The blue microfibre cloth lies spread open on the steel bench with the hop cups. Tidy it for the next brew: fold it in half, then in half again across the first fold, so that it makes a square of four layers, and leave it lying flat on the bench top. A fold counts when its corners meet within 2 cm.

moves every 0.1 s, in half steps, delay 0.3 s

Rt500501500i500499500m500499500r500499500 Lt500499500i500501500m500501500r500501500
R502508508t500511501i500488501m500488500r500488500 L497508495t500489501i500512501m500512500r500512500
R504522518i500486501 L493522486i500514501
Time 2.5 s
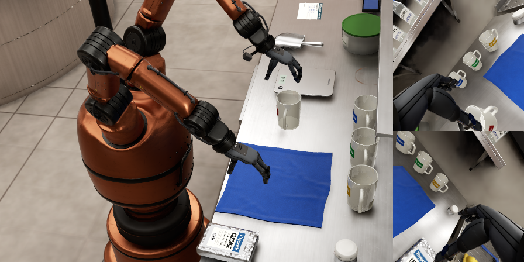C541 R504775524500600500597500476081t513490603i518589604m503589605r489590602e419691557 L539777629500600500403500525081t513510603i518411604m503411605r489410602e466690681

R507538530500502500500t500514501i500487501m500488500r500489500 L488536475500502500500t500486501i500513501m500512500r500512500
R513548536t500512500i500489500m500488500r500489500 L485544465t500488500i500511500m500512500r500512500
R514558544500502500500t500512500i500489500m500488500r500488500 L483554459500502500500t500488500i500511500m500512500r500512500
R517566550t500512500i500490500m500488500r500488500 L481564456500502500500t500488500i500510500m500512500r500512500
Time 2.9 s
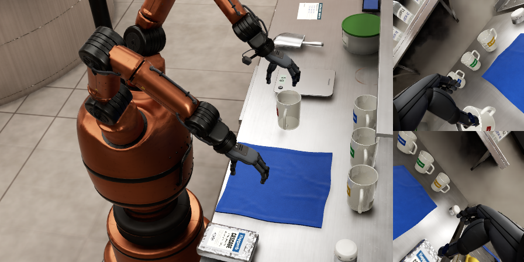C541 R505778527500600500597500475066t513499604i518577605m503579605r489579602e420692557 L538780627500600500403500525066t513501604i518423605m503421605r489421602e467690679

R520572550500502500500t500505500i500498500m500499500r500494500 L483570455500502500500t500495500i500502500m500501500r500506500
R520576546t501520496i500490498m500495498r500495500 L486572458500502500500t501480496i500510498m500505498r500505500
R520580537500502500500t500503500i500497500m500496500 L491576462500502500500t500497500i500503500m500504500
R520584528t501513497i500489498m500493499 L497582466t501489497i500510498m500506499
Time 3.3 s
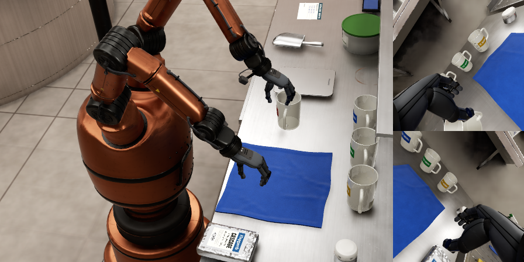C541 R508792537500600500597500474039t513513605i518564606m503565605r490566602e429693558 L534793617500600500404500526039t513487605i518435606m503435605r490434602e470693667

R521586521t500494502i500502501m500498501 L505584473t502479492i499514496m500510498
R521584512t500495501 L511584481t500505501i500498500m500500501
R520576508500502500500i500505501 L511576486t499511503m500498501
R516568506 L510566489
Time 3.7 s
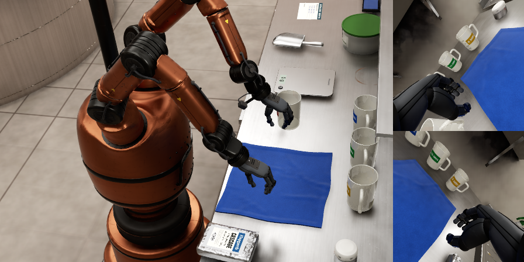C541 R513810544500600500596501473022t513524603i518557605m503561605r490563602e445700561 L533811609499600500404499528022t513476603i518443604m503439605r490438602e477702654

R512556501 L509554491499502498500
R511542499 L508542494
R506526499 L505526497
hold
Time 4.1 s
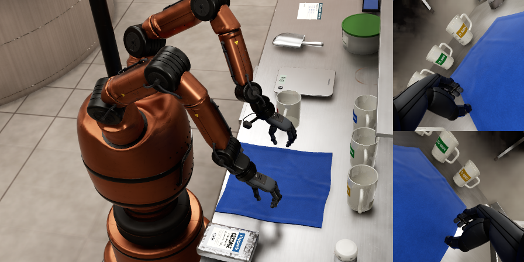C541 R517827546499600501596501472031t513518605i518561606m503561605r490563602e458711559 L535827606499600500404499528030t513481605i518440605m503439605r490438602e487715650

R498500501 L500500500
hold
hold
R503504501 L502506499
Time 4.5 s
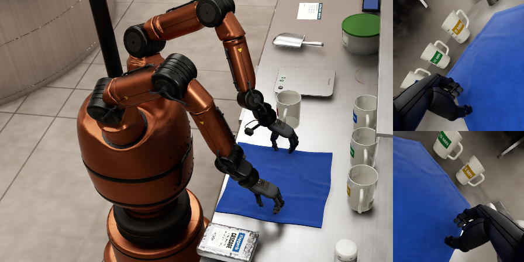C541 R518832546499600500596501472032t513517605i518561606m503561605r490563602e461717558 L536832605500600500404500528031t513483605i518439605m503439605r490438602e490721649

R504514500 L504514498
R504520498 L504520498
R502520499 L502518499
R500514500 L499516498
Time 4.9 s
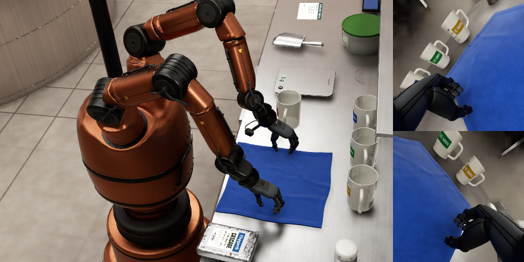C541 R518832546499600500596501472032t513517605i518561606m503561605r490563602e462717558 L537833605500600500404500528031t513483605i518439605m503439605r490438602e490722649

R500510500 L499510498
R500508500 L500508500
R497508499 Li500499501
R497508499500500500500m500501500
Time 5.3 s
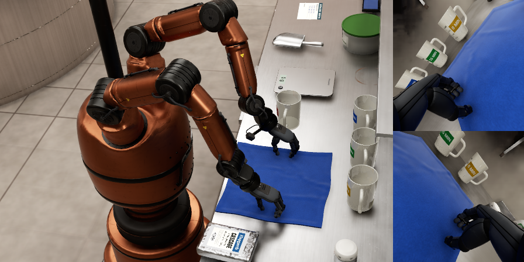C541 R519836546500600500596500472031t513517605i518561606m503561605r490563602e464720557 L537837605500600500404500528031t512483605i518439605m503439605r490438602e492725649

Lm500499501
Rt500499500 L498506501i500498500
hold
Rt500501500i500499500m500500501r500498500 Lt501498500i500501500m500501500r500501500
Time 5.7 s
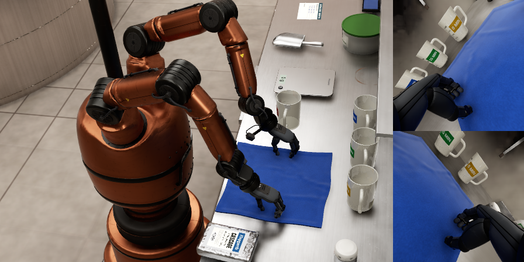C541 R519836546500600500596500472032t513517604i518561605m503561605r490563602e464721557 L537837605500600500404500528031t512483605i517440606m503439605r490438602e493726649

Rt500505500i500495500m500496500r500494500 Lt500495500i500505500m500505500r500505500
R500506500
Ri500494500m500495500r500494500 Lt500495500i500506500m500505500r500505500
R497506499t500504500i500494500m500496500r500494500 Lt500495500i500505500m500505500r500505500
Rt500504500i500494500m500496500r500494500 Lt500495500i500505500m500505500r500505500
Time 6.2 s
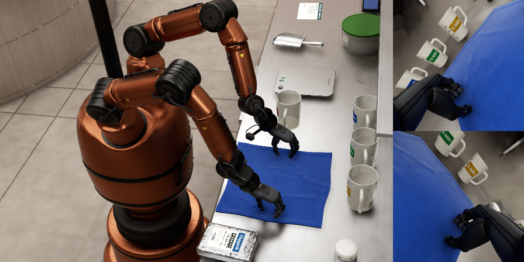C541 R519836546500600500596500472028t513519604i518559606m503560605r490559602e464721557 L537837605500600500404501528027t512481605i517441605m503441605r490440602e493726649

Rt500504500i500494500m500496500r500494500 Lt500495500i500506500m500505500r500505500
Rt500504500i500494500m500496501r500494500 Lt500495500i500506500m500505500r500505500
Rt500505500i500494500m500496501r500494500 Lt500495500i500506500m500505500r500505500
Rt500505500i500493499m500496500r500494500 Lt500494500i500506500m500505500r500505500
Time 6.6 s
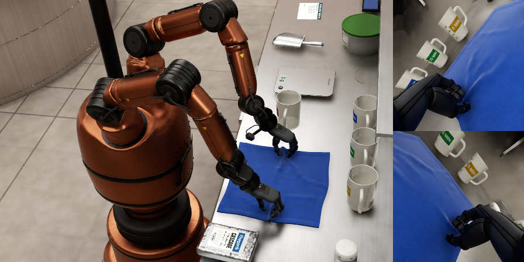C541 R519836546500600500596500472018t513523605i518553606m503554605r490552602e464721557 L537837605500600500404501528016t512476605i517447605m503447605r490446602e493726649

Rt500505500i500493500m500495500r500494500 Lt500494500i500506500m500505500r500506500
Rt500506500i500493499m500495500r500494499 L498506501t500493499i500507499m500505500r500506500
Rt500506500i500494499m500495500r500494499 Lt500492499i500508498m500505500r500506500
Rt500507499i500494498m500495500 Lt500497499m500506500r500506500
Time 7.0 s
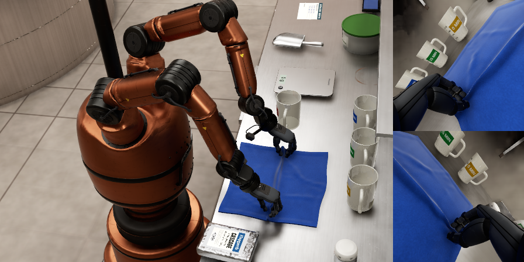C541 R519836546500600500596500472009t513526605i518546606m504549605r489545603e464721557 L537837605500600500404501528006t512472605i517453606m503453605r490452602e492726649

R498506501t500503499m500495500 Li500503499m500506499r500505500
Ri500498499m500495500 Lt501491497i500505498m500503498
Rt500506498m500499499 Lt501485496i499507498m500503498
R497506499t501512497i499496499m500499499 Lt502481494i499509496m500504497
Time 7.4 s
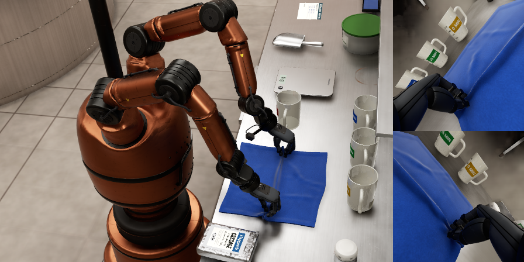C541 R519836546500600500596500472002t513529606i518543606m503543606r489539602e464721557 L537837605500600500404501528002t512472606i518457606m503456607r489459603e492726649

Rt501516495i499493497m500498498 Lt501481494
Rt501518494i499491497 Lt501482494
R505496497500500500500 L506496499500500500500m501504498
R513480494498500496500 L516480497499500498500
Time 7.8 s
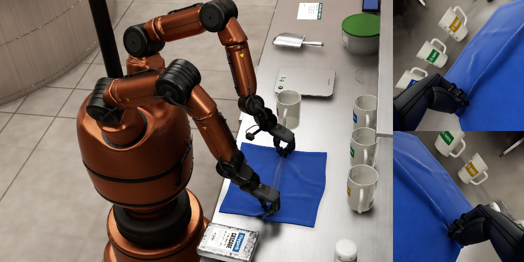C541 R519836546500600500596500472001t513529605i518543606m503542605r489539602e464721557 L537837605500600500404500529000t513470605i518457606m503457605r489462603e492726649

R523458491497500493500i498491496m501496498 L526460494499500494500
R529440491498500490500 L530440493498500490500
R537426489497500488500 L535428490497500488500
R544418486497500488500t502516495 L540420487497498488500e476462500
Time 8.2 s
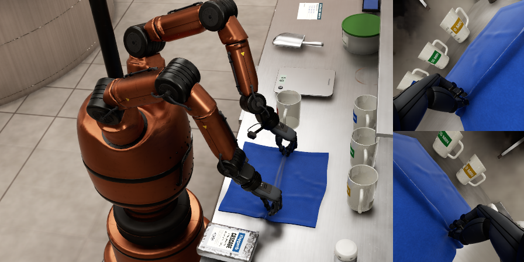C541 R521833545502600499596498472000t512531605i519542606m503542605r489538602e463720558 L540834604501600499404502529000t513469605i519456606m503457605r489462603e492725649

R548416484497500488500 L546414485496500487500e472462498
R549416486496500487500 L546412485496500487500
R543420488496500487500 L542418486497500488500
R537426489497500488500 L539426488497500488500
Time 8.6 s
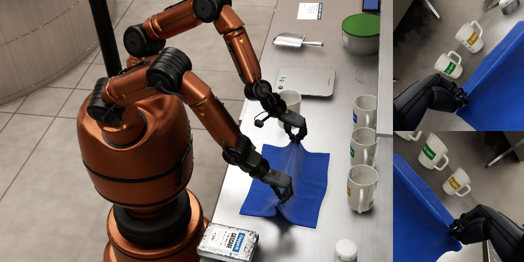C541 R530817542510599497596489472000t512532605i519544606m504543605r489538602e459713559 L548818602510599497405511528000t513469605i519456606m503457605r489462603e488717650

R531438492496500491500 L532440489498500490500
R525454492497500493500 L525454492498500492500
R515470495 L516470497497500495500
R506486499 L506486499
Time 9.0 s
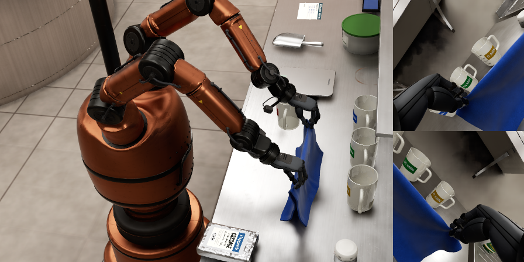C541 R540800539519598494594480473000t512532605i519544606m504543606r489538602e455707561 L558800599519598494406520528000t513468605i519456606m503457606r489462603e483711651

hold
hold
hold
hold
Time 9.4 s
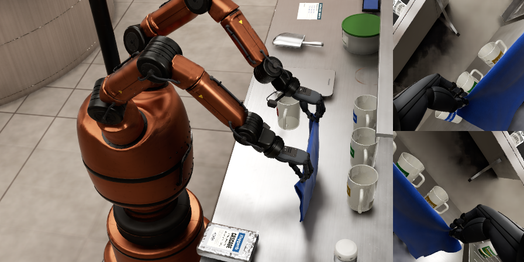C541 R543795538522597493594477473000t512533605i519544606m504543606r489538602e453705562 L561795598522597493407523527000t513468605i519456606m503457606r489462603e482709651

hold
hold
hold
hold
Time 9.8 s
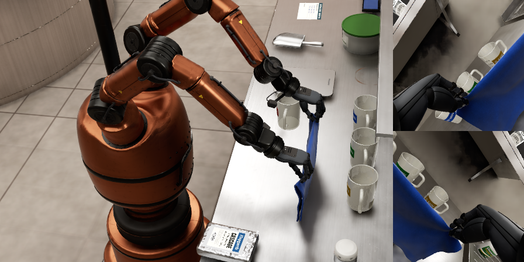C541 R543795538522597493594477473000t512533605i519544606m504543606r489538602e454705562 L561795598522597493407523527000t513468605i519456606m503457606r489462603e482709651

R485506505499500498500 L485508505
R469516508 L469516510499500498500
R453522513500500496500 L454522515500500496500
R444528518499500494500 L442528519500500496500e497490512
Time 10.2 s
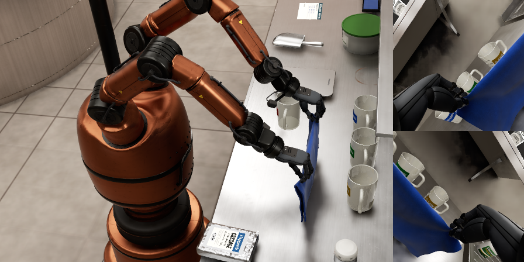C541 R542795539522597493594477473000t512533605i519544606m504543606r489538602e454705562 L560796598522597493407523527000t513468605i519456606m503457606r489462603e482709651

R434534520 L434532520498500496500e497492512
R427540519498500496500 L430536520497500495500
R430542520497500495500 L431542522497500495500
R434546520499500494500 L433548521499500494500
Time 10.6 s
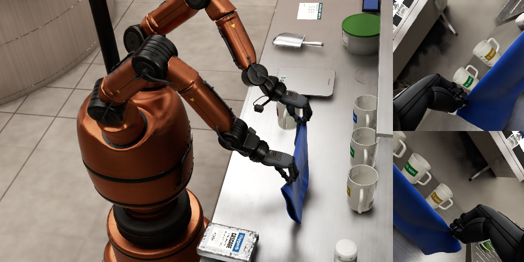C541 R532801542525597493593474473000t512533605i519544606m504543606r489538602e451703561 L550801601525597493407526527000t513468605i519456606m503457606r489462603e482708654

R435552518499500494500 L436554519499500494500
R437554517498500492500 L438556518497500493500
R438558518498500492500 L438558518497500493500e530546484
R441558519497500493500 L441560519498500492500e533556482
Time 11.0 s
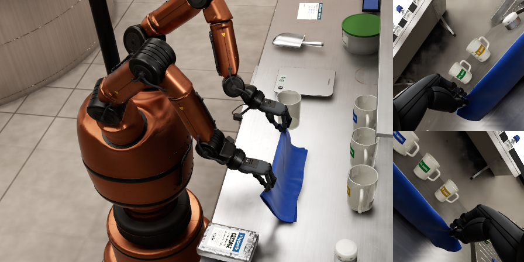C541 R517811546529595491592470473000t512533605i519544606m504543606r489538602e449704559 L535811606529595491409531527000t514468605i519455606m503457606r489462603e484709656

R441556519497500493500 L441558519498500492500e534564484
R442552517498500492500 L441552519499500494500e530566484
R445542515499500494500 L446542517499500494500
R451534514497500495500 L451532514497500495500
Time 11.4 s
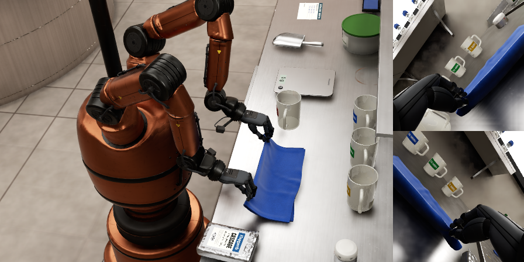C541 R503823550535593489590464474000t512533605i519544606m504543606r489538602e455713554 L521824610535593489411536526000t514468605i519455606m503457606r489462603e490718652

R461524512 L461524512498500496500
R471516509499500498500 L473516508
R485508505 L485508505
hold
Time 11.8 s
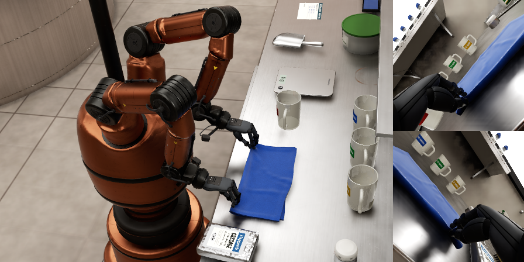C541 R492832553539591488588459475000t512533605i519544606m504543606r489538602e460726548 L510832613539591488412541526000t514468605i519455606m503456606r489462603e494731647

hold
hold
Rt502512496i498492497m500497498r500502501 L500500500499500498500t500488495i498509496m500502498r500498500
Rt501499499i499503500m499507500r499509501 Lt500500499i499497500m500492500r499490501
Rt500485500i499518501m499519500r498522501 Lt499514500i499483501m500482500r499479501
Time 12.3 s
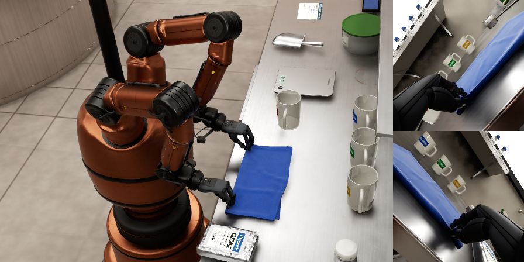C541 R489834554539591488588459475000t512533605i519544606m504543606r489538602e461730546 L507834614539591488412541526000t514468605i519455606m503456606r489462603e495734645

Rt501480500i499519500m500521500r500522500 Lt499520500i499480499m500480500r500475500
Rt500481500i499519499r500515500 Lt499519500i499482499m500485500r500482499
Rt500490499i500509498r502510499 Lt500510499i499491498r501490499
Rt500497500 Lr501496499
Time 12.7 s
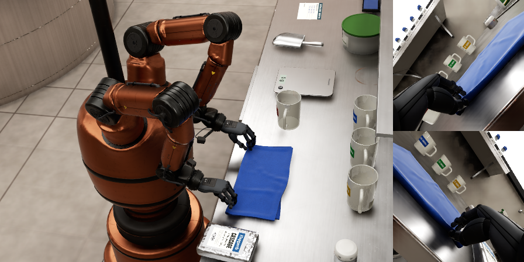C541 R489834554539591488588459475015t512527605i518553607m503554606r488552603e461730546 L507834614540591488413542526015t513473605i519447607m503445606r488448604e495735645

Lt500501500i500500499
Li500501500
hold
R501488502502498504500 L497488499502502504500i500500501
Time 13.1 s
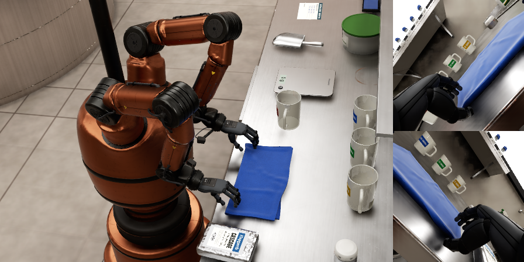C541 R489834554539591488588459475041t513513605i518566605m504566606r490566602e461730546 L507834614540591488413542526040t513487604i517434605m503434606r490434602e495735645

R500470504502496513500 L494468496505504511500
R506462508501488515500 L492460493509512514500
R520470515498476514500 L490470487510522511500
R535482517494470512500 L492484484511528508500
R542490518494466510500 L497490484512532506500
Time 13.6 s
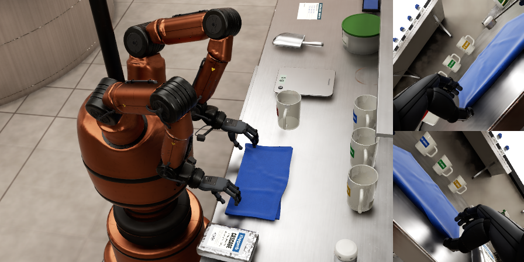C541 R489831554536593489590463476040t513513605i518566605m504566606r490566602e459724548 L507831613536593489412538528041t512488604i518434606m503434606r490434602e494730647

R545492521494466512500 L497492484512534506500
R546492522494466510500 L494492483509534505500
R547492524494464510500 L496492482509532505500e504486531
R548494521495464509500 L495494480510532506500e518500551
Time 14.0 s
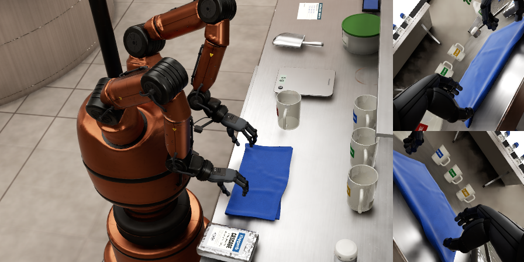C541 R496826558529595493596471497040t513513605i518566605m504566606r490566602e456715553 L505827610528596490417529548041t512487604i518434606m503434606r490434602e491721653

R548494521495466509500 L496494478510532506500e529514566
R546494522494466510500 L497494479509534505500e524516559
R544494523494466510500 L497494479509534505500e514508542
R543494521495466509500 L497496479509534505500e507504528
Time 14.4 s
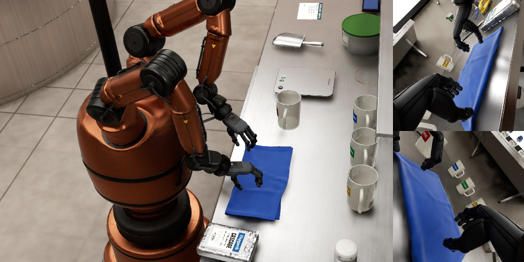C541 R506825563523597495595479524040t513513605i518566605m504566606r490566602e455712556 L503825606522597492431521569041t512487604i518434606m503434606r490434602e492718660

R543496521497466508500e508516494 L498498477509532505500e504504518
R541500525497466508500e513520496 L499500479509532505500e504506513
R537504527500466504500 L499502479507534506500e506508508
R534506524507466501500 L499504479505532506500e509512505
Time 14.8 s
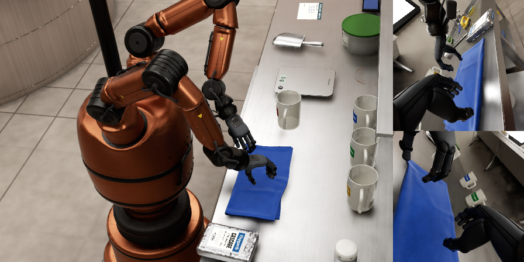C541 R516824568517598496586487549040t513513605i518566605m504566606r490566602e456712556 L503824601516598494450513586041t512487604i518434606m503434606r490434602e496720670

R530508526511464499500 L500506476503532507500e509516500
R525512526512464501500 L501510475503532507500e506516490
R524514526512464501500 L503512474505532506500e504514480
R526512527511466499500 L503512474505532506500
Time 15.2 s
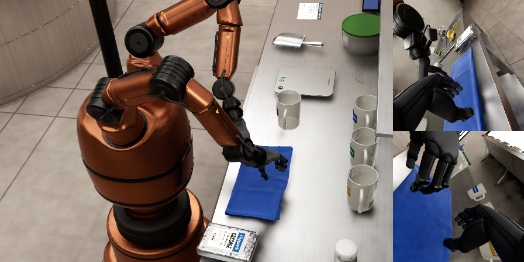C541 R524825573514599501571489569040t513513605i518566605m504566606r490566602e461718556 L502825596511599496473507596041t512487604i518434606m503434606r490434602e497722672

R528512526511466499500 L503512474503532507500
R526514527512466501500 L503512474503532507500
R525514526511468499500 L502512477503530507500e491508453
R525512524509470500500 L503510479504528505500
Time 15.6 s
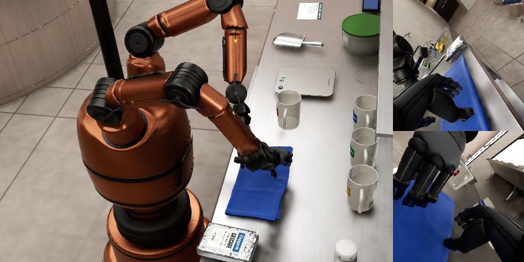C541 R530828579512598513550483585040t513513605i518566605m504566606r490566602e469727560 L503828590505600498497502600041t512487604i518434606m503434606r490434602e498725667

R515506517507478501500 L501508484502522504500
R506502508504490500500 L501504493501510502500
R502500504 L500500500
hold
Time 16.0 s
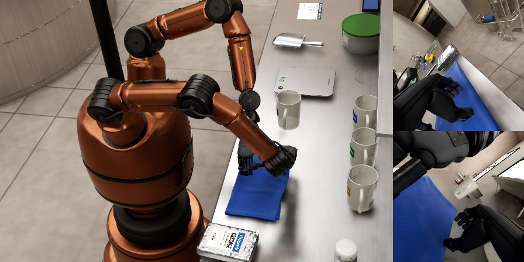C541 R536831585507597523528476593040t513513605i518566605m504566606r490566602e476740564 L503830585500600500521500598041t512487604i518434606m503434606r490434602e496727658

hold
hold
R500512500
R500522500
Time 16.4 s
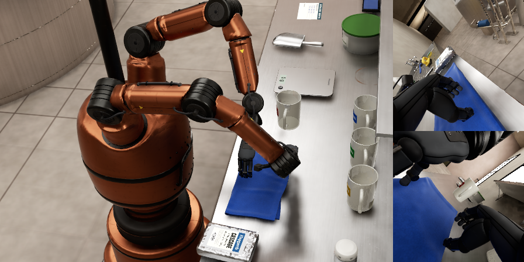C541 R536831586505597525524474594040t513513605i518566605m504566606r490566602e477743565 L503831584499600501525500597041t512487604i518434606m503434606r490434602e496727656

R500520500
R500512500
R499506503
R501504506
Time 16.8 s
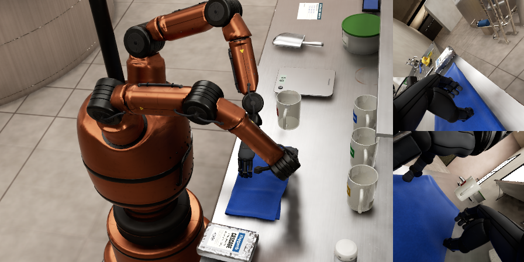C541 R537834586505597525524474594040t513513605i518566605m504566606r490566602e478745564 L503831584499600501525500597041t512487604i518434606m503434606r490434602e496727656

R501502511
R502502514t500499499
R502504514
R502504514t500499499
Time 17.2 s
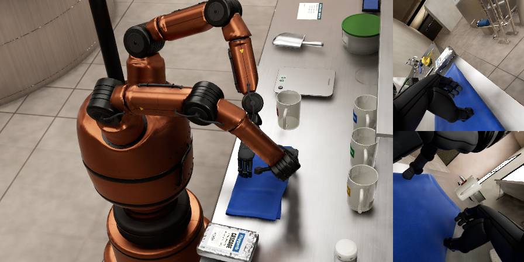C541 R537835587506597525524475594040t513514605i518566605m504566606r490566602e478746565 L503831584499600501525500597041t512487604i518434606m503434606r490434602e496727656

R501502511
Rt500499501
hold
hold
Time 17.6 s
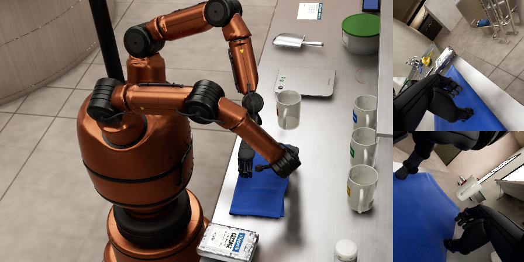C541 R538835590506597525524474594040t513513604i518566605m504566606r490566602e478745566 L503831584499600501525500597041t512487604i518434606m503434606r490434602e496727656

R498484496 L504498498
R496468487 L507496497
R492468460 L512494497496500502500e501502497
R485480432502498499500 L516494497492498502500e507506510
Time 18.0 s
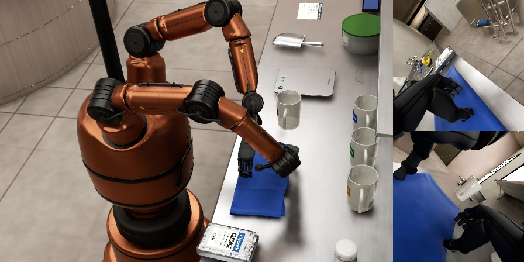C541 R537834590506597525524474594041t512513604i518566605m504566606r490566602e479745566 L503831584499600501525500597041t512487604i518434606m503434606r490434602e496727656

R483488413504498498500t500501500 L522496496490498502500e512514516
R482494407504498498500 L524496495488498503500e512516516
R481496405504496500500 L526496494488498503500e511516515
R481498409 L531498492487498502500e510518506
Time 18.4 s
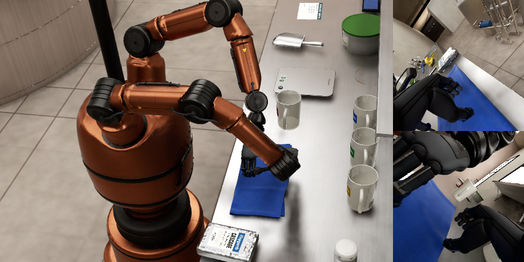C541 R535829579506596526523473594041t513512605i518566605m504566606r490566602e476742563 L506830583498600497524504597041t512487604i518434606m503434606r490434602e497728656

R483502422502498499500 L551502487486498502500e512532497
R485506436 L572504479484498503500
R489510450502500499500 L580506477485498505500
R492510460 L578506478487498504500
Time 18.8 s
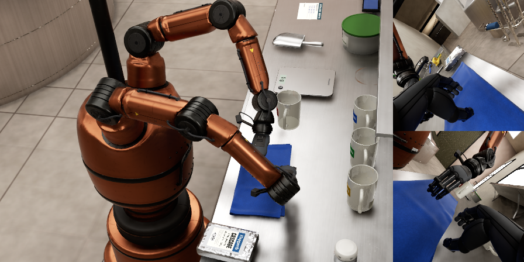C541 R532828558506596528521471593041t513513605i518566605m504566606r490566602e473750553 L513829581496599487523513597041t512487604i518434606m503434606r490434602e499732659

R494508469 L562506482487498502500
R496506478500498500500 L544504486492498502500
L523502493
hold
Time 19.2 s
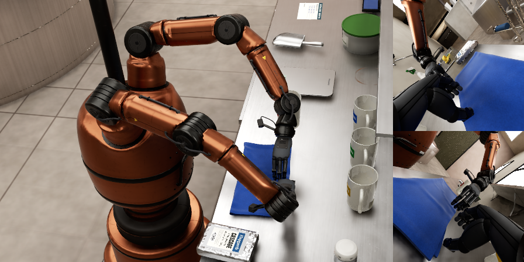C541 R529830548506595530521470593041t513513605i518566605m504566606r490566602e470758548 L530831576493597477521524595041t512487604i518434606m503434606r490434602e501743655

hold
hold
hold
R501512502 L502508499
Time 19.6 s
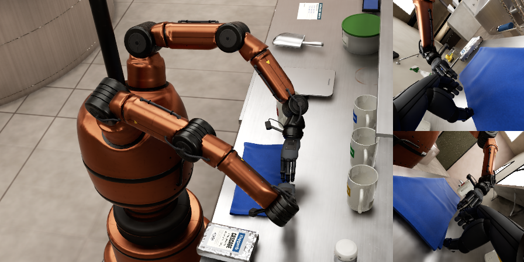C541 R529831546506595530520470593041t513513605i518566605m504566606r490566602e470763548 L535831574493596474520527594041t512487604i518434606m503434606r490434602e502749653

R503522505 L504516498
R502520504 L502520499
R500512500 L501514502
L499506503
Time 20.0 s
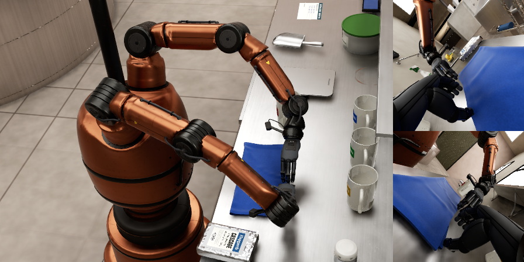C541 R529832546506595530520470593041t513513605i518566605m504566606r490566602e470764548 L535832574493596474520527594041t512487604i518434606m503434606r490434602e502750653

R498502501 L500502504
Rt500499500 L500502509
L501502511
L502500513
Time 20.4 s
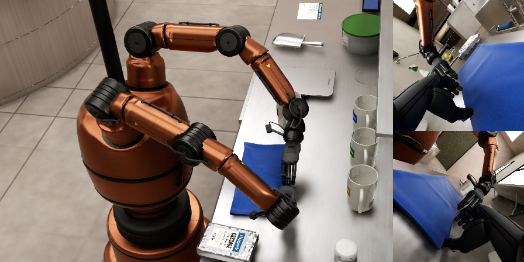C541 R529834546506595529520470593040t512514605i518566605m504566606r490566602e470768548 L535835575493596474520527594040t512487604i518434606m503434606r490434602e502752653

L500500513
Rt500498500 L500500509
Lt501503501
hold
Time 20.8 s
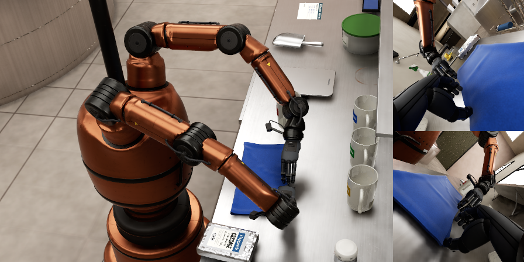C541 R529835546506595529520470593039t512514604i518566605m504566606r490566602e470767548 L535835577493596474520527594038t512485604i518434606m503434606r490434602e503752654

Rt501497500 Lt501504500
hold
L502502504
L502500508e504502513
L502500510t500503500
L504500509
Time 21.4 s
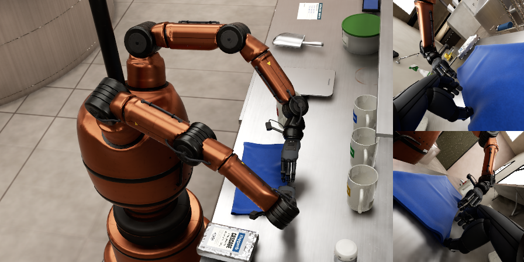C541 R530835546506595529520470593040t513514604i518566605m504566606r490566602e470767548 L535835578493596474520527594040t513486605i518434606m503434606r490434602e503751655

hold
hold
Lt499503501
Rt500497501
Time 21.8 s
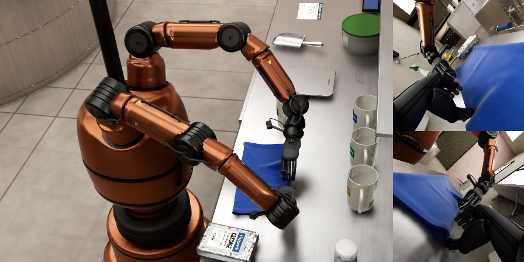C541 R530835547506595529520470593040t513513604i518566605m504566606r490566602e470767548 L536835579493596474520527594040t513487604i518434606m503434606r490434602e503751657

R500498500 L500498500
R502478499 L499484498t499502500
R500460500 L498472496
R485460510496500502500t500500499 L493472494504498498500t499500500
R464472522492498502500t500502499e493396499 L488482493508498498500t500498500
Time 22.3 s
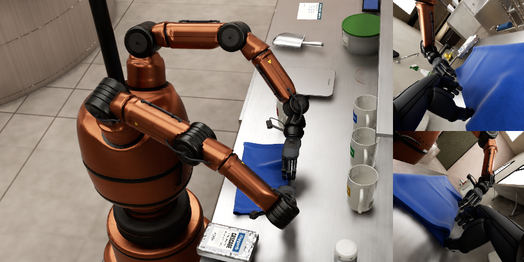C541 R530834546506595529520470593041t513512605i518566605m504566606r490566602e470767548 L536834580493596474520527594041t513488605i518434606m503434606r490434602e503751657

R454478529489496501500e489396505 L486486493510498498500
R440486537484496503500t500501500e486392518 L481492493512496497500
R423496548480494505500 L479496492516494497500
R419502563480494505500 L479500492519494498500
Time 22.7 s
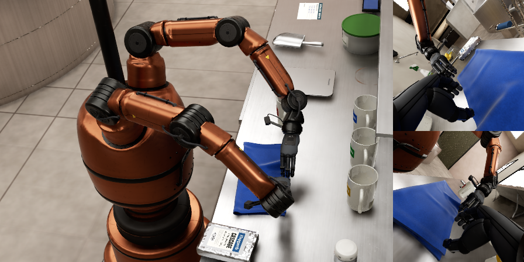C541 R525827549505597526519474595041t513512604i518566605m504566606r490566602e469751548 L535830578494597478519523596042t512488605i518434606m503434606r490434602e502746656

R430506576480494505500 L479502492518496496500
R452512585482494504500 L481506493516496497500
R475518592487496504500 L487508495514496498500
R489518583490498502500 L489508496510498498500
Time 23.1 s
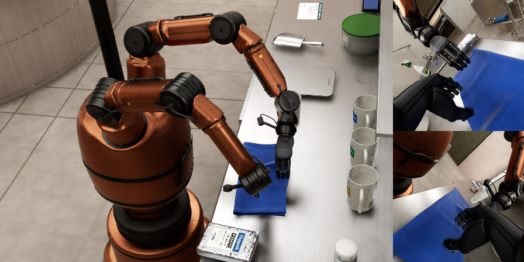C541 R509826560502599511516488598041t513513604i518566605m504566606r490566602e466729553 L530829577497599490516510598041t512488605i518434606m503434606r490434602e499739651

R494514567492498502500 L493504499508498498500e485492478
R497508539495498503500 L496502500
hold
R499500503 L500500500
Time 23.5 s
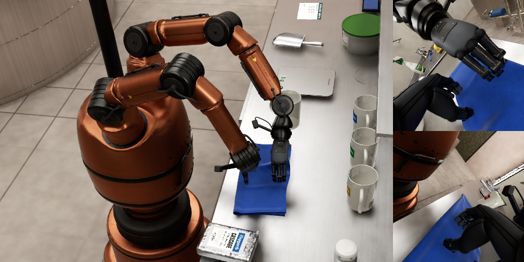C541 R504830578500600501514499599041t513513604i518566605m504566606r490566602e466720562 L528831577499600499513501599041t512488605i518434606m503434606r490434602e495736645

hold
hold
hold
R499496483 L501492526
R499492465 L504484556
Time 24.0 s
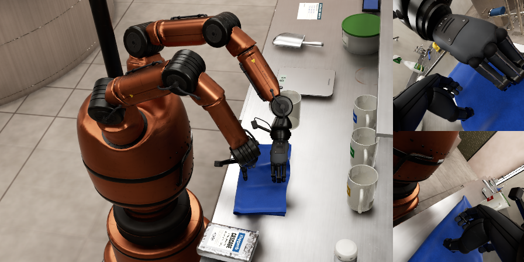C541 R503831581499600500513501599041t513513604i518566605m504566606r490566602e467719565 L527831576499600501513500599041t512488605i518434606m503434606r490434602e494735643

R502490453 L503476576500502500500
R512490450500502500500 L494474580
R540492454 L466482567
R567496464e522540494 L434494547
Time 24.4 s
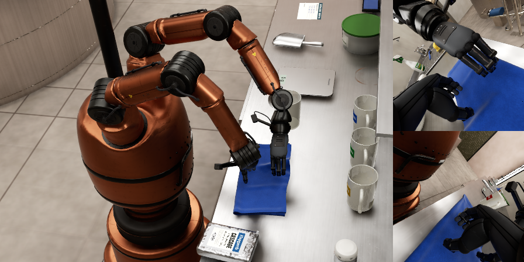C541 R503830576499600500513500599041t513513604i518566605m504566606r490566602e467719564 L528829584499600501513500599041t512488605i518434606m503434606r490434602e495732647

R582498485 L420504523
R582500510 L420510500
R564506547 L438516476
R543510572 L461518456
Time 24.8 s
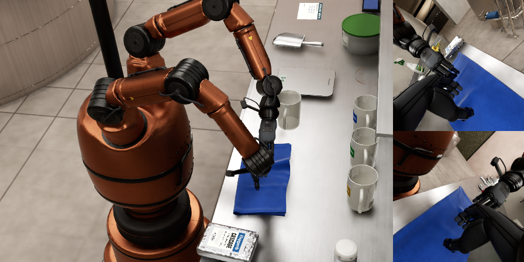C541 R514828567499600500514500599041t513513604i518566605m504566606r490566602e469724562 L518826597499600500514500599041t512488605i518434606m503434606r490434602e495722659

R528510573 L475516452
R519508559 L483512459
R510504535 L491506477
hold
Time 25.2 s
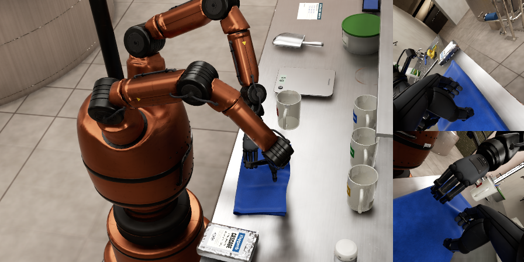C541 R527830579499600500514501599041t513513604i518566605m504566606r490566602e475731569 L507830591499600501514499599041t512488605i518434606m503434606r490434602e494722659

L500500500
hold
L500502500
R500510500 L500510500
R498522501 L500520500
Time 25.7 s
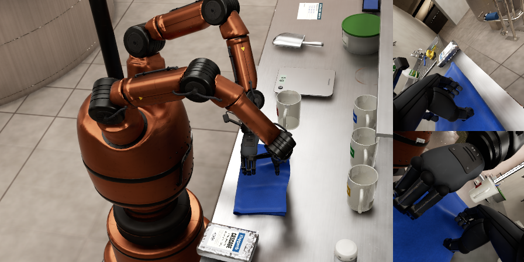C541 R529831585499600500514501599041t513513604i518566605m504566606r490566602e477732573 L505831587499600501514499599041t512488605i518434606m503434606r490434602e494724655

R498524501 L500522500
R500518500 L498520501
R500512500 L498512501
R500510500i500499500 L500508500
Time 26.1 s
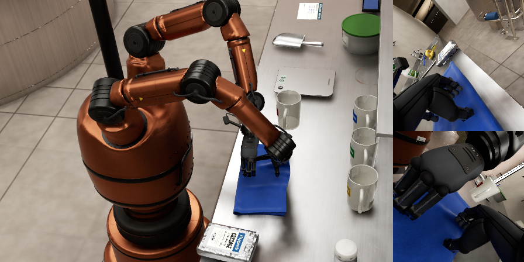C541 R529833585499600500514500599041t513513604i518566605m504566606r490566602e478734573 L505833587499600501514499599041t512488605i518434606m503434606r490434602e495726655

Rm499500500 L500508500
R499506498i500500501 Lt500499499
Rt500501500 Lm501499500
Li500500499
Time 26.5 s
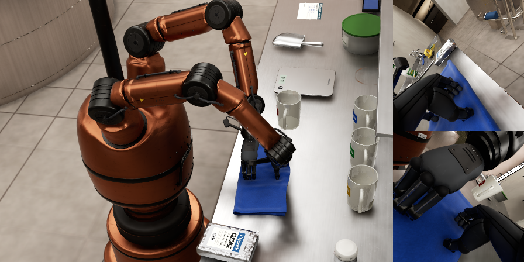C541 R529836585499600500514500599041t513512604i518566605m504566605r490566602e478736573 L505836587499600500514500599040t512488605i518434606m503435605r490434602e496729655

hold
Rt500501500 Lt501499500
Rt500505500i500494500m500495500r500495500 Lt500495500i500504500m500504500r500505500
hold
R499504498t500505500i500494500m500495500 Lm500504500r500505500
Rt500504500i500493499m500495500r500495500 Lt500496500i500504500m500504500r500505500
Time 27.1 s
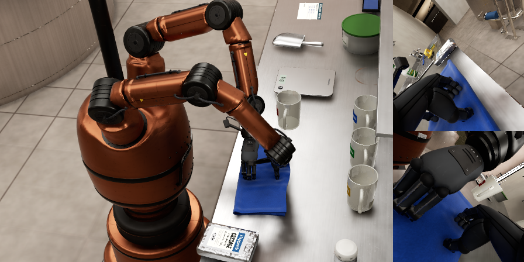C541 R529836585499600500514500599040t513513604i518565606m503565605r490566602e478736573 L505836587499600500514500599040t512487604i518435605m504435605r490434602e497729655

Rt500504500i500493499m500495500r500495500 Lt500496500m500504500r500505500
R500506500t500504500i500494500r500495500 Li500503500m500504500r500505500
Rt500505500i500496500m500496500r500495500 Lt500496500i500503500m500504500r500505500
Ri500496500m500496501r500495500 Li500503501m500504501r500505500
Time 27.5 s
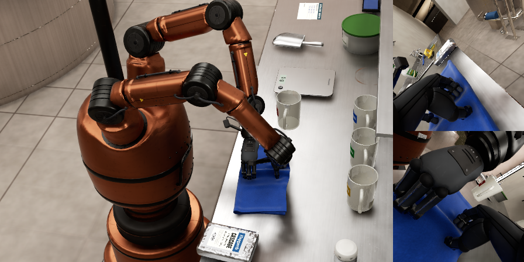C541 R529836585499600500514500599029t513517605i518558605m503559605r490560602e478735573 L505836587499600500514500599031t512483604i518439605m503440605r490440602e497729655

Rt500505500i500494500m500496501r500495500 Lt500496501i500503501m500504501r500505500
Rt499505500m500496500r500495500 Lt500496500i500503500m500504500r500505500
Rt499506500i500495500m500495500r500495500 Lt500495500i500505500m500505500r500505500
Rt499506500i500494500m500495500r500495500 Lt501494500i500505500m500505500r500505500
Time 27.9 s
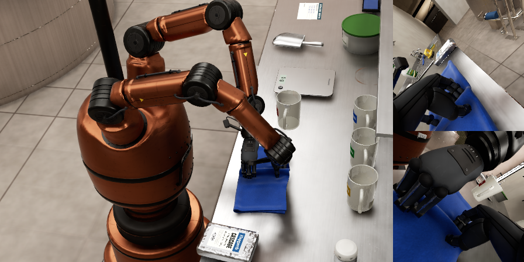C541 R529836585499600500514500599020t513521605i518553605m503553605r490553602e478736573 L505836587499600500514500599024t512480604i518442605m503444605r490446602e497729655

Rt500506500i500494500r500495500 Li500504500m500505500r500506500
Rt500507499i500493499m500495500r500495500 Lt501494500i500505500m500505500r500506500
R501506497i500492498m500495500r500495500 Lt501493499i500505500m500505500r500506499
Rt500504499i500496499m500495500r500495500 Lt501492499i500505500m500505500r500507499
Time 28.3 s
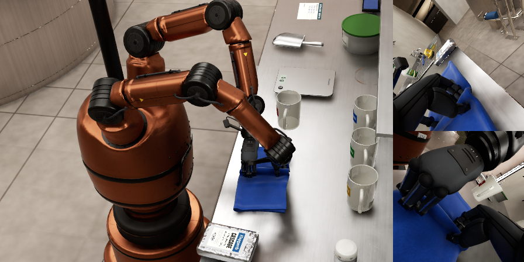C541 R529836585499600500514500599011t513525605i518548606m503548605r490548602e478736573 L505836587499600500514500599015t512476605i518448605m503449605r490451603e497729655

Rm500494500r500495500 Lt501496499i500506500m500506500r500507499
Ri499498499m500494499r500495500 Li500507499m500506499
Rt499506499i499497499m500499499 Li500508499m500507499
Rt500512497i499494498m500498498 Li500507498m500507499
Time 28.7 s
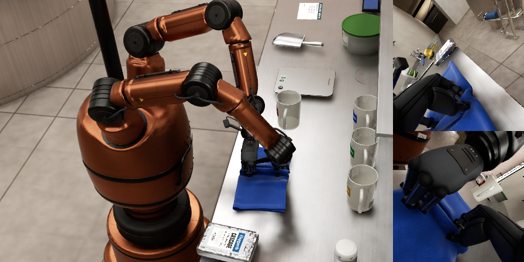C541 R529836585499600500514500599008t513524606i518545606m503544606r490542603e478736573 L505836586499600500514500599010t511475605i518451606m503453606r489457603e496729655

Rt500517495i499492497m500497498r500499499 Li500507498m500502499
Rt501519494i499490496m501495498 Lt502490498i500504499m501502499
R499506498 Lt503484496i499505498m501503498
R499504498 L500504504t503480495i499508497m501505498
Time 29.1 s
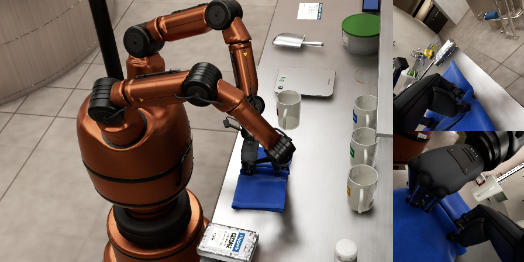C541 R529836585499600500514500599007t513525605i517545606m503543606r490539603e478735573 L505836586499600500514500599008t511478606i518457606m503458606r489460603e496729655

R501490506502500499500 L501492511t503480494
R502474514 L501474520503500501500
R503452525504500498500 L502452528504500500500i499509496m500506497
R504434531506500499500 L502434532504500500500
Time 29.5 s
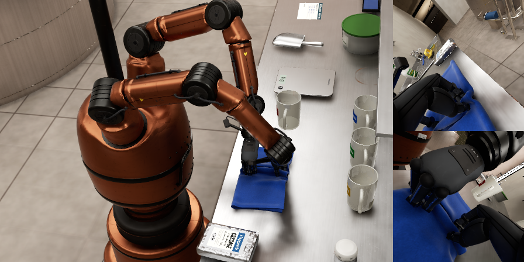C541 R529835585499600500514500599006t513526605i517544606m504543606r490539602e478735573 L505836587499600501514500599006t511476605i518457606m504457606r489460603e496729655

R505420538508500498500 L503422539506500499500
R504414540508500498500 L505416544506500499500
R505412544508500498500 L505412544506500499500t503482495i498509497e447428523
R508414545508500498500 L507412543506500499500
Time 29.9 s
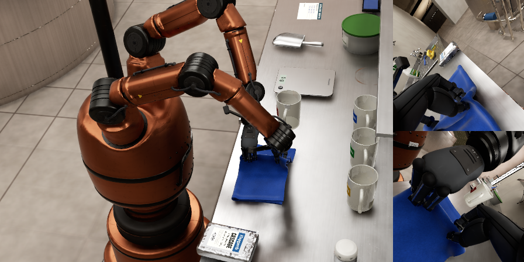C541 R530824591500600504514496599005t513526605i517544606m504543606r490539602e476728575 L506824593499600503514497599005t511475605i519457606m503457606r489460603e491718656

R506420541508500498500 L506420541506500499500
R503428534506500499500 L506430535506500499500t503481494
R502442528506500499500 L504442527i498509496
R504456522 L501456521
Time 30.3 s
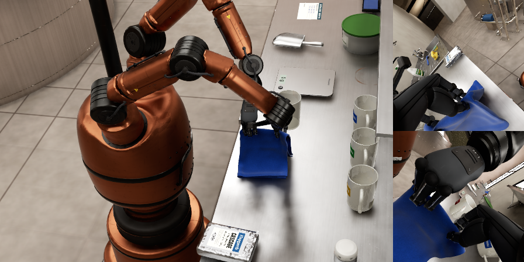C541 R531805601502600510514490599005t513526605i517544606m504543606r490539602e471717579 L508805603500600508514492599005t511475605i518458606m503457606r489460603e480703661

R503476512 L502476513502500499500
R500492504
hold
L500500500
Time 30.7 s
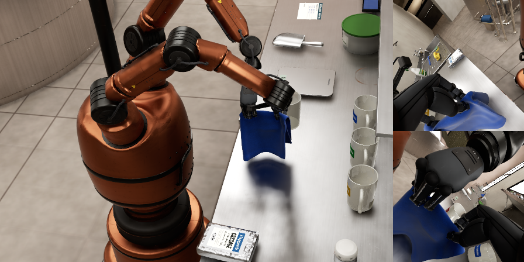C541 R532793607502599513514487598005t513526605i517545606m504543606r490539602e467711581 L508794609501600510514490599005t510475605i516457606m503457606r489460603e471695665

hold
hold
hold
hold
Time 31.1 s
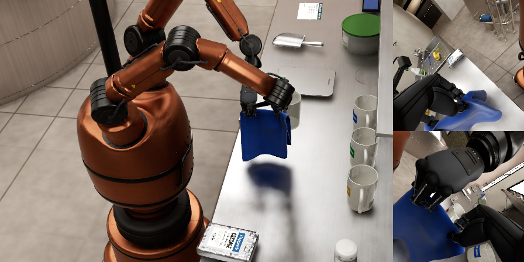C541 R532793607502599513514487598005t513526605i517545606m504543606r490539602e467711582 L509794609501599510514490598005t510475605i516457605m503457606r489460603e471694665

hold
hold
R499510483504500498500 L496510482503500501500
R495522462506500499500 L492520464504500500500
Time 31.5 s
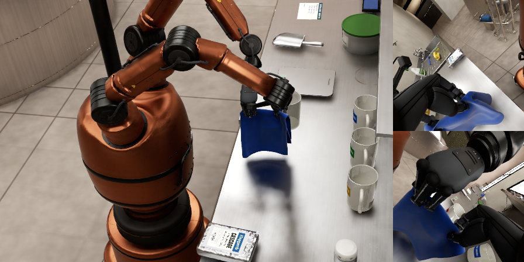C541 R532793607502599513514487598005t513526605i517544606m504543606r490539602e467711582 L509794609501599510514490598005t510475605i516457605m503457606r489460603e471694665

R491530444506500499500e504522458 L489530445506500499500
R490536432508500498500 L488536433505500497500
R489544426510500498500 L487542426505500497500
R490548423510500498500 L488548424506500499500e506542429
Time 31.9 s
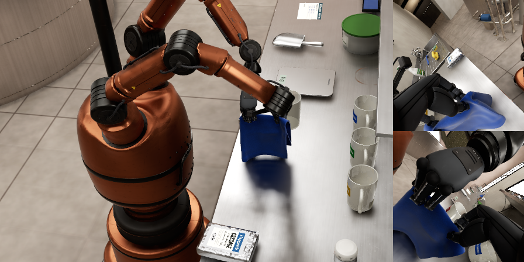C541 R531796602502599516514484598005t513526605i517545606m504543606r490539602e468712579 L508797604501599513514487598005t510475605i516457605m503457606r489460603e471696661

R490554423509500500500 L488554424506500499500e506548429
R491556425509500500500 L487556426506500499500e501552428
R490560427508500498500 L488560428506498499500
R489564430506500499500 L489564430505498497500
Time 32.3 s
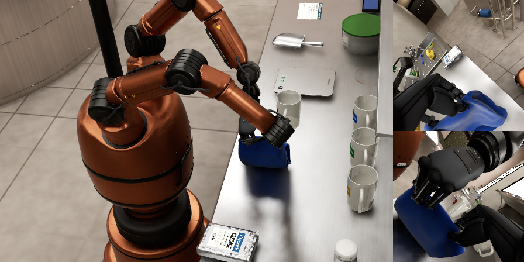C541 R529806585504597523513477596005t513526605i517545606m504544606r490539602e469720568 L505807588502598518514482597005t510475605i516457605m503457606r489460603e472703646

R491564429506500499500 L488564433505500497500
R491562431508500498500 L489562434504500498500
R491552435 L490552436504500498500
R490540443504500498500 L490540443
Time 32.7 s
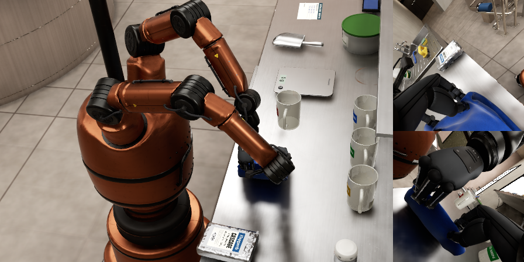C541 R527820569504596528513471595005t513527605i517545606m504544606r490539602e472735558 L503820572502597523513477596005t510475605i516457605m503457606r489460603e472716630

R492526455504500498500 L491528453502500499500
R495518467 L493518466
R499508483 L496508482
hold
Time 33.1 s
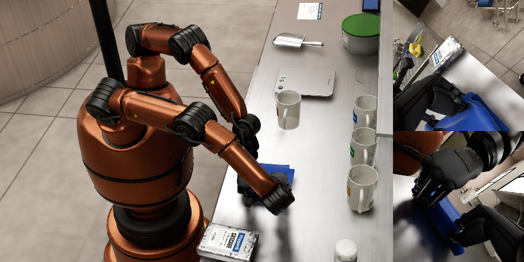C541 R525831556505594533513467594005t513527605i517545606m504544606r490539602e471751551 L501831559503597525513475596005t510475605i516457605m503457606r489460603e468730618

hold
hold
L500500500
Rt500511497i500495498m499500498r499505501 Lt503487497i501503499m500501499r500497500
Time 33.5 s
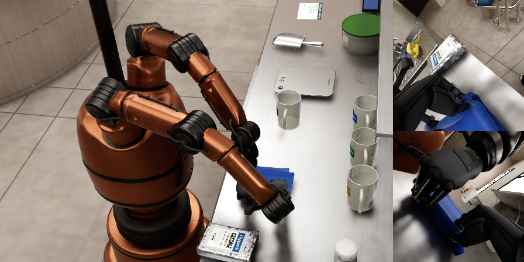C541 R524832553505594533513466593005t513527605i517545606m504544606r490539602e470757549 L500833555503597526513474596005t510475605i516457605m503457606r489460603e467736615

Rt500500499i501506500m499509499r499516502 Lt502498499i502492501m500491500r499487501
Rt499493499i501516500m499515499r500518501 Lt502505499i501484500m500488499r500480501
Rt499491499i500514499m500514499r500516499 Lt502507499i501482500m500486499r500485499
Rt499491500r501509499 Lt502507499i500487498m500488499r501491498
Rt500496500i500503499m500503500 Lt501504500i500495499m500494500
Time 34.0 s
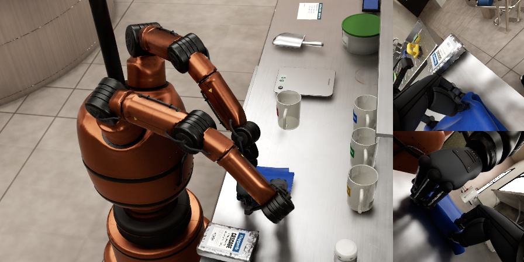C541 R524832553505594533513467593008t513527605i517547606m503547606r489544603e470757549 L500833555503597526513474596008t511475605i517455606m503455606r489455603e467736615

Rt500499500r500502500 Lt500501500i500501499
R498498501t500501500i500499500 L500496500i500502500
R498482496 L501482497
R499466494 L501466497
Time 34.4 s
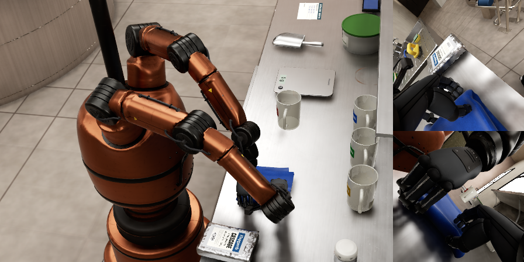C541 R525832553505594533513467593030t512518604i517561605m503560605r489559603e470757549 L500833555503597526513474596030t513481604i518439605m503440605r489440602e467736615

R502460508494502501500 L503462512496502502500
R506466526486504502500 L508466531490506502500
R512478543478508504500 L514478553482508504500
R513490551472510507500 L519490568478508506500
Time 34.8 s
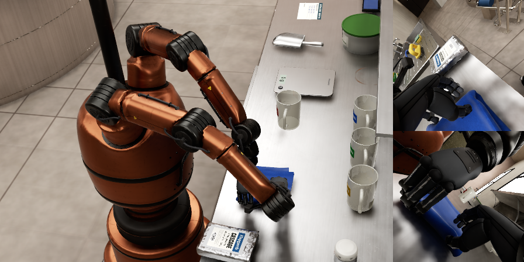C541 R525829552505594533513467593029t513519604i517560605m503560605r489560603e470754549 L501829555503597526513474596029t513481604i518440605m503440605r489440602e466734615

R514500558472508507500 L519502573480508505500
R514506562474508506500e512452552 L517508569479508503500
R514512558478508504500e511468546 L515514559484506503500
R512514548482504504500 L513514547488506503500
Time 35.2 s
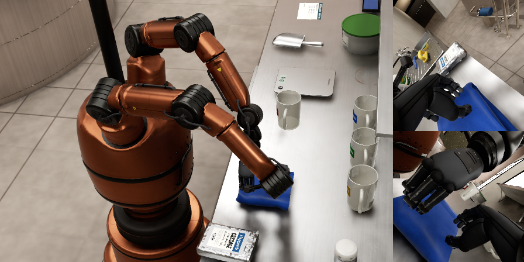C541 R526824559504598518519482597028t513519604i517560605m503560605r489560603e472738556 L503825565501599514519486597029t513481604i518441605m503440605r489440602e475724627

R506510526490502502500 L506510526494504501500
hold
L497500499500500500500
hold
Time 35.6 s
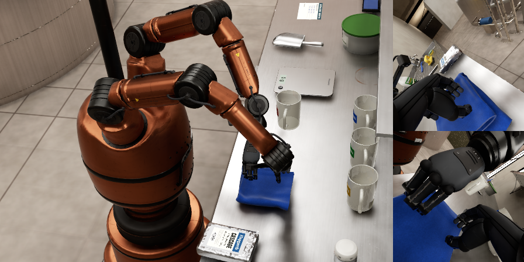C541 R529827571500600501524499597028t513519604i517560605m503560605r489560603e474731567 L507827577499600501524499597029t513481604i518441605m503440605r489440602e488724643

R501500502 L501502502
R500512500 L500514500
R497524499 L498526496
R497528499 L498528496
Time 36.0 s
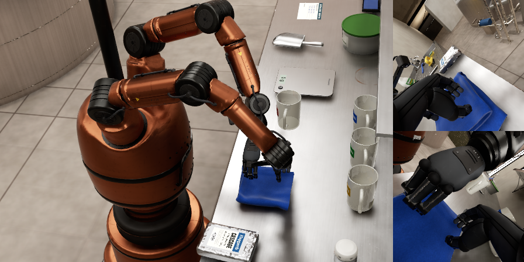C541 R529827572500600500524500597028t513519604i517560605m503560605r489560603e475731568 L507828578500600500525500597029t513481604i518441605m503440605r489440602e489724645

R500522500 L500522500
R500510500 Lt500499500i500499500r500504500
L500502500t500494499i500502500m500502500r500505500
R498500501 Lt501490498i500504499m500503499
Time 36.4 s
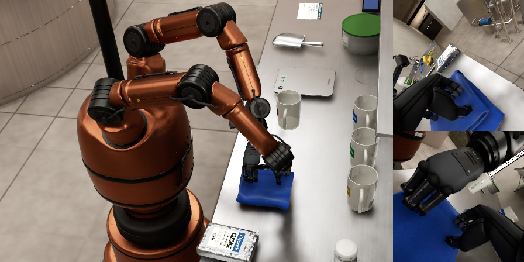C541 R529831572500600500524500597028t513519604i517560605m503560605r489560603e476734568 L507832578500600501524500597029t513481604i518441605m503440605r489440602e491727644

Lt501488497i500506499m500504499
Lt501492498r500502500
Lt500498500i500501500r500502500
L498500501t500503502r500503500
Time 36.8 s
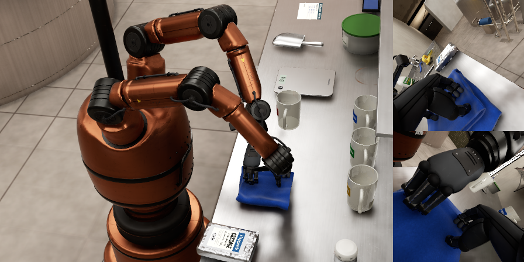C541 R529833572500600500524500597028t513519604i517560605m503560605r489560603e476735567 L507834578500600500524500597023t513477604i518442605m503441605r489444602e491729644

Rt500504500i500495500m500495500r500494500 Lt500501501i500500501m500501500
Lt500495499i500504500m500503500
Rt500504500i500495500m500495500r500494500 Lt500493498i500505499m500504500r500502500
R500500500t500504500i500495500m500495500r500494499 Lt500493498i500505499
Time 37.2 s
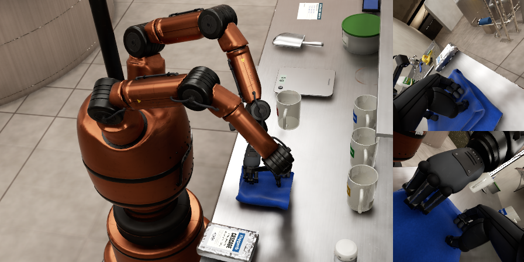C541 R529833572500600500524500597028t513519604i517559605m503560605r489560603e476735567 L507834578500600500524500597015t513472603i518445604m503444604r489447602e491729644

Rt500504500i500495500m500495500r500494499 Lt500495498i500504499m500503499r500503500
Rt500504500i500495500m500495500r500494500 Lt500496499m500503499
Rt500504500i500494500m500495500r500495500
Rt500504500i500494500m500494500r500495500 Li499502500
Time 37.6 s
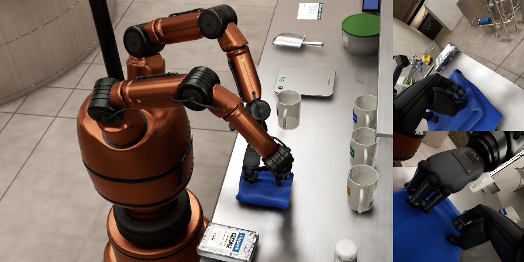C541 R529833572500600500524500597018t513523604i517553605m503554605r489552602e476735567 L507834578500600500524500597006t513466602i518450604m503447604r489449602e491729644

Rt500505500i500494500m500494500r500494500 Lm500502500r500501500
Rt500505500i500493500m500494500r500495500 Lt500497499i500503499
Rt500505500i500493499m500494500r501494500 Lt501496499i500503499m500502500r500502500
Rt500506500i500493498m500494500r501495500
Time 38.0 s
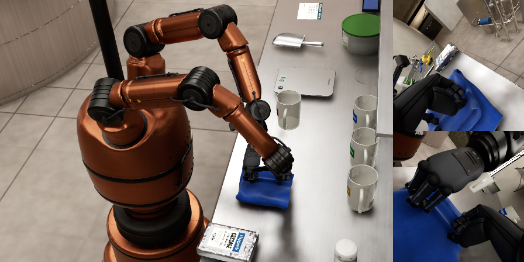C541 R529833572500600500524500597008t513527605i517547606m503548606r489546602e476735567 L507834578500600500524500597003t513465602i517450604m503449604r489451602e491729644

Rt500507499i500494498m501494499 Li500504499
Rt500505499i500497499m501498499 Lm500502500r500501500
Rt500510497i499493498m501496498 Lt501496499
R500498500t501515495i499491496m500495497 L500496500r500501500
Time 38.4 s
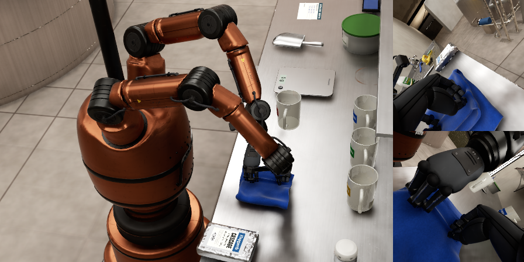C541 R529833572500600500524500597000t513529606i518543606m503542606r490539603e476735567 L507834578500600500524500597002t513465602i517450604m503450604r489452602e491729644

R500488500t501518494i498489496m500494497 L500488500t500495498
R500478500 L498478501m501502499r500501500
R499468498i499491496m501494497 L497468499i500505499
R497464495 L497464495r500501500
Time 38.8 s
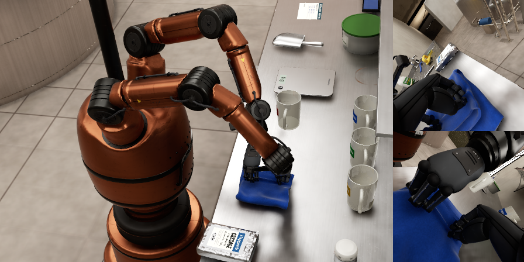C541 R529832572500600500524500597000t513530606i518541605m503541606r490538602e476734567 L507833578500600500524500597002t513465602i518451604m503451604r489453602e491728644

R497466493 L497466493
R497472495 L497474495r500501500
R499484498 L499484498
hold
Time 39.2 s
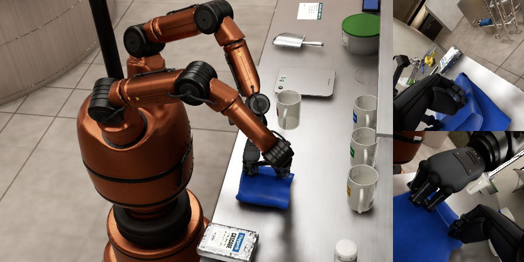C541 R529826571500600500524500597000t512531605i519541605m503540606r490538602e474730568 L507826577500600500524500597001t513465602i518451605m504451604r489453602e488724643

hold
hold
R501514502 L499514503
R500526504 L500528504
R501532506 L501534506
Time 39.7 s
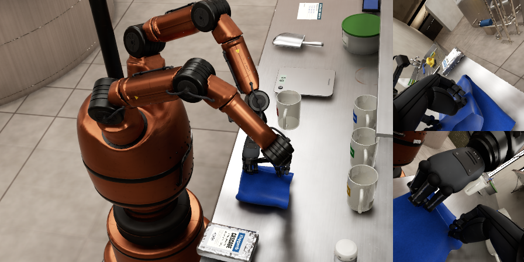C541 R529823571500600500524500597000t513531605i519541605m503540606r490538602e473728568 L507824577500600500524500597001t513465602i518451605m504452604r489454602e487721643

R501534506 L501534506
R500528504 L500528504
R500520504 L501518502
Lt501494499
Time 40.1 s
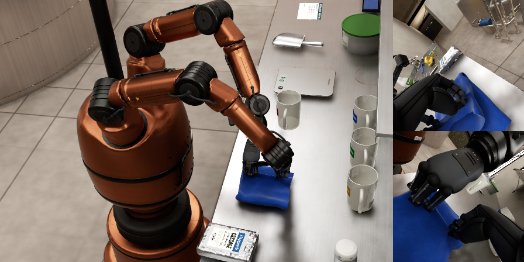C541 R529828571500600500524500597000t513531605i519541605m503540606r490538602e475731568 L507829578500600501524500597001t513465602i518451605m504452604r489454602e489725643

L498502501
R499500498 Lt501494498m500502500r500501500
Lt501494498i499506498
Rm501495497
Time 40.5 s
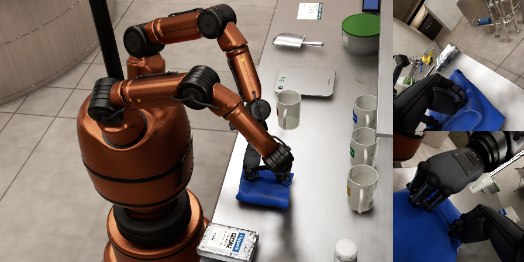C541 R529832572500600500524500597000t513531605i519541605m503540606r490538602e476734568 L507833578500600500524500597001t513465602i518451605m504452604r489454602e490728643

R501500502t501510496i498497499m500500499r499505501 L502500504t500499499i499502499m500499500r500497500
R501500506t500498499i499509501m500512500r499512501 L501500506t500509501i500495500m499493500r500491500
R502498508t500489499i500517501m500516500r499519500 L501496506t500515502i500490501m499489501r500487500
R503492505t500487499i499514499m501514499r500514499 L500492504t500516502i500490501m500489501r500488500
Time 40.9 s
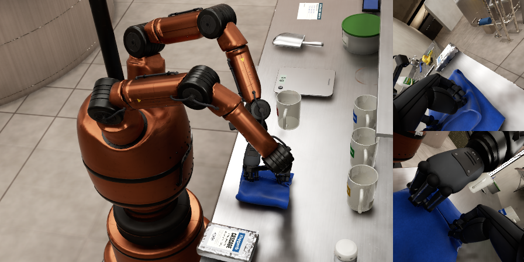C541 R529832572500600500524500597000t513531605i519541605m503541606r490538602e476734568 L507833578500600500524500597001t513465603i518451605m504452604r489454602e490728643

R499486498t500487500i499513499m500511500r501508499 L499486498t500510501e498492505
R497482493t500493500i499506499r501506499 L496482491m500498500
R497486495t500498500i500503500m500503500r500504500 L497486493
Rt500501500
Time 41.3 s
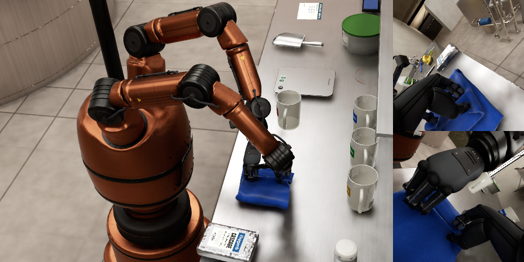C541 R530831573500600499524500597021t513522604i518556606m503556605r489555602e476733569 L507832579500600500524500597025t513479604i517442606m503441605r489441602e491727644

R498498501
hold
Rt500495500i500506500m500506500r500506500
R501502506494500501500t500494500 L500500500
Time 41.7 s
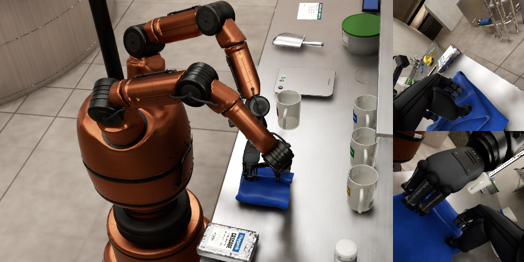C541 R529829572500600500524500597029t513518604i518560605m503560605r489560602e475732568 L507830578500600501524500597028t513481604i517440606m503440605r489440602e490726644

R502506510490500502500 L500502500
R502512508r500502500 L500510500
R501518502 L500518500
R499518498 L499518498
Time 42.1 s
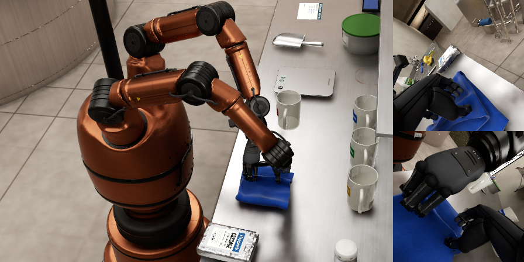C541 R529829573500600497524503597038t512514604i518565605m503565605r489565602e475731569 L507830578500600501524500597028t513481604i517440606m503440605r489440602e490726644

R500512500 L499512498
hold
R500502500498500501500
hold
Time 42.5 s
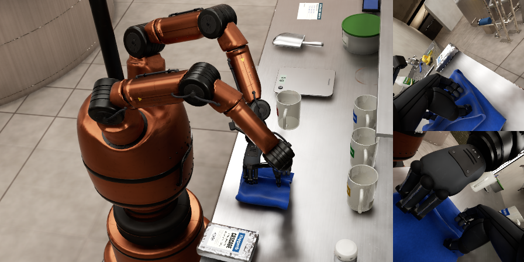C541 R530833573499600495524505597040t512513604i518566605m503566605r489566602e477733571 L507834578499600501524500597028t513481604i517440606m503440605r489440602e491728644

L500502500
hold
hold
R498500501t500505500i500495500m500495500r500495500 Lt500495500i500506499m500505500r500505500
R498502501 L500502500i500506500
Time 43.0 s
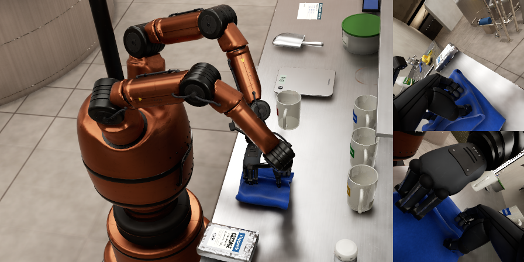C541 R530834573498600494524506597040t513513604i518566605m503566605r489566602e477734571 L507834578500600500524500597028t513481604i517440606m503441605r489440602e491729643

R500502500t500505500i500495500m500495500r500495500 Lm500505500r500505500
Rt500505500i500495500m500495500r500495500 Lt500496500i500505500m500505500r500505500
Ri500495500m500495500r500495500 Lt500496500i500506500m500505500r500505500
Rt500504500i500495500m500495500r500495500 Lt500496500i500506500m500505500r500505500
Rt500505500i500495500m500495500r500495500 Lt500495500i500506500m500505500r500505500
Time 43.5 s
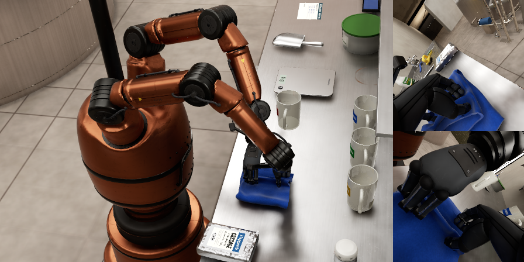C541 R530834573499600494524506597032t513517604i518562605m503561605r489561602e477734571 L507834578500600500524500597020t513478604i517445606m503445605r489444602e491729643

Ri500495500m500495500r500495500 Lt500494500i500507500m500505500r500505500
Rt500505500i500495500m500495500r500495500 Lt500494500i500508500m500506500r500506500
Rt500506500i500494500m500494500r500495500 Lt500493499i500509498m500506499r500506500
Ri500494500m500494500r500494500 Lt500491499i500510497m500507499r500506500
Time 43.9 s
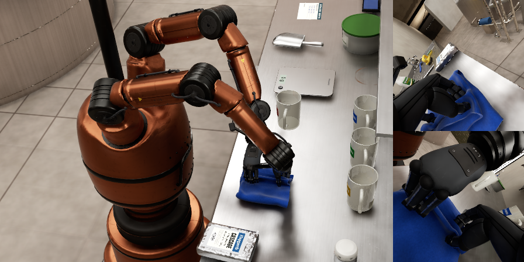C541 R530834573499600494524506597024t513520605i518556605m503556605r489555602e477734571 L507834578500600500524500597013t513476605i517450606m503450606r489450602e491729643

Rt500507499i500493499m500494499r500494500 Lt500496499m500507499r501507499
Rt500508499i500492499m500493499r500494500 Li500503499m500506499r501506499
Rt500503499i500492499m500493499r500494500 Lt501491498i500503499m501502499
Rt500503499m500493499r500494499 Lt501485496i499505498m501502498
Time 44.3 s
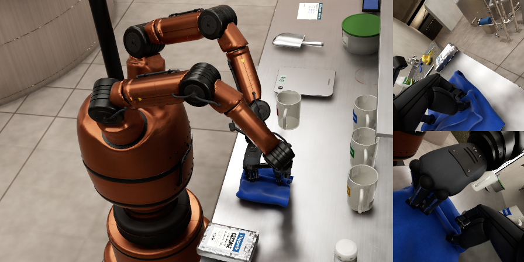C541 R530834573499600494524506597016t513523605i518552606m503551606r489549602e477734571 L507834578500600500524500597006t512475606i518457606m503455606r489456603e491729643

Ri499492499m500493499r500494499 Lt502480494i499508497m501504497
Ri499492498m500492499 Lt502479493i499509496
Lt502479494
Rt500508499i499496499m500497498
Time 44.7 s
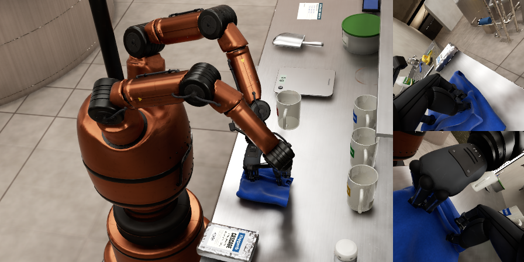C541 R529834573499600494524506597012t513522605i518547606m503546606r489542603e477734571 L507834578500600500524500597005t512475606i518459605m503457606r489460603e491729643

Rt501515497i499493498m501496497
R500500500t501520495i499490496m501494496e496498491 L498500501
R500492500t501520495e496494491 L498494501m500505498
R499486498e496490500 L500488500
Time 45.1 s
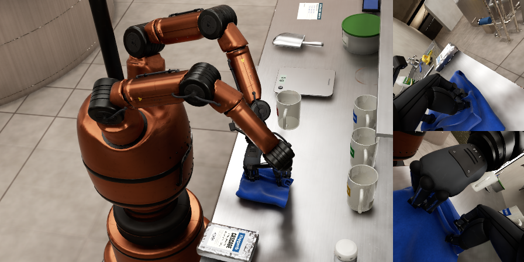C541 R529834573499600495524506597010t513520605i518544606m503542607r489539602e477734571 L507834578500600500524500597002t512473606i520459605m503457605r489460603e491729643

R499480498 L499480498i496509496
R499474498 L497474499
R499466498 L498470496t502481494
R498466496m501493497 L498468496i498511496
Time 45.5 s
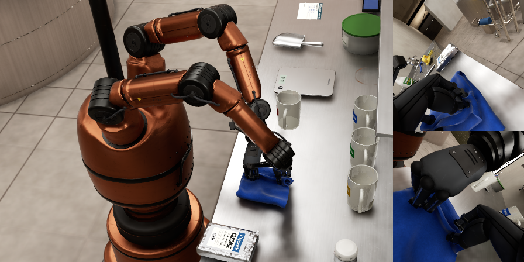C541 R529832573499600494524506597008t513523605i518544606m503543606r489539602e476733570 L507833578500600501525500597002t512472606i520459605m503457606r489460603e491728643

R499468494i499489496 L497468495
R497476495 L497474495
R499486498 L498486496
Rt501520494m500492496 L500496500
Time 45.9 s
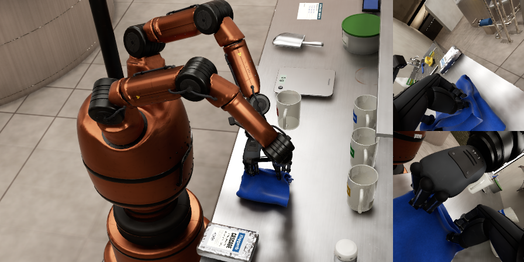C541 R529826573499600494524506597007t513523605i518544606m503543606r489539602e475728571 L507826577500600500524500597002t510472606i517458606m503457606r490460603e488723643

Ri497490496
hold
hold
Ri499489496m502492497
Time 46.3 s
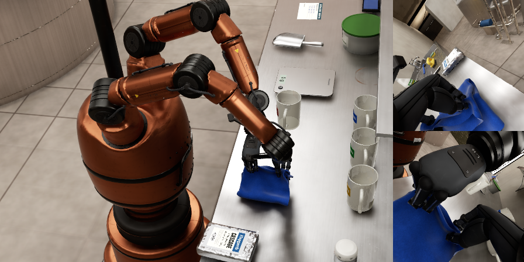C541 R529822572499600494524506597007t513523606i520542606m503543607r489539602e474726571 L506823576500600500525500597002t509472606i514459605m503457606r490461602e486721643

hold
hold
hold
R497506488 L505508487
R493516477 L512518474
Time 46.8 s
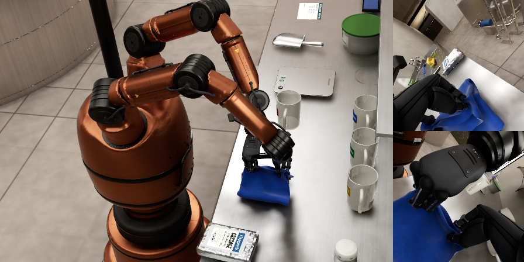C541 R529823572499600495524506597007t513523606i518543606m503542607r489539602e474726571 L507823576500600500524500597002t509472606i514459605m503457606r490461602e486721643

R493526470 L516530468
R495530471 L516536468
R497530479 L512536474
R496526487 L507532483m501505498
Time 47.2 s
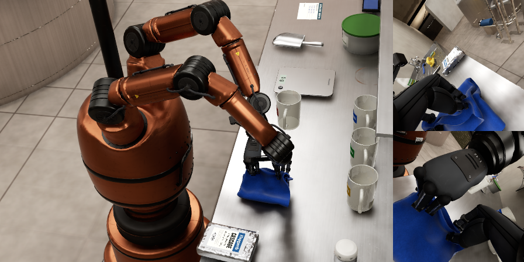C541 R529824569498600494524506597006t513523606i519542606m503542607r489539602e474728569 L508825574500600501525500597002t509472606i514459605m503457606r490461602e486724640

R497516493 L503518492
L502506499
Li502510496
hold
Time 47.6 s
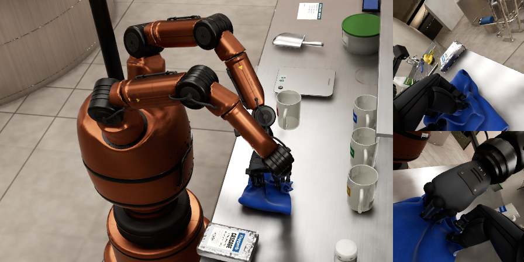C541 R528831565498600495524506597006t513523606i519542606m503542607r489539602e475733566 L511833568499600501525500597002t509472606i514459605m503457606r490461602e487733635

L500502500
L498508501
L498510501
L500510500
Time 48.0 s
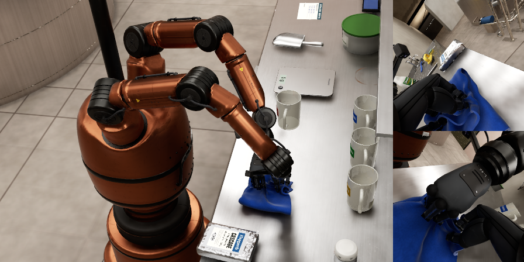C541 R528831564499600494524506597006t513523606i519542606m503542607r489539602e475734566 L511834568500600500524500597001t510473606i517459605m503458606r490461602e487733635

hold
hold
L498508501
hold
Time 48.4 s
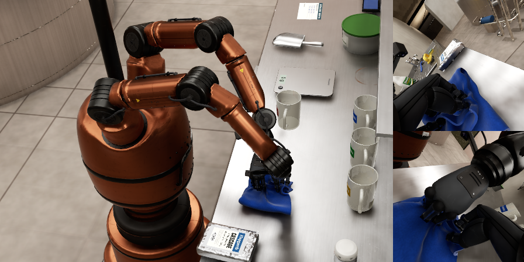C541 R528831564499600494524506597006t513523606i519542606m503542607r489539602e475734566 L511835568500600500524500597001t510473606i517460605m503458606r490462602e488734634

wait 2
Rt501515496i499496498m500498497r500504501
Rt500505498i499507500m500508498r499513501 L499510503
Rt500498499i499513500m500513500r500515500
Rt500496499i499516500m500513498r501514499
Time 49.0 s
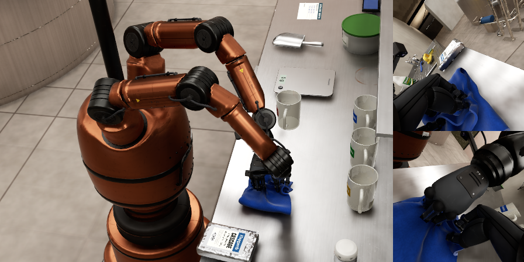C541 R528831564499600494524506597006t513523606i519542606m503542607r489539602e475734566 L511835568500600500524500597001t510473606i517460605m503458606r490462602e488734634

Ri499511498m500512498 L498508501
Ri500504499m500505499r501505500
hold
Ri500498501m500499501
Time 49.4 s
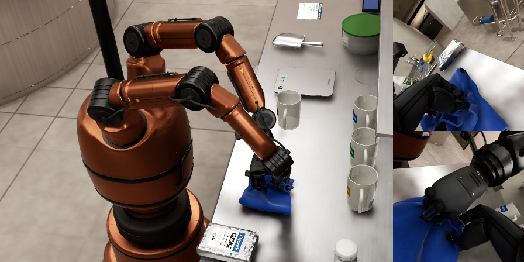C541 R527831564499600494524506597021t513522604i518557606m503555606r489555602e475734566 L511835568500600500524500597001t510473606i517460605m503458606r490462602e488734634

hold
Rt500501500i500501500r500497500
Rt500507499i500498499m500498499r500495500
Rt501511498i500495499m500497499
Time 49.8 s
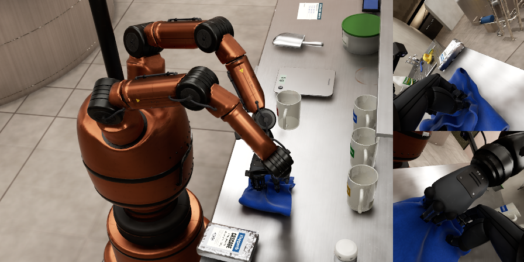C541 R528831564499600494524506597025t513521604i517558605m503558605r490558602e475734566 L511835568500600500524500597001t510473606i517460605m503458606r490462602e488734634

hold
Rt500504499i500497500
Rm500499500r500498500
Rt499498501i500501500
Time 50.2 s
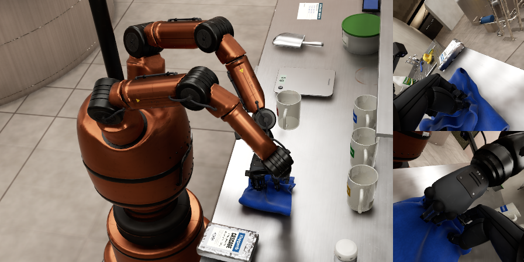C541 R528831564499600494524506597016t513527603i517555605m503556605r490553602e475734566 L511835568500600500524500597001t510473606i517460605m503458606r490462602e488734634

Rt500497501r500498500
hold
Rr500499500
Ri500501500
Rt500499501
Rt500501500i500499500
Rt500505499i500497500m500498500
Rt501510497i500494499m500497500
Rt501510497i500494499r500499500
Rt501508498m500497500r500498500
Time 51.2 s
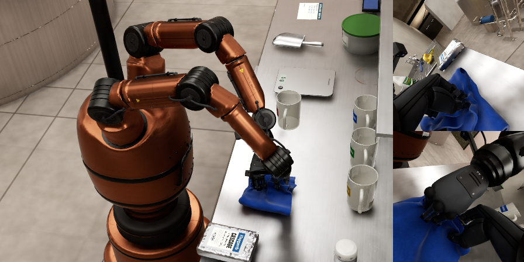C541 R528831564499600494524506597016t513526604i517555605m503555605r490551602e475734566 L511835568500600500524500597001t510473606i517460605m503458606r490462602e488734634

Ri500497499m500497499
Rt500505499i500496499r500498500
Rt500506498m500497499r500498500
hold
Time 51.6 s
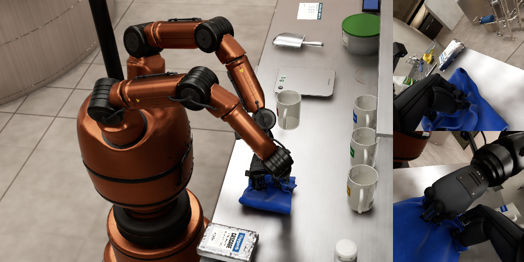C541 R528831564499600494524506597004t514534602i517550604m503552605r490550602e475734566 L511835568500600500524500597001t510473606i517460605m503458606r490462602e488734634

Ri500495499r500498500
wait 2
R500498500t500507498m500498500
R500490500 L496496502
R500480500i500495498m500497499r500499499 L495482503
R500470500i500494498r500498499 L487468504
R498466501t500507497 L481458507
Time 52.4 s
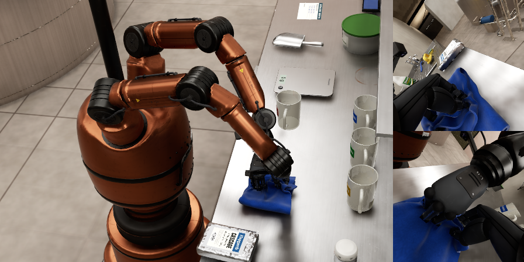C541 R528831564499600494524506597003t514535603i518550605m503550605r490547603e475733566 L511834568500600500524500597001t510473606i517460605m503458606r490462602e488734634

R498468501r500499500 L480456505
R498472501i499494498 L482462504
R500478500 L487472504
R500486500 L491480504501500502500
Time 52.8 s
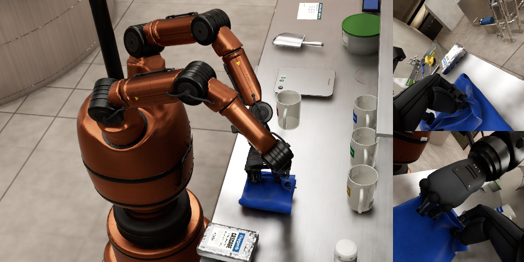C541 R528825564499600494524506597002t514535603i518550605m503549605r490546602e474729567 L508827569500600500524500597001t510473606i517460605m503458606r490462602e486728636

R500494500
hold
hold
hold
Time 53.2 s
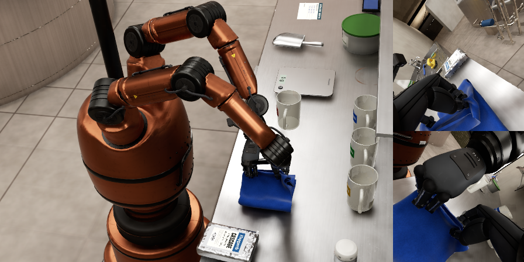C541 R527821564498600494524506597002t513535603i517550605m503549604r490546602e473726568 L505822570499600501524500597001t510473606i517460605m503458606r490461602e483722637

hold
R503482505502500499500 L501482506
R503464512 L502464513
R504448518502500499500 L502450519
R505436524504500498500e481462507 L502438523e487456528
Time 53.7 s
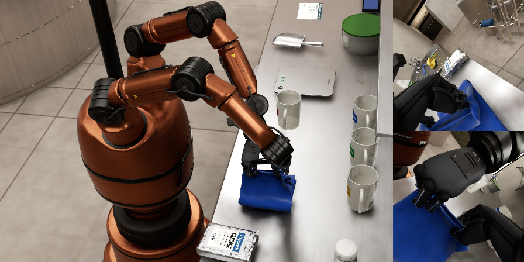C541 R528821564498600494524506597002t513535603i517550605m503549604r490546602e473726568 L505822570499600501524499597001t510473606i517460605m503458606r490461602e483722637

R506424526504500498500 L504426527
R504416527504500500500 L505420529
R505414524504500500500 L504414527
R506412522504500498500 L504410522
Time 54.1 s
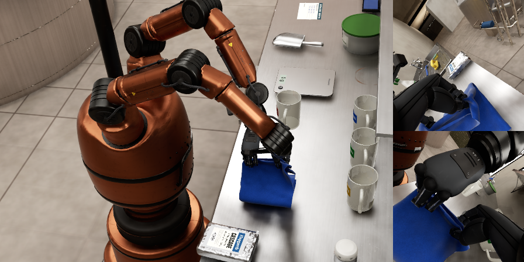C541 R529810568499600497524503597002t513535603i517550605m503549604r490546602e470720569 L506811573499600501525500597001t510473606i517460605m503458606r490461602e480714641

R505412520 L504412518
R502414514 L505414515
R502424510 L503422512
R502434510 L502434510
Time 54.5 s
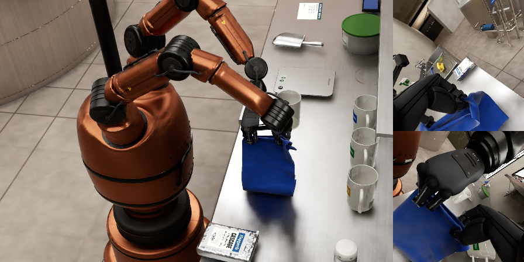C541 R530792574500600499524500597002t513535603i517550605m503549604r490546602e464711573 L508793579499600501524500597001t510473606i517460605m503458606r490461602e473703648

R501448506 L502448508
R502462504 L501464506e494490516
R501480502 L501480502
hold
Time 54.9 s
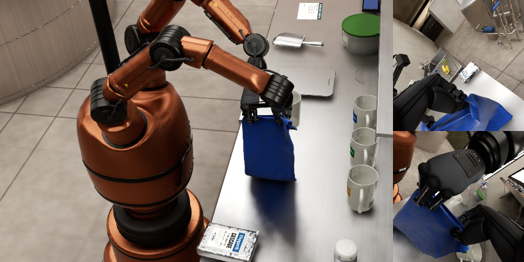C541 R530775576500600500524500597002t513535603i517550605m503549604r490546602e460705576 L508776582499600501524500597001t510473606i517460605m503458606r490461602e467697652

hold
hold
hold
hold
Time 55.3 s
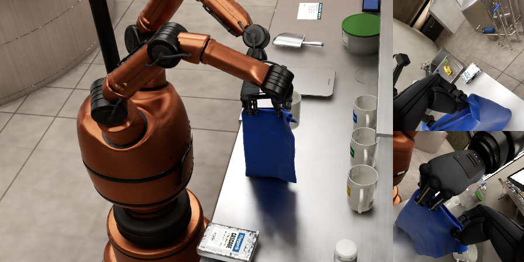C541 R531770577500600500524500597002t513535603i517550605m503549604r490546602e459704576 L509771582499600501524500597001t510473606i517460605m503458606r490461602e467695654

hold
hold
hold
hold
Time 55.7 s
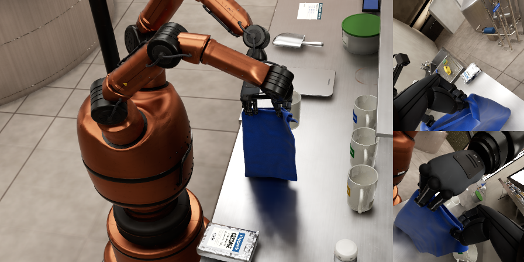C541 R531770577500600500524500597002t513535603i517550605m503549604r490546602e459704576 L509771582499600501524500597001t510473606i517460605m503458606r490461602e467695654

hold
hold
hold
hold
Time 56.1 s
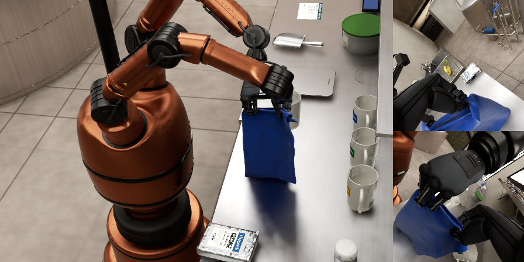C541 R531770577500600500524500597002t513535603i517550605m503549604r490546602e459704576 L509771582499600501524499597001t510473606i517460605m503458606r490461602e467695654

hold
hold
hold
hold
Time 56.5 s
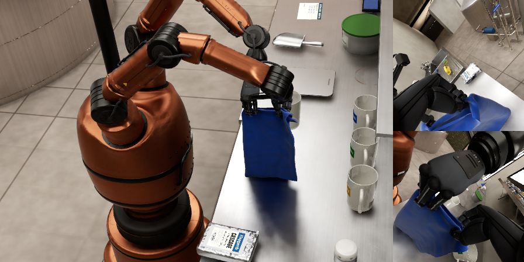C541 R531770577500600500524500597002t513535603i517550605m503549604r490546602e459704576 L509771582499600501524499597001t510473606i517460605m503458606r490461602e467695654

hold
R501496502510500498500 L499496503505500497500
R501492502520500495500 L500492504513500496500
R498490501528500493500 L500490504522500494500
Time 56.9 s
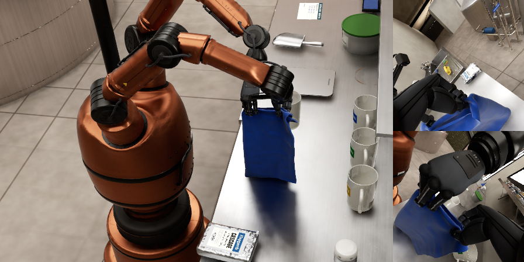C541 R531770577500600500524500597002t513535603i517550605m503549604r490546602e459704576 L509771582499600501524499597001t510473606i517460605m503458606r490461602e467695654

R499490503531500492500 L501488506526500494500e469502459
R501490506533500491500 L501488506526500494500e465506450
R501490506535500490500 L501488506527500492500e469510453
R501492506536500492500 L502490508527500492500e472514456
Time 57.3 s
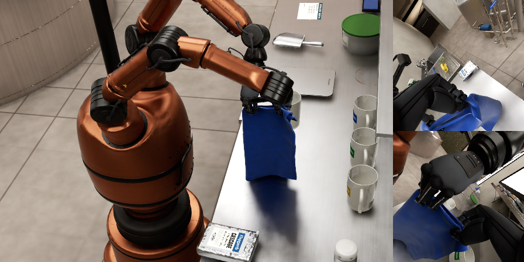C541 R531768578503599513524487596002t513535602i517550605m503549604r490546602e459705572 L509770584502599510524490596001t510473606i517460605m503458606r490461602e464695651

R502494508536500492500 L502492508526500494500e474516455
R502494510535500490500 L502492510526500494500e477520456
R502496508533500491500 L502494510527500492500e478522458
R502498508534500493500 L501496511527500492500e479526457
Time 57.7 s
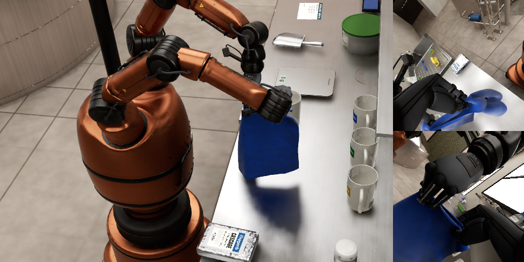C541 R531766580510592538522461589002t513536602i517550605m503549605r490546602e459709566 L510767586507595530523469592001t510473606i517460605m503459606r490461602e458697641

R502498510536500492500 L501498511526500494500e482528458
R502500510535500490500 L502500510526500494500e485530459
R503502512535500490500 L503500512528500493500e486532460
R502504513533500491500 L502500513528502493500e486534462
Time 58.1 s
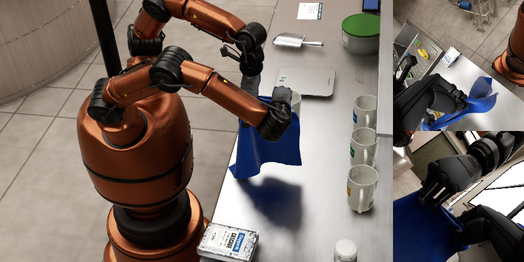C541 R532765582516578560519438576002t513536602i517550605m503549605r490546602e460714561 L510766589512587548521450584001t510473606i517460605m503459605r490461602e453702631

R502504513533500491500 L502502513525500492500e487536464
R502502514536500492500 L502502513525500492500e488538466
R502502514534500493500 L504500513526500494500t504479493e492540469
R502502510528500493500 L503500512522500494500e494532474
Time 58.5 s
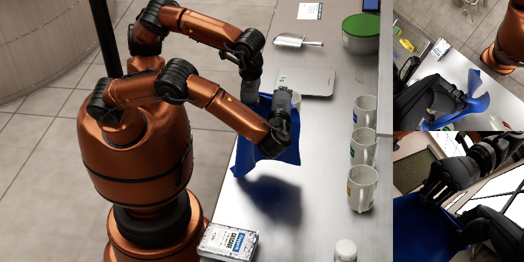C541 R533765585520558579514419557002t513536602i517550605m503549605r490546602e463720556 L511765592516574565519433572001t510473606i517461604m503459605r490461602e450709622

R502500508522500494500 L502500508518500496500e497524484
R500500504512500497500 L500500504e498514492
hold
hold
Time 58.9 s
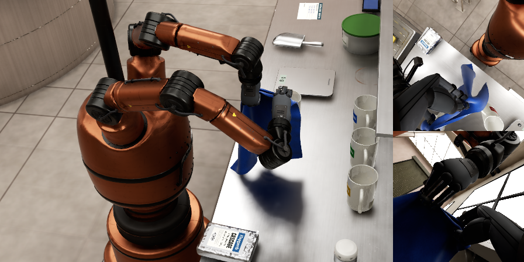C541 R534765588523536590509407535001t513536602i517550605m503549605r490546602e466728554 L512765595519561577515421559001t510473606i517461604m503459605r490461602e448717616

hold
hold
hold
hold
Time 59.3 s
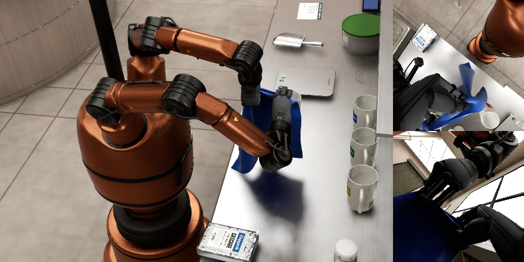C541 R534765589524531592507405530001t513536602i517550605m503549605r490546602e466730553 L512765596519557580514418555001t510473606i517461604m503459605r490461602e448718614

hold
hold
R497516495492500502500 L497518495e494514492
R497534488484500503500 L497538488497500499500e490526483
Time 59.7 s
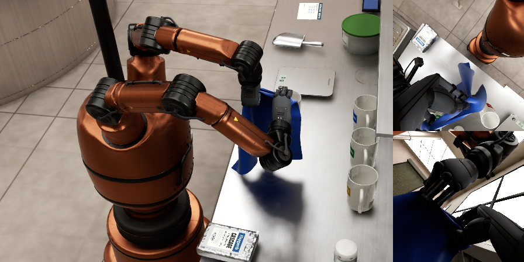C541 R534765589524531592507405530001t513536602i517550605m503549605r490546602e466730553 L512765596519557580514418555001t510473606i517461604m503459605r490461602e448718614

R496550482478500506500 L493554481496500500500e489528481
R496562478474500506500 L492564479496500502500
R494570478470500507500 L494574478495500503500
R495574480467500509500 L495580480492500502500
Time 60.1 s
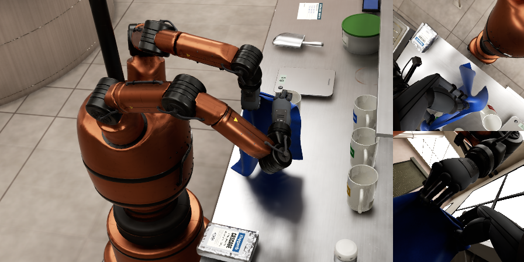C541 R533769588523537590508407536001t513536602i517550605m503549605r490546602e466730553 L512770594519558579514419556001t510473606i517461604m503459605r490461602e447721613

R496572487465500510500t501506498 L496578487490500502500
R498570492467500509500 L496572491488500503500
R498568496466500507500 L496570495488500503500
R497568495466500507500 L497568493487500502500
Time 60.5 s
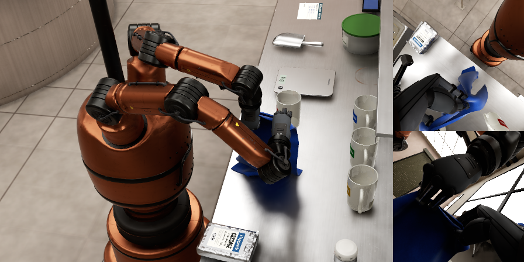C541 R532784582521557580513418555001t513536602i517550605m503549604r490546602e468733553 L511786589519561577515421560001t510473606i517461604m503459605r490461602e446728609

R495566485467500509500 L495568485484500503500
R492564473469500508500 L492568473478500506500
R487562460472500507500 L489564459472500507500
R488560451477500507500 L486560451469500508500
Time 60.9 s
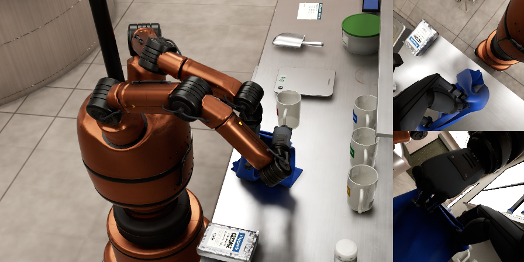C541 R532801580516576562518436574001t513535602i517550605m503548604r490546602e470734557 L510802587517568571517427566001t510473606i517461604m503459605r490461602e446732607

R488554451478500506500 L486552451470500507500
R487548455480500505500 L487544455474500506500
R490536465484500503500 L490534465478500504500
R492526475488500503500 L492526475484500503500
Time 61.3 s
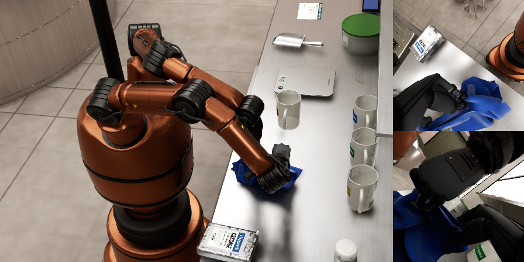C541 R529815571511589545521454586001t513535602i517549605m503548604r490546602e472738557 L507817578513582556520442579001t510473606i517461605m503459605r490461602e449735607

R496514487 L497514488
L498504496
L498498501498500501500
hold
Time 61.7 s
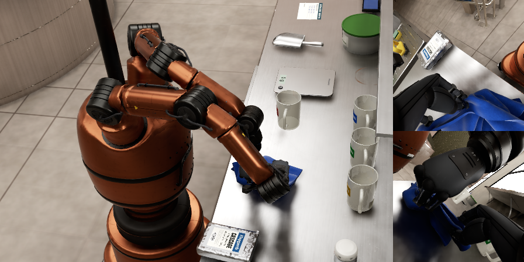C541 R527824563509594534522465591001t513535602i517549605m503548604r490546602e473742556 L505825570510590543522456587001t510473606i517460605m503459605r490461602e452737607

hold
hold
hold
Lt503482494i499507497m500502498r499499500
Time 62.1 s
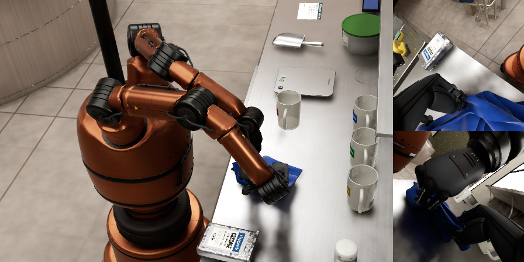C541 R527825562508594533523466591001t513535602i517549605m503548604r490546602e473743556 L505826569509591541522458588001t510473606i517460605m503459605r490461602e452737607

Lt503492497i500496501m500495500r499492501
Lt502503499i500486501m500487500r499486501
Lt503506499i501483501m500487500r500486500
Lt502508500i500484499m500488500
Lt501506500i500491499r501492499
Lm500497500
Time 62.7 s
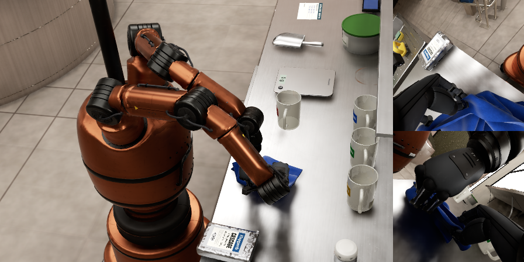C541 R527825562508594533523466591001t513535602i517549604m503548604r490546602e473743556 L505826569509591541522458588007t511472605i517454606m503451605r489452603e452737607

Lt500501500i500500501
L499488498496500500500i500501500
L499468498490500502500
L499460507480500505500
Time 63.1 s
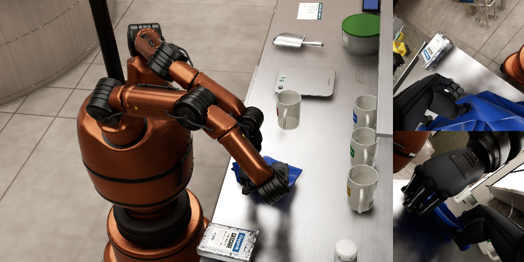C541 R527825562508594533523466591001t513535602i517549604m503548604r490546602e473743556 L505826569509591541522458588025t513479605i517442605m503442605r490442602e452737607

L501464526472500507500
L504476549469500508500
L503490567469500508500
L502500574469500508500
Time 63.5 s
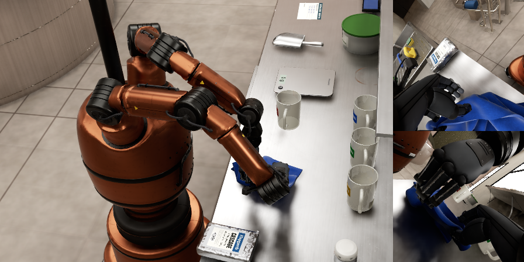C541 R527825562508594533522466591001t513535602i517549604m503548604r490546602e473743556 L505820570507595531523468592025t513480605i517443605m503442605r490442602e453731610

L502506574467500509500
L503514567467500509500
L504522560467502509500
L503528552467502509500
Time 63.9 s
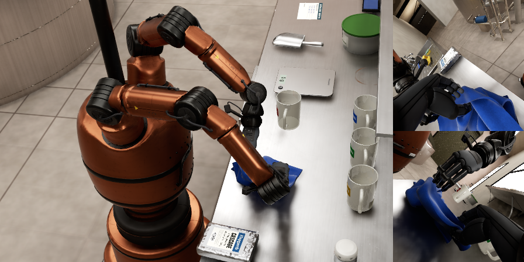C541 R527825562508594533522466591001t513535602i517549604m503548604r490546602e473743556 L505818583501600507524493597025t513480605i517443605m503442605r490442602e462717622

L502532546469500508500
L501530539473500508500
L501524530478500506500
L500516518484500503500
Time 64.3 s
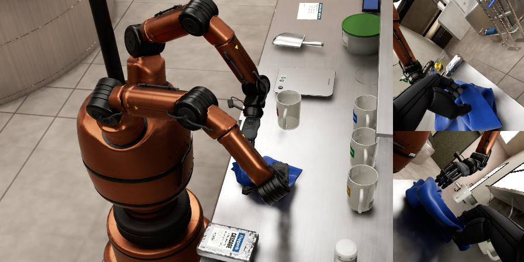C541 R527825562508594533523466591001t513535602i517549604m503548604r490546602e473743556 L506823595494598481524519595025t513480605i517443605m503442605r490442602e477717635

L499506507
hold
hold
R499498494498504501500 L503492501503490501500
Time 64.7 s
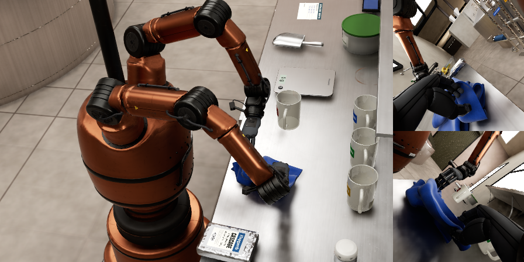C541 R527825563508594533523466591001t513535602i517549604m503548604r490546602e473743556 L506828600491594467523534591025t513480605i517443605m503442605r490442602e487724642

R498496487496508502500 L507482501504480503500
R496494482497510504500 L508474498506472504500
R497494479495512504500 L510470498507468506500
R498494477495512504500 L514472498507466506500
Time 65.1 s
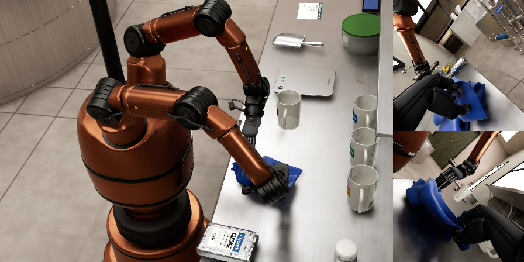C541 R527825561509594532525467591001t513535602i517549604m503548604r490546602e473742556 L506827600492594468518533593025t513480605i517443605m503442605r490442602e487723642

R496492478495512504500 L516474497506466504500e474468497
R496494478495512504500 L519480493506466504500
R499494479496510502500 L520486491506466504500
R499496483497510504500 L520490491506466504500
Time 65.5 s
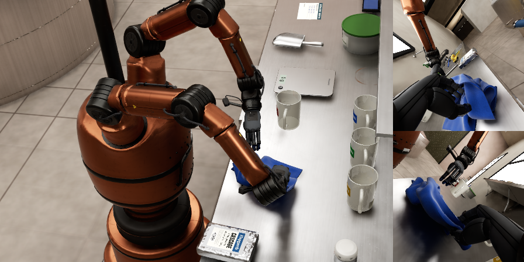C541 R526823557508595529533470589001t513535602i517549604m503548604r490546602e472740555 L509821600496596471494529595025t513480605i517443605m503442605r490442602e483716644

R500498487497510504500 L518492491506468504500
R499498489496510502500 L518494491507468506500
R499496489495510504500 L519496489506466504500
R499496489495510504500 L521498488506466504500e475498474
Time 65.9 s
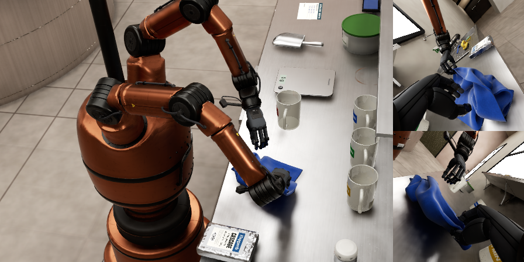C541 R526822552508596526542473587000t513535602i517549604m503548604r490546602e470738554 L514818598500597475468524592025t513480605i517443605m503442605r490442602e478711643

R499498489497510504500 L523500489508466503500
R501496488497510504500 L526500485508466503500
R501496488496510502500e493490494 L526502485506466504500
R501496488496510502500 L524502486506468504500
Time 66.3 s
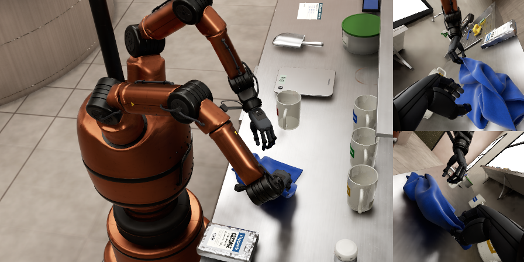C541 R526822550507597522549477584000t513535602i517549604m503548604r490546602e470735555 L519818596502598480445518582025t513480605i517443605m503442605r490442602e474709639

R499498489497510504500 L523502487506468504500
R500498491497510504500 L523504487506466504500
R502498490495510504500 L523504487506466504500
R502496490495510504500 L519506489508466503500
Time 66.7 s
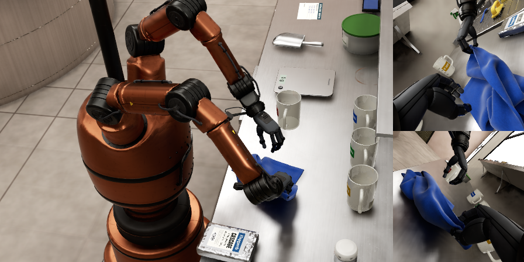C541 R526821547507598520556480581000t512535602i517549604m503548604r490546602e469734554 L524818593503599486426512566025t513480605i517443605m503442605r490442602e469710633

R500496491497510504500 L519510489508466503500
R499498489497508504500 L525518483506466504500
R502498486496508502500 L531528481506466504500
R502500486496508502500 L531536481506466504500
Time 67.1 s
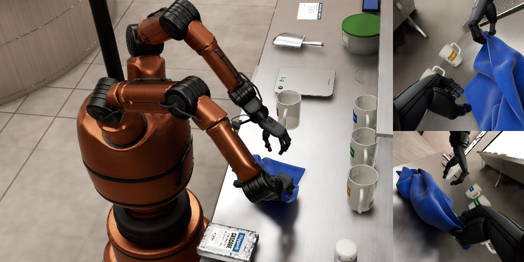C541 R527821545505599516562484577000t512535602i517549604m503548604r490546602e468732555 L529820591503600492411506545025t513480605i517443605m503442605r490442602e464714626

R501500488499506503500 L525540483506468504500
R501498493499506503500 L518536487506474504500
R500500496 L513528490504480503500
R501498497498502501500 L506516495503488501500
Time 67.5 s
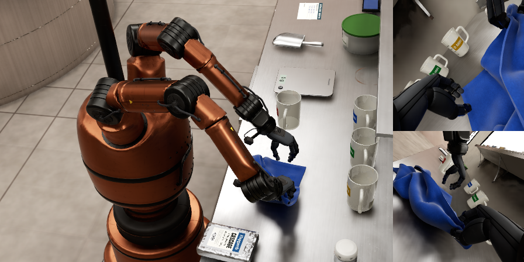C541 R527821542504599514567487573000t512535602i517549604m503548604r490546602e468731555 L536826587501600497402501520025t513480605i517443605m503442605r490442602e461724617

hold
hold
R499500503
hold
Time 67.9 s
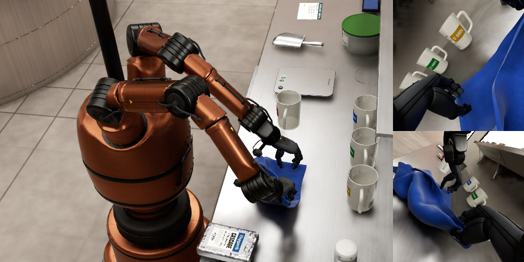C541 R527821541503599513569488571000t512535602i517549604m503548604r490546602e468731555 L538832585499600500400499507025t513480605i517443605m503442605r490442602e461734612

hold
hold
hold
L505500502500490500500
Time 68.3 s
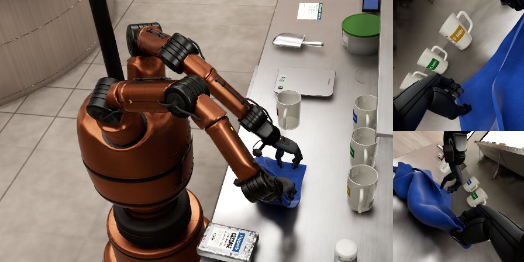C541 R527821541503599513569488571000t512535602i517549604m503548604r490546602e468731555 L538832585499600500400499508025t513480605i517443605m503442605r490442602e461734612

L511502504500480500500
L514506502500474500500
L517506503500472500500
L517506503500470500500
L517504503499468498500
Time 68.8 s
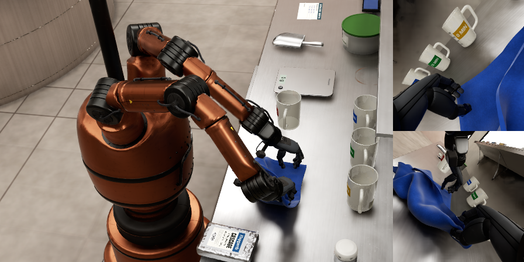C541 R527821541503599513569488571000t512535602i517549604m503548604r490546602e468731555 L539832586499600500400499498025t513480605i517443605m503442605r490442602e460736611

L514504502499472498500
L512502501500480500500
L507500501500488500500
L501500502
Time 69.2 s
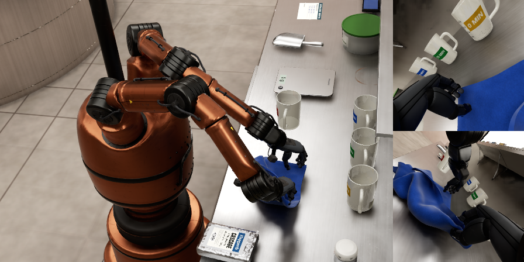C541 R527821541503599513569488571000t512535602i517549604m503548604r490546602e468731555 L543833586500600499403499475025t513480605i517443605m503442605r490442602e460743609

hold
hold
hold
hold
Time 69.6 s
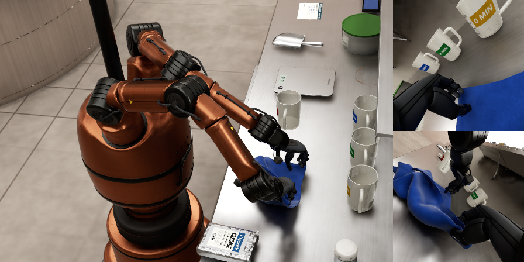C541 R527821541503599513569488571000t512535602i517549604m503548604r490546602e468731555 L544834587499600499405499467025t513480605i517443605m503442605r490442602e461747608

L500504500
L500514500
L500520500
L500516500
L498512501
L498510501
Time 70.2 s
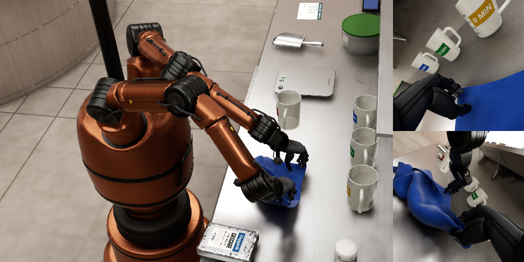C541 R527821541503599513569488571000t512535602i517549604m503548604r490546602e468731555 L544835587500600499405499468025t513480605i517443605m503442605r490442602e461748608

Lt500499500
L499508503i500499501
Lm501500501
hold
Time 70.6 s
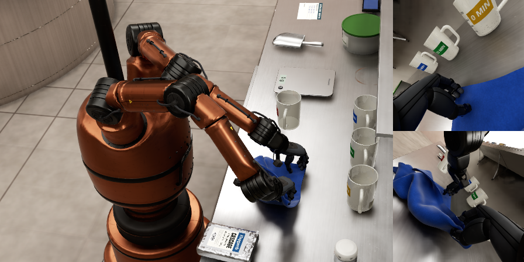C541 R527821541503599513569488571000t512535602i517549604m503548604r490546602e468731555 L544837586500600499405500468024t512480605i517443605m503442605r490442602e461749608

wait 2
Lt500494500i500506500m500505500r500504500
L498506501
L498506501501500502500t500494500i500506500m499505500r500504500
Lt500494500i500507500m500505500r500504500
Lt500495500i500506500m500505500r500504500
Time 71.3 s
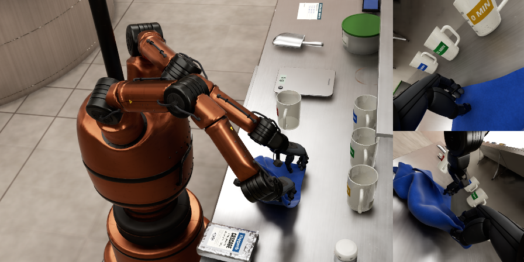C541 R527821541503599513569488571000t512535602i517549604m503548604r490546602e468731555 L545837586500600499405500468019t512477605i517445606m504445605r490443602e461749608

Lt500494499i500507499m500505500r500504500
Lt500494499i500507499m500505500r500504500
Li500506499m500504500r500504500
Lt500496500m500504500r500504500
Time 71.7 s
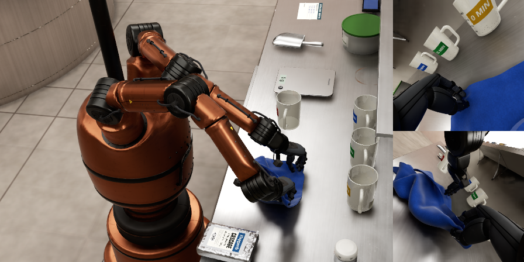C541 R527821541503599513569488571000t512535602i517549604m503548604r490546602e468731555 L545837586500600499405500468006t512471605i517453606m504452605r490448602e461749608

Lt500495500i500505499m500504500r500504500
Lt500494500m500504501r500505500
Lt500493499m500504500r500505500
Lt501494498m500501499r500507500
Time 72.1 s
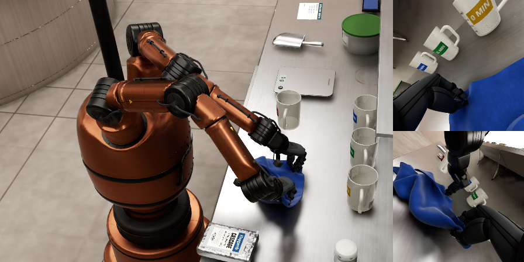C541 R527821541503599513569488571000t512535602i517549604m503548604r490546602e468731555 L544837586500600499405500468000t512468605i518457606m504457605r490453602e461749608

Lt501489496i499505498m500502498
Lt502484494i499507497m500503498
L499500503t502483494
L499492503
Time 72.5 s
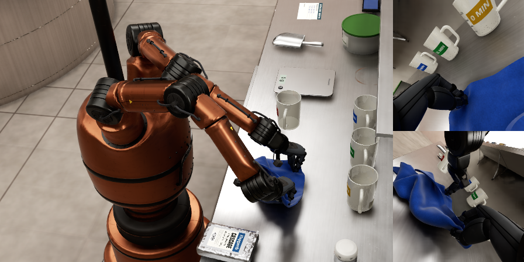C541 R527821541503599513569488571000t512535602i517549604m503548604r490546602e468731555 L544837586500600499405499468000t512466605i518461604m503459605r489460602e461749608

L498478501t504486495
L496462500
L490448498m501504498
L486438498m501504498
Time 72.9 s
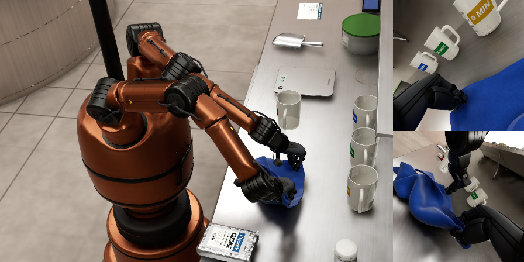C541 R527821541503599513569488571000t512535602i517549604m503548604r490546602e468731555 L544836587499600500405499468000t510462604i518461604m503460605r490462602e461748608

L487438500
L487446500t502500500i500498501m500500499r500496500
L491462500
L496484500t502498499
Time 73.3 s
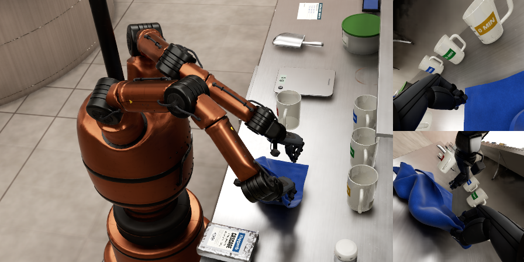C541 R527821541503599513569488571000t512535602i517549604m503548604r490546602e468731555 L542824586500600499405499468000t510462604i518461604m503459605r490462602e458740609

Lt502494498i500503499m500502499
Lt503492497
Lt503491497i499504498m500503499
Lt502493498i499503499
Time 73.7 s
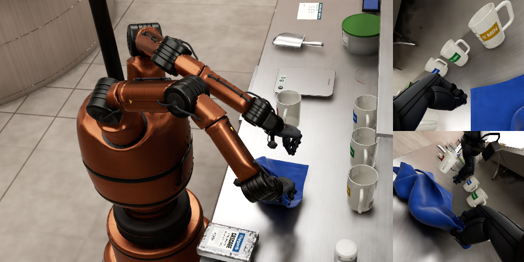C541 R527821541503599513569488571000t512535602i517549604m503548604r490546602e468731555 L541818586499600500405499468000t511464604i518459605m503458605r490458602e456734610

Lt502492497i499505498m501503499
Lt503491497
Lt503493498i499505498
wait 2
Lt502494498m500503499
hold
Li500504499
Lm500502499
Lt502495499
Lt502497499i499503499
Lt502498499i499502499m500501499
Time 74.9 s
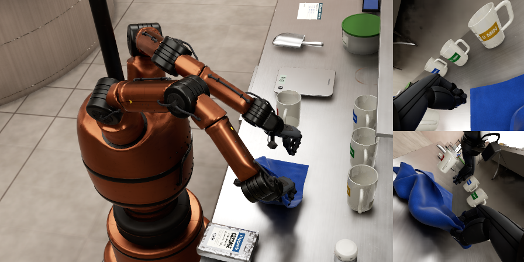C541 R527821541503599513569488571000t512535602i517549604m503548604r490546602e468731555 L541818586499600500405499468000t511462604i518458605m503458606r490458602e456734610

Lt502498499
hold
Lt502494498i500502499m500502499
Lt503493498
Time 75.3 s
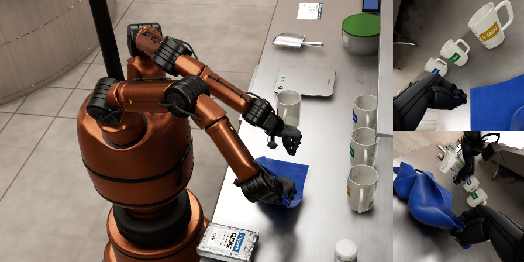C541 R527821541503599513569488571000t512535602i517549604m503548604r490546602e468731555 L541818586499600500405499468000t511463604i518459605m503458606r490458602e456734610

hold
Lt503494498
Lt503495499m501501499
Lt503496499i500501500
Lt503495499
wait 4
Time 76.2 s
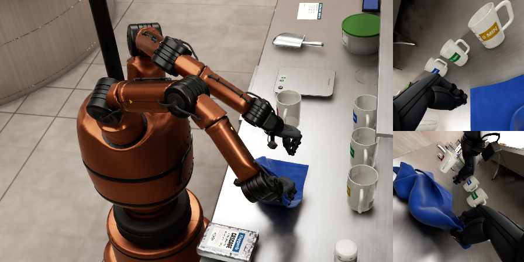C541 R527821541503599513569488571000t512535602i517549604m503548604r490546602e468731555 L541818586499600500405499468000t511463605i518459605m504457605r490458602e456734610

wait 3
L498504501500508500500t502496499i499502500r500499500
L500512500500516500500t502504500i500495501m500495500r499493501
L503518501500522500500t502516500i500485501m500484501r500484501
L504522503500528500500t502521500i501481500m500481500r500481500
L501528502500532500500t501518500i500482500m500484500
L501530502500536500500t500511500i499490499r500491499
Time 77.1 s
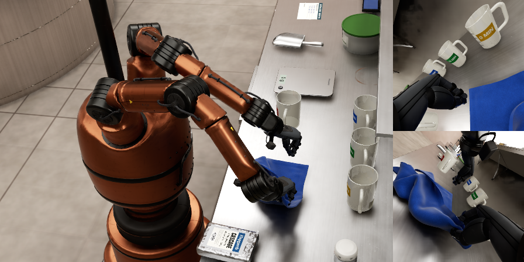C541 R527821541503599513569488571000t512535602i517549604m503548604r490546602e468731555 L540819586499600500404499474000t511463604i518457606m504457605r489456602e456734610

L502530504500536500500
L501528502500536500500r500498500
L503526501498532501500
L503522501497528499500
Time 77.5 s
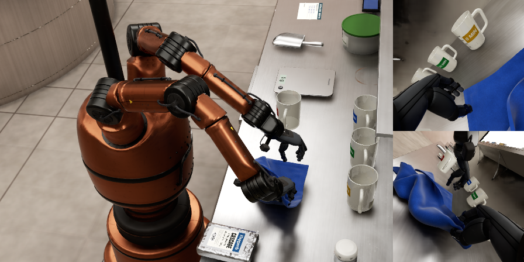C541 R527821541503599513569488571000t512535602i517549604m503548604r490546602e468731555 L541825586499600500400499497033t513483605i518438606m504437606r489438602e460732612

L501518502499522498500
L499514503500516500500
L500506500500510500500
L500502500
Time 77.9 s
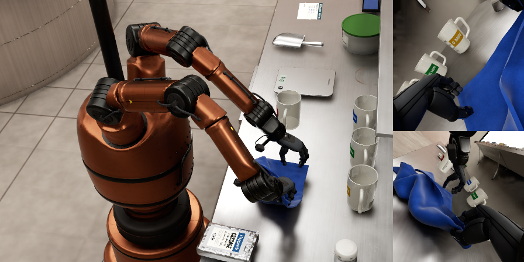C541 R527821541503599513569488571000t512535602i517549604m503548604r490546602e468731555 L542831586500600500402500522036t513485605i517437605m504436606r489436602e467731617

hold
hold
hold
hold
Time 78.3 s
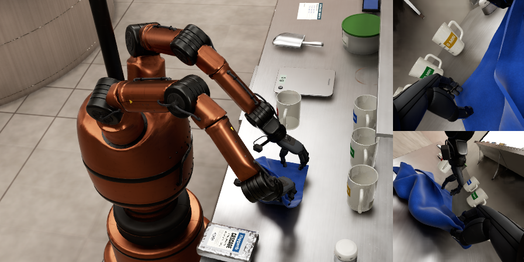C541 R527821541503599513569488571000t512535602i517549604m503548604r490546602e468731555 L542833586500600500405500530036t513485605i517437605m504436606r489436602e470732618

L500504500
L500512500
L500518500
L499518503
L499516503
L498512501
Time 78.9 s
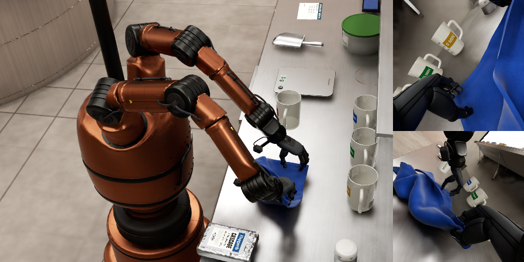C541 R527821541503599513569488571000t512535602i517549604m503548604r490546602e468731555 L542834586500600500405500530036t513485605i517437605m504436606r489436602e470733618

L498510501
L499510503501500502500i501499500
Lt500499500
hold
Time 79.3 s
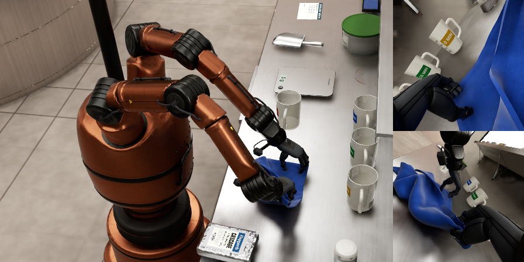C541 R527821541503599513569488571000t512535602i517549604m503548604r490546602e468731555 L542837586500600500405500530036t513486605i517437605m504437605r489436602e470735617

hold
L498508501t500494500i500504500m500505500r500505500
hold
Lr500505500
L499506503t500495500i500504500m500505500r500505500
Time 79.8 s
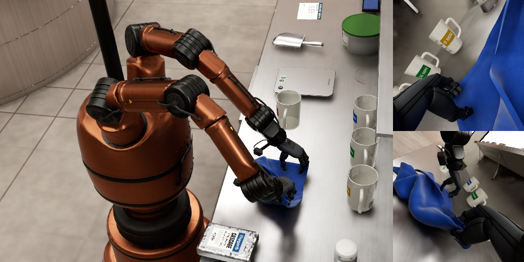C541 R527821541503599513569488571000t512535602i517549604m503548604r490546602e468731555 L542837586500600500405500530036t513486605i518437605m504437605r489436602e471735618

Lt500495499i500504500r500505500
Lt500495499i500504500m500505500r500505500
Lt500495500i500504500m500505500r500505500
Li500504500r500505500
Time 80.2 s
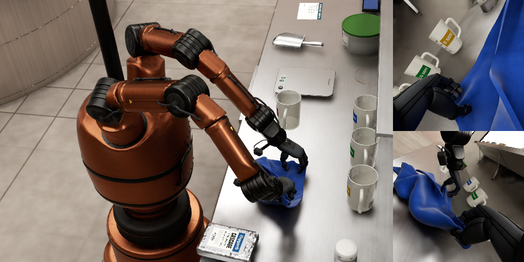C541 R527821541503599513569488571000t512535602i517549604m503548604r490546602e468731555 L542837586500600500405500530025t513480605i518442605m504443605r489443602e471735618

Lt500497500m500504500r500505500
Lt500495500i500503500m500504500r500505500
Lt500495500i500503500m500504500r500505500
Li500503500m500504500r500505500
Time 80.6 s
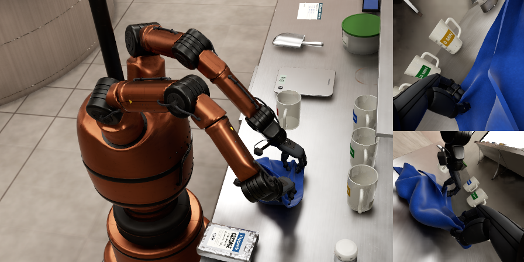C541 R527821541503599513569488571000t512535602i517549604m503548604r490546602e468731555 L542837586500600500405500530016t513476605i518447605m504448605r489449602e471735618

Lt500495500i500503500m500504500r500506500
Lt500494499i500504500m500504500r500506500
Lm500505500r500506500
Lt500498500i500505500m500505500
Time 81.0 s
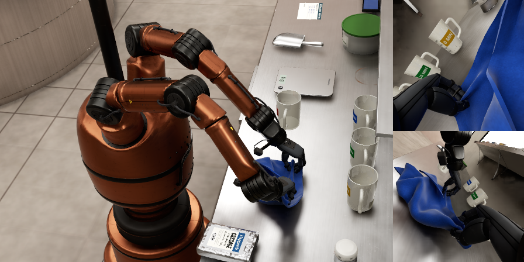C541 R527821541503599513569488571000t512535602i517549604m503548604r490546602e468731555 L542837586500600500405500530008t513472605i517450605m504452605r489454602e471735618

Li500505500m500506500
Li500506500m500501499
Li500507499
Li500507498
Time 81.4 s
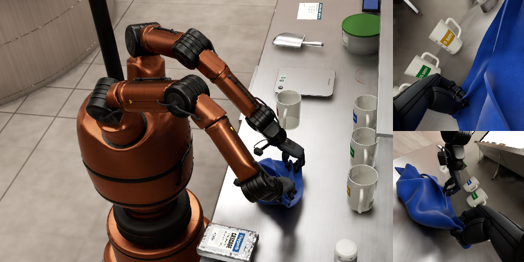C541 R527821541503599513569488571000t512535602i517549604m503548604r490546602e468731555 L542837586500600500405500530005t512471605i518453606m504455606r489461603e471735618

Lt501493498i500504498m500503499
Lt501488497i499506498m500505499
Lt502483495i499509497m500506498
Lt502483494i499510496
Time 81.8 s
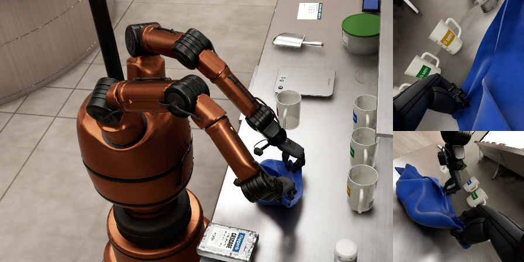C541 R527821541503599513569488571000t512535602i517549604m503548604r490546602e468731555 L542837586500600500405500530004t512472605i518456606m504455606r489461603e471735618

Lt502483494m500506497
L497508504t502482494i499510496
hold
hold
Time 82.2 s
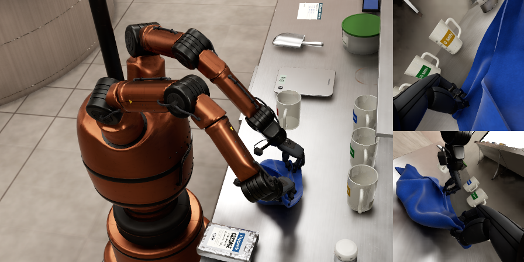C541 R527821541503599513569488571000t512535602i517549604m503548604r490546602e468731555 L542837586500600500405500530002t512471605i518456606m503456606r489461603e471735618

hold
R502494499500506500500 L500496504
R504490500498512501500 L502484508
R505484502497516504500 L504470509
R508478503495520504500 L507456510
R510472502495526503500 L510446511
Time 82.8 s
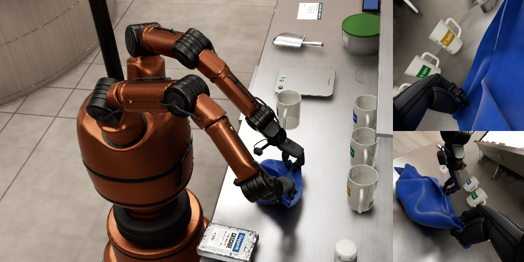C541 R527821541504599513570488570000t512535602i517549604m503548604r490546602e468730555 L542836586500600500405500530002t512471605i518456606m503456606r489461603e471734618

R511466504493530503500 L510440513
R511466504494532505500 L510442513
R511470504495534504500 L510448511
R511470504496534502500 L509450509
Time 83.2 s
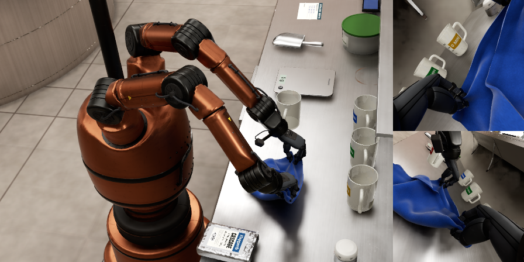C541 R529816541503599510581492559000t512536602i517549604m503548604r490546602e467724559 L544828588500600500405500530002t512471605i518456606m503456606r489461603e471727622

R511468504495534503500 L509448509
R511466504495534503500 L509448509
R512466506496532502500 L510452511
R511472504496528502500 L509456509
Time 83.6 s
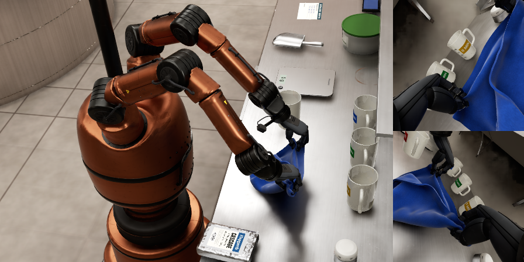C541 R532809542502600505593496537000t512536602i517548604m503548604r490546602e465715565 L546816591499600500405500530002t512471605i518456606m503456606r489461603e471719627

R508476503496524502500 L507462506
R505480502496520502500 L504468505
R505484502496514502500 L504476503
R504490503498508501500 L503486501
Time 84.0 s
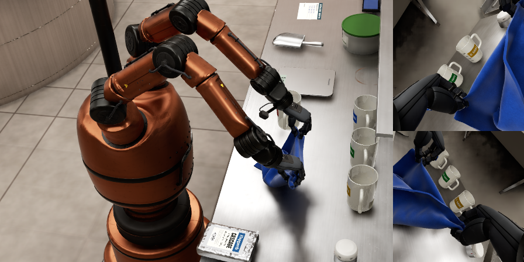C541 R534803543501600502599499513000t512536602i517548604m503548604r490546602e463709572 L548805593500600500405500530002t512471605i518456606m503456606r489461603e471713633

L501496502
hold
hold
hold
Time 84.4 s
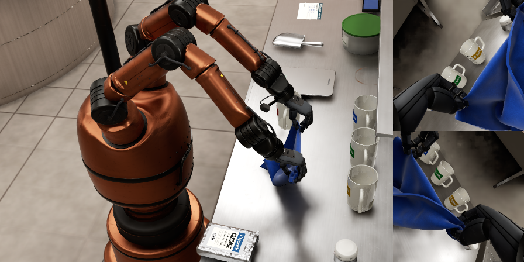C541 R535799543500600500600500502000t512536602i517548604m503548604r490546602e462707577 L549800593499600500405500530002t512471605i518456606m503456606r489461603e471710635

hold
R500500500
hold
hold
hold
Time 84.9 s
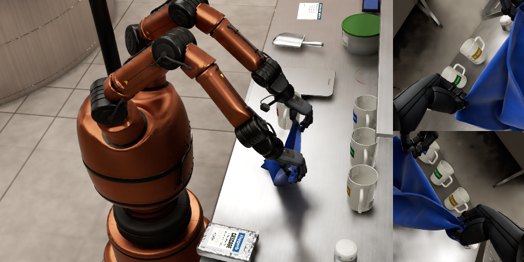C541 R535799543500600500600500502000t512536602i517548604m503548604r490546602e462707577 L549800594499600500405499530002t512471605i518456606m503456606r489461603e471710635

R503486501502506499500 L503486501
R504470500501514497500 L505470502499500498500
R507456501500520496500 L508454503498498496500
R510446502499524494500 L509444505499500494500
R512436501499528494500 L512436503499500494500
R512430501499532494500 L514430502497500495500
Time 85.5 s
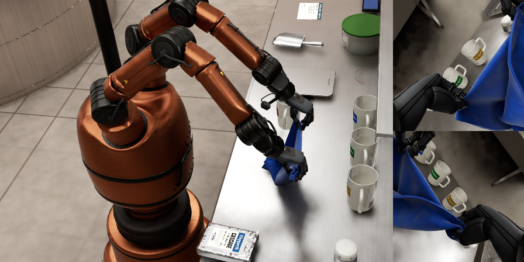C541 R536796543501600500600499497000t511536602i517548604m503548604r490546602e462705578 L550797594500600500405500530002t512471605i518456606m503456606r489461603e470709636

R514428502499532494500 L515428504497500493500
R514426502498532492500 L516428506498500492500
R515422499500530491500 L517424503498500492500
R517420499500526491500 L518420500498500490500
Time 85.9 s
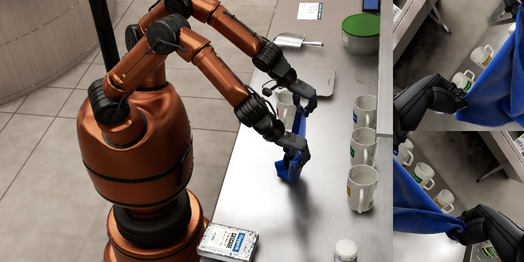C541 R539783543506600500597494476000t511536602i517548604m503548604r490546602e459701588 L553784594504600498405505529002t512470605i518456606m503456606r489461603e468704640

R517428499500522491500 L518428500498500490500
R515438499500520491500 L515438499497500493500
R511450499499516494500 L511452499497500495500
R506464499500510496500 L507462501
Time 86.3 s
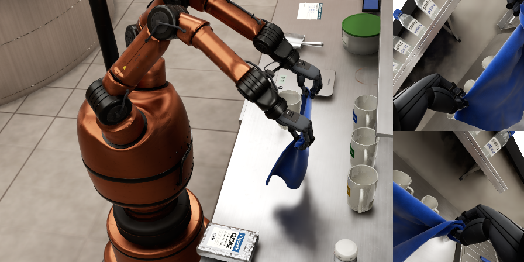C541 R543766543512599498589488455000t511536602i517548604m503548604r490546602e459700601 L557767595511599497405511529002t512470605i518456606m503456606r489461603e466700644

R504482498 L503478501501500497500
R501494497499502498500
hold
L500500500
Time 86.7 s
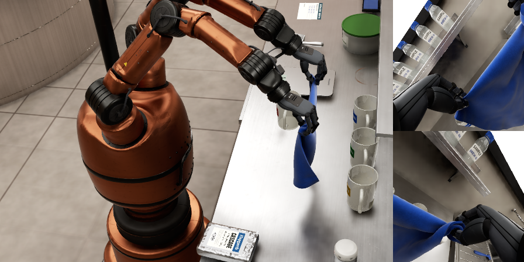C541 R546755543516599496582484445000t511536602i517548604m503548604r490546602e460702608 L559756595515599495406516529002t512470605i518456606m503456606r489461603e465698646

hold
hold
hold
hold
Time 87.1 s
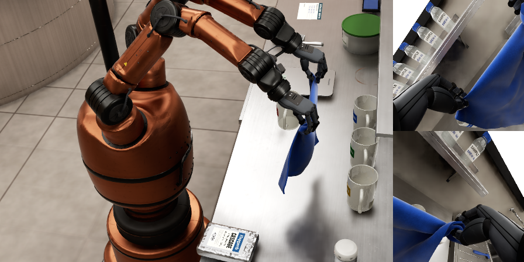C541 R546754543517598496581483444000t511536602i517548604m503548604r490546602e460702608 L560755595516599495406516529002t512470605i518456606m503456606r489461603e465698646

hold
hold
hold
hold
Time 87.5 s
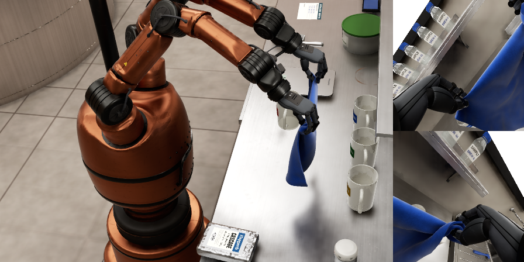C541 R546754543517598496581483444000t511536602i517548604m503548604r490546602e460702608 L560755595516599495406516529002t512470605i518456606m503456606r489461603e465698646

hold
hold
hold
hold
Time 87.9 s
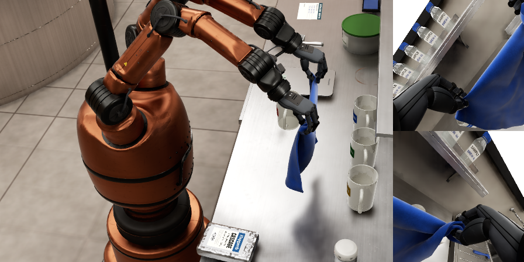C541 R546754543517598496581483444000t511536602i517548604m503548604r490546602e460702608 L560755595516599495406516529002t512470605i518456606m503456606r489461603e465698646

hold
hold
hold
hold
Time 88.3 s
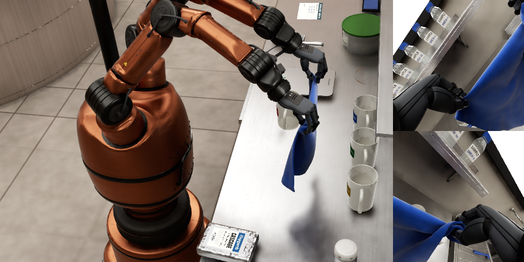C541 R546754543517598496581483444000t511536602i517548604m503548604r490546602e460702608 L560755595516599495406516529002t512470605i518456606m503456606r489461603e465698646

hold
hold
hold
hold
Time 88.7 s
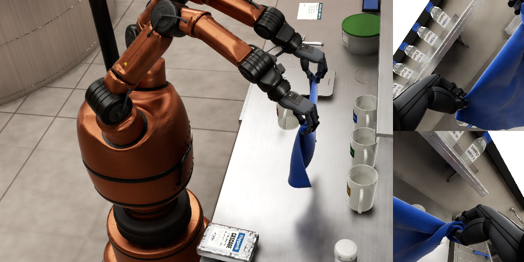C541 R546754543517598496581483444000t511536602i517548604m503548604r490546602e460702608 L560755595516599495406516529002t512470605i518456606m503456606r489461603e465698646

hold
hold
hold
hold
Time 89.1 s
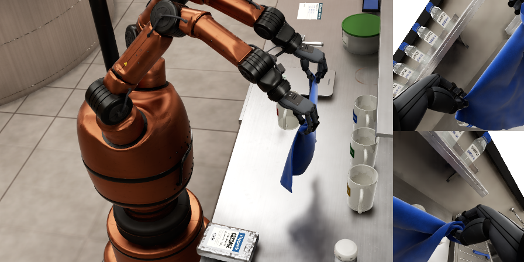C541 R546754543517598496581483444000t511536602i517548604m503548604r490546602e460702608 L560755595516599495406516529002t512470605i518456606m503456606r489461603e465698646

hold
hold
hold
hold
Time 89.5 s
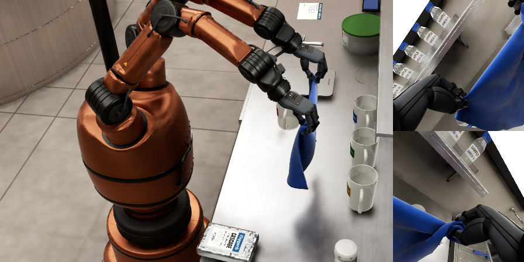C541 R546754543517598496581483444000t511536602i517548604m503548604r490546602e460702608 L560755595516599495406516529002t512470605i518456606m503456606r489461603e465698646

hold
hold
hold
hold
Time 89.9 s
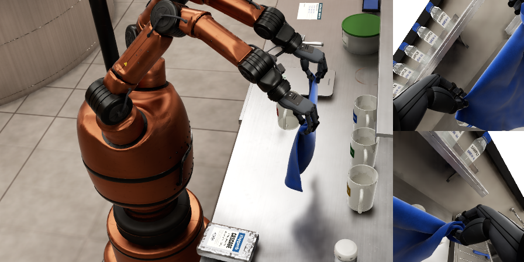C541 R546754543517598496581483444000t511536602i517548604m503548604r490546602e460702608 L560755595516599495406516529002t512470605i518456606m503456606r489461603e465698646

hold
hold
hold
hold
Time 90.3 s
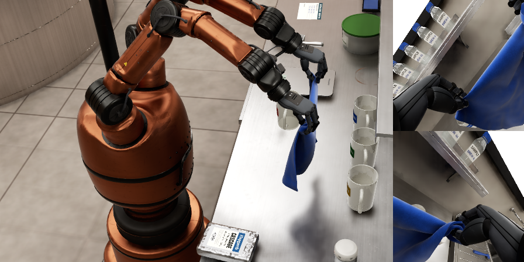C541 R546754543517598496581483444000t511536602i517548604m503548604r490546602e460702608 L560755595516599495406516529002t512470605i518456606m503456606r489461603e465698646

hold
hold
hold
hold
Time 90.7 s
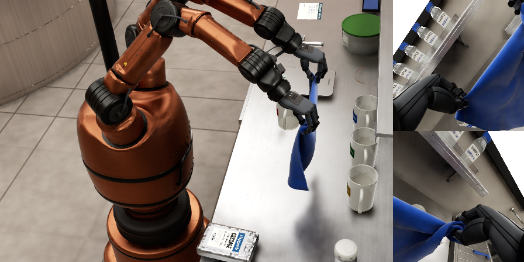C541 R546754543517598496581483444000t511536602i517548604m503548604r490546602e460702608 L560755595516599495406516529002t512470605i518456606m503456606r489461603e465698646

hold
hold
hold
hold
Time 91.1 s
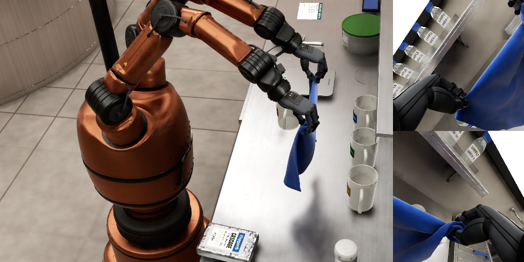C541 R546754543517598496581483444000t511536602i517548604m503548604r490546602e460702608 L560755595516599495406516529002t512470605i518456606m503456606r489461603e465698646

hold
hold
hold
hold
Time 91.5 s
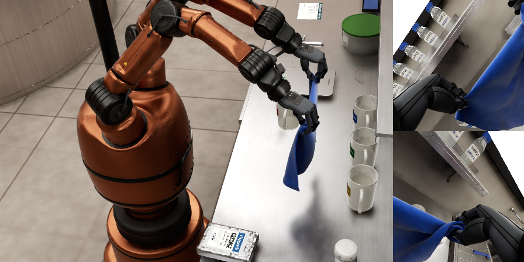C541 R546754543517598496581483444000t511536602i517548604m503548604r490546602e460702608 L560755595516599495406516529002t512470605i518456606m503456606r489461603e465698646

hold
hold
hold
Le509498514
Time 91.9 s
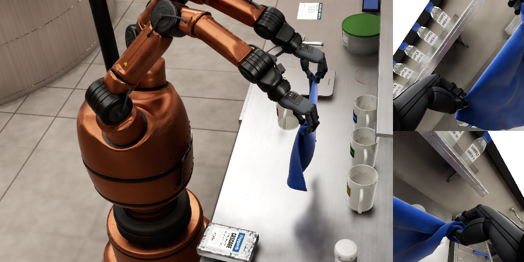C541 R546754543517598496581483444000t511536602i517548604m503548604r490546602e460702608 L560755595516599495406516529002t512470605i518456606m503456606r489461603e465698646

Le515498522
Le515500522
R493500503 L495500503
R475500508e479480501 L477500507e489484519
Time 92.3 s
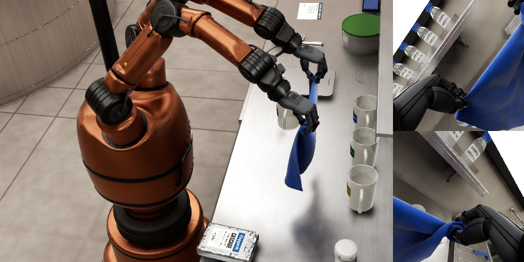C541 R546754543517598496581483444000t511536602i517548604m503548604r490546602e460702608 L559755594516599495406517529002t512470605i518456606m503456606r489461603e466698647

R455500513501498502500 L455502513e472472520
R436502519 L436502519499500503500e456466519
R424506523499498503500 L426504522e445464520
R416508524499496503500 L417506526501500502500
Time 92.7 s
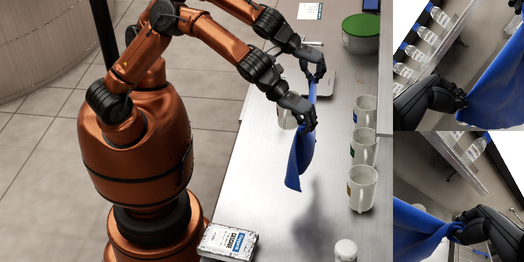C541 R544755544517598496581483444000t511536602i517548604m503548604r490546602e458701608 L558756595516599495406516529002t512470605i518456606m503456606r489461603e467696651

R411508527500496504500 L412508529502500504500
R409508528 L409508528
R409508528502498504500 L412508529502500504500
R409508528502496504500e415472503 L413506526
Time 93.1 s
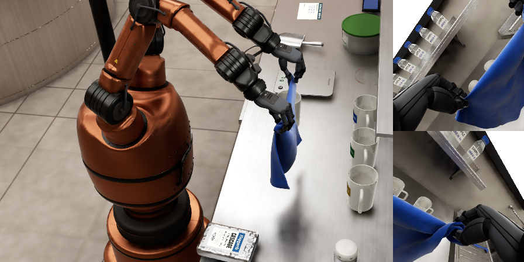C541 R528756548516599496583484446000t511536602i517548604m503548604r490546602e445691610 L542757600515599495406515529002t512470605i518456606m503456606r489461603e455689656

R410508525500496504500e416478505 L413506526504500503500
R412506524 L409506528
R413506526499498503500 L410506530502500504500
R414506528500496504500 L410506530
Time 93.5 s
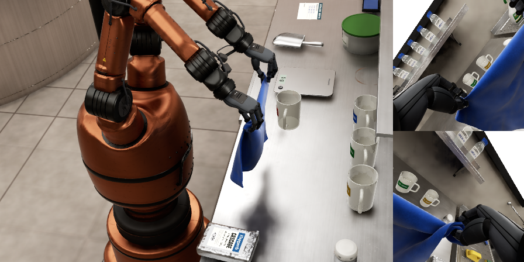C541 R508758554514599497584487448000t511536602i517548604m503548604r490546602e426684612 L522758606513599495405513529002t512470605i518456606m503456606r489461603e441683662

R422514526e429502518 L418514528502498504500
R442536519501498502500 L441538519
R474558506501498502500 L475558508
R518570491500498504500 L519566493
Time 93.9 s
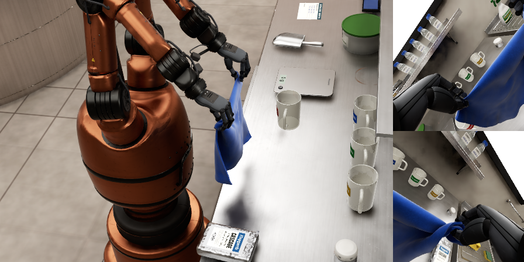C541 R488760560512599497586488450000t511536602i517548604m503548604r490546602e409682617 L502760612511599497405512530002t512470605i518456606m503456606r489461603e429680673

R546566485 L547564487501500502500
R545544487 L544546490
R531524494 L529526495
R520516499500500500500e518510440 L519516498
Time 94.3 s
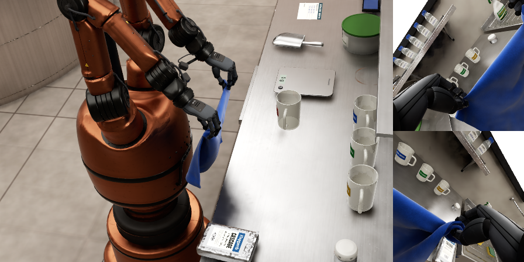C541 R482771562510599497587490452000t511536602i517548604m503548604r490546602e403680601 L496771614510599497405511529002t512470605i518456606m503456606r489461603e423681665

R521516497e518512440 L518516496501500502500
R524514491e523510460 L523518491
R526514490 L526520494
R531522492 L531524494
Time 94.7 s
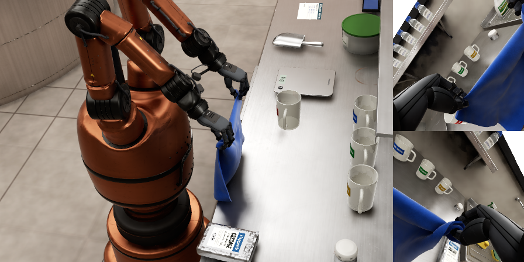C541 R490778561509600497587491452000t511536602i517548604m503548604r490546602e409681582 L503779613509600497405510529002t512470605i518456606m503456606r489461603e425685651

R539530493501500502500 L539528493
R544536490 L548532488499500503500
R555542485501500502500 L558538486
R567548482501500502500e584534480 L566546484501500502500
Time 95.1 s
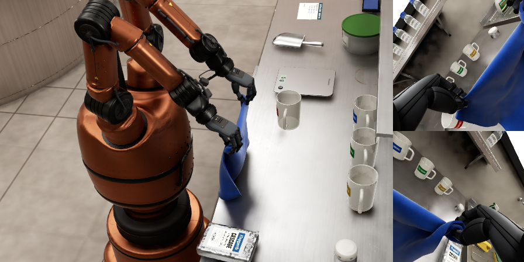C541 R496782559509600497587490452000t511536602i517548604m503548604r490546602e418682578 L509783611508600498405509529002t512470605i518456606m503456606r489461603e429688644

R573554481501500502500e583544469 L572552483501500502500
R575554480501502502500e579550465 L574552483501500502500
R573554481500502500500e571554462 L574554483500500500500
R570554480497500495500 L574554483497500495500
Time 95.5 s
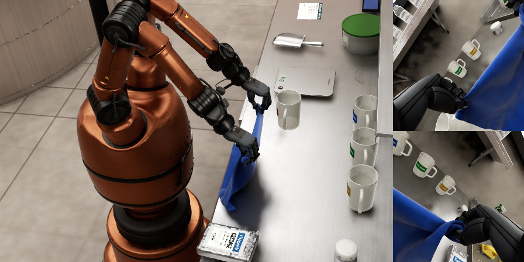C541 R508792556507600498587493452000t511536602i517548604m503548604r490546602e435688577 L521792608507600498405507529002t512470605i518456606m503456606r489461603e440696634

R569554478498500490500e553564453 L573554481497500493500
R569552478498500490500e550568456 L572552479498502490500e533588449
R570550480498500492500e550568470 L573554481498500490500e534590455
R571550482496500491500e547572473 L573552481498500490500
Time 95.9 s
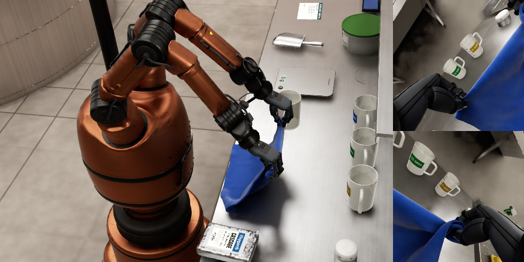C541 R524804552508600498587492451000t511536602i517548604m503548604r490546602e452700570 L538805604507600498405507529002t512470605i518456606m503456606r489461603e455709625

R566552484497500493500e542572476 L564552485
R552550484e539564488 L551550487
R537542489500500500500e531550501 L537544489
R522536494499500503500e525538506 L524536495500500500500
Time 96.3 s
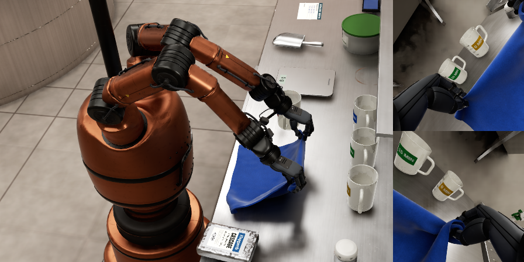C541 R540816548514599497586486451000t511536602i517548604m503548604r490546602e463715562 L554817600513599497405513529002t512470605i518456606m503456606r489461603e465727617

R510524498e516524506 L513522498501500502500
hold
R500500500500500500500
hold
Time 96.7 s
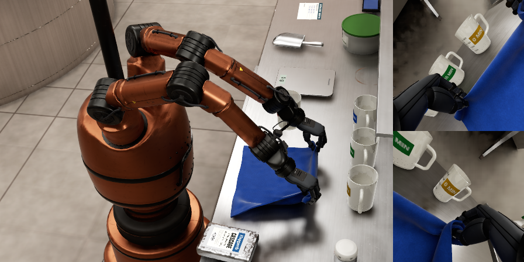C541 R549826545514599497586486451000t511536602i517548604m503548604r490546602e470727562 L563827597513599497405514529002t512470605i518456606m503456606r489461603e474737619

hold
hold
hold
hold
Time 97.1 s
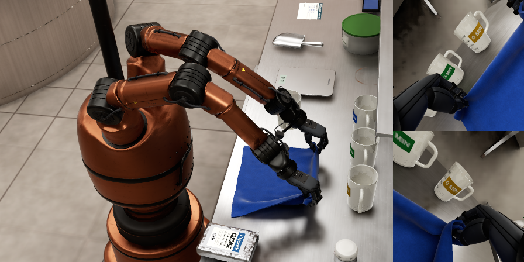C541 R550827545514599496586486451000t511536602i517548604m503548604r490546602e471728562 L563828597513599497405513529002t512470605i518456606m503456606r489461603e475738620

hold
Rt502503499i500498499m500501500r500502501
Rt501489502i500509501m500510501r500511501
Rt501474503i500521502m500520502r500520501
Rt501470502i500524501m500522501r500522500
Rm500516500
Rr500511499
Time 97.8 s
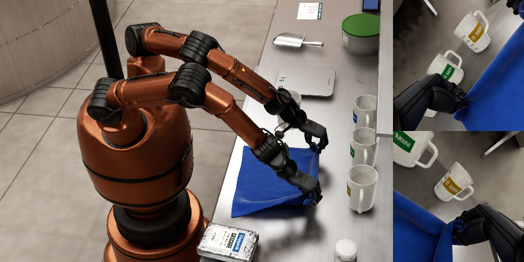C541 R550827545514599496586486451003t512535602i518550604m503551604r490548603e471728562 L563828597513599497405513529002t512470605i518456606m503456606r489461603e475738620

hold
hold
hold
hold
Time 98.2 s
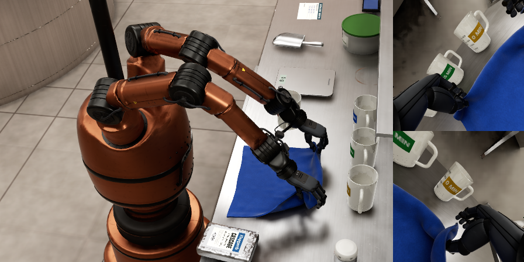C541 R550827545514599496586486451054t513507605i518573606m503572605r489570603e471728562 L563828597513599497405513529002t512470605i518456606m503456606r489461603e475738620

R499498498
R498494496
R497486493
R494478492
R491466491
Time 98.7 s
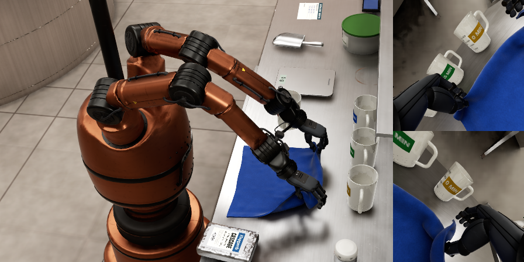C541 R550827545514599496586486451056t513505604i518574605m503573605r489574602e471728562 L563828597513599497405513529002t512470605i518456606m503456606r489461603e475738620

R489456490
R487454491
R488456493
R490468494
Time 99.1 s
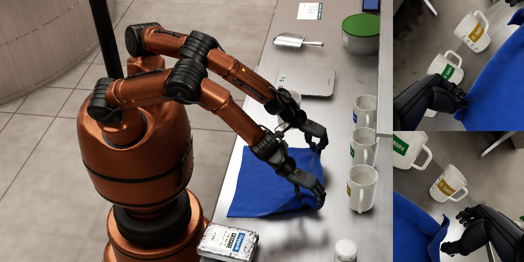C541 R548821543514599496586486451056t513505604i518574605m503573605r489574602e468724562 L563828597513599497405513529002t512470605i518456606m503456606r489461603e475738620

R496484497
hold
hold
hold
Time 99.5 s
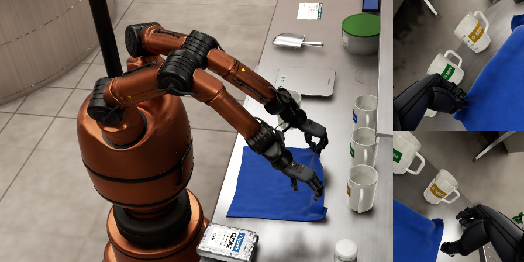C541 R546813541514599496586486451056t513505604i518574605m503573605r489574602e465717563 L563828597513599497405513529002t512470605i518456606m503456606r489461603e475738620

Rt500512500i500488500m500488500r500489500 Lt502486495i499508497m501504498r500498500
Lt501496498i499498499m500495499r499490501
Rt500502500i500499500m500499500r500494500 Lt501508499i500487500m500487499r499482501
Rt500506499i500498499m500499499r500496500 Lt501513499i500483499m500484499r500483500
Rt500503500i500497500m500498500 Lt501515500i500484499m500486500
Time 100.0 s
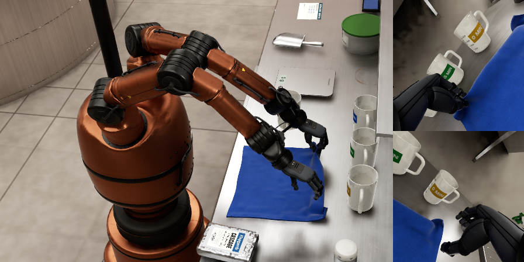C541 R546813541514599496586486451052t513507604i518572606m503571605r489572603e464717563 L563828597513599497405513529002t512470605i518455606m503456606r489461602e475738620

Rt500503500m501496500 Lt500508500i500492499m500493500r501492499
Rt501506499i500494499m501496499 Li500498500
Rt500499500i500499500m501500500
Rt500504500i500498500m500499500 L500498500r500498500
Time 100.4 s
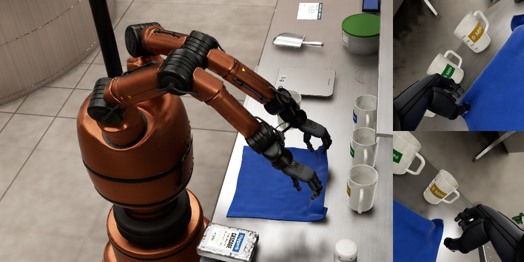C541 R546813541514599496586486451036t513516604i518564605m503565605r489563603e464717563 L563828597513599497405513529027t513480604i518440605m503441605r489443603e475738620

Rt499498501i500502501 L500496500
R496500502501496502500i500501500 L498486501
R488502503502492504500t500498500 L498474501499498503500
R478506504501486506500 L490462502501496506500
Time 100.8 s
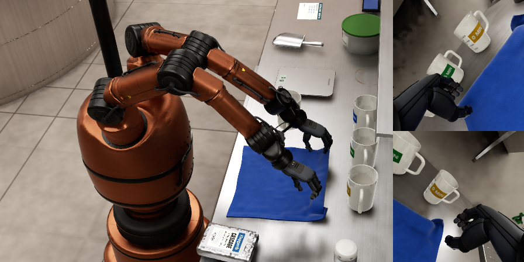C541 R546813541514599496586486451031t513518604i518560605m504562605r489562603e464717563 L563828597513599497405513529032t513483604i518438605m503438605r489438602e475738620

R469514508500482509500 L479454508502494508500
R464522508500478509500 L459466515502492510500
R459530506502474510500 L432494524503492512500
R460538504502476510500 L425524525503492512500
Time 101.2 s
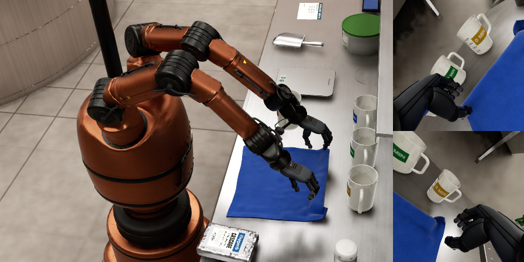C541 R544814542511599498590489457032t513517604i518561605m504562605r489562603e463716561 L562823598511599497405511528032t513483604i518438605m503438605r489438602e478730626

R468546502502482508500e486528456 L438542518502492510500
R478546506501486506500e489534459 L460546514501494506500
R488538503500490504500e493532468 L478542510500498504500
R492524502e498522481 L489528505
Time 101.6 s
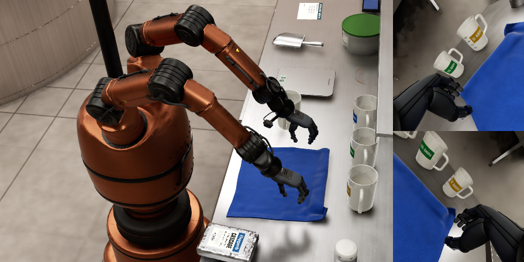C541 R535821543504600500596496473032t513517604i518561605m504561605r489562603e459718553 L550821602503600500403503522032t513483604i518438605m503438605r489438602e472721626

R496508502e498510492 L496512502
Re499502498 L497502499500498500500
hold
R500500500 L500498500
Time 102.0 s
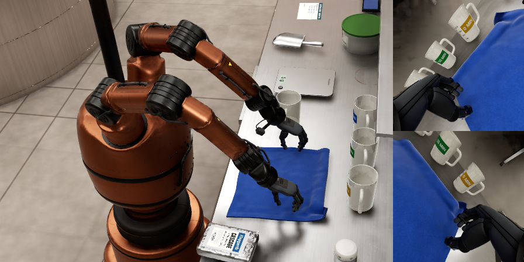C541 R532829544500600500598499480032t513517604i518561605m504561605r489562603e457724546 L544830604499600500402499520032t513483604i518438605m503438605r489438602e467728618

R494506501 L498504505500502500500
R480516505501504502500 L494516510500506500500
R478522506500506500500 L491524509500506500500
R488526503 L496524506
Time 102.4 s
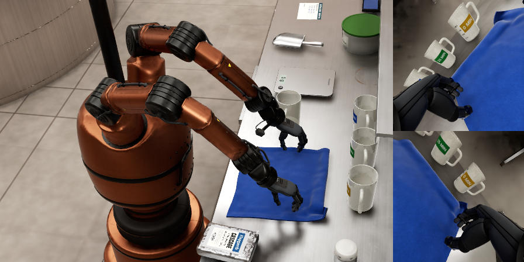C541 R531829544500600500598499480032t513517604i518561605m504561605r489562603e457725546 L543830604499600500402499519032t513483604i518438605m503438605r489438602e467728618

R498524501 L499524503
R503520501 L500522500
R500516500 L500516500
R498512501 L498512501
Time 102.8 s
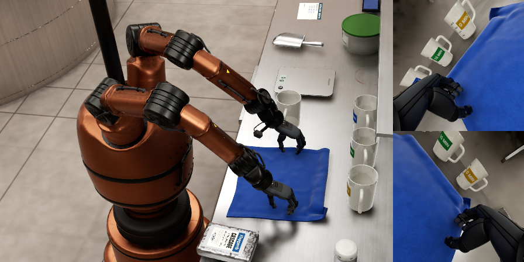C541 R528834545500600500597500478032t513517604i518561605m504561605r489562603e456728542 L542835606499600500402499522032t513483604i518438605m503438605r489438602e465734614

L500510500
R500508500 L500508500m501499501
hold
R498508501501500502500m500501501 Lt500499501
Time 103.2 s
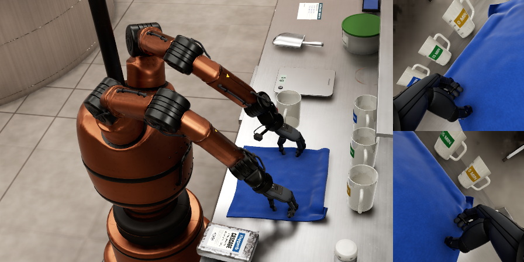C541 R528837545501600500597499478032t513517604i518561605m504561605r489562603e456731541 L542837606500600499402500522032t513483604i518439605m503439605r489438602e465737613

Li499499500
Rt500500501 Lm500499501
Rm499501501
Rt500505500i500496500m500495500r500494500 L501508502t500494499i500504500m500505500r500505500
R500506500 L501506502
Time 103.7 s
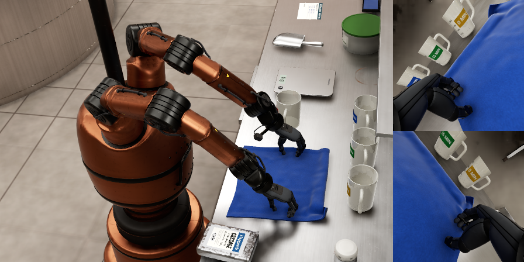C541 R528837545501600500597499478032t513517604i518561605m504561605r489562603e456731541 L542837605500600500402500522032t512483605i518439605m504439605r489438602e465736613

Rt500506500i500496500m500495500r500494500 Lt500494500i501505500m500505500r500506500
Rt500505500i500496500m500495500r500494500 Lt500496500i500505500m500505500r500506500
Rt500504500i500496500m500495500r500494500 Lt500496500m500504500r500506500
Rt500505500i500496500m500495500r500494500 Lt500496500i500504500m500505500r500506500
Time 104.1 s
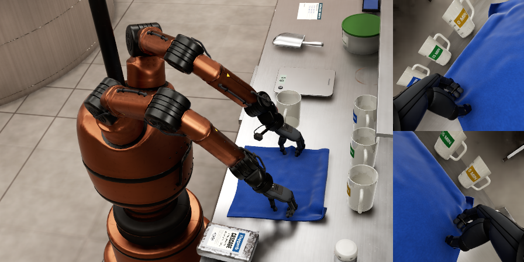C541 R528836545500600500597500478026t512520604i518558605m503557605r489557603e456731542 L542837606500600500402500522024t512479604i517441605m504443605r489442602e465736613

Rt500505500i500496500m500495500r500494499 Lt500496500i500505500m500504500r500506500
Rt500505500i500496500m500495500r500494499 Lt500495500m500504500r500506500
Rt501506500i500496500m500495500r500494500 Lt500495500i500505500m500504500r500506500
R497506499t501506499i500496500m500495500r500495500 Lt500495500i500505500m500504500r500506500
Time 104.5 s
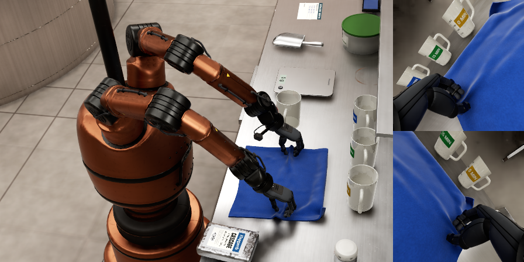C541 R528836545500600500597500478017t512524605i518554605m503552605r489551603e456731542 L542837606500600500402500522016t512475605i517446605m504448605r489449602e465736613

Rt501506499i500496500m500495500r500495500 L500504500t500495500i500505500m500504500r500506499
Rt500506499i500496500m500495500r500494500 Lt501494500i500505500m500504500r500506499
Rt500505500i500496500m500495500r500495500 L500506500t501493500i500506500m500505500r500505500
Rt500501500i500495500m500494500 Lt501497499i500506499m500505500
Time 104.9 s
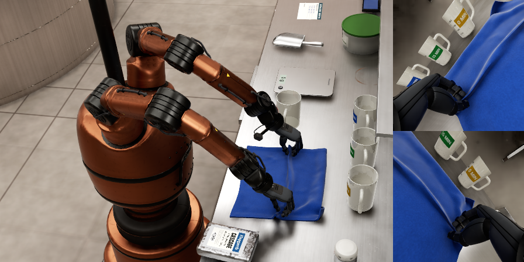C541 R528836545500600500597500478007t512529605i517549605m503547605r489544602e456730542 L542837606500600500402500522007t512471605i517452605m504452605r489456603e465736613

Ri500494500m500499499 Li500508498m500506499
Ri500494499 Lm500507499
Ri500493498 Lt500495499i500502499m500503499
Rt500507498i500497499m500497499 Lt501489497i499504498m500502498
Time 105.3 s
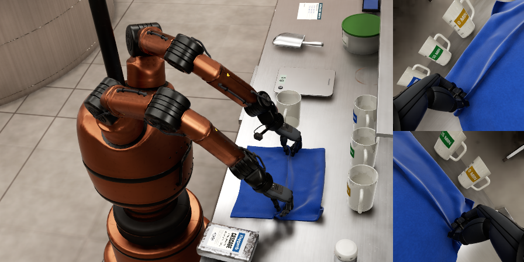C541 R528836545501600500597499478004t512528605i518546606m503543607r489539602e456730541 L542837606500600500402500522003t512471606i518455606m504455606r489461603e465736614

Rt501512497i499495498m500495499 Lt501483495i499507497m500503497
Rt501517495i499493497m500494498 Lt502481494i499509497
Ri499492497 Lm500505498
Rt502517495 Lt502482494
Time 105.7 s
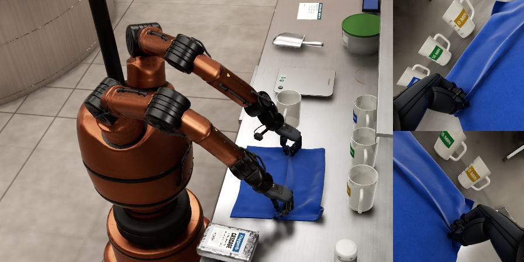C541 R528836545501600500597499478003t513528605i518543606m503544606r489538602e456730541 L542837605500600500402500522003t512472605i518456606m504457606r489462603e465736614

Rt502517494
Ri499491496m501494497
Li499509497
hold
R502498499500500500500 L503498501
R507482497499500498500 L508482498500500496500t502481494
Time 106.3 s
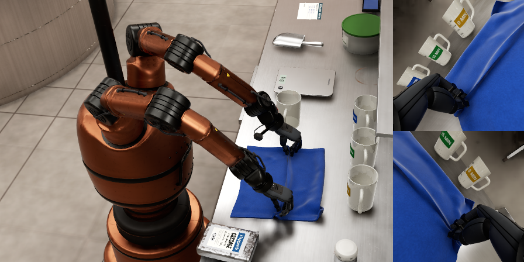C541 R528836545500600500597500478002t512529605i517543606m502543606r489538602e456730541 L542837605500600500402500522002t512471605i518457606m503456606r489462603e465736613

R515462495499500494500 L516462497498500492500
R520444495498500490500 L520442495498500492500
R524430495497500488500 L524428495498500490500m501506497
R531418496497500488500 L530420493496502487500i499509496e488462512
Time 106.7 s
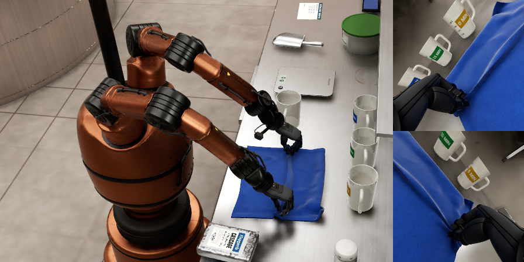C541 R529835545501600500597499478002t512529605i517544606m503543606r489538602e456729542 L543835605501600500402501522001t512471605i518458606m503456606r489462603e464735614

R535412494497500488500 L534416493498502486500e489462514
R534412493496500487500 L534412493498500486500e494456520
R532418493498500486500 L532414493496500487500e496458524
R528426493498500487500 L528426493497500488500
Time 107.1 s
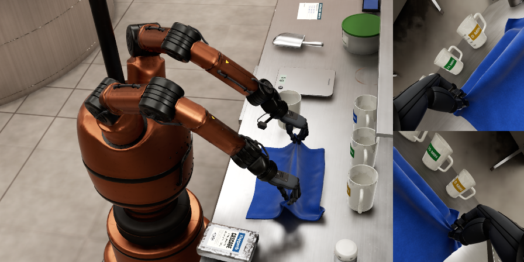C541 R535820543509600498597491478002t512530605i517544606m503543606r489538602e453722544 L549820604509600498403509523001t512470606i518457606m503456606r489462603e463727617

R523438493498500490500 L523440493498500490500
R518450496498500492500 L520450495498500492500
R511468499 L512468497499500494500
R504486500499500498500 L504486498
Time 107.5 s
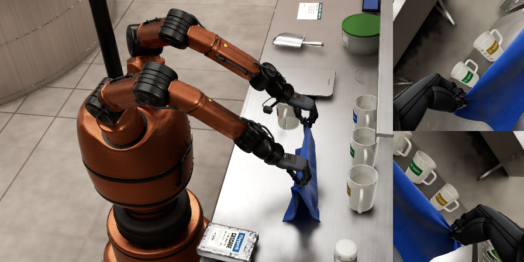C541 R542802542519598496596481478001t512530605i517544606m503543606r489538602e450713548 L556802602519598495404519522001t513469605i518455606m503456606r489462603e462718622

hold
hold
hold
hold
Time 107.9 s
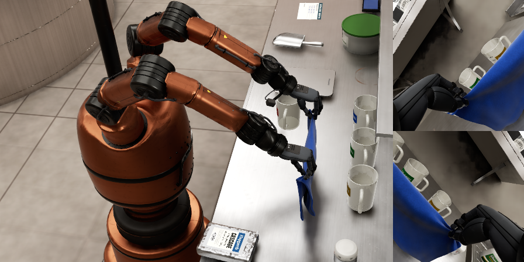C541 R545795541522597495595477479001t512530605i517544606m503543606r489538602e449711550 L559795601523597495405524522001t513469605i518455606m503456606r489462603e462714624

hold
hold
hold
hold
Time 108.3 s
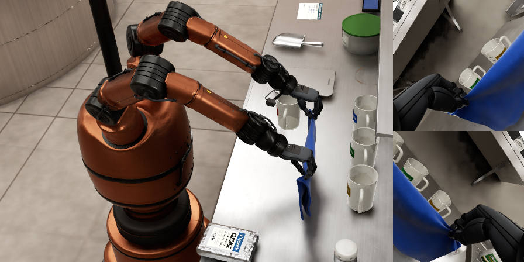C541 R545795541523597495595477478001t512530605i517544606m503543606r489538602e449711550 L560795601523597495405524522001t513469605i518455606m503456606r489462603e462714624

hold
hold
hold
hold
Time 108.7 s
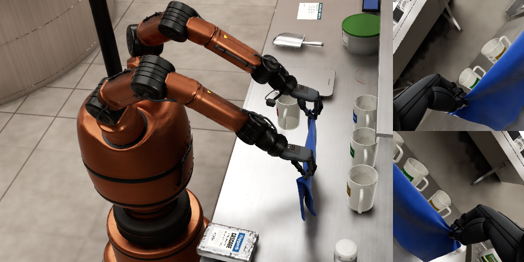C541 R545795541523597495595477478001t512530605i517544606m503543606r489538602e449711550 L560795601523597495405524522001t513469605i518455606m503456606r489462603e462714624

hold
hold
hold
hold
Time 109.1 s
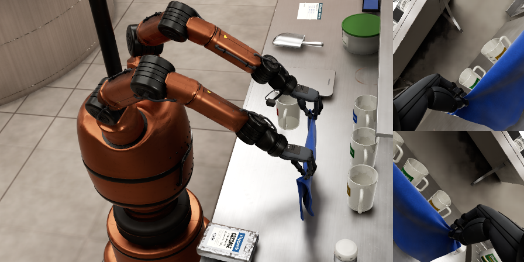C541 R545795541523597495595477478001t512530605i517544606m503543606r489538602e449711550 L560795601523597495405524522001t513469605i518455606m503456606r489462603e462714624

hold
hold
hold
hold
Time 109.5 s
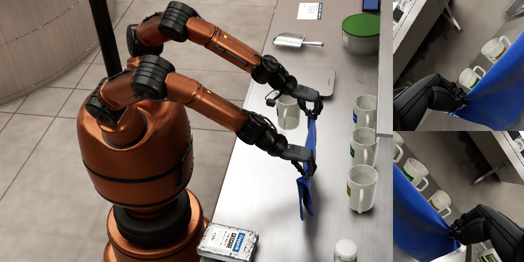C541 R545795541523597495595477478001t512530605i517544606m503543606r489538602e449711550 L560795601523597495405524522001t513469605i518455606m503456606r489462603e462714624

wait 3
Le507494510
hold
Le508492512
hold
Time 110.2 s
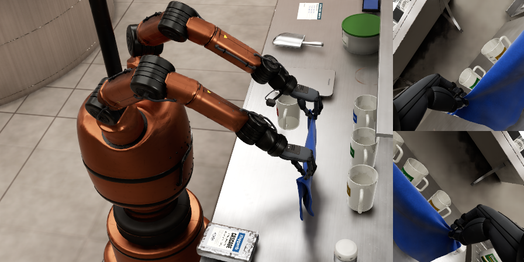C541 R545795541523597495595477478001t512530605i517544606m503543606r489538602e449711550 L560795601523597495405524522001t513469605i518455606m503456606r489462603e462714624

hold
Le506494508
hold
hold
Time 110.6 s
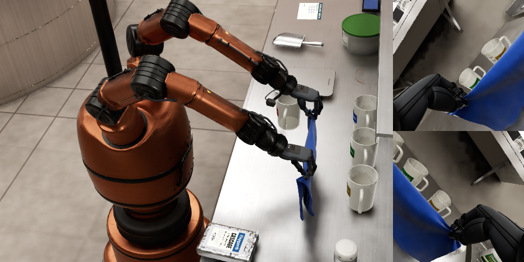C541 R545795541523597495595477478001t512530605i517544606m503543606r489538602e449711550 L560795601523597495405524522001t513469605i518455606m503456606r489462603e464713627

R484508503e490500494 L485506505e493496499
R465516506 L469514508e480496492
R451522508499500498500 L452520510499500498500e466498479
R442528512 L442526512
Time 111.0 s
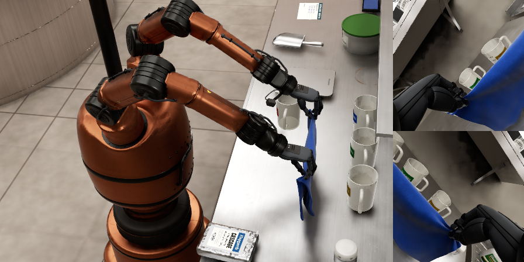C541 R545795541523597495595477478001t512530605i517544606m503543606r489538602e449711550 L559795601523597495405523522001t513469605i518455606m503456606r489462603e465712628

R434534516499500498500e452524445 L434534516501500497500
R429540518501500497500e445540435 L431540517
R428544517500500496500e446548437 L428542517499500498500
R432548515e450558442 L430546516498500496500
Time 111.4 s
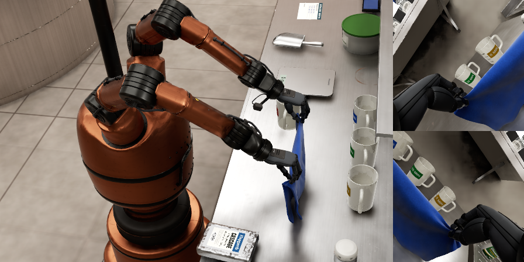C541 R534801544523597494595476479001t512530605i517544606m503543606r489538602e442712544 L548801604524597494406525522001t513469605i518455606m503456606r489462603e458712624

R436554515498500496500e448578438 L435552518499500494500
R439556516499500494500e433614430 L440554518499500494500
R447552514499498494500e416652431 L447550514499500494500
R454544511499500494500e402678447 L454544511
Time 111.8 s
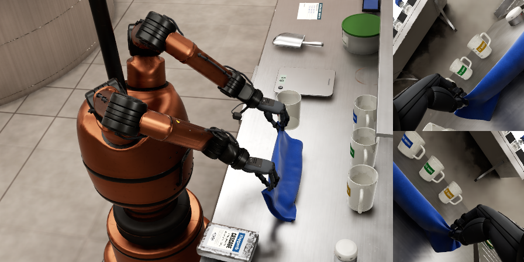C541 R518811547526596494594474479001t512530605i517544606m503543606r489538602e431722530 L533811607527596494406527522000t513469605i518455606m503456606r489462603e447716615

R458540509499500494500e394700477 L460540510498500496500
R460538510497500495500e393714513 L460538510497500495500
R460536510498500496500e401712552 L460536510
R461534512500500496500e409702588 L460534510498500496500
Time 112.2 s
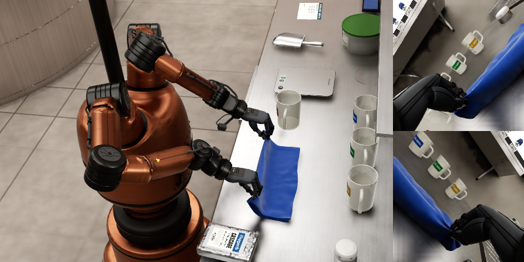C541 R507822550530595493593469479001t512530605i517544606m503543606r489538602e414753516 L522821610530595493408531522000t513469605i518455606m503456606r489462603e438727607

R458532514499500494500e418678617 L459532511500500496500
R455530513e429640625 L455530513500500496500e479524492
R461522512498498496500e448590605 L460524513498500496500e497506499
R472516511e464550573 L471518509e504500500
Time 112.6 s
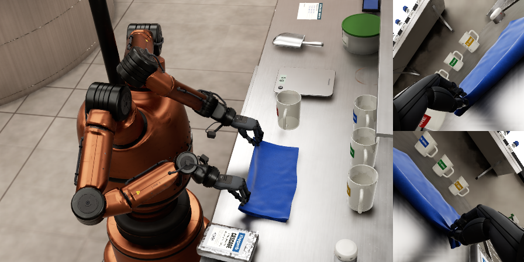C541 R499830552534594493591466479000t512531605i517544606m503543606r489538602e391798526 L513829612534594492409535522000t513469605i518455606m503456606r489462603e430737603

R486508507499500498500e480522538 L485510505e504498500
Re494506512 L494502501e503498501
Le500498500
hold
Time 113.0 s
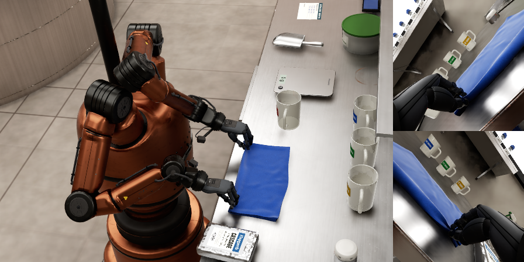C541 R491834554536593492591463479000t512531605i517544606m503543606r489538602e379820548 L506834614536593491410537521000t513469605i518455606m503456606r489462603e428740602

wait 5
Rt501511496i500494498m501498498r500503501 Lt501487495i499507497m500503498r500497500
Rt501500499i501505500m501508500r499510501 Lt500500498i499496499m500493499r499487501
Rt500489500i501516501m501516500r499518501 Lt500512499i499486499m500487499r499478501
Rt500486500i501516499m500513499r500517500 Lt500515500i499483500m500484500r499481500
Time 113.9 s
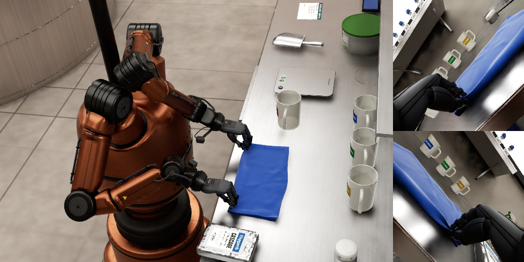C541 R491834554536593492591463479000t512531605i517544606m503543606r489538602e378821550 L505834614536593491409537522000t513469605i518455606m503456606r489462603e428739602

Rt500486500i500514499m500512500 Lt500515500i500485499m500487500r501488499
Rt500493500i500506499r501509499 Lt500507500i500494500m500493500r501495499
Ri500502500
hold
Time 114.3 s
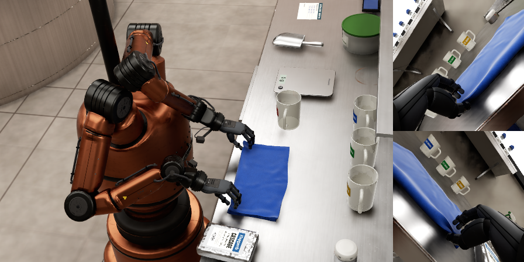C541 R491834554536593492591463479024t513521605i518558606m503557605r489555603e378821550 L505834614536593491409537522024t513479605i518441606m503442605r488441603e428739602

hold
hold
R498496501499500503500 L498496501
R496490502501500506500e509484473 L496490502501500502500
R500486500505500515500e529464444 L498482501502500510500
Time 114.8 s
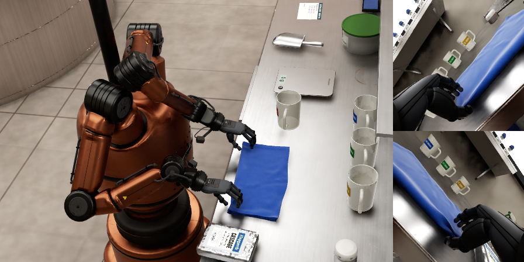C541 R491834554536593492591463479033t513516604i518562605m503562606r489562602e378821550 L505834614536593491409537522033t513483604i518438605m503438605r489438602e428739602

R505484497508500525500e550448423 L502474499504500518500
R512486497506500531500e563436419 L507470497505498524500
R513490498506500531500e567430426 L509470496507500528500
R508492498506500522500e548448453 L507476497506500522500
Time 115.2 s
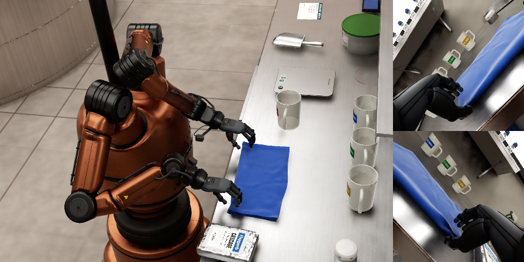C541 R490832554530595493593469479033t513516605i518562605m503562606r489562602e381817543 L505832614533594492408534522033t513483604i518438605m503438605r489438602e429735603

Re518478482
R500498500501500502500 L500496500
hold
R500500500
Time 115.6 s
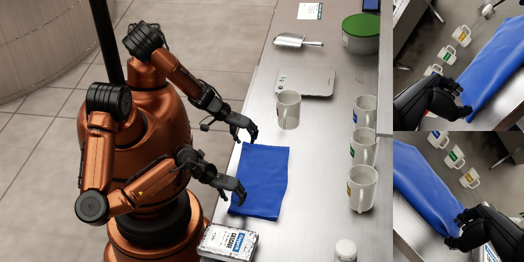C541 R492830553510599498597489478033t513517605i518562605m503562606r489562602e393804529 L506826614515599496404516522033t513483604i518438605m503438605r489438602e437719611

R502508504500500504500
R505520506502500513500
R504524505503500512500
R502520504e506492495
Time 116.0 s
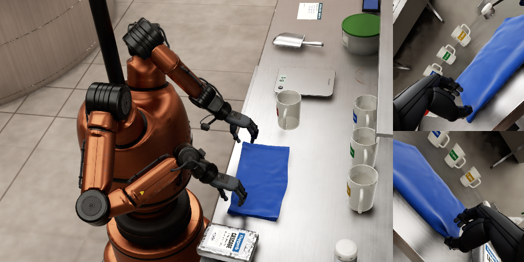C541 R492830553509600498597490478033t513517605i518562605m503562606r489562602e394803528 L506826614515599496404515522033t513483604i518438605m503438605r489438602e437719612

R499510503e503486492
Re500484491
R496500502
R493500503
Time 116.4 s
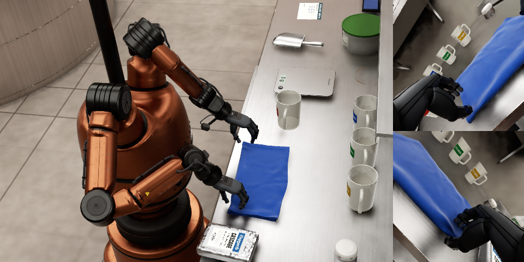C541 R493835555503600500597497478033t513517605i518562605m503562606r489562602e397803527 L506826614515599496404515522033t513483604i518438605m503438605r489438602e437719612

R490500502
R490500502
hold
R496500502
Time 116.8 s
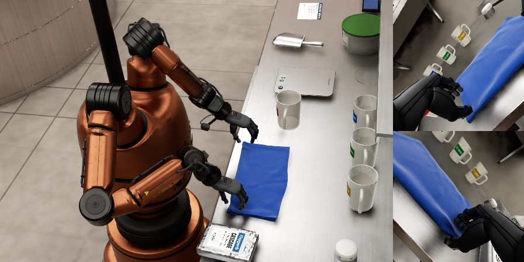C541 R492835555503600500597497478033t513517605i518562605m503562606r489562602e397801526 L506826614515599496404515522033t513483604i518438605m503438605r489438602e437719612

R498500501
hold
hold
R504480500500494504500t500495500i500505500m500505500r500505500 L501492493502508504500t500505500i500495500m500495500r500495500
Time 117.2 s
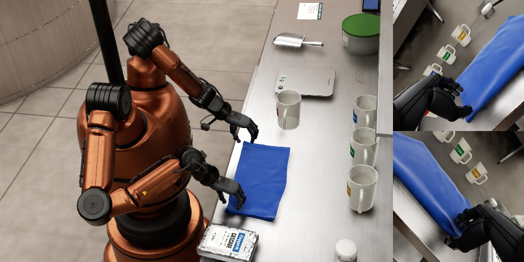C541 R490835555503600500597497478033t513517605i518562605m503562606r489562602e395801527 L506826614515599496404515522033t513483604i518438605m503438605r489438602e437719612

R509462500501488506500m500506500 L502486486503516507500
R518462505500482504500t500496500i500504500 L502486481502524508500t500504500
R524470509501474502500m500501500 L501490479503530507500m500499500
R525478510501468502500 L499492480503532505500
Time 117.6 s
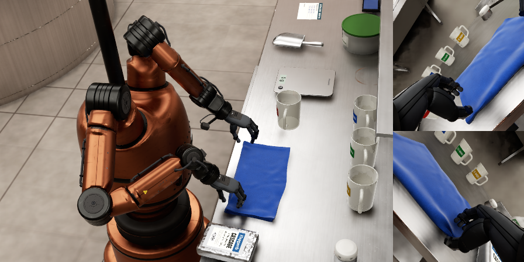C541 R491832555501600500598499481037t513515605i518564605m503564606r489565602e397799525 L506825612513599497405513526037t513485604i518436606m503436605r489436602e438718613

R522486509500466500500 L499494483502534504500
R525490510500466500500 L499496485502536504500
R528490513500468500500e526486494 L498496487504534505500
R528490513502468499500 L498496486504534505500
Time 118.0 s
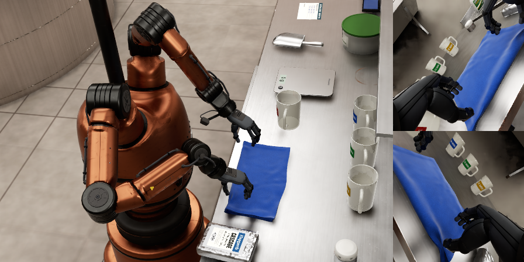C541 R496827557499600500600501502042t513512605i518566605m503567606r489567602e402791521 L506823608508600497412508547042t513488604i518433605m503433605r489434602e446711619

R528492513502466499500 L499496483502534504500
R528494513500466500500 L499496483502534504500
R527494514500468500500 L499498483502534504500
R527494514500468500500e537496502 L499500485502534504500
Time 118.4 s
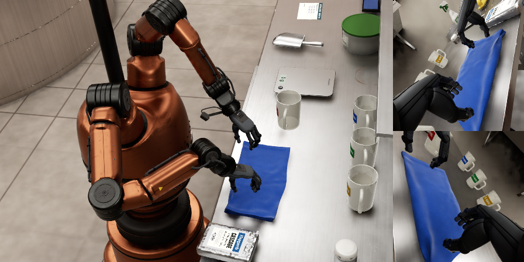C541 R502825559499600500596500527042t513512605i518566605m503566606r489567602e408787520 L505822605504600498428504569042t513488604i518433605m503433605r489434602e455708625

R527496514500466500500 L499500483502534504500
R525498515500466500500 L498502481504534503500e534504524
R524500517500466500500 L498504481504534503500e532506520
R523504520500466500500 L496506478501534502500e533510518
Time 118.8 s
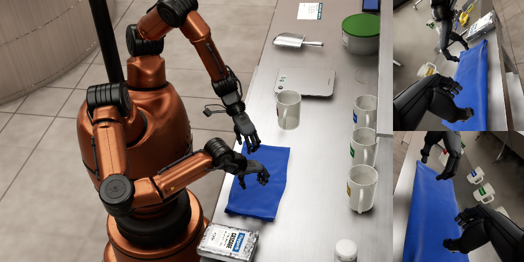C541 R508823562499600500586501550042t513512605i518566605m503566606r489567602e416783519 L505822601501600499448502586042t513488604i518433605m503433605r489434602e463706632

R523508520500468500500 L496508478500534500500e530514512
R524510522500468500500 L493512477500534500500e528520507
R522512523500466500500 L492514475499534503500e522522500
R520514524500466500500 L492514475499536503500
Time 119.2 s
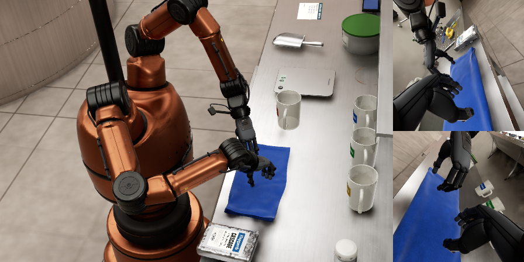C541 R513824566499600500570501571042t513512605i518566605m503566606r489567602e425783521 L504823596500600501472499596042t513488604i518433605m503433605r489434602e470708637

R520514524500468500500 L492514475500536500500
R520514524500468500500 L492516475500534500500
R520514524500468500500 L493518477500532500500
R518512520500472500500 L493516481500530500500
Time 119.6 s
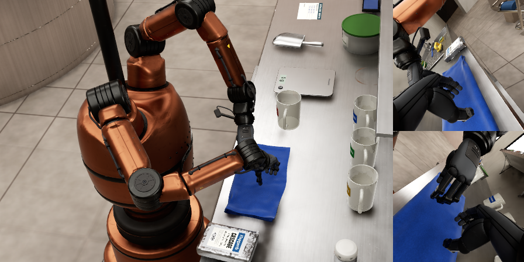C541 R518827571499600500550501586042t513512605i518566605m503566606r489567602e435785525 L503826590499600501499499600042t513488604i518433605m503433605r489434602e475713637

R514510515500478500500 L495512485500524500500
R507506510500486500500 L496506491500514500500
hold
L500498500
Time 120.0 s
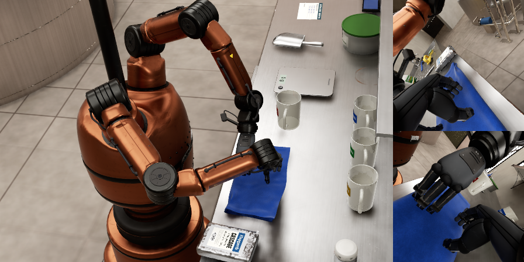C541 R522830576499600500530500596042t513512605i518566605m503566606r489567602e444785530 L502830586500600501523499597042t513488604i518433605m503433605r489434602e477719633

hold
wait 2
R500506500499502498500 L500506500
R499518498499504498500 L500520496500502500500
R499526498500504500500 L500526496500504500500
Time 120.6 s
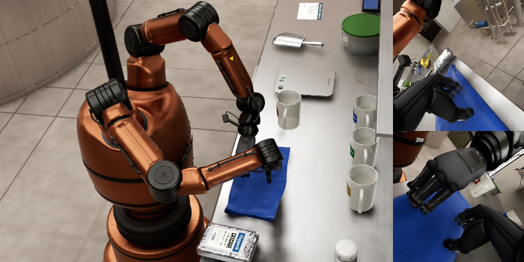C541 R523831576499600500526500597042t513512605i518566605m503566606r489567602e447785532 L501831585500600501527499596042t513488604i518433605m503433605r489434602e477720632

R499524498 L499522498
R500516500 L499516498
R498510501 L500512500
R498508501 L498508501
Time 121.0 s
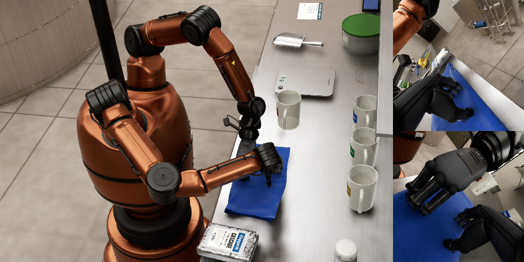C541 R523835576500600500528500596042t513512605i518566605m503566606r489567602e446787532 L501835584500600501528499596042t513488604i518433605m503433605r489434602e478723631

Rm500501500
R500506500 Lm500499500
hold
hold
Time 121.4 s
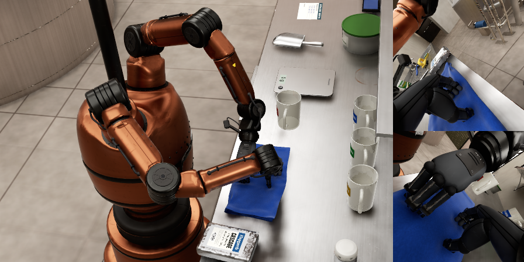C541 R523836576500600500528500596042t512512604i518566605m503566605r489567602e446788532 L501836584500600501528499596042t512488604i518434605m503434605r489434602e479725630

Rt500505500i500495500m500496500r500495500 Lt500495500i500505500m500504500r501506500
hold
Rt500505500i500495500m500495500r500495500 Lt500495500i500505500m500504500
Rt500505500i500495500m500496500r500495500 L501506502t500495500i500505500m500504501r500506500
R499504498i500495500m500496500r500495500 Li500505500m500504501r500506500
Rt500504500i500495500m500496501r500495500 Lt501496500i500505500m500504500r500506500
R500506500t500505500i500495500m500496501r500495500 Lt501495500i500506500m500505500r500506500
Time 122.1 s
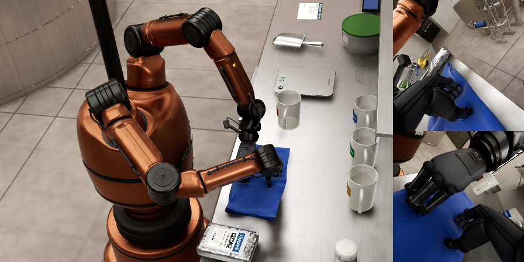C541 R523836576500600500528500596035t513515605i518562605m503563605r489563602e446788532 L501836584500600500528500596035t512485604i517438605m503438605r490439602e479725630

Rt500505500i500495500m500496500r500494500 Li500505500m500505500r500506500
Rt500505500i500494500m500495500r500494500 Lt500495500i500506500r500506500
Rt500505500i500494500m500495500r500494500 Lt500495500i500506500m500504500r500506499
Rt500505500i500494500r500494500 Lt500495500i500506500m500504500r500506499
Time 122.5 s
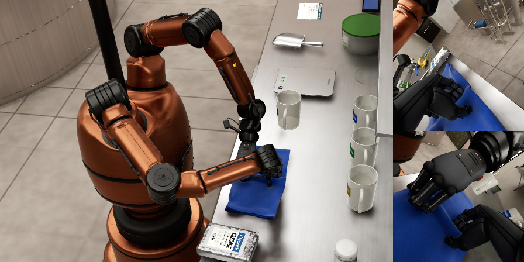C541 R523836576500600500528500596027t513518605i518557605m503558605r489557602e446787532 L501836584500600500528500596026t512482605i517443605m503443605r490445603e479725630

R499504498t500506500i500494500m500496501r500494500 Lt500494500i500506500m500504501r500506500
Rt500506500i500494500m500496501r500494500 Lt500494500i500507500m500504501r500505500
Rt500507499i500493499m500495500r500494499 L499504503t501493499i500507499m500504500r500505500
R500506500t500508499i500492499m500494500r500493499 L500506504t501492500i500508499m500506500r500507499
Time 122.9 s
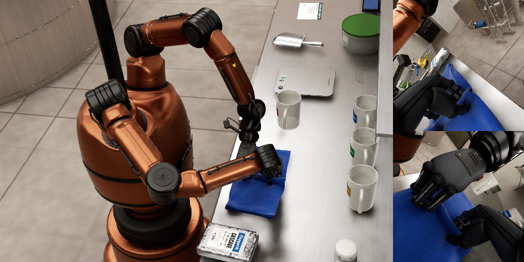C541 R523836576500600500528500596016t513523605i518551606m503552605r489550603e446787532 L501836584500600501528500596016t512477605i517449606m503448605r490452602e479725630

Rt500504499i500492499m500494500r500494499 Lt501497499i500508498m500506500
Ri500498499m500494500r500494500 Lt501497499i500504499m500506500
Rm500494499 Lm500507499
Rm500493499 Lm500507499
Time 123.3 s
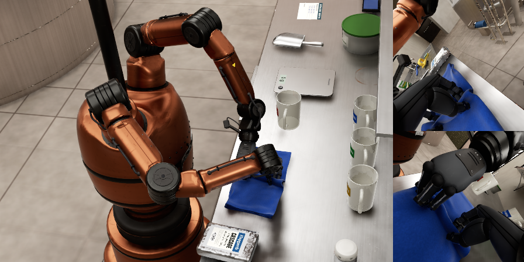C541 R523836576500600500528500596009t513525605i518546606m504547606r489544602e446787532 L501836584500600501528499596009t512475605i518453606m503453606r489457603e479725630

Rt500511497i499494498m500498498 Lt501490498i500505498m500502498
Rt500516496i499491498m500497498 Lt502484496i499508497m501503497
Rt501519494i499490497m500497497 Lt502480495i499510497m501504497
hold
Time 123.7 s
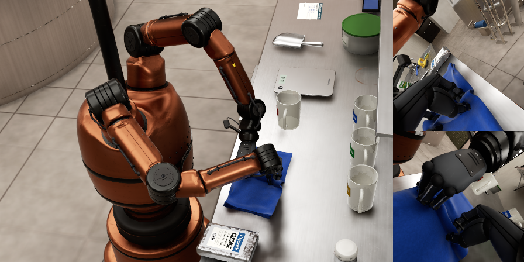C541 R523836576500600500528500596008t513523606i518546606m503543606r489539603e446787532 L501836584500600500529500596008t512477605i518455606m503457606r489460603e479725630

L499506503
Rt501518495i499491497
R501500497m501495498 L499500503i499510496
R502486499504500500500 L500486504t503482494
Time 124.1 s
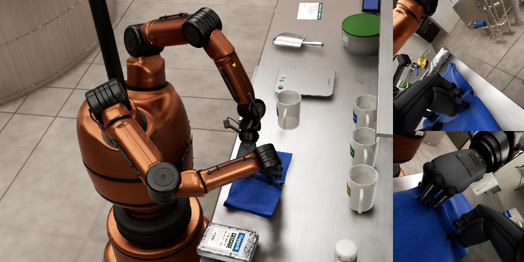C541 R523836576500600500528500596006t513525605i518544606m503543605r489538603e446787532 L501836584500600501528499596006t511475605i518457606m503456606r489460603e479725630

R504470503508500498500t501518494i499490496 L503470505m501506497
R503454505511500495500m501494498 L502456510498498501500
R502448510516500492500t501518494 L502448513
R503448512523500491500e493510499 L501446517m500506497
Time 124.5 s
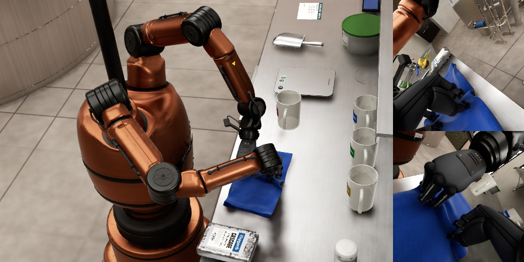C541 R523834577500600502528498596005t513526605i518544606m503543606r489538603e446787532 L502834584500600501528499596005t511475605i518457606m503456606r489459603e479724631

R505448511527500492500m500494497e492518502 L503448516
R504452509525500492500e492514502 L505452515
R504458509521500492500 L504458513
R504466509517500494500 L502466513
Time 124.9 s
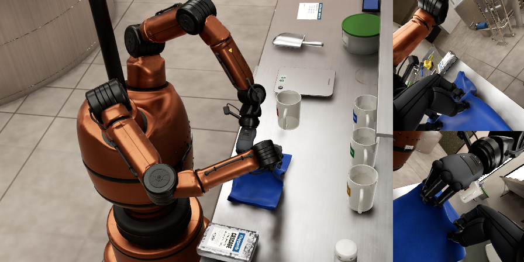C541 R524823579505599516527483595005t513527605i519544606m504544606r489538603e444787531 L502823587500600500528500596005t511475605i518457606m504456606r489459603e476716635

R503478505513500496500 L502478508
R501488502 L499490503
R500498500 L500496500
hold
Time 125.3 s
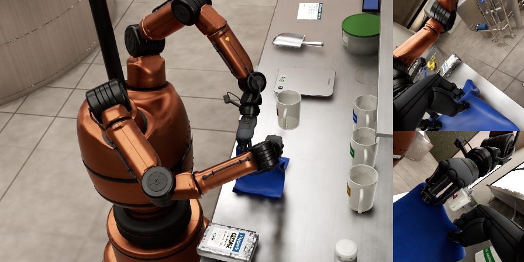C541 R525814582510595531526468591005t513527605i519545606m503544606r489538603e443789531 L503814590500600500528500596005t511475605i518457606m504456606r489459603e473709638

hold
hold
R502494504505500497500 L500494504
R502488508512500497500 L502488508
R502484510517500494500 L503484512
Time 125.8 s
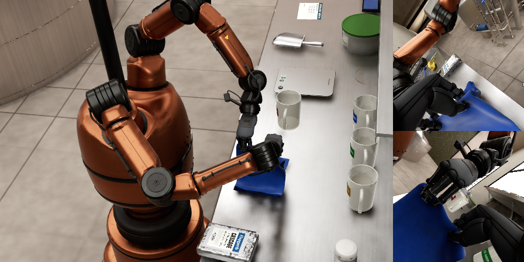C541 R525813582510594532526466591005t513527605i519545606m503544607r489538603e443789531 L504814590499600500528500596005t511475605i518457606m504456606r489459603e472709638

R504480513521500492500 L504480513
R504478518525500492500 L506474517
R504474518529500491500 L507470519
R505472520531500490500 L508470521
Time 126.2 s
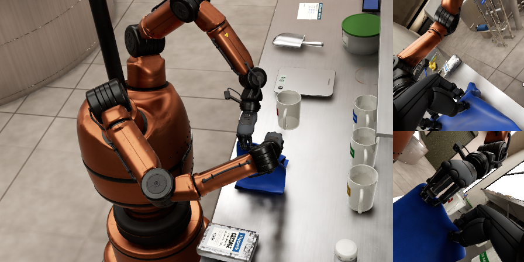C541 R525811583513591539525459588005t513527605i519545606m503544607r489538603e443791532 L504811591499600500528500596005t511475605i518457606m504456606r489460603e472707640

R506470522532500489500e497524512 L509468520
R506470522532500489500e498518510 L508468521
R506472522532500489500e498518510 L509468523
R506472522532500489500e502518513 L507468523
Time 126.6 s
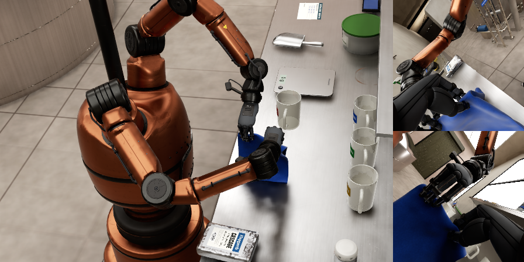C541 R527805588518580557522440577004t513528605i519545606m503544607r489538603e442798535 L506805595500600500528500596005t512475605i518457606m504456606r489461602e470703643

R506472522531500490500e502516514 L507468523
R505474520527500492500e503514512 L508472521
R504480518523500491500e502512510 L504476518
R504484513519500493500e504508509 L504480513
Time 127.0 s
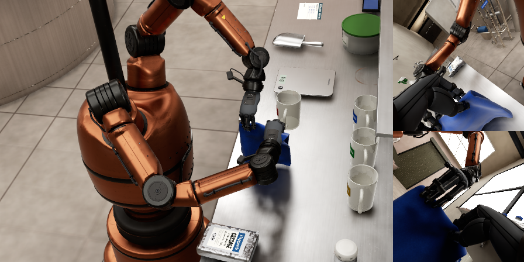C541 R528799593524562575516421560004t513528605i519545606m503544607r489538603e442801537 L507799600500600500528500596005t512475605i518457606m504456606r489461602e468700647

R502488510515500495500e503506507 L502486510
R502494504 L501492506
hold
hold
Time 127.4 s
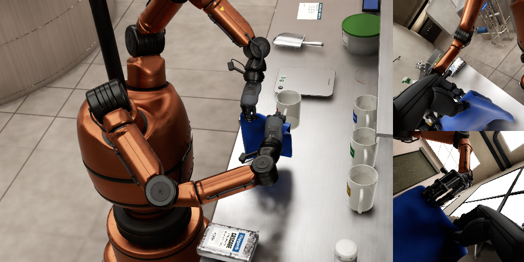C541 R530793597527546584511411545004t513528605i519545606m503544607r489538603e443804539 L509793604500600500528500596005t512475605i518457606m504456606r489461602e467697651

hold
L500500500
hold
hold
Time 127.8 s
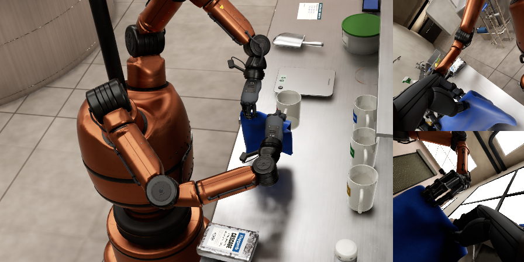C541 R530793598528543586510410542004t513528605i519545606m503544607r489538603e443804540 L509792605499600500528500596005t512475605i518457606m504456606r489461602e466696651

hold
hold
hold
hold
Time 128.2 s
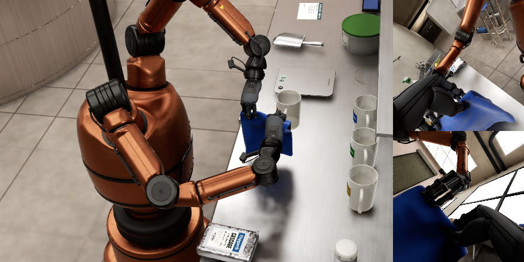C541 R530793598528543586510410542004t513528605i519545606m503544607r489538603e443804540 L509792605499600500528500596005t512475605i518457606m504456606r489461602e467696651

hold
hold
hold
hold
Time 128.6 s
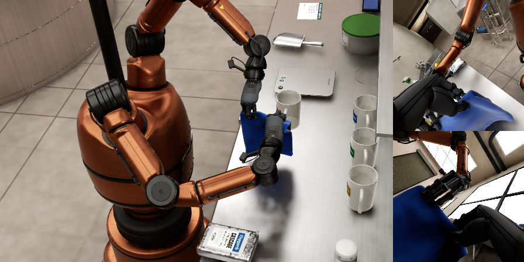C541 R530793598528543586510410542004t513528605i519545606m503544607r489538603e443804540 L509792605499600500528500596005t512475605i518457606m504456606r489461602e466696651

hold
hold
hold
hold
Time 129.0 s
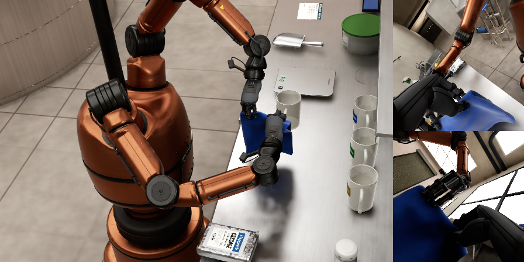C541 R530793598528543586510410542004t513528605i519545606m503544607r489538603e443804540 L509792605499600500528500596005t512475605i518457606m504456606r489461602e467696651

hold
hold
hold
hold
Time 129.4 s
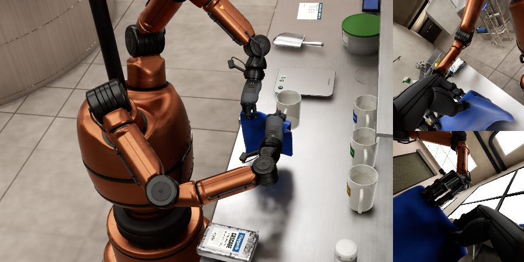C541 R530793598528543586510410542004t513528605i519545606m503544607r489538603e443804540 L509792605499600500528500596005t512475605i518457606m504456606r489461602e467696651

hold
hold
hold
hold
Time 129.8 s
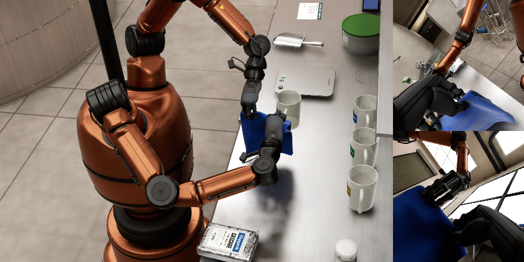C541 R530793598528543586510410542004t513528605i519545606m503544607r489538603e443804540 L509792605499600500528500596005t512475605i518457606m504456606r489461602e467696651

hold
hold
hold
R496500497502500499500 L498502496495500503500
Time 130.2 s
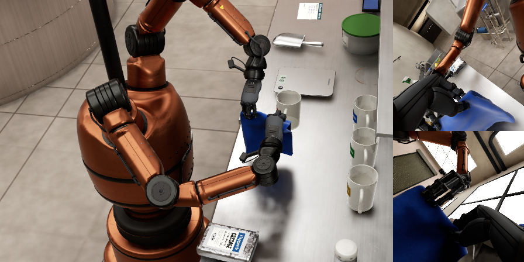C541 R530793598528543586510410542004t513528605i519545606m503544607r489538603e443804540 L509792605499600500528500596005t512475605i518457606m504456606r489461602e467696651

R497504493e496498495 L497504493485500505500
R497506488504500498500e495496494 L496506491477500509500
R493508486504500498500e493498494 L498508490473500508500
R491510482504500500500e490500494 L496512487469500510500
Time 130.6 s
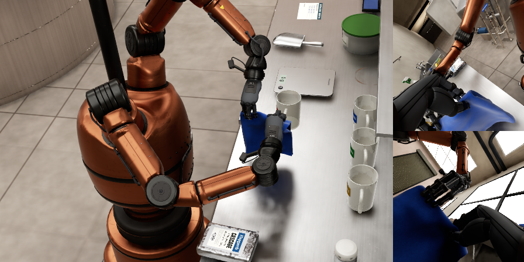C541 R530793597528543586510410542004t513528605i519545606m503544607r489538603e443804540 L509792604499600499528502596005t512474605i518457606m504456606r489461602e467697652

R491514476505500497500e490498494 L491516480468500511500
R487524464504500498500e487490486 L487526468469500510500
R484536452500500500500e486484480 L486536456473498508500
R481546441496500502500 L482546444477498509500
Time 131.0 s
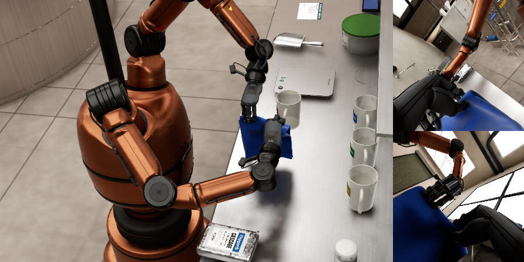C541 R528795594528540587509408539004t513528605i519545606m503544607r489538603e441804538 L508794601492597479527522594005t512474605i518456606m503456606r489461602e474700656

R477552433493500503500 L479554437483500506500
R474554432485500505500 L477558433
R475556434475498508500 L477558433
R477554438469498510500 L475556434
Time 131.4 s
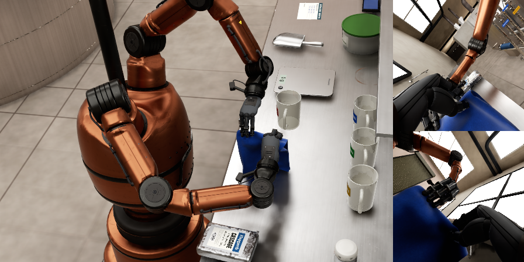C541 R525802584529540587509408539004t513528605i519545606m503544607r489538603e438802535 L505802591486590460524543587005t512473605i518456606m503456606r489461602e483709653

R479552441468500511500 L477556438
R481550442468500511500 L479554441e499552452
R482548444468500511500 L480552443
R483542450469500510500 L480544450
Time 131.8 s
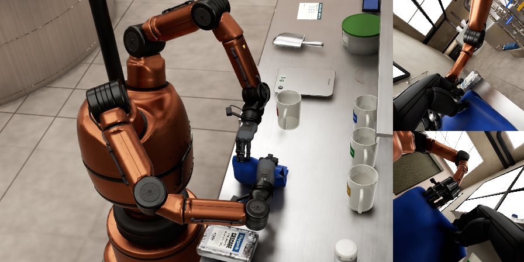C541 R520815569526555579513417554004t513528605i519545606m503544607r489538603e435797531 L500815576485589457524546586005t512473605i518456606m503455606r489461602e487721644

R485534459473500508500 L484536457
R490526469479500508500 L489528468
R492518479485500505500 L493520477
R497510488490500502500 L497510488
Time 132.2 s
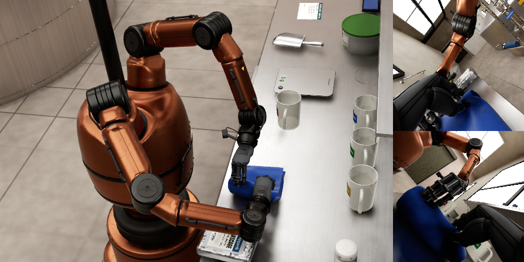C541 R516826556521574564520433572004t513527605i519544606m503544606r489538603e434791527 L495826563485589457524546586005t512473605i518456606m503455606r489461602e486732634

hold
L500500500497500499500
hold
hold
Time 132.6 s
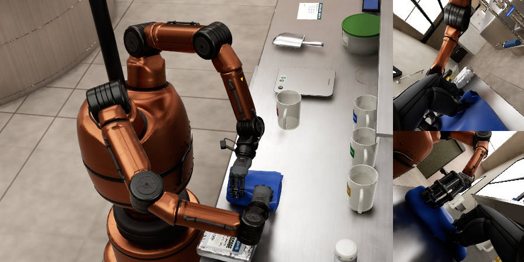C541 R514831551518582554522443579004t513527605i518544606m503543606r489538603e434788526 L494831558485589457524546586005t512473605i518456606m503455606r489461602e486737631

hold
R502484508496500502500 L501484506506500499500
R503466516491500504500 L503468512512500497500
R507454523487500504500 L505454520515500495500
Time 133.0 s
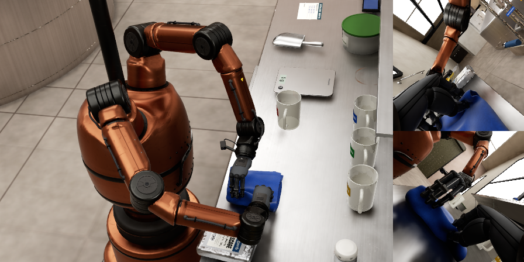C541 R514831551518582554522443579004t513527605i518544606m503543606r489538603e434788526 L494831558485588456524547585005t512473605i518456606m503455606r489461602e486737631

R510450531483500506500e496460487 L508448525517500494500
R514444538477500507500 L510444531521500492500
R516442543471500509500 L513444536523500493500
R515440546469500510500 L513440540525500492500
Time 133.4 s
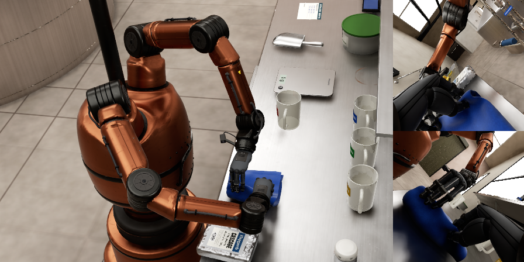C541 R515825554516586549523449583004t513527605i518544606m503543606r489538603e433783524 L494825560487592463525540588005t512473605i518456606m503456606r489461602e483729632

R516438548469500510500 L513438540525500492500
R516436548469500510500 L512438539525500492500
R514438544471500509500 L511440537521500492500
R512444539475500508500 L509446533517500494500
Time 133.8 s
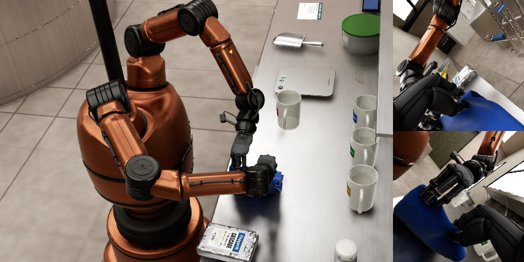C541 R518813562510595530526468591004t513527605i518543606m503543606r489538603e435768522 L497813569492597479527523594005t512474605i518456606m503456606r489461602e476715635

R508450531479500508500 L507452530515500495500
R507460523483500506500 L506460522512500497500
R506472517488500503500 L504472513508500498500
R502486510495500503500 L503486507
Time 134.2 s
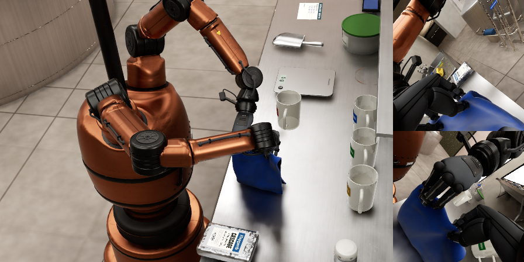C541 R521800571503600509528491596004t513526605i518543606m503543606r489538603e442749525 L500800577497600494527506596005t512474605i518457606m503456606r489461602e466704638

L501494502
R500498500
hold
hold
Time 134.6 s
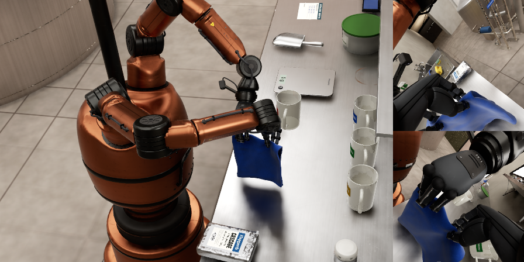C541 R522794575499600500528500596004t513526605i518543606m503543606r489538602e446741529 L501794581499600500527500596005t512474605i518457606m504456606r489461602e462701639

hold
hold
hold
hold
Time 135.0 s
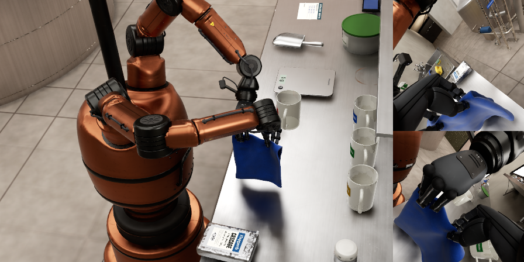C541 R522794575499600500528500596004t513526605i518543606m503543606r489538602e446741529 L501794581499600500527500596005t512474605i518457606m503456606r489461602e462701639

hold
hold
hold
hold
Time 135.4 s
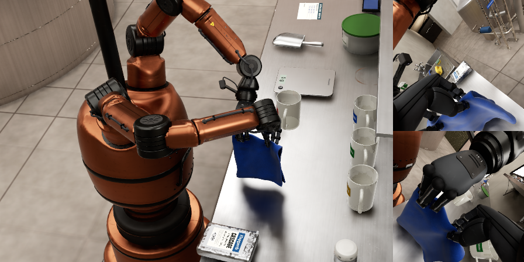C541 R522794575499600500528500596004t513526605i518543606m503543606r489538602e446741529 L501794581499600500527500596005t512474605i518457606m504456606r489461602e462701639

hold
hold
R499510498507500497500e492528488 L499510498509500496500
R499520498517500494500e487544482 L498522496519500493500
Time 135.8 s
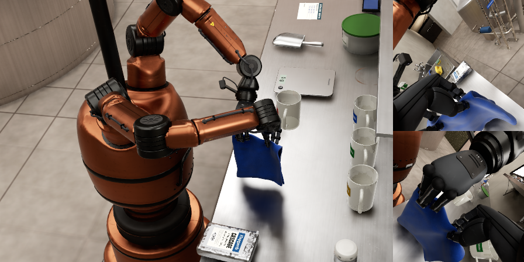C541 R522794575499600500528500596004t513526605i518543606m503543606r489538602e446741529 L501794581499600500527500596005t512474605i518457606m504456606r489461602e462701639

R497524495521500492500 L498524496523500493500
R499522498521500492500 L500522500521500492500
R501520506517500494500 L501520506517500494500
R502518513510500498500 L502518513512500497500
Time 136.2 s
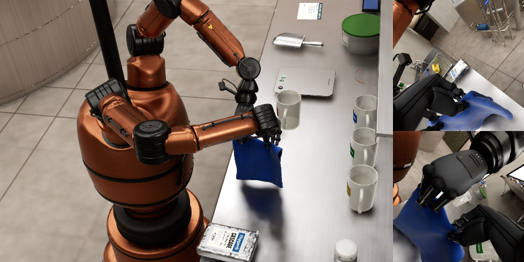C541 R522796575501600506528494596004t513526605i518543606m503543606r489538602e445746527 L501796581502600507527493596005t512474605i518457606m504456606r489461602e461702635

R503516516502500499500 L504516513502500499500
R505516515494500501500 L505516515494500501500
R504518513487498504500 L505514515487500504500
R502516510481500507500 L503514512481500507500
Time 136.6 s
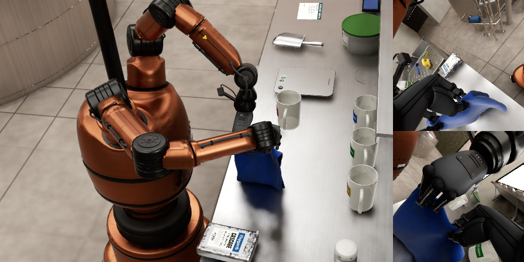C541 R522801576505598518527481594004t513527605i518543606m503543606r489538602e443754525 L502801582505598520527479594005t512474605i518457606m504456606r489461602e457705630

R501516506477500509500 L501516506477500507500
R499514503479500508500 L501514502478500506500
R500506500488500503500 L501508502488500503500
R500500500496500500500 L498502501496500502500
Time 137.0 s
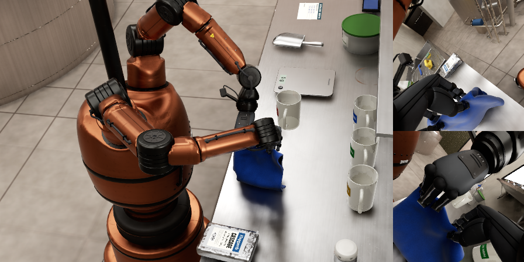C541 R523805578503599510527490596004t513527605i518543606m503543606r489538602e446751527 L503805585503599511527489596005t512474605i518457606m504456606r489461602e463705634

hold
hold
hold
hold
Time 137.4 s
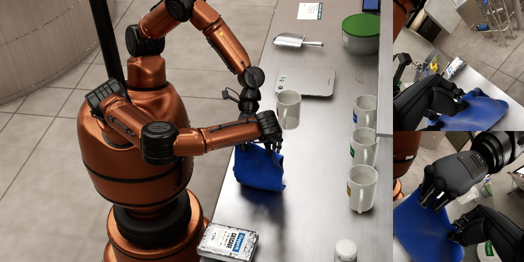C541 R523807578500600500527500596004t513526605i518543606m503543606r489538602e449748529 L503807585500600501527499596005t512474605i518457606m503456606r489461602e469706638

L500498500
hold
hold
hold
R497500488495500503500 L495500489495500503500
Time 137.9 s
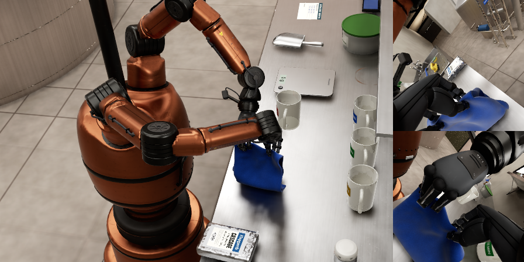C541 R523806578500600500527500596004t513526605i518543606m503543606r489538602e449748529 L503807585500600501527499596005t512474605i518457606m503456606r489461602e469706638

R491500476488500503500 L491500476487500504500
R489500468483500506500 L488502466483500506500
R486504462479500508500 L486504462481500507500
R487506460483500506500 L486506460483500506500
R486508460490500502500e487502491 L487508460488500503500
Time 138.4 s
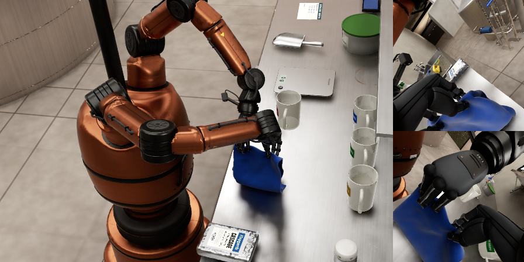C541 R522807575498600494528506596004t513526605i518543606m503542606r489538602e448746530 L501807581497600495527506596005t512474605i518456606m503456606r489461602e470707638

R486510462494500501500e486508489 L488510461
R488510466498500501500 L488510466
R492510473502500499500 L490510474502500499500
R492514479508500498500 L491514482507500497500
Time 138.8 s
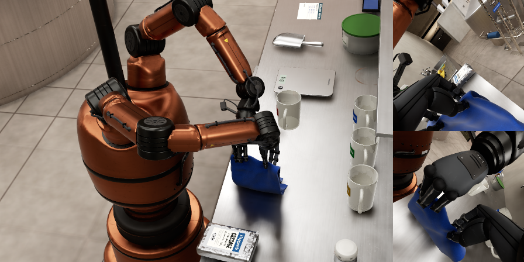C541 R519808565494598484527517595004t513526605i518543606m503542605r489538602e447743529 L498808572494599484527517595005t512473605i518456606m503456606r489461602e473710637

R493518486513500496500 L493520486511500495500
R495524489515500495500 L495526489515500495500
R497526493515500495500 L497526493517500494500
R498524496515500495500 L498524496517500494500
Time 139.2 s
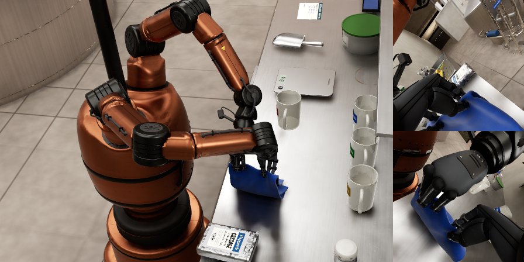C541 R517811560495599487527513595004t513526605i518543606m503542605r489538602e444746527 L497811566495599488528513595005t512474605i518456606m503456606r489461602e472713633

R499514498511500495500 L499514498
L500504500
hold
hold
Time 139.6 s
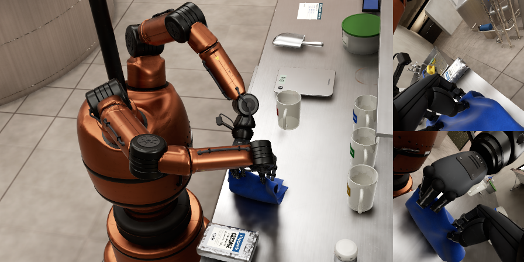C541 R517817559499600499528501596004t513526605i518543606m503543606r489538602e440753524 L496817565499600500528500596005t512474605i518456606m503456606r489461602e468717626

hold
Lt502483495
Lt502489497i499504498m500501498r499495501
Lt501500499i500492500m500491499r499485501
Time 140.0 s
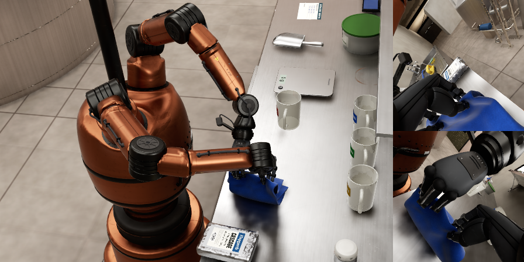C541 R517817559500600500528500596004t513527605i518543606m503543606r489538602e440754524 L496817565499600500528500596005t512474605i518456606m503456606r489461602e467717626

Lt501507499i500484500m500487499r499482501
Lt501509500i500482500m500485500r500484499
Lt501509500i499487499m500489500r501490499
Lt500504500i500496499m500495500
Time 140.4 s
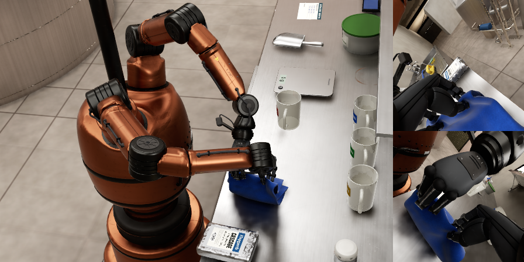C541 R517817559500600500528500596004t513527605i518543606m503543606r489538602e440754524 L496817565499600500528500596010t512474604i518452606m503451605r488452603e467717626

Lt500501500
hold
L500494500i500501500
L498486501
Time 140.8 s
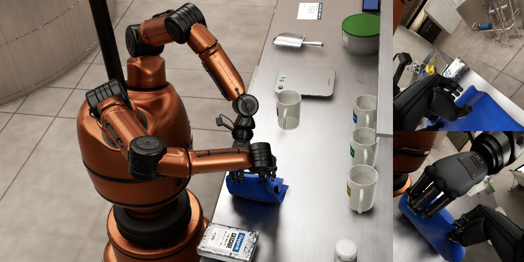C541 R517817559500600500528500596004t513527605i518543606m503543606r489538602e440754524 L496817565499600500528500596031t513482604i518438605m503439605r489440602e467717626

L499474503
L502466508
L511472528
L521486550502502499500
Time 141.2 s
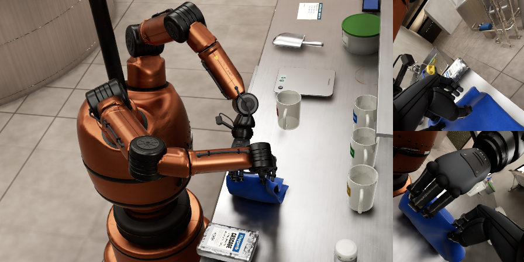C541 R517817559500600500528500596004t513527605i518543606m503543606r489538602e440754524 L496815565499600500528500596031t513482604i518439605m503439605r489439602e467716626

L529508566502504499500
L533528575500504500500
L536548567500504500500
L536560552
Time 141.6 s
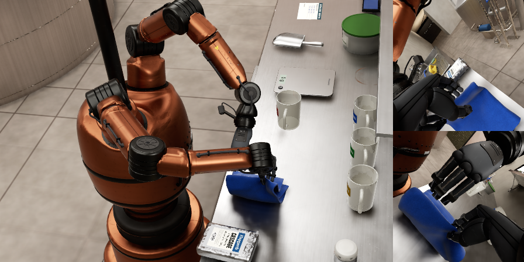C541 R517817559500600500528500596004t513527605i518543606m503543606r489538602e440754524 L499811573500600501529500596030t513482604i518439605m503439605r489439602e467712630

L530564535
L521560521
L511550508500500500500
L503536501
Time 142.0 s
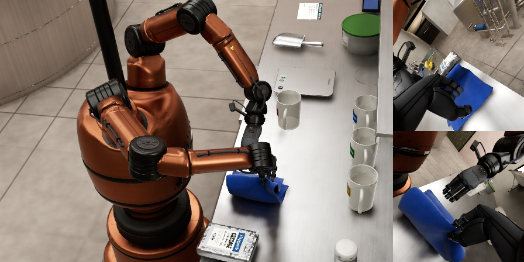C541 R517817559500600500528500596004t513527605i518543606m503543606r489538602e440754524 L507822586500600501531499595030t513482604i518439605m503439605r489439602e476716635

L499518498
L499506498
hold
hold
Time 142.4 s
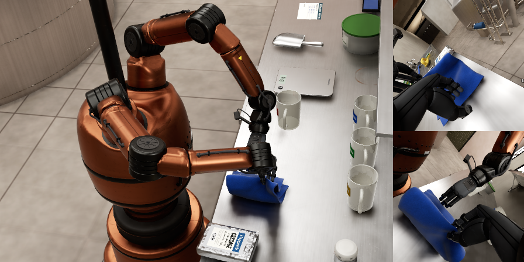C541 R517817559500600500528500596004t513527605i518543606m503543606r489538602e440754524 L509832588499600501531500595030t513482604i518439605m503439605r489439602e482724634

R500494500 L499508503
R498486501 L499516503
R499484503 L500516500
R500486500 L500512500
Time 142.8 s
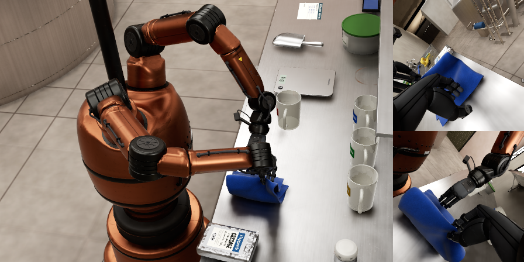C541 R517817559500600500528500596004t513527605i518543606m503543606r489538602e440754524 L509833588500600501531500595030t513482604i518439605m503439605r489439602e482724634

R500490500
R501494502 L501502502
R503496512 L503502512
R509498523 L507502523
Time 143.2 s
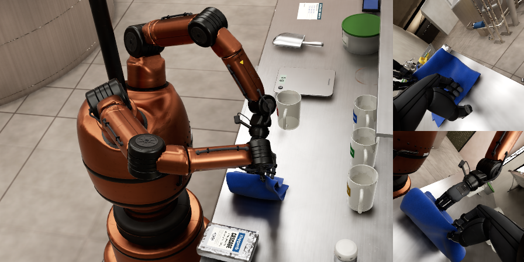C541 R517814559500600500528500596004t513527605i518543606m503543606r489538602e440753524 L509836588500600501531500595030t513482604i518439605m503439605r489439602e483727634

R514500533 L512500534
R517500541 L515500541
R517500545 L517500545
R517502545 L517500545
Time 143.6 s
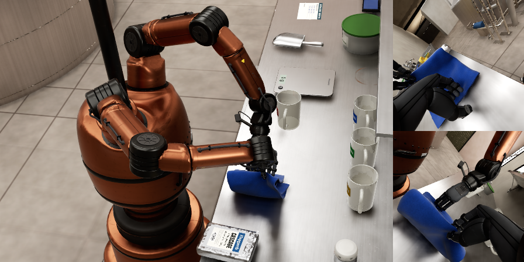C541 R518813562500600500528500596004t513527605i518543606m503543606r489538602e441752524 L510836591500600500531500595030t513482604i518439605m503439605r489439602e484727635

R514508538 L515500546e510498515
R511516528 L516500543
R506526517e511524504 L514500540i499500501
R502534510e507530501 L513500536
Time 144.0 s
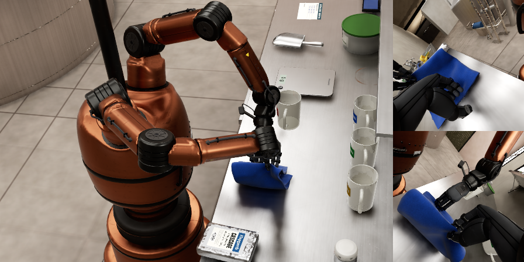C541 R522814572500600500528501596004t513527605i518543606m503543606r489538602e446752527 L514836601500600500531500595030t513482604i518439605m503439605r489439602e487726640

R498540501e504526500 L510500526
R497540495 L507500519
R497526495 L502502510
Li500501499
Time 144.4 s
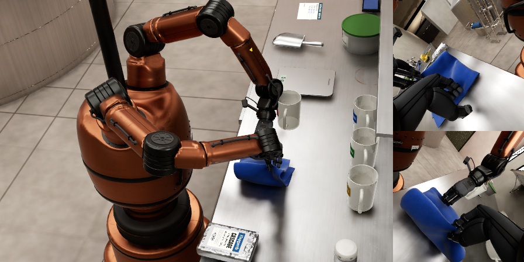C541 R523820575500600500528500596004t513527605i518543606m503543606r489538602e449756528 L517836609500600500531500595031t513482604i517439606m503439605r489439602e490725644

Li501501499m500501501
hold
hold
hold
L500478500t500505500i500494500m500494500r500495500
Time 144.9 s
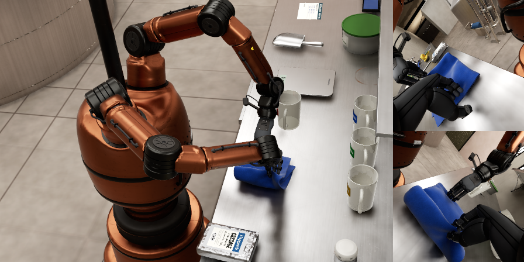C541 R523825574500600500528500596004t513527605i518543606m503543606r489538602e449759528 L518836611500600500531500595030t513482604i518440605m503440606r489439602e490725645

L501460502500492500500i500493500m500493499
L499468498500456500500
L501488497500418500500i500498500m500498499
L500496500500412500500
L499500503500422500500i500501500m500501500e478476500
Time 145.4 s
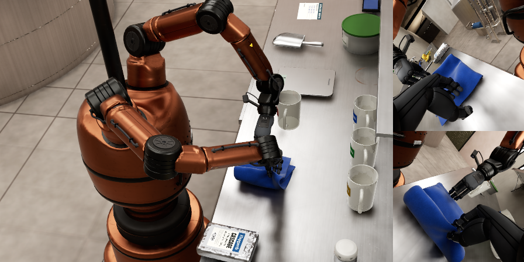C541 R523825574500600500528500596004t513527605i518543606m503543606r489538602e449759528 L518832611500600500528500596037t512485604i518436605m503436606r489436602e489721646

L496502502501426502500e450486442
L498500501502416499500e419496395
L503496496501404497500e404502386
L504496498501396497500
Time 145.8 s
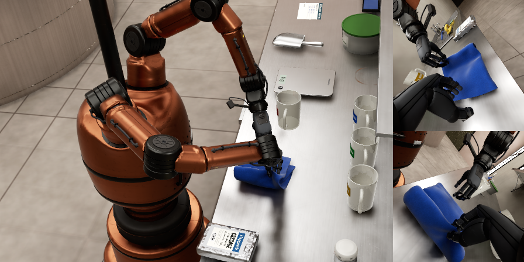C541 R523825574500600500528500596004t513527605i518543606m503543606r489538602e449759528 L518830611499600500469500595041t512487604i518434605m503434605r489434602e485714649

L502498499501402497500
L490502489499440498500
L482506475499478498500
L484512476
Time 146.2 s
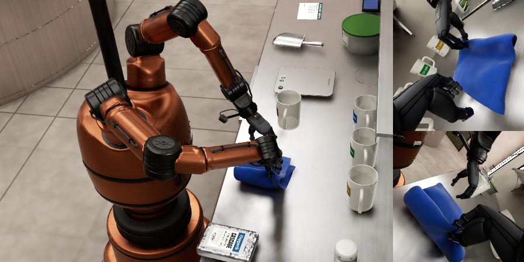C541 R523825574500600500528500596004t513527605i518543606m503543606r489538602e449759528 L518830611498600500415498552040t512487604i518434605m503434605r489434602e467714627

L489514481
L492508488
hold
hold
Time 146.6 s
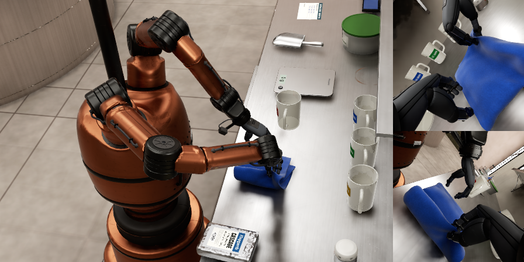C541 R523825574500600500528500596004t513527605i518543606m503543606r489538602e449759528 L515832608499600500404499527040t512487604i518434605m503434605r489434602e455718617

hold
L500502500
L500508496
L500514496
L499514498
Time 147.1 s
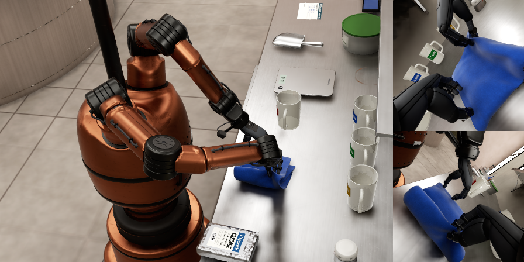C541 R523825574500600500528500596004t513526605i518543606m503543606r489538602e449759528 L514833606499600500404499527040t512487604i518434605m503434605r489434602e454720616

L497512499
L498510501
hold
hold
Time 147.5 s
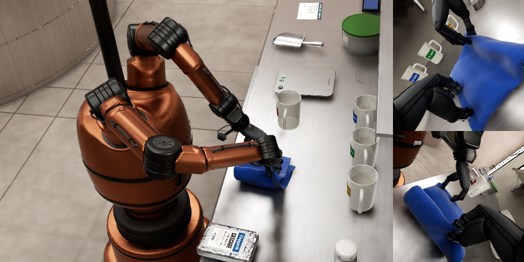C541 R523825574500600500528500596004t513526605i518543606m503543606r489538602e449759528 L514836606499600500404499527040t513487604i518434605m503434605r489434602e454722615

hold
Lm500500501
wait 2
Lt500495500i500505500m500505500r500505500
hold
L498504501m500505500r500505500
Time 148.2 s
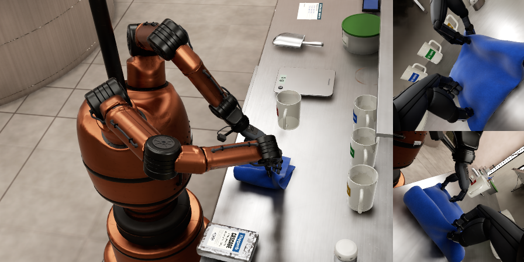C541 R523825574500600500528500596004t513526605i518543606m503543606r489538602e449759528 L514836606500600500404500527040t512487604i518435605m503435605r489434602e454723614

Lt500496500i500504500m500505500r500505500
Lt500496500i500504500m500505500r500505500
Lt500496500i500504500m500505500r500505500
Lt500495500i500504500m500505500r500505500
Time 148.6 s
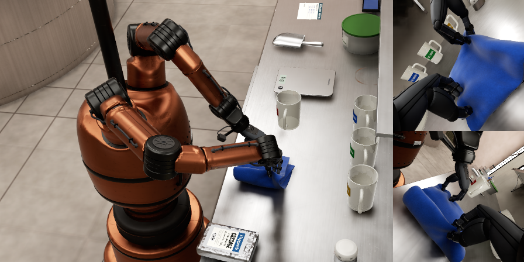C541 R523825574500600500528500596004t513526605i518543606m503543606r489538602e449759528 L514836606500600500404500527032t512484604i518439605m503440605r489439602e454723614

Lt500495500i500504500m500505500r500505500
Lt500495500i500504500m500505500r500505500
Lt500495500i500504500m500505500r500505500
Lt500495500i500504501m500505500r500505500
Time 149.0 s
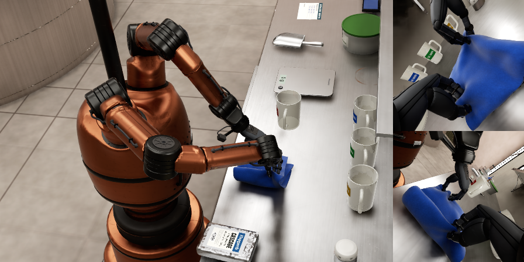C541 R523825574500600500528500596004t513526605i518543606m503543606r489538603e449759528 L514836606500600500404500527024t512480605i518443605m503445605r489446602e454723614

Lt500494500i500504501m500506500r500506500
Lt500493500i500505500m500506500r500506500
Lt500493499i500507499m500506499r500506500
Lt501492499i500507499m500507499r500506500
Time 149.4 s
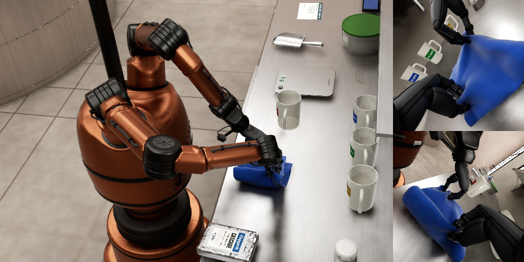C541 R523825574500600500528500596004t513526605i518543606m503543606r489538603e449759528 L514836605499600500404500527016t512477605i518447606m504450606r489452602e454723614

L499504503t501496499i500507499m500507499r500506500
Li500504500m500507499
Lt501491498i500504499m500503498r500501499
Lt501485496i499507497m500504497r500500499
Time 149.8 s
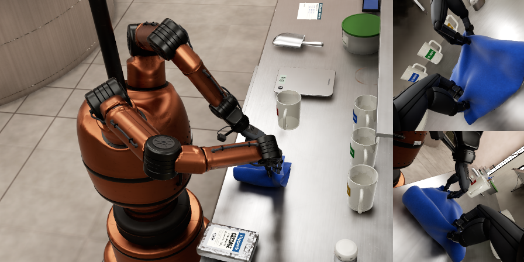C541 R523825574500600500528500596004t513526605i518543606m503543606r489538603e449759528 L514836605500600500404500527009t512474605i518451606m503455606r489459603e454723614

Lt502480494i499509496m501505497
hold
R498494496 L496498497
R498482490 L496484491
R496470482 L494466483
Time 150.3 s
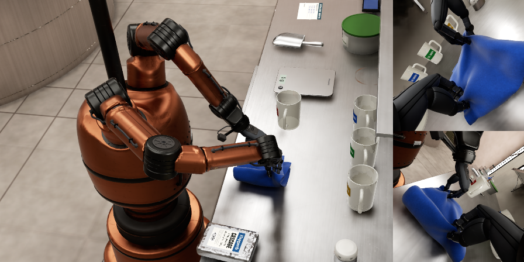C541 R523825574500600500528500596004t513526605i518543606m503543606r489538603e449759528 L514836606499600500404500527007t512474605i518453606m503456606r489461602e454722614

R493458477 L493450477
R493450472 L493438470
R493444466 L493430466
R492442464 L491426462499502498500
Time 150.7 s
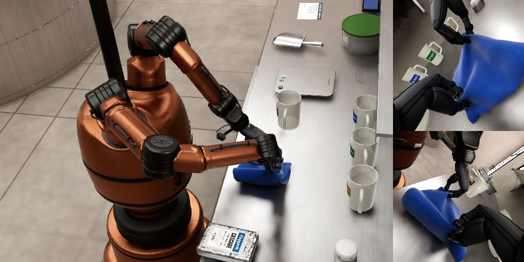C541 R522822572500600500528500596004t513526605i518543606m503543606r489538603e447757528 L514832604499600500404499527006t512473605i518453606m504455606r489461602e452720615

R491442462 L491424462
R493440461 L491424462
R492442460 L493426461
R491448462 L494432463
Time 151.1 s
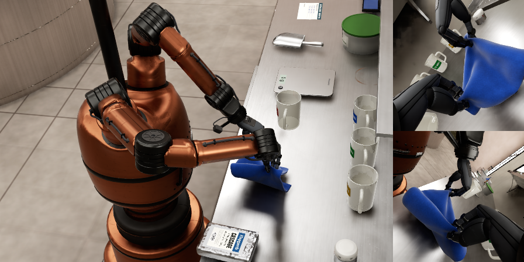C541 R521810565500600500528500596004t513526605i518543606m503543606r489538603e444750526 L512818596500600500404500528006t512473605i518453606m504455606r489461602e444710619

R493454466 L493440468
R494462474 L494452474
R495472480 L497464479
R497482488 L498476487
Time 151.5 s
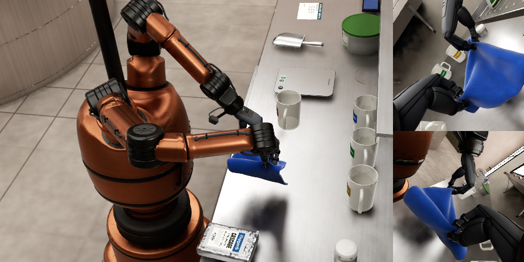C541 R519797556500600500528500596004t513526605i518543606m503543606r489538603e440744525 L510802588500600500404500528006t512473605i518453606m504455606r489461602e437703624

L499488494
hold
hold
hold
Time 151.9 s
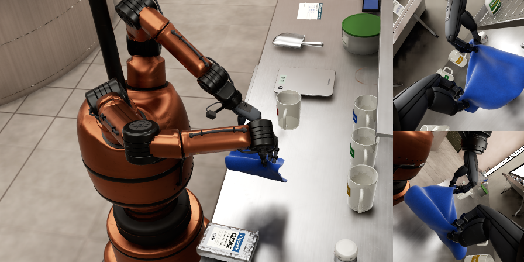C541 R518791551500600500528500596004t513526605i518543606m503543606r489538603e439741525 L510793583500600500404500528006t512473605i518453606m504455606r489461602e434701626

hold
hold
R500498500495500503500e504500503 L500504500496500502500
R500498500487500504500 L500508500493500503500
R501496502480500505500 L500514500488500503500
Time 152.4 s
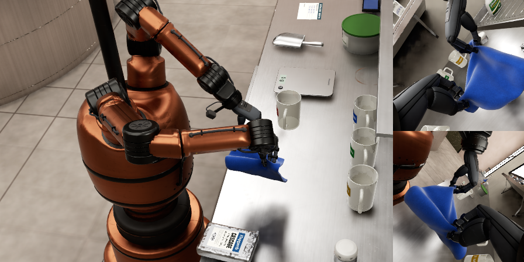C541 R518791551500600500528500596004t513526605i518543606m503543606r489538603e439741525 L510793583500600500404500528006t512473605i518453606m504455606r489461602e434701626

R502496504478500506500 L497516499484500503500
R501498502472500507500 L496518497482498504500
R501500502469500508500 L498522496480500505500
R500500504469500508500 L498524496478500506500
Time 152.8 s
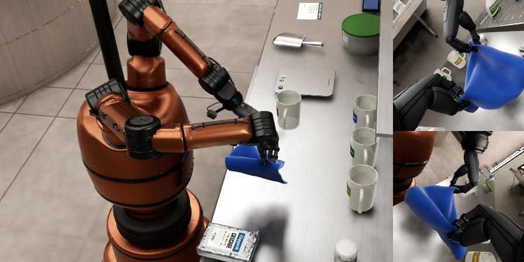C541 R518791551497599489527512595004t513526605i518543606m503542606r489538603e440739527 L509796582498600493404500528006t512473605i518453606m504455606r489461602e436701627

R500498504469500508500 L498524496478500506500
R501498502469500508500 L497522495478500506500
R501498502469498508500 L497520495480500505500
R501500502472498507500 L500520496483500506500
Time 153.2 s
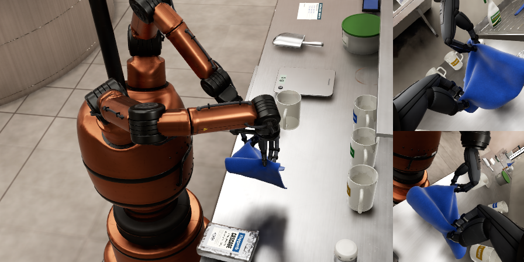C541 R518790551491594467526535590004t513526605i518543606m503542605r489538603e444732531 L509800581494597478404501528006t512473605i518453606m504456606r489461602e444700630

R501498502476500505500 L499518498485500505500
R500500500482500504500e514496511 L499512498487500504500
R498500501487500504500 L498508496490500502500
R498500501492500502500
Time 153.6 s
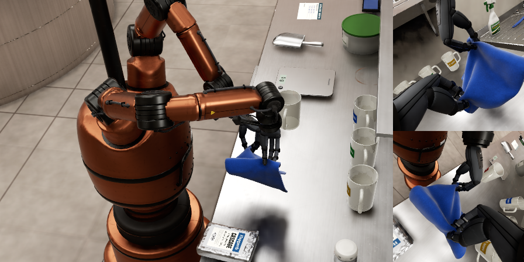C541 R518790550486584447523555580004t513526605i518543606m503542605r489538603e448726537 L509805579490593465404501528006t512473605i518453606m504456606r489461602e454701633

L498502501498500501500
hold
hold
L500498500
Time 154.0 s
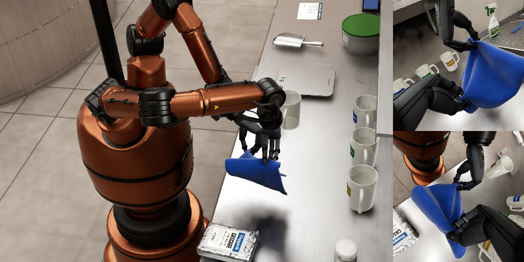C541 R518790550485578440522562575004t513526605i518543606m503542605r489538603e451725539 L508807578489591459404501528006t512473605i518453606m504456606r489461602e459702635

hold
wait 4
R500500500493500503500 L498504496496500500500
R500502500487500504500 L498510490490500502500
R501502502478500506500 L496516487485500505500
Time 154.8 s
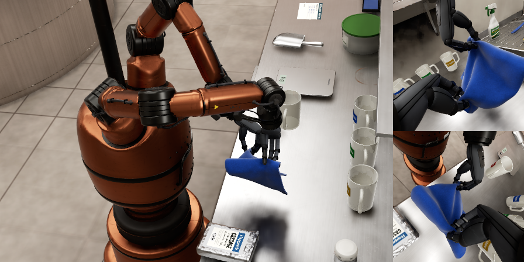C541 R518790550485578440522562575004t513526605i518543606m503542605r489538603e451725539 L508807578489590459404501528006t512473605i518453606m504456606r489461602e459702635

R501504502472500507500 L494520483480500505500
R499506503469500508500 L493522481477500507500
R498506501467500509500 L493524477475500508500e542534500
R500504500469500508500 L494522478477500507500
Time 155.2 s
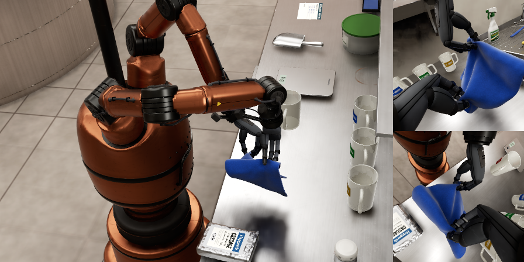C541 R518790550482572433520570569004t513526605i518543606m503542605r489538603e453724542 L508808576488587453404501527006t512473605i518453606m504456606r489461602e463704636

R499504498474500506500 L493518481480500505500
R500504500478500504500 L496514487484500503500
R498504501484500503500 L496512491487502502500
R498500501492500502500 L500506496492500502500
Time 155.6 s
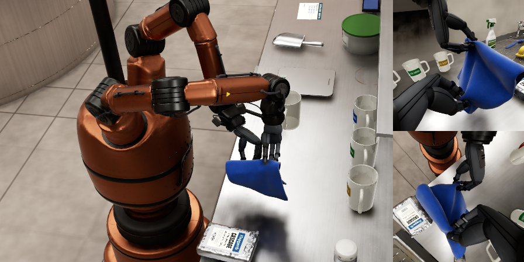C541 R518791550479553418515585550003t513526605i518542606m503542605r489538603e459724549 L506813571484577438404501527006t512473605i518453606m504456606r489461602e472711635

hold
L497498499500500500500
L498498501
hold
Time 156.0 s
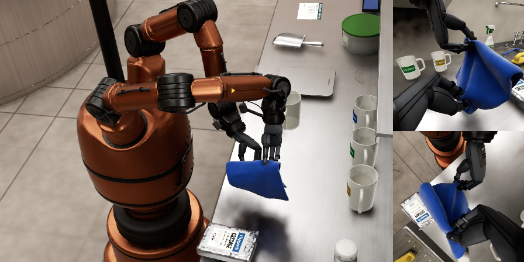C541 R518791550477542412513591540003t513526605i518542605m504542605r489538603e462724552 L506816568482570431404502527006t512473605i518453606m504456606r489461602e477716635

hold
hold
L501500502
hold
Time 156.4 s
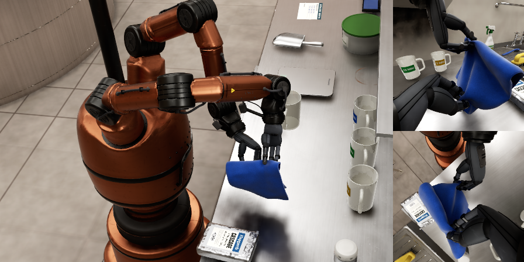C541 R518791549478542412513591540003t513526605i518542605m504542605r489538603e462724552 L506816568482570431404502527006t512473605i518453606m504456606r489461602e477716635

hold
hold
hold
hold
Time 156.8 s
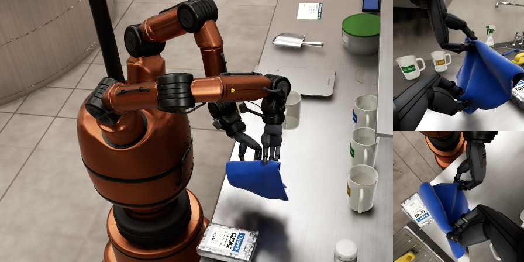C541 R518791549478542412513591540003t513526605i518542605m504542605r489538603e462724552 L506816568482570431404502527006t512473605i518453606m504456606r489461602e477716635

hold
Le491498491
Le469496473
L497500499e450498455
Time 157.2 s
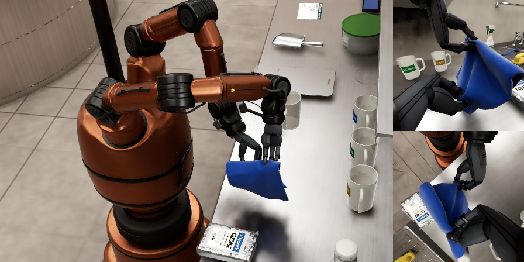C541 R518791549478542412513591540003t513526605i518542605m504542605r489538603e462724552 L506816568482570431404502527006t512473605i518453606m504456606r489461602e477716635

Le440502449
Le437506448
Le436512449
Le433518448
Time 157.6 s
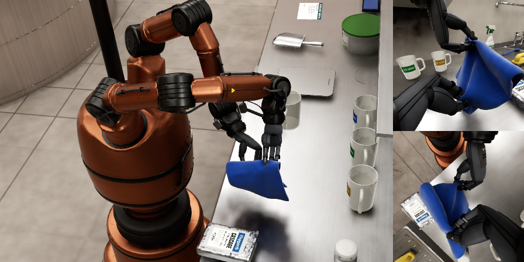C541 R518791550477542412513591540003t513526605i518542605m504542605r489538603e462724552 L506816568482570431404502527006t512473605i518453606m504456606r489461602e471715630

Le431526449
L500498500502500499500e436526458
L498494501508498498500e452508479
L498488501516496497500
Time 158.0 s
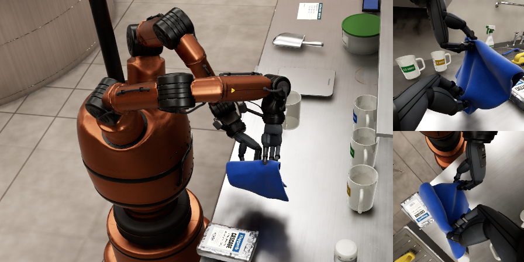C541 R518791550477542412513591540003t513526605i518542605m504542605r489538603e462724552 L506816568482570431404502527006t512473605i518453606m504456606r489461602e457718619

L498484501523496498500
L496482502528496498500
R500498500 L496478502533494495500
R500496500 L496478502535494494500
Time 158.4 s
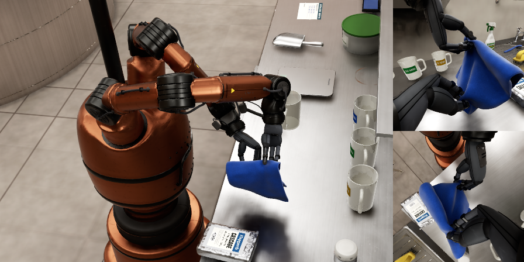C541 R518791549477542412513591540003t513526605i518542605m504542605r489538603e462724552 L506815568484575436404502526006t512473605i518453606m504456606r489461602e446720613

L495478503535494494500
L495478503535494494500
R500498500 L496478502538494495500
R500496500 L498476501538494495500
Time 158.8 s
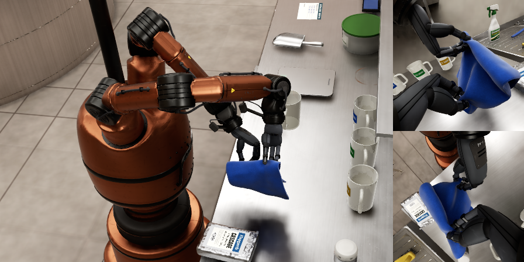C541 R518791549477542412513591540003t513526605i518542605m504542605r489538603e462724552 L505811569488588455403498522006t512473605i518453606m504456606r489461602e441712617

L498478501538494495500
L496480502536494496500e518496509
R500498500 L495480503536494496500e515502504
R500496500 L496480502537494494500e510510493
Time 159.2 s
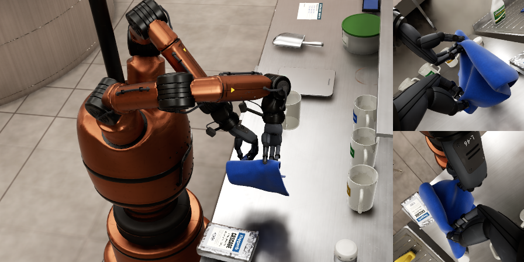C541 R518791549478542412513591540003t513526605i518542605m504542605r489538603e462724552 L505807571493598480402497517006t511472605i518453606m504455607r489461602e441707621

L496482502537494494500e503518483
L496482502536494496500e499524479
R498498501 L496482502536494496500e500530476
L496482502535494494500
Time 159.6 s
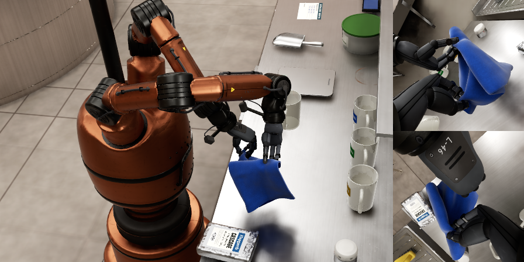C541 R518790549478542412513591540003t513526605i518542605m504542605r489538603e462724552 L504802572497600508401496512006t511472605i518453605m504455607r489461602e444707622

L496484502531494496500
R500498500 L496486502528496498500
L497490504521498497500
L498492501514498498500e506516490
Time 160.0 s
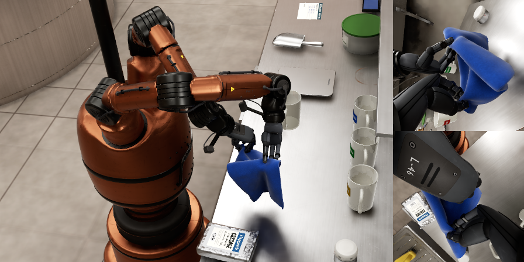C541 R518790549478542412513591540003t513526605i518542605m504542605r489538603e462724552 L504798573500594534400497506006t511472605i518453605m504455607r489461602e444713617

L500494500508498498500
hold
hold
R498498501
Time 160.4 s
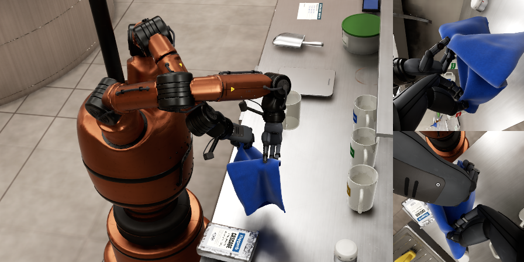C541 R518790549478542412513591540003t513526605i518542605m504542605r489538603e462723552 L503795574500587549400498504006t511472605i518453605m504455607r489461602e444719613

hold
hold
R500498500 L498500501
R498496501
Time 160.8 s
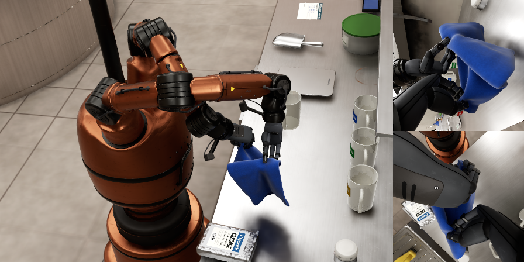C541 R518790549478542412513591540003t513526605i518542605m504542605r489538603e462723552 L503795574500587550400498503006t511472605i518453605m504455607r489461602e445719613

L497498499
hold
R500500500
hold
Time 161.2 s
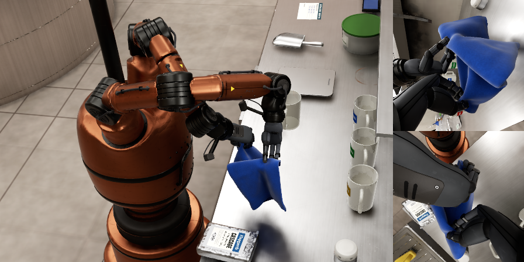C541 R518789549478542412513591540003t513526605i518542605m504542605r489538603e462723552 L503795574500587550400498503006t511472605i518453605m504455607r489461602e445719613

hold
L498500505
L495502509
L494500510
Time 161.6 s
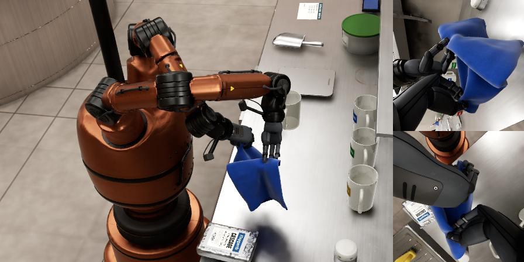C541 R518789549478542412513591540003t513526605i518542605m504542605r489538603e462723552 L503795574500587550400498503006t511472605i518453605m504455607r489461602e445719613

L494500512
L494500512
L494500510
L494500510
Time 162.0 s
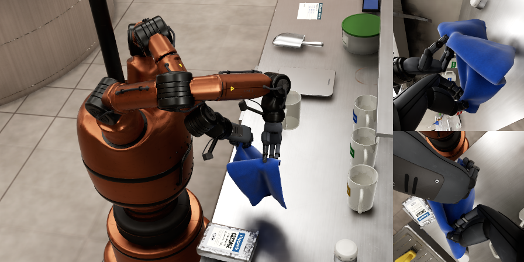C541 R518789549478542412513591540003t513526605i518542605m504542605r489538603e462723552 L502795575500587550400498503006t511472605i518453605m504455607r489461602e444718614

L494502512
L494502512
L494502510
L494502510
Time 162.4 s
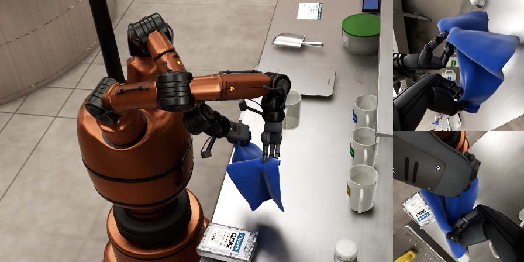C541 R518789550478542412513591540003t513526605i518542605m504542605r489538603e462723552 L501796577500587550400498503006t511472605i518453605m504455607r489461602e443716615

L492502511
L493502512
R500498500 L502498499
hold
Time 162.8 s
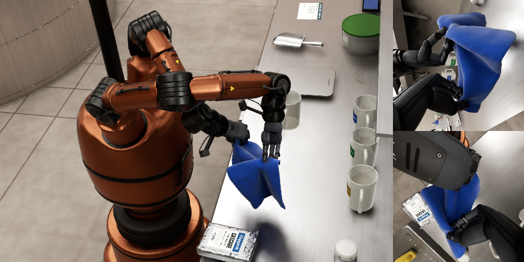C541 R518789550478542412513591540003t513526605i518542605m504542605r489538603e462723552 L500796579500587550400499504006t511472605i518453605m504455607r489461602e442714615

hold
L498502501
hold
hold
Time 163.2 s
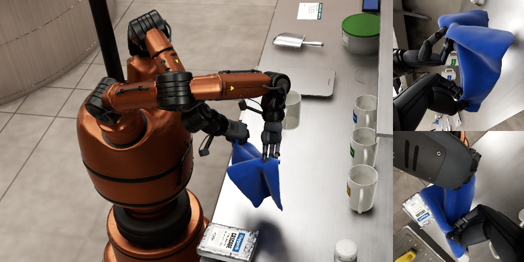C541 R518789550478542412513591540003t513526605i518542605m504542605r489538603e462723552 L500796579500587550400499503006t511472605i518453605m504455607r489461602e442714616

hold
hold
hold
hold
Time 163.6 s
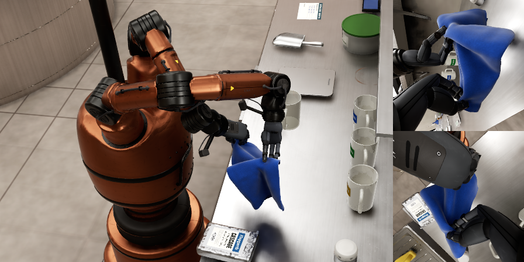C541 R518789550477542412513591540003t513526605i518542605m504542605r489538603e462723552 L500796579500587550400498503006t511472605i518453605m504455607r489461602e442714615

hold
hold
hold
hold
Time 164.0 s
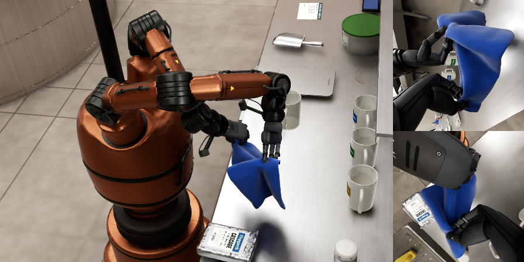C541 R518789550477542412513591540003t513526605i518542605m504542605r489538603e462723552 L500796579500587550400498503006t511472605i518453605m504455607r489461602e442714615

hold
hold
hold
hold
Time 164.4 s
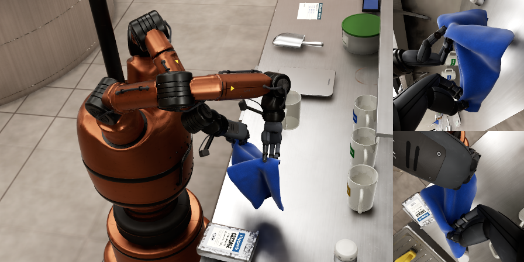C541 R518789550477542412513591540003t513526605i518542605m504542605r489538603e462723552 L500796579500587550400498503006t511472605i518453605m504455607r489461602e442714615

R498500496502500499500 L504498500494502501500
R499500494504500498500 L510496498486506502500
R499500489506500499500 L513494496477508502500
R499502489508500498500 L515492495472510502500
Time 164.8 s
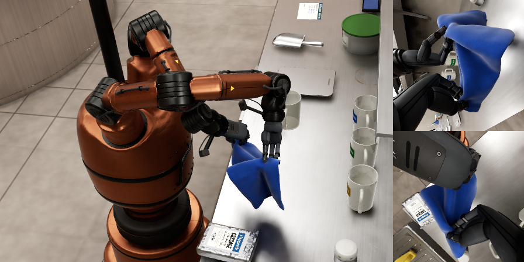C541 R518789550477542412513591540003t513526605i518542605m504542605r489538603e462723552 L500796579500587550400498503006t511472605i518453605m504455607r489461602e442714615

R499502489508500498500 L518492496470512501500
R499502489508500498500 L520494495468514502500
R500504496509500496500 L520496499466514503500
R502510504509500496500 L520500508467512505500
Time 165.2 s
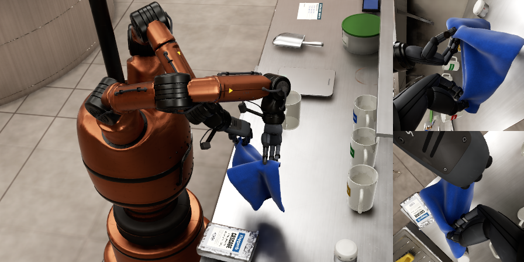C541 R518790548478546414514589544003t513526605i518542606m504542605r489538603e460723550 L502795578501593536400498510005t511472605i518453605m504455607r489461602e443709620

R507526523516500497500 L523514529473514504500
R512540543524500495500 L527530552479514503500
R514548553525500492500 L525542561487510504500
R513550556525500492500 L518548562493506503500
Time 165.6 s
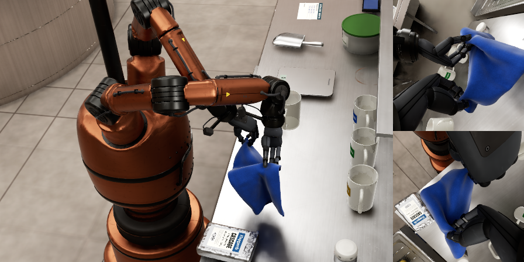C541 R518791547479552417516585550003t513527605i518543606m503542605r489538603e458723548 L507795577502599511402499520005t512472605i518453606m504455607r489461602e445702627

R512550552524500495500e511538490 L516550557
R511548546523500493500 L515546550
R509540538520500495500 L511538541
R507526528515500495500 L508528531
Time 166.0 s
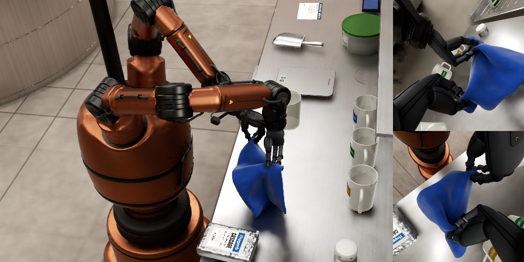C541 R521802558482567428520574565003t513527605i518543606m503542606r489538603e461729547 L512804589499600500404499528005t512472605i518453606m504455607r489461602e444702627

R503514516 L504516518
hold
hold
hold
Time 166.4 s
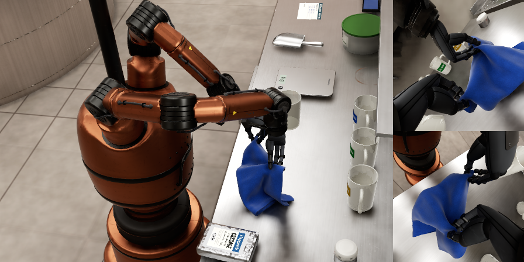C541 R523811567484578439522563575003t513527605i518543606m503543606r489538603e462735545 L515813598499600500404499528005t512472605i518453606m504455607r489461602e441710619

hold
hold
hold
hold
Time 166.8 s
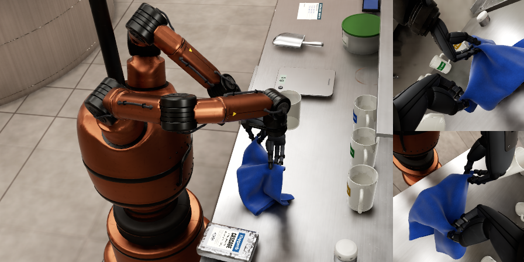C541 R523812567485578440522562575003t513527605i518544606m503543606r489538603e462736545 L515813599499600500404499528005t512472605i518453606m504455607r489461602e440711618

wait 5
R506508508504502498500 L506510508
R513518518507504497500 L513520518
R519526526510506493500 L519530526
R522532532511508490500 L524536533e510548469
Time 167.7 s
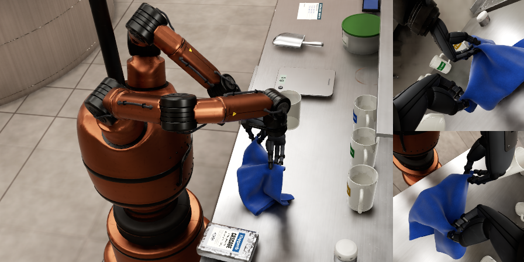C541 R523812568485579440523562575003t513527605i518544606m503543606r489538603e462736545 L515814599499600500404499528005t512472605i518453606m504455607r489461602e440711618

R522538532513508490500 L523542534
R521542530515508490500 L522544532
R517542527518508491500 L523544529
R515538522520506491500e500544487 L518542525
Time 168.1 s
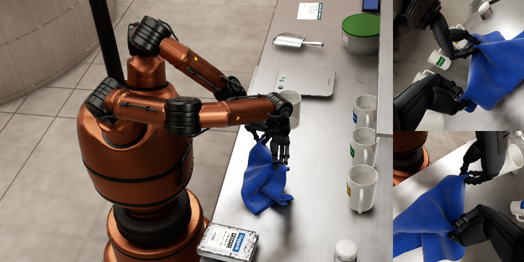C541 R528819574486584447530554578003t513528605i518544606m503543606r489538603e465740546 L520821605499600500404499528005t512472605i518453606m504455607r489461602e442718613

R510530517516504492500 L514534520
R508522512513504494500 L509526514
R504510509 L504514509
hold
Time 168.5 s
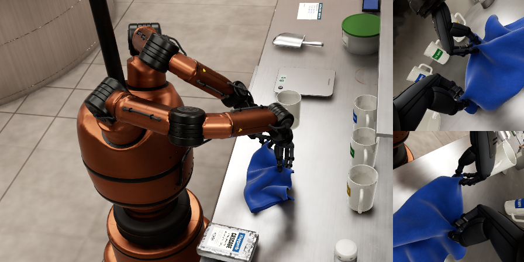C541 R531828580489591459537541583003t513528605i519544606m503543606r489538603e466748545 L524831611499600500404499528005t512472605i518453606m504455607r489461602e447729608

R498500501
hold
hold
hold
Le507494506
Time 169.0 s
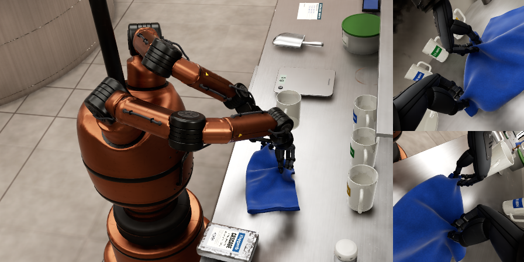C541 R532830581491593463539537584003t513528605i519544606m503544606r489538603e466751544 L525833612499600500404499528005t512472605i518453606m504455607r489461602e449733607

Le524476517
Le536462529
Le540462532
Le537468531
Le534472530
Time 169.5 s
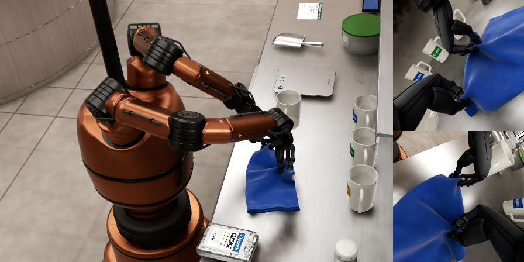C541 R532830581491593463539537584003t513528605i519544606m503544606r489538603e466751544 L525833612500600500404499528005t512472605i518453606m504455607r489461602e451731609

Le533476531
Le532480529
R500496500 L500494500500500496500e511486515
R502490499503500501500 L502482499503500488500
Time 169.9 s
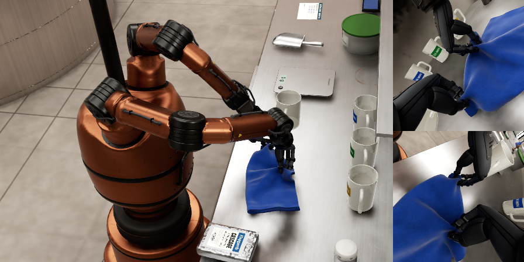C541 R532830581491593463539537584003t513528605i519544606m503544606r489538603e466751544 L525833612500600500404500528005t512472605i518453606m504455607r489461602e459724616

R504482498504500500500 L499470498506502480500
R504476498504500498500 L498460496507500472500
R504472498504500498500 L501454497510500469500
R504472500505500497500 L504452498510500466500
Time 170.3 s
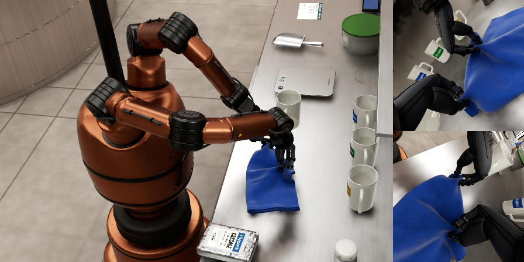C541 R533829581490593464539537584003t513528605i519544606m503544606r489538603e466751544 L525832612504600501404503528005t512472605i518453606m504455607r489461602e460721618

R504472500 L504452498508500465500
R504474500504500500500 L501456497507500468500
R504476500504500500500 L501462497507500472500
R504482500504500498500 L501470497507500477500m500507496
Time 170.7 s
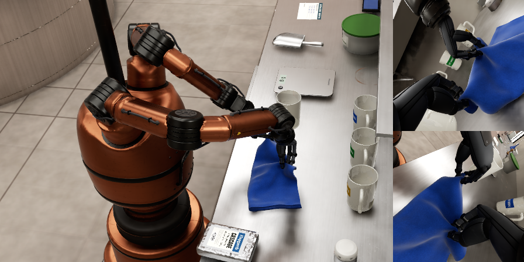C541 R534824581492594467539533586003t513528605i519544606m503544606r489538603e465749543 L526822612526596508407523529005t512471605i518452606m504455607r489461602e442726609

R502488499 L502480499504500485500
hold
hold
hold
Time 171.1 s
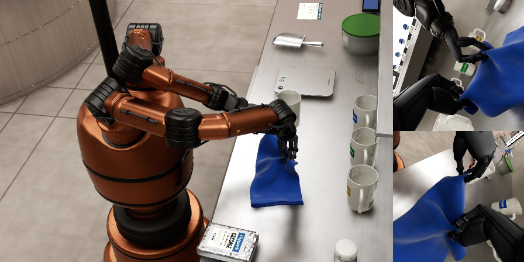C541 R535819581492595470539531587003t513528605i519544606m503544606r489538603e464747543 L527813612546588512414540531005t512470605i518452606m504454607r489461602e426735603

L498500501
R500498500
hold
hold
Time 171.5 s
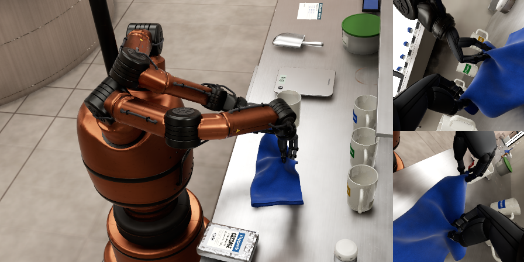C541 R535818581492595470539531587003t513528605i519544606m503544606r489538603e464747542 L528812612548587513415542531004t512470605i518452606m503455607r489461602e425737603

hold
hold
hold
hold
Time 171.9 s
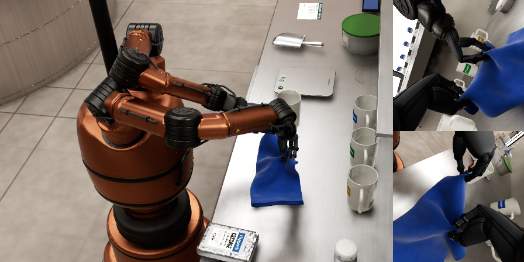C541 R535818581492595470539531587003t513528605i519544606m503544606r489538603e464747542 L528812612548587513415542531004t512470605i518452606m503455607r489461602e424737603

Le508492503
Le517478507
Le520468510
Le526468512
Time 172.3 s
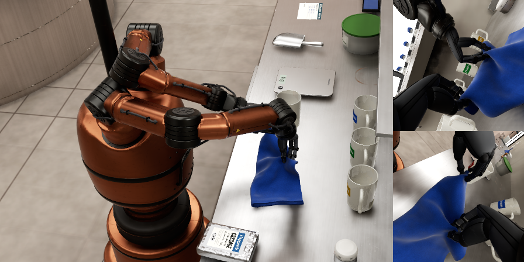C541 R535818581492595470539531587003t513528605i519544606m503544606r489538603e464747542 L528812612548587513415542531004t512470605i518452606m503455607r489461602e424737603

R503496501502500499500 L502490499500498496500e511480508
R506492499504500500500 L507474497499494489500
R508488498506500499500 L510464498500492487500
R511488499507500497500 L512460497499492485500
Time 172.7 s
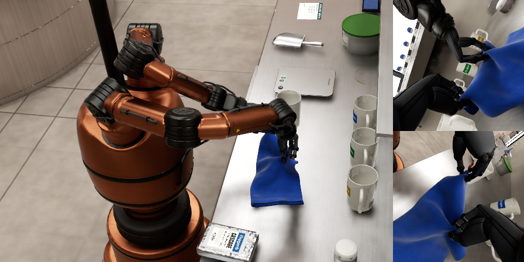C541 R535818581492595470539531587003t513528605i519544606m503544606r489538603e464747542 L528812612548587513415543531004t512470605i518452606m503455607r489461602e429731605

R509492500505500497500 L508470498499494489500
R504496500 L504488500500498496500
L502496499499500498500
hold
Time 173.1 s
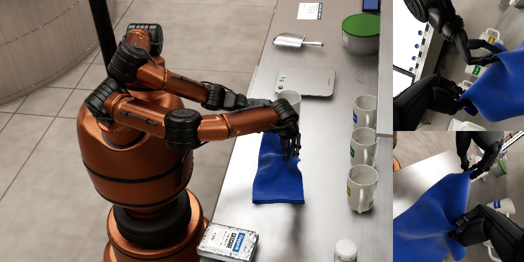C541 R537816581493596474540526588003t513528605i519544606m503544607r489538603e464748542 L530804611555582515418551526004t512470604i518452606m503455607r489461602e424733604

hold
L498500501
hold
hold
hold
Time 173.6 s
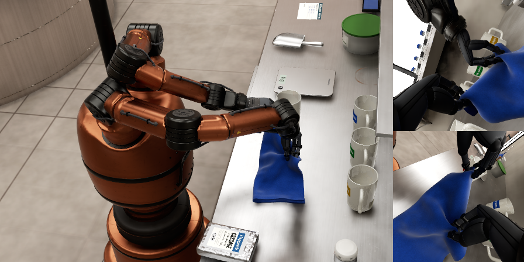C541 R537816581494597475540526588003t513528605i519544606m503544607r489538603e464748542 L531803611556581515418552526004t512470604i518452606m503455607r489461602e423734604

R498506501502500499500 L498516501499500503500
R497514499504500498500 L494532501498500505500
R496520497504500500500 L489540501499500507500
R494522496506500499500 L485542501498500510500
R488520494508496498500 L477538498493498517500
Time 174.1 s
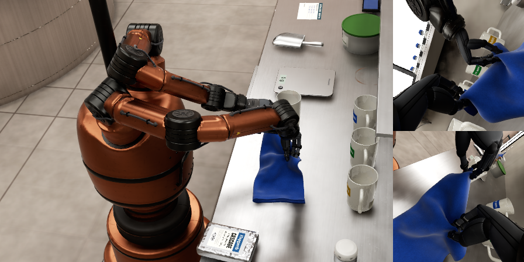C541 R537817581494597476540525588003t513528605i519544606m503544607r489538603e464749542 L530806611555582515418551525004t512470604i518452606m503455607r489461602e423734604

R486518493508494498500 L471532494491496522500
R484518494510494498500 L466530494491494527500
R483520497511492499500 L464528495491494527500
R482520495509492500500 L469530495491494528500
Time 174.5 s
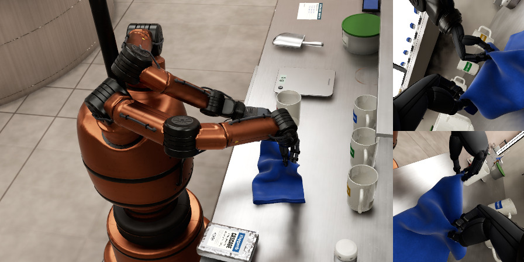C541 R535822580495598480538520590003t513529605i519544606m503544607r489538603e462752540 L526815610546588512413543523004t512470605i518452606m503455607r489461602e427734604

R482522495510492498500 L476536496490494529500
R484522499510492498500e484534485 L481540498490494529500e537480513
R484522499511492499500 L485542501491496528500e569476525
R486520498509494500500 L487536502492496526500e582472532
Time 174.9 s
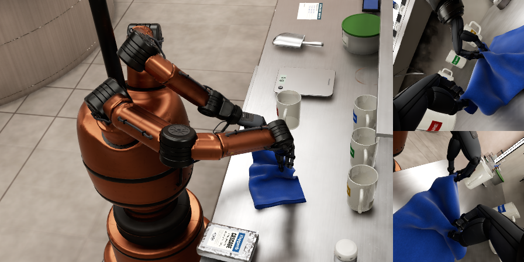C541 R532826579497599487533513593003t513529605i519544606m503544607r489538603e459757536 L518822609527596508405525516004t512471605i518452606m503455606r489461602e432726607

R491514500506496499500 L494528501492496521500e560484524
R494510501 L496516500497498512500e530496512
L497504499e512498506
Le503498501
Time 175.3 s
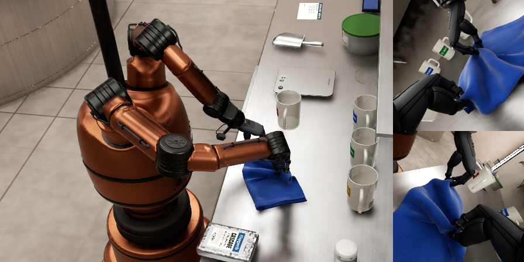C541 R529831579498600494528506596003t513529604i519545606m503544607r489538603e456764534 L514831609507600501401506511004t512471605i518453605m503456606r489461602e446721613

hold
hold
hold
hold
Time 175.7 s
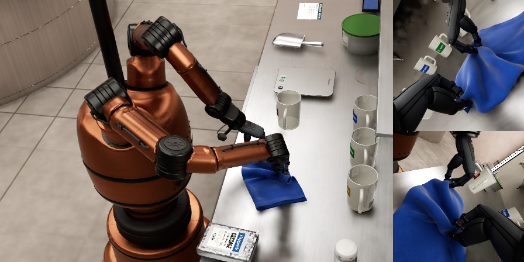C541 R528832579498600495528505596003t513529604i519545606m503544607r489538603e456765533 L514833609503600501401503511004t512471605i518453605m503456606r489461602e450720614

R500502500
hold
hold
R500500500
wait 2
R500502500t501512496i498492497m500496497r500503500
R499504498t500499499i499506500m500509499r499513502
R499508494t499484501i499518501m500518500r499528501
R499510489t500479500i500521499m500521499r500529500
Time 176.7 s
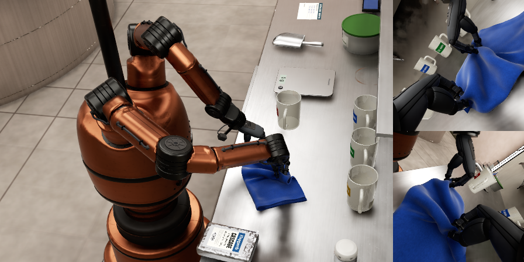C541 R528832579498600495528505596003t513529604i519545606m503544607r489538602e456765533 L514833609503600501401503511004t512472605i518453605m503456606r489461602e450720614

R499508489t500478500i500523498m501518499r501523498
R499506489t500489500i500517497m501517498r502510498
R498506487t500496500i500507499m500510499
R498504487t500501500i500500501m500503500
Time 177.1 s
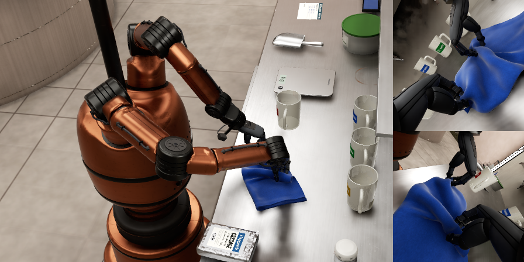C541 R528833577498600495528505596029t513518605i518559607m503559606r488561604e455766533 L514833609503600501401503511004t512472605i518453605m503456606r489461602e450720614

R499500489i500497501m500498501
R500500491t500502500m500500501r500496500
Rt500507500i500496500m500499501
Rt500512499i500493500m500498500
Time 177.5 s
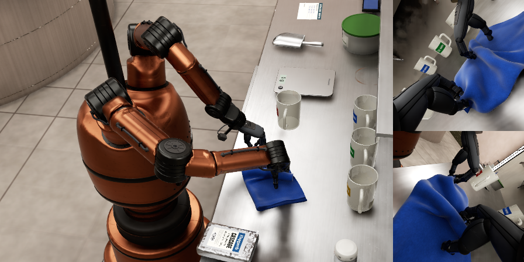C541 R528835575498600495528505596054t513507605i518573605m504574604r490571602e455767533 L514833609503600501401503511004t512472605i518453605m503456606r489461602e450720614

Rt501513498i500492499m500497499r499497500
Rt500508499m500496500r500496500
Rt500503500i500495500m500496500r500494500
Rt500499500r500494500
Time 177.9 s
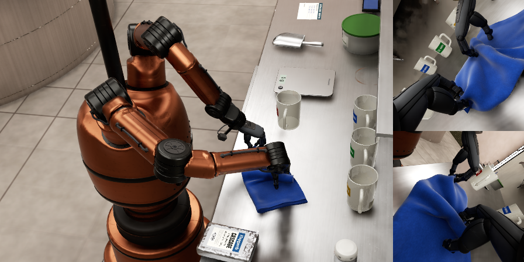C541 R528835574498600495528505596044t513513605i518569606m504571605r490568602e454767533 L514833609503600501401503511004t512472605i518453605m503456606r489461602e450720614

Rm500497500r500495500
Rt500499500r500496500
hold
Rt500499501r500498500
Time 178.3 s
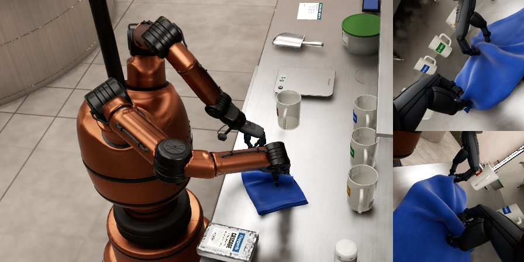C541 R528835574498600495528505596031t513521604i518563605m504566605r490563602e454767533 L514833609503600501401503511004t512472605i518453605m503456606r489461602e450720614

Rr500498500
Rt500498501r499500500 Lt502489497i500504499m500501499r500496501
Rt500496500i500502500m500501500r500504500 Lt501502499i500492500m500489500r499487502
Rt500494500i500504500r500507500 Lt501514500i500483500m500482500r499478501
Rm500502500 Lt500516499i500482499m500485499r500480500
Ri500503500r500504500 Lt500515499i500486499m500486499r501488499
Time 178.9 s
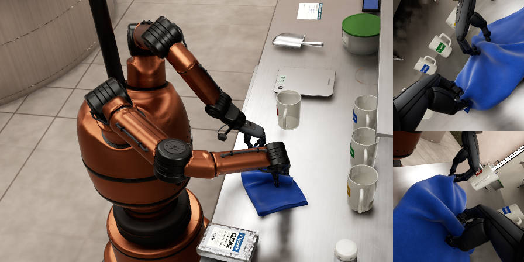C541 R528835574498600495528505596032t513519604i518562605m504564605r490559602e454767533 L514833609503600501401503511005t512472605i518453605m503456606r489461602e450720614

Ri500502500 Lt500507500i500494500r501491499
Ri500502500m499500500 Lt500502500i500499500m500496500
hold
hold
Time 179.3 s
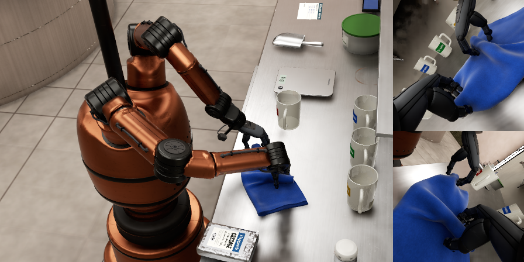C541 R528835574498600495528505596040t513513604i518565605m504566605r489566602e454767533 L514833609503600501401503511036t513485604i518435605m503438605r489439603e450720614

R500498500m500500501 L500498500
R500484500502498499500 L499486498498502501500
R502464499504496498500 L498470496499506503500
R504446494504496498500i500499500 L498454490500510504500
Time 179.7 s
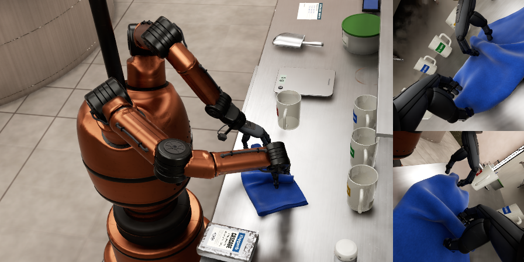C541 R528835574498600495528505596041t513513604i518567605m503566605r489567602e454767533 L514833609503600501401503511041t513488604i518434605m503434605r489433602e450720614

R506434490506494499500m500500499 L496444482500512504500
R507446488506490499500 L496454473500520504500
R506472488502484499500 L499470465499530503500
R507490488500482500500 L501484460498536501500
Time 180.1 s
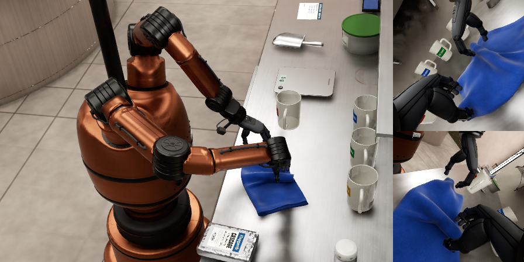C541 R529826573500600497525503597041t513513604i518567605m503566606r489567602e454764532 L514825607501600500401501516041t513487604i518434605m503434605r489433602e450715618

R509494487500482500500 L500494453500538500500
R508496485500482500500 L498496450500538500500
R507498483500482500500 L497496446500536500500
R507502483500482500500 L497498448498536501500
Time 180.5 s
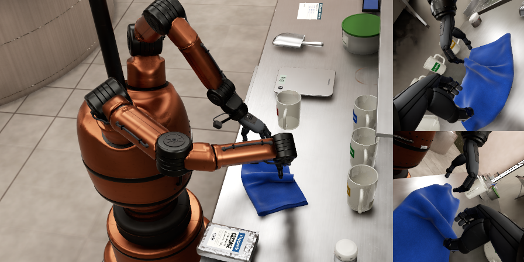C541 R531820570500600499514501599041t513513604i518566605m503566605r489567602e456762534 L513819598499600500408500539041t513487604i518434605m503434605r489433602e453708625

R508504485500482500500 L500498449498538501500
R508504485498482501500 L500498449498538501500
R508504485498482501500 L498500450500536500500
R508508485500482500500 L498506445500536500500
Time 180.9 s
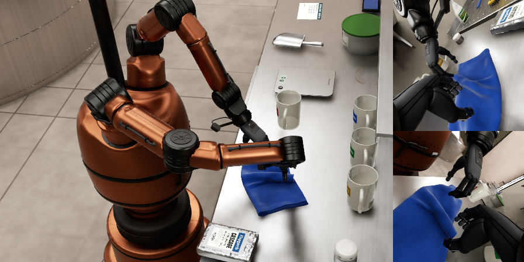C541 R532820566500600500500500600041t513513604i518566605m503566605r489567602e461763538 L513819587499600500423499563041t513487604i518434605m503434605r489433602e461708629

R508512485500484500500 L500512440500538500500
R508520489500486500500 L504524434498536501500
R507526492500488500500 L506534429498534501500
R506528493498490501500 L506536433498532501500
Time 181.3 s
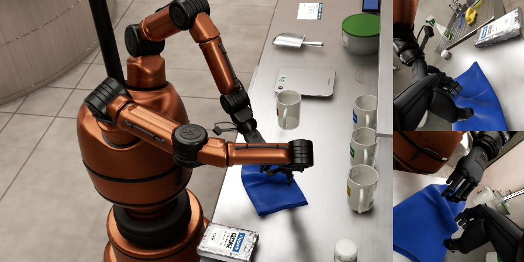C541 R534822562500600500486500599041t513513604i518566605m503566605r489567602e467765544 L513820575500600501444499583041t513487604i518434605m503434605r489433602e471712634

R505526496498492501500 L504534443498528501500
R502520499500494500500 L503526459500520500500
R500514500500496500500 L501518471499514498500
R499506498 L500508482497508499500
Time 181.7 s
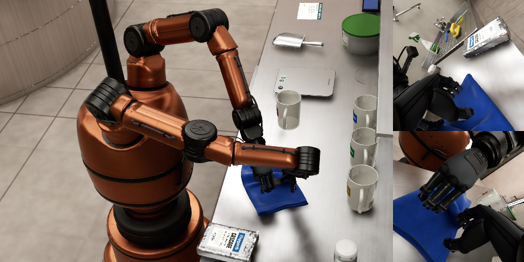C541 R536827560500600500478500597041t513513604i518566605m503566605r489567602e472769552 L514827560499600500466499594041t513487604i518434605m503434605r489433602e484726635

R500502500
hold
L498500501
hold
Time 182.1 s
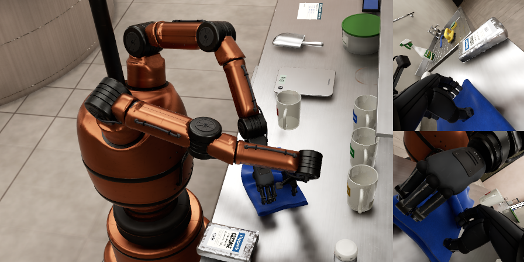C541 R536830560500600500475500597041t513513604i518566605m503566605r489567602e476771558 L515830554500600500475500597041t513487604i518434605m503434605r489433602e489736635

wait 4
R500502500 L498504501
R498514501 L498516505
R498524501 L499524507
R499524498 L500524504500502500500
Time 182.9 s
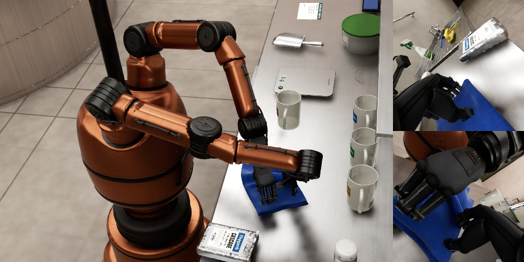C541 R536830560500600500475500597041t513513604i518566605m503566605r489567602e476771559 L514831554499600500475500597041t513487604i518434605m503434605r489433602e489736635

R498518501 L500518500
R499512503 L498512501
R498508501m500500501 L498508501
R498506501 L498508501
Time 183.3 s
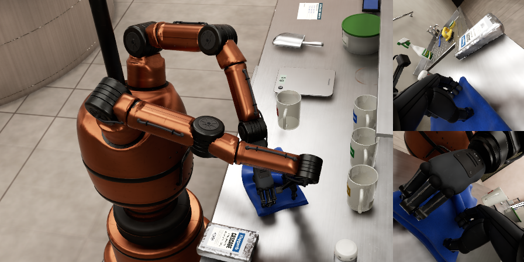C541 R536835560500600500475500597041t513513604i518566605m503566605r489567602e477774562 L514836555499600500476500597041t513487604i518434605m503434605r489433602e490739635

hold
hold
Rt500503500i500497500m501497501r500497500 Lt500496500i500503500m500503500r500504500
Rt500505500i500495500m500496500r500495500 Lt500494500i500505500m500504500r500505500
Ri500495500m500495500r500495500 Lr500505500
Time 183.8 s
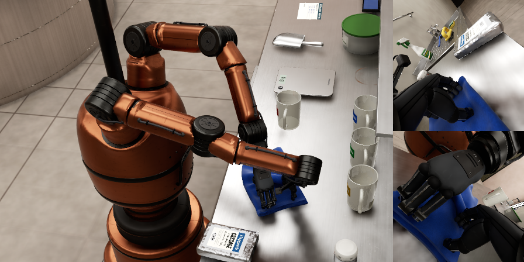C541 R536835561500600500475500597040t513513604i518565605m503565605r489566602e478775564 L514836555500600499476501597041t512488604i518434605m503435605r489433602e490740634

Rt500505500i500495500m500495500r500495500 Lt500495500i500504500m500504500r500505500
Rt500504500i500495500m500496500r500495500 Lt500496500i500504500m500504500r500505500
Rt500504500i500495500m500496500r500495500 Lt501496500i500504500r500505500
Rt500504500i500494500m500496501r500495500 Lt501496500i500504500m500504501r500505500
Rt500505500i500494500m500496501r500495500 Lt501496500i500504500m500504501r500505500
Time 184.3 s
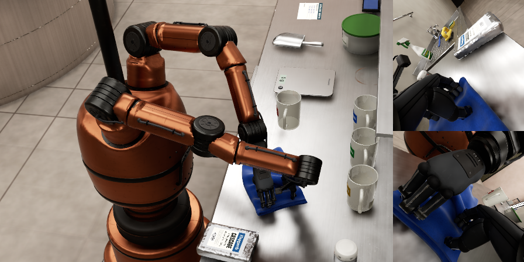C541 R536835561500600500475500597032t513517605i518561605m503561605r489561602e478775564 L514836555500600499476501597032t512483604i518438605m503439605r489439602e490740634

Rt500505500i500494500m500496501r500495500 Lt500495500i500504500r500505500
Rt500505500i500493500m500495500r500495500 Lt500495500i500504500m500505500r500505500
Rt499505500i500493500m500495500r500495500 Lt500495500i500504500m500505500r500505500
Rt499505500i500492499m500495500r500495500 Lt501495500i500504500m500505500r500506500
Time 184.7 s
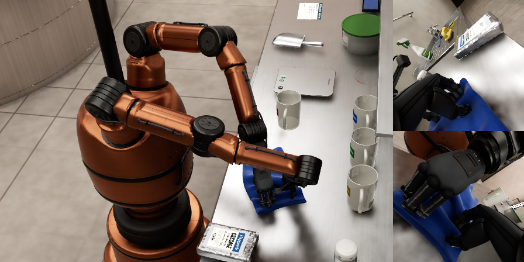C541 R536835561500600500475500597023t513521605i518555606m503556605r489555602e478775564 L514836555500600499476501597025t512480604i518442605m503443605r489445602e490740634

Rt499506499i500492499m500496500r500495500 Lt501494500i500504500m500505500r500506500
Rt500507500i500492499m500496501r500495500 Lt501494500i500505500m500505500r500506500
Ri500492499m500496501r500495500 Lt501493500i500505500m500505500r500506500
Rt500503499i500495499m500496500r500495500 L501506502t501492499i500505500m500506500r500506499
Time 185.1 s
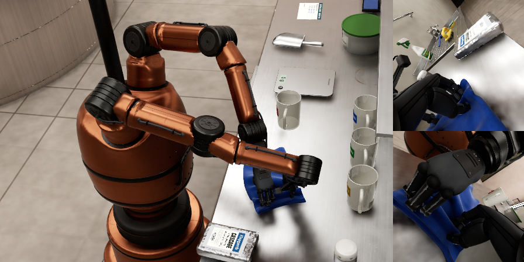C541 R536835561500600500475500597012t513525605i518549606m503550605r489549602e478775564 L514836555500600499476501597017t512477605i518446605m503448605r489451602e490740634

Ri499497499m500494500r500494500 Lt501491499i500506500m500506500r501506499
R501506497m500494500 Lt501496499i500506500m500507499
Rm500494500 L499508503t501497499i500507499m501503499
Rt500510498i500494498m500499499 Li500508498
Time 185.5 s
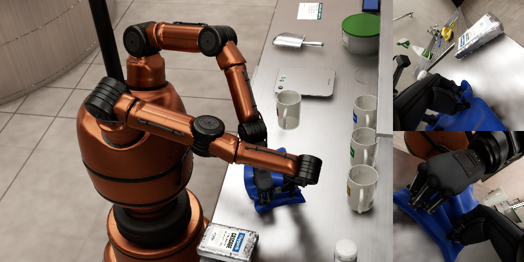C541 R536835561500600500475500597009t513525606i518546607m503547606r489543603e478775564 L514836555500600499476501597010t512474606i518451606m503452606r489457603e490740634

Rt500515496i500491497m500499498 Li500508498
Rt501520495i499489496m500498498 Lt501491498i499504499m500503499
R500504500t501520494 Lt502485496i499505498m500505498
Lt502481494i499508496m500506497
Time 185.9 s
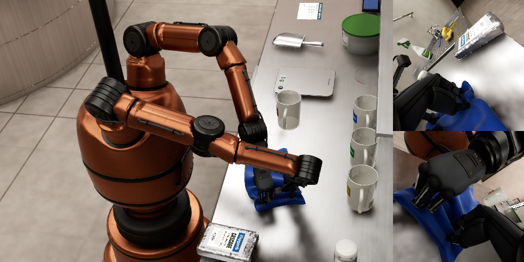C541 R536835561500600500475500597008t513523606i517543606m503542606r489539603e478775564 L514836555500600499476501597007t512475606i518455606m503455606r490460602e490740634

R500492504 L496494506t502481494
R498476510500504500500 L495478509503502501500
R496456515500506500500 L493458514503506501500i499508497
R492438521500508500500 L492440521502508499500
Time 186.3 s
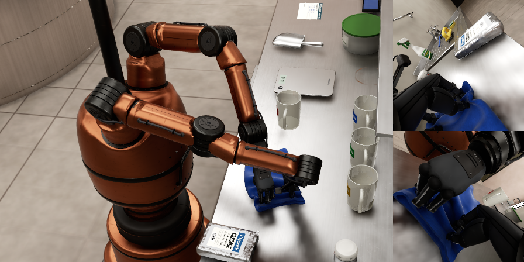C541 R536835561500600500475500597006t513524605i517543606m503543605r489539603e478775563 L514836555500600499476501597005t512473605i518457606m503456606r490460603e490740634

R492428530500512500500 L491428533500510500500
R492422535500514500500 L488422541501514502500
R492422539500516500500m501496498 L489422547501516502500
R491424542502516499500e473458471 L489422552500516500500
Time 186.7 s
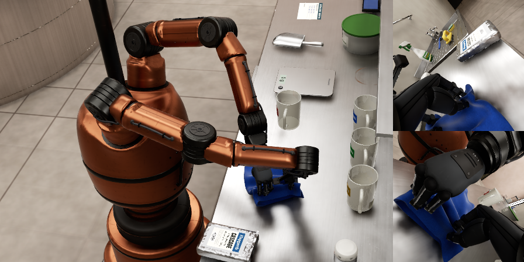C541 R535827564500600499479501598006t513525605i517543606m503544605r489539603e471768550 L513828558500600501480499598003t512472605i518456606m503456606r490460603e490733639

R489424543502516499500e475462476 L488424554500516500500
R488424544500516500500 L486424553501518502500
R490424545500516500500 L490422553501516502500
R493426545502516499500 L493422554501514502500
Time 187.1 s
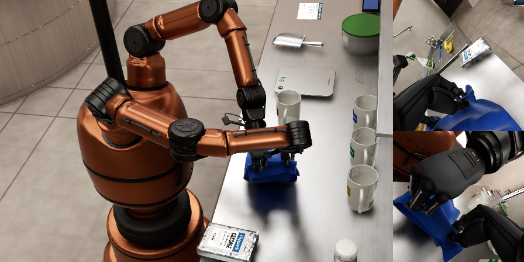C541 R533810572500600499490501600006t512525605i517543606m503544605r489539603e465757542 L511811568500600501491499600003t512472605i518456606m503456606r490460602e492721654

R496424546502514499500 L495422554501514502500
R497424546500510500500 L496424553500512500500
R500424547500508500500 L498424552500510500500
R499426545500508500500 L500426551501508502500r500501500
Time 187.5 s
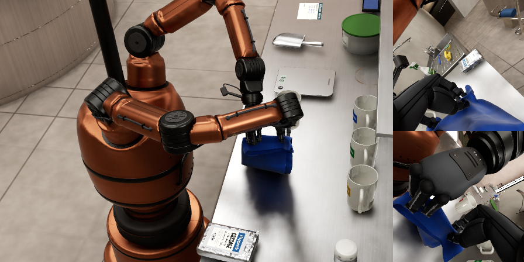C541 R531793582500600499503501600006t512525605i517543606m504544605r489539603e460746539 L509794580500600501503499600003t513472605i518456606m503456606r490461602e492713670

R500432542501508502500e502468519 L500432547501508502500
R501442535500508500500e504474518 L500440542500508500500
R502454528500506500500 L500452533500506500500
R500464522500504500500 L500462524501504502500
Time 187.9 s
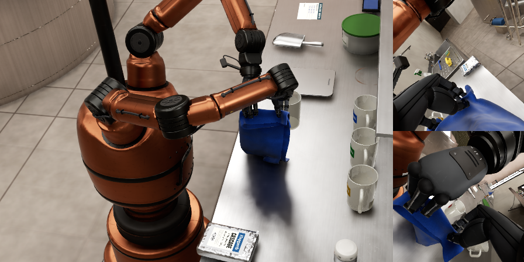C541 R531777592500600499510501599006t511525605i517542606m504544605r489539603e460736543 L508777591500600501511499599003t513472605i518456606m503456606r490461602e487707683

R499478512 L501476515
R500492504
hold
hold
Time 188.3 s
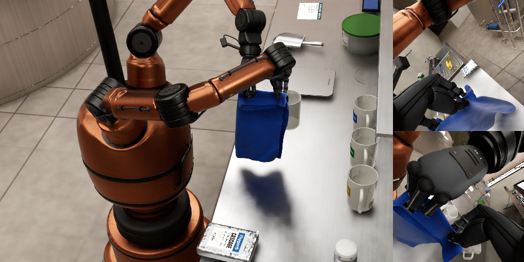C541 R531766599500600499515501599006t511525605i517542606m504544605r489539603e461731546 L508766599499600501515499599003t513472605i518456606m503456606r490461603e484704691

hold
hold
hold
hold
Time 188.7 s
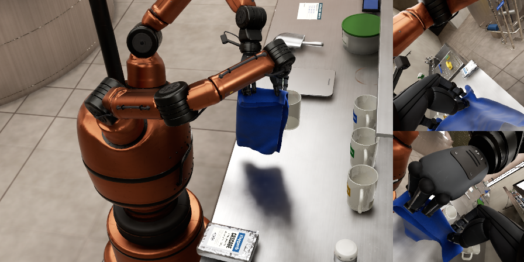C541 R531765599500600499515501599006t511525605i517542606m504544605r489539603e461730547 L509765600499600501516499599003t513472605i518456606m503456606r490461603e483704691

hold
hold
hold
hold
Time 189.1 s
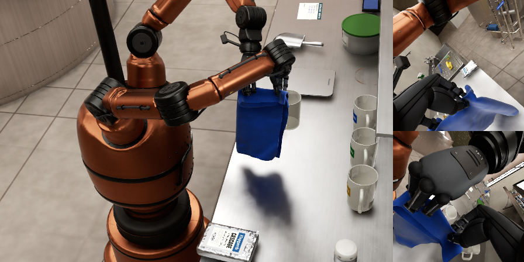C541 R531765599500600499515501599006t511525605i517542606m504544605r489539603e461730547 L509765600499600501516499599003t513472605i518456606m503456606r490461603e483704691

hold
hold
hold
hold
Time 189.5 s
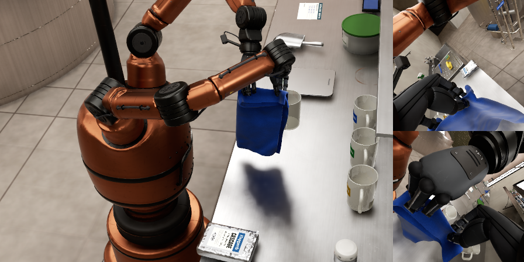C541 R531765599500600499515501599006t511525605i517542606m504544605r489539603e461730547 L509765600499600501516499599003t513472605i518456606m503456606r490461603e483704691

hold
hold
hold
hold
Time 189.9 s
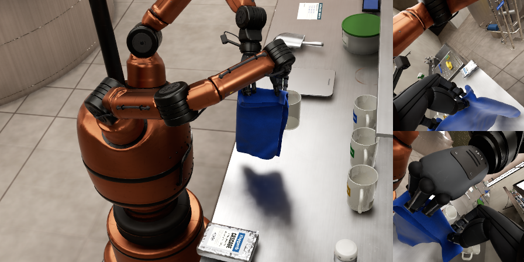C541 R531765599500600499515501599006t511525605i517542606m504544605r489539603e461730547 L509765600499600501515499599003t513472605i518456606m503456606r490461603e483704691

hold
hold
hold
hold
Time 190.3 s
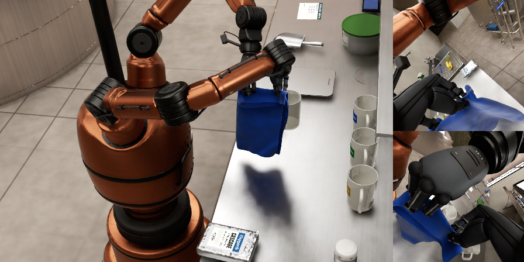C541 R531765599500600499515501599006t511525605i517542606m504544605r489539603e461730547 L509765600499600501515499599003t513472605i518456606m503456606r490461603e483704691

hold
hold
hold
R497510488 L497512488
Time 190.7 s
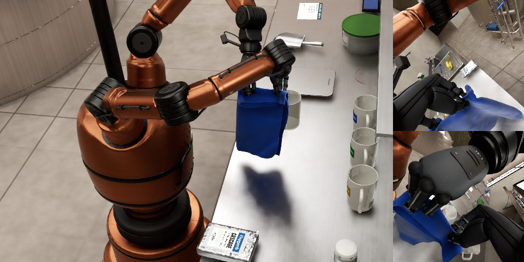C541 R531765599500600499515501599006t511525605i517542606m504544605r489539603e461730547 L509765600499600501516499599003t513472605i518456606m503456606r490461603e483704691

R495524476 L495528476
R494538461 L493540461
R493544448 L489544450
R490544441 L488544442
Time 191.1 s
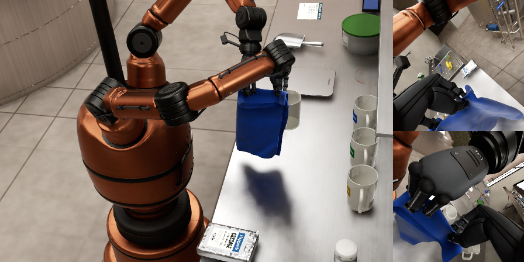C541 R531766598500600499515501599006t511525605i517542606m504544605r489539603e461730546 L508766599499600501516499599003t513472605i518456606m503456606r490461603e484704690

R489542434 L488544437
R488540433e478530468 L487542435
R489538434 L489540434
R491540434 L488538433
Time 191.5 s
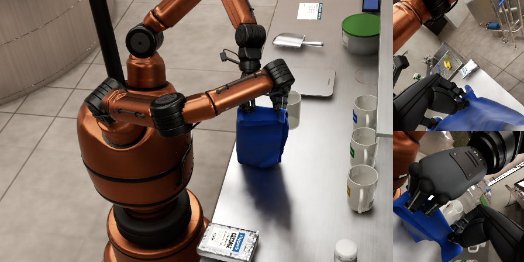C541 R529775588500600499515501599006t511525605i517542606m504544605r489539603e457735540 L507775588499600502516499599003t513472605i518456606m503456605r490461603e488708681

R489542434 L487540435
R490544436 L488544437
R490546438 L488546437499500498500
R491548440500502500500 L489548439
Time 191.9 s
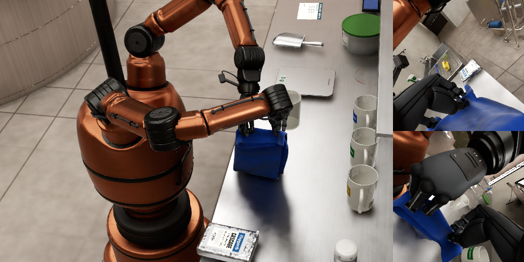C541 R527784573500600499515501599006t511525605i517542606m504544605r489539603e452741534 L504785574499600502516498599003t513472605i518456606m503456605r490461603e491713667

R490550441 L490552441
R489546443 L491550444
R491542449 L491544449
R494534459 L494534459
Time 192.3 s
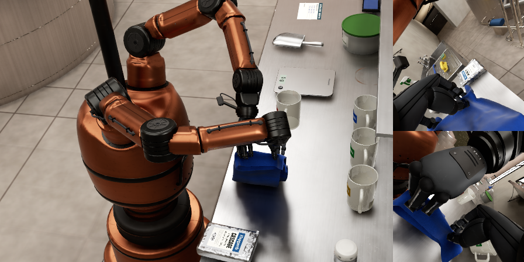C541 R525795559500600499515501599006t511525605i517542606m504544605r489539603e449746530 L502795560499600502516498599003t513472605i518456606m503456605r490461603e492721654

R495526471 L495524471
R498512486 L495512485
R498502496
hold
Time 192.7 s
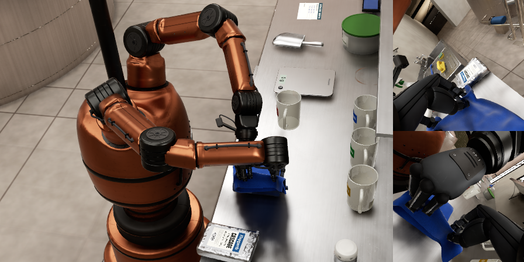C541 R523804548500600500516500599006t511525605i517542606m504544605r489539603e447752528 L500805549499600502516498599003t513472605i518456606m503456605r490461603e491730642

hold
hold
L500500500
R501498511496498500500e504506500 L500500509496498502500
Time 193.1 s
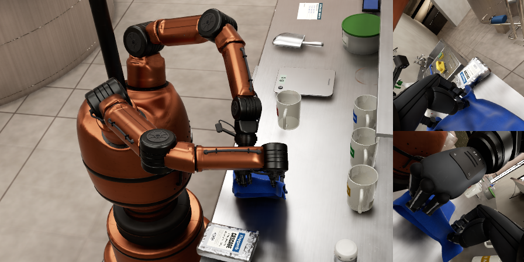C541 R522806546500600499516501599006t511525605i517542606m504544605r489539603e447753528 L500807547500600501516499599003t513472605i518456606m503456606r490461603e491731640

R501498526489496501500e504494503 L500498524490496502500
R501500544486494502500 L500498538483494501500
R501502557479492503500 L499500549479492501500
R501506562475490503500 L499504554475490503500
R499510563472490502500 L499508554473490504500
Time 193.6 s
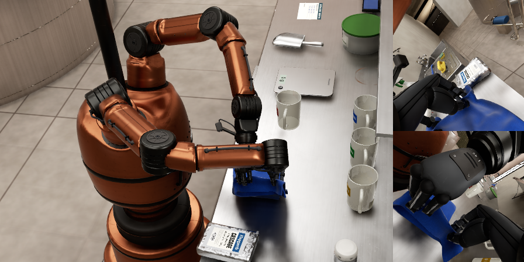C541 R523806548500600496514504599006t511525605i517542606m504544605r489539603e448753528 L500807549499600498514502599003t513472605i518456606m503456606r490461603e492730644

R498516561472492502500 L499514554472492502500
R499520558470492501500 L497518555470492501500
R498526556470490501500 L499524554470492503500
R499532554472492502500e536494534 L499530549472494502500
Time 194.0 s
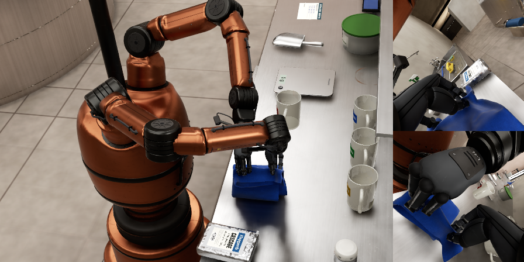C541 R523808560498597478507523597006t512524605i517542605m504543605r489539603e452746532 L500808559498598480507521598003t513471605i518456606m503456606r490461603e497728659

R499538549476494500500 L499538545474494501500
R500544542478494500500 L498544538476492500500
R498548534480494501500 L499546531480494501500e512578548
R499550527487496500500 L499548525487498500500e506568537
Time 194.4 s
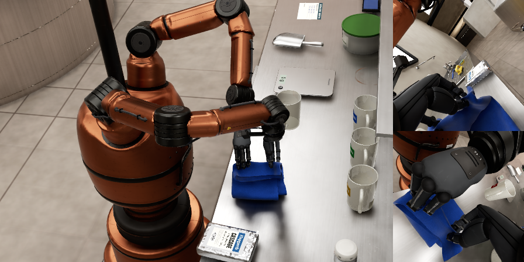C541 R522813572499590456501544590006t512524605i517542605m504543605r489539603e459742539 L500812570499591458501542591002t512471605i518456606m503455606r490461603e504738676

R500544518493498499500 L499546516493498499500e503558525
R501536511496498500500 L500536509496498500500
R498524505 L499524507
R499508503
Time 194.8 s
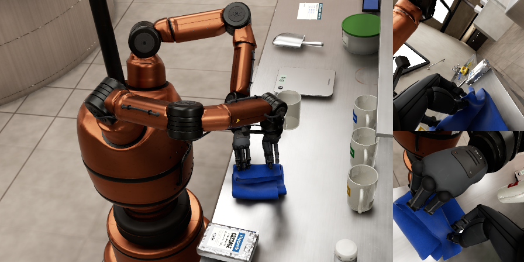C541 R522824579501583444497556583006t512524605i517542605m504543605r489539603e466744546 L500822577501584445498555584002t512470605i518456606m503455606r490461603e507754687

L498502501
hold
hold
R501484493497500499500 L500484491498500501500
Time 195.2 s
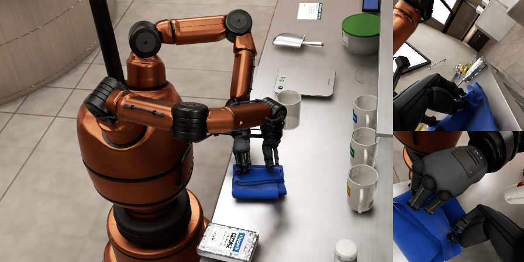C541 R522829581502582442497558582006t512524605i517542605m504543605r489539603e468747548 L500828579501583444497556583002t512470605i518456606m503455606r490461603e507762689

R500466482497502499500 L499466485498502501500
R499450474497504499500 L499452479497504499500
R499442470496504500500 L497442470496504500500
R500430462496504500500e479466488 L498430463496504500500
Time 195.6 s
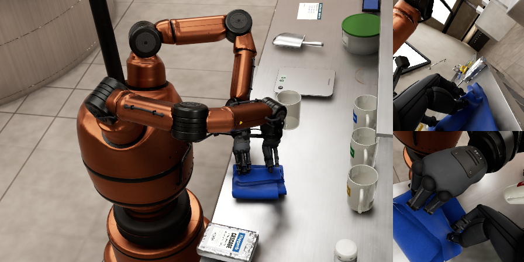C541 R522828580502581442497558581006t512524605i517542605m504543605r489539603e468746548 L500826578501582443497557582002t512470605i518456606m503455606r490461603e507761689

R501422455496504500500e476466487 L501422460496504500500
R501420451494504501500 L499420456494504501500
R500420453492506502500 L499422456492506502500
R500422453492508502500 L499422456491506500500
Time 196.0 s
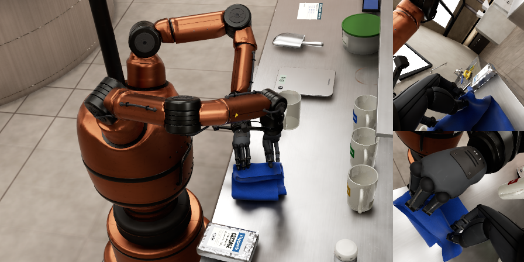C541 R522815574500580440499560580006t512524605i517542605m504543605r489539603e464738545 L500814571499581441500559581002t512470605i518456606m503455606r490461603e507754685

R501424451493506499500 L501422455491506500500
R500422449493506499500 L500422453494506501500
R500422449492506502500e484474503 L499422452494504501500
R501424451492504502500e488480503 L499422452493504499500
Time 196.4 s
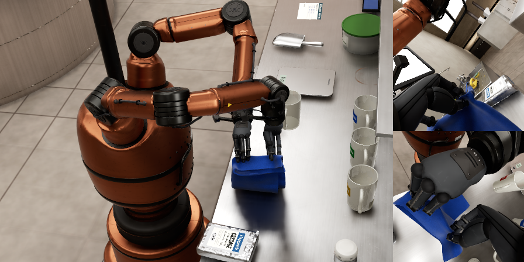C541 R522797563497577436502564577005t512524605i517542605m504543605r489539603e459729544 L500796561497578437503563578002t512470605i519455606m503455606r490461603e507748681

R499428452494504501500 L501426455494504501500
R499434456494504501500 L501434460494504501500
R501442464494502501500 L499442465494502501500
R501456471496502500500 L501456473496502500500
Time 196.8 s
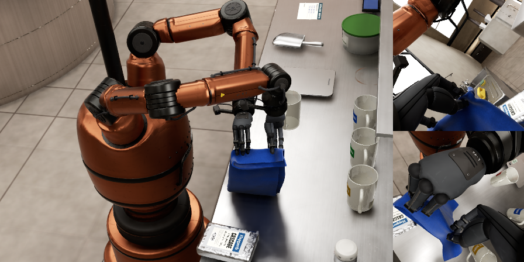C541 R522781551495573432505568573005t512525605i517542605m504543605r489539603e455723545 L500779551494575434506566574002t513470605i519455606m503455606r490461603e506746675

R499466479 L499468480
R499480489498502501500 L498482490
L499494498498500501500
hold
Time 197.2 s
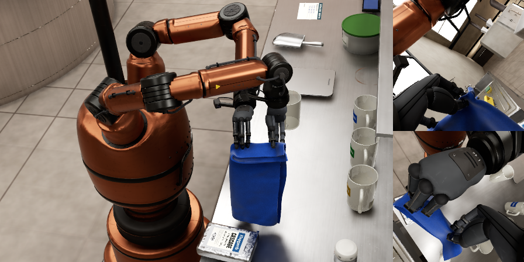C541 R523768543493571430507570571005t512525605i517542605m504543605r489539603e453719546 L500767543492572431507569572002t513470605i519455606m503455606r490461603e505745669

hold
hold
hold
hold
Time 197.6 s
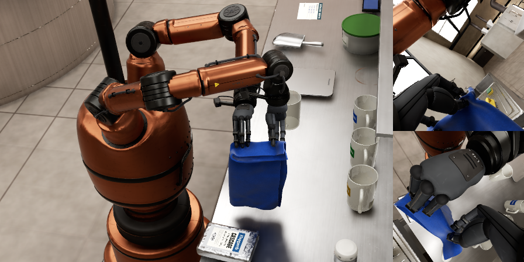C541 R522765542492571430507571570005t512525605i517542605m504543605r489539603e453718547 L500765541492572431507570571002t513470605i519455606m503455606r490461603e505745668

hold
hold
hold
hold
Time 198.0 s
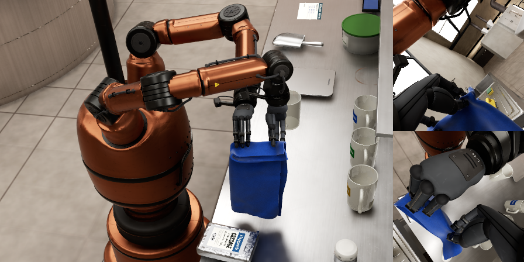C541 R522766541492570429507571570005t512525605i517542605m504543605r489539603e453718547 L500765541492572431507570571002t513470605i519455606m503455606r490461603e505745668

hold
hold
hold
hold
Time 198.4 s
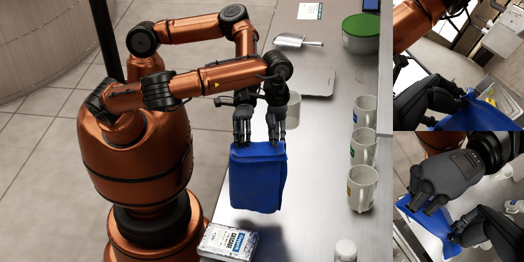C541 R522766541492570429507571570005t512525605i517542605m504543605r489539603e453718547 L500765541492572431507570571002t513470605i519455606m503455606r490461603e505745668

hold
hold
hold
hold
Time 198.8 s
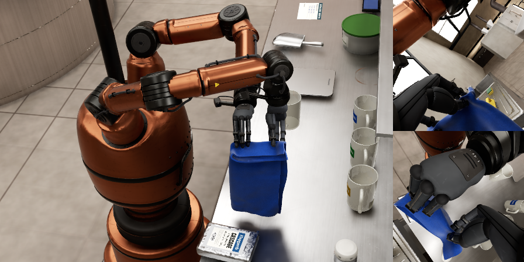C541 R522766541492570429507571570005t512525605i517542605m504543605r489539603e453718547 L500765541492572431507570571002t513470605i519455606m503455606r490461603e505745668

hold
hold
hold
hold
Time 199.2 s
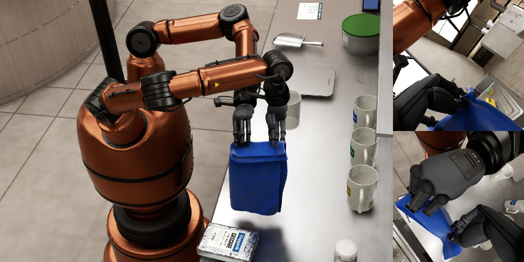C541 R522766541492570429507571570005t512525605i517542605m504543605r489539603e453718547 L500765541492572431507570571002t513470605i519455606m503455606r490461603e505745668

hold
hold
hold
hold
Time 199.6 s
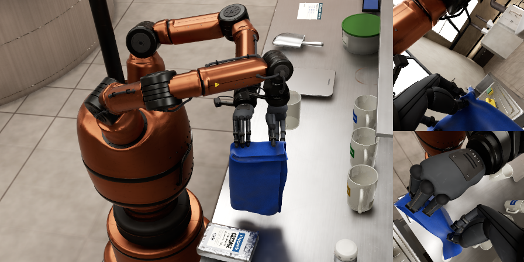C541 R522766541492570429507571570005t512525605i517542605m504543605r489539603e453718547 L500765541492572431507570571002t513470605i519455606m503455606r490461603e505745668

hold
hold
hold
hold
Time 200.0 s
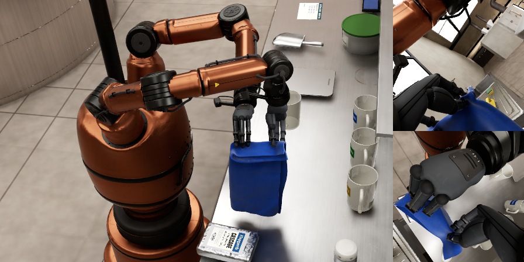C541 R522766541492570429507571570005t512525605i517542605m504543605r489539603e453718547 L500765541492572431507570571002t513470605i519455606m503455606r490461603e505745668

hold
hold
hold
hold
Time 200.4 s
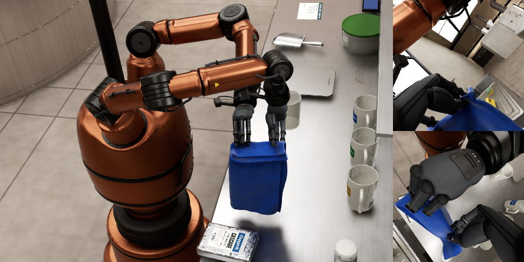C541 R522766541492570429507571570005t512525605i517542605m504543605r489539603e453718547 L500765541492572431507570571002t513470605i519455606m503455606r490461603e505745668

hold
hold
hold
hold
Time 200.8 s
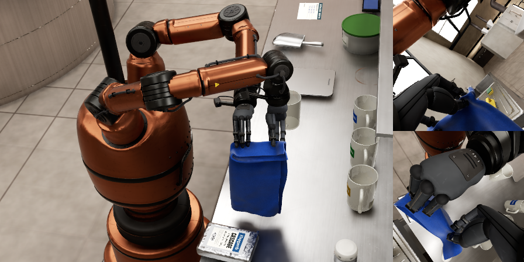C541 R522766541492570429507571570005t512525605i517542605m504543605r489539603e453718547 L500765541492572431507570571002t513470605i519455606m503455606r490461603e505745668

hold
hold
R501512511 L501512511
R504528522 L501528521
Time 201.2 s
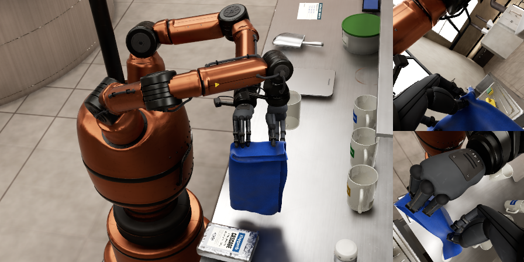C541 R522766541492570429507571570005t512525605i517542605m504543605r489539603e453718547 L500765541492572431507570571002t513470605i519455606m503455606r490461603e505745668

R506540535 L504540536
R507548543 L506548546
R508548554e517520503 L508548554502500499500
R509544560504500498500 L509544560
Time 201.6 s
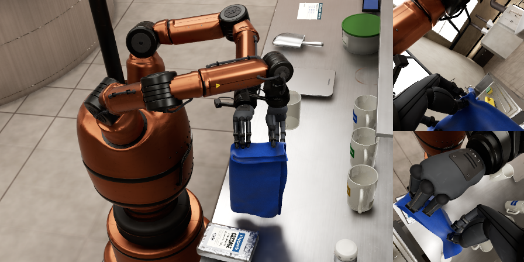C541 R523769544492570429507571570005t512525605i517542605m504543605r489539603e454719547 L500768544492572431507570571002t513470605i519455606m503455606r490461603e506747670

R509540565 L508540563504502500500
R509538565504500500500 L507538565504502500500
R509540566504500500500 L507538565504500500500
R509542565506500499500 L507540565506500499500
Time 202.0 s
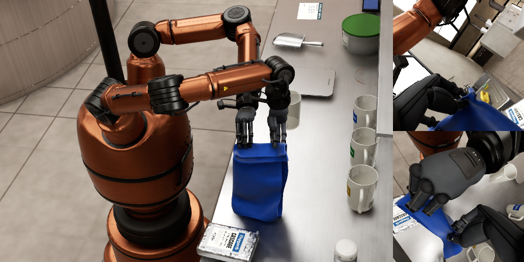C541 R525779555492571430507570571005t512525605i517542605m504543605r489539603e458723548 L502778555492572431507569572002t513470605i519455606m503455606r490461603e507754681

R507542561516498497500 L507542561516500497500
R506540559525500497500e512534492 L506542559525500497500
R506542555531500496500 L504544556532500498500
R507546552534500497500 L505546553534500497500
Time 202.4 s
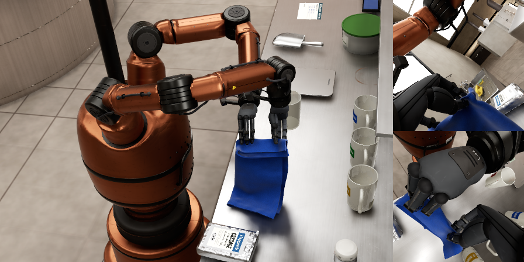C541 R527788569492573433507568573005t512525605i517542605m504543605r489539603e463726552 L504787570492575434508566575002t513470605i519455606m503455606r490461603e506761695

R506542550533500495500 L506544550532502498500
R506538546530500497500 L504540547530502497500
R505530538525500497500 L505532538525500497500
R504522527519500498500 L504522527519500498500
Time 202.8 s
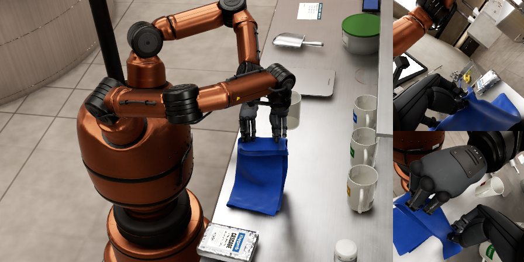C541 R528799583494587450509550586005t512525605i517542606m504544605r489539603e466734550 L505797583494588452509548587002t513470605i518456606m503455606r490461603e504750700

R502512514510500498500 L500512513
L500504504
L499500503502500499500
hold
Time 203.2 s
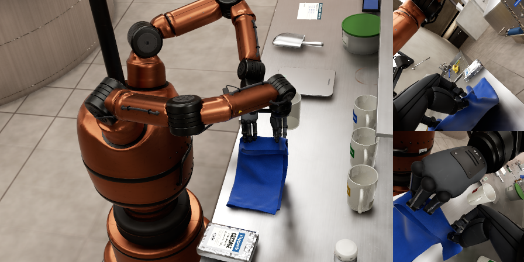C541 R529806592496594467509533594005t512526605i517543606m504544606r489539603e466741547 L507805592496595469510531594002t513470605i518456606m503456606r490461603e503742700

L499498498
hold
hold
R497490488494500501500 L497488488496500500500
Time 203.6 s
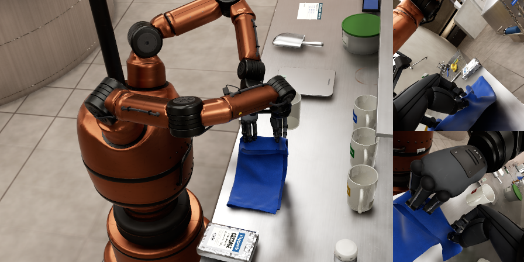C541 R530806592497595469510532594005t512526605i517543606m504544606r489539603e466742547 L507806593496596471510530595002t513470605i518456606m503456606r490461603e503741700

R495478476486500502500 L495476476492500502500
R494466465478500504500 L494466463489500501500
R495458458472500502500e496466511 L492458455486500502500
R492452451468500502500 L490452447483500501500
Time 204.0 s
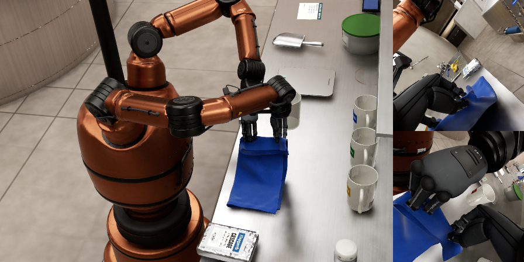C541 R529806591496594467510533594005t512526605i517543606m504544606r489539603e466741547 L507805591496595469510531595002t513470605i518456606m503456606r490461603e503741700

R491448444464500504500 L490448443481500502500
R491446440462500505500 L490444438481500502500
R491446440464500504500 L492446437479498503500
R491448440464500504500 L491446440479500503500
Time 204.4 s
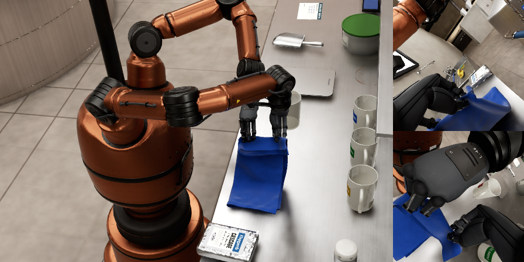C541 R528797581495586449509552585005t512526605i517543606m504544605r489539603e465733549 L505796581495591460510540591002t513470605i518456606m503456606r490461603e504742695

R491452440462500505500 L491450440481500502500
R492458442461500506500 L493454444481500502500
R493462444462500505500e500486513 L494458445481500502500
R494466445462500505500e501492511 L494462445483498501500
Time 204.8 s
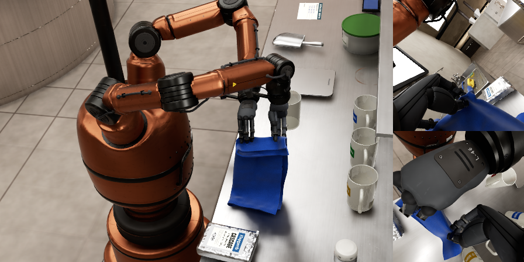C541 R526785567492568427507573568005t512526605i517542606m504544605r489539603e463724553 L503784567493584447509554584002t513470605i518456606m503455606r490461603e505744688

R495468447464500504500 L496464444482498500500
R496470451467500505500 L496468451485500501500
R498476459470500503500 L495472458487500502500
R498482468477500502500 L495476467489500501500
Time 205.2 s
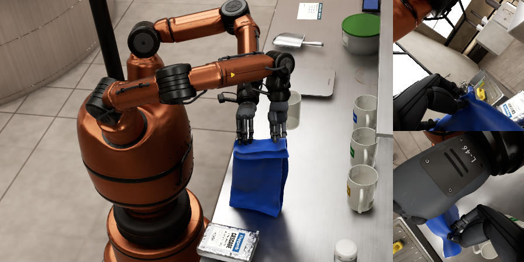C541 R525776554490545411504589544005t512526605i517542606m504543605r489539603e462720556 L502774554492576436507564576002t513470605i519455606m503455606r490461603e506747679

R495486476483500501500 L497484475491500500500
R498490487 L496490487494500501500
hold
R500500500498500501500
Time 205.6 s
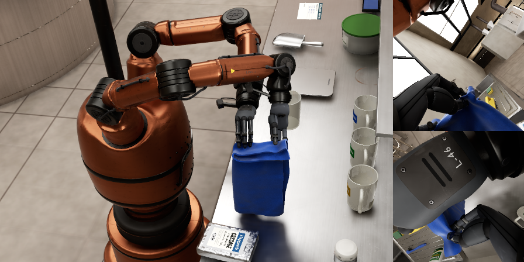C541 R524770544489524404502597524005t512526605i517542605m504543605r489539603e462718558 L502768544491570429507572569002t513470605i519455606m503455606r490461603e506751671

R498500501
L500500500
hold
hold
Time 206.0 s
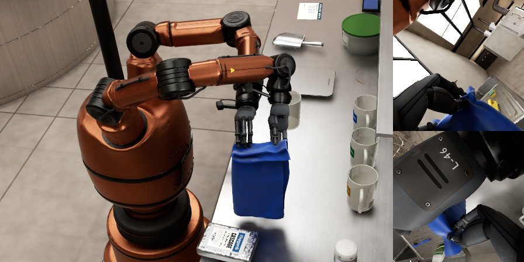C541 R524768542489520403502598520005t512526605i517542605m504543605r489539603e462718558 L501766543491568427507574567002t513470605i519455606m503455606r490461603e506752670

hold
hold
hold
hold
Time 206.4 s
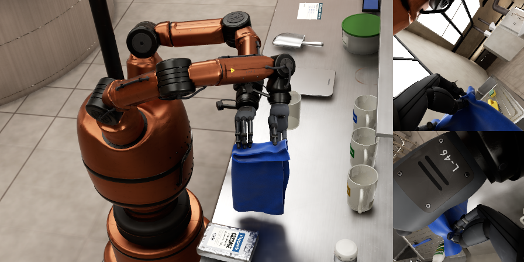C541 R524768543489520403501598520005t512526605i517542605m504543605r489539603e462718558 L501767542491568427507574567002t513470605i519455606m503455606r490461603e506753670

hold
hold
hold
hold
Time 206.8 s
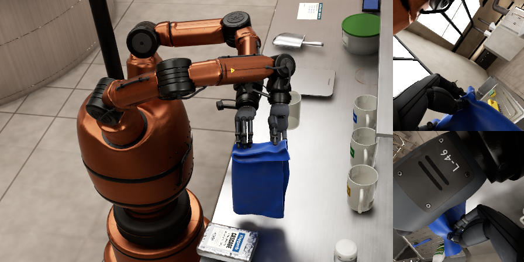C541 R524768542489520403501598520005t512526605i517542605m504543605r489539603e462718558 L501767542491568427507574567002t513470605i519455606m503455606r490461603e506753670

hold
hold
hold
hold
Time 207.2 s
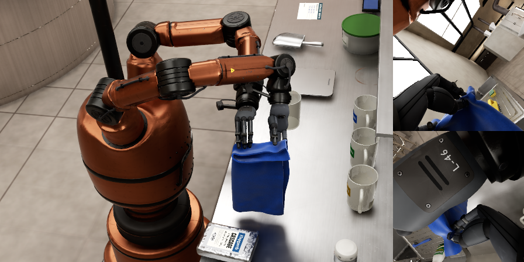C541 R524768543489520403501598520005t512526605i517542605m504543605r489539603e462718558 L501767542491568427507574567002t513470605i519455606m503455606r490461603e506753670

hold
hold
hold
hold
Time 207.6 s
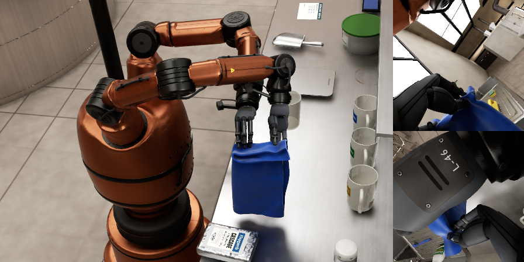C541 R524768543489520403501598520005t512526605i517542605m504543605r489539603e462718558 L501767542491568427507574567002t513470605i519455606m503455606r490461603e506753670

hold
hold
hold
hold
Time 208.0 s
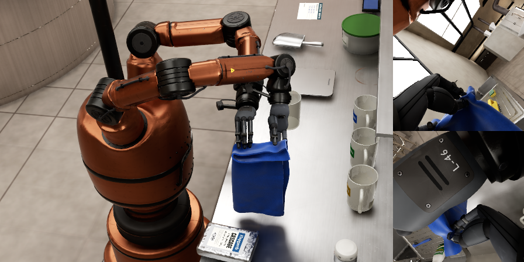C541 R524768543489520403501598520005t512526605i517542605m504543605r489539603e462718558 L501767542491568427507574567002t513470605i519455606m503455606r490461603e506753670

hold
hold
hold
hold
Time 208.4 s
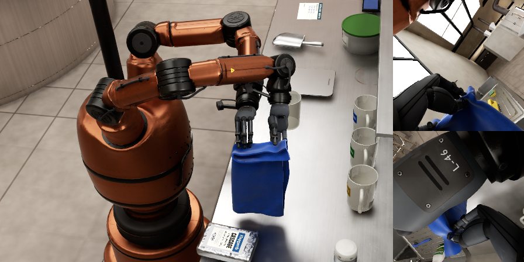C541 R524768542489520403501598520005t512526605i517542605m504543605r489539603e462718558 L501767542491568427507574567002t513470605i519455606m503455606r490461603e506753670

hold
hold
hold
hold
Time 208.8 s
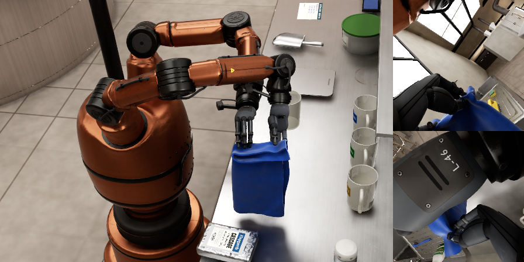C541 R524768542489520403501598520005t512526605i517542605m504543605r489539603e462718558 L501767542491568427507574567002t513470605i519455606m503455606r490461603e506753670

hold
R501502502 L499502503
R501512511 L499512512
R500524524 L502524523
R505534542 L504532540
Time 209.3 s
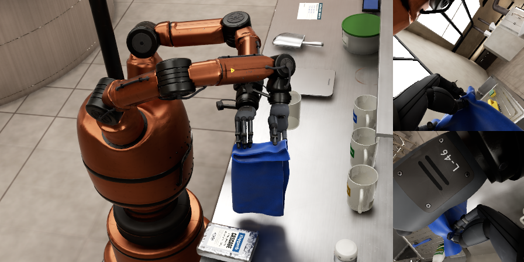C541 R524769543489520403501598520005t512526605i517542605m504543605r489539603e462718558 L501767543491568427507574567002t513470605i519455606m503455606r490461603e506753670

R506538555 L505534553
R507532565e528522522 L506532564
R508528567e530524526 L507530570
R509530569e529522533 L508528572
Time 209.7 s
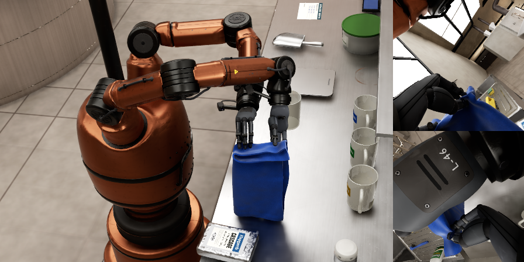C541 R524775549489520403502598520005t512526605i517542605m504543605r489539603e465720560 L502772549491568427507574567002t513470605i519455606m503455606r490461603e507756675

R509532569502500499500e528524535 L507530570
R508534567513500498500 L505536566504500500500
R506536564521500499500 L507540561506500499500
R507536556525500497500 L506540555508500498500
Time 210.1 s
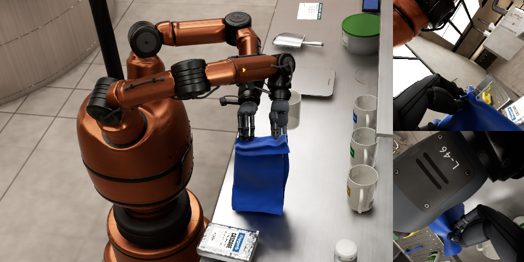C541 R526782564489520403502598520005t512526605i517542605m504543605r489539603e471725566 L504779564491568427507574567002t513470605i519455606m503455606r490461603e507764689

R508536549527500496500 L506538550511500499500
R505530538530500497500 L506532539515502499500
R502524528534500497500 L502528528517502499500
R501520521536500496500e490514465 L501524521519500498500
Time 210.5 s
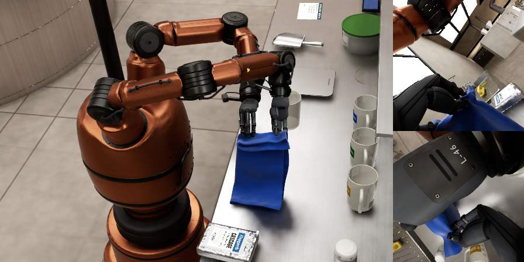C541 R528790578490535407503594535004t512526605i517542606m504544605r489539603e475729571 L505788578492571430507570571002t513470605i519455606m503455606r490461603e504771702

R502520519535500494500 L501522521519500498500
R502520519535500494500 L501522521519500498500
R501520521536500496500 L502524523519500498500e500464500
R501520521536500496500 L501524521519500498500e499468503
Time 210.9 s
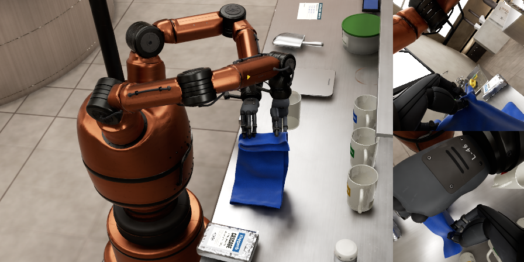C541 R529797584491558419505582557004t512527605i517543606m504544606r489539603e475732566 L506795584493580440508560580002t513470605i519455606m503455606r490461603e503766707

R503520521536500496500 L501524521519500498500e499466498
R502520519533500495500 L501524521519500498500e498460496
R501518517530500497500 L501522520517500499500
R501514515525500497500 L501516515513500498500
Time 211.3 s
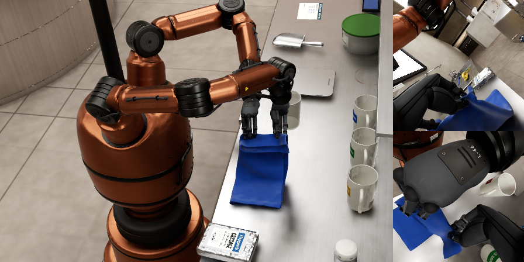C541 R529802590493578437508563577004t512527605i517543606m504544606r489539603e472735559 L507800590494588452509548587002t513470605i518456606m503456606r490461603e503758708

R501512511519500498500 L501510511511500499500
R500506504511500499500 L501506506
hold
hold
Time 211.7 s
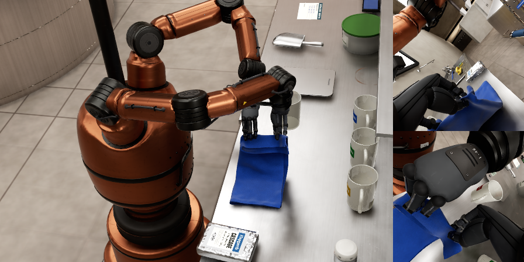C541 R530806594495589455509546589004t512528605i517544606m504544606r489539603e470741553 L507805594495592462510538592002t513470605i518456606m503456606r490461603e502751707

hold
hold
R493506486496506500500 L493506490492508502500
R490514469492512502500 L488514479484514503500
R487522460492514502500 L489522472484512503500
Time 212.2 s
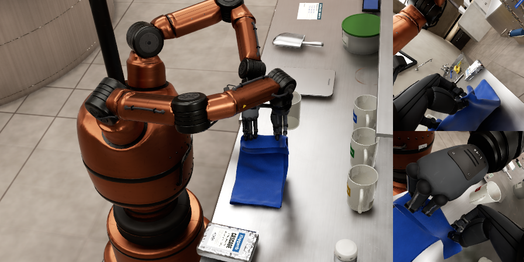C541 R530807594495590458509543590003t512528605i517544606m504544606r489539603e470742551 L507806594495593464510536593002t513470605i518456606m503456606r490461603e502749706

R486528456492512502500e485506478 L487528468487510502500
R486534456494508501500e487514477 L485534465491508500500t501485495
R487538460496506500500 L485538465496506500500
R488538461 L487540464498504501500
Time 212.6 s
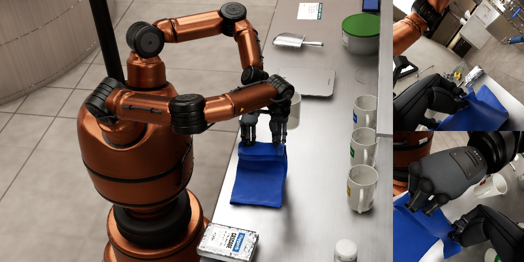C541 R528810587491588453516548586003t512528605i517543606m504544606r489539603e468741549 L505809589490589455516546587002t513470605i518456606m503456606r490461603e503764706

R488538461498502501500 L488540461
R487538460500502500500 L488540461500502500500
R489538463504502498500 L489538463504502498500
R491532467506502499500 L490532469505502497500
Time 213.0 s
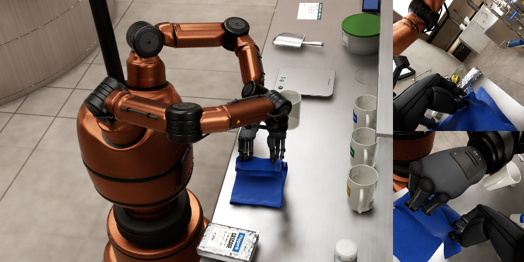C541 R525819578488586451519550584004t512528605i517543606m504544606r489539603e465744544 L502818581488587453520549585002t513470605i518456606m503456606r490461603e504775699

R494522474508502498500 L493524477507500497500
R498510486505500497500 L496512487
R498502496
hold
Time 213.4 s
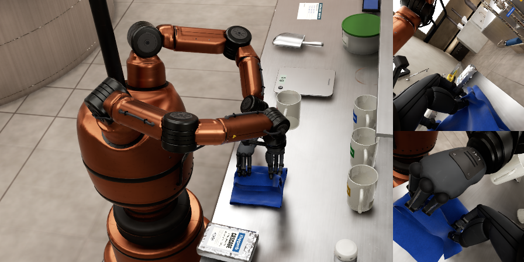C541 R523826570488588454521547586004t512528605i517543606m504544606r489539603e462748540 L500826574488589456521546586002t513470605i518456606m503456606r490461603e505779690

hold
hold
R498500496506500499500 L497502499508500498500
R498500496514500498500e482520482 L496502497514500498500
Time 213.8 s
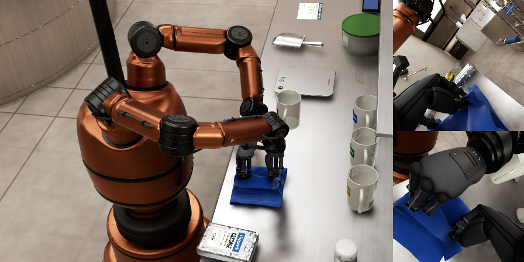C541 R522827570489589455521546586004t512528605i517543606m504544606r489539603e460750538 L500827573489590457521545587002t513470605i518456606m503456606r490461603e505777687

R498502492522500494500 L497504493520500495500
R498504492525500492500 L498506490526500494500
R498504492528500493500 L498506492528500493500e502434444
R498506492530500493500 L497506493530500493500e496436444
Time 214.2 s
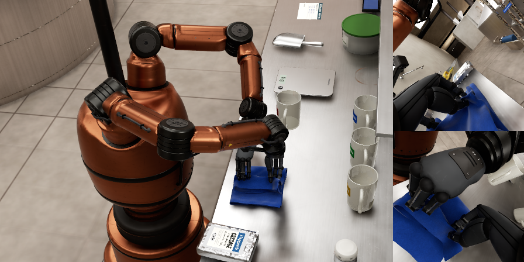C541 R522828569490592462522539589003t512528604i517544606m504544606r489539603e459751536 L500828572490593464522538590002t513470605i518456606m503456605r490461603e507772685

R498506492527500492500 L497506495528500493500e492444446
R497504493522500494500 L499506494523500493500
R498504496518500496500 L498506496518500496500
R499502498513500496500 L499502498512500497500
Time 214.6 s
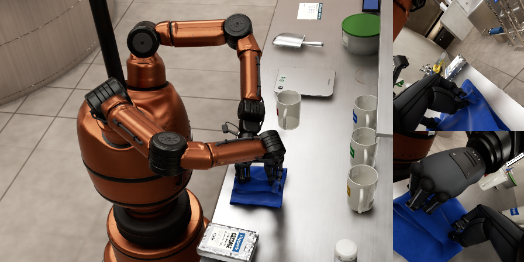C541 R522829568495598482523518595003t512528604i517544606m504544606r489539603e452759531 L500829571495599484524517596002t513470605i518456606m503456605r490461603e507757673

L499500498505500497500
R500500500
hold
hold
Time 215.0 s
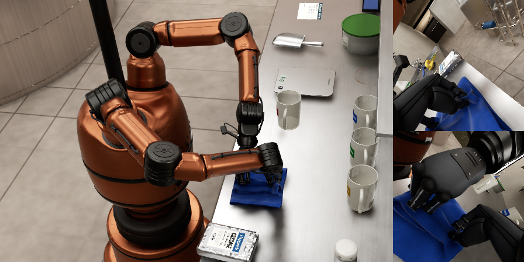C541 R522830567499600494524506597003t512528604i517544606m504544606r489539603e448765528 L500830571498600496524505597002t513470605i518456606m503456605r490461602e505751665

R500500500 L500502500
R500506500498500501500 L498506501495500503500
R500514500496500502500 L499512503487500504500
R500516500496500502500 L500516504482500504500
R500514500496500502500 L500512504482500504500
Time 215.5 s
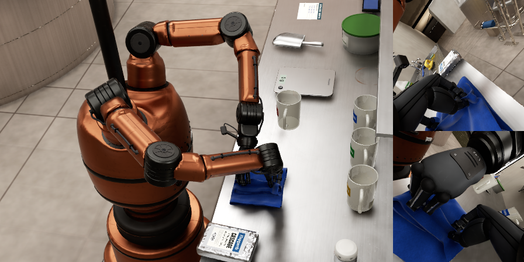C541 R522830567499600494524506597003t512528604i517544606m504544606r489539603e448765528 L500831570498600495524505597002t513470605i518456606m503456605r490461602e505750664

R500508500
hold
hold
R500502500
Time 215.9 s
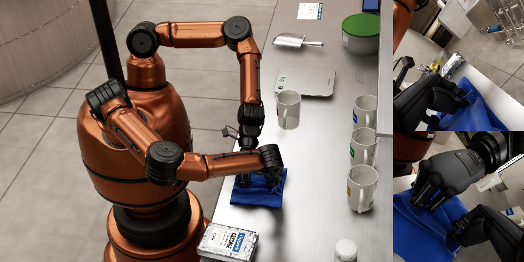C541 R522833567497600491524509597003t512528604i517544606m504544606r489539602e449765529 L500833571495598483523517596002t513470605i518456606m503456605r490461602e507757670

L499502503
hold
hold
hold
R498502496t502513496i500491496m500497498r500501500 L498504496t501487495i499507497m500503498r500499500
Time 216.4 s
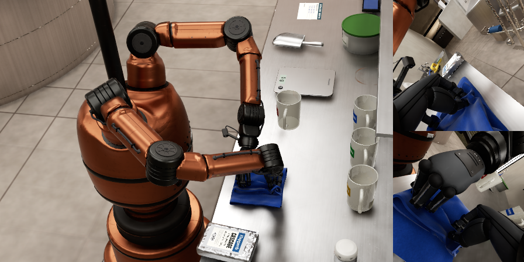C541 R522833567497600491524509597003t512528604i517544606m504544606r489539602e449765529 L500833571495598483523518596002t513470605i518456606m503456605r490461602e507758671

R497502488t501506498i500499499m500503499r500508500 L495502489t500495498i499500499m500497500r499492500
R497500484t500498500i500509500m500509500r499514500 L494502487t500504499i499491500m500491500r499486500
R497500488t500495500i499512500m500511500r500514500 L496502491t500507500i499489500m501489500r500485500
R499502494t500494500i500513498m500509500r501508499 L497500495t500508500i500490499m501490500r501489500
Rt500494500i500510497m500507500r501506500 L499500498498500501500t500507500m500495500
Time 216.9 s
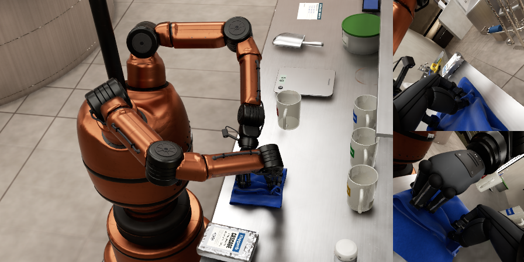C541 R522833567498600491524509597004t513528604i518543606m504545605r489540602e449765529 L499833570495598483523518596002t513470605i518455606m503455605r490460602e507758670

Rt500495500i500507498 L500500500i500498500
R498500501i500505499 Lt501504500r500499500
Rt500501500i500505500r500499500 Lt501503501
Rt501514497i500496500m500497499 Lt501501501r500503500
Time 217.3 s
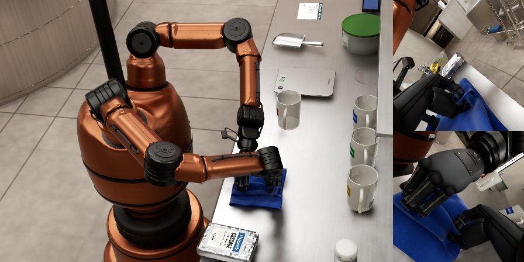C541 R521833565498600491524509597019t513524604i518556604m504555605r490553602e449765528 L499833568495598483524518596019t512476604i518444605m504444605r490445602e507759669

Rt503528490i499487498m500492498 Lt501492499i500504499m500502499r500505500
Rt505536481i499479495m500488496 Lt501485496i500508498m500504499
Rt504526486i500484496m500491497r500499500 Lt501484495i500508497m500505498r500503500
Rt503518490i500488496r500498500 Lt501491497i500505498m500503499r500502500
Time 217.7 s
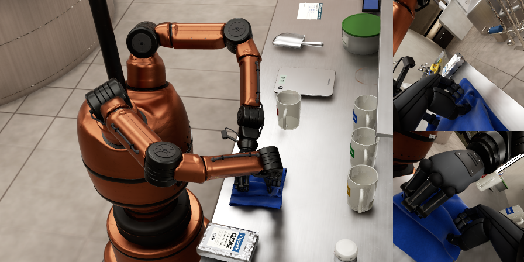C541 R521833565497600491524509597021t513525604i518560603m504557605r490555602e448765528 L499833568495598483523518595022t513479604i518444605m503444605r490444602e507759669

Rt502512495i500492498m500494499r500497500 Lt500498500i500501500m500501500r500502500
Rt501506498i499495499m500495499 Lt500501501i500500501
R500500496t500504499i500496500m500497500r499500500 L497502495506502499500t500503501i500498501m500498501r500499500
R498502486504500498500t499490503i500506502m500507501r499510501 L495506485518502496500t500513503i500490502m500490502r499489501
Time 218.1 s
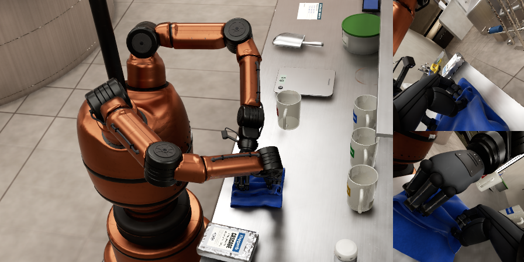C541 R521833565497600491524509597004t514537601i518554604m503553604r490553602e448765528 L499833569495598483523518596006t513467602i518450604m503448604r490449602e507759669

R494502478505502497500t499473504i500518502m500518501r500521501 L493508477519500493500t500525502i500479501m500479501r499477501
R492502475t499466502i500522500m500522500r500524500 L492504475511500495500t500527501i500476500r500475500
R493500477502500499500t500468500i500521499m500521499 L494502478t500525499i500479499m500480499
R496500482t500475497i500516498m500516498r500509499 L497500484t500519498i500487498r500491499
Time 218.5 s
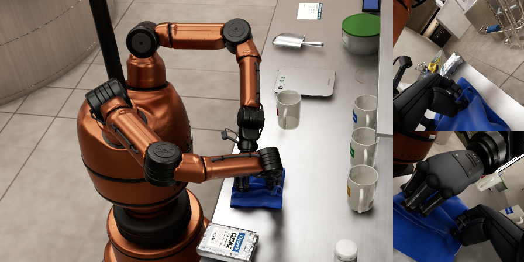C541 R521833564498600492524508597007t513535602i517555605m503554605r489554602e448766528 L499834567496599489524512596013t513471603i518446605m503445605r490448603e506757664

R497496488t500489498i500510498m501511498 L498496487t501514498i500497499m500495499r500497499
R497488495t500501500 L498488492i500501500m500501500
R499474498 L498474496
R500456500t500505501i500496501m500497501 L498456501t500501500i500502501
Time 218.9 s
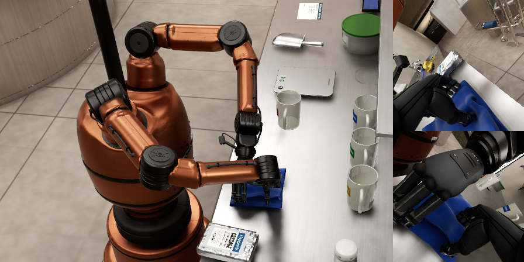C541 R520833559499600494524506597067t513499604i517579605m503578605r489577603e445766526 L497834563498600494525507597065t512499604i518421605m503422605r489423603e504754657

R500446500i500494501m499494501 L501444502t499494501
R498448501i500494501m499494501 L500446500t499493501
R498460501 L500458500t500493501
R500480500 L500480500
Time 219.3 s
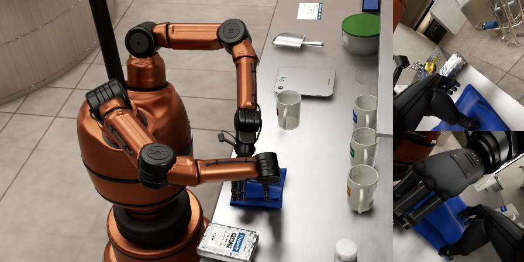C541 R520828558499600494524506597071t513500604i517583604m504584604r489578602e444763526 L497829561498600493525507597072t513507603i518422605m503422605r489422602e503751657

hold
L500498500
hold
R504498498502500499500
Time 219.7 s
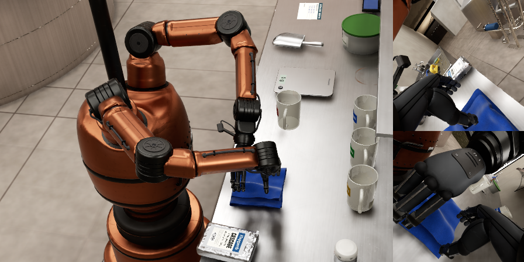C541 R519819558499600494524506597065t513501604i517578605m503578605r489578602e444758525 L497820562498600494525507597064t513500604i518423606m503423605r489422602e503746659

R514496491510500498500
R525496483518500496500
R534496477523500493500
R538498477528500493500
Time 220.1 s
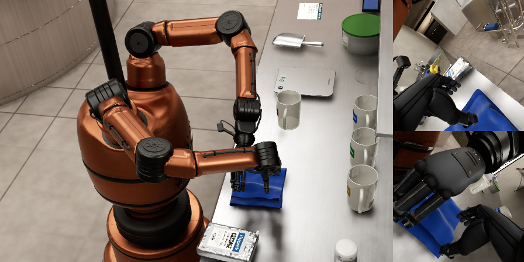C541 R520819557499600495524505597064t513501604i517578605m503578605r489578602e444758525 L497820561498600493525507597064t513499604i518423606m503423605r489422602e503746659

R537504476531504492500
R534508477532510489500
R525512479530516488500
R523514483527518487500 L498500501
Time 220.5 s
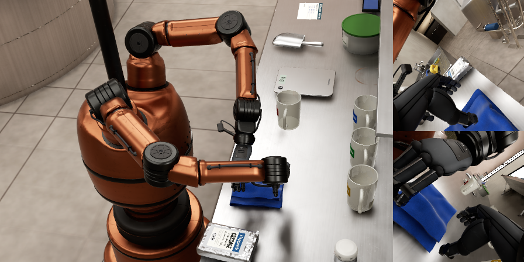C541 R527819554503599512524487596064t513501604i517578605m503578605r489578602e448766528 L497820561498600493525507597064t513499604i518423606m503423605r489422602e503746659

R522516485527520487500
R521516488526518490500
R516516488523516491500
R513514490518514491500
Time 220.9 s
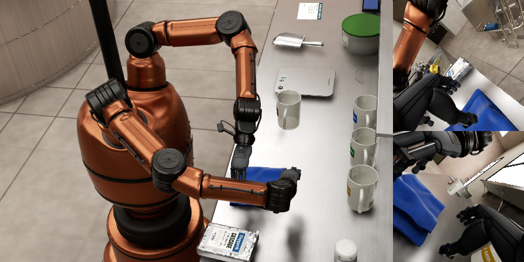C541 R534821550514593534531463588064t513501604i517578605m503578605r489578602e451776532 L497820561498600493525507597064t513499604i518423606m503423605r489422602e503746659

R509510491513510494500
R505504496509506496500
R502502499
hold
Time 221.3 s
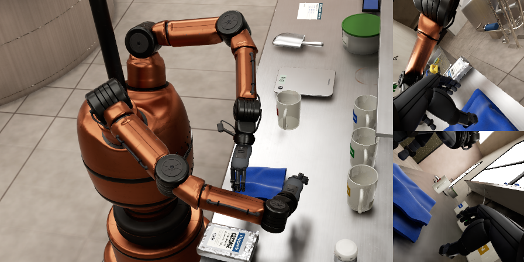C541 R538824548525584547539446575064t513501604i517578605m503578605r489578602e452783535 L497820562498600493525507597064t513499604i518423606m503423605r489422602e503746659

hold
R500498500
hold
Rt500498501i501503501m501501501r500495500
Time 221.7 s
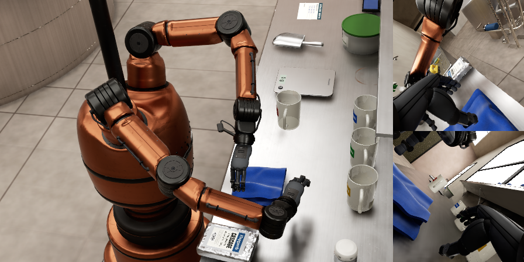C541 R539825547528582550539443572064t513501604i517578605m503578605r489578602e453785536 L497820562498600493525507597064t513499604i518423606m503423605r489422602e503746659

Rt500494500i502507501m501505501r501476493
Rt500490499i502510499m502509500r502459474
Rt500491498i502508498m502510499r502463460
Ri501504499m501507500r502480461
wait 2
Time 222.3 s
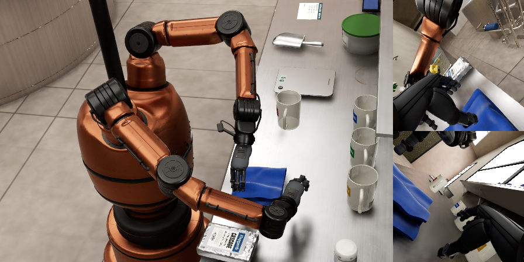C541 R539825547528582550539443572076t512495605i519585606m504582606r490553595e453785536 L497820562498600493525507597064t513499604i518423606m503423605r489422602e503746659

hold
hold
R499496503495506504500t500503501i500497501m500498500 L499500503498494501500t500496500i500501499m500503500r500502500
R498494505493510508500t500517502i500486501m500488500e466500476 L495500504496490500500t500486500i500511499m500512500r500512500
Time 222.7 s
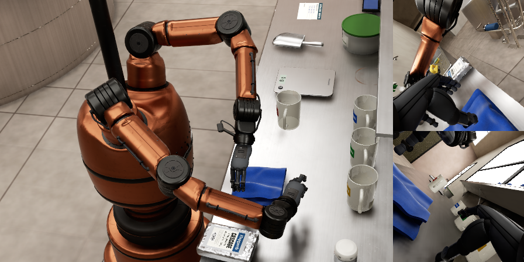C541 R539825547528582550539443572081t512490603i520589604m505589606r492534556e453785536 L497820562498600493525507597064t513499604i518423606m503423605r489422602e503746659

R497492508490514511500i500486501 L492498506495486498500i500511500m500512500r500512500
R498490510487518515500i500489500m500489500 L491500509493482499500t500488500i500513500m500512500r500512500
R496488511485522516500t500509500i500490500m500489500 L487502510491478500500t500496500i500506500m500505500r500505500
R496488511484522517500t500511500i500489500m500488500 L485502511491478500500t500490499i500506500r500505500
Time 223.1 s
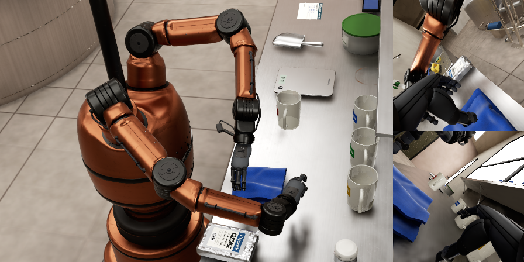C541 R539824547527584546544446572079t512494604i520585606m505586606r492533556e449785533 L497820562498600492521508597056t513495604i518426605m503426605r489425602e503743659

R495488509484524517500t500512500i500489500m500488500 L488498512491476500500t500498500i500505500m500505500r500505500
R496488511482524518500t500510500i500489500m500488500 L493496512489474501500t500497500r500505500
R497488512483524519500t501506499i500496499m500496499r500500499 L495496513488474499500t500499501i500503500m500505500
R500490513483526519500t500501500i500497500m500497500 L495500513490474498500t501486497i500508498m500503499
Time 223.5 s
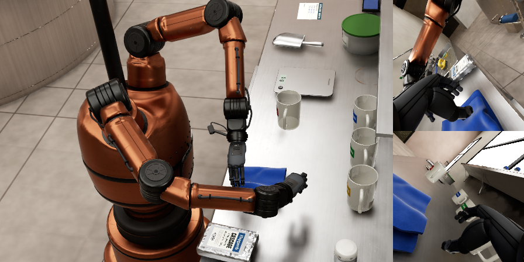C541 R538823549523592533561460569047t512510605i520569606m505571606r492533556e441778526 L494821564500599486506514599034t513483604i518437605m503437605r489437602e493726651

R500492513483526519500t501509498i500494499m500495499 L494502512490474498500t500499500i500501500m500501500
R497492512483524519500t502523493i499487497m500487496r500500498 L492502511490474498500t500501500
R497494512483524519500t500504499i500498499m500498499r500500501 L492504511490474498500
R499496512483526521500t499494501i500503501m500501501r500500501 L492504511490474498500
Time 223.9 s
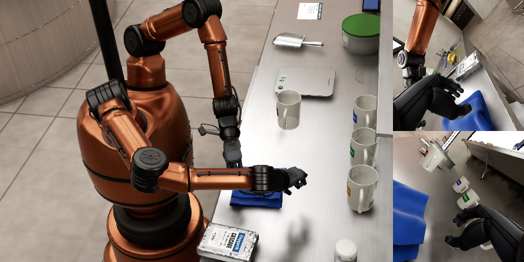C541 R538821551514598516577479560029t513519605i520560605m505562605r492534555e440762523 L493820566504597478486523596023t513478604i518443605m503442605r489441602e479715638

R500498509489524523500m500505502 L492504511489474496500
R501498506494524525500 L493504508490476494500
R500500504496524529500 L494504505491476491500
R501500506496522529500e535488532 L494504505491476491500
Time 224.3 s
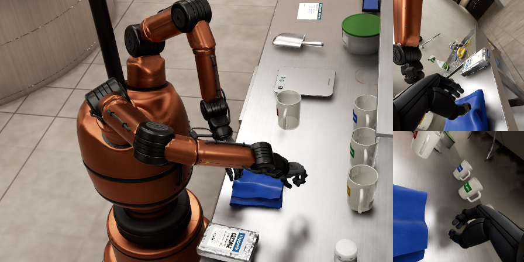C541 R537820553500600502589499545015t513528603i520555604m505556604r492533555e447743529 L492820568510595471468530590023t513478604i518443605m503442605r489442602e472714632

R500502509498522528500 L496504506489476490500
R499504507498524528500 L497506508489476490500
R501506506498524528500 L496504506489476492500e468520466
R500508504496522529500 L494506505489476492500
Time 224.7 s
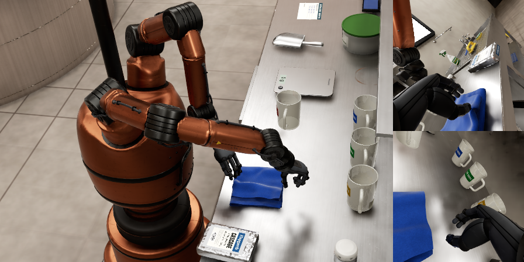C541 R536820554480598500594519529024t512521604i520557605m505558605r492534556e454737537 L491821569521592467454539580024t513479604i518443605m503442605r489442602e465715625

R500508504496522529500 L495506504491476491500
R500508504498524528500 L497506504491476491500
R500510504498522528500 L497506504489476490500
R500510504498522528500 L497506504489476490500
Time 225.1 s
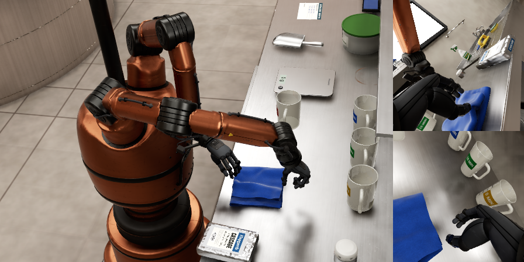C541 R536821556460592503591540511024t512521604i520557605m505558605r492534556e462738544 L491822571534587465444549567024t513479604i518443605m503442605r489442602e459720618

R500508504497522526500 L497506504489476492500
R499508503497522526500 L497508504489476492500
R495516504497518521500 L499514503492482493500
R493524508498510514500 L504522503496488495500
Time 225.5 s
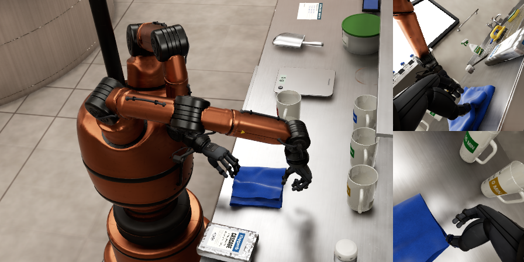C541 R535823557442581510581558495024t512521604i520557605m505558605r492534556e470744551 L491823572546582465436558551024t513479604i518443605m503442605r489442602e455726613

R490528507499504507500 L505530502
R491530504499502503500 L506532499499498498500
R494520501 L506522499
hold
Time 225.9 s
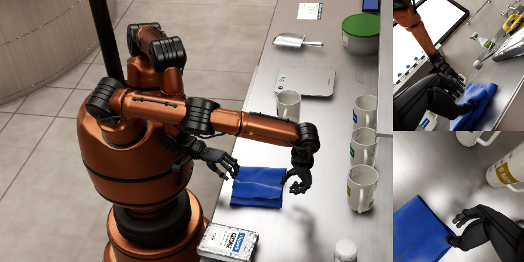C541 R534826558432571517570570484024t512521604i520557605m505558605r492534556e476751558 L491827573555577468433564539024t513479604i518443605m503442605r489442602e453733609

L500500500
hold
R500496500
R502478499
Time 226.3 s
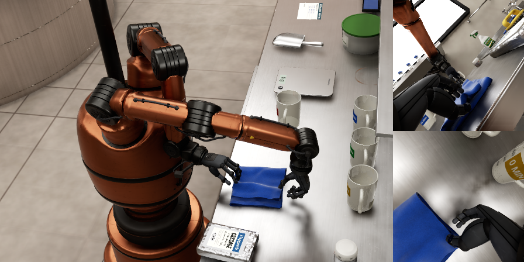C541 R533830559431571518569571483024t512521604i520557605m505558605r492534556e476753558 L492831573556577468433564538024t513479604i518443605m503442605r489442602e453738607

R504454500
R504460500
R503484501
hold
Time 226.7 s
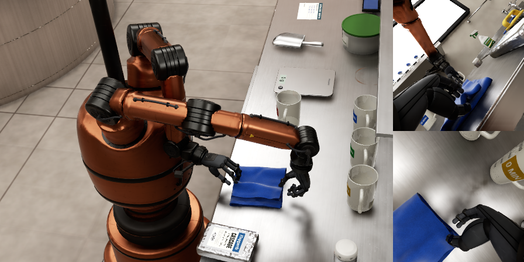C541 R533827559431571517569571483024t512521604i520557605m505558605r492534556e476752558 L492831572556577468433564538024t513479604i518443605m503442605r489442602e453738607

hold
R498498501
Rt500498501i500504501m500498499
Rt500489502i498513502m499488491
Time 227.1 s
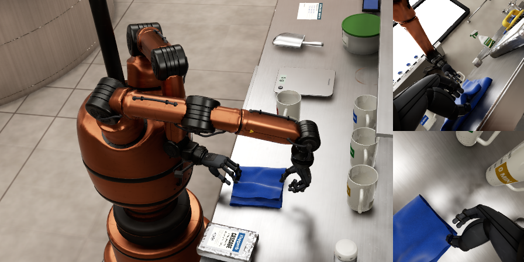C541 R534824559431571517569571483024t512521604i520557605m505558605r492534556e476750558 L492831572556577468433564538024t513479604i518443605m503442605r489442602e453738607

Rt500478501i497523500m499482478
Rt500473499i496526498m500481464
Rt501478497i495519496m501491469
Ri496510497m501498480
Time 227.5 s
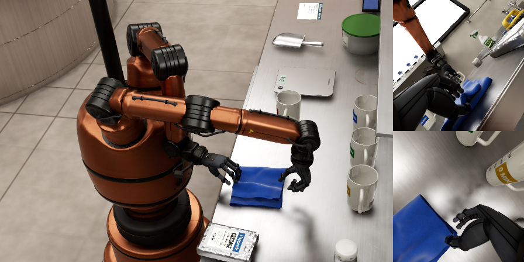C541 R534823559431571517569571483030t512515606i519565607m505551600r492534556e475749558 L492831572556577468433564538024t513479604i518443605m503442605r489442602e453738607

Rm501500492
hold
Rt500499500
hold
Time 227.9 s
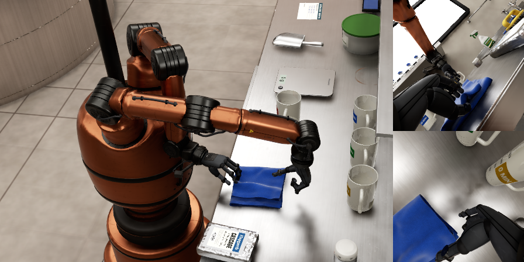C541 R534823559431571517569571483058t513491603i514586605m505537564r492534556e475749558 L492831572556577468433564538024t513479604i518443605m503442605r489442602e453738607

R497500499t499515501i499491500
R491500495t500516501i500488500 L501500497
R488502493t500514501i500489500 L502500495
R493506494t500511500i500490500 L502498495
R500514500t500513500i500488500 L500498496
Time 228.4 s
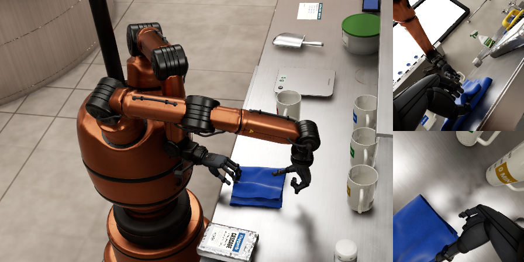C541 R534824559431571517569571483056t513492604i513584605m506536563r492534556e475749558 L492831572556577468433564538024t513479604i518443605m503442605r489442602e453738607

R501522502t500512500i500488500 L501498493
R498526501t500510500i500489500
R497524499t500507500i500495500
R500518500t500502500i500496500 L499500498
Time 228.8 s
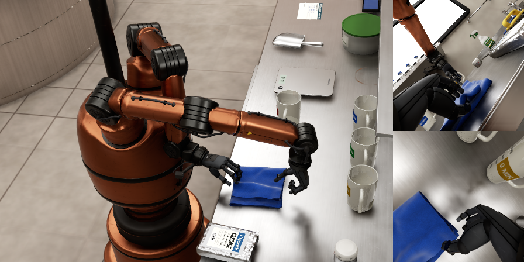C541 R532825558431571518569571483030t513510605i513568606m506536563r492534556e475749556 L493831571556577468433564538024t513479604i518443605m503442605r489442602e453738607

Rt500501499i500496499
Rt501508498i501490498m500500498r500500499
Rt500501500i499500500m499500500r500501500
hold
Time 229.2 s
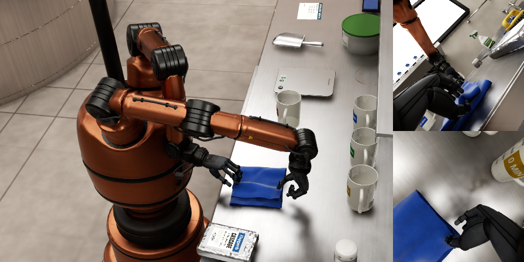C541 R532830558431571518569571483015t513520605i513559606m506536563r492534556e475752557 L493831570556577468433564538024t513479604i518443605m503442605r489442602e453738607

R496500502t499494501i499508501m500500501 L502498499t500503500i500497500m500497500r500497500
R488502508 L510496498
R482502509t500497500r500499500 L516496497
R479502508e484484481 L518498496
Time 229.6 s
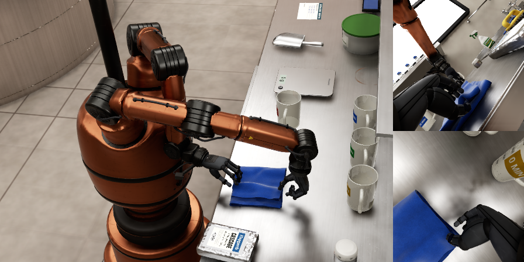C541 R532831558431571517569571483011t513522604i513556605m505536562r492534555e475753557 L493831570556577468433564538024t513479604i518443605m503442605r489442602e453738607

R478500506 L517500494
R478500506 L515500495
R483498506 L513500498
hold
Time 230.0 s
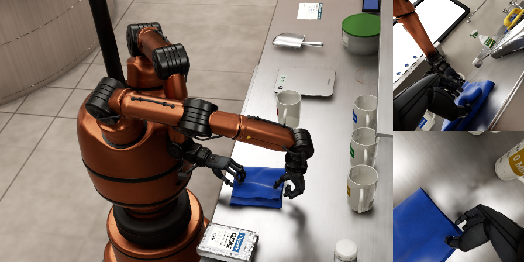C541 R529831559432571517569571483018t512518605i512561606m505536563r492534556e473749554 L496831569556577468433564538029t513481604i518440605m503439605r489439602e455738608

L502498499
hold
hold
R498498501t500502500i500498500 Lt500499500m500501500r500501500
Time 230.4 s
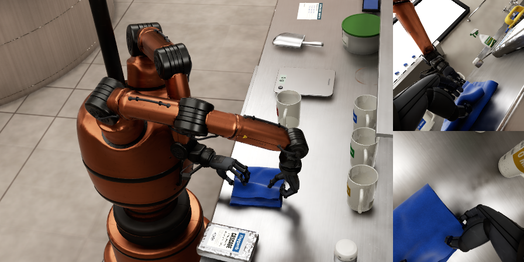C541 R525831560431571517569571483018t513518605i512561606m505536563r492533555e471746552 L498831569556577468433564538029t513482604i518440605m503439605r489439602e456738608

R494490501t500506500i500494500 L500494500t500495500i500504500m500505500r500505500
R492484502 L502488499
R495486503t500505500i500494500 L502488499i500504500m500505500r500505500
R496492502t500504500i501494500 Lt500497500i500504500m500505500r500505500
Rt500504500i501494500 Lt500497500i500504500m500505500r500505500
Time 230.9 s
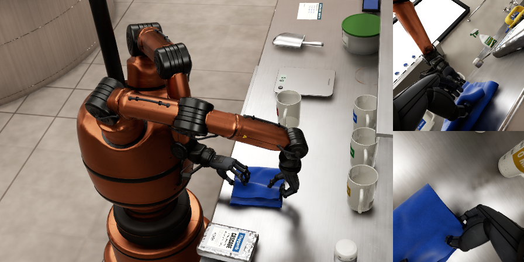C541 R525830560431571517569571483016t513520605i512559606m505536563r492533555e471745552 L499830569556577468433564538027t513480604i518440605m503441605r489440602e456737608

Rt500504500i501494500 Lt500497500i500504500m500505500r500505500
Rt500505500i501494500 Lt500497500i500504500m500505500r500505500
Rt500505500i501494500 Lt500496500i500504500m500505500r500505500
Rt500505500i501494499 Li500505500m500505500r500505500
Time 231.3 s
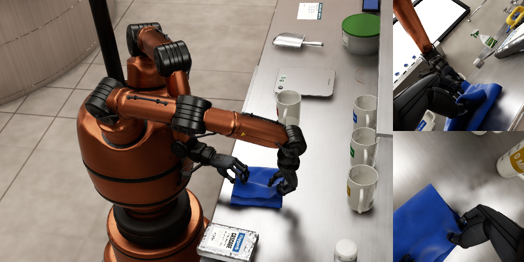C541 R524828560431571517569571483006t513525605i513552606m505536563r492533555e470744551 L499829568556577468433564538017t513476604i518446605m503447605r489447602e456736609

Rt500505500i501493499 Lt500496500i500505500m500505500r500506500
Rt500507500i501493498 Lt500496500i500505500m500505500r500506500
Rt500508499 Lt500496500i500505500m500506500r500506500
Rt500506498i500495498 Lt500495500i500506500m500506500r500506500
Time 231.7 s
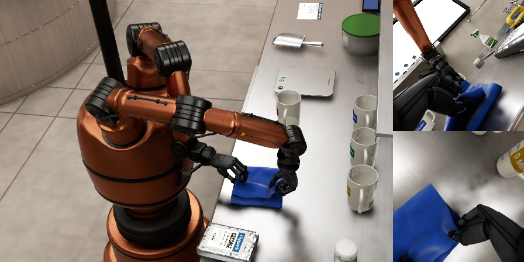C541 R524829560431571517569571483000t513529605i514546606m505536563r492533555e470744551 L499829568556577468433564538008t513472604i518451605m503453605r489452602e456736609

Rt500511496i501488496m500500499r500500499 Lt500493500i500506499m500506499
Rt501516494i502483494m500500497r500500497 Lt500497499i500507498
Rt501517494i503482493 Lt500492498i499504499m501505498
Rm500500497 L500498500t501486496i499507498m501506497
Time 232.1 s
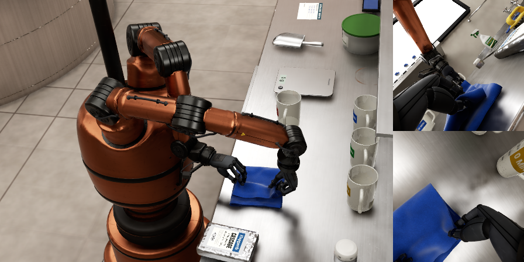C541 R524829560431571517569571483000t513531606i514547606m505536563r492533555e470744551 L499829568556577468433564538004t513472605i518455606m503457607r489459603e456736609

Rm500500497r500500498 Lt501480494i499509497m501507497
Rr500500498 Lt501480493i499510496m501507496
Rt501518494m500500497r500500498
Rr500500498
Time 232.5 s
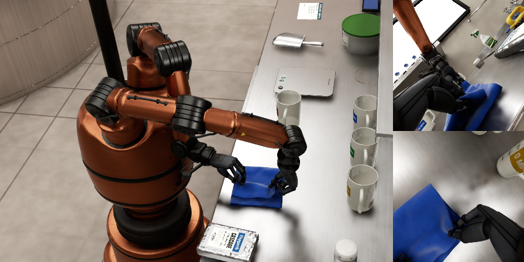C541 R524829560431571517569571483000t513531606i516544606m505536560r492533553e470744551 L499829568556577468433564538002t513472606i518457606m503459607r489462603e456736609

R502494499490500502500m500500497r500500498 L498494501490500502500
R506486495478500506500r500501498 L497486504478500506500
R507484492477500507500m500500498r500501498 L496486502475500508500
R505490491478500506500m500501498 L495494498478500506500
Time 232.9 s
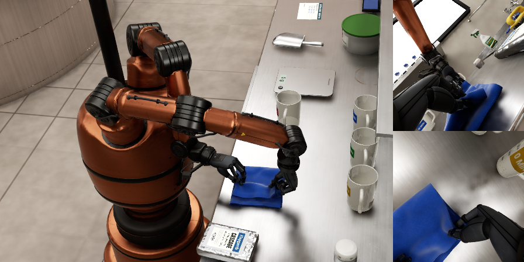C541 R524829560431571517569571483000t514532606i516545606m506537556r492534550e470744551 L499829568556577468433564538000t513472606i518458605m502460606r489462603e456736609

R504496489480500505500r500501499 L493498494482500504500
R504496489482500504500r500501499 L494496492482500504500
R502496495488500503500 L496496495488500503500
Rr500501499 L497498499
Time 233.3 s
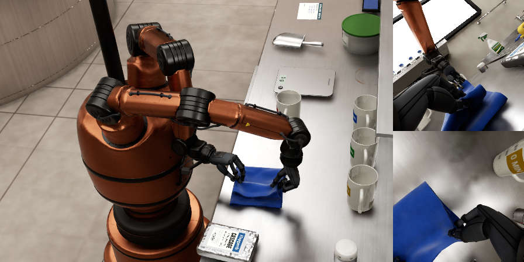C541 R525826558428570506566570472000t513532606i516545606m506537554r492534548e473742557 L498827568552573456430566527000t512472606i518458605m502460606r489462603e458736610

R500500500
hold
hold
hold
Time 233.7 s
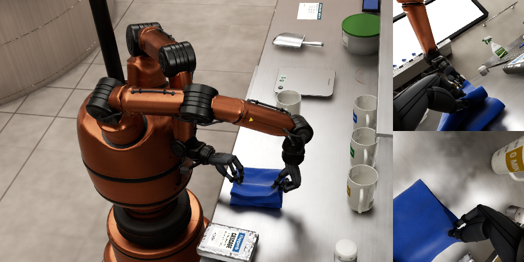C541 R526826557427568500564569465000t513532606i516545606m506538553r492536547e475742560 L497826567551570450429567521000t512472606i518458605m502460606r489462603e459737610

R499510498505500497500 L498510496504500498500
R500522496512500497500 L497522495510500498500
R498526492513500496500 L497524493516500497500
R501522493515500495500 L497520495517500494500
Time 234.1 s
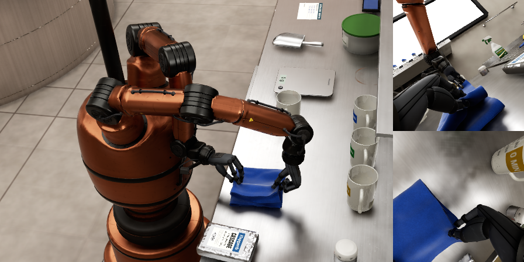C541 R526826557427568501564569466000t513532606i516545606m506538553r492536547e475742560 L497826567551570450429567521000t512472606i518458605m502460606r489462603e459738610

R500516496513500496500 L496516497513500496500
R501512497510500498500 L497512499510500498500
R500508500506500499500
hold
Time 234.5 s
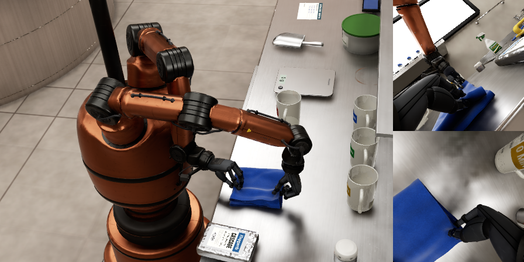C541 R526831555429570508566570473000t513532606i516545606m506538553r492536547e474746556 L497831565553574458431566529000t512472606i518458605m502460606r489462603e457741608

R500498500 L500500500
hold
R500494500497500499500 L500496500498500501500
R502478508487500502500 L503480505488500503500
R506460517480500505500 L505462511480500505500
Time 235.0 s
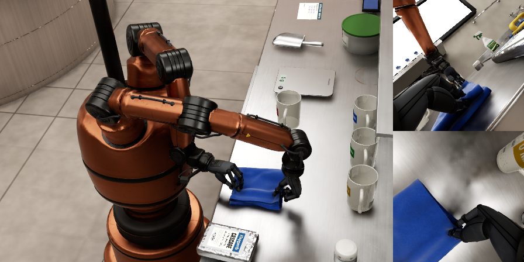C541 R526833556429570511567571476000t513532606i516545606m506538553r492536547e473748555 L497833565554574460431566531000t513472606i518458605m502460606r489462603e456741608

R509448529481500507500 L509452520480500505500
R512448530485500505500 L510450522485500505500
R508464521 L507464514492500502500
R502482510 L503482507
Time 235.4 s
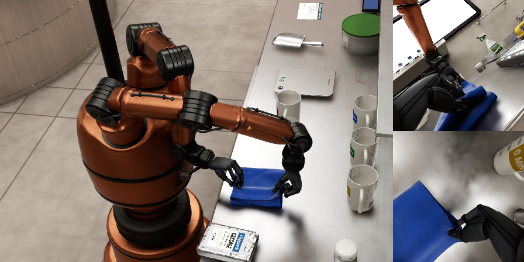C541 R527828557428570505566569470000t513532606i516545606m506538553r492536547e475744558 L497828566552572455430567526000t512472606i518458605m502460606r489462603e458739609

R498504496498500501500 L500504496
R498520486 L498520487
R498526486500500500500e498520487 L496526487
R497524488502500499500 L495524489
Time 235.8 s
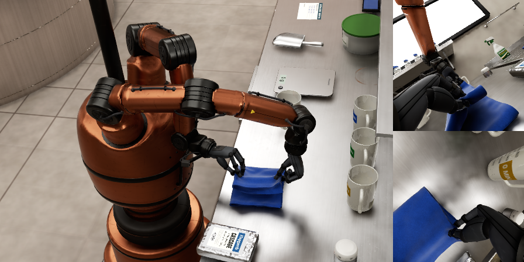C541 R528820561427568500564569466000t513532606i516545606m506538553r492536547e476740563 L499821569551570449429567521000t512472606i518458605m502460606r489462603e460732612

R496524491505500497500 L496524491506500499500
R497524493512500497500 L497524493510500498500
R499524494516500497500 L497522495513500496500
R499524494516500497500 L497520495516500497500
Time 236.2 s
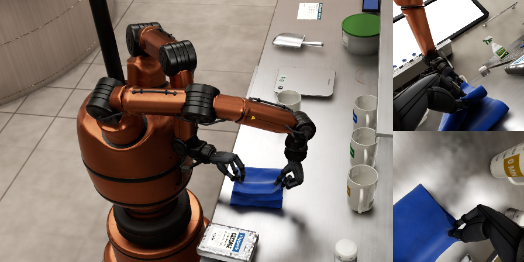C541 R528825559427568500564569465000t513532606i516545606m506538553r492536547e476743562 L498826567551570450429567521000t512472606i518458605m502460606r489462603e460737610

R498518496513500496500 L497516495514500498500
R499512498509500496500 L496510497510500498500
R500506500505500497500 L498504501505500497500
hold
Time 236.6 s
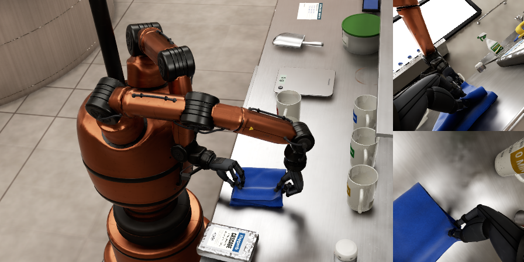C541 R528831557428569507566570473000t513532606i516545606m506538553r492536547e475747558 L498831565553573457430566528000t512472606i518458605m502460606r489462603e458741608

hold
R501492502t501517494 L498494501m502506497
R503484501t500509496i499491496m500500502r500499502 L497492504t501488496i500502499m501499499r499494501
R506482499t500494499i498507500m500500505r500499504 L494492505t500502499i500488502m500485501r498484501
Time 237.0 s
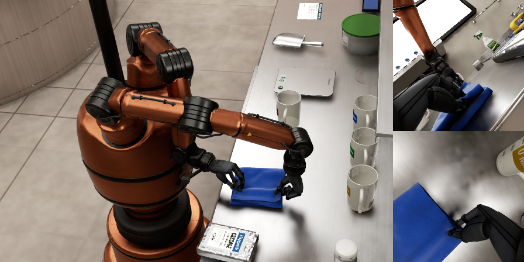C541 R528833557430570511567570476000t513532606i516545606m506538553r492536547e474749556 L497832565554575460431566531000t513472606i518458605m502460606r489462603e457741608

R508484498t500484499i498517499m500498507r500498508 L489492505t500512499i500484500m500478499r499475501
R513488496t501483499i499519499m500499507 L484494508t500514499i499479500m501480499r500481499
R520492495 L480494509i500482498r501489499
R522490494t500494500i499506500m500501503r500500502 L477490511i500491498r502495499
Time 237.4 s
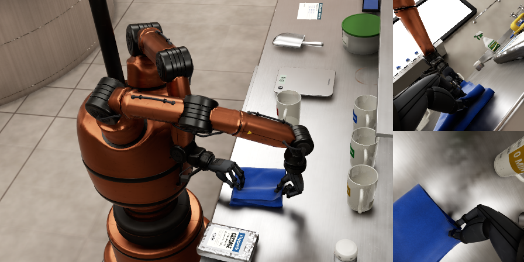C541 R528830557430570511567570476000t512531605i514546606m506537555r492535548e474748556 L497831566554574460431566531003t512472605i518456606m503456606r488456603e457740608

R523480493t500499500 L476482514t500502500i500498499
R524464495i500499500 L476466516
R522448496i500499500 L477452513
R516442497 L483450510
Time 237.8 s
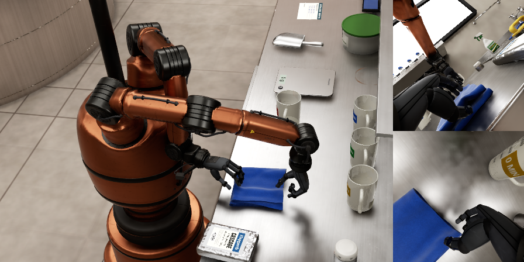C541 R532828556430570511567570476023t513515604i513564605m506536562r492534555e476751559 L493830568554574460431566531036t512485604i518435605m504436605r489437603e455738608

R510446498 L489456510
R504468498 L494474505
R500490500
hold
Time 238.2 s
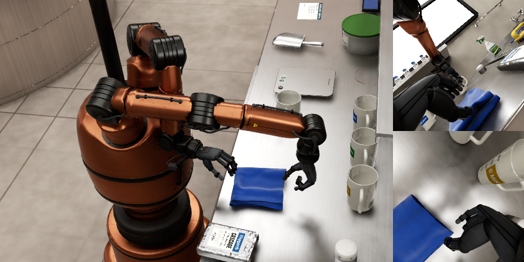C541 R537818555430571511567570476023t513515604i513564605m506537562r492534555e479751564 L488821571554574460431566531037t512486605i517436605m504436605r490436603e453729610

hold
R499498498500494496500 L502498499503500501500t500494500i500504500m500505500r500506500
R497498499502488490500 L502498499504500503500
R495498498505484487500 L503500496504500505500t500494500i500504500m500505500r500506500
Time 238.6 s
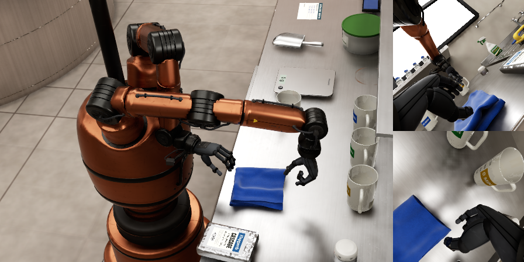C541 R538814555430571511567570476023t513515604i513564605m506537562r492534555e479750565 L487817571554575460431566531037t512486605i517436605m504436605r490436603e452726611

R496498500507482483500 L503502496505500506500t500495500i500504500m500506500r500506500
R495498498508478479500 L503502496507502506500t500495500i500504500m500505500r500506500
R493498499507476477500 L504502498508502507500t500496500i500504500m500506500r500506500
R491496500507474477500e459472455 L505500497508500507500t500496500i500504501m500506500r500506500
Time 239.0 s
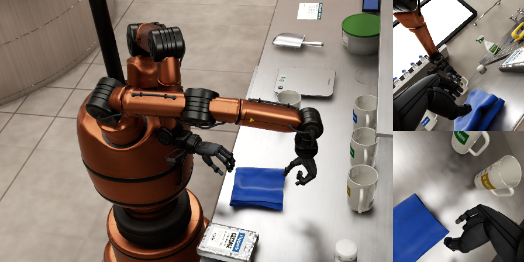C541 R537814554435576506574565485023t513515604i513564605m506537562r492534555e476745560 L488818571552577463430563533026t513480605i517440605m504441605r490442603e453725612

R491498500509474476500e460478457 L505500496508500507500t500495500i500504501m500506500r500506500
R492498497509474476500e461482461 L505500496508500507500t500495500i500505500m500506500r500506499
R492498497509474476500 L505500496506500508500t500495500i500507500m500506500r500506499
R490498498507476477500 L505502497506500508500t500495500i500507500m500506500r500506500
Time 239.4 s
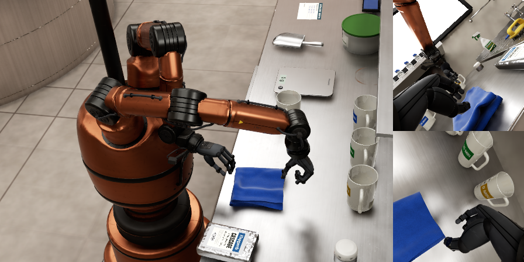C541 R536814554448586499585552503023t513515604i513564605m506537562r492534555e468737551 L489818570547582467427557537016t513475605i517445606m504448606r490449603e454723614

R492498497507476477500 L505502497508500507500t500495500i500507500m500506500
R493500499509474478500 L505500496508502507500t500495500i500507499
R492502497509474476500 L505502496508502507500t500496499m500501499
R491502495509474476500 L505502497508500507500t500495498i500505498m500502498
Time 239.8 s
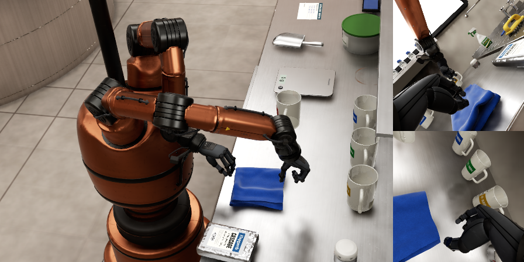C541 R535814553465594495591535523023t513515604i513564605m506537562r492534555e459733543 L490819569542586471424551540003t513469605i517452606m504455606r490456602e456720616

R490500498507474477500 L505502497508500507500t501490496i500506497m500503498
R490502498507474477500 L505502496508500507500t501487495i499508497m500504498
R491504495509474478500 L505502496508500507500
R491504495512474479500 L505504497506500508500m500503499
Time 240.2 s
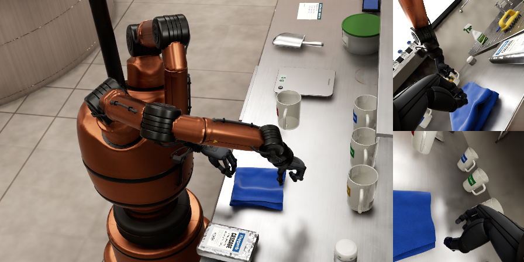C541 R534814552483599496589517543023t513515604i513564605m506537562r492534555e451735535 L491820569537590476421544543000t513465604i518457605m504458605r490458603e457718618

R490504494514474482500 L505504497506500508500
R490506494517474485500 L505504497506500508500i500508497
R490508494520474486500 L507504497506500508500
R492508493520474486500 L507506497504500509500
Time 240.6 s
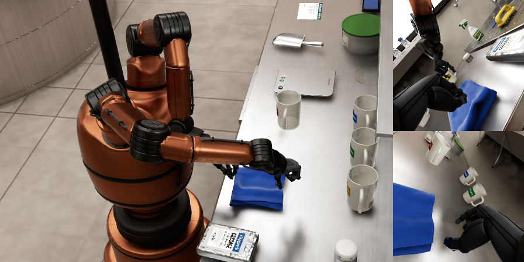C541 R532815552500600502580499560023t513515604i513564605m506537562r492534555e443743527 L492821568532593481419537545000t512463604i517457606m504459605r490458603e458717620

R492508493520474486500 L505506497504500509500
R490510494520472486500 L505506497504500509500
R489510492520472486500 L507506497503500507500
R490510494520474486500 L505506497503500507500
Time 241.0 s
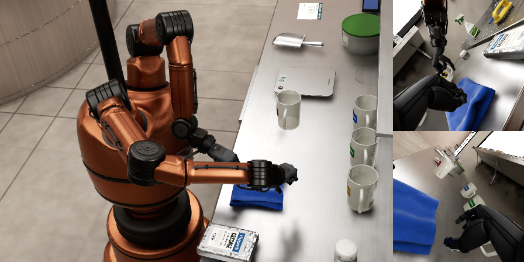C541 R531817550509598517565481573023t513515604i513564605m506537562r492534555e439758523 L493822567525596485417529547000t512463604i518458605m503459605r490458603e460717621

R493510494518474487500 L504508498506500508500
R495510494518474487500 L505508497506502508500
R495512494518474487500 L505508497504500509500
R496512495518474487500 L504508498503500507500
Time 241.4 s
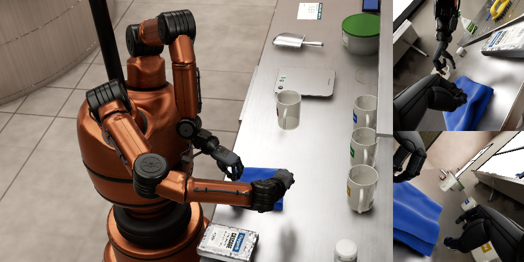C541 R529819549514593535546463581023t513515604i513564605m506537562r492534555e440771524 L494824567519597488415523548000t512463604i518458605m503459605r490458603e461717622

R494512496517476490500 L504510498503500507500
R492524497511484495500 L504524500503500505500
R495536498505494497500 L504536500
R496536497502498499500 L500536500m500504499r500503500
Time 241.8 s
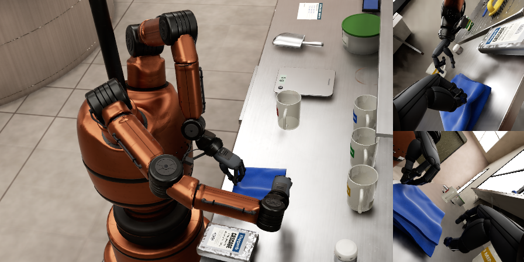C541 R528821548515585550525448581023t513515604i513564605m506537562r492534555e448779531 L495826566513599492414516549000t512463604i518458605m503459605r490458603e462718622

R497526499 L499528498r500504500
R498514501 L500514500500500500500
R500504500
hold
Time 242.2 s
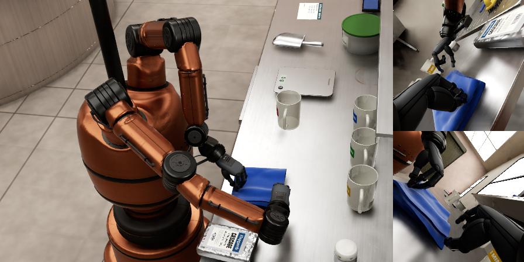C541 R526828547514583555520444580023t513515604i513564605m506537562r492534555e457784538 L495833566512599493414514549000t512463604i518458605m503460605r490459603e464723620

hold
R496500497502512499500t500498500i500502500
R493502494504522498500
R490506494502516499500
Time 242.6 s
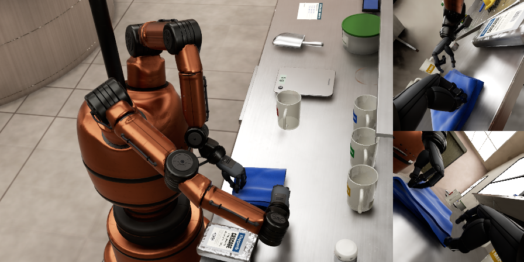C541 R526829547514583554520444580023t513515604i513564605m506537562r492534555e458784540 L495834566512599493414514549000t512463604i518458605m503461605r490462603e465724619

R496512500
R502514504 L501502502i499508497
R502510504
R500504504
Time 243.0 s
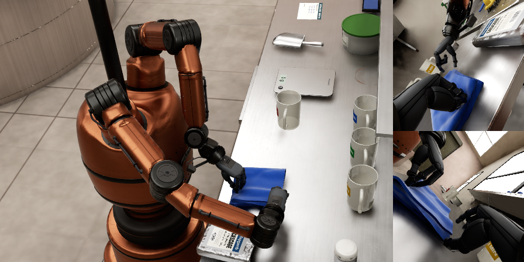C541 R525831547520582554528443577025t513514604i513565605m506537562r492534555e448786533 L495834566512599493414514549000t512463603i518458605m503461605r490462603e465724619

R502502508
R502500510 Lt502489496
R502500508
hold
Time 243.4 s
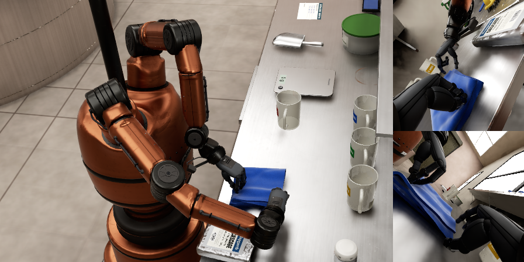C541 R526833548520582554528443577025t513513604i512565605m506537562r492534555e448787533 L495834566512599493414514549000t512463603i518458606m503461605r490462603e465724619

Lm501503498
L500500500
hold
R500496500
R498490492
R498484486
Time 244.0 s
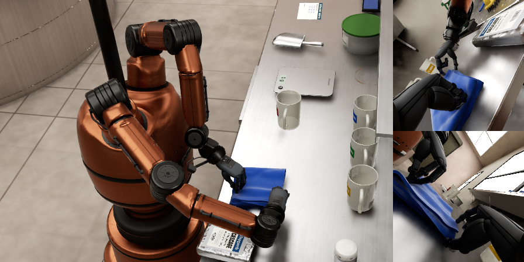C541 R526833549520582554528443577025t513513604i512565605m506537562r492534555e448787533 L495834566512599493414514549000t512462603i519457606m504461605r490462603e465724619

R498474486496500502500
R499468489495500503500
R500478496
R500492500498500501500e496504500
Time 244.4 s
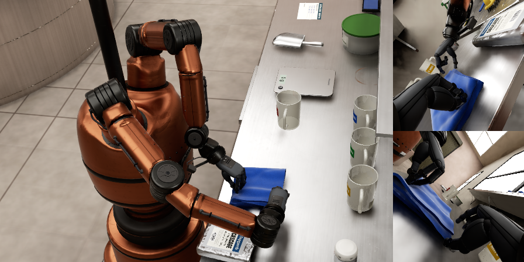C541 R526831547520582553528443577025t513513604i513565605m506537562r492534555e448786533 L495834566512599493414514549000t512462603i519457606m504462604r490462603e465724619

R500498500e496506502
hold
Rt500506500i500494500
R499500498494500501500t500502500i500496500
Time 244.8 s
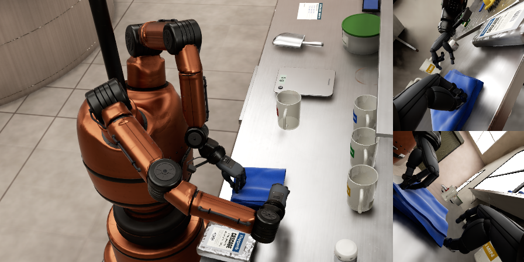C541 R526827546519584551529446579025t513513604i513565605m506537562r492534555e447784531 L495834566512599493414514549000t512462603i519457606m504462604r490462603e465724619

R500502496490500502500t500507499i501494499m500500499r500500499
R501504497489500505500t500504500i500495500m500499500r500499500
R501508502491500504500r500500501
R501518502t500503500i500497500m500500501r500500501
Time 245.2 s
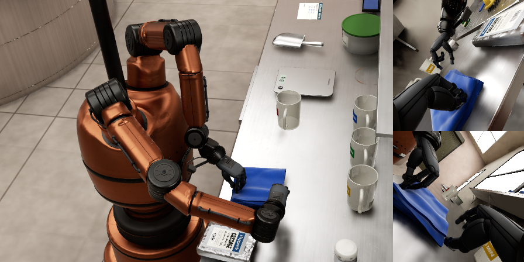C541 R526827546518585549529447580021t513516604i513562605m506537562r492534555e446783531 L495834566512599493414514549000t512462603i519457606m504462604r490462603e465724619

R500524500t500503500i500496500
R500516500t500504500
hold
Ri500497500r500500499
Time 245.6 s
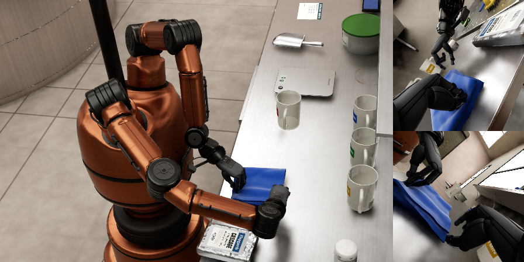C541 R526829545516588544530453583014t513520604i513557605m506536562r492534556e447782531 L495834566512599493414514549000t512462603i519457606m504462604r490462603e465724619

Rt500506499i501493498m500500498r500500498
R500502500t500501500i500498500m500500499r500500499
R501506502i500502500
R502512504m500500501r500500501
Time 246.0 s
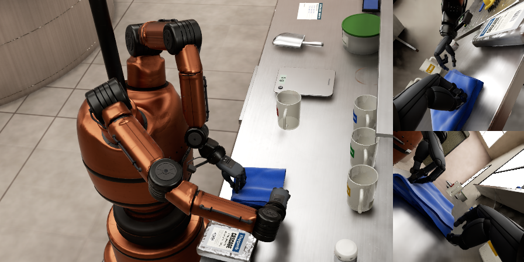C541 R526831545516588544530453583009t513524604i513554605m506537563r492534556e447783531 L495834566512599493414514549000t512462603i519457606m504462604r490462603e465724619

R502514504
R501512502
R499506503
R500502504
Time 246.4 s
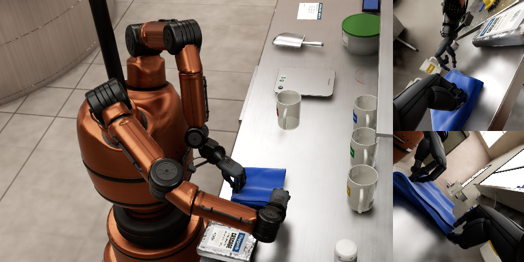C541 R526833545516588544530453583007t513525604i513553605m506537562r492534555e448784532 L495834566512599493414514549000t512462603i519457606m504462604r490462603e465724619

R501500506t500501500
R501498506t500506499i500495499m500500499r500500499
Rt500511497i501491497m500500497r500500497
Rt501512497i502489497
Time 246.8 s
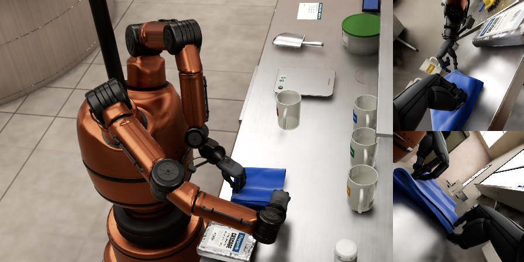C541 R526835546516588544530453583008t513525604i513554605m506537563r492534555e448785533 L495834566512599493414514549000t512462603i519457606m504462604r490462603e465724619

Rt501506498i501494498m500500497
Rt500500501i500500501m500500497r500500498
R500498500t499497501i499503501r500500498
R500488500t499496501i499504501m500500497
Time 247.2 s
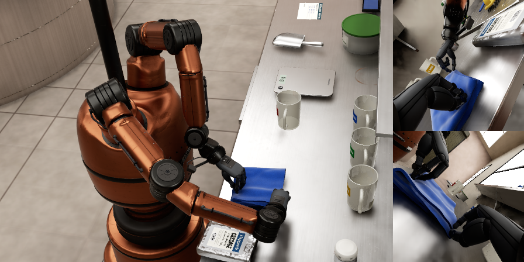C541 R526834547516588544530453583000t513534602i514546603m506537560r492534553e448785532 L495834566512599493414514549000t512462603i519457606m504462604r490462603e465724619

R501476497m500500499r500501499
R502460490t500492502i499506502m499500505r500500505
R505450487r500500505
R500512504t500495501
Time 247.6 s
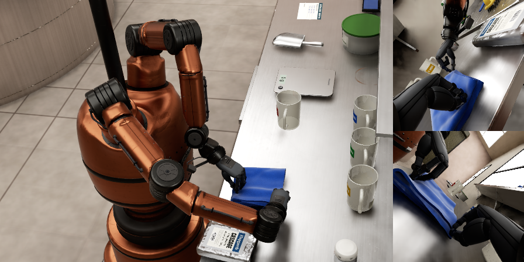C541 R526833547516588544530453583000t513533603i514547604m506537557r492534551e448785532 L495834566512599493414514549000t512462603i519457606m504462604r490462603e465724619

R496536511m500500502
Ri500501500 L500500500
hold
hold
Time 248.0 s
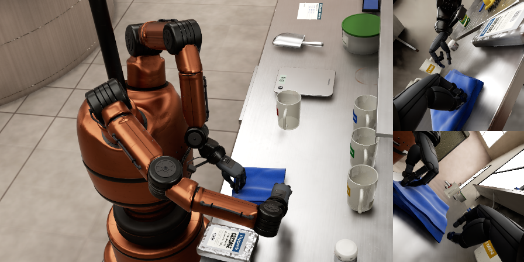C541 R527829546516588544530453583007t513526605i513553606m505537562r492534555e448782531 L495834566512599493414514549000t512462603i519457606m504462604r490462603e465724619

R500486500 L500486500
R498470496 L501470502
R494456492498502501500 L496458506499500498500
R491446486496504502500 L492448515498502496500i498509496
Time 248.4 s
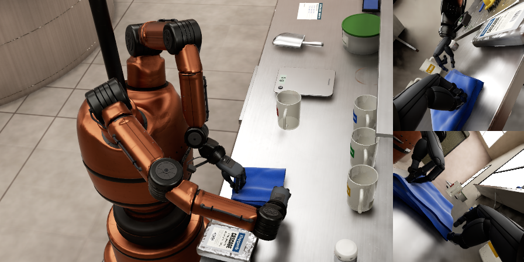C541 R527831546516588544530453583007t513525604i513554606m505537562r492534556e448783531 L495834566512599493414514549000t513462603i519457606m504462604r490462603e465724619

R485442478491510504500 L482442533494508492500
R478442473486516507500 L473442550490512487500
R472442469484520508500e441448464 L469442561489514485500i499509497m500500499r500496500
R474442468484520508500 L469444561490514483500
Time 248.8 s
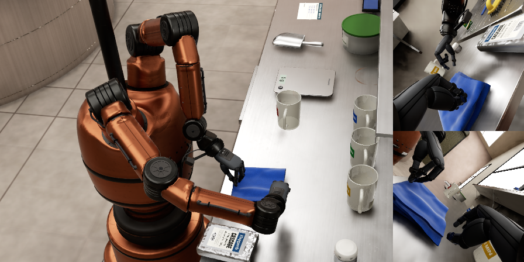C541 R526822544516589543532454583007t513525604i513554606m505537562r492534556e444778528 L495825567513599492414515549000t513462604i518457606m504462604r490462603e463717622

R477448471486516507500 L475452554490512485500
R482456475489514505500 L479460543492510488500t501492497i499509497
R487468482491512504500 L485468534494508492500
R490476487493508503500 L487478524495506494500
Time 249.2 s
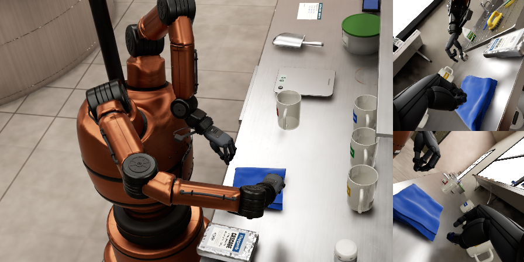C541 R520810537516594530546466582007t513525604i513554606m505537562r492534556e432766520 L489813579523596483422529556000t513462603i518456606m504461604r490459602e462705633

L493488514t501492497i499508497
R499496498
Lm499500500
Lt501493497i499507497
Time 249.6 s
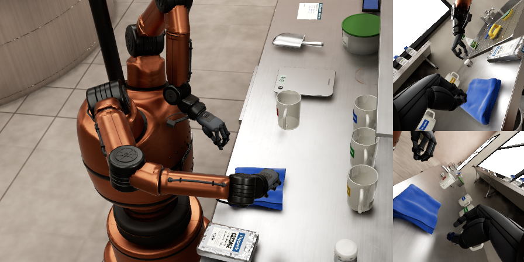C541 R517802533515597521554474580007t513525604i513554606m505537562r492534556e427757518 L485805587528593476428537559000t513462604i518457606m504461604r490458603e461700639

hold
Lt502494498i500506498
Lt502492497i500506498m501500500
hold
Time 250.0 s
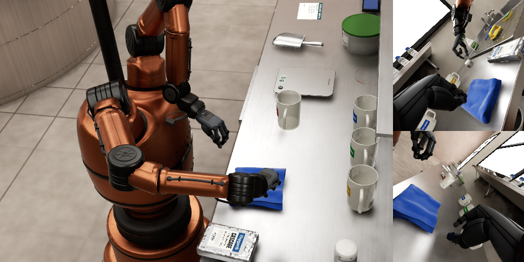C541 R517802532515597521554475580007t513525604i513554606m505537562r492534556e426756518 L485805587528593476428537559000t512462604i517458605m503461604r490458603e461700639

hold
Lt501491497
Li499507497
hold
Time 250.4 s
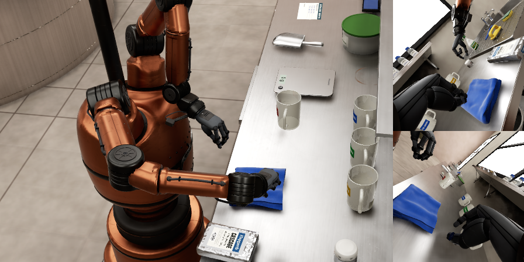C541 R517802532515597521554475580007t513525604i513554606m505537562r492534556e426757518 L485805587528593476428537559000t512462604i518458606m504461604r490458603e461700639

Lt501493497
Lt501491496i498509497m500501499
Lm500502499
R499496498t500490500i500510500 L501496502t501494498i499507498m500499500r499498500
R497492493t500478500i500522500 L502492508t500509502i500493501m499486503r499491501
R497488488 L502488513t500528502i500478501m499471502r499475501
R498488490 L503488512t500533501i501470500m500469501r500473500
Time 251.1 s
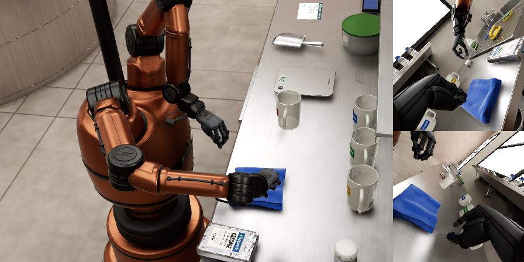C541 R517802532515597521554475580008t513525604i513554606m505537562r492534556e426757518 L485805587528593476428537559000t512461603i518456606m504460604r490458603e461700639

R497492495 L502492508t500528499i499475498m500480499r501480499
L502496504t500515499i499484498m501488499r501489499
R499498498 L500498500m500494499r500493499
Lr500495499
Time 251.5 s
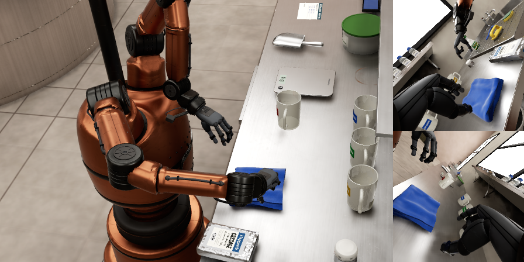C541 R517800530515597521554474580039t513504605i513575606m505537562r492534556e426756518 L486803589528593476428537559041t512487606i519435607m503432606r489434603e460698642

hold
hold
hold
hold
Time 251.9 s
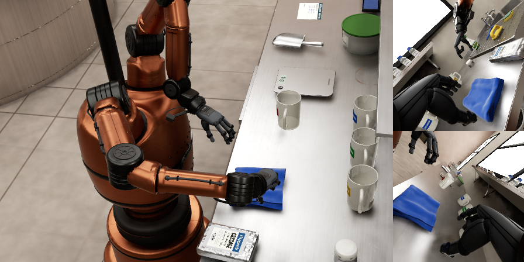C541 R516799530515597521554475580040t513503604i513575606m505537562r492534556e426755518 L486802590528593476428537559060t512497605i518424606m503424605r489424602e460697642

hold
hold
hold
hold
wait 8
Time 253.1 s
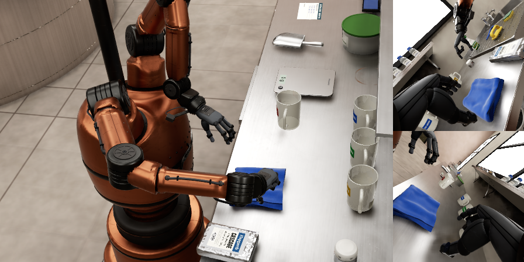C541 R516799530515597521554475580040t513503604i513575606m505537562r492534556e426755518 L486802590528593476428537559060t512497605i518424606m503424605r489424602e460697642

done
